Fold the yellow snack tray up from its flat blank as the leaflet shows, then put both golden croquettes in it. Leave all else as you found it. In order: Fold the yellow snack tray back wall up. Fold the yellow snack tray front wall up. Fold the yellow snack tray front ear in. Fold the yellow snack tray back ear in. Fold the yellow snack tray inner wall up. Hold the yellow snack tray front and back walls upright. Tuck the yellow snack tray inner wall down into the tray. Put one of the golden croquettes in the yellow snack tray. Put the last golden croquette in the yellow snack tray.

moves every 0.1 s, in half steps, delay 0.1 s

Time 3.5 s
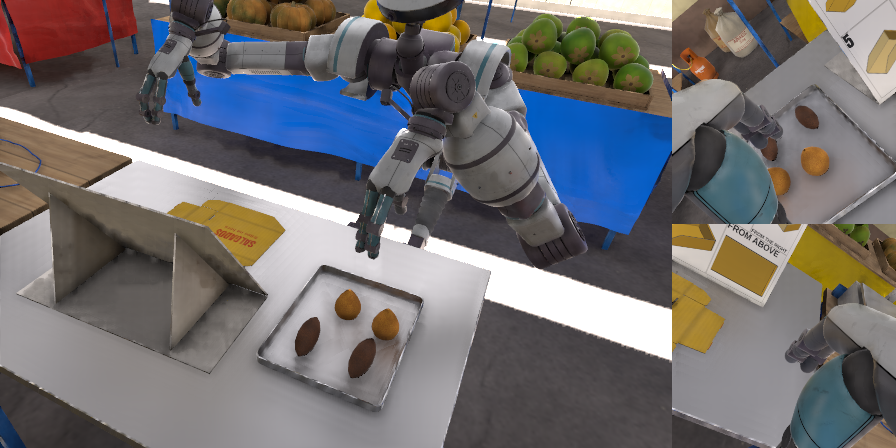C536 R404618531500600500449500414119t521487652i530630654m506630655e403621652 L527621421500600500552500586119t521513652i530370654m506370654e622646452

hold
Le514486496
Le536462492
Le553444490
Le556438493
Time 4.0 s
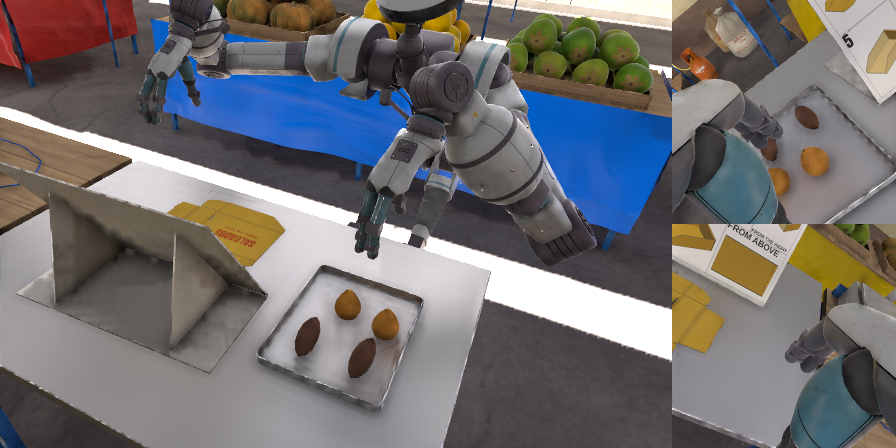C536 R404618531500600500449500414119t521487652i530630654m506630655e403622652 L526622421501600500551500586119t521514652i530370654m506370654e625643451

Le555438495
Le551438496
L500500500e547438498
Le543438500
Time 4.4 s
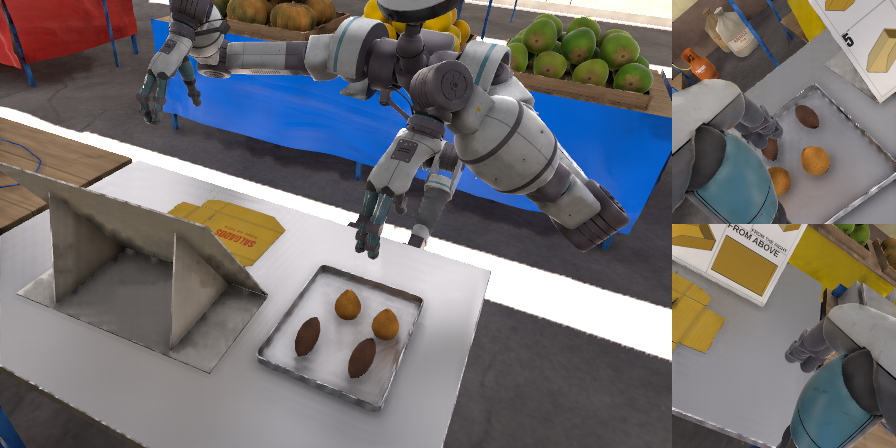C536 R404618531500600500449500414119t521487652i530630654m506630655e403621652 L527622421501600499551500586119t521514652i530370654m506370654e636630450

Le541438501
Le537440503
Le536440504
Le534440506
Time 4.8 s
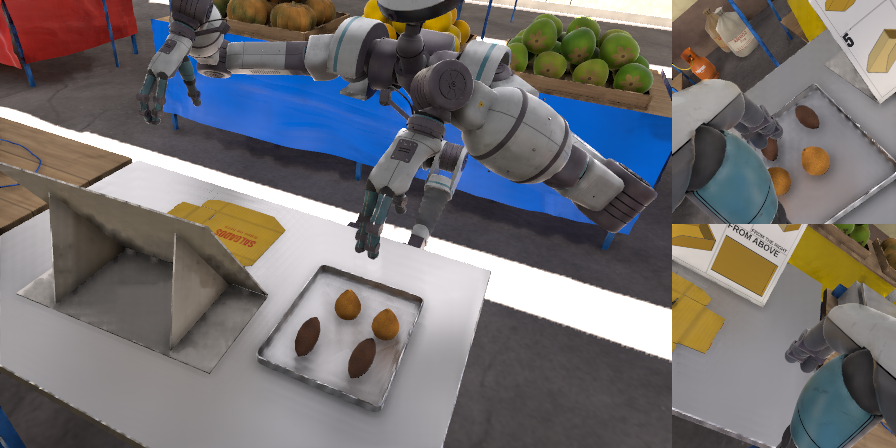C536 R404618531500600500449500414119t521487652i530630654m506630655e403621652 L526621421501600500551500586119t521514652i530370654m506370654e643617450

Le524448505
hold
hold
hold
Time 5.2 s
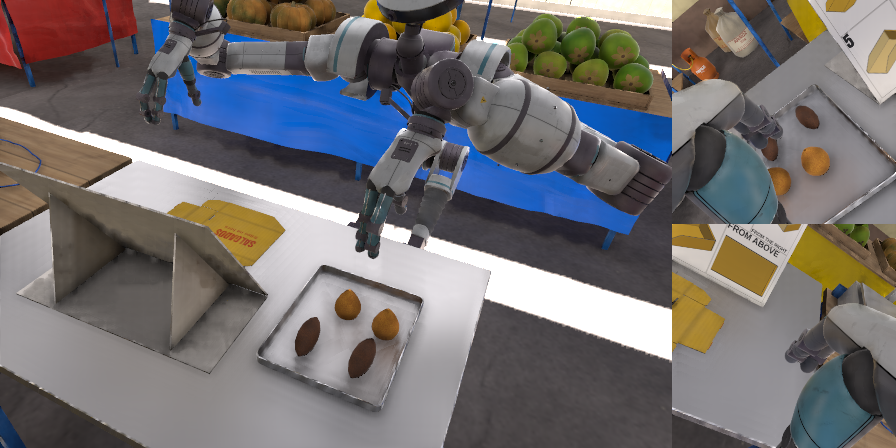C536 R404618532500600500449500414119t521487652i530630654m506630655e403622652 L527621421500600500551500586119t521514652i530370654m506370654e648608451

hold
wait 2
Ri498500500m500490500
Ri496500500m500463493
Ri493500499m501435468
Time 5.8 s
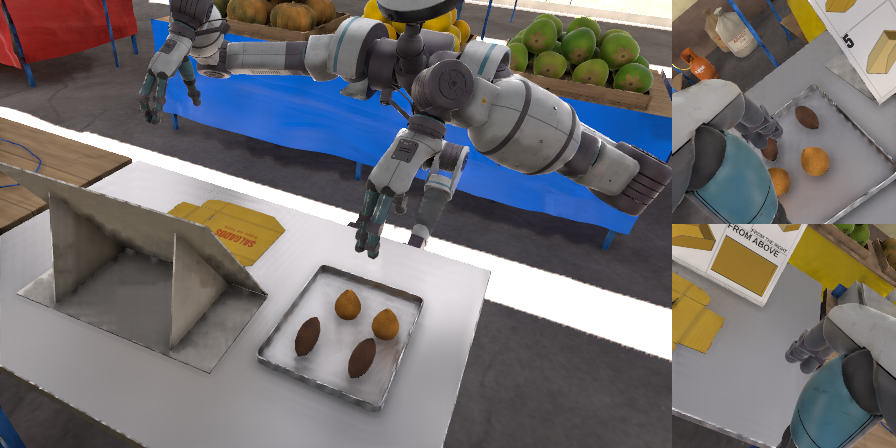C536 R404618531500600500449500414119t521487652i529630654m506624654e403622652 L527621421500600500552500586119t521514652i530370654m506370654e648608451

Ri493500499m502438450
Rm504463448
hold
Rm500498488
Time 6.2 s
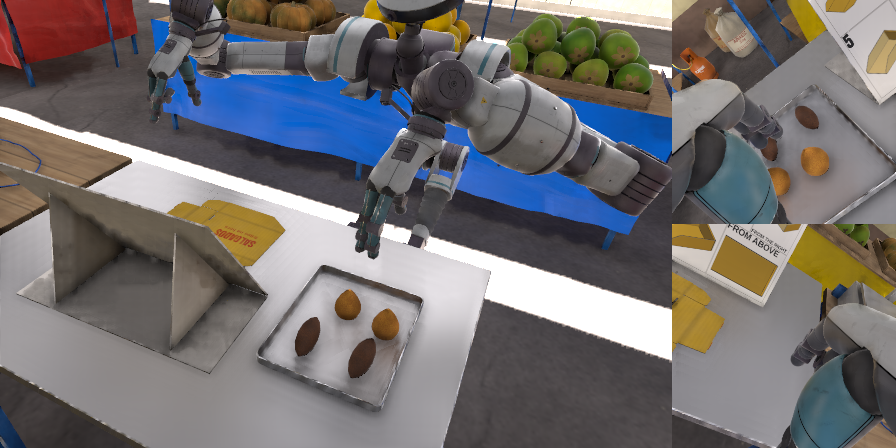C536 R404618531500600500449500414085t521486652i521629653m508555601e403622652 L527621421500600500552500586119t521514652i530370654m506370654e648608451

Rm500500496
Rm500500498
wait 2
Li500499500
Lt500506498i500493497m500496498
Lt498515493i500482490m500488493
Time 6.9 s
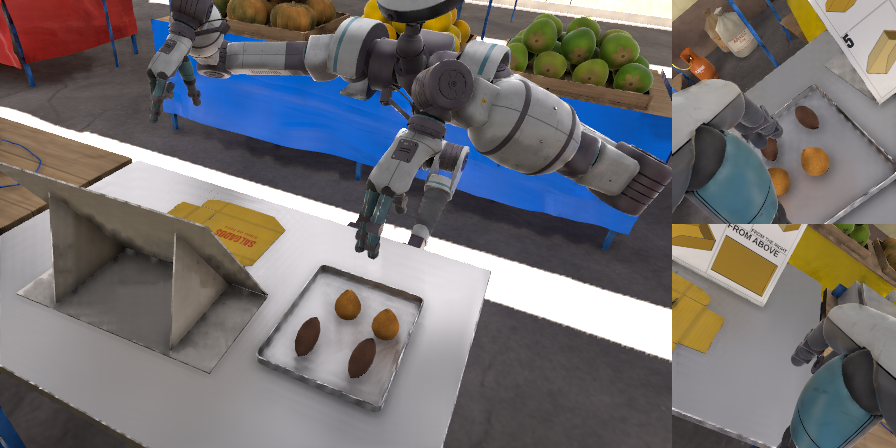C536 R404618531500600500449500414085t521486652i521629653m509555593e403622652 L527621421500600500551500586119t521514652i530370654m506370654e648608451

Lt503526484i500475483m500477485
Lt505525481i500475481m500476482
Lt502515486i500485485m500486487
Lt500507492i500492491m500492491
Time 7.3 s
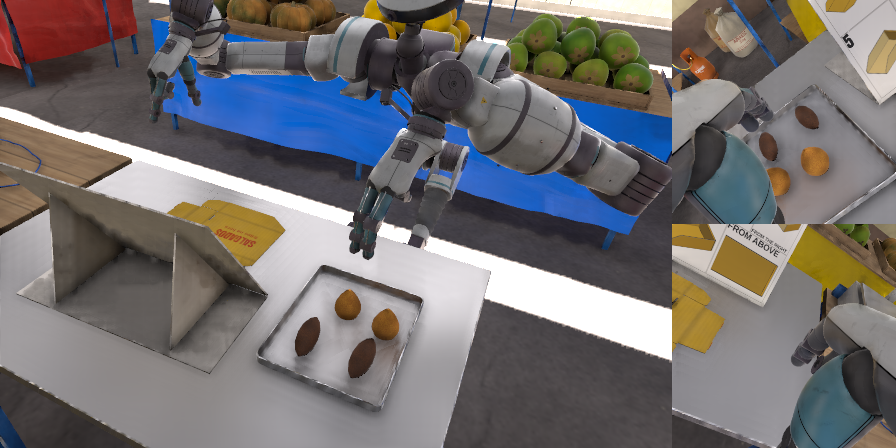C536 R404618531500600500449500414085t521486652i521629653m509555593e403622652 L527621421500600500551500586119t525540636i530346637m506346638e648608451

Lt497503496i500497495m500495495
hold
hold
hold
Lt499500500
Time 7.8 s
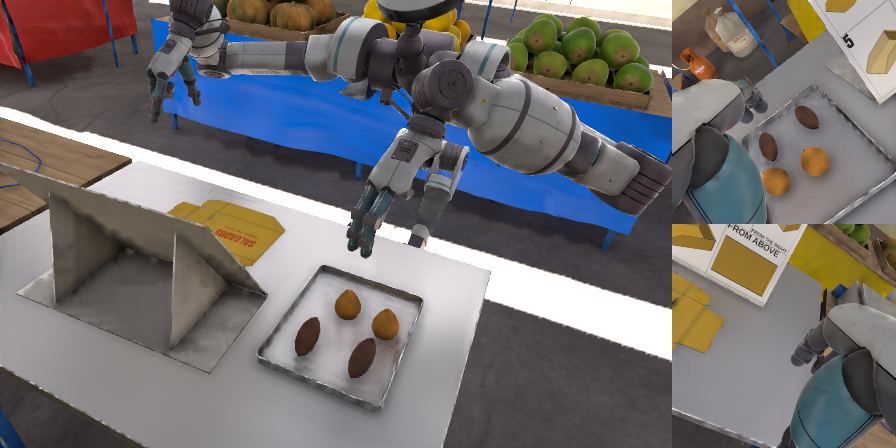C536 R404618531500600500449500414085t521486652i521629653m509555593e403622652 L527621421500600500552500586119t522545630i530341630m506340631e648608451

hold
R501500498
R505502494497498497500
R509502489497498495500
R513502485494496492500e500500500
R520502480494496489500e498498499
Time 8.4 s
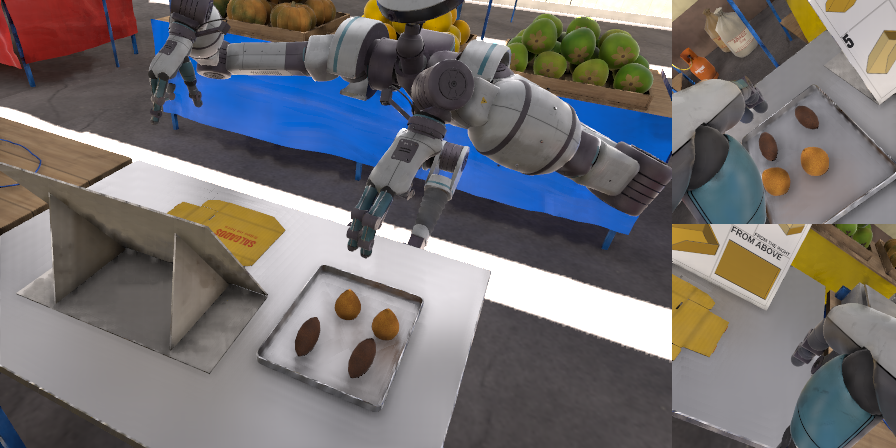C536 R406618530502600499449500414085t521486652i521629653m509555593e403622652 L527621421500600500552500586119t521545630i530341630m506340631e648608451

R527504475491494487500e500500500
R532504469489492482500e500504494
R536504465487492481500e500504497
R538502462486492477500e500504494
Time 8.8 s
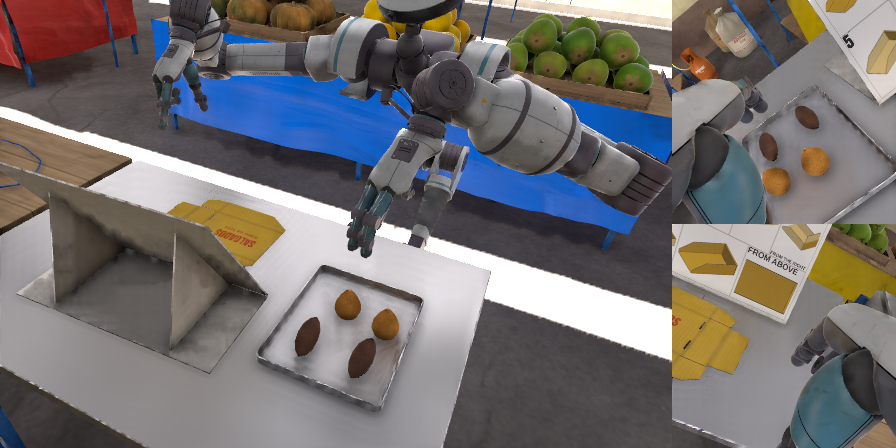C536 R412618524513599493454499411085t521486652i521629653m509555593e403623651 L527621421500600500552500586119t521545630i530341630m506340631e648608451

R544498459484492473500e500504494
R549494458482492469500e500506494
R554490456482492466500e500506494
R556486453480494462500e500506494
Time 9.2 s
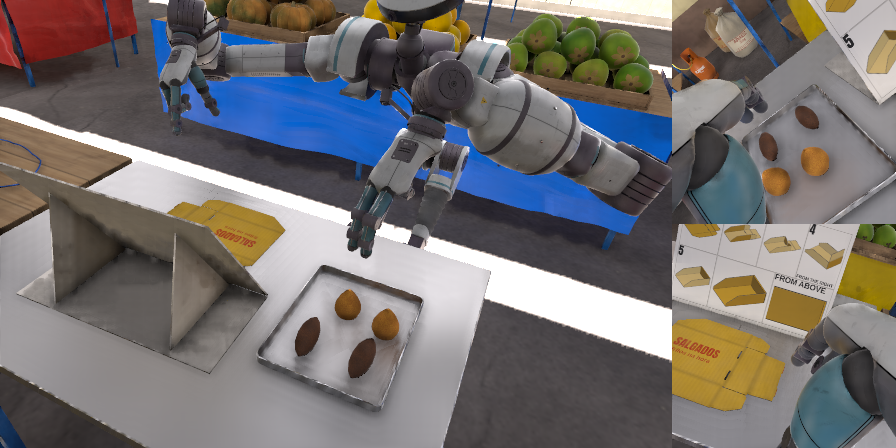C536 R422617516531594484458498409085t521486652i521629653m509555593e403624649 L527621421500600500552500586119t521545630i530341630m506340631e648608451

R557478452478494458500e500506494
R557472452477496453500e500508494
R555464452477496451500e500510494
R551458454478498446500e499510492
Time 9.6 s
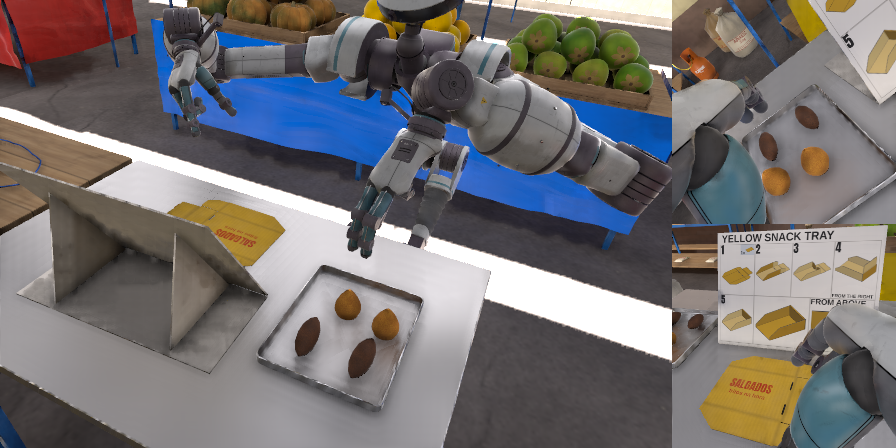C536 R435612506557578473461497408085t521486652i521629653m509555593e402625647 L527621421500600500552500586119t521545630i530341630m506340631e648608451

R545450454479500442500e499510492
R539446455479502439500e499508492
R526438454478504434500e499508492
R512436455481508430500e500514487
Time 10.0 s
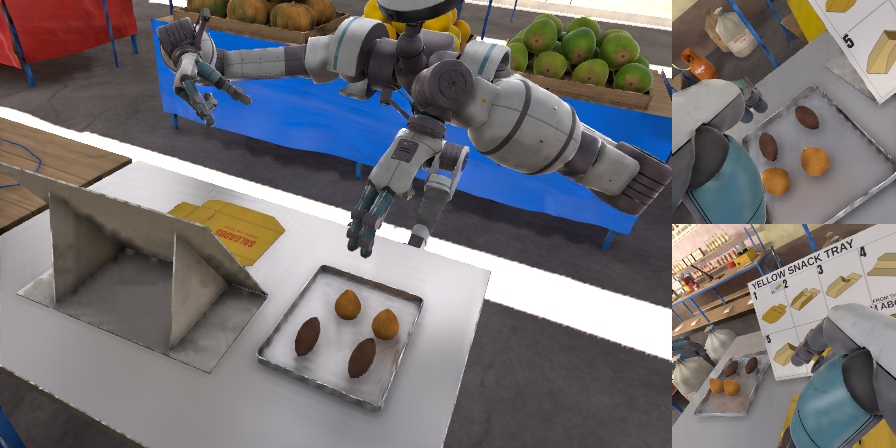C536 R445600496582546465461500408085t521486652i521629653m509555593e402627644 L527621421500600500552500586119t521545630i530341630m506340631e648608451

R497434455483510427500e500516487
R481434455483512425500e500514484
R463440454486514422500e499512486
R444448454487518420500e500514484
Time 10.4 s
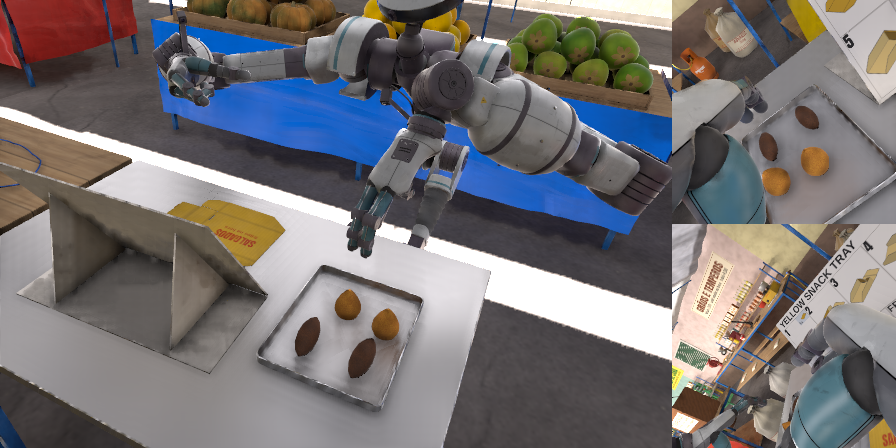C536 R444585487590497457457510410085t521486652i521629653m509555593e402629640 L527621421500600500552500586119t521545630i530341630m506340631e648608451

R427458453491522418500e500512484
R411474453494524415500e500512484
R397494454496526412500e500512482
R389516451502526406500
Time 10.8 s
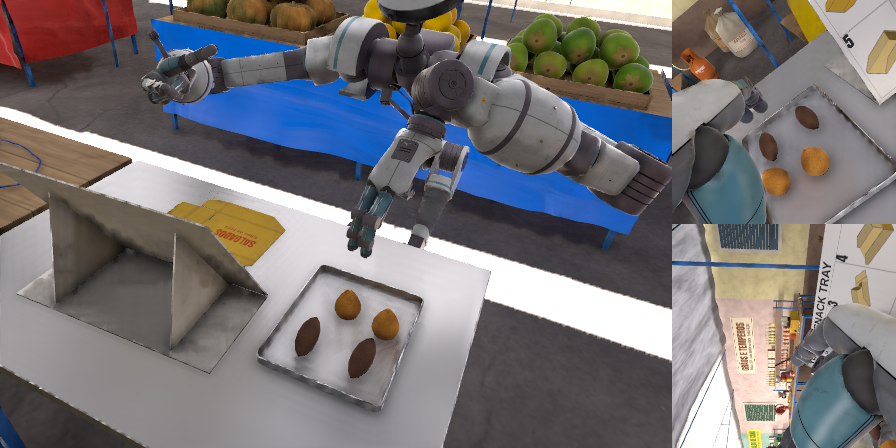C536 R428575477568449447457530415085t521486652i521629653m509555593e402632637 L527621421500600500552500586119t521545630i530341630m506340631e648608451

R398532449505518399500
R434534454504504398500
R470524464503492402500e499510465
R493510475502486409500e497498473
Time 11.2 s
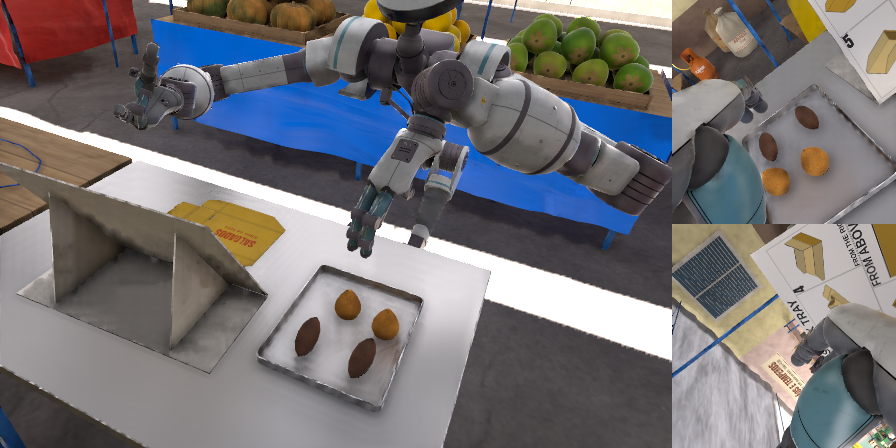C536 R409579467518421441481556419085t521486652i521629653m509555593e402636631 L526621421500600500552500586119t521545630i530341630m506340631e648608451

R499502483499484412500e496492480
R500506487499484412500e497494482
R501510490499484412500e497492485
R504518490501484411500e496492486
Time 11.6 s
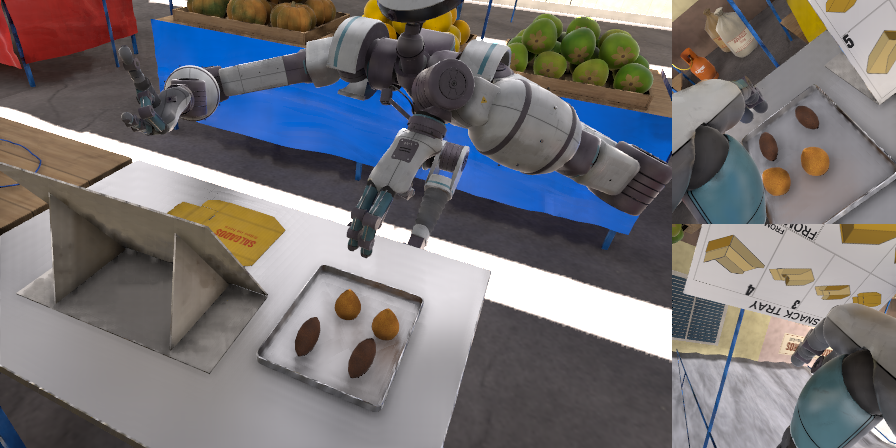C536 R406580464475423441526554420085t521486652i521629653m509555593e402636626 L527621421500600500552500586119t521545630i530341630m506340631e648608451

R509524489501484411500e497494485
R515524489499486412500e497494485
R519526490500486415500e498492487
R525532493501488416500e498492487
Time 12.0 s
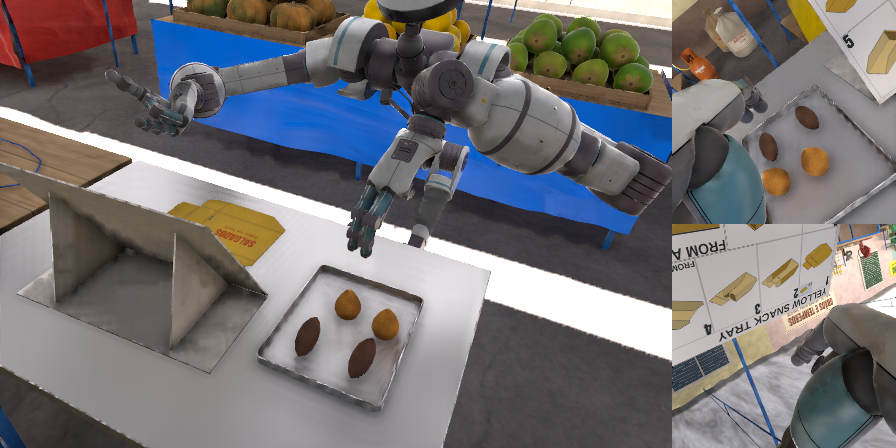C536 R407586461441451436560526424085t521486652i521629653m509555593e401635623 L527621421500600500552500586119t521545630i530341630m506340631e648608451

R531536492504488416500e498494487
R532536491504490416500e499492480
R530542484506494413500e498492475
R521548470512500410500e497492461
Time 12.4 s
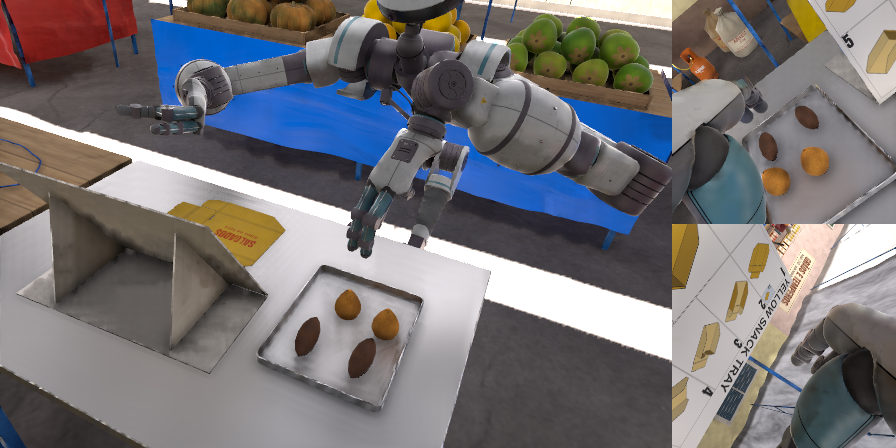C536 R412596459428492431570488429085t521486652i521629653m509555593e401634620 L527621421500600500552500586119t521545630i530341630m506340631e648608451

R507552456518506415500e500488436
R495554445525510429500e500484426
R492550442528512443500e503480420
R497544445530510450500e504476419
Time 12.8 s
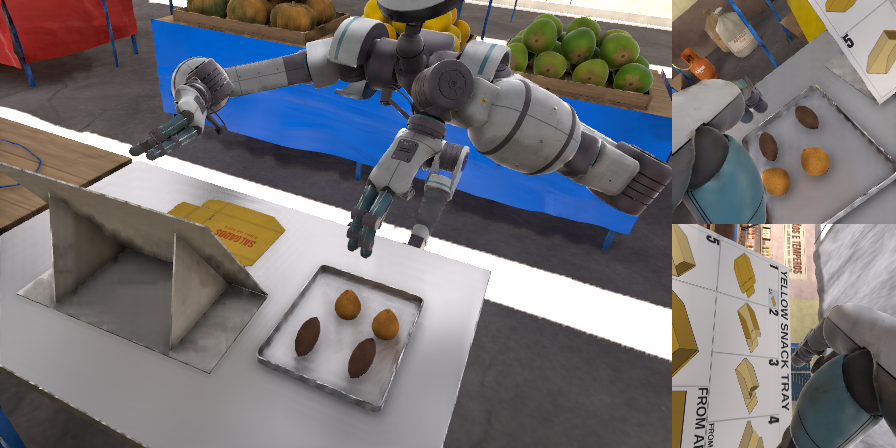C536 R414608450434540437552463423085t521486652i521629653m509555593e401633609 L527621421500600500551500586119t521545630i530341630m506340631e648608451

R508540451532508454500e507474419
R518534458533508459500e509470423
R527528463533506462500e510468427
R535522469531504464500e511466433
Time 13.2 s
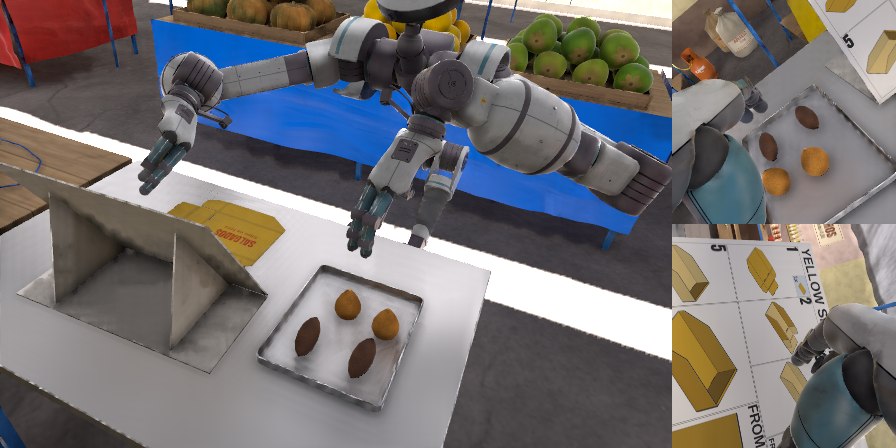C536 R416618442448571453536468412085t521486652i521629653m509555593e402628593 L526621421500600500552500586119t521545630i530341630m506340631e648608451

R538516475529502467500e512466437
R540510482528500471500e513466442
R541504486528500474500e514464444
R539504492527500475500e513468451
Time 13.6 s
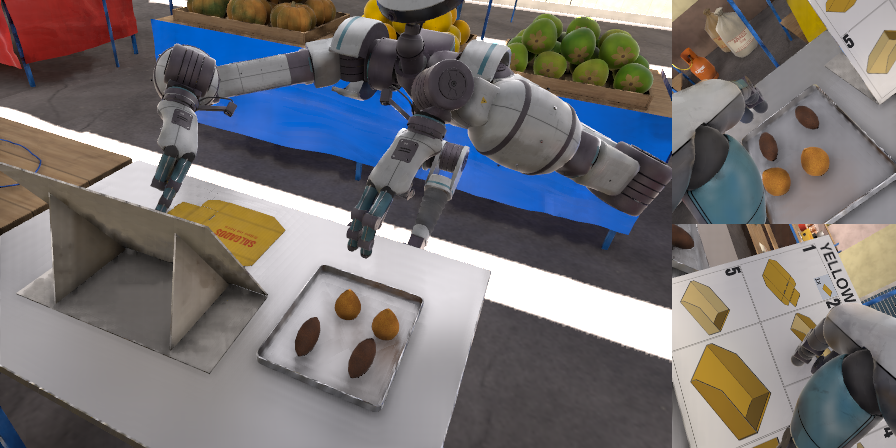C536 R425622438465589470529480406085t521486652i521629653m509555593e405621580 L527621421500600500551500586119t521545630i530341630m506340631e648608451

R537502497527500478500e514470456
R530504505527502478500e512474465
R523504510524502481500e511476469 L500500500
R517510517524502484500e507480480
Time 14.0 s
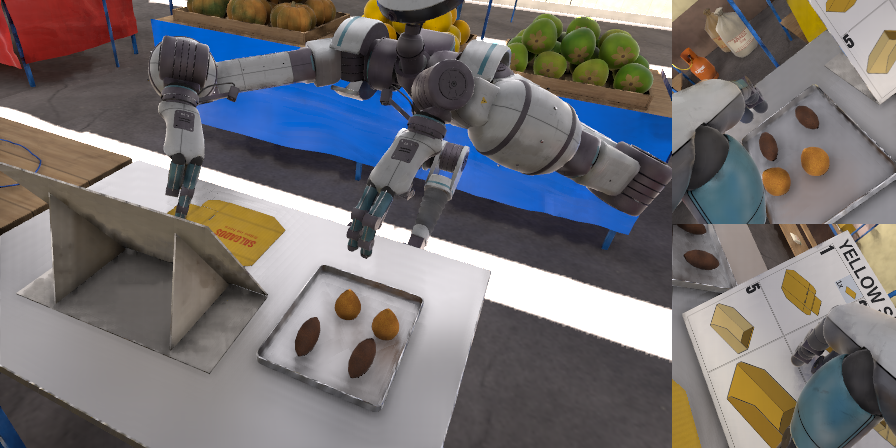C536 R432623438479597488526494404085t521486652i521629653m509555593e407615571 L527621421500600500552500586119t521545630i530341630m506340631e648608451

R510508519523504486500
R506508521520504489500
R503508518516504490500
R503506515515502492500
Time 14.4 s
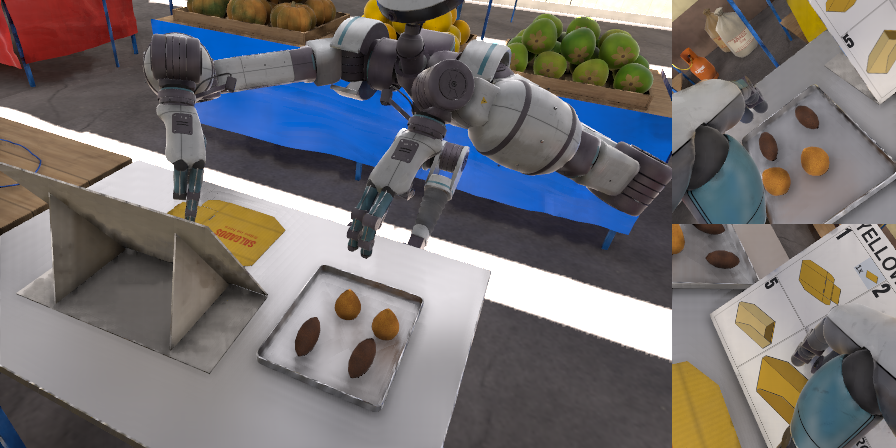C536 R435625443488599503524506403085t521486652i521629653m509555593e409612568 L527621421500600500552500586119t521545630i530341630m506340631e648608451

R502504513512502495500
R501502508508500497500
R500502506504500498500
hold
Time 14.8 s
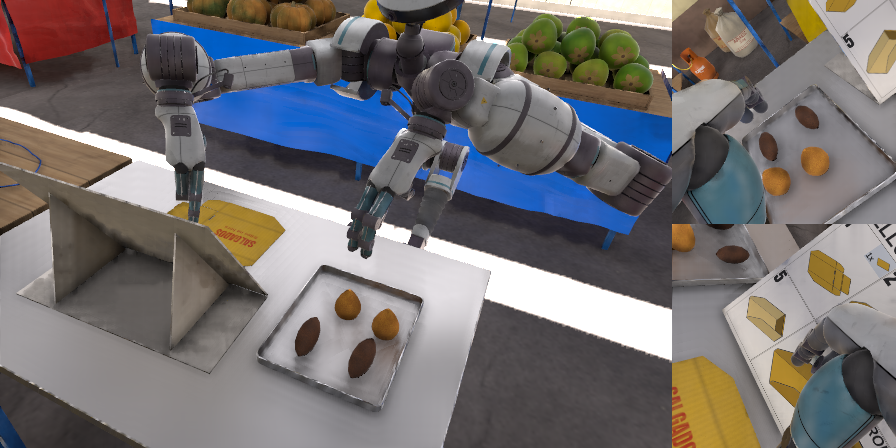C536 R435626446492599510523512404085t521486652i521629653m509555593e409611566 L527621421500600500552500586119t521545630i530341630m506340631e648608451

hold
hold
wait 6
R500512497t500503501i500496502 L473510522498512496500t500496503i500503504m500504504
R498524496t500506501i500494502e499506504 L446522544498522493500t500493506i500506507m500507507
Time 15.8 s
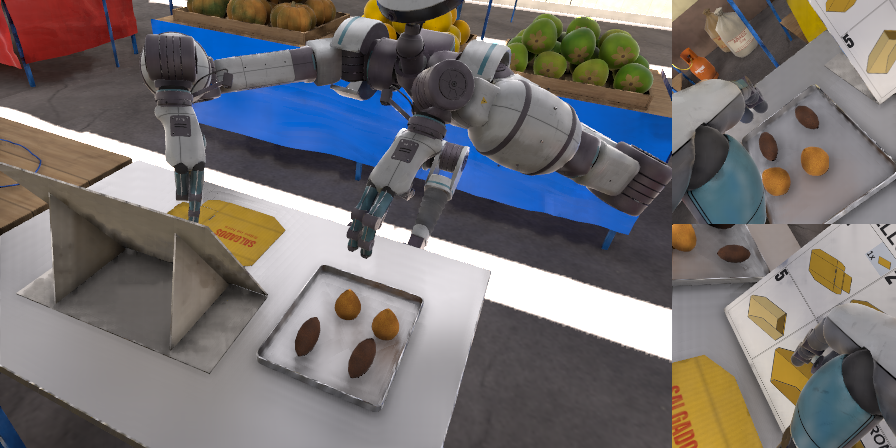C536 R435626446492599511523512404085t521486652i521629653m509555593e409611566 L526621421500600500552500586119t521545630i530341630m506340631e648608451

R497534495t500509501i500491502e499512504 L428532559498528490500t500490509i500510509m500510509
R493534496t500506501i501489502m500500499e498512506 L429530558499528489500t500489509i500506505m500506505e441500483
R497534495t500501500i500502499m500499500 L432528560499530489500t500489509i500506505m500506505
R498530496t500502500i500503498m500500501 L433526559498530490500t500491506i500506505m500506505
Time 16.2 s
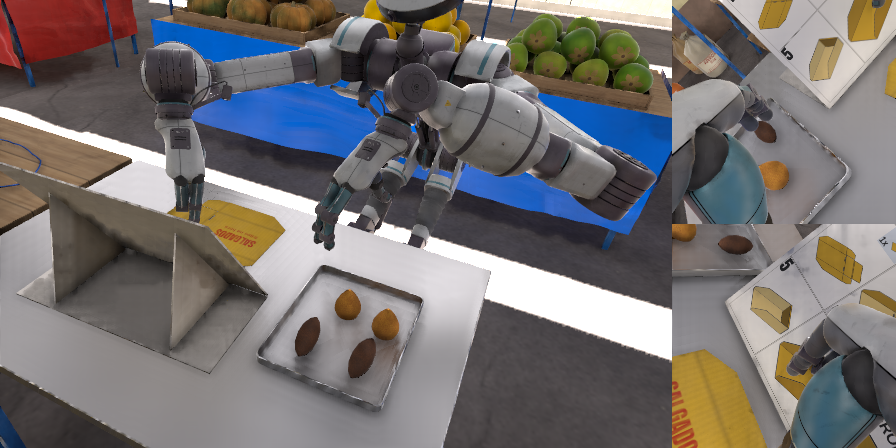C536 R435632445492599511523512404069t522495653i522613657m509555592e409613567 L513627433507600498567497574119t521533640i530349639m506349640e638609448

R501532496t500506500i500503498m500500501 L432528560498528490500t500494504i500509507m500509507
R498532496t500509500i500497498 L431528559498528490500t500496502i500510507m500510507
R497532495t500511500 L432530557498528490500t500497501i500511507m500511507e430502492
R497532495t500511500 L433534556498528490500t500497502i500510507m500507505e431502494
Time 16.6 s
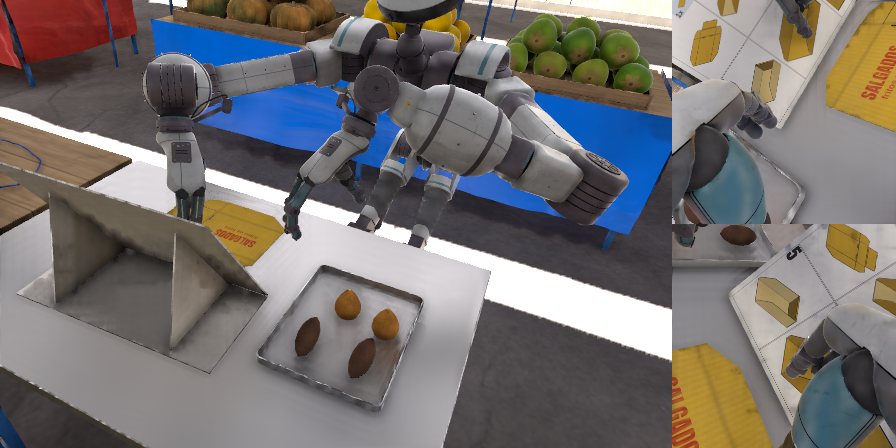C536 R434639444492599511523512404061t522501653i522612657m509554593e409616567 L499633444514599494580492559119t521525645i530359647m506359648e624610445

R498532496t500510498i500498498 L436538556499526492500t500495503i500504503m500505503e432506496
R498532496t500510493i499494500 L436542556499526492500t500493504i500504502m500504502
R498530496t501510486i499491496 L437544554498526493500t500496500i500508502m500504501
R498530496t502509485i501490491 L443546551498524493500t501500500i500499500m500501501
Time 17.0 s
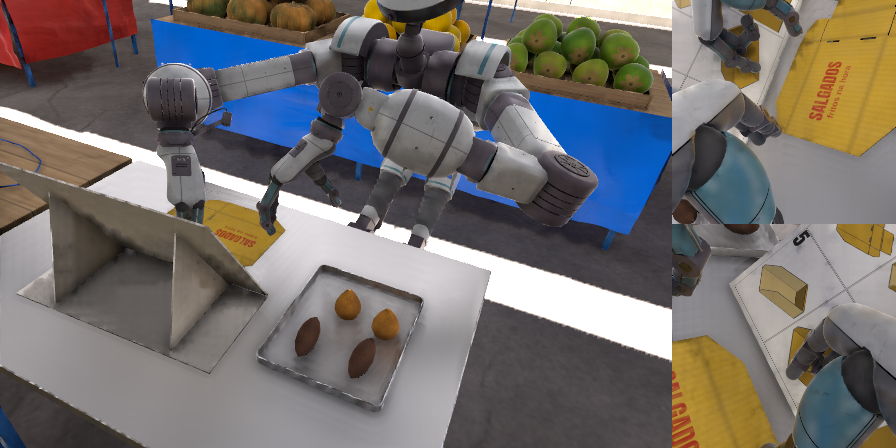C536 R434645443492599511523512404045t522515650i521607655m509554593e409619568 L486641455519598490589487543119t521519649i529370653m506366652e609611444

R498520499i502490485 L464530532498516496500t500499501m500500501
Ri501496492 L487510512t500496501i500499499m500501500
Ri501497492 L500498500t500484504i500508502m500506501
Lt500499501i500497499m500501500
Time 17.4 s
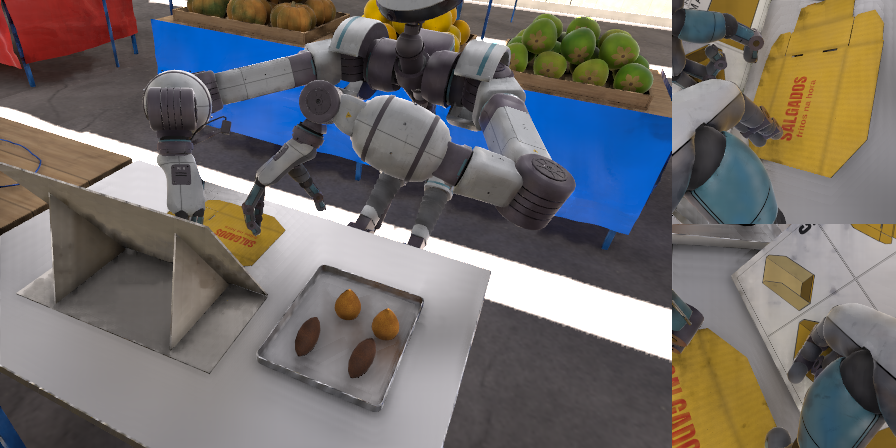C536 R434649443492599511523512404032t524522637i523596642m509554593e410621568 L480646461521597487593485535119t521515650i529374655m506368653e600614445

Lm500498500
R498518499 L500518500
R500550500 L503548503e510520501
R500562503 L506562502e511526502
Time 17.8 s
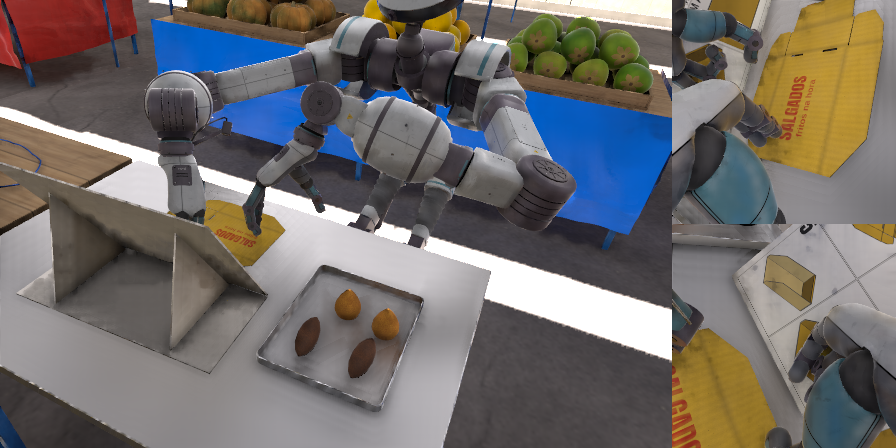C536 R434650443492599511523512404031t524523636i524594638m509554593e410622568 L480648461521597487593485535119t521516651i530369653m506367653e601615445

R500546503 L506546502
R502520501 L504524501500500500500
R503516503 L506524502
R502514504 L504530501i501500499
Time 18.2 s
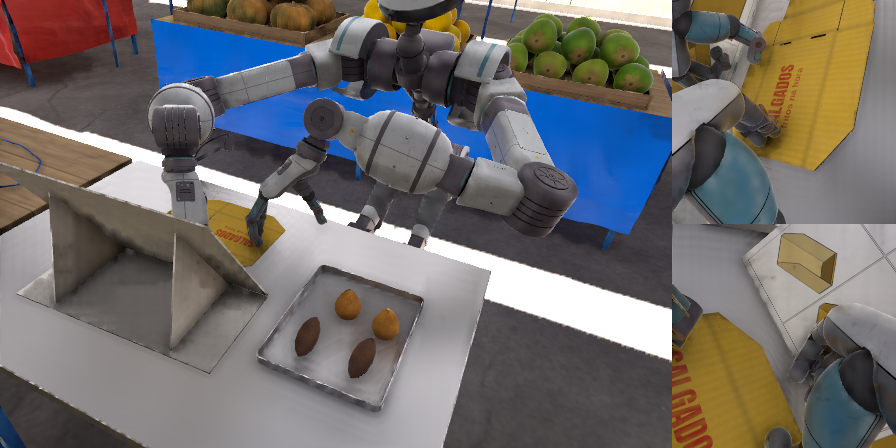C536 R434658443492599511523512404031t524523636i524594638m509554593e410626570 L481655461519597486593487535119t521516651i529367652m505366653e603619445

R502510507 L506536500i502501500m501502501
R504504511 L506538500
R504502514e493494515 Li503500499m502502502
R502502510 Li503500499
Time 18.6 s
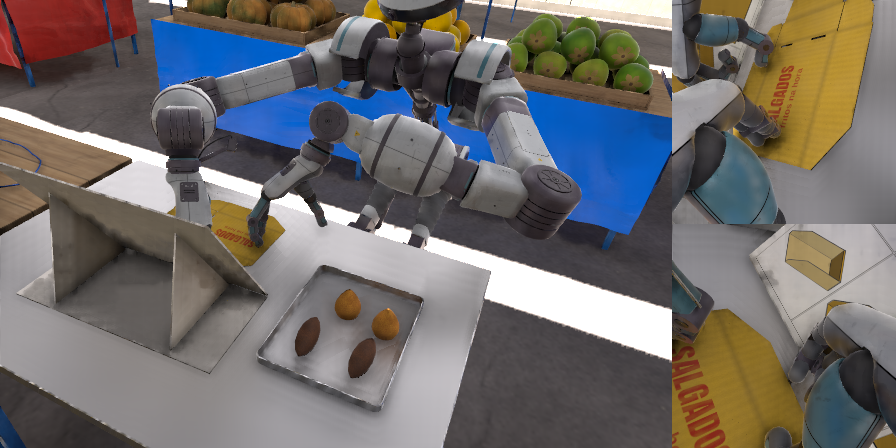C536 R435659445492599510523512403031t524523636i524595638m509554593e409627571 L481656462515598484593492535119t521516651i528368652m504366652e605621445

Li503500498
R501506498i501495500 Li504497497m503502502
Li504497497
R501506498i501494499 Lm503503502
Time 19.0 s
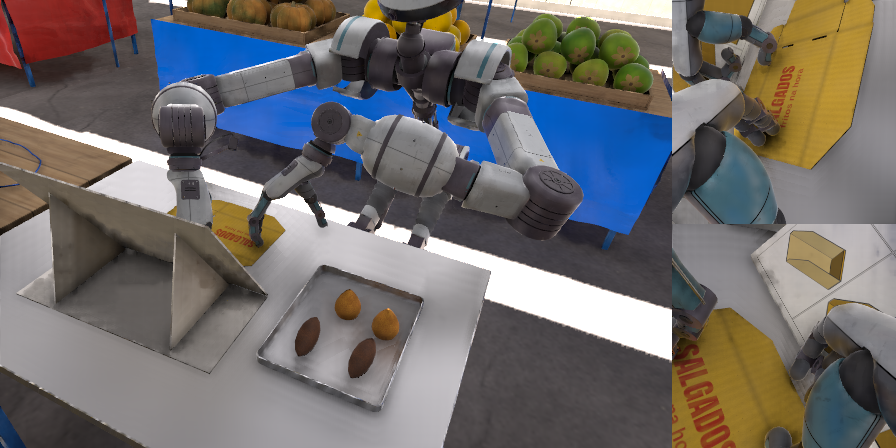C536 R435659446492599510523512403033t524523636i523598638m509554593e408627573 L482656462514598484593493535119t521516651i529365650m505366652e606621445

Ri501493499 L501532498i503500500m502504503
R501500498 Li503502501
R501494498i501492499 Li502503502
R500496494i502491498 Li502504503m502504503
R495504490 Li501504503
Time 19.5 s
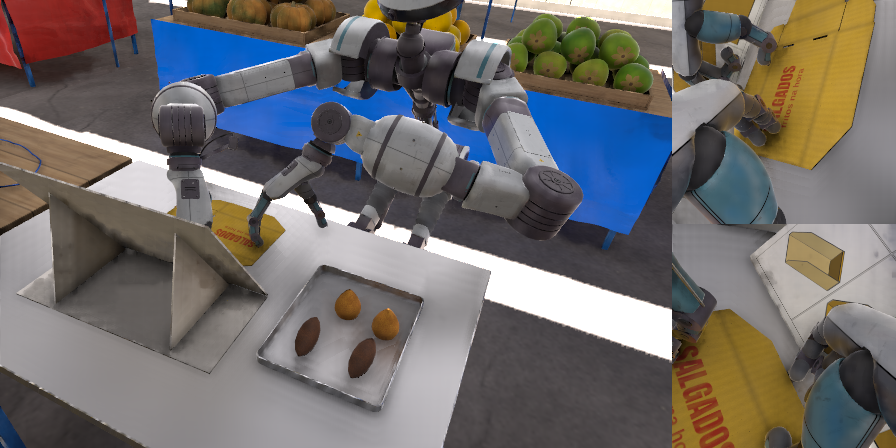C536 R435658446492599510522512403033t524523636i523597639m509554593e408626573 L481656461514598483593493535119t521516651i531365650m506366653e606621445

R494512489
R495514493i501493498 Li501504502m503505502
R500510503 Li501505502
R502506510i500496499
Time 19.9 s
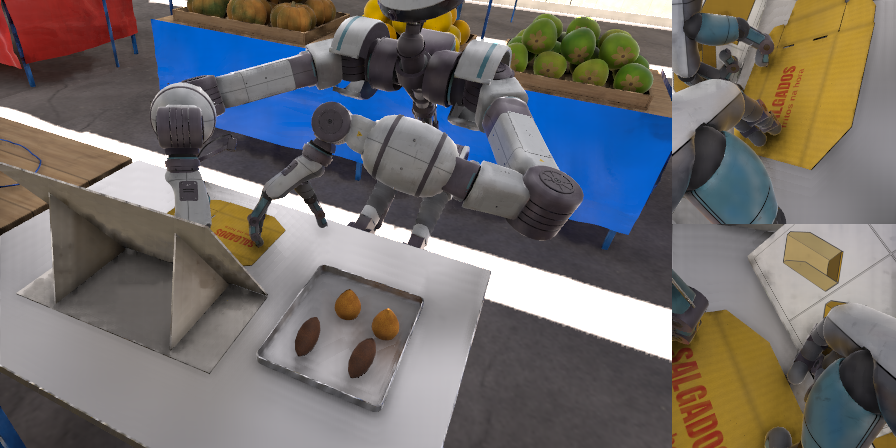C536 R435659445492599511523512403030t524523636i524592637m509554593e409627572 L481656462514598483593493535119t521516651i531365651m505366653e607621445

R503504508
R503502505 Li500505502
R505496504i501493498 Lm503505502
R506486505 Li500506502
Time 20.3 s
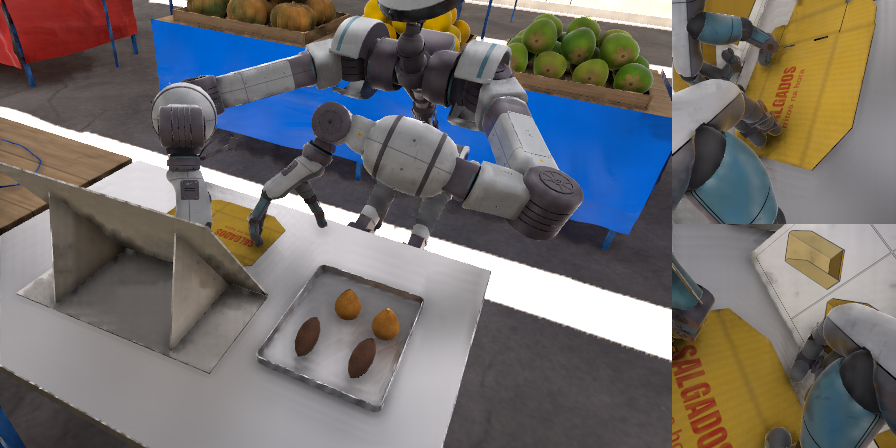C536 R435659446492599510522512403032t524522636i524596638m509554593e408627573 L481656462513598483593493535119t521516651i531366652m506367653e607621445

R506478508503498500500
R509474511506498500500i502491498
R511474515508500499500i502490497 Lm503504502
R514474520513500500500
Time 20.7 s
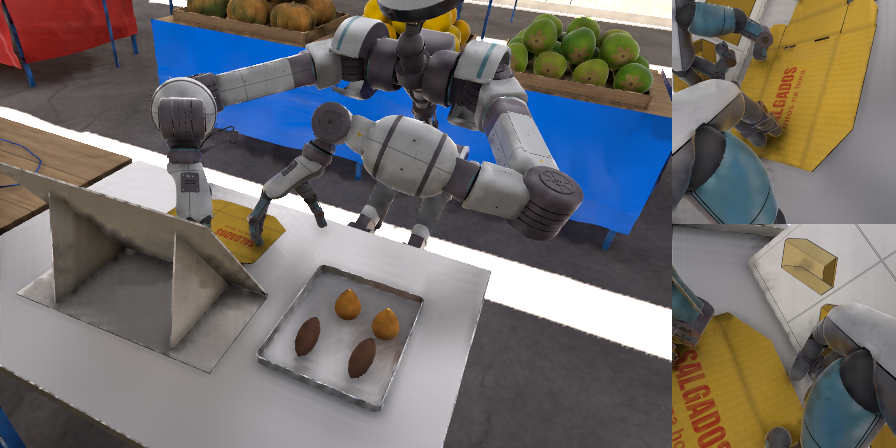C536 R435655448491599511522513403032t524522636i523597638m509554593e408625573 L481656462513598484594493535119t521516651i531367652m506368654e607621445

R517480526514500502500i502490497 Li499506502
R519490530516500500500i502490498
R515500532516502500500i501494500e497482500
R515508532516502500500
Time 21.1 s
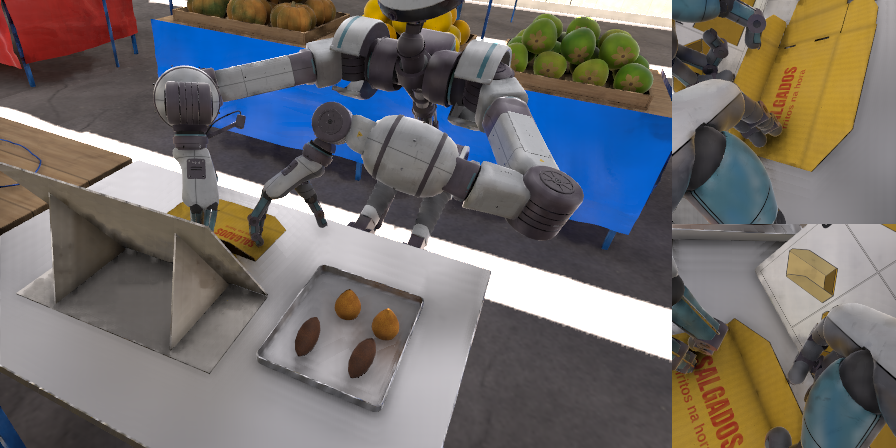C536 R439649452491598518520520404029t524523636i525589635m509554593e408621572 L481656462513598483594493535119t521516651i531367652m506367653e607621445

R515506529514502502500i499505502
R516508530514502502500i499507502
R515514529510502501500i499507502 Li499507502m504504501
R512518523
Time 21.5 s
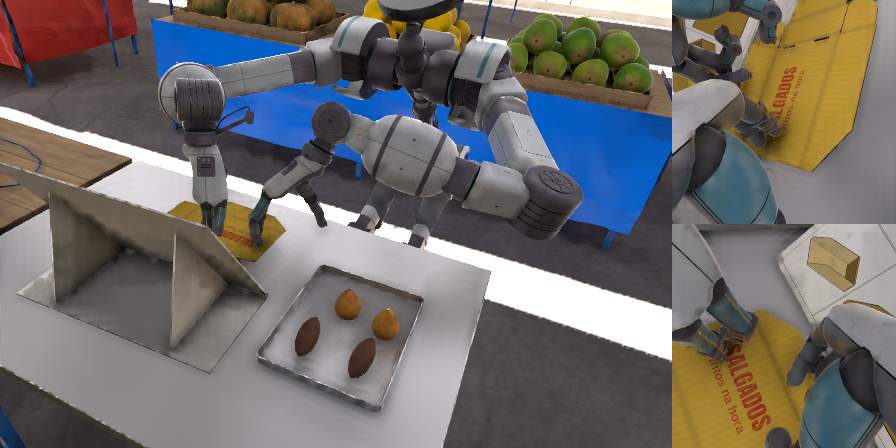C536 R442649460490596528518529406029t524523636i525590637m509554593e407619573 L481656462513598483593493535119t521516651i530367652m505367654e606621445

R502500507
R494474492500500497500
R502466501491498492500
R515478526483496486500 Lm504503501
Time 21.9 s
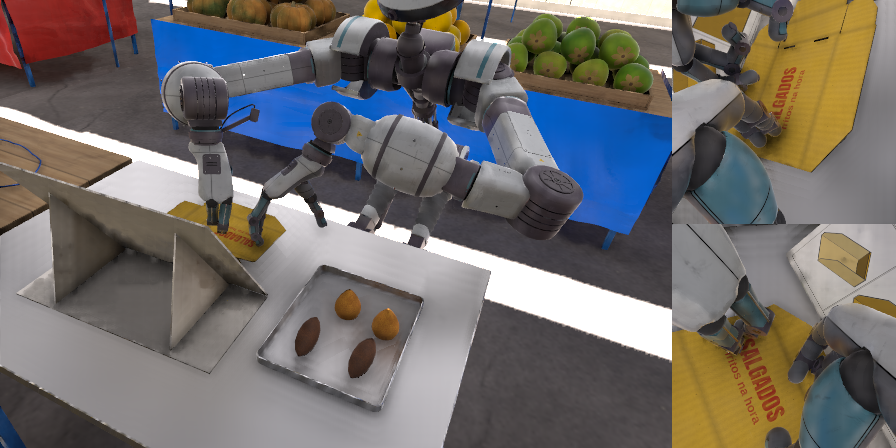C536 R444648463491595529517530406031t524522636i524594638m509554593e407619574 L481656462513598484594493535119t521516651i530367652m506368653e607621445

R525496553474496481500e473526593 Li498508502
R529510567470496477500e472534618
R534520574468494475500e476540635
R535526573468494475500
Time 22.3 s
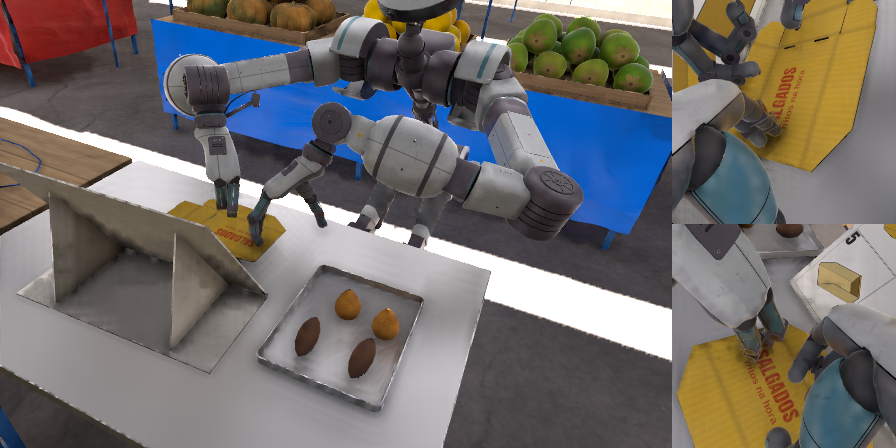C536 R449646471501599513522513403031t524522636i524594638m509554593e402623589 L481656462513598484594493534119t521516651i530367652m506368653e607621445

R530550557473494479500 Li499509503
R520570541482496484500
R510558519491498489500
Lm503503502
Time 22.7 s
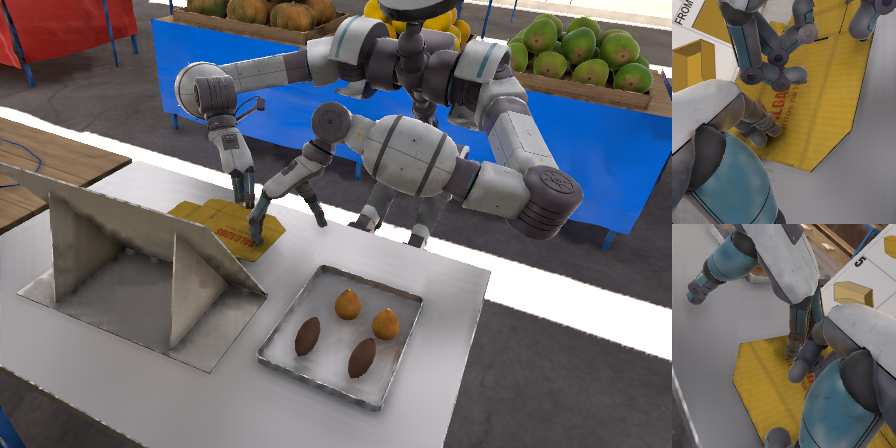C536 R456654483514599495527491404031t524522636i524594638m509554593e400631613 L481656462513598484594493535119t521516651i529367652m506368653e607621445

Lm503502502
R498504496 Li499510503
hold
Li500510503
R498506496
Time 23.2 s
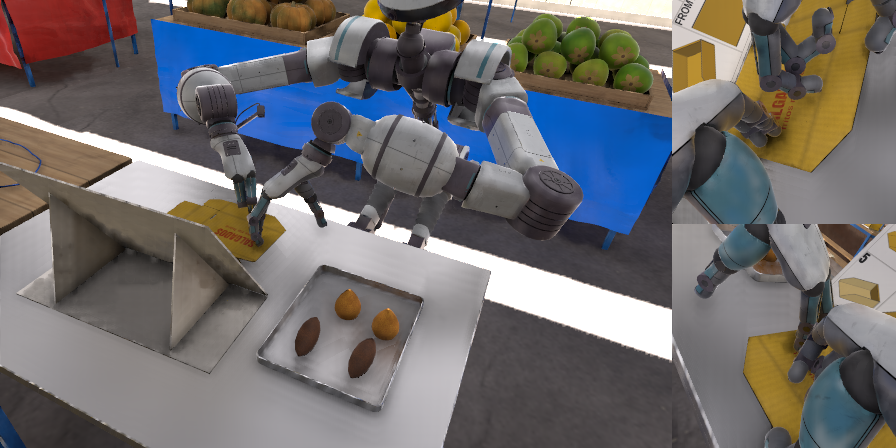C536 R456656484516598493526489404031t524522636i524594638m509554593e401633615 L481656462513598484594493535119t521516651i529367652m506368653e607621445

R497508495
R495508493
Lm502501501
hold
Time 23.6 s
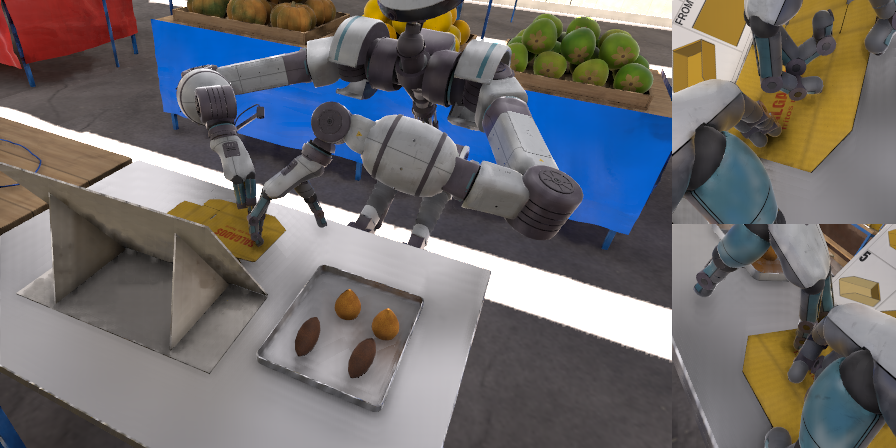C536 R456657483516598493526489404031t524522636i524594638m509554593e401633615 L481656462513598483594493535119t521516651i530367652m506368653e606621445

R498504496
Li500510503
R498506496
R497510497 Li500511503m502500501
R498518499
R500520497500502500500
R500520494
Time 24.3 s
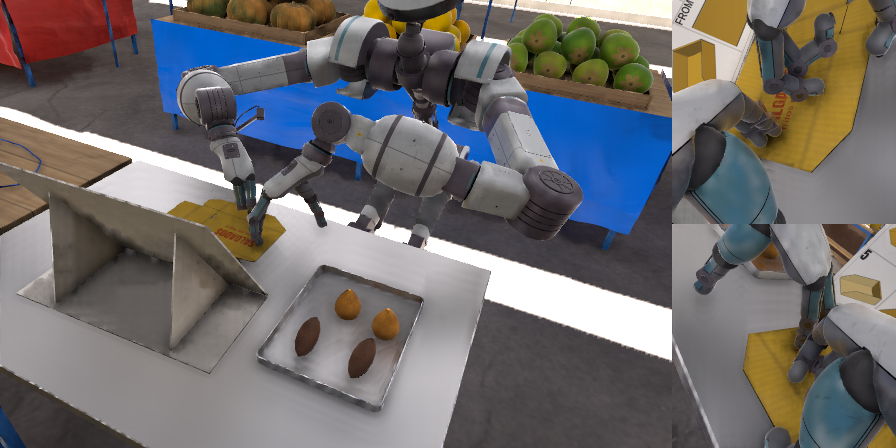C536 R456658483516598493526489404031t524522636i524594638m509554593e401633616 L481656462513598484594493535119t521516651i530367652m506368653e607621445

R496514489500502500500
R493508483 Lm501500501
R490508481 Lm501500501
R490508481t499499501 Li500512504
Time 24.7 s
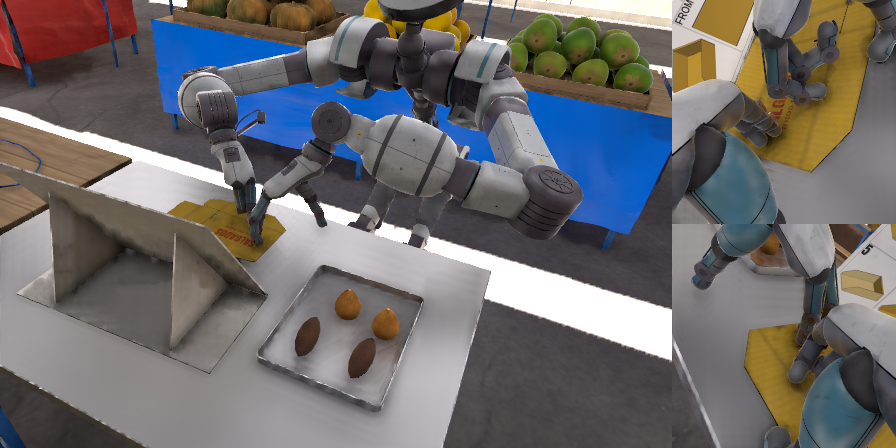C536 R456660483516599493525489404031t525522636i524594638m509554593e401634615 L481656462513598484593493535119t521516651i530367652m506368653e606621445

R493508486
R496506489t497500500 Lm501499501
R495500490t496501500 Li501512504
R495490490t495502500e497490497
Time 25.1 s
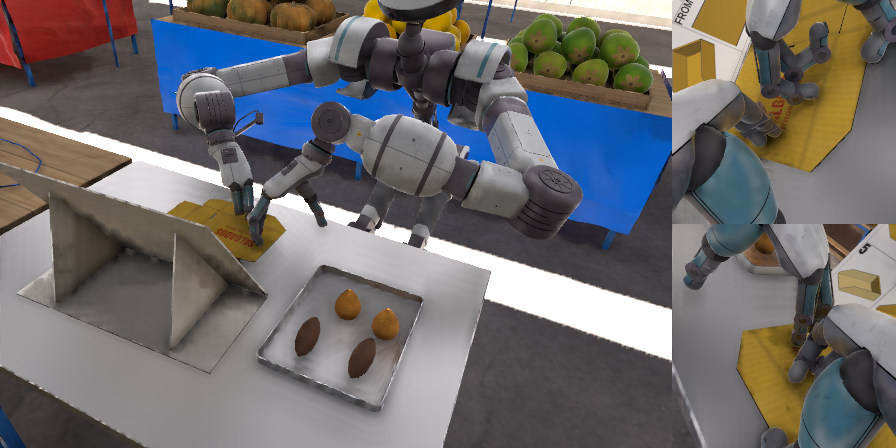C536 R455660481516599493525490404033t527521637i524594638m509554593e401635613 L481656462514598484593493535119t521516651i529367652m506367653e606621445

R494482489497502500500
R492476485493502499500t495503499 Li501512503
R489474482490504499500t496504498
R486474480487504500500 Li502512503m502500501
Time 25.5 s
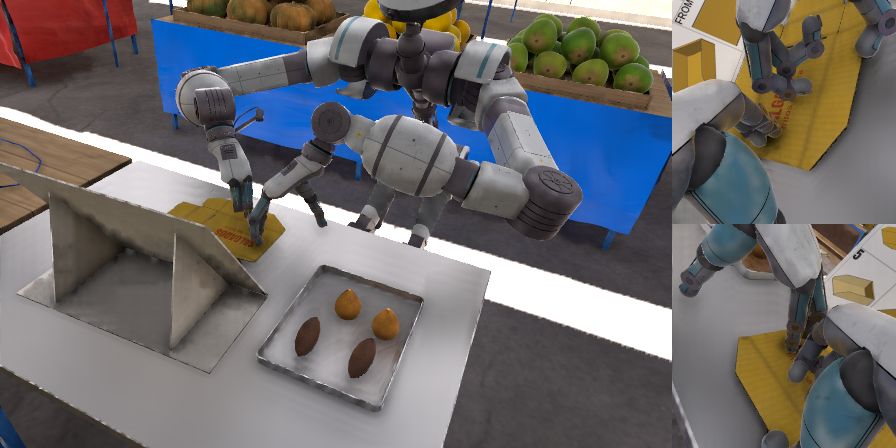C536 R455657480516598491524488404033t524521637i524594638m509554593e401633613 L481656462514598483593493535119t521516651i529368653m506367653e606621445

R486476480483506501500t502500500
R486480477482508503500
R484484476482510503500
R482488472480508501500
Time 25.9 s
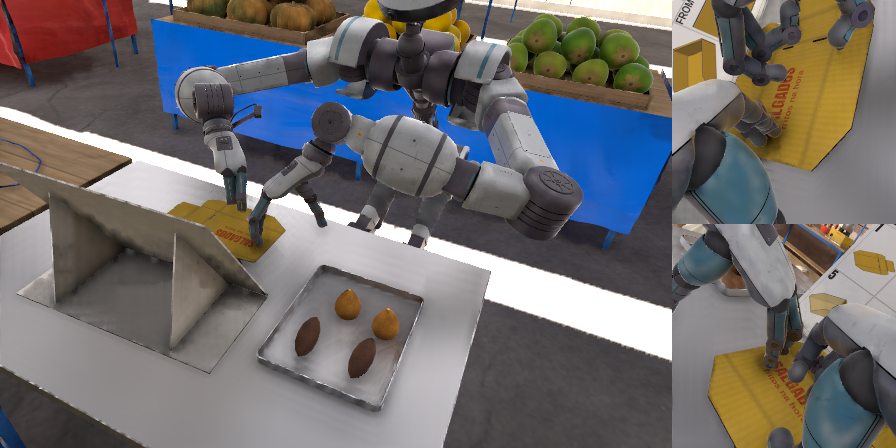C536 R452651476514597480520478405031t523523636i524594638m509554593e401633615 L481656462513598484593493535119t521516651i529368652m506367653e607621445

R481496470480508501500
R479500469479510503500
R481504467477512502500
R482510469480510501500
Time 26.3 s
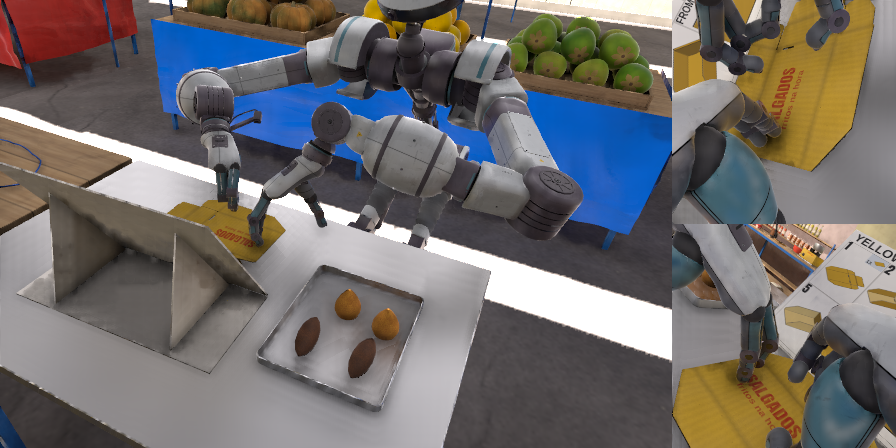C536 R449648470511594466515465407031t523522636i524594638m509554593e401635616 L481656462513598484593493535119t521516651i529368652m506367653e607621445

R482518469486506501500e504514498 Li502512504
R485520471
R492502485
R500482503
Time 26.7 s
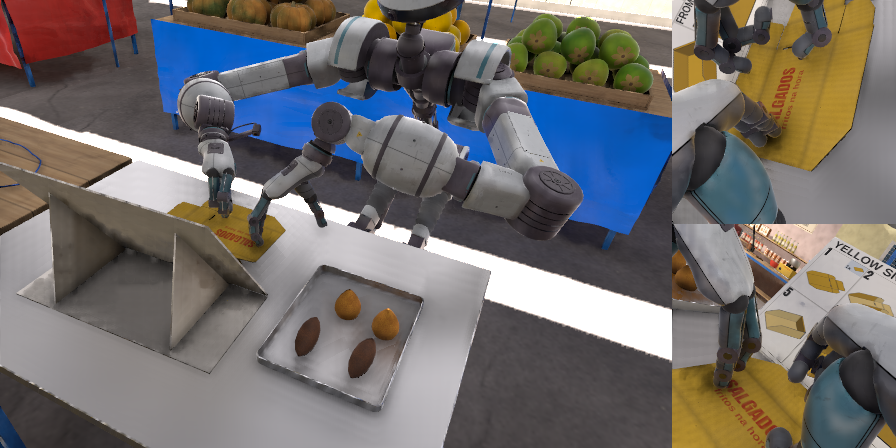C536 R446650464509590457511456411031t523522636i524594638m509554593e402638616 L481656462513598484593493535119t521516651i529368652m506367653e607621445

R504466511 Li502512503
R504464511
R502476504
R500494500
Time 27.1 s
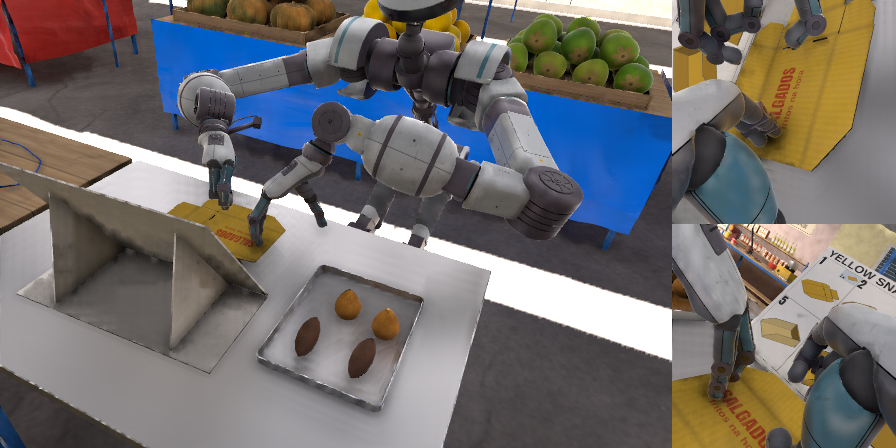C536 R446644466509590456511456411031t523522636i524594638m509554593e401636617 L481656462513598484593493535119t521516651i530368652m506367653e607621445

hold
hold
Li503512503m501499500
R492504488509500502500
R485504474520498507500
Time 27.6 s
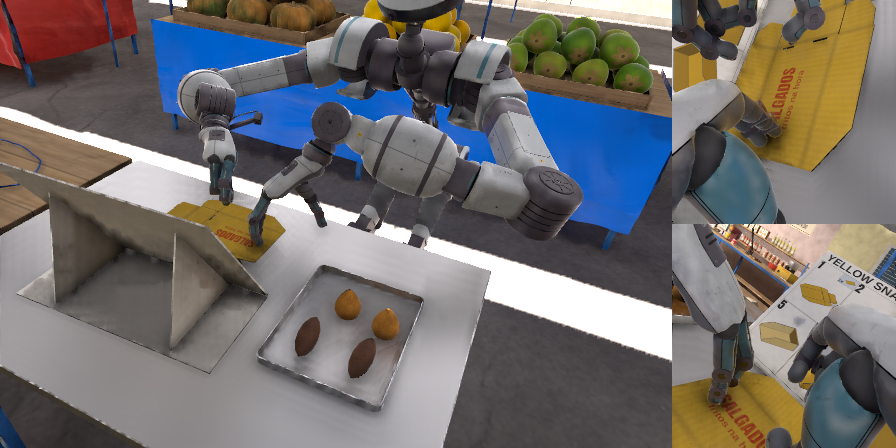C536 R447643466509590456511456411031t523522636i524594638m509554593e401636617 L481656462513598484593493535119t521516651i530368652m506367653e607621445

R482504463531494511500 Li503513504
R483504459535494512500
R482504460535494512500
R482504460533494510500
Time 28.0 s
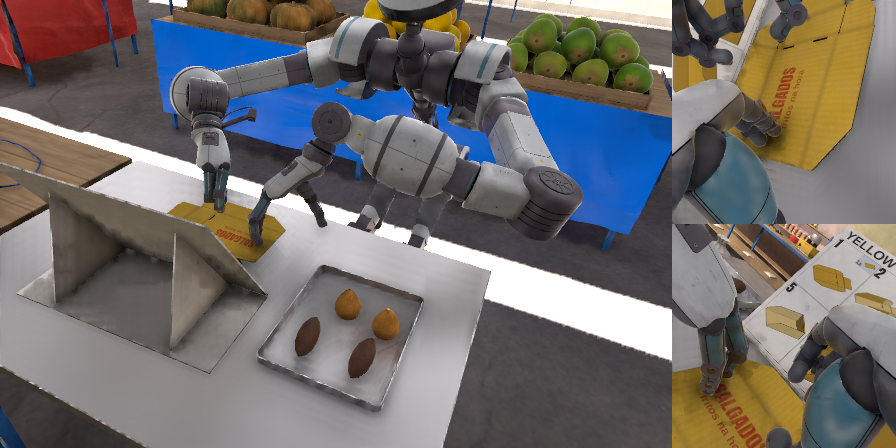C536 R444644461504596473516473405031t523522636i524594638m509554593e401632604 L481656462513598484593493535119t521516651i530367652m506367653e607621445

R480506459535494512500
R480506459535494512500e516456405
R478512452532494512500 Lm500500501
R472524441528496511500
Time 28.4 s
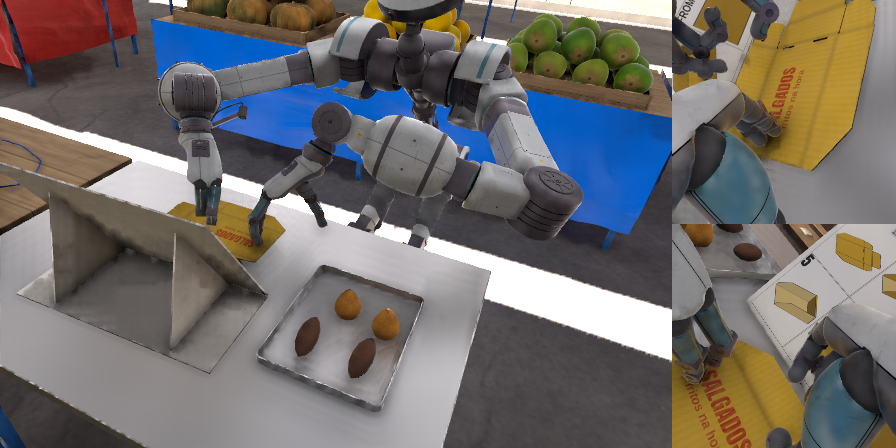C536 R440644455497600497521497402031t523522636i524594638m509554593e404625585 L481656462513598484593493535119t521516651i530367652m506367653e607621445

R475540444520496507500
R482548460 Li503514505
R489552480
R492548493
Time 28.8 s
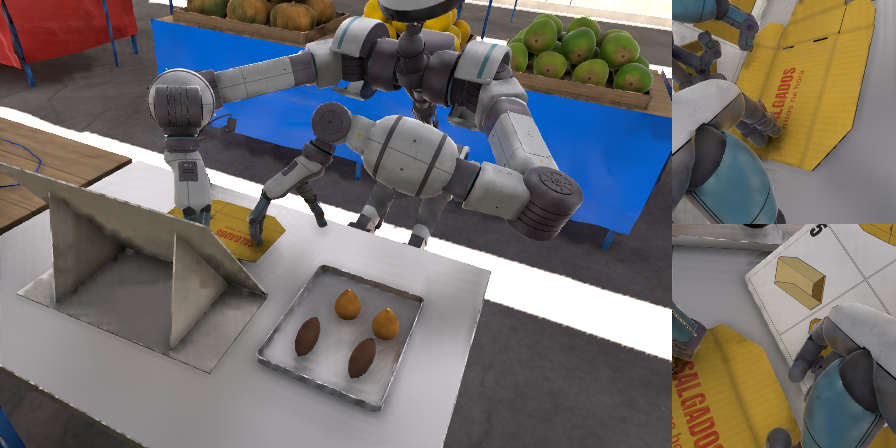C536 R436650446492599511524513404031t523522636i524594638m509554593e409623571 L481656462513598484593493535119t521516651i530368652m506367653e607621445

R499534502
R505514510502502501500 Li503511503
R508494515504502501500
R510482519510504501500 Li503511502
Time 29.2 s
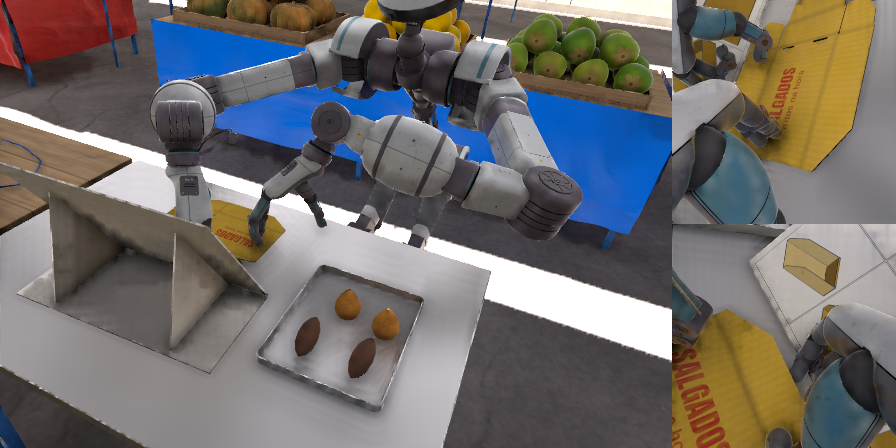C536 R436657447492599511523513404031t523522636i524594638m509554593e409626572 L481656462513598484593493535119t521516651i530370653m506368653e606621445

R510482522513504500500 Lm499500500
R513482522514504502500e498474496 Li503511502
R513486525514504502500e497474497
R513490527516504500500 Li503512503
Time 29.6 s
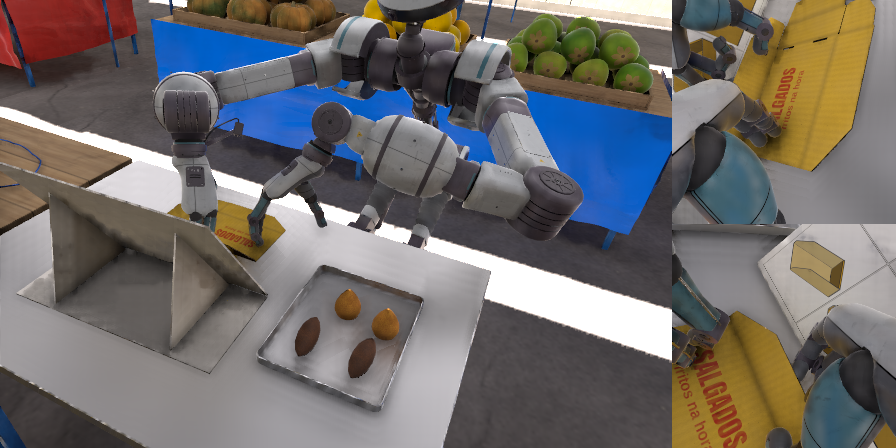C536 R438652452491598518521520404032t523522636i524595638m509554593e408623572 L481656462513598484593493535119t521516651i530368652m506367653e607621445

R514498530516502500500i500498499 Li503512504
R515502532513502500500
R515508532510502501500i500497499
R515514532i500496499
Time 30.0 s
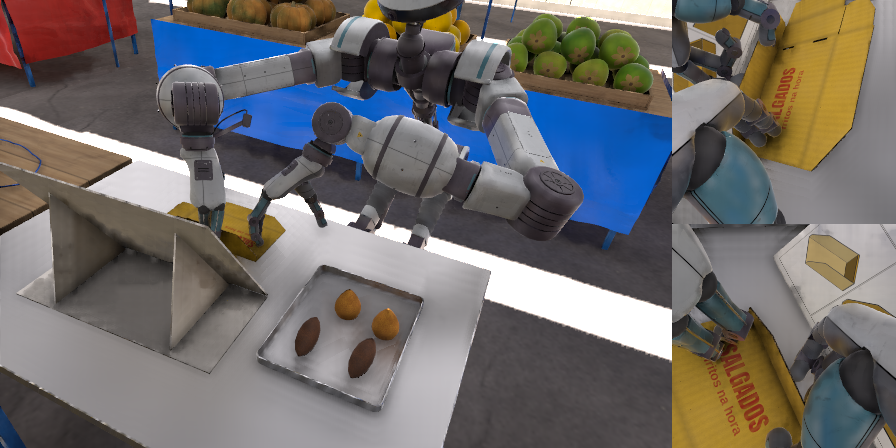C536 R441650458491596527518529406032t523522636i523596638m509554593e408620572 L481656462513598484593493535119t521516651i530368652m506367653e607621445

R510506519i500496499 Li503512504
R497486497i500496499
R497470495497498495500
R508472512488498490500i500498500 Li503512504
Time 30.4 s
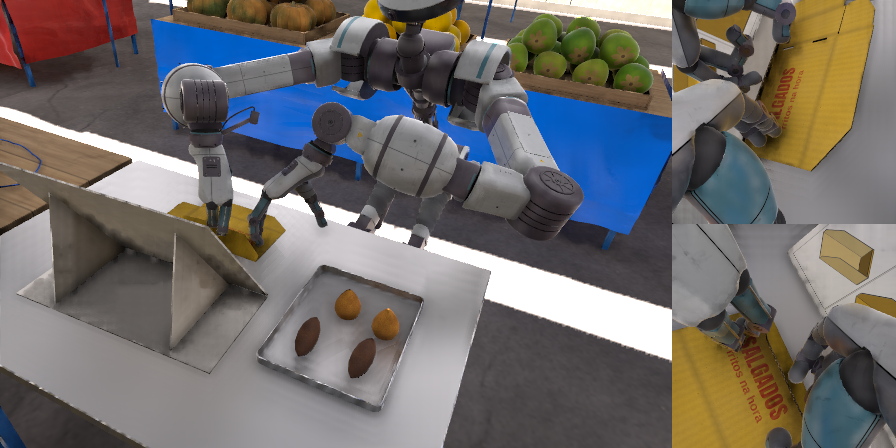C536 R443650463490595529517531406031t523522637i524593637m509554593e407620574 L481656462513598484593493535119t521516651i529368652m505367653e607621445

R520486541478496483500i500500501e476518577 Lm500501500
R527502560471494478500i499502501e472532606
R532514570468494475500e474538625
R537522574468494475500i500502500
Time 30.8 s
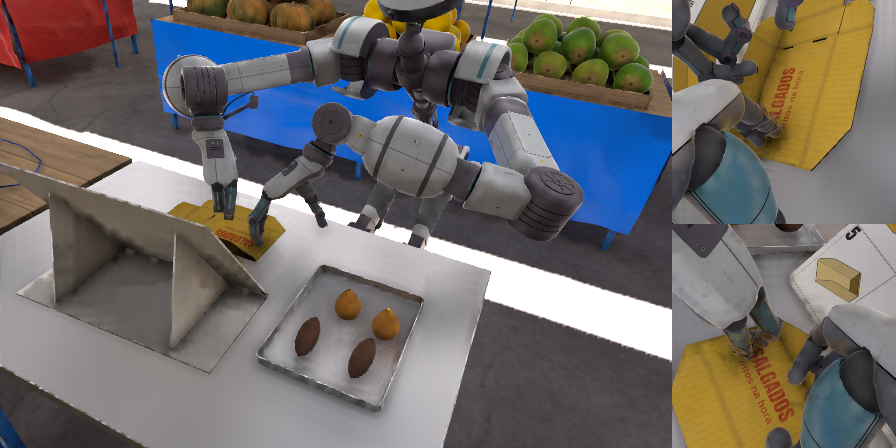C536 R447646469499599516522516404030t523522636i524592638m509554593e403622586 L481656462513598484594493535119t521516651i530368653m505367653e607621445

R533536566471496478500 Lm501501501
R525564551477496480500
R515568529486496485500 Li504512503
R506544511494498492500
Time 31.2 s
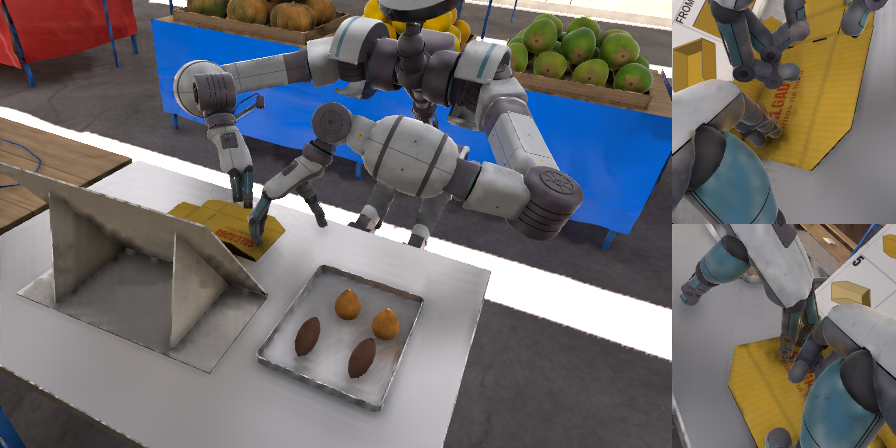C536 R455652482512599496526493404031t523522636i524594638m509554593e400630610 L481656462513598484593493535119t521516651i530368653m505367653e607621445

hold
Li504511503
hold
hold
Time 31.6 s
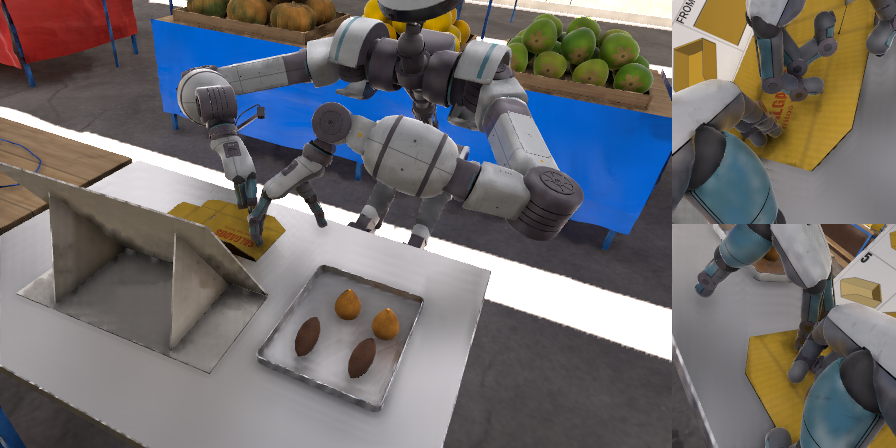C536 R456657483516599493527489404031t523522636i524594638m509554593e401633615 L481656462513598484593493535119t521516651i530368652m506367653e607621445

R497512495
R497520492 Li503511503
R497524492
R497522492
R495514488 Lm500501500
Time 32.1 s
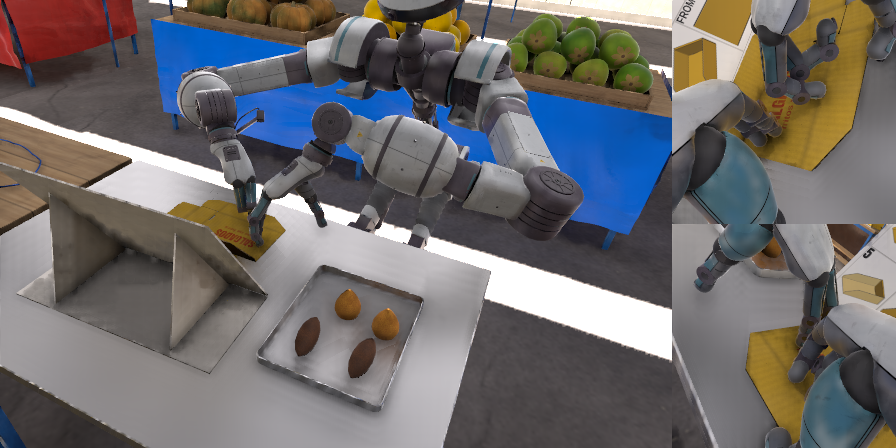C536 R456660483516599494527489404031t523522636i524594638m509554593e401634615 L481656462513598484593493535119t521516651i530368652m506367653e607621445

R493512483
R490510481
R490510481 Li503512504
Rt499499501 Lm500502500
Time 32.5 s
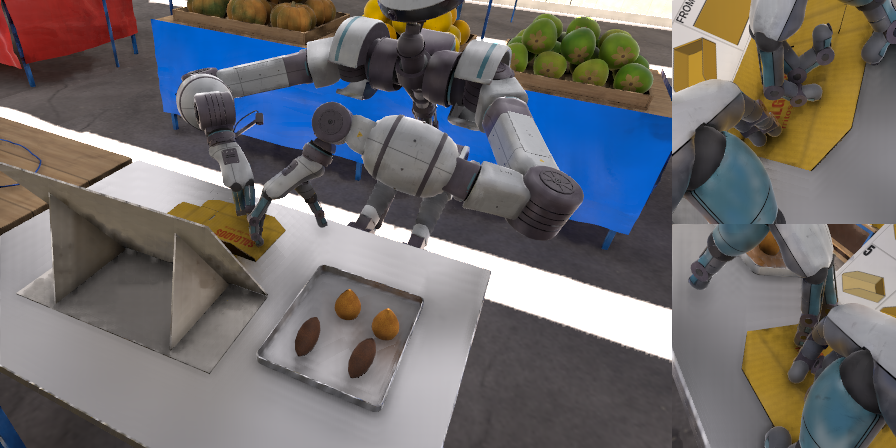C536 R455660481516599494527490404031t524522636i524594638m509554593e401635613 L481656462513598484593493535119t521516651i530367652m506367653e607621445

hold
hold
R494510492t497501500 Lm501502501
R494508492t496501500 Li503513504
R495504490
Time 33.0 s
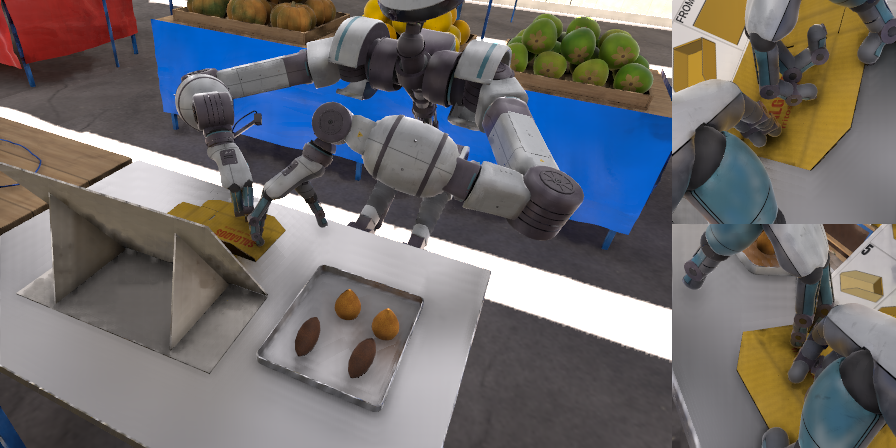C536 R455660480516599494527490404033t526521636i524594638m509554593e401635612 L482656462513598484593493535119t521516651i530367652m506367653e607621445

R495498490t495502500
R494492489t495502500
R492486491t495503499
R494480489e497486492
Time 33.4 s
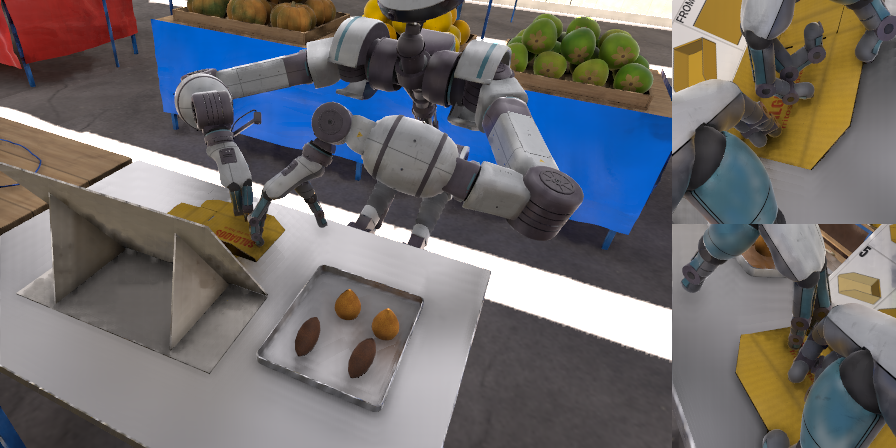C536 R455659479516599494527490404033t524520637i524594638m509554593e401635611 L481656461513598484593493535119t521516651i530368652m506368653e607621445

R492480488t496504498
R492486488t496504498 Lm501501501
hold
Rt496504497 Lm501500501
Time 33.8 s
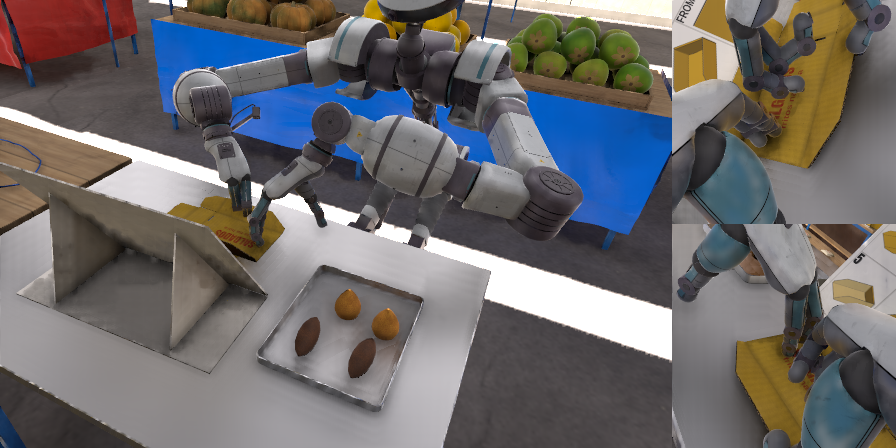C536 R454655479516599494527490404033t524521637i524594638m509554593e401633610 L481656462513598484593493535119t521516651i530368652m506368653e607621445

Li503513503
Rt496504497
hold
Rt496504498
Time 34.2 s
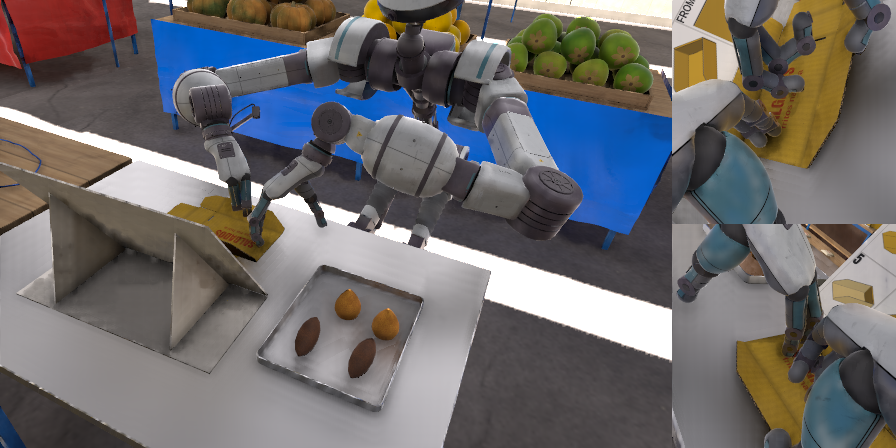C536 R454655479516599494527490404032t524521636i524594638m509554593e401633610 L481656462513598484593493536119t521516651i530367652m506368653e606621445

hold
R494496489t496505498 Li503514504
R489490482500496500500
R486484477 Lm500499500
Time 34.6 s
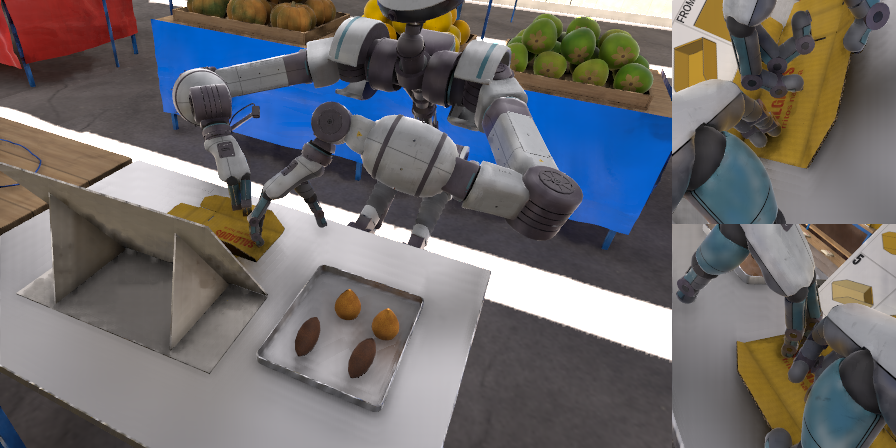C536 R454654478516599494527490404032t524522636i524594638m509554593e401633610 L481656462513598484593493536119t521516651i530367652m506368653e606621445

R485486474500496500500
R492492485 Li503514505m501499500
R499504502 Li503515505
R504516514t498502499
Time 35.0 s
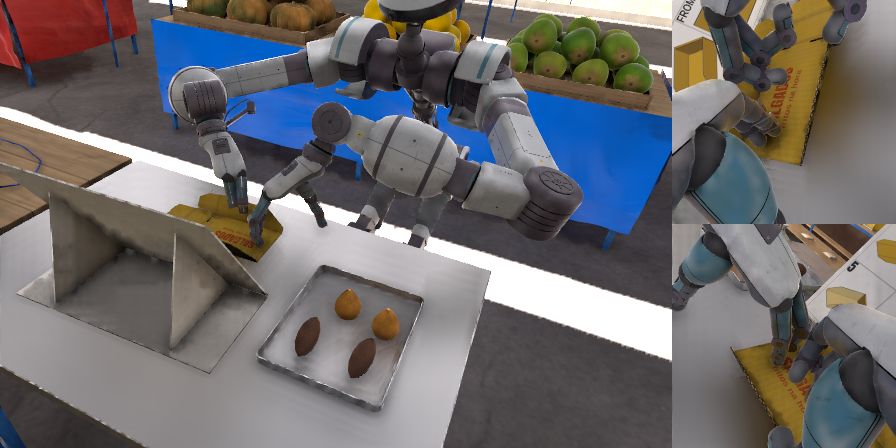C536 R453651476516599494529490405030t522524635i524594638m509554593e401632607 L481656461513598484593493536119t521516651i530367652m506367653e607621445

R504524517t499501500
R505528515t500500501
R505528512t501499501
R502530510t501499501
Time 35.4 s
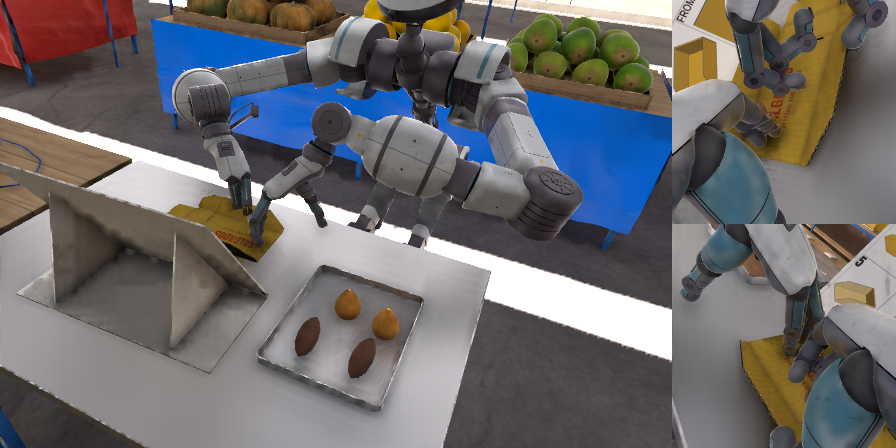C536 R454655480516599494529489405029t521525635i524594638m509554593e401633611 L481656461513598484593493536119t521516651i530368652m506368653e607621445

R500532506t502498501
R498522499t502498501
R495504488498500499500 Lm501499501
R490488481494502500500 Li503515504
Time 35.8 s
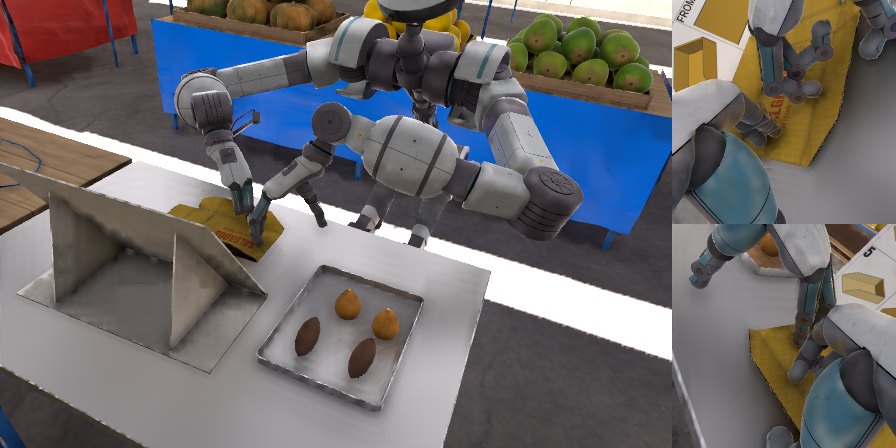C536 R455660481516599494529489405031t523523636i524594638m509554593e401635613 L481656461513598484593493536119t521516651i530368652m506368653e607621445

R489480480492504501500
R487478478487506500500 Li503515503
R486476477484506500500e499494507 Lm501498500
R484480473482508500500e499496510
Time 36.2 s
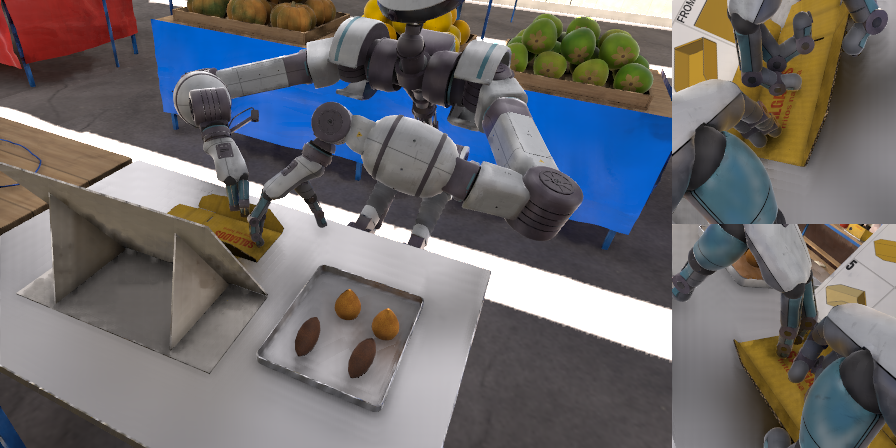C536 R453655477516598486526483405032t525521637i524594638m509554593e401635613 L481656461513598484593493536119t521516651i530368652m506368654e607621445

R482480472479510500500t499501499
R481486470476512500500 Lm501497500
R478490470475512502500t498501499
R479494469475512502500 Li503516505
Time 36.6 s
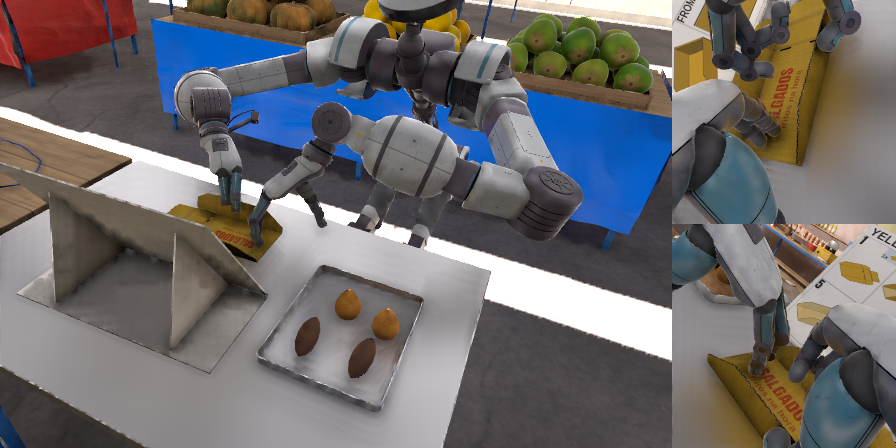C536 R450651471514595471519469407032t525521636i524594638m509554593e401635615 L481656461513598484593493536119t521516651i530367652m506368653e607621445

R481500467479510503500 Lm502497500
R482506463485506503500t497501499
R482516460
R487508473497502500500
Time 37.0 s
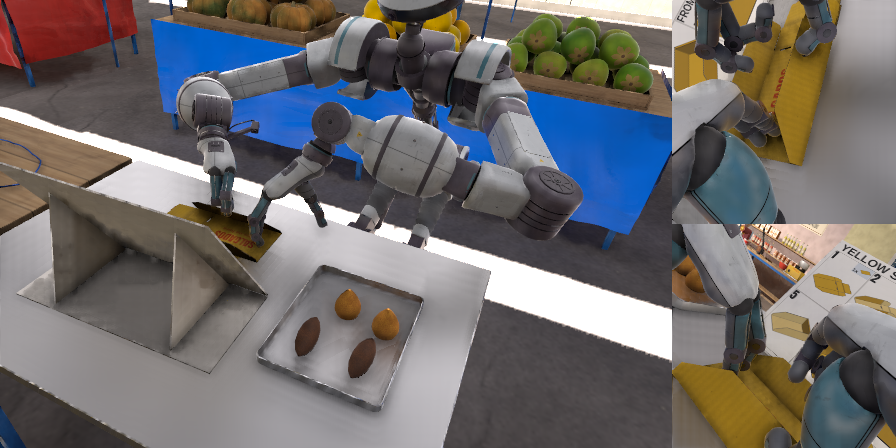C536 R446650465510590458514457411032t524522636i524594638m509554593e402638616 L481656461513598484593493536119t521516651i530367652m506367653e607621445

R497486495t498501500
R500468516497494500500
R498464530496484499500t499501501 Lm501497500
R491476537496472499500 Lm501497500
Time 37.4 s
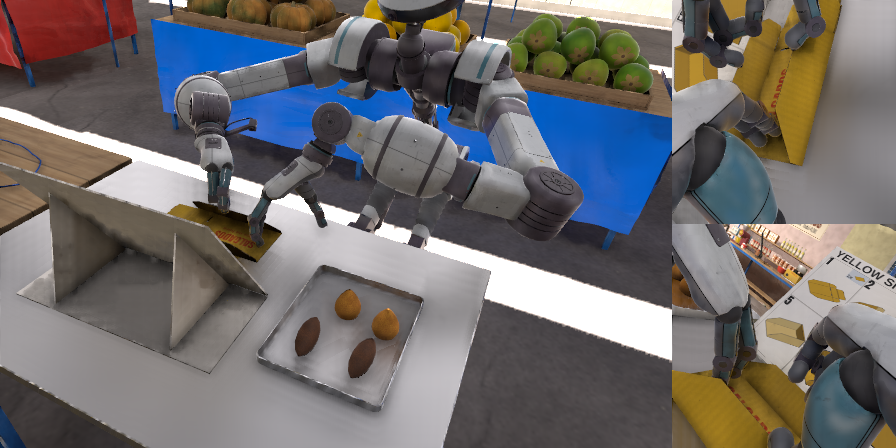C536 R446646465511590457516456412031t522523635i524594638m509554593e402638615 L481656461513598484593493536119t521516651i530367652m506368653e607621445

R484488539497466497500t501500501
R482496540495462496500t502499500
R480500541495460496500e502500528 Li503516505
R480500541494458498500e503508521
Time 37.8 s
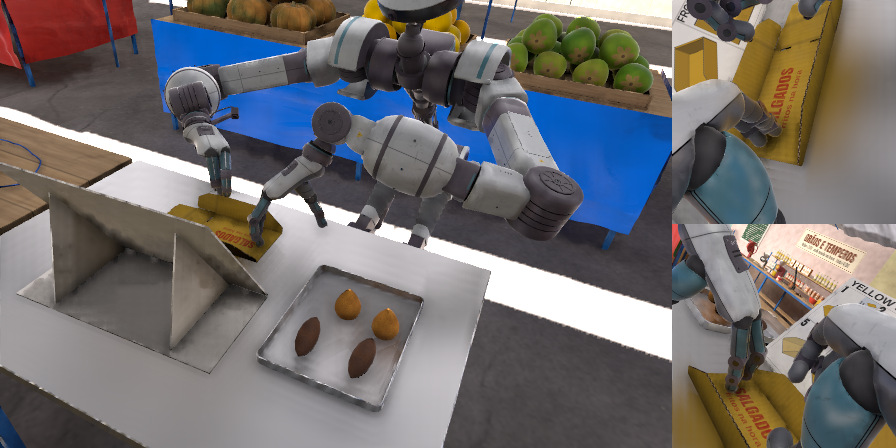C536 R444642473521588457536452420031t523523636i524594638m509554593e401634623 L481656461513598484593493536119t521516651i530368652m506368653e607621445

R480498541494460498500
R482500540495460496500 Li503516504
R483500538495460496500 Lm501497500
R487500531495466496500
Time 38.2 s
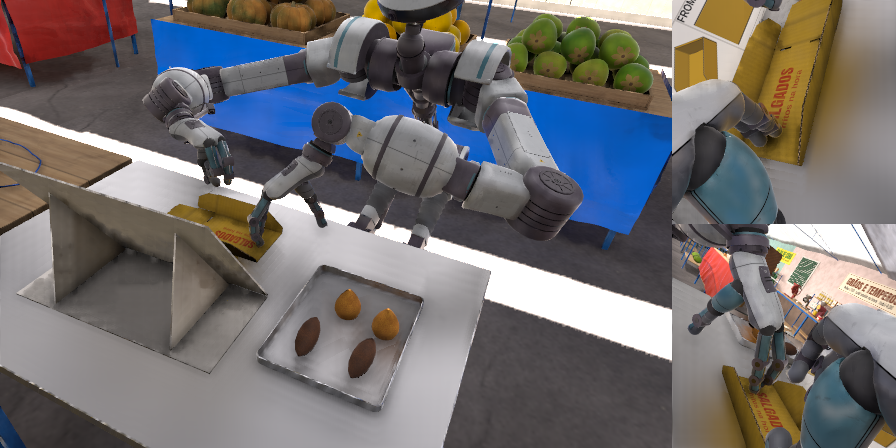C536 R441641482533586460555448435032t524522636i524594638m509554593e402637627 L481656461513598484593493536119t521516651i530368653m506368653e607621445

hold
Lm501497500
R498504496503498500500
hold
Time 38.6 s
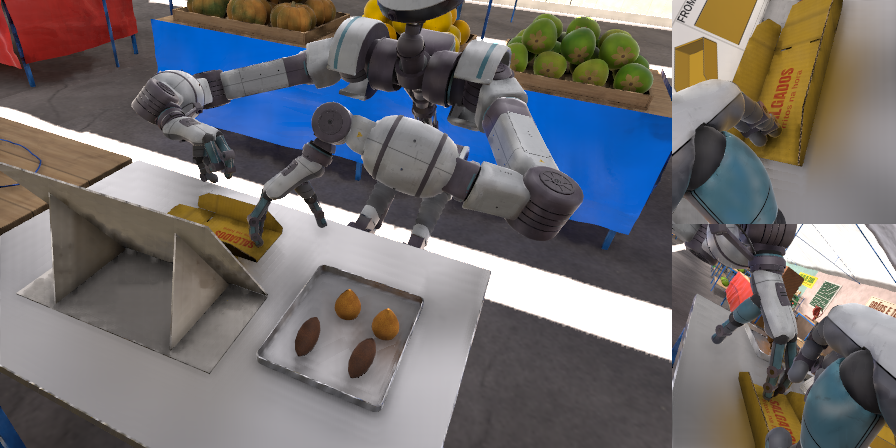C536 R440641486538585463562447442032t524522636i524594638m509554593e402640625 L481656461513598484593493536119t521516651i530368652m506367653e607621445

hold
R494536495 Lm500498500
R491564489e507522501
R483570483501498498500e507522492
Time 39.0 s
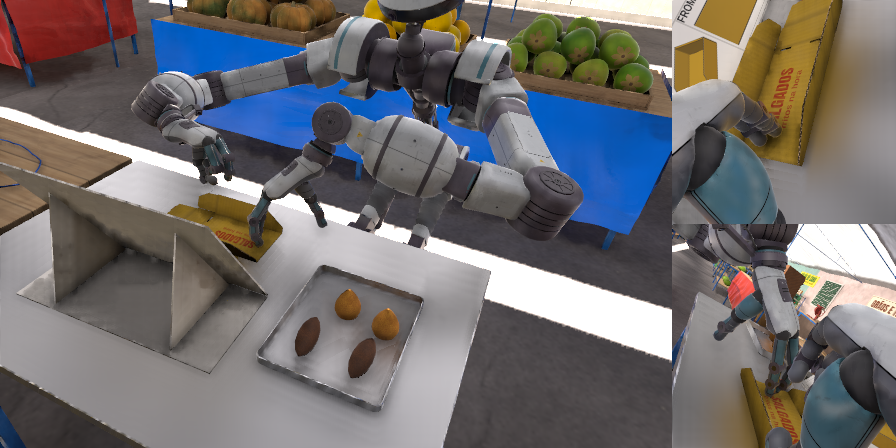C536 R439645486538585464562447442032t524522636i524594638m509554593e403640625 L481656461513598484593493536119t521516651i530368652m506366653e607621445

R476546476 Li503516504
R472522468
R476504461
R483492456
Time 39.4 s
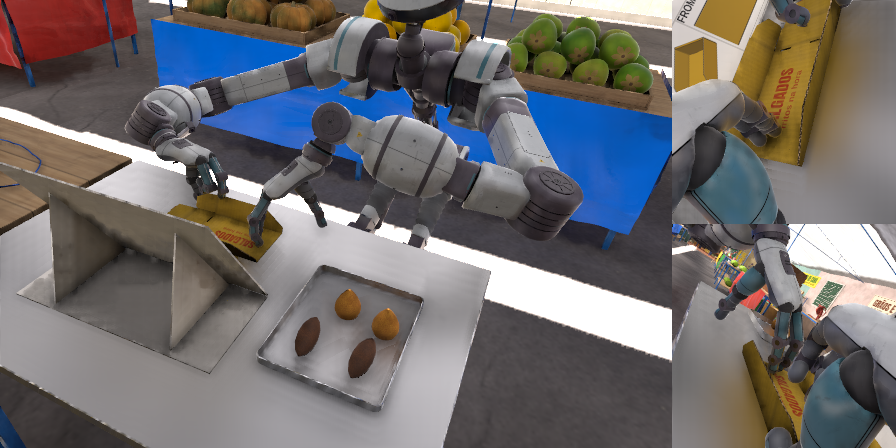C536 R435652481539585464562447443032t524522636i524594638m509554593e404644622 L481656461513598484593493536119t521516651i530368652m506367653e607621445

R494488452 Lm500499500
R508490454
R521492457
R532496467e501496474
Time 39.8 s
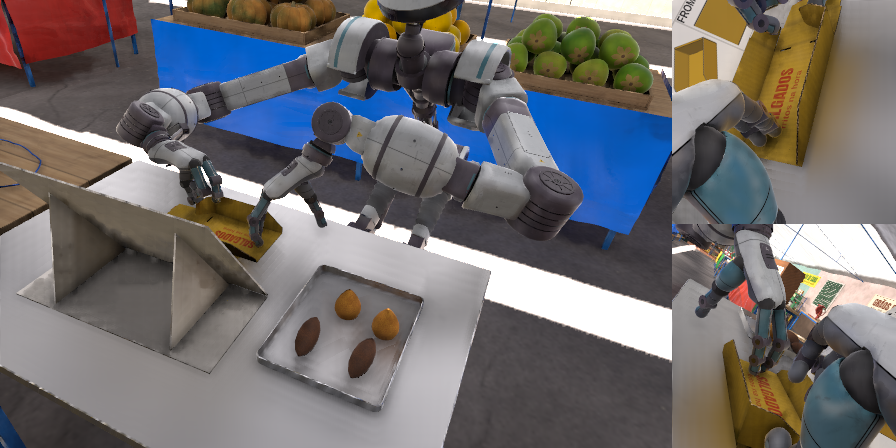C536 R435649472539585464562447442032t524522636i524594638m509554593e404645612 L481656461513598484593493536119t521516651i530368652m506367653e607621445

R538498475
R541504486
R541506493
R518484494
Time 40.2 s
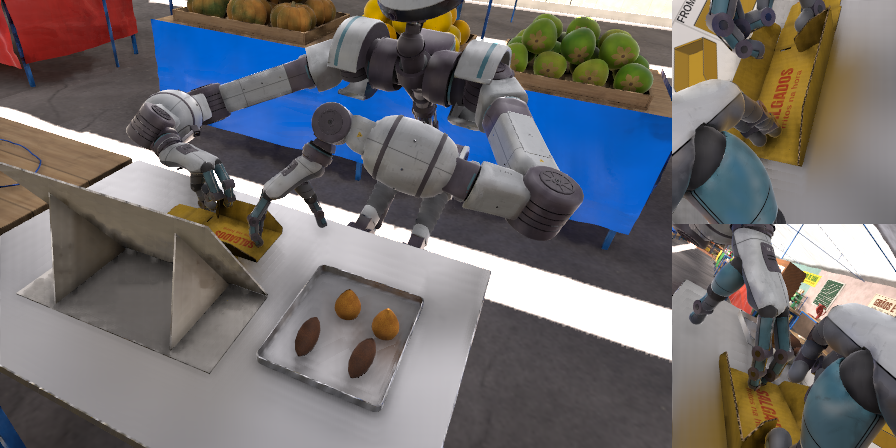C536 R444649468539585464562447442032t524522636i524594638m509554593e405645607 L481656461513598484593493535119t521516651i530368652m506367653e607621445

R486460485t500501500
R456460459e498480456
R437480432e503484429
R426496417500500500500e511490414 Lm501500500
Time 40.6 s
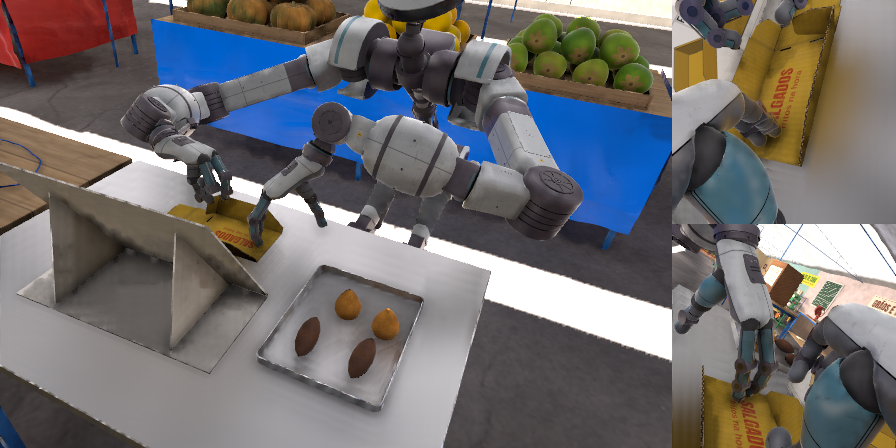C536 R440642464539585464562447443031t524522636i524594638m509554593e405643603 L481656462513598484593493536119t521516651i530368652m506366653e607621445

R424502413e516490408
R426504415e519482408
R432512423
R451538447t500499500
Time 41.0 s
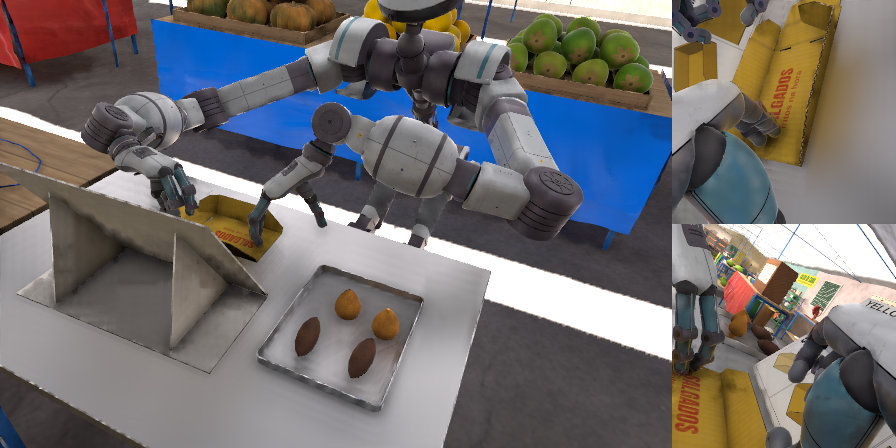C536 R426642447540584464562446443031t524523636i524594638m509554593e408641585 L481656461513598484593493535119t521516651i530368652m506367653e607621445

R473564476
R486564507 Lm500501500
R495540524
R501514535
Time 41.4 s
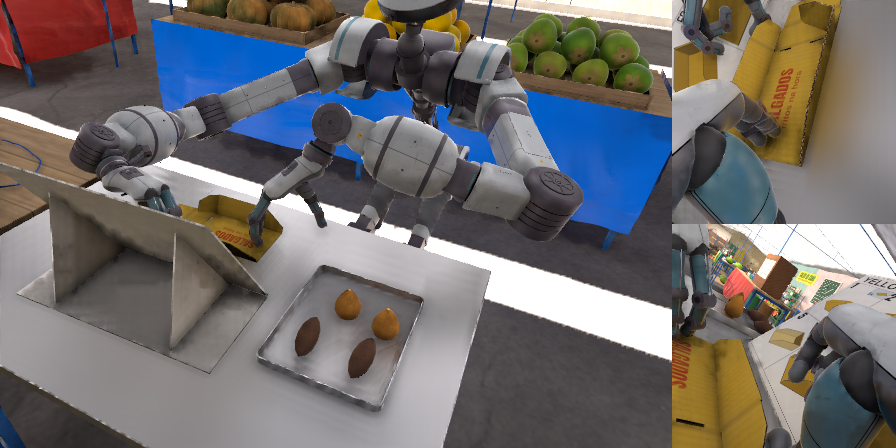C536 R421651444539585464562447443032t524522636i524594638m509554593e411643578 L481656461513598484593493535119t521516651i530368652m506367653e607621445

R510502538e485502548
R518492534
R526492528 Li504515505
R537490516t500501500
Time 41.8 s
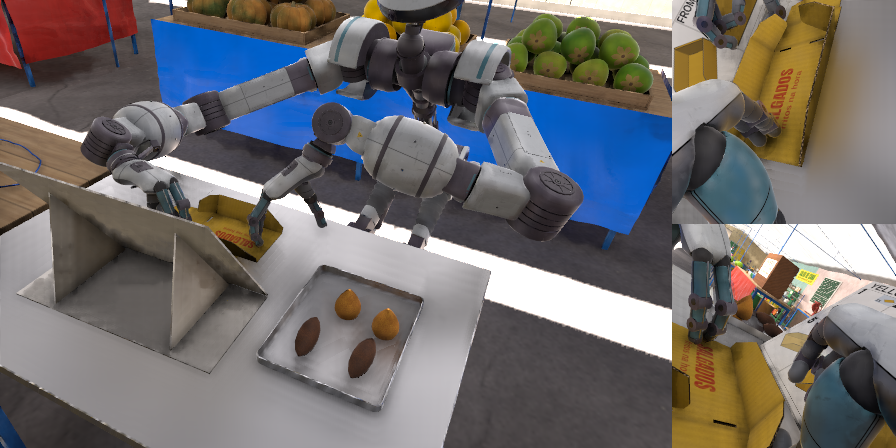C536 R424651452538585464563447443032t523522636i524594638m509554593e408644588 L481656461513598484593493535119t521516651i529368652m506367653e607622445

R540492506
R543496493
R540500482
R538504472t501500500e506500481 Li505515504m500501501
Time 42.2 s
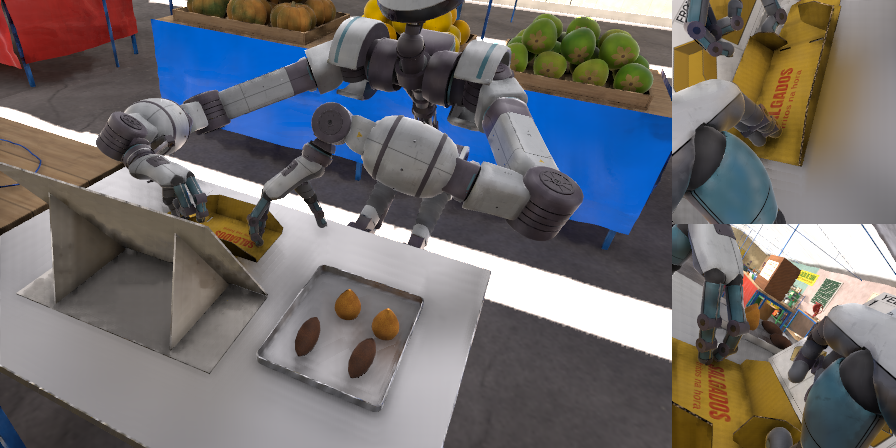C536 R432649453538585464563447443031t523522636i524594638m509554593e407645591 L481656461513598484593493535119t521516651i529369653m506367653e607622445

R531504471 Li505514503
R512484484
R492464503502502501500
R465466525506510508500
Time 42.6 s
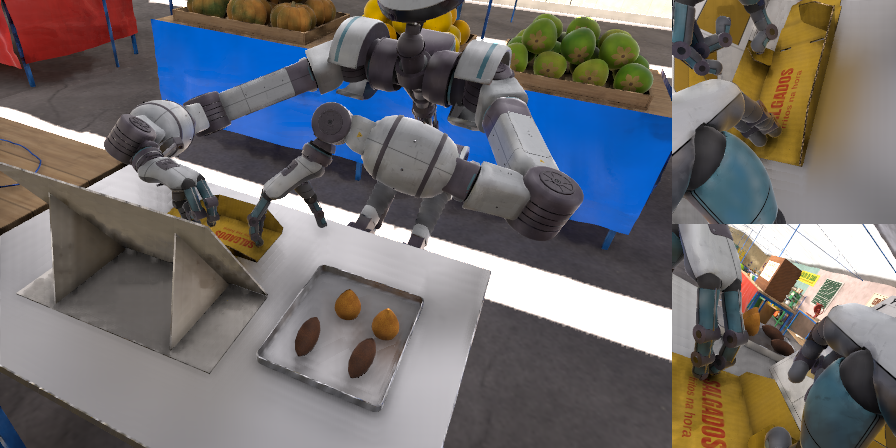C536 R437646449539585464563447443031t524522636i524594638m509554593e408645587 L481656461513598484593493535119t521516651i530368652m506367653e607621445

R449488541509518513500e473460559
R438506547513524516500
R437510546513526519500 Lm499501500
R438514544514526520500
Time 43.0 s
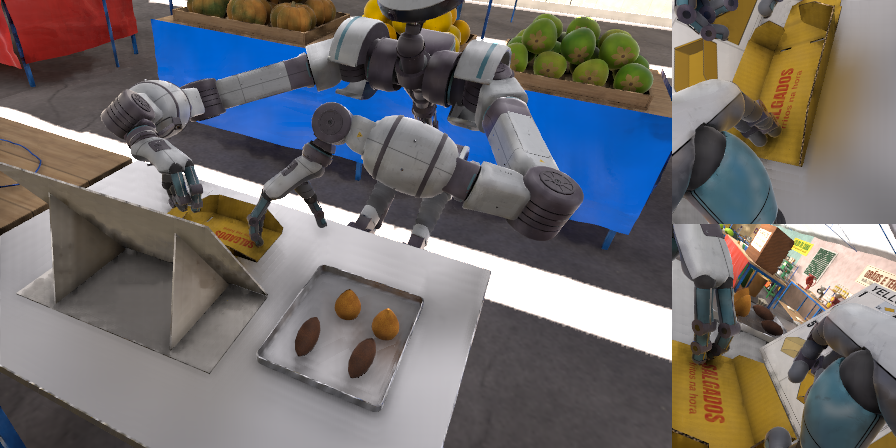C536 R427644458526590466559457431031t524522636i524594638m509554593e404638597 L481656461513598484593493536119t521516651i530368652m506367653e607621445

R439514545513524519500
R438514547514524517500
R441514544514524517500e488464553
R462508525508516512500
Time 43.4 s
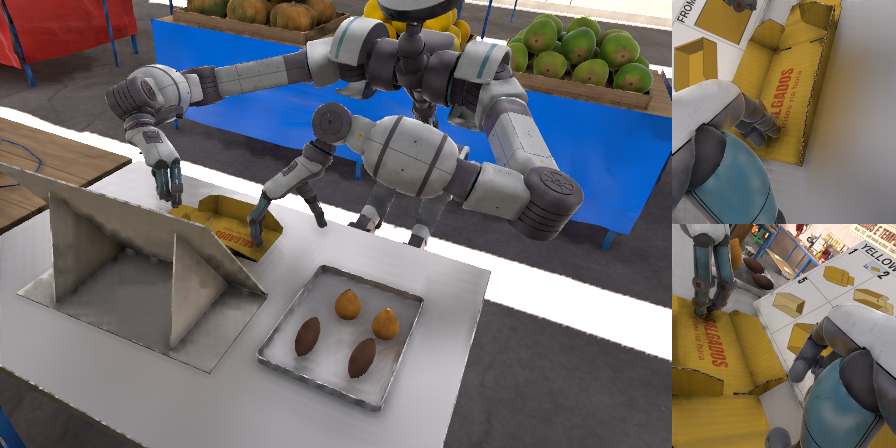C536 R414646468508596471550472418031t524522636i524594638m509554593e401631609 L481656461513598484593493535119t521516651i530368652m505368653e607621445

R483506507503506505500
Li504515505
hold
Lm500500501
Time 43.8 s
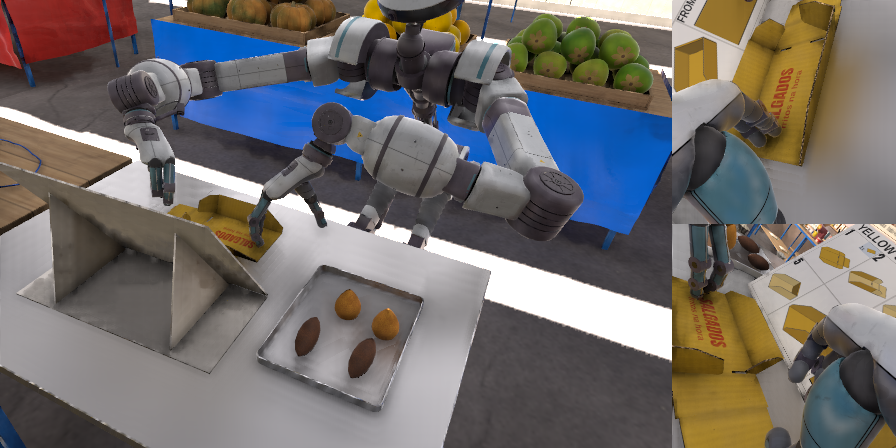C536 R411647470503596473547475415031t524522636i524594638m509554593e400628613 L481656461513598484593493536119t521516651i530368652m505368653e607621445

R494516498505504504500
R487538500512510510500
R483554498517516514500
R481556497518518516500
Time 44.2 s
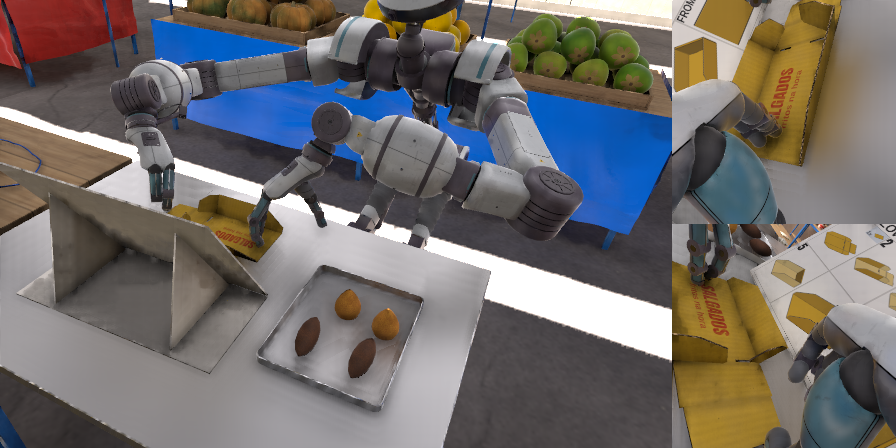C536 R409651471497598478544482412031t524522636i524594638m509554593e399628613 L481656461513598484593493536119t521516651i530368653m505368653e607621445

R486548498512514513500 Li504514503m501500500
R493534496
R498524496502502501500
R500520494
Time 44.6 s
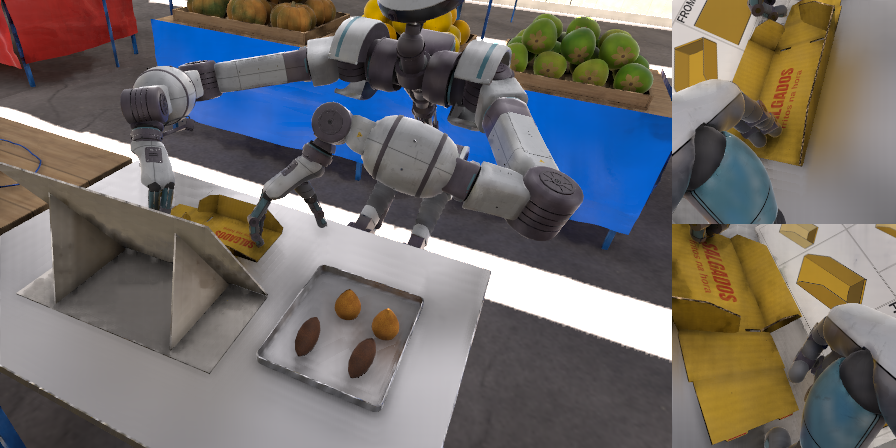C536 R407659471489598486538491408031t524522636i524594638m509554593e400628612 L481656461513598484593493536119t521516651i530368652m505368653e607621445

R502516494
R508510494 Lm501499500
R513510491t500499500
R515510489t500499501e500496494
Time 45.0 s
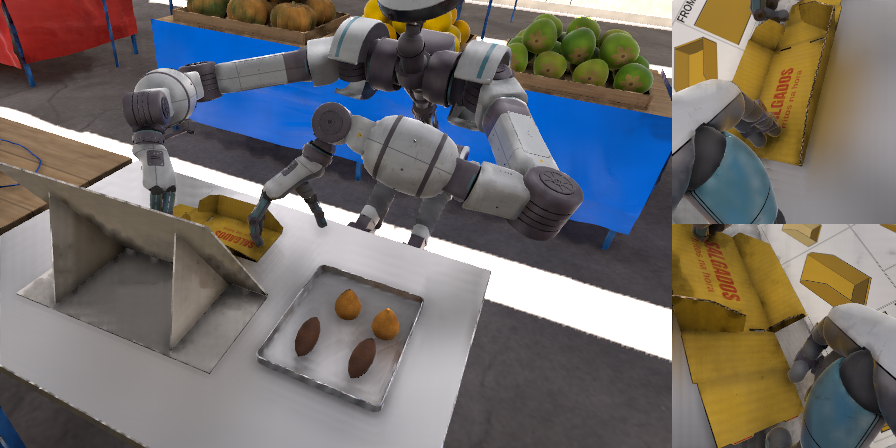C536 R408660471489598486538491408031t524523636i524594638m509554593e400629612 L481656461513598484593493536119t521516651i530368652m505368653e607621445

R511508491
Li504515505
R505510494
Rt503501500
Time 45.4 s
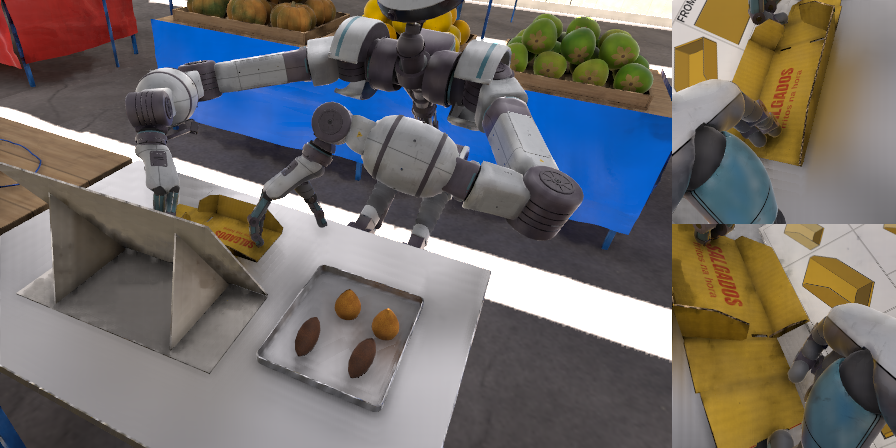C536 R409660470489598486538492408032t521521636i524594638m509554593e400628611 L481656461513598484593493536119t521516651i530368652m506367653e607621445

Rt504501500
Rt505501500
hold
R504510493t506501500
R504508493
R505504494
R507498492t507502500 Li504514503
R507488492t507502499
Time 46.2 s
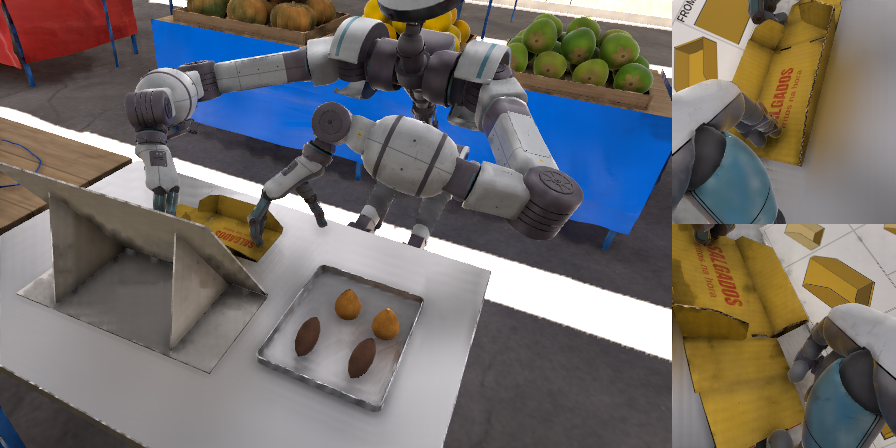C536 R409660470489598486539492408032t522521637i524594638m509554593e400628611 L481656461513598484593493536119t521516651i530368653m506367653e607621445

R509478492 Lm501499500
R512470492498500499500t507503498
R518468492497498497500
R519468490497494495500
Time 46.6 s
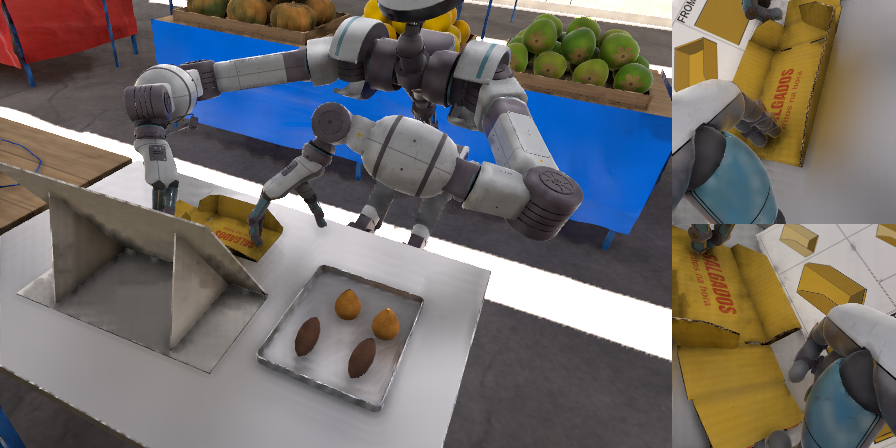C536 R410656470489598486539491408033t523521637i524594638m509554593e399627610 L481656461513598484593493536119t521516651i530368652m506367653e607621445

R523470488494490492500t506503498
R522470490492488491500 Li504514504
R523472491491484487500t502501499 Lm500501500
R525474493489480485500t500500501
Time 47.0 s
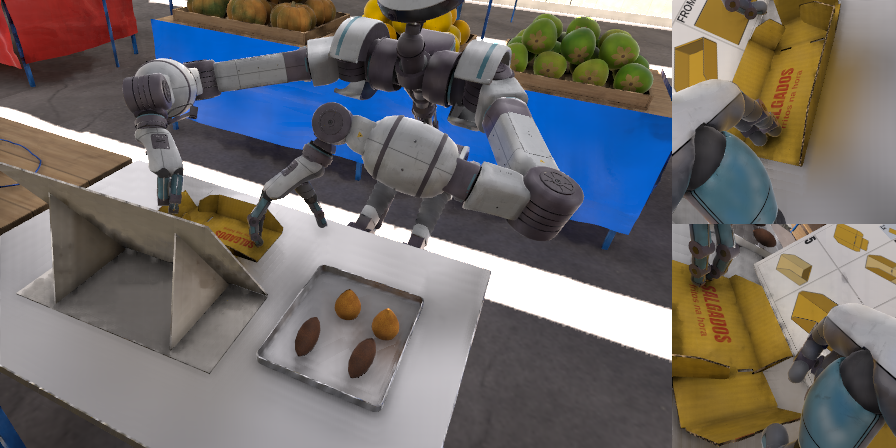C536 R414648468494598481544486412030t528524635i524594638m509554593e400626609 L481656461513598484593493535119t521516651i530368652m507366653e607621445

R526476491490478484500t499500501
R528478490490478484500t498500501 Li504514505
R532480488490476481500t498500500e504514483
R535486488489474480500t498500500e506518478 Lm499501501
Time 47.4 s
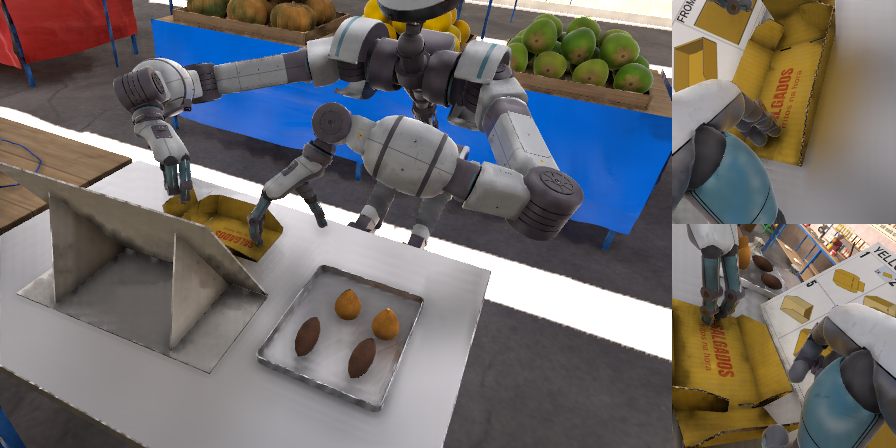C536 R421642467507596474555474420031t527523636i524594638m509554593e400629607 L481656461513598484593493535119t521516651i530368652m506367653e607621445

R536490486490472478500t498500500 Lm499502501
R540496484491474479500
R543502481493480483500t499500501
R543512481496486489500 Li504513503
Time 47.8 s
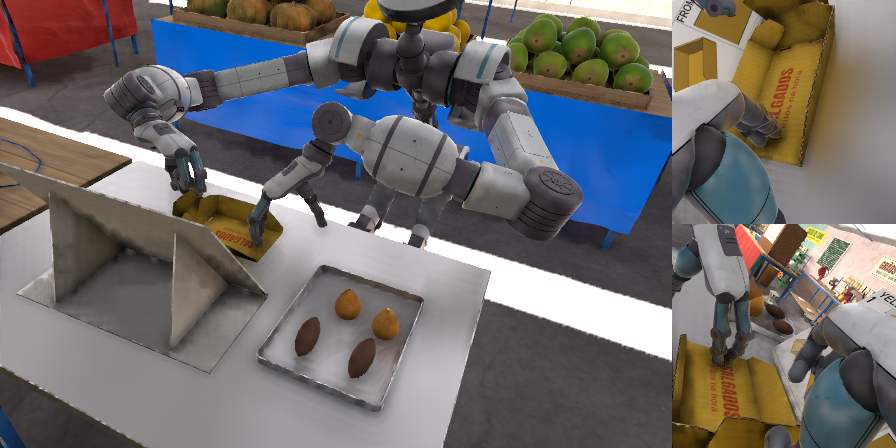C536 R429638465525592470564461434031t524523636i524594638m509554593e402633602 L481656461513598484593493536119t521516651i530369653m506367653e607621445

R538522480500492494500
R527528484500496497500
R493520499500494500500 Li504513503
R454506516500490500500t500499500e499494504
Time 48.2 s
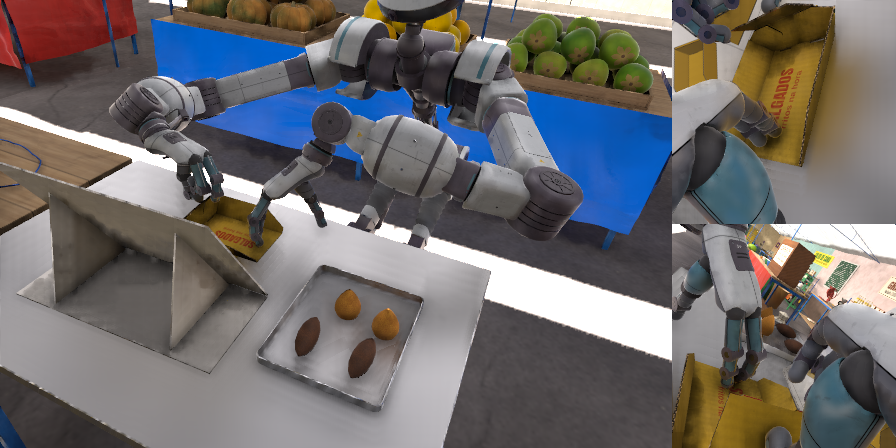C536 R438641462532590470566456439031t524523636i524594638m509554593e404638597 L481656461513598484593493535119t521516651i530368652m506367653e607621445

R434494525500488500500e496486505
R431492528501488498500e496486502
R424486532503486500500e495484496
R415478537503484503500e494472492 Li504513504
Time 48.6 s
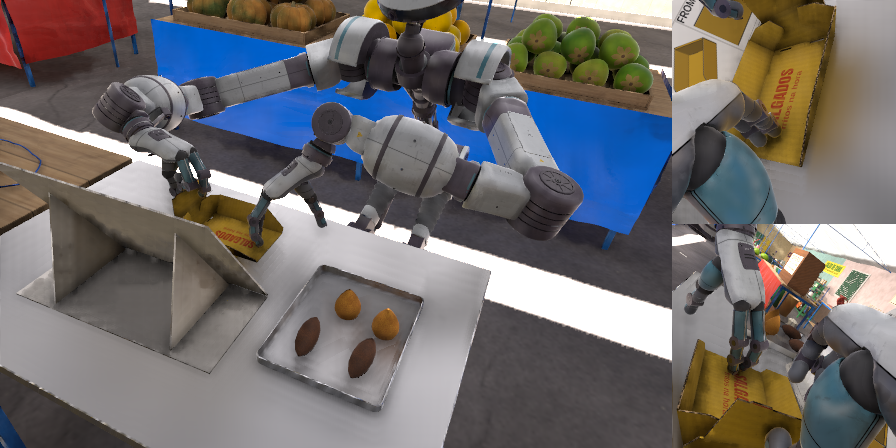C536 R428640467534590472571456445032t524522636i524594638m509554593e403636598 L481656461513598484593493535119t521516651i530368652m506367653e607621445

R407470541505482504500
R409468541505484504500
R438478526505490504500
Li504513504
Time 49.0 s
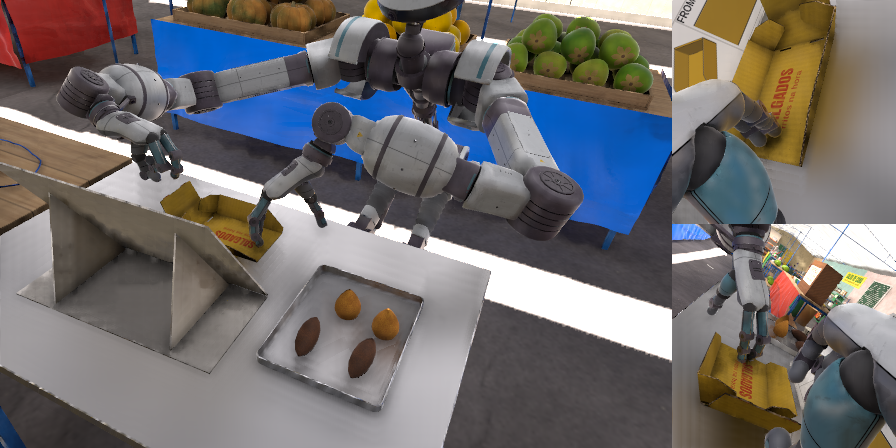C536 R410634476535591477577458453032t524522636i524594638m509554593e402631595 L481656461513598484593493535119t521516651i530368652m506367653e607621445

hold
hold
hold
Rt500499501i500501502
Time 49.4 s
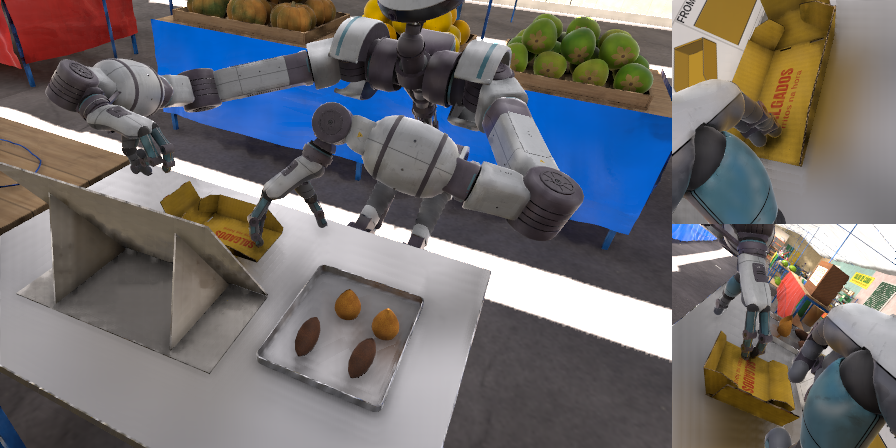C536 R407633477535591479579459453032t524522636i524594638m509554593e402629595 L481656461513598484593493535119t521516651i530368652m506367653e607621445

Rt501494508i500509510m499501513 Lm499502500
Rt500482515i502522516m498512537
Rt501471515i503530513m497546556
Rt499473508i506523505m498572546
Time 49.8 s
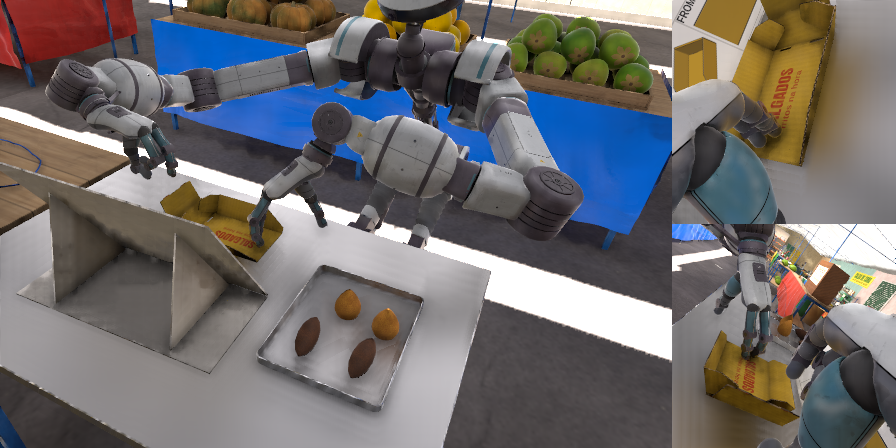C536 R407633477534592479579460453054t524510648i524611652m507558619e402629595 L481656461513598484593493535119t521516651i530368652m505368653e607621445

Rt498482501m499563523 Li504513504m501501500
Rt497492498i503503499m500531503 Lm501500501
Rm500512500
Rm500504500
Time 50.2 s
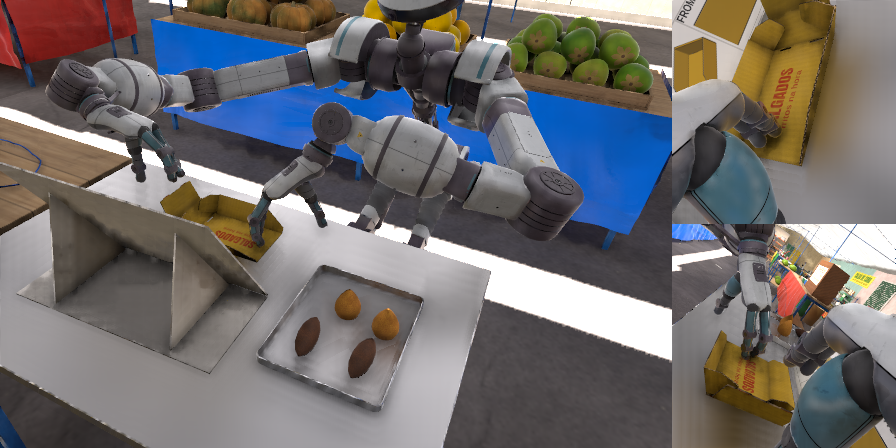C536 R407633477534592479579460453118t522487652i530624655m506626654e402629594 L481656461513598484593493535119t521516651i530368652m505368653e607621445

R495506496501498498500t499505501i500500499m500496500 L500518500506498481500t500504498i504509502m501496498
R494506498500496497500t500508502i500496500m500490500 L494490500507492482500i504507501m501494497
R493506496t500511501i500493499m500488500 L490460502507486482500t500503498i504508501e449458498
R493504499498498499500t500511500i500496498m500490500 L487436502503482487500t500504497i502501498m500495497e449446498
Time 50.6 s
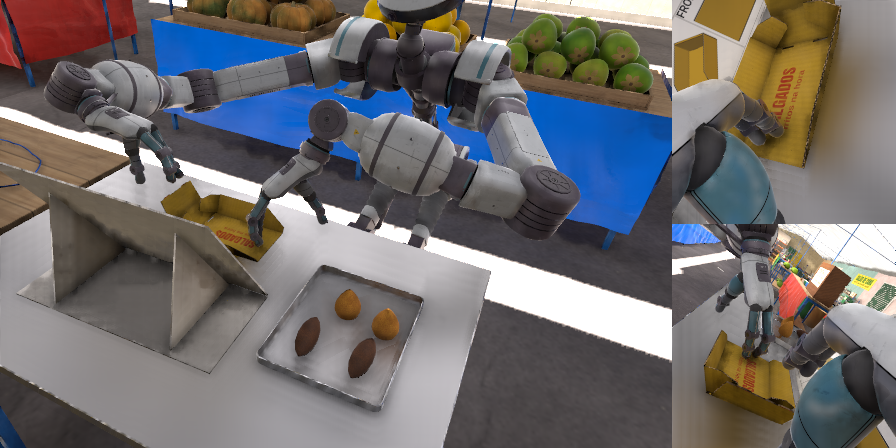C536 R407634477536591480579459455108t522492653i529619657m506622655e402630594 L481654462517598487592489539119t521519649i533373653m506364651e605620445

R496500502498496499500t500511500m500490500 L482430503502480494500t500503499i498491497m500498499e453450499
R499502502498496499500t500510500i500497499m500489500 L474448499502474501500t500506497i496485494m500495497
R497504497500496497500t500511500i500493500m500489500 L465474491502468507500t500498501i496493499m500502502
R494506498500496497500t500511500i500490500m500489500 L459494486499466510500t500500499i498495498m500499500
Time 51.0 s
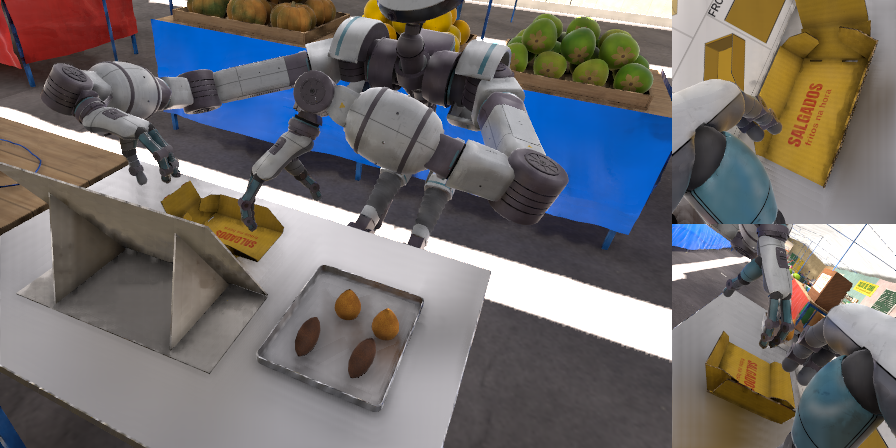C536 R406634477537591479580458457086t522505653i529615654m506609655e403630592 L477642462520598492584487553119t521524647i531364649m506360649e596612445

R493504499t500511500i500489500m500489500 L458506487501466511500t500502499i499496498m500498499
R494502500498498499500t500510500i500489500m500489500 L458508490500466513500t504508495i500493494m500493494
R496502502498496499500t500510500i500489500m500489500 L460508492500466513500t500502498i500498498m500499498
R497504500498496499500t500509500i500489500m500489500 L458508490500466513500t499503497i500497497m500497497
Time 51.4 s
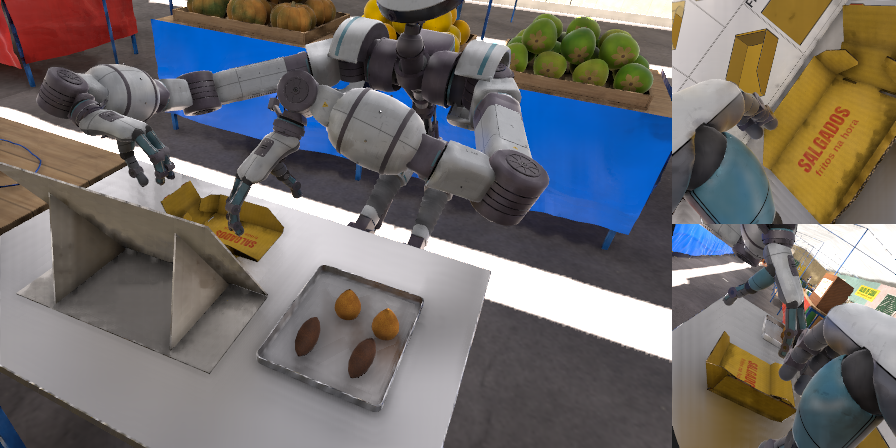C536 R405635477539590480580456458062t522517653i529603655m506597655e403630591 L469643460515599497571492570119t522525646i530359647m506358648e588613446

R497504497500496497500t500509500i500489500m500489500 L459510489500466513500i500498499e464506508
R496502499500496497500t500509500i500489500m500488500 L458510490498466514500t499506497i500494496m500494496
R496502499t500509500i501489500m500495500 L461514490500468513500t500509495i500492494m500492494
R497502500498496499500t500510500i501489500m500495500 L464522493500470513500t500510492i500490492m500490492
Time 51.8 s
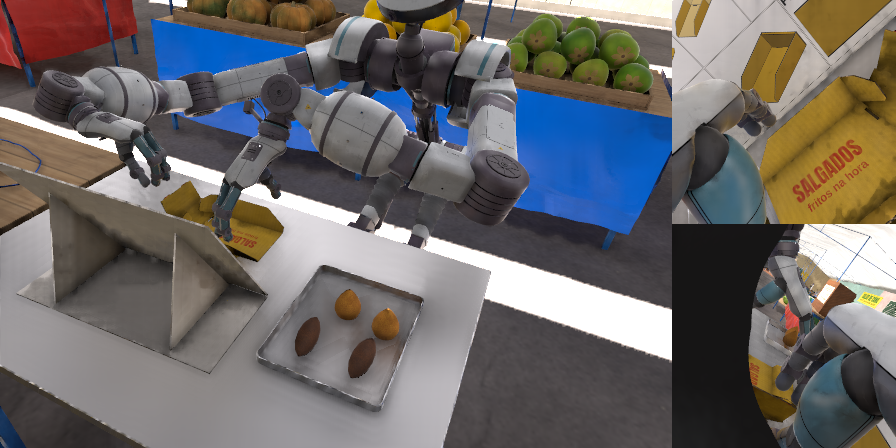C536 R404635477541589480580454461034t522529653i529587655m506581655e404630589 L460644457505600499550498586119t521530642i530354643m506353644e580615448

R496504499t500500499i500499500 L474532493501478508500t500502499i500498499m500499499
R496504499500496497500t500504499i500497499m500495499 L487540497499488504500t500498501i500501501m500501501
R496502499t500501500i500498500m500498500 L497536497t500495503i500505504m500505504
R497502500498496499500t500503500i500496500 L500526500t500495502i500506505m500505504e506508500
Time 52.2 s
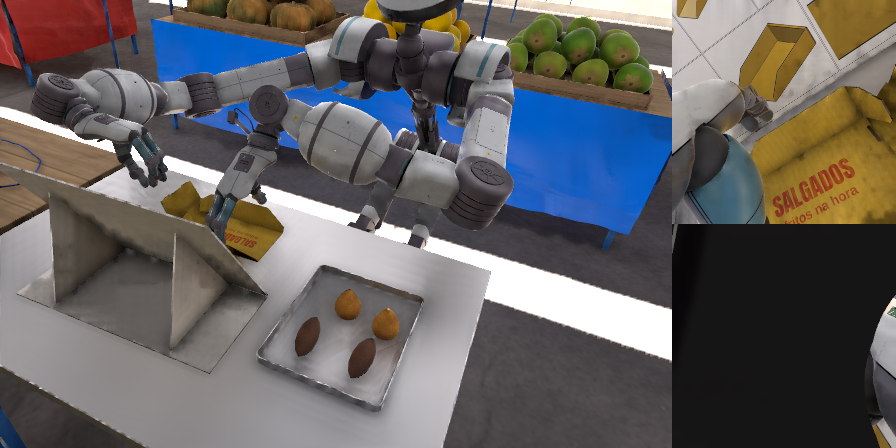C536 R403636477543588481580453464024t522534653i530581654m506577654e404630587 L455651456500600500538500592119t522535640i530350640m506349641e574620450

R496502499498496499500t500503500i500497500 L503516500t500501499i500505504m500505504
R494504500t500501500i500499500 L502508501t500503498i500501500m500505504
Rt500506499i500497499m500498499 L500508500t500500501i500501500m500500499
R497502500500498500500t499501500i500499500m500500499 Lt500497502i500502500
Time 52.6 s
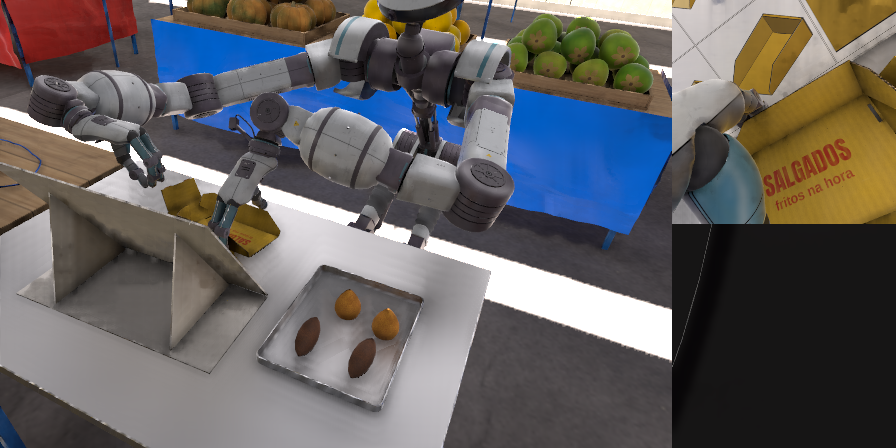C536 R402636477544588481581452466019t522537653i530578654m506577655e405630585 L455654456500600500538500592119t522536638i530354643m506355645e575621450

Rt500502500i500499500m500499500 Lt500495503i500503502m500499499
Rt500505499i500497499m500499499
Rt500499500i500501500m500501500 Li500503501m500501501
Rt500499501i500501501 Lt499497502i500503502m500502502
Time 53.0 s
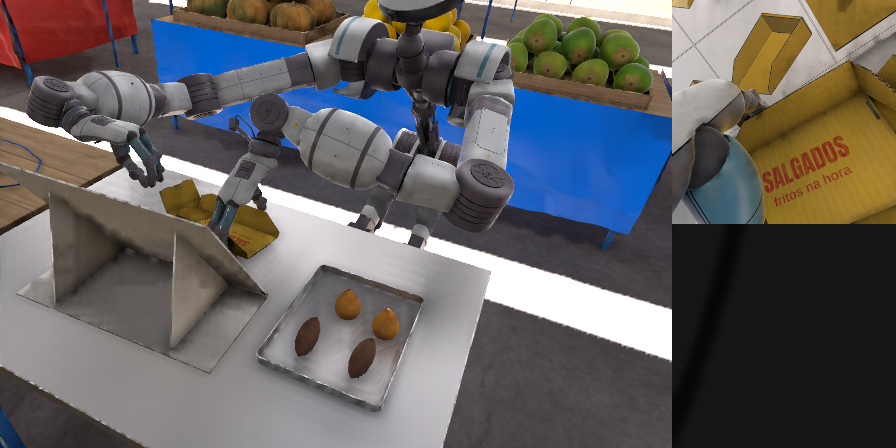C536 R402636477544588481581452466013t522541652i530575654m506575654e405630585 L455654456500600500538500592119t522532641i530356644m506354644e575621450

Ri500502501m500502501 Li500503502m500503502
R502500501 Lt500496502i500503502
R502498501 Lt500494502i500504502m500503501
R502498501 Lt500494502i500505502m500503501
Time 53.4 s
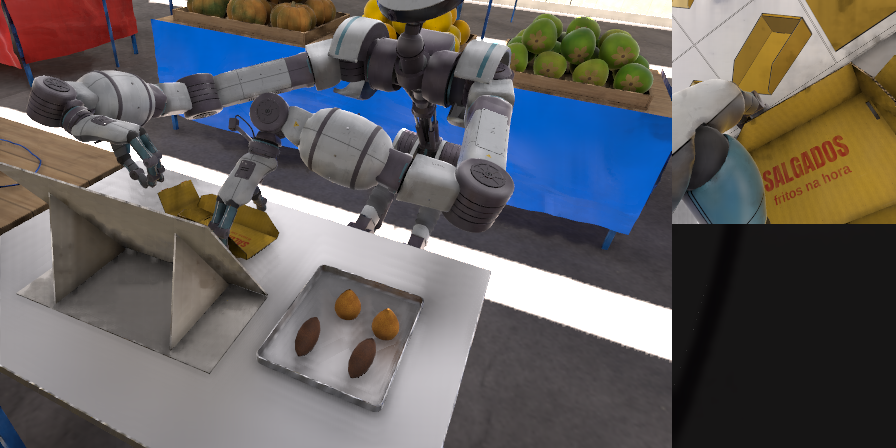C536 R403636477544588481581452466017t521539654i530577655m506577654e405630585 L455654456500600500538500592119t521530643i530359646m506357646e575621450

Lt500493503i500505503m500504502
R500500500 Lt500496502
Li500501501
Lt501500500
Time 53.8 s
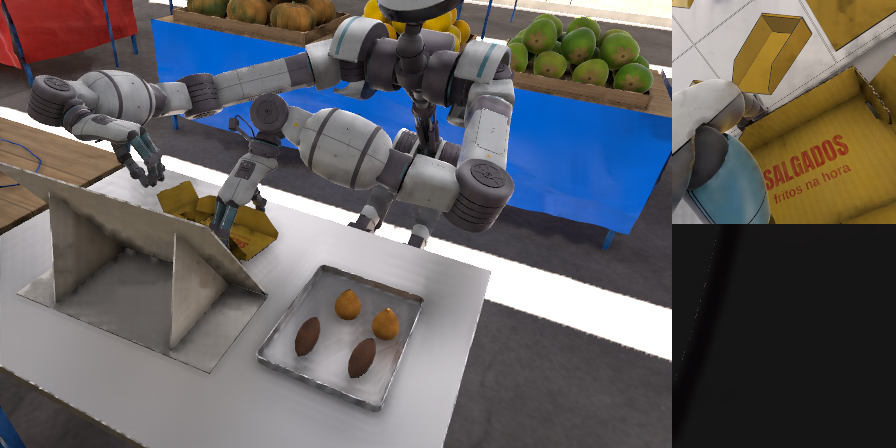C536 R403636477544588481581452466017t521539654i530577655m506577654e405630585 L455654456500600500538500592119t521524645i530364649m506361648e575621450

Lm500500501
Lt497501500
L497500497500504500500t499500500
L492498493500510500500t500499500m500500499
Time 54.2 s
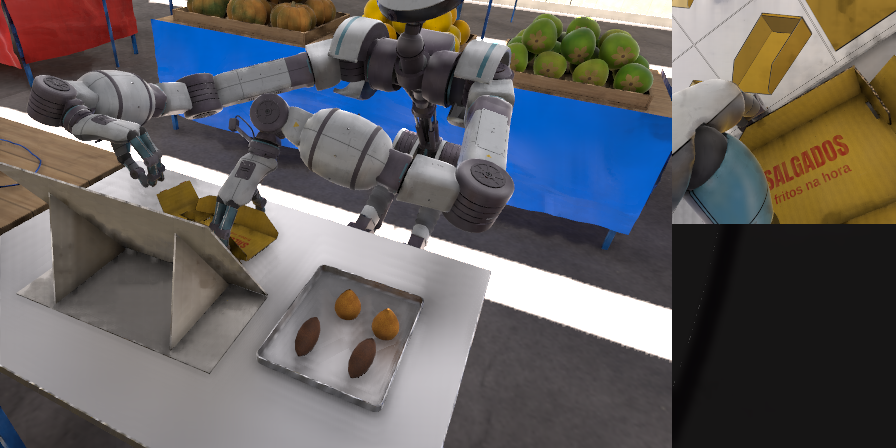C536 R403636477544588481581452466017t521539654i530577655m506577654e405630585 L455654456500600500539500592119t520525645i530364648m506361649e575621450

L489498488500512500500t499499500i500499500
L489498488500512500500t500499500i500501500
L491500489500510500500t500501500i500500499
L495500493t499501500
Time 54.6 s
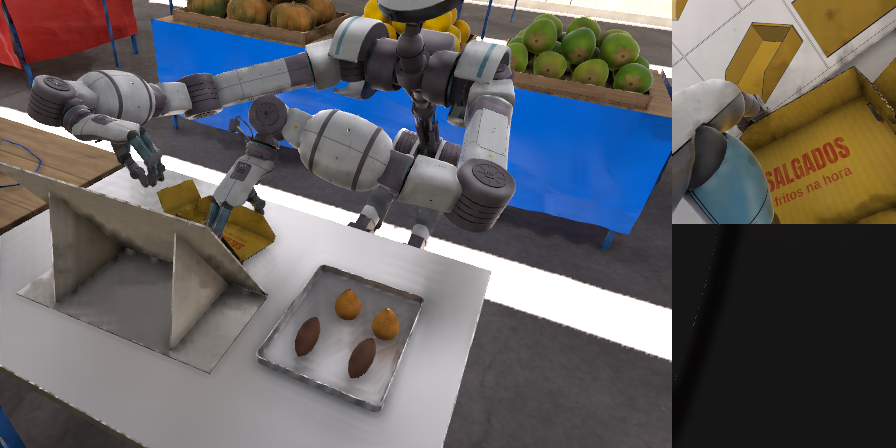C536 R403636477544588481581452466017t521539654i530577655m506577654e405630585 L453654454500600500546500589119t520523645i530364648m506361648e576621450

L497500495t508505497i500495497m500496497
L497498495t504509495i500490494m500492494
Lt500512491i500486491m500488491
Lt496513490i500486489m500486490
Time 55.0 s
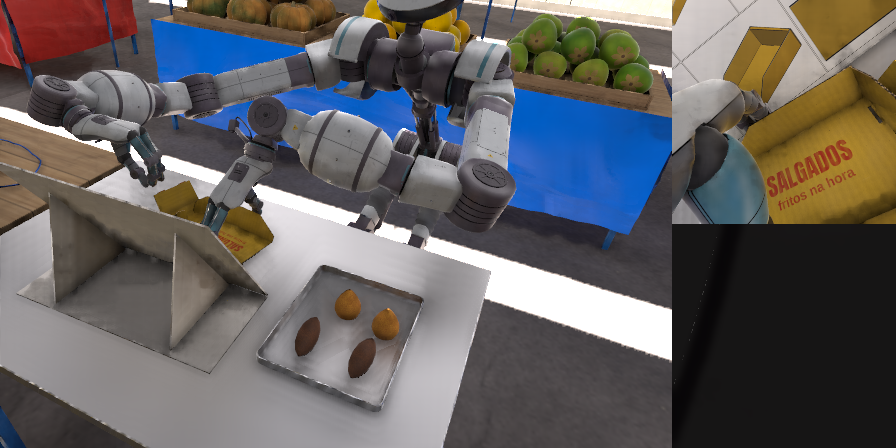C536 R403636477544588481581452466017t521539654i530577655m506577654e405630585 L452653453500600500547500588119t525528643i530357644m506356644e576621449

Lt497509493i500492495m500493496
L500502500t499498502i500500501m500500501
Li500503503
L500502500
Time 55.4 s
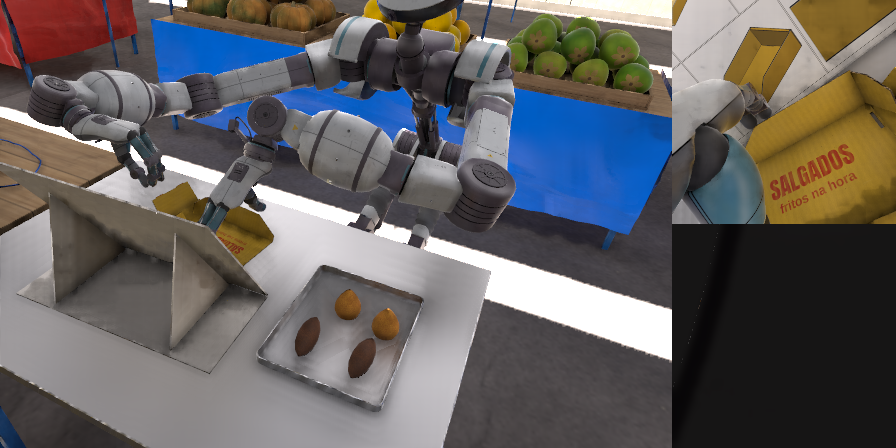C536 R403636477544588481581452466017t521539654i530577655m506577654e405630585 L452654453500600500547500588119t521538637i530348638m506347639e576621449

Lm500500501
L500502500t500496502i500504504m500503503
L500502500i500505504m500505504
Lt500496502i500505504m500505504
Li500504503m500505504
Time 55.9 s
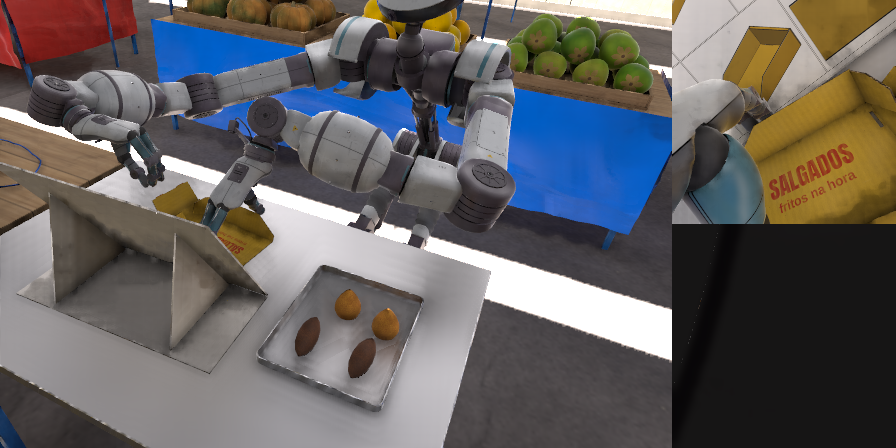C536 R403636477544588481581452466017t521539654i530577655m506577654e405630585 L452654453500600500547500588119t521533640i530352642m506351642e576621450

Li500503502
Lt500499501i500501500
Lt500497501i500499499
Lt500499500i500502501m500501500
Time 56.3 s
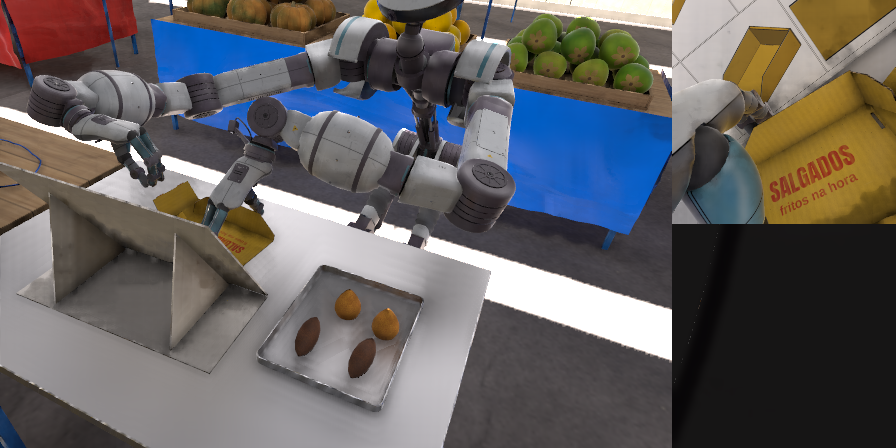C536 R403636477544588481581452466017t521539654i530577655m506577654e405630585 L452654453500600500547500588119t521531642i530356644m506356646e576621450

Lt500495502i500506503m500503501
Lt500492504i500509504m500504501
Li500508504m500504502
L500502500m500503502
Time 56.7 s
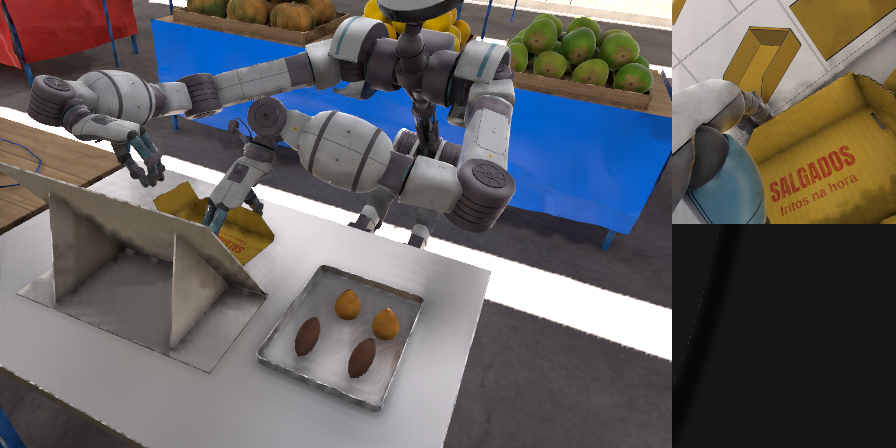C536 R403636477544588481581452466017t521539654i530577655m506577654e405630585 L452654453500600500547500588119t521525645i530361646m506359647e576621450

Lt500499500i500503502
Lt501501499i500500501
Lt501502499m500501501
R499510504500504500500 Lt500502500
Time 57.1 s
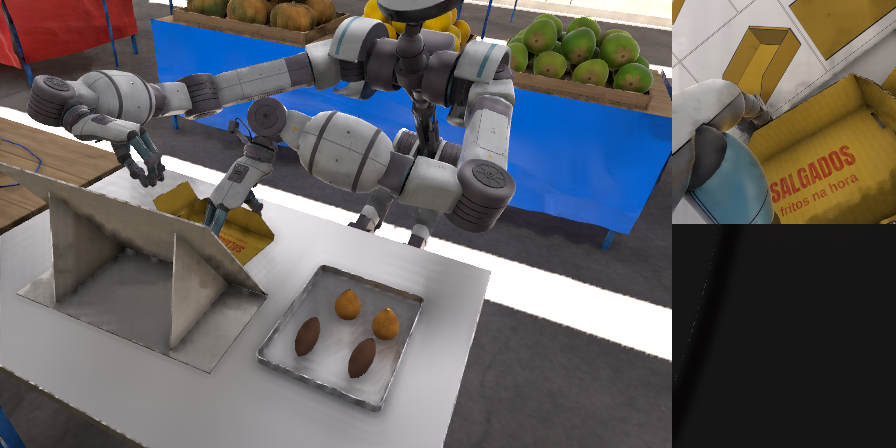C536 R403636477544588481581452466017t521539654i530577655m506577654e405630585 L452654453500600500547500588119t521522645i530363649m506361649e576621450

R494544516500518497500e491526559 Lt500502500
R492576525498526496500e489542589 Lm500501501
R496582520498522496500 Lt500502499i500495497m500495497
R508564507498512499500 Lt500500499i500501501m500501501
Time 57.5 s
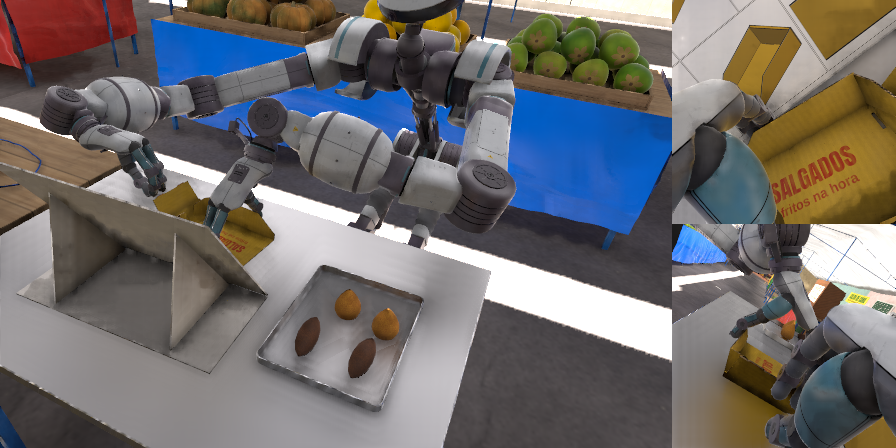C536 R402646480543587476576451457017t522539654i530577655m506577654e403634595 L452654453500600500547500588119t522525645i530363649m506362650e576621449

R518542492 Lt500501499i500495497m500495497
R524524484
R528510482 Lt500500501i500503502m500502502
R529504482 Lt500501500i500499499m500498499
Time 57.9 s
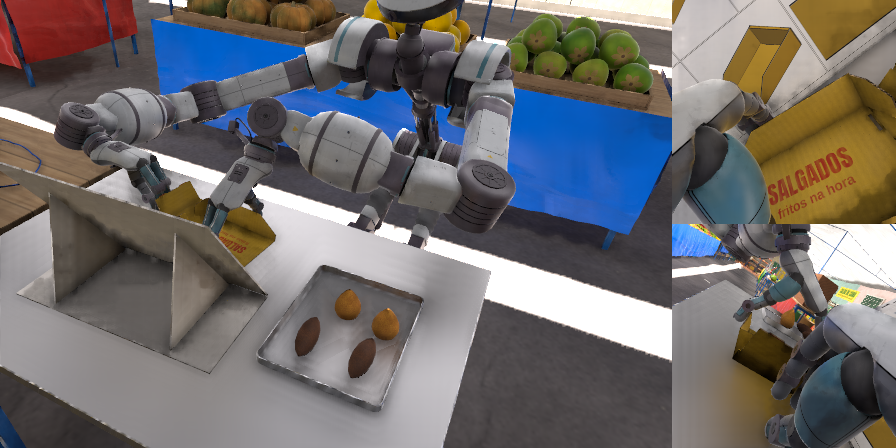C536 R405653478542587474574451455017t522539654i530577655m506577654e404640599 L452654453500600500547500588119t522526644i530358646m506358647e576621449

R529502482 Li500503502m500504503
R528500482 Lt500497501i500504502m500504501
R523496486 Lt500493503i500508504m500506503
R519492490e500496500 Lt500489504i500510504m500506502
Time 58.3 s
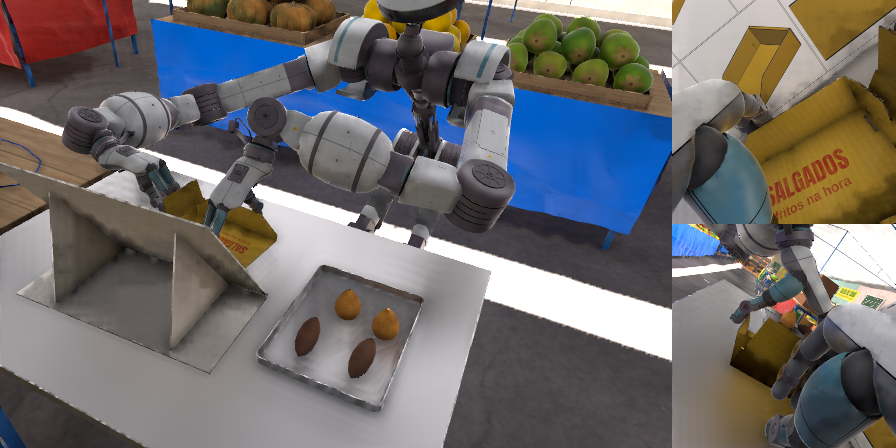C536 R411654475542587474574451455017t522539654i530577655m506577654e405641598 L452654453500600500547500588119t521525645i530361648m506362650e576621450

R516492490e498494499 Lt500489504i500509503
R515492492 Lm500503501
R512496492
R511496494 Lt500497501i500503502m500502501
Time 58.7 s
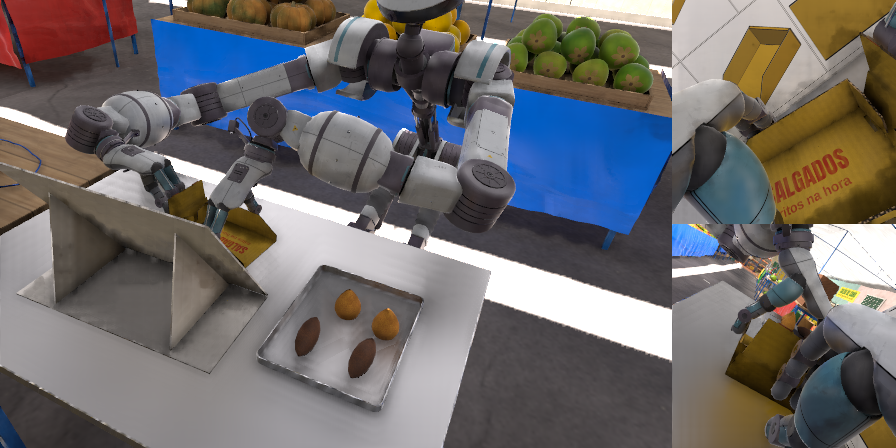C536 R414652473542587474574451455017t522539654i530577655m506577654e405641597 L452654453500600500547500588119t521514649i530370651m506367652e576621449

R511496494 Li500504502m500502501
R512496492 Lt501497501m500503501
R512494492 Lt501497501i500504501
R512492492 Lt501494503i500506503m500506503
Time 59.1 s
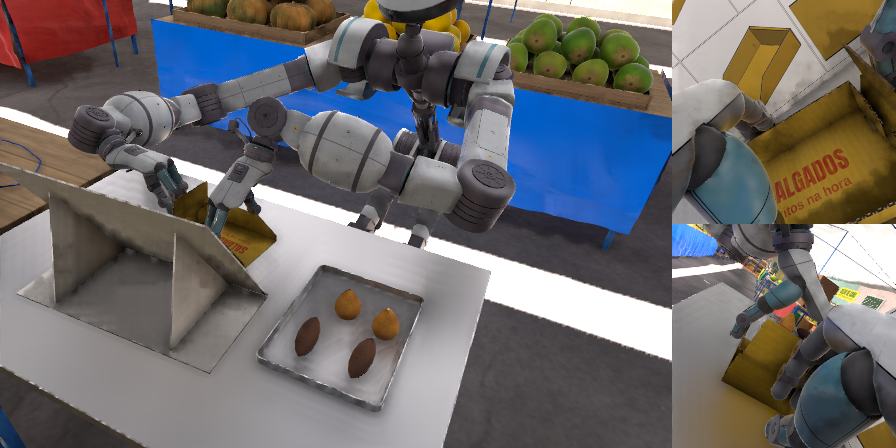C536 R416651471542587474574451455017t522539654i530577655m506577654e405641596 L452654453500600500547500588119t521512650i529373653m506370653e576621449

R508486494 Lt501494503i500506503
R508482494 Lt500492504i500507503m500506502
R511478494 Lt500493502
R516480490
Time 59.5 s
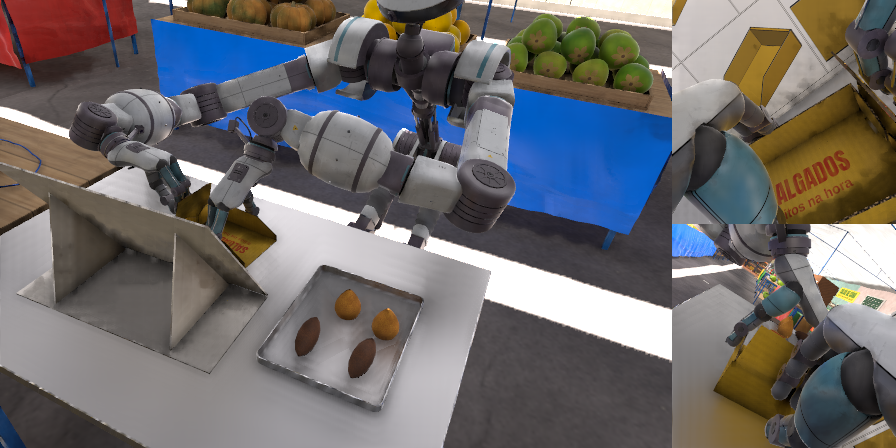C536 R418648470542587474574451455017t522539654i530577655m506577654e405640595 L452654453500600500547500588117t521512652i530372654m506376655e576621449

R520484486
R526494483
R526502483e502498491 Lt501492502
R523510486502500504500
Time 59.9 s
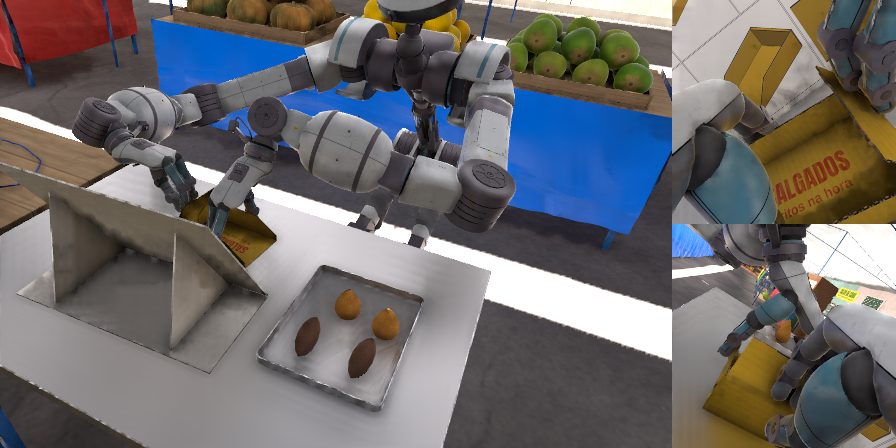C536 R423645468542587474574451455016t522539654i530574654m506577654e405640593 L452654453500600499547501588117t521511652i530372654m506377655e576621449

R519516487505500510500
R518520489508500512500i500506502
R511516491506500511500i500506502
R504514495i500501500m500503502
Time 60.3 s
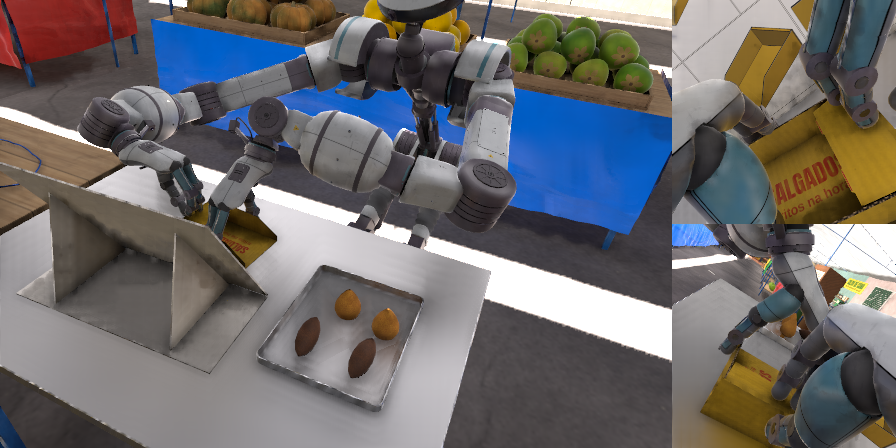C536 R426647466537590477577456453017t522539654i530577655m506576653e405638591 L452654453500600499547501588117t521512652i530372654m506377655e576621449

Rm500502502
hold
hold
hold
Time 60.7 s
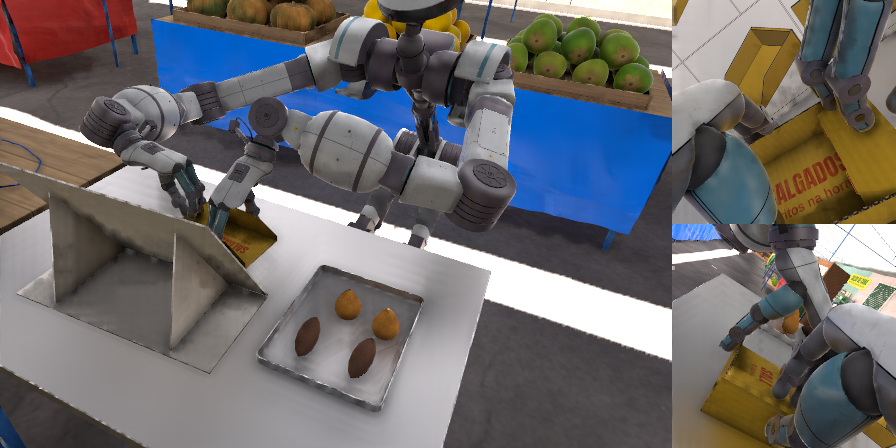C536 R426647465536591477578458453018t522539654i530577654m506578655e405638591 L452654453500600499547501588117t521512652i530372654m506377655e576621449

R504514495508498509500
R509520492514496520500m500499501
R513522491517496526500
R511520491518496529500i500499500
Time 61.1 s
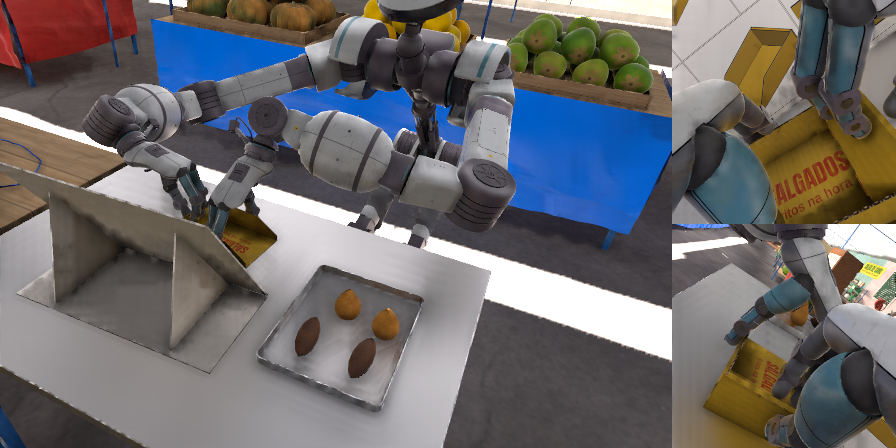C536 R427649465528594483582467453019t522539654i530578654m506579656e405636589 L452654453500600499547501588117t521512651i529372654m506377655e576621449

R508518494518498529500m500498499
R507516495516498527500m500498499e498466477
R504520498515500526500
R501520498514500523500t500503500m500498500
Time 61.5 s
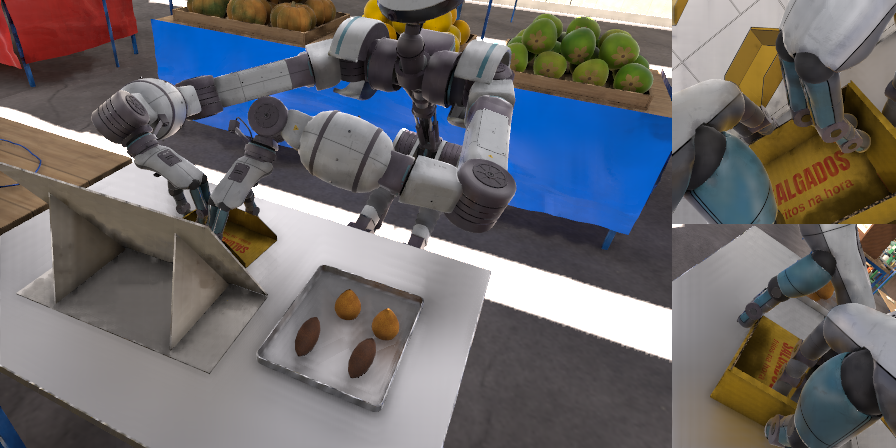C536 R429653464510599494587488452018t522539654i530577655m506577655e405630584 L452654453500600499547501588117t522512651i530372654m506377655e576621449

R498516499510500516500t500504499i500498499m500498499
R498508499t501511497i500493498m500496498
R497504500502500504500t502521493i500487496m500493497
R496504502t503531487i499480492m501489495
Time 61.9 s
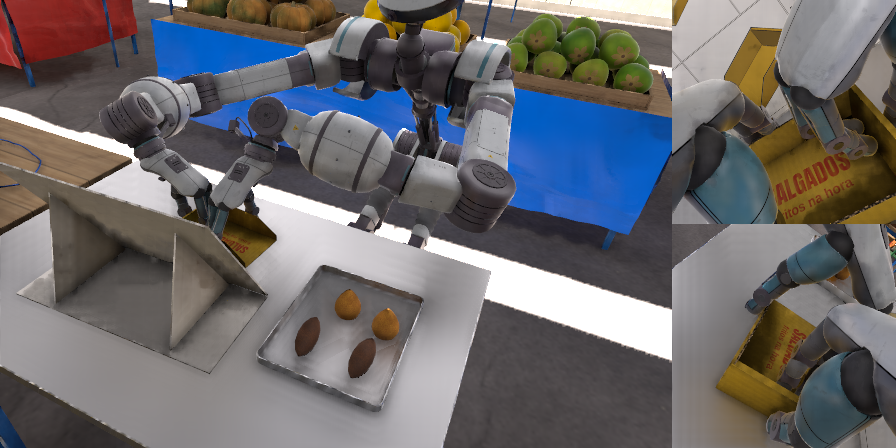C536 R428655464501600499587499451010t522544652i530574654m506575654e405627581 L452654453500600499547501588117t522512651i530372654m506377655e576621449

Rt504530486i499481492m501490496
Rt504528487i499482493m501492497
Rm500492497
hold
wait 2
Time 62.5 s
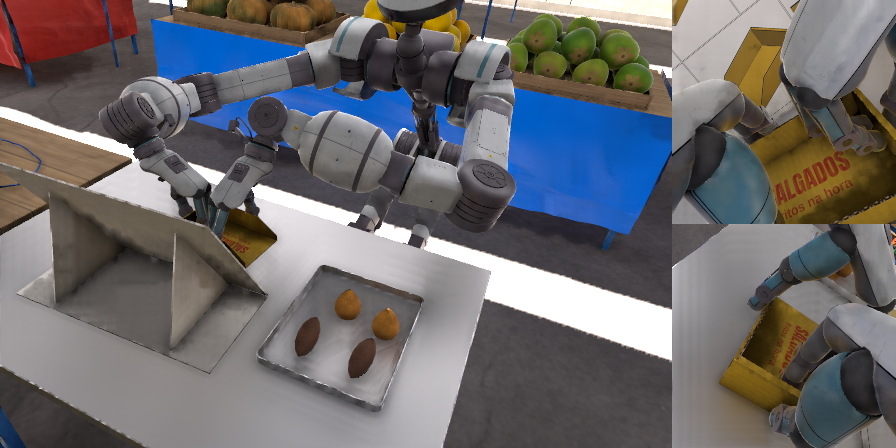C536 R427656465500600500587500451000t522549651i529570653m506571653e405627581 L452654453500600499547501588119t521513651i529371654m506377655e576621449

Lt501496501i500504501
Lt501500500i499500500
L499502502t500501500i500499500m500499500
hold
Lt500501500m500498500
Li501499500m500498500
Lt501503499i501493496m500494499
L500502500t501507498i501490494m500491497
Lt501509496i501488492m500488495
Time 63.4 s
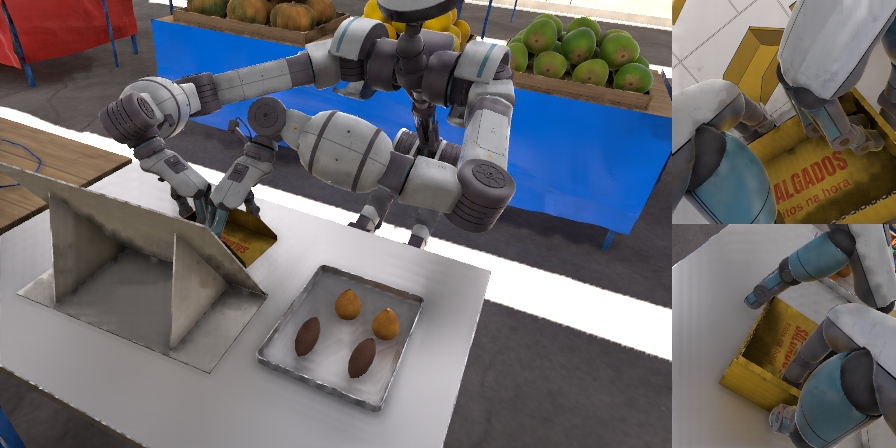C536 R428656464500600500587500451000t522550651i529570653m506571653e405627581 L452654453500600500547500588119t521517650i529367652m506372655e576621450

Lt500508495i500490493m500488493
Lt500507494i500491493m500488492
Lt498507494i500490492m500488491
Rt504527488m501491496 Lt500508495i500492494m500491494
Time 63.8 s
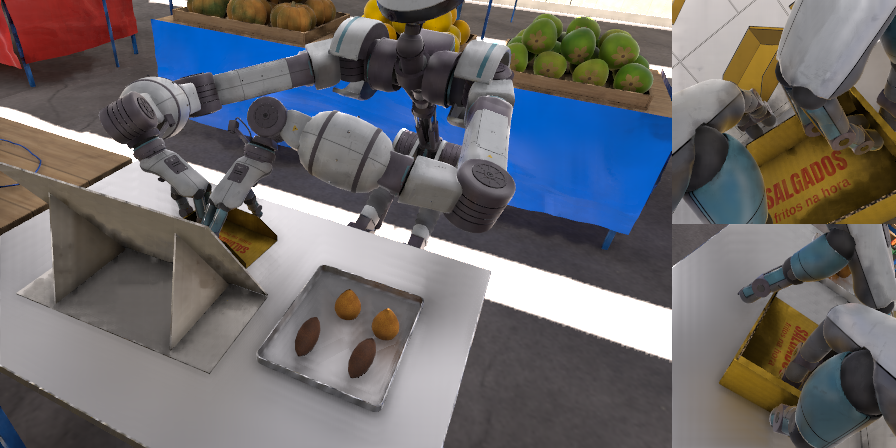C536 R428656464500600500587500451000t522550651i529570653m506571653e405627581 L452654453500600500547500588119t522527645i530354643m506357647e576621450

Li500496497
Li500500501
Li500502502
Li500503503
L500498500
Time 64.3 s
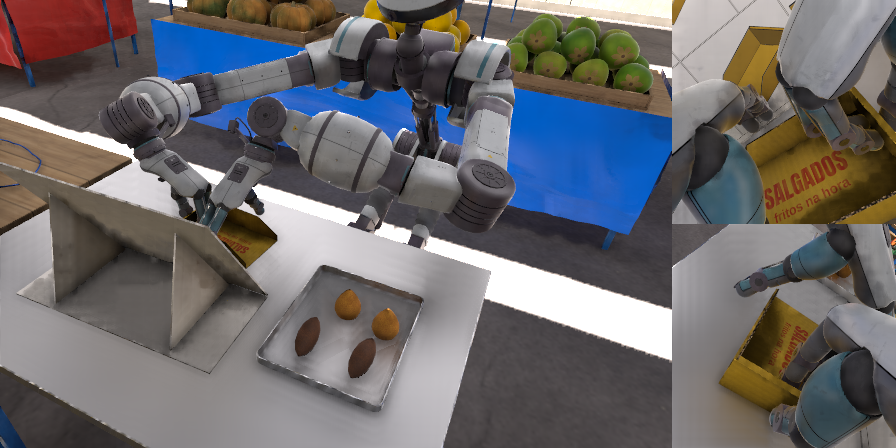C536 R428656464500600500587500451000t522550651i529570653m506571653e405627581 L452654453500600500547500588119t522534641i530349639m506351642e576621450

L500488500500502500500i500501501
L503468500500504500500
L506450502500512500500e511470494
L509440508500520500500e518466492
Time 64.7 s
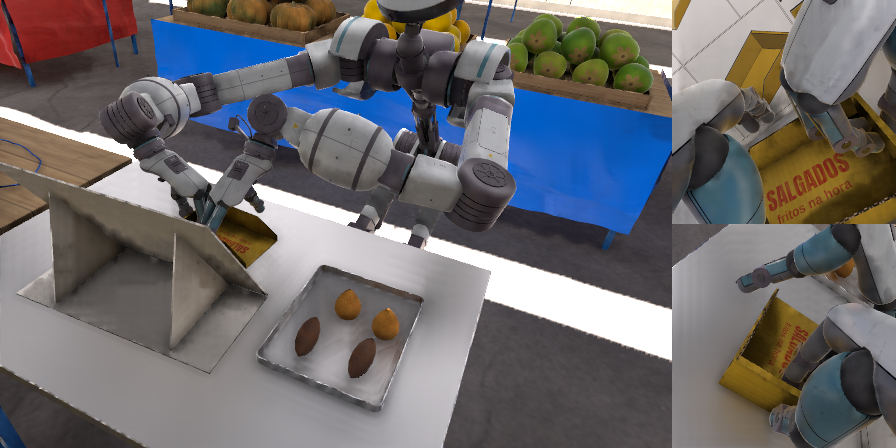C536 R428656464500600500587500451000t522550651i529570653m506571653e405627581 L452651453500600500548500588119t522534641i530351641m506351642e576620449

L514446517499528502500t499498501i500502501m500501500e526474491
L518464529500534503500t499497502i500504502m500502501e535490490
L521484534499536504500t500499500i500503502
L521496537499536504500t500497501i500502502m500503503
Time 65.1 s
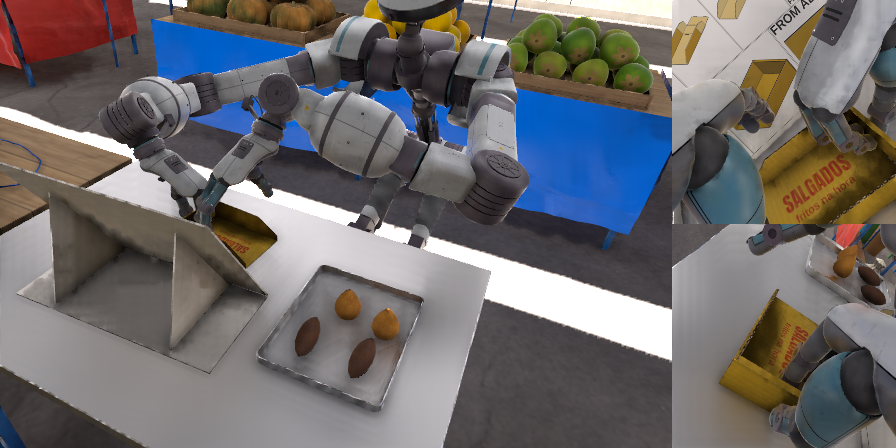C536 R428656464500600500587500451000t522550651i529570653m506571653e405627581 L455641456499600499563501577119t521532641i530353642m506351642e581615448

L523502538497536503500t500494503i500504502m500502501
L524502539499538502500t500499500i500501501m500501501
Rt503526488m500490495 L523502541500538503500t500498502i500504503m500503503
L520500541499538504500t500498501m500504503e538510496
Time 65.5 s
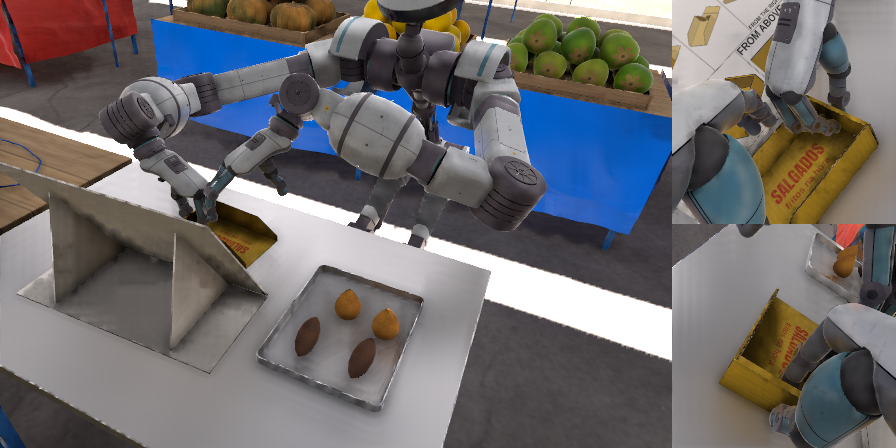C536 R428656464500600500587500451000t522550651i529570653m506571653e405627581 L459641464497600497581504558119t521528643i530357644m506354644e589617446

L508504546499536504500t500496503i500505504m500505504e520508499
L487506555500532503500i500505504m500506504e493508502
L458514561502524501500t500495503i501505503m500505503e459512507
L429520560t500492505i500507504m502504503e427510514
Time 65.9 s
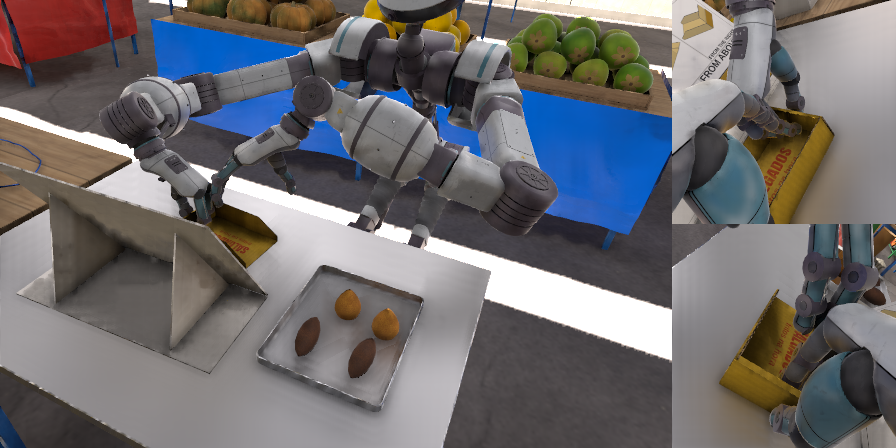C536 R428656464500600500587500451000t522549651i529570653m506570652e405627581 L461641473494600497593507537119t521526645i530361648m504361649e593619446

L428520549t500493503i500505502m503496499
L459512523t500489502i500512504m500505502
L490502505t500498501i500502501m500501501
Lt500499500i500501500m500499500
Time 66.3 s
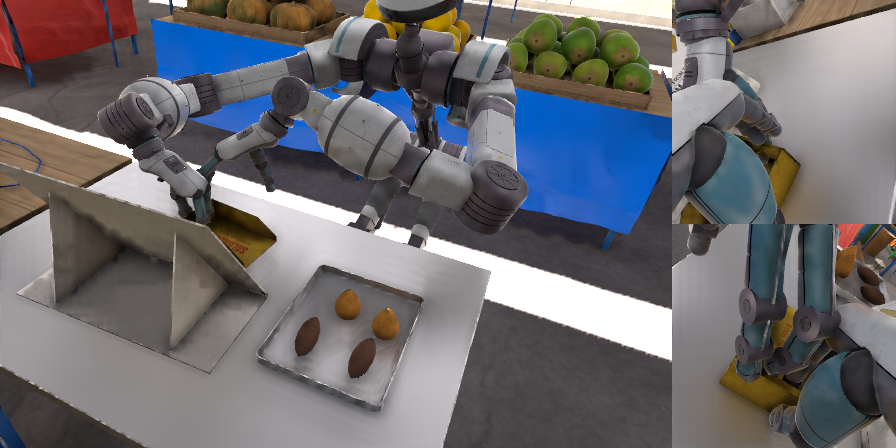C536 R427656464501600500587500451000t522550651i529570653m506570652e405627581 L449644482494600497595507532119t521516650i530369652m506366651e581621448

Lt500502501i500496499m500499501
Rt503523490i500484493m501491495 L500502500i500498499
Rt502517493i500489495m500493496 L500508500
Rt501510497i501493497m500496498 L503514497500502500500
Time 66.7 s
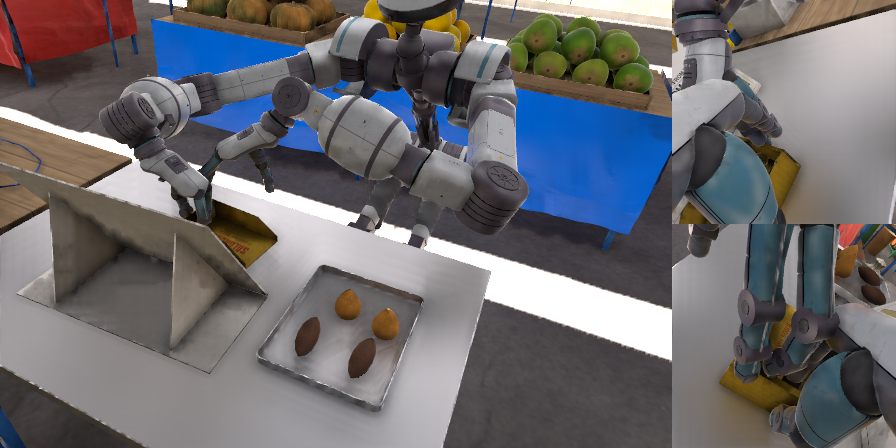C536 R428656464500600500587500451000t522549651i529570653m506570652e405627581 L449644482493600498594507532119t521516650i530369653m506366653e581621448

Rt501506498i501496498m500497498 L504518495
Rt500503499i501497499m501498499 L503518497
Rt500502500i500499500m500499500 L503522497
Rt500501500i500499500 L503526497
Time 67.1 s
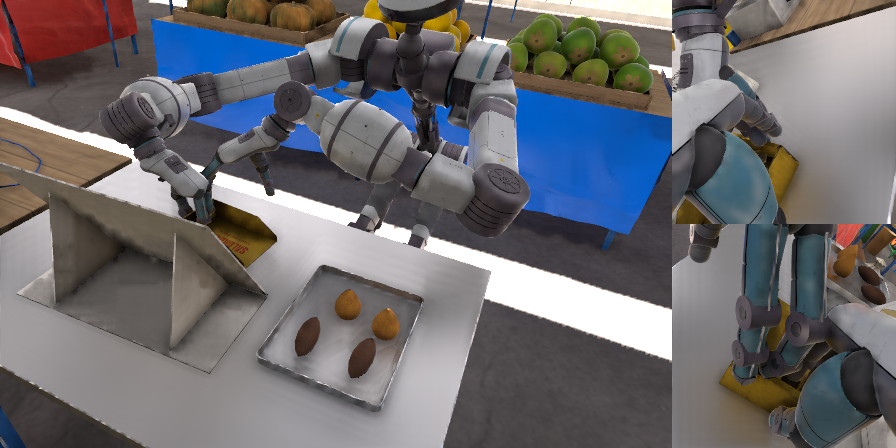C536 R428656464500600500587500451002t522548652i530570653m506571652e405627581 L450646482492600497595509531119t521516651i530368652m506366653e582623448

Rt501503500m500499500 L503524497m499502501
hold
Rt501503499 Lm499504502
Rm500499500 L498518496
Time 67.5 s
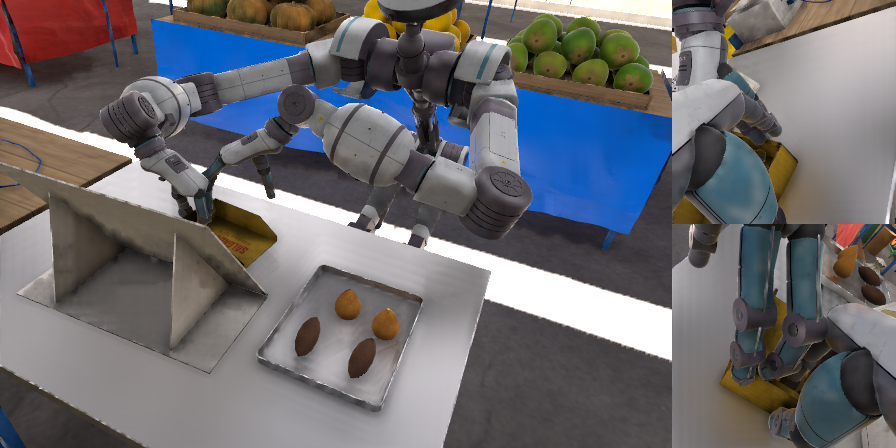C536 R428655465500600500587500451004t521547652i530571653m506571653e405627581 L450647482490599496595511530119t521516651i530368652m506365652e584624448

Ri500499500 Lm499505502
Rt501502500
Lm499506502
hold
Lm499506503
Lm499507503
R498504496
Lm498507503
hold
R498504499t501503499 Lm498508502
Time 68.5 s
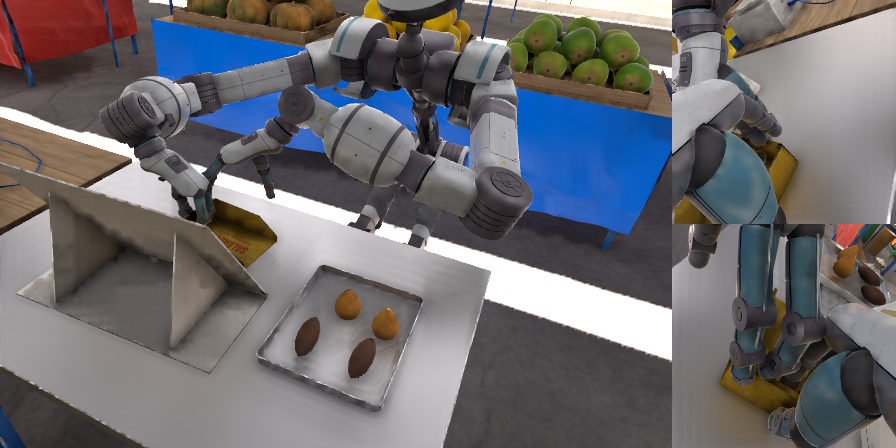C536 R428655464500600500587500451004t521547653i530571654m506571653e405627581 L450647482489599495595512530119t521516651i530368652m506366653e584624448

Lm499508502
Rt501501500 L501508496
Rt500499500i500499500m500499500 L503486497
Ri500501500m500501500 L517462499t501502499i500498499m499506501e498466496
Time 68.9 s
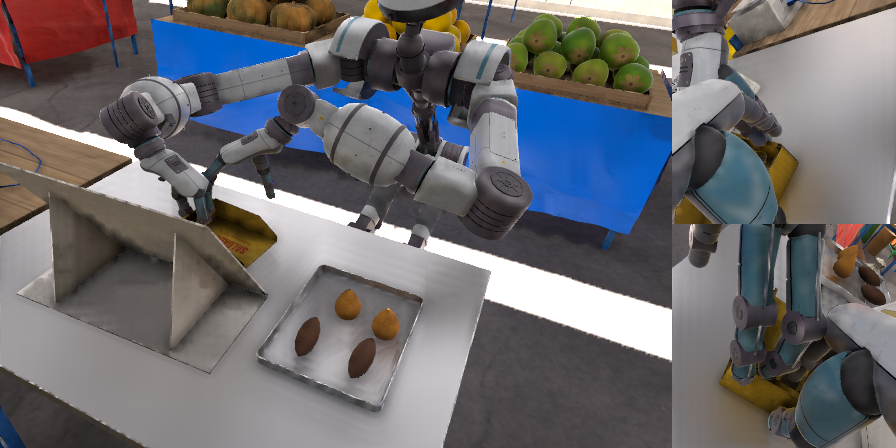C536 R428655464500600500587500451004t522547653i530571654m506571653e405627581 L450647482490599496595511530119t521516651i530368652m506366654e584624448

R498500499t500499500 L540442506m500501499e519458490
R500496500 L569436506t500503498i500498499m501494497e546460487
Ri500501500m500501500 L590442503501498498500t500504497i500497498m501491496e564470487
R502492501t500497500i500503500m500503500 L600456489501494498500t500501499i500499499m501495498e586478487
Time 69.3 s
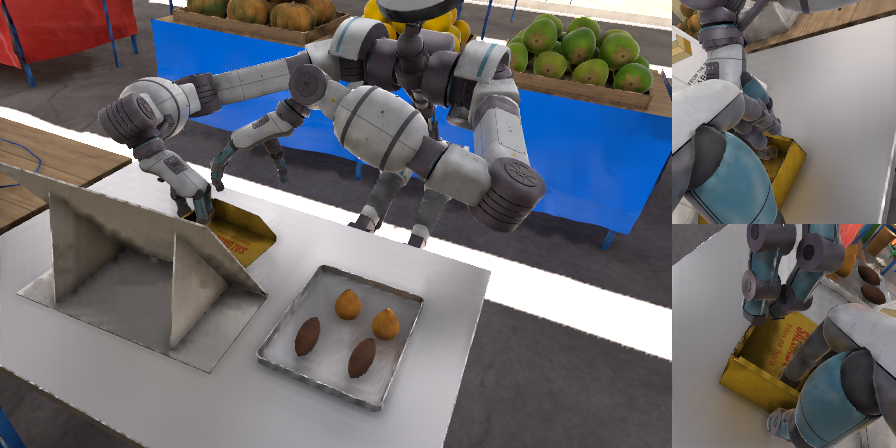C536 R427655464500600500587500451006t522545653i530572654m506572653e405627581 L460636483492600497595508531119t522518650i530366651m505369653e588618446

R500484500t500492500i500508500m500507500 L604472471503492497500t500503498i500497498m500495498e596486490
R500466500t500495500i500504500m500504500 L605486456503490497500t500503498i500497498m500496498e605492495
R501452498t500493500i500506501m500506501 L607494450503488497500i500497498e611496501
R501434498t500497500m500503501 L605496448501486496500t500503498i500497498m500497498e614496503
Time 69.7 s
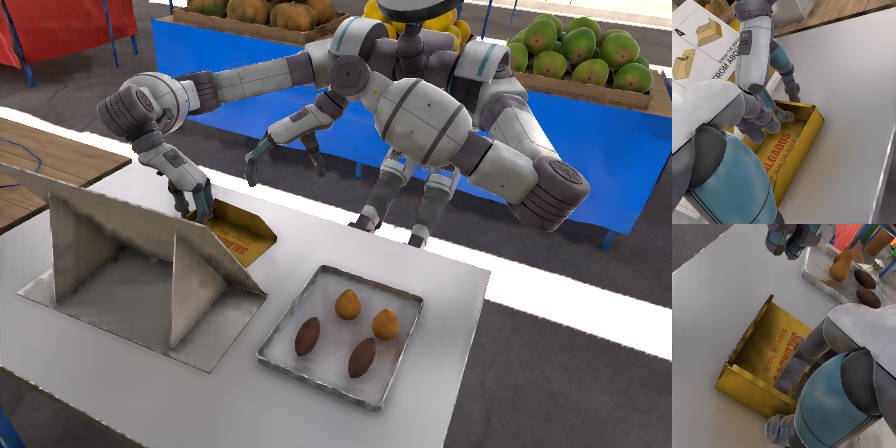C536 R427651464500600500587500451018t521539653i530578654m506577653e405626580 L481631477493600498593507537119t522522647i530363649m506362650e607615444

R500420500t500494501i500507501m500506501 L604494447501486496500t500502499i500498499e611496509
R514416496500504500500i500504500 L602494446501488498500t500502499i500498499m500498499e613498516
R540424487500508500500t500494500i500506500m500506500 L602492446501488498500e614496522
R571446479500514500500t500497500i500502500m500502500 L602494446500488497500t500502499i500498499m500498499e610494526
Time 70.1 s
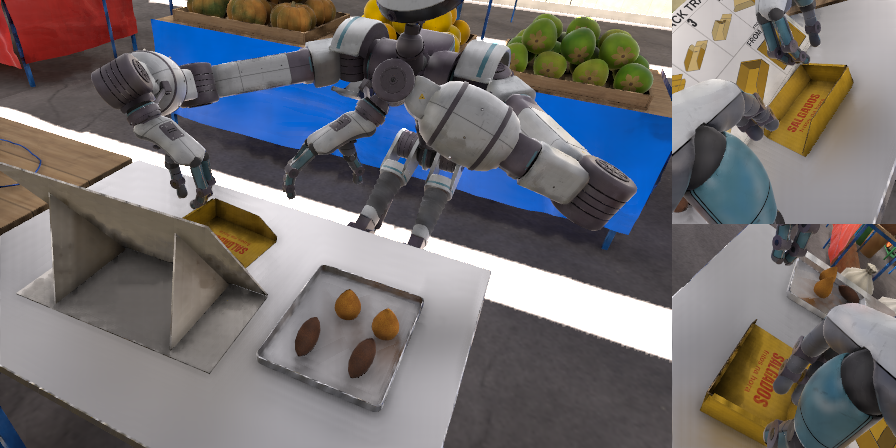C536 R429635464500600500586500450029t521534654i530584655m506583654e405619578 L502630466494600498589507545119t522524646i530360647m506359648e630614446

R593470472500518500500t500495500i499505500m500505500 L601494444501486496500m500499499e606488531
R603488470500520500500t500498500i499502500m500502500 L600496446503486497500t500502499i500498499m500498499e606490536
R607492468500520500500t500495500i500505500m500505500 L598492448503488497500m500499499e602488541
R605492467500522500500t500498500i500502500m500502500 L601494447501488498500t499502499i500498499m500498499e604488548
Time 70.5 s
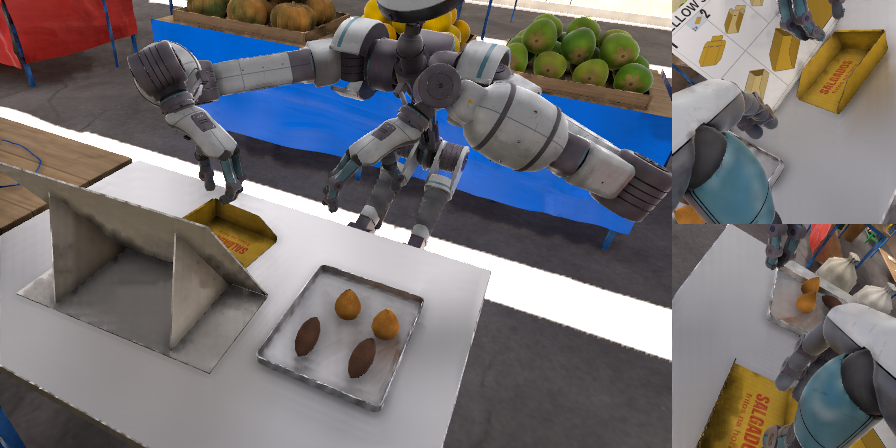C536 R448629458499600500579501439038t521530653i530588655m506588654e407616573 L522628456495600498585505553119t522526645i530358646m506358647e653613453

R607492468498522499500t500495500i500505500m500505500 L602492446500486497500t500501499
R607494468498522499500t500497500i500502500m500502500 L602494446500486497500t499502499i500498499m500498499
R607494468498520499500t500494500i500505500m500505500e520490459 L601494447501488498500t500501499m500499499
R604492463498522499500t500498500i500502500m500502500e523482452 L601494447501488498500t500502498i500498498m500498498
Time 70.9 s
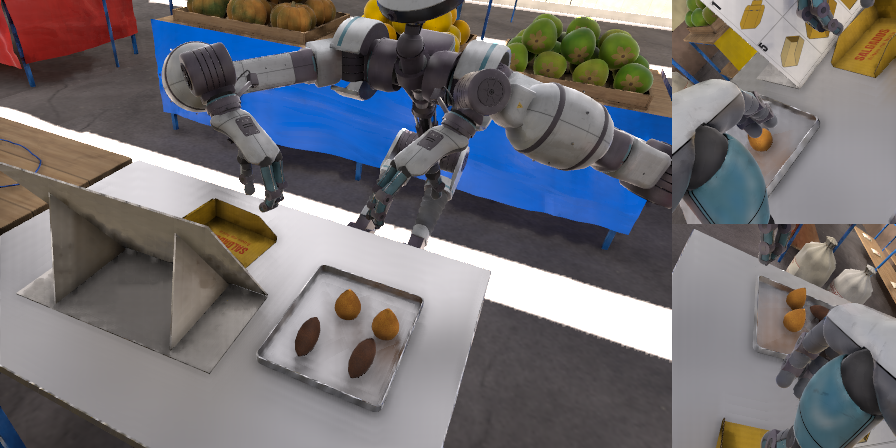C536 R470628452499600500569501428046t521525653i530593655m506592654e410615566 L543627445497600498580504560119t521527644i530356645m506356646e673610463

R602492456498524499500t500495500i500505500m500505500e530480444 L602492446501486498500
R594494446498526499500t500498500i500502500m500502500e537484436 L602494446500486497500t500502498i499498498
R586494434498526499500t500495500i500505500m500505500e543480432 L602494446501486498500t500502499m500499499
R575498422500528500500t500494500i500506500m500505500e550480427 L602496446501488498500i500498499m500498499
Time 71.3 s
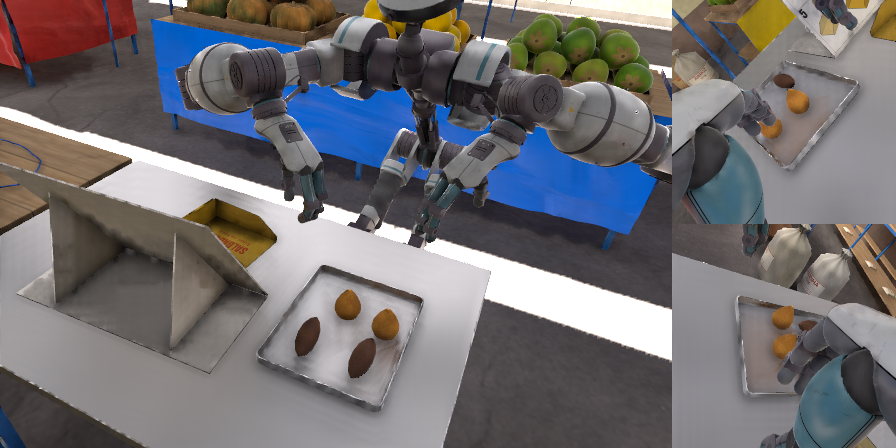C536 R490626442500600500556500417055t521521653i530597655m506596654e416611554 L564626434498600498574503567119t522528642i530354643m506354645e690607476

R566498412499530502500i500504500e558474421 L602494446501488498500t500503499i500499499
R558498405497532500500e562476422 L602494446500488497500t500503499i500498499m500498499
R552498400497532500500e567476426 L601494447500486497500t500502499i500499499m500499499
R549500400497532500500e574476424 L601494447501486498500t500502499i500498498m500498498
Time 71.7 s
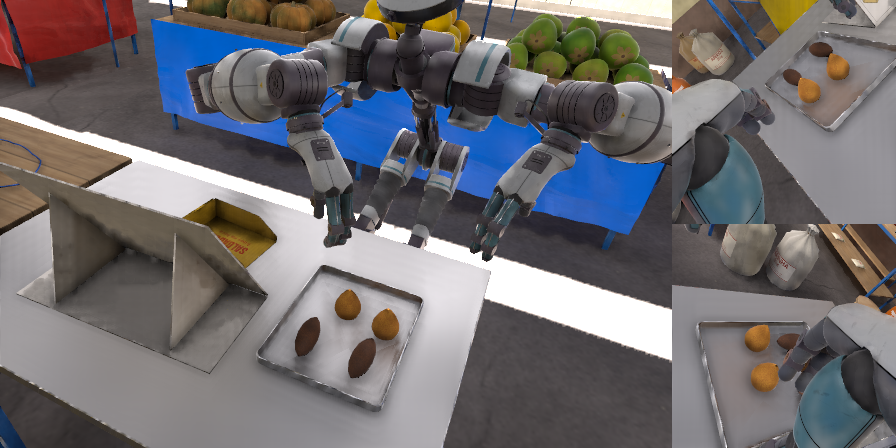C536 R503625424500600501537501407065t521516653i530601655m506601654e428606539 L585624423499600499568501573119t521532641i530353642m506352643e701604489

R548504402499532502500e578478428 L601494447501486498500
R541526416499526502500e567496444 L581496459501490498500i500499499m500499499
R527562444496516502500e540518466 L542498478
R511574472496508502500 L508502497498498499500
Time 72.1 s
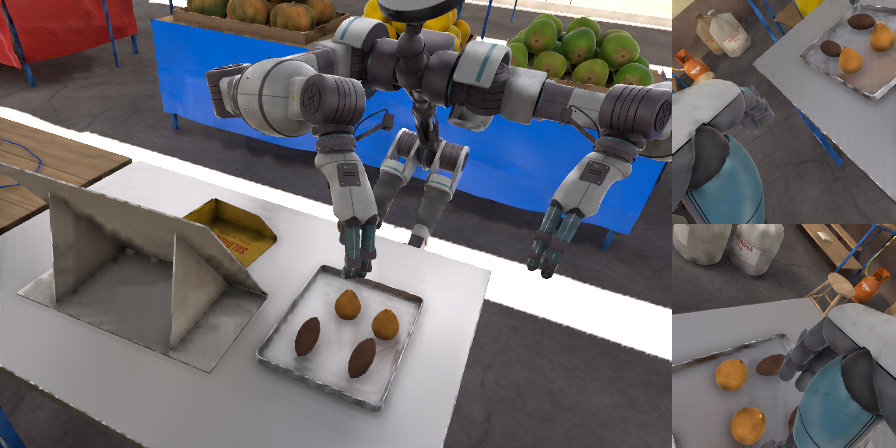C536 R513628406500600502518501402065t521515653i530601655m506601654e443602524 L603623414499600501562500579119t522533641i530351641m506351642e708601498

R498548490497504500500
hold
L502498501
hold
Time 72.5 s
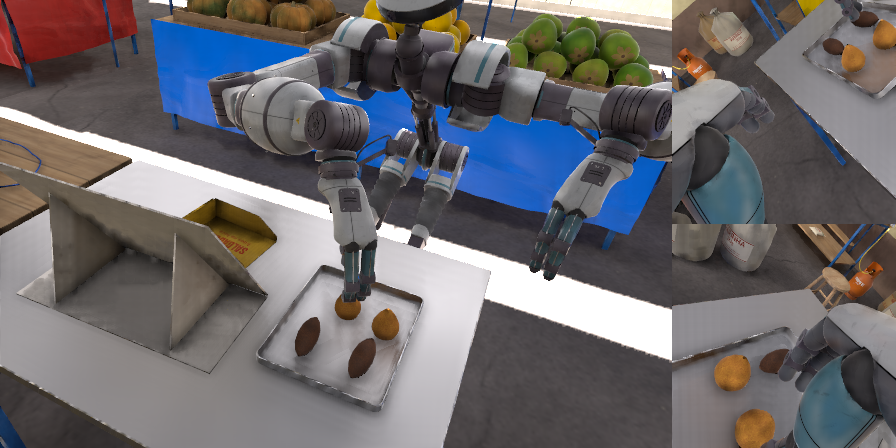C536 R513636404500600500515500401065t521515653i530601655m506601654e445606523 L603623414500600500561500579119t522533641i530351641m506351642e709601499

hold
hold
L498500499
L498500499
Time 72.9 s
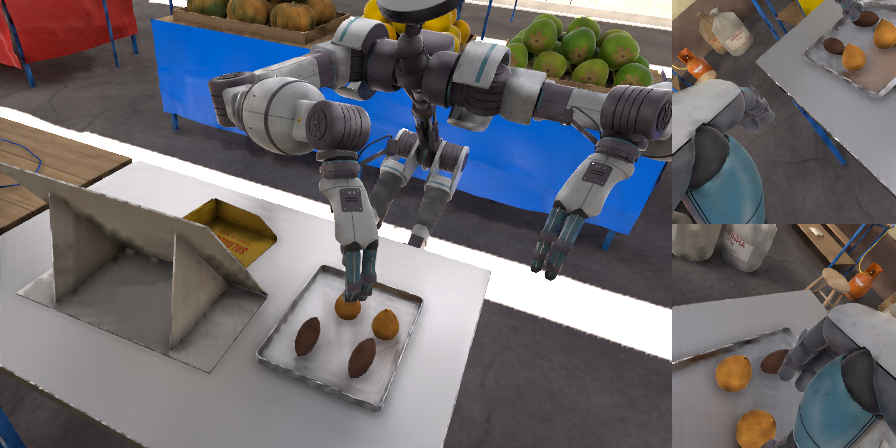C536 R513636404500600500516500401065t521515653i530601655m506601654e445606523 L603623414500600500561500579119t522533641i530351641m506351642e709601499

hold
hold
R500532500
R498562499
R498582499
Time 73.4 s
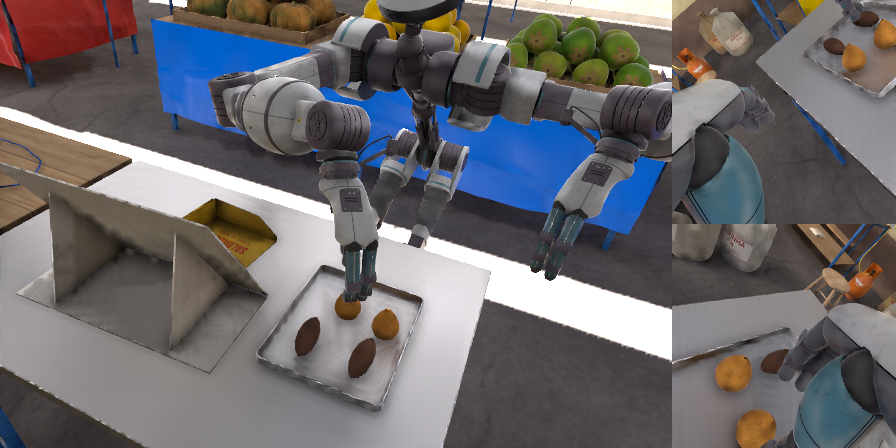C536 R513637404500600500516500401065t521515653i530601655m506601654e445607523 L603623414500600500561500579119t522533641i530351641m506351642e708601499

R498574499t501503500i500498500m500498500e498538506
R502554501t501502500i500499500m500499500e498526506
R502528501t501506500i500497500m500499500e499510502
R502512501t500501500i500499500m500499500
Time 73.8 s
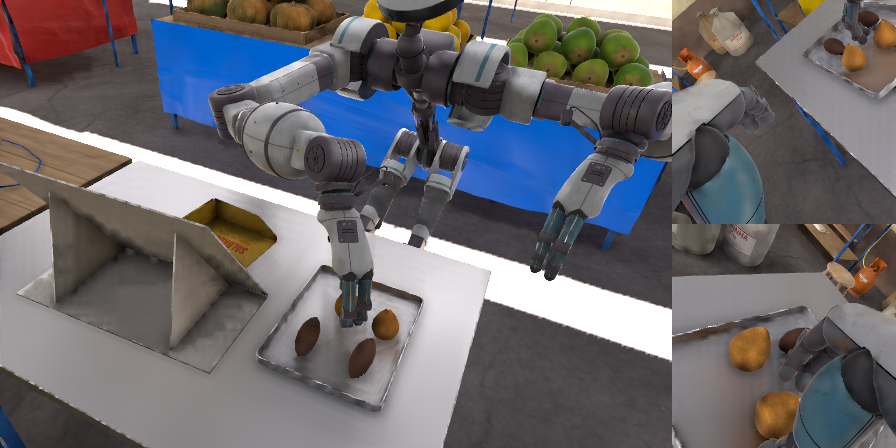C536 R513652404500600500516500401062t521517653i530600655m506600655e444615524 L603623414500600500561500579119t522533641i530351641m506351642e709600499

R500504500t500504500i500496500m500495500 L500500500
Rt500504500i500493500m500492500
R500502500t500506500i500490500m500490500
Rt500507500i500489500m500489500
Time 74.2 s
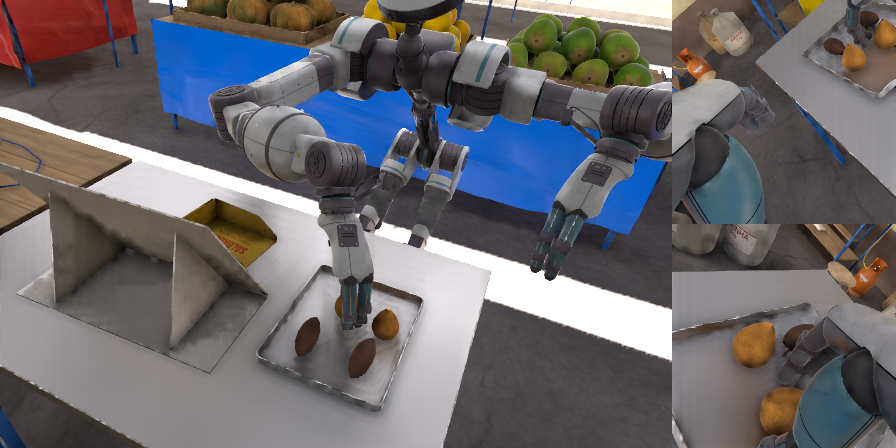C536 R513654404500600500516500401054t522521653i530596655m506596655e444615524 L603623414500600500561500579119t522533641i530351641m506351642e709601499

R500502500t500509500i500495500m500495500
R500502500t500510500i500495500m500495500
Rt500501499i500498499m500499499
R500496500t500503499i500495499m500498499
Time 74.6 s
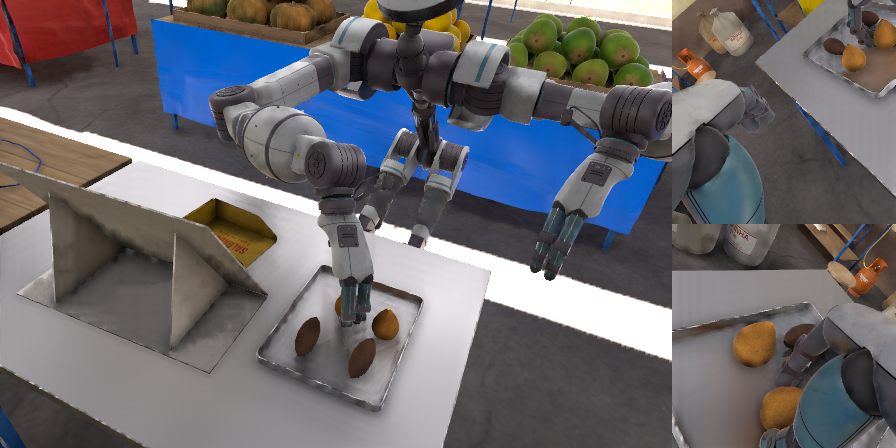C536 R513654404500600500516500401041t522527654i530588655m506588655e444616524 L603623414500600500561500579119t522533641i530351641m506351642e709601499

R500488500t500507498i500493499m500496499
R500468500i500495499m500497499
R499446502t501510498i500494499m500496499
R499418502t501510498i500493499m501496499
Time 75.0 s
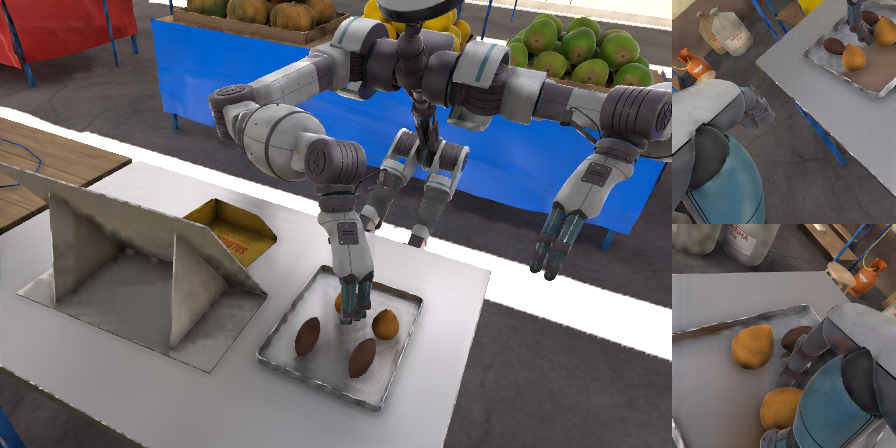C536 R513651404500600500516500401040t521526653i530587655m505587654e444615524 L603624414500600500561500579119t522533641i530351641m506351642e709601499

R496398507500498500500e501444496
R486398528500492500500e482444511
R471418555502482501500
R456452581503474500500
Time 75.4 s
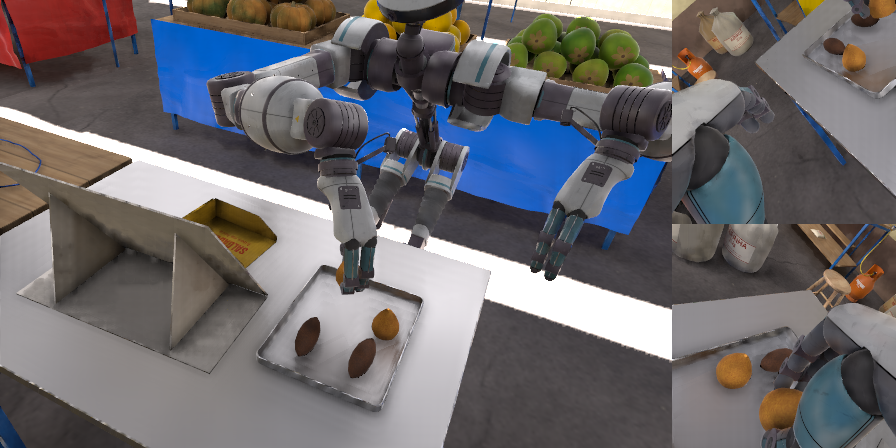C536 R512633406500600500518500402039t522527653i530586655m506586654e443605524 L603624414500600500561500579119t522533641i530351641m506351642e709601499

R448476597501470498500
R444494605501468498500e421522582
R442498606501468498500e427520582
R436498598503466500500e434520583
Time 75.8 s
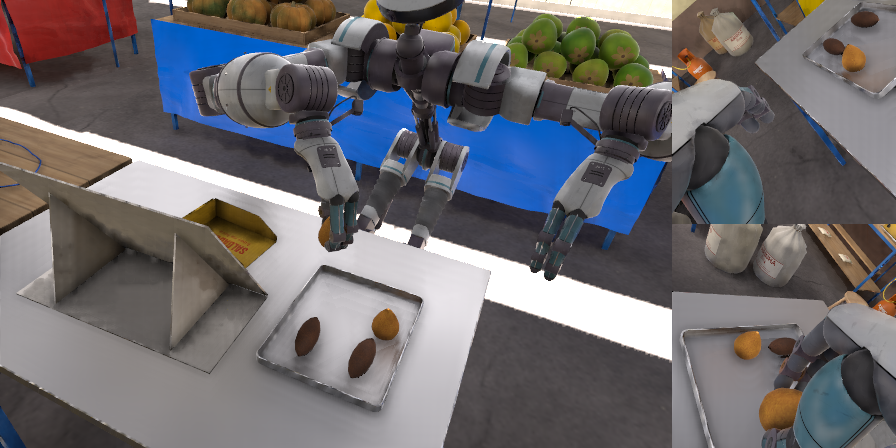C536 R503626424499600499537499407039t522527653i530586655m506586654e429606537 L603623414500600500561500579119t522533641i530351641m506351642e709601499

R427502588503466500500e442524579
R413500573503466500500e450524576
R402506561504466498500e459522565
R391506543504466498500e469518555
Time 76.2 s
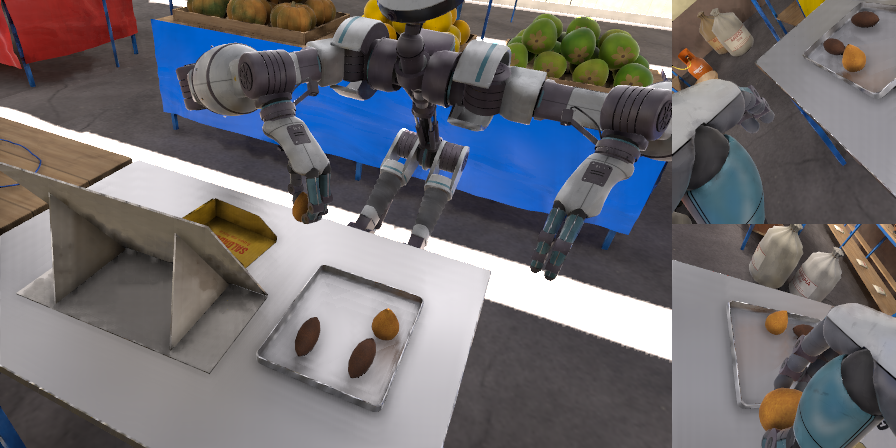C536 R488626442499600498557499418039t522527653i530586655m506586654e416610553 L603623414500600500561500579119t522533641i530351641m506351642e709601499

R386508531504468498500e477512541
R384508521503470500500
R384506518503472500500
R384508518503472500500
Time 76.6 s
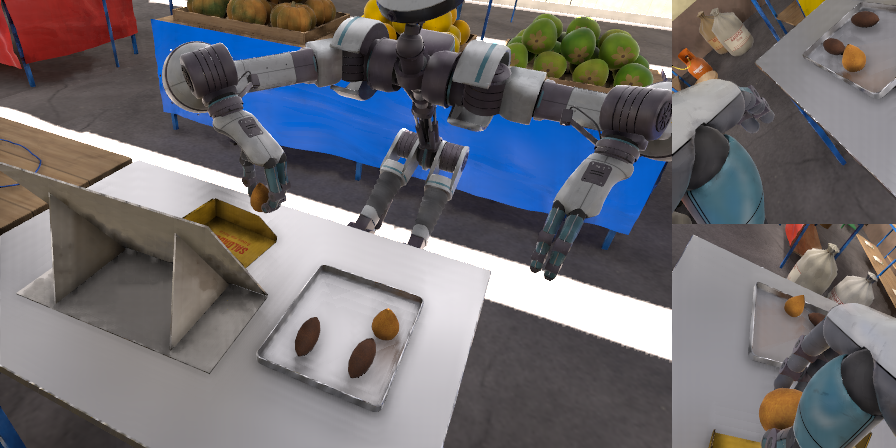C536 R466627449500600499574499433039t522527653i530586655m506586654e411613563 L603623414500600500561500579119t522533641i530351641m506351642e709601499

R389514518502472501500
R414544513502478501500e496514510
R444572510502486501500e495524515
R474562506
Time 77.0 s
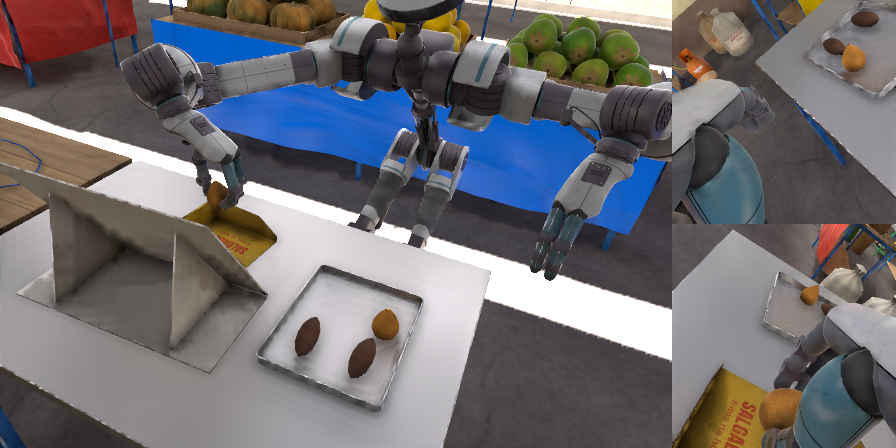C536 R445630453500600499585499447039t522527653i530586655m506586654e410616566 L603623414500600500561500579119t522533641i530351641m506351642e709601499

R490526502502498501500
hold
Rt502509499m500497499
hold
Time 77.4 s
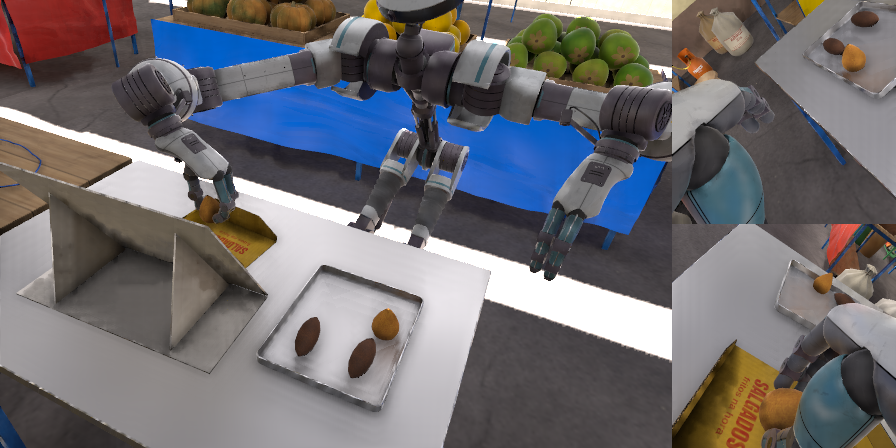C536 R442638453500600500587500450039t522527653i530586655m506586654e409619568 L603623414500600500561500579119t522533641i530351641m506351642e709601499

hold
hold
hold
R502498501
hold
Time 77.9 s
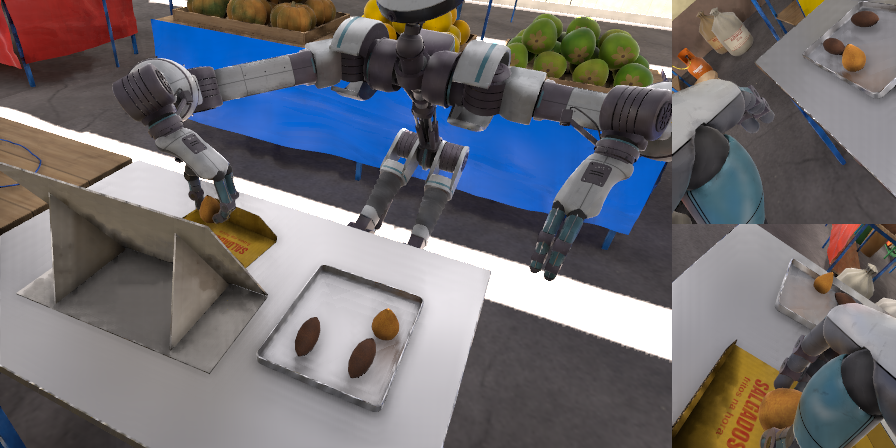C536 R442638453500600500587500450039t523527653i530586655m506586654e409619568 L603623414500600500561500579119t522533641i530351641m506351642e709601499

hold
hold
R499528502
R500554503
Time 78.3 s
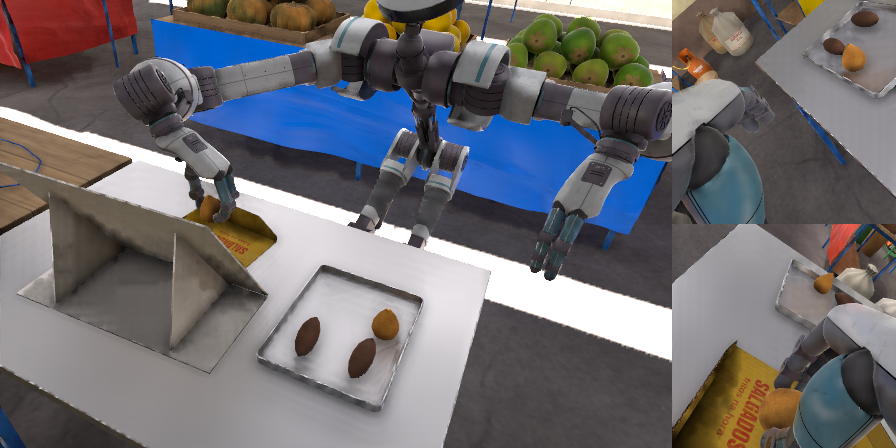C536 R442638454500600500587500450039t523527653i530586655m506586654e409619568 L603623414500600500561500579119t522533641i530351641m506351642e709601499

R500572503
R501564498
R503552500e499520510
R503536500
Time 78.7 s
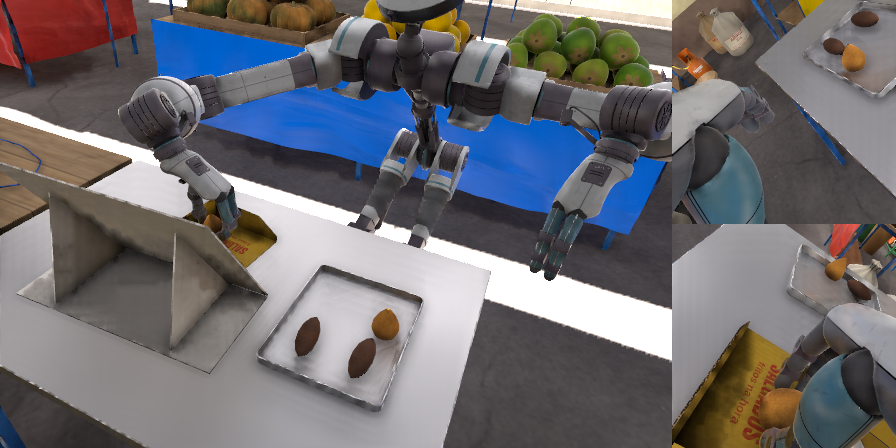C536 R442651454500600500586500450039t523527653i530586655m506586654e409625570 L603623414500600500561500579119t522533641i530351641m506351642e709601499

R502518501
Rt500507499i500495499m500498500
R499502502t500503500i500498500m500500501
Rt500499500i500501500m500501500
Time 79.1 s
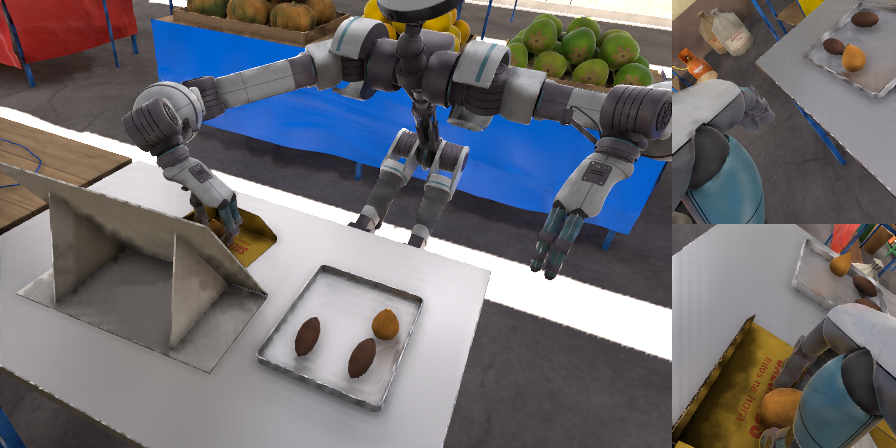C536 R442654454500600500586500450039t523526653i530586655m506585654e409627571 L603623414500600500561500579119t522533641i530351641m506351642e709601499

R498500499m500501500
Rt500501500i500499500
R499498502t500501500i500499500
R499494502t500499500i500502500m500502500
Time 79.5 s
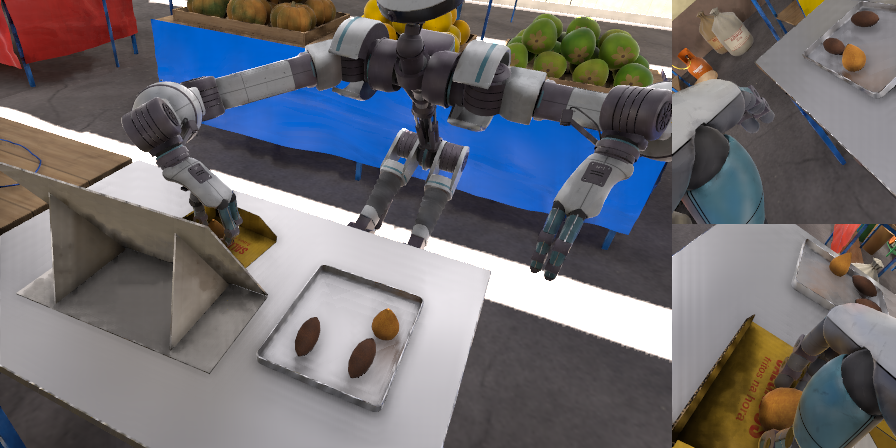C536 R442654454500600500587500450042t523525653i530588655m506587654e409627571 L603623414500600500561500579119t522533641i530351641m506351642e709601499

R500476500t500495499i500506499m500507500
R501454498t499498499i500504499m500504500
R501426498t499497500i500505500m500504500
R504410498m500502500e500454484
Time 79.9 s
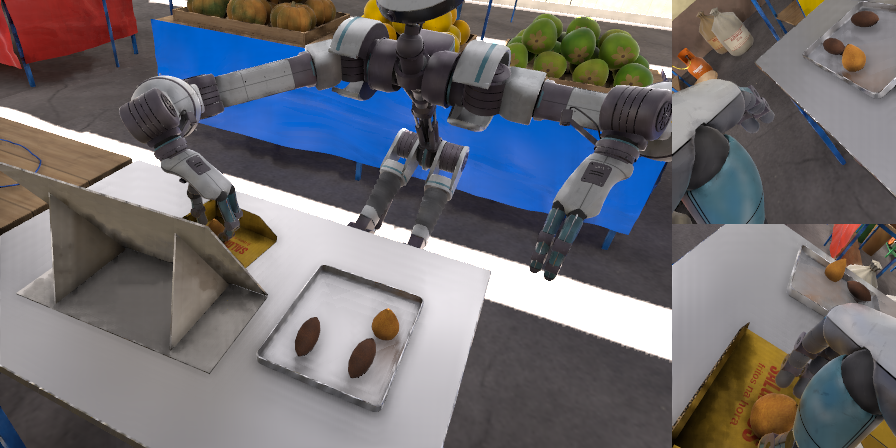C536 R442648454500600500586500450049t522522653i530592654m506592654e409625570 L603623414500600500561500579119t522533641i530351641m506351642e709601499

R523404491500504500500t499495500i499505500m500506500e503448479
R546416484500510500500t500493500i499507500m500508500
R573446473500518500500t500494500m500507500
R593474466500522500500t500497500
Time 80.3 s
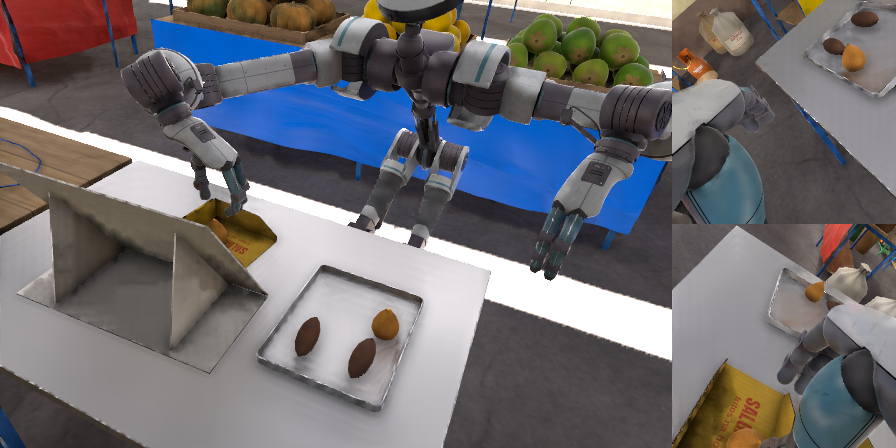C536 R448630452500600500584500446062t522516653i530599655m506598654e410616566 L603623414500600500561500579119t522533641i530351641m506351642e709601499

R604492463500524500500e516494469
R605494464500524500500e517490468
R604492463498524499500e521486460
R605494461497524500500e525486456
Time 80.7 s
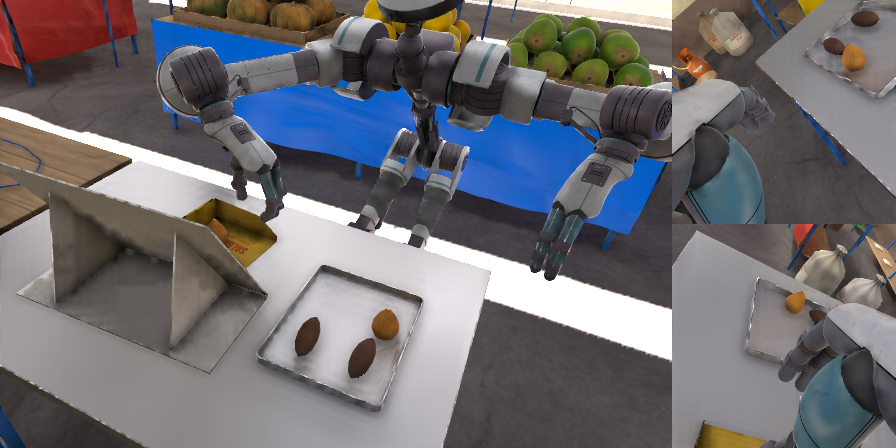C536 R469628445500600501574501433065t522515653i529601655m506601654e413613559 L603623414500600500561500579119t522533641i530351641m506351642e709601499

R603494457497526500500e529482451
R602494456498526499500
R597494449498526499500
R594494441497526500500
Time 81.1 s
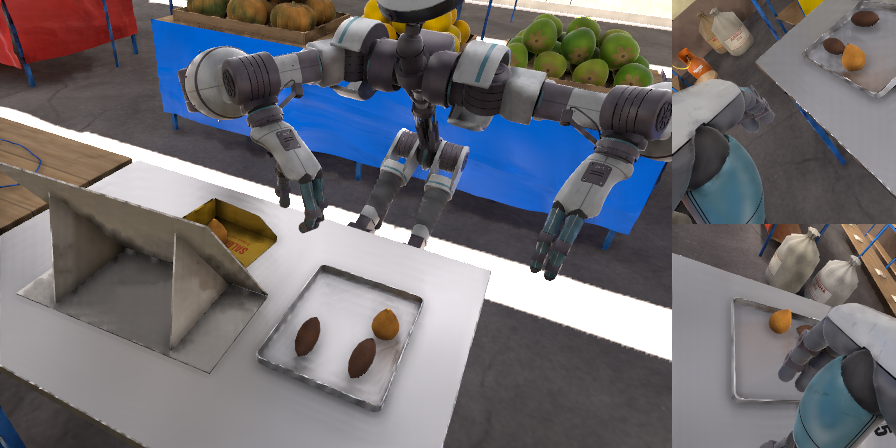C536 R490626436500600501561501421065t522515653i529601655m506601654e419610549 L603623414500600500561500579119t522533641i530351641m506351642e708601499

R586496431497526500500e553476435
R580498423498526499500e559474435
R573498418497528500500e567474429
R572500414499528502500e574478429
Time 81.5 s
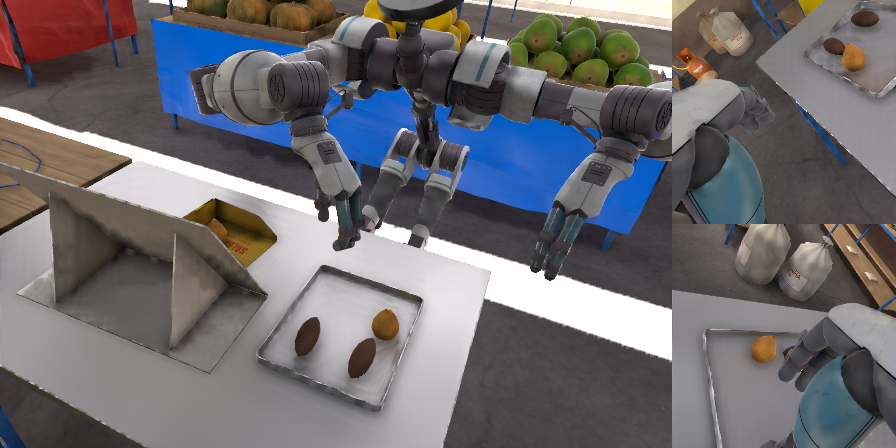C536 R507625422500600501545501411065t522515653i529601655m506601654e430605536 L603623414500600500561500579119t522533641i530351641m506351642e709600499

R569502411499528502500e579478433
R569498411497526500500e586476434
R569502414497526500500e589478437
R565508419496526502500e589484442
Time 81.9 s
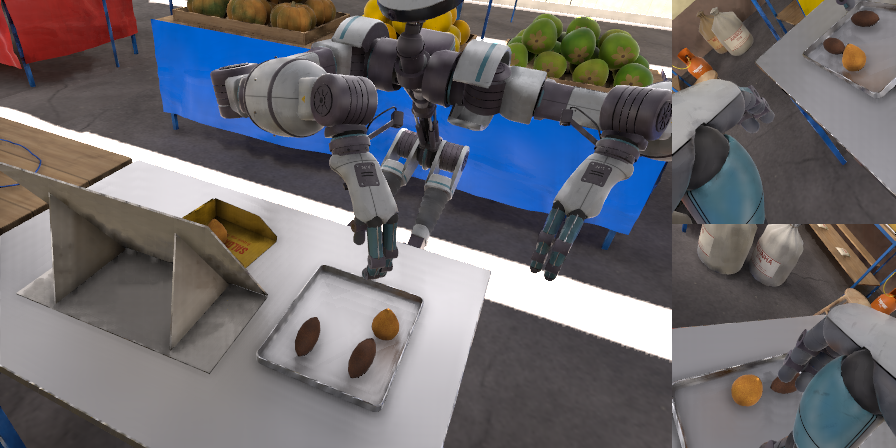C536 R521625405500600502527501404065t522515653i529601655m506601654e447600521 L603623414500600500561500579119t522533641i530351641m506351642e709600499

R548544438496520502500e562506461
R527572463497510500500
R505564485497504500500
R498526496497502500500
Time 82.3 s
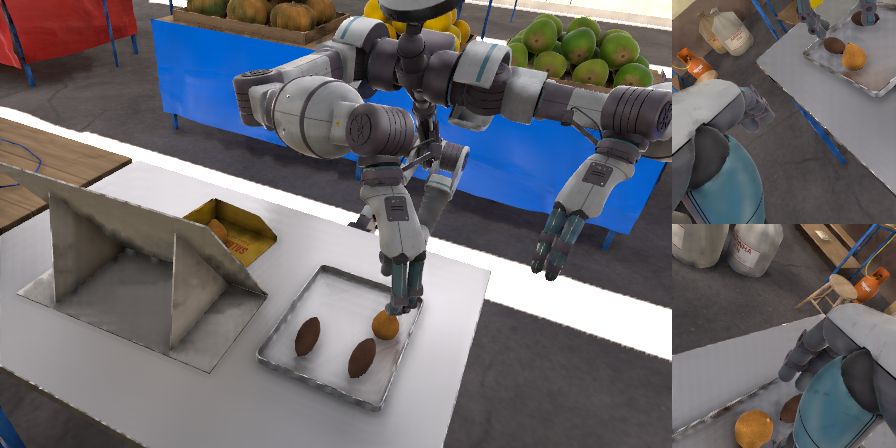C536 R530634394500600501516501401065t522515653i529601655m506601654e461601513 L603624414500600500561500579119t522533641i530351641m506351642e709601499

hold
hold
hold
hold
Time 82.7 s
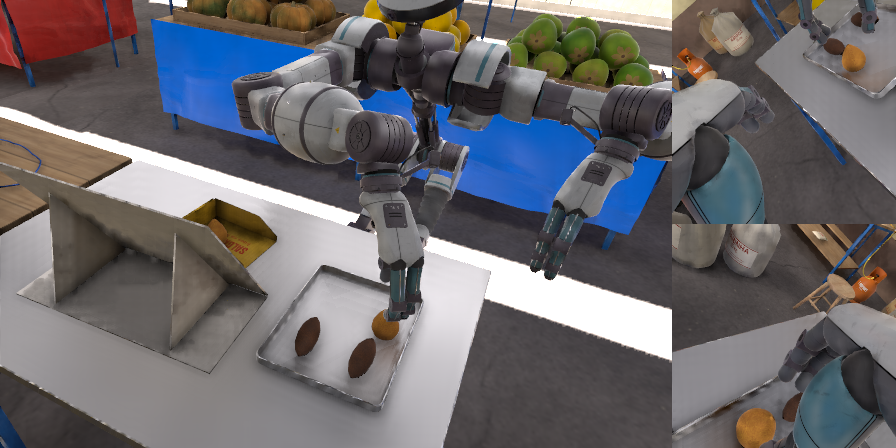C536 R530635394500600500516500401065t522515653i529601655m506601654e461603513 L603623414500600500561500579119t522533641i530351641m506351642e709601499

R499524502500498500500t500501500i500499500
R499544504500496500500m500499500
R500558506500494500500
R500552503t500501500
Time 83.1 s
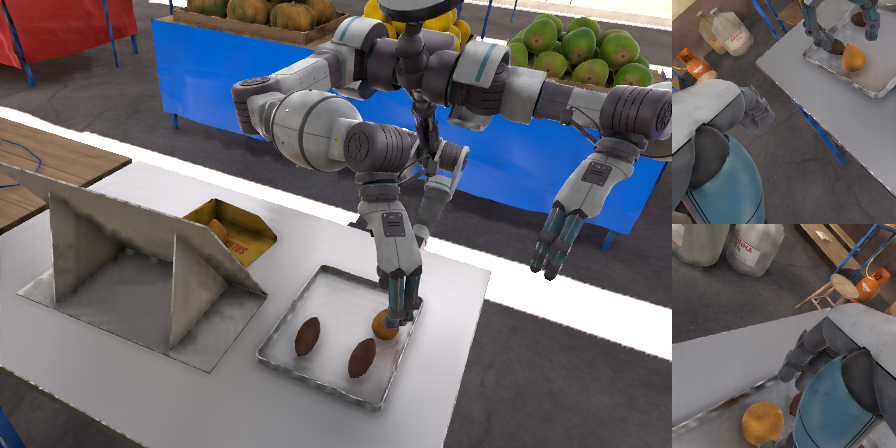C536 R529641394500600500517500402064t522516653i529600655m506601654e460605513 L603623414500600500561500579119t522533641i530351641m506351642e709601499

R500552503t500504500i500498500e495522503
R500546500500498500500t500501500m500499500
R500534500i500499500m500500501
R498524499t500503500i500497500m500498500
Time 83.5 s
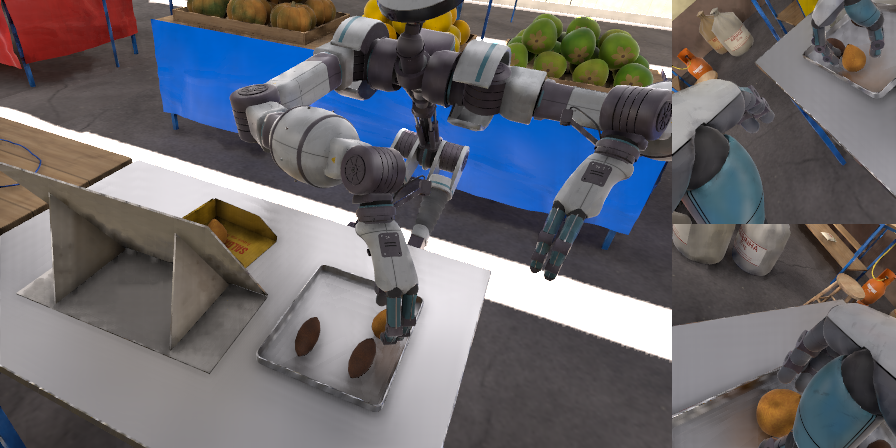C536 R530651395500600500519500402061t522518653i529599655m506600654e459610514 L603623414500600500561500579119t522533641i530351641m506351642e709601499

R500510497t500501500i500498500m500499500
R500504497t500504501i500495500m500495500
R501502498t500504500i500494500m500493500
Rt500506500i500493500m500490500
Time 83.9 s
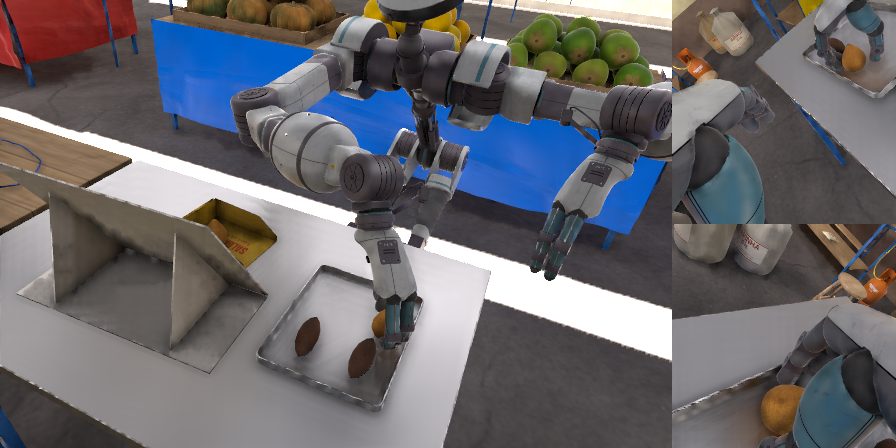C536 R530653394500600500519500402055t522520653i529595655m506597655e459613514 L603623414500600500561500579119t522533641i530351641m506351642e709601499

R501504498t500508500i500494500m500489500
Rt499509500i500494500m500495500
R500504497t499510500i500494500
R500502497t500498500i501493500m500501500
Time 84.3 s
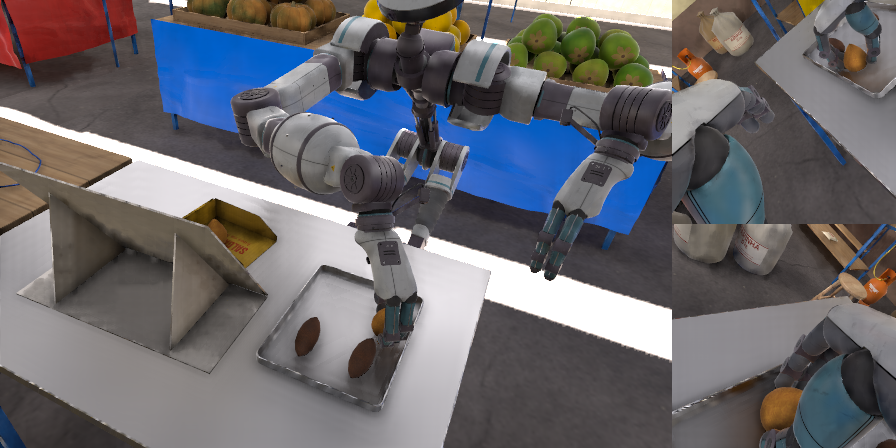C536 R530654394500600500519500402041t522526654i529588655m506588655e459613514 L603623414500600500561500579119t522533641i530351641m506351642e709601499

R500498497t500502499i500497499m500497499
R500488497t501506498i500495498m500495498
R500468500t501511498m500496499
R500446503t501508499i500497499
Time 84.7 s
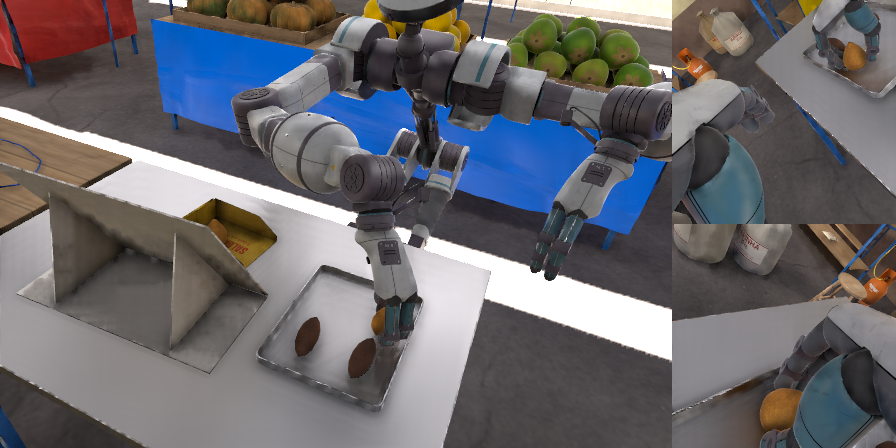C536 R530652394500600500519500402040t521525653i530586654m506587654e459612514 L603624414500600500561500579119t522533641i530351641m506351642e709601499

R500416503m500498500e503454497
R498398506e501442498
R482400524500494500500t501508499i500495499m500497499e480448511
R461422548502486501500t501509499e451466529
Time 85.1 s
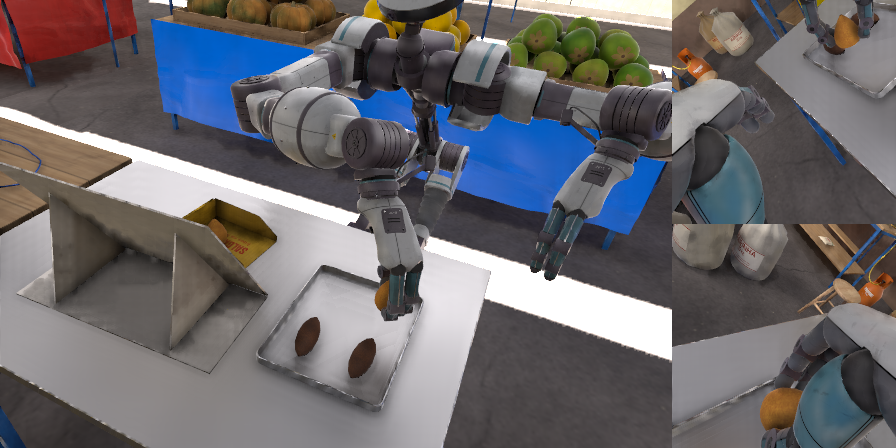C536 R529635395500600500520500402040t522526653i530586654m506587655e460604513 L603623414500600500561500579119t522533641i530351641m506351642e709601499

R438452571500478500500t501510498i500494499m500496499e423494550
R428480586501474498500e409512562
R423494592501472498500e406524572
R425500593503472500500e412526574
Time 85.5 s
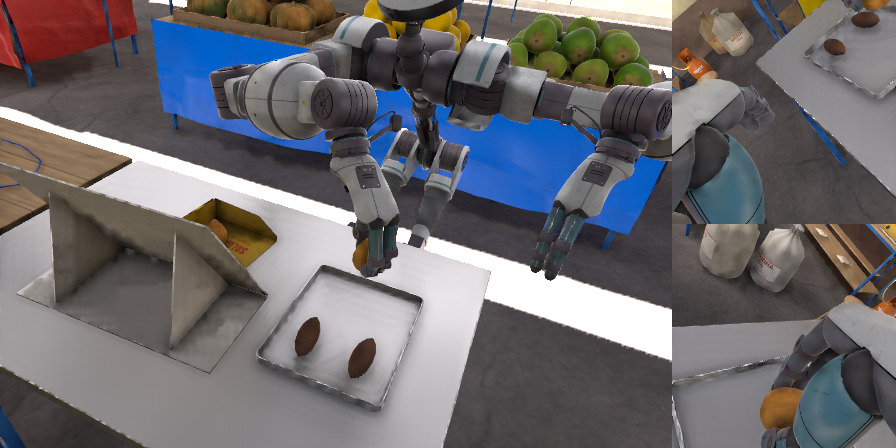C536 R517627409499600499534499406039t522527653i530586654m506587655e446601522 L603623414500600500561500579119t522533641i530351641m506351642e709600499

R426496589503472500500e420522574
R424498588504472498500e427524575
R418502585504470498500e433524574
R414502581503470500500e440520572
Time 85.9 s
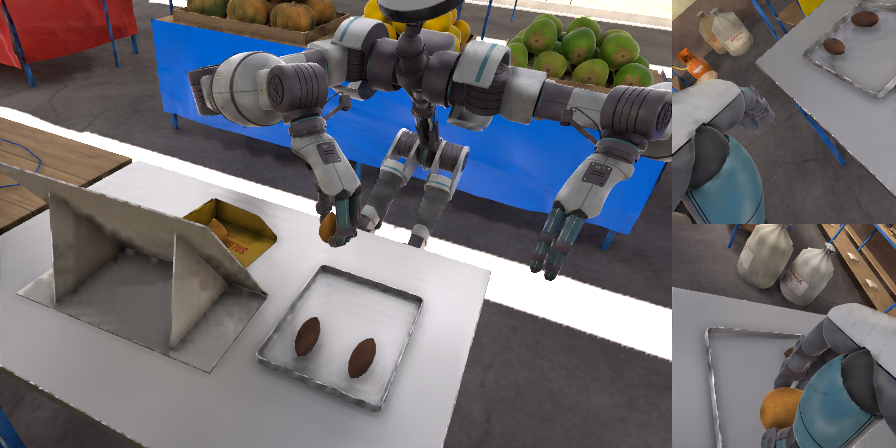C536 R502626427500600499552499414039t522527653i530586655m505587655e429606537 L603623414500600500561500579119t522533641i530351641m506351642e709601499

R409504575503468500500e447524570
R406504569503468500500e455522564
R401508565503466500500e460520561
R399510561503466500500e466520558
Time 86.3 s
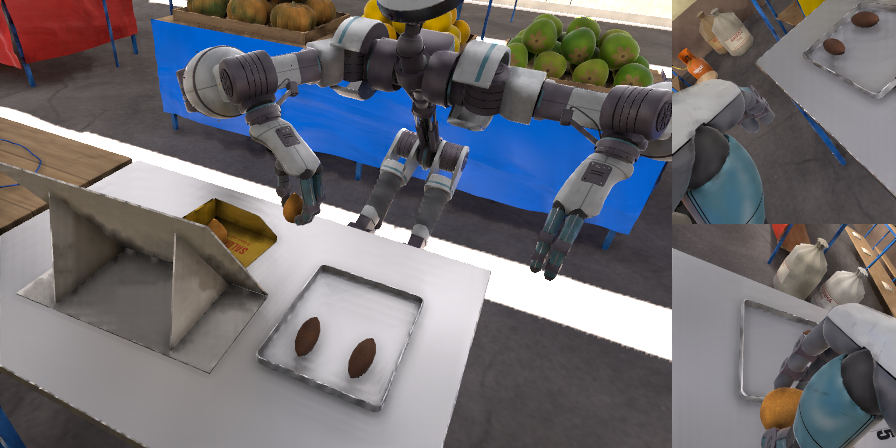C536 R484626442499600499569499428039t522527653i530586655m505587655e418611551 L603623414500600500561500579119t522533641i530351641m506351642e709601499

R396510559503466500500e471518552
R402514555503468500500e476516546
R422544541503474500500e483526538
R451570526503484500500e489536531
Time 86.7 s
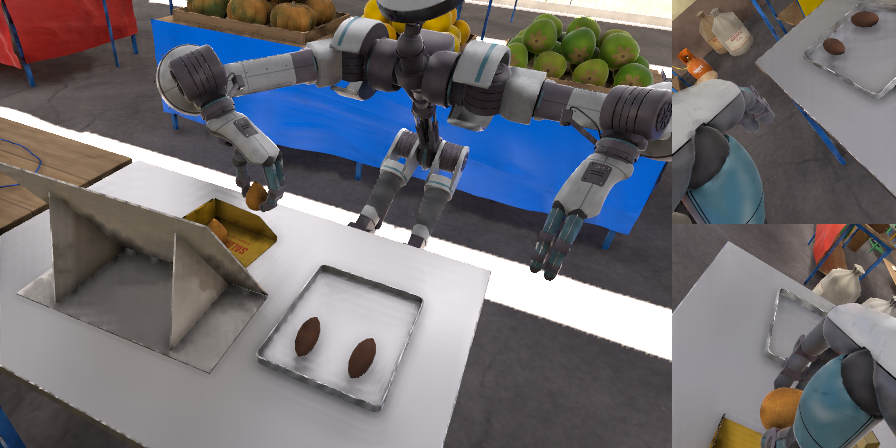C536 R464629453500600499584499445039t522527653i530586655m505587655e411615563 L603623414500600500561500579119t522533641i530351641m506351642e709601499

R477562512504492501500e496528517
R492526503
hold
hold
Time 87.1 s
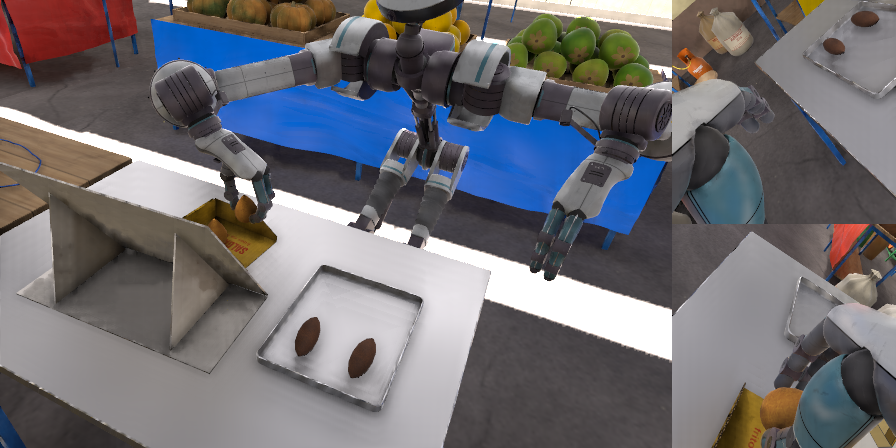C536 R460638455500600500587500450039t522527653i530586655m505587655e410620567 L603624414500600500561500579119t522533641i530351641m506351642e709601499

hold
R499528502
R500554500
R500570500
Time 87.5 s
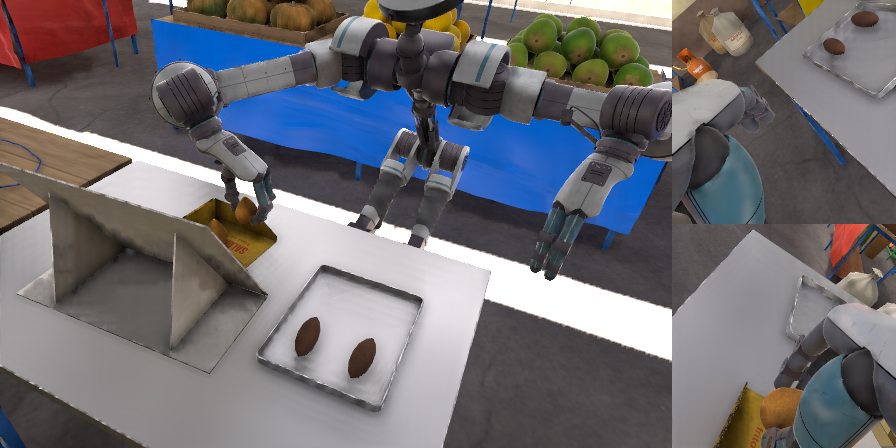C536 R460641456499600500587501450039t522527653i530586655m505587655e410620567 L603623414500600500561500579119t522533641i530351641m506351642e709601499

R500562500
R500552500
R502538501e498514511
R500518500
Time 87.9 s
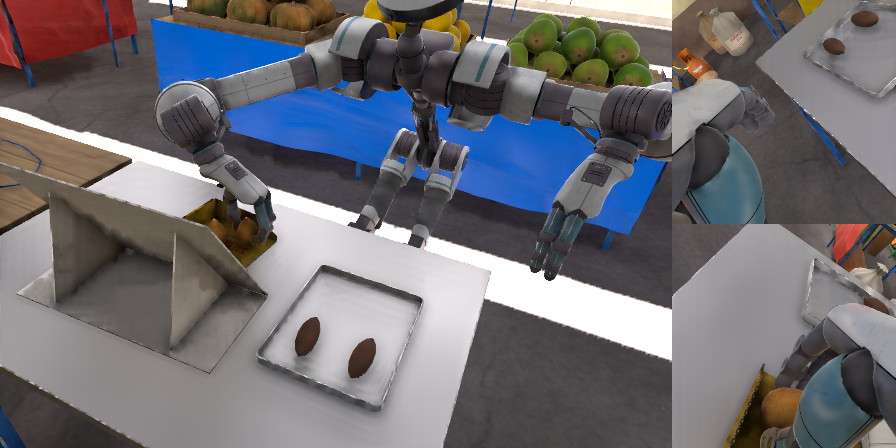C536 R460653456500600500587501450039t522527653i530586655m505587655e410627569 L603623414500600500561500579119t522533641i530351641m506351642e709601499

Rt500506499i499495499
Rt500502500i500498500m500499500
R500500500t500499500i500501500m500501500
hold
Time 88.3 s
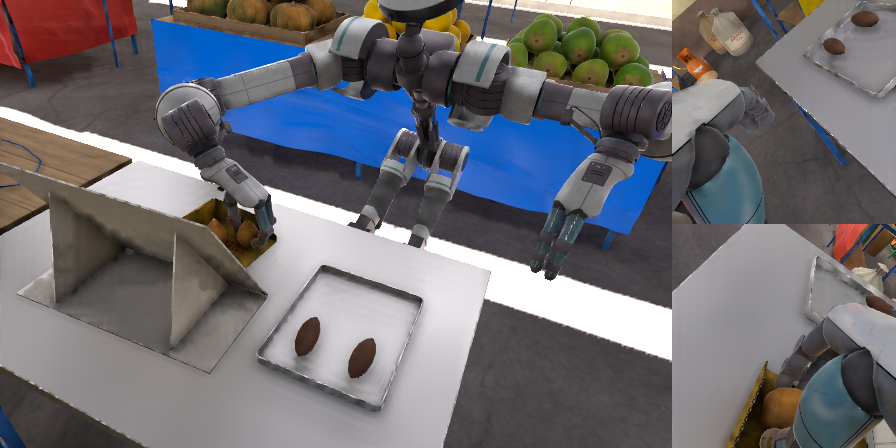C536 R460654456499600500587500450040t522526653i530587655m505587654e410627570 L603623414500600500561500579119t522533641i530351641m506351642e709601499

R499498502
hold
R500494500t500498500i500502500m500502500
R500474500t500494500i500507500m500508500
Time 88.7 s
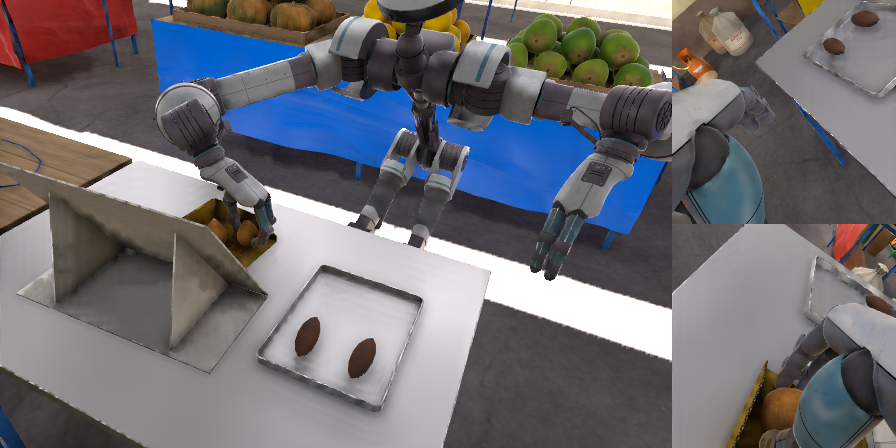C536 R460654456499600500587501450042t522525653i530588655m505588654e410627570 L603623414500600500561500579119t522533641i530351641m506351642e709601499

R500448500t500498500i500504500m500504500
R500416500t500497500i500504500m500504500
R505398504e499450486
R514390520t499495500i500505500m500504500e494446498
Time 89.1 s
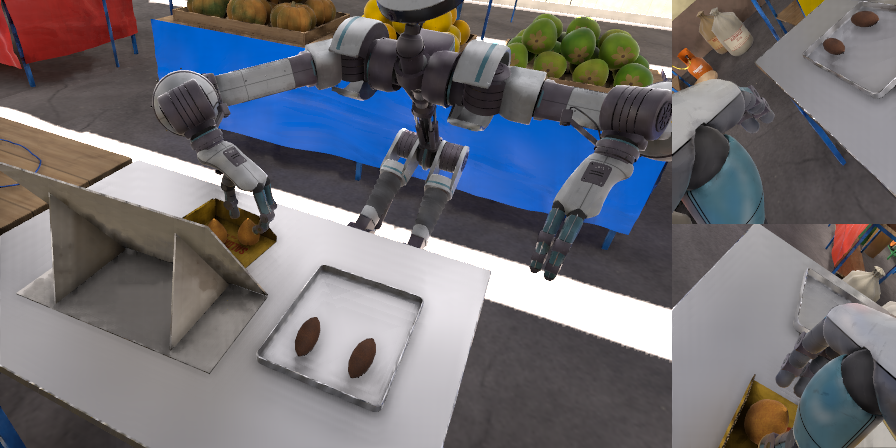C536 R460642456500600500587500450051t522522653i530593655m505594655e410624568 L603623414500600500561500579119t522533641i530351641m506351642e709601499

R530400542t499499500i500501500m500501500e490454512
R547420565t500496500i500504500m500504500e485468527
R553440573t500494500i500506500m501506500e484476531
R538468551t500490500i500510500m501509500
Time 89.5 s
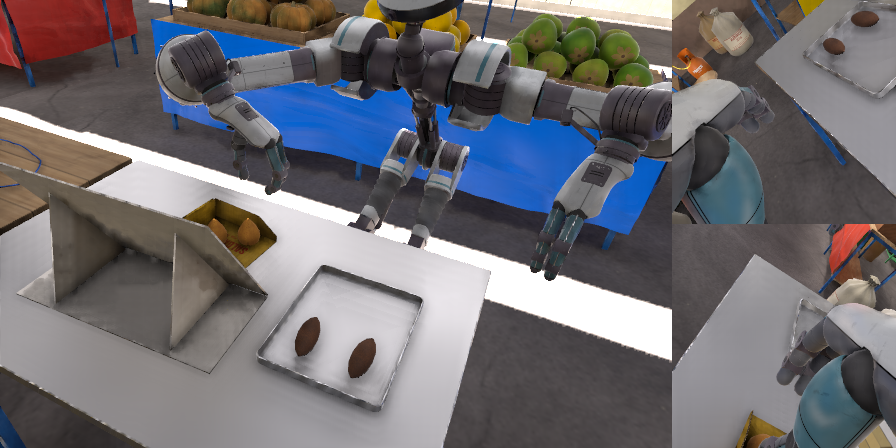C536 R467623465499600500587501450058t521518653i530597655m505597655e408614570 L603624414500600500561500579119t522533641i530351641m506351642e709601499

R514488520t500490500i500510500m500510500
hold
Rt500497500
hold
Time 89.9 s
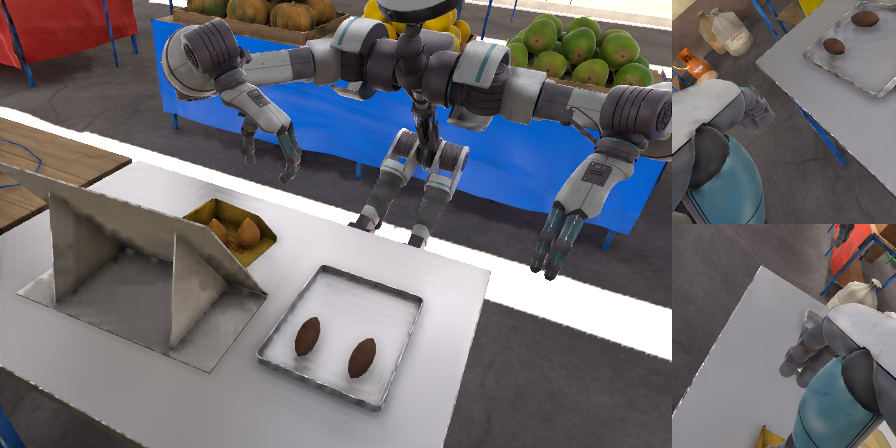C536 R470620470499600500587501450079t521508653i530608655m506608655e406612573 L603624414500600500561500579119t522533641i530351641m506351642e709601499

R502500501
hold
hold
hold
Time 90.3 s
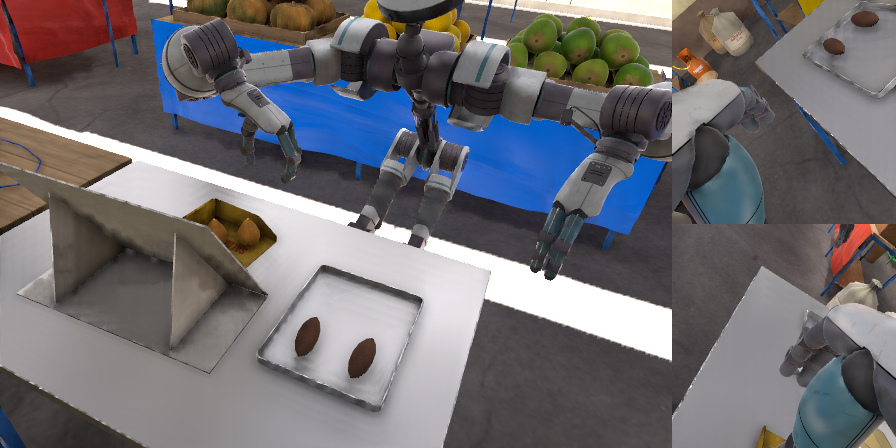C536 R470620470499600500587501450080t521507653i530608655m506608655e406613573 L603623414500600500561500579119t522533641i530351641m506351642e709601499

hold
hold
hold
hold
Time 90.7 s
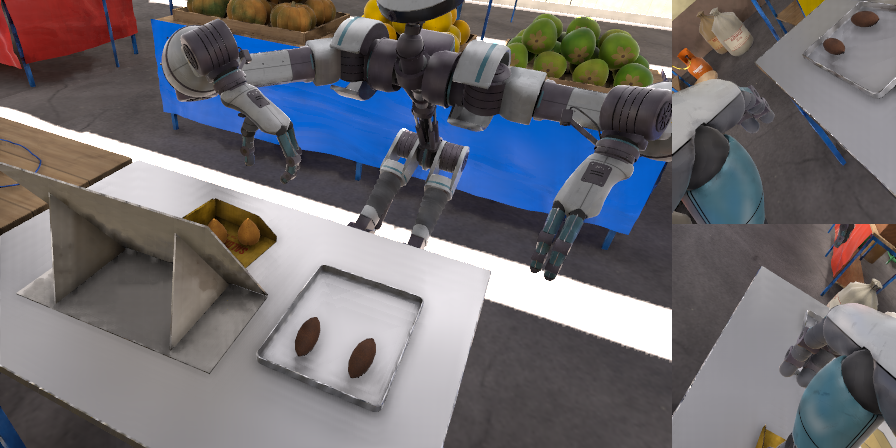C536 R470620470499600500587501450080t521507653i530608655m506608655e406613573 L603623414500600500561500579119t522533641i530351641m506351642e709601499

hold
hold
hold
hold
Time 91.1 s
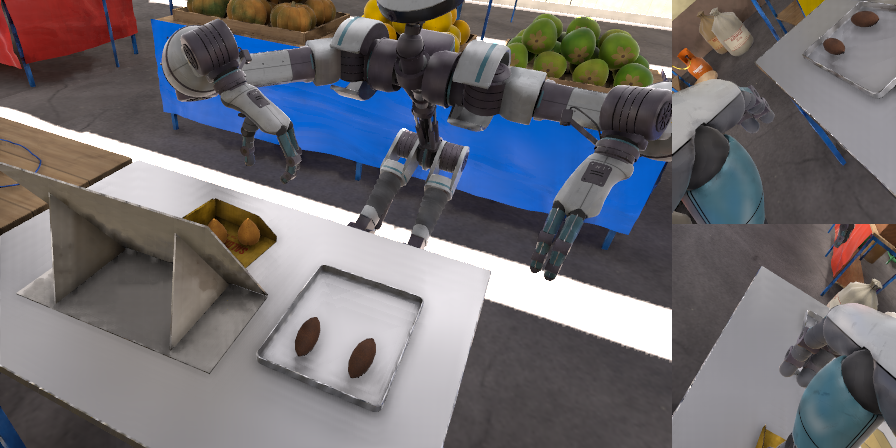C536 R470620470499600500587501450080t521507653i530608655m506608655e406613573 L603623414500600500561500579119t522533641i530351641m506351642e709601499

done
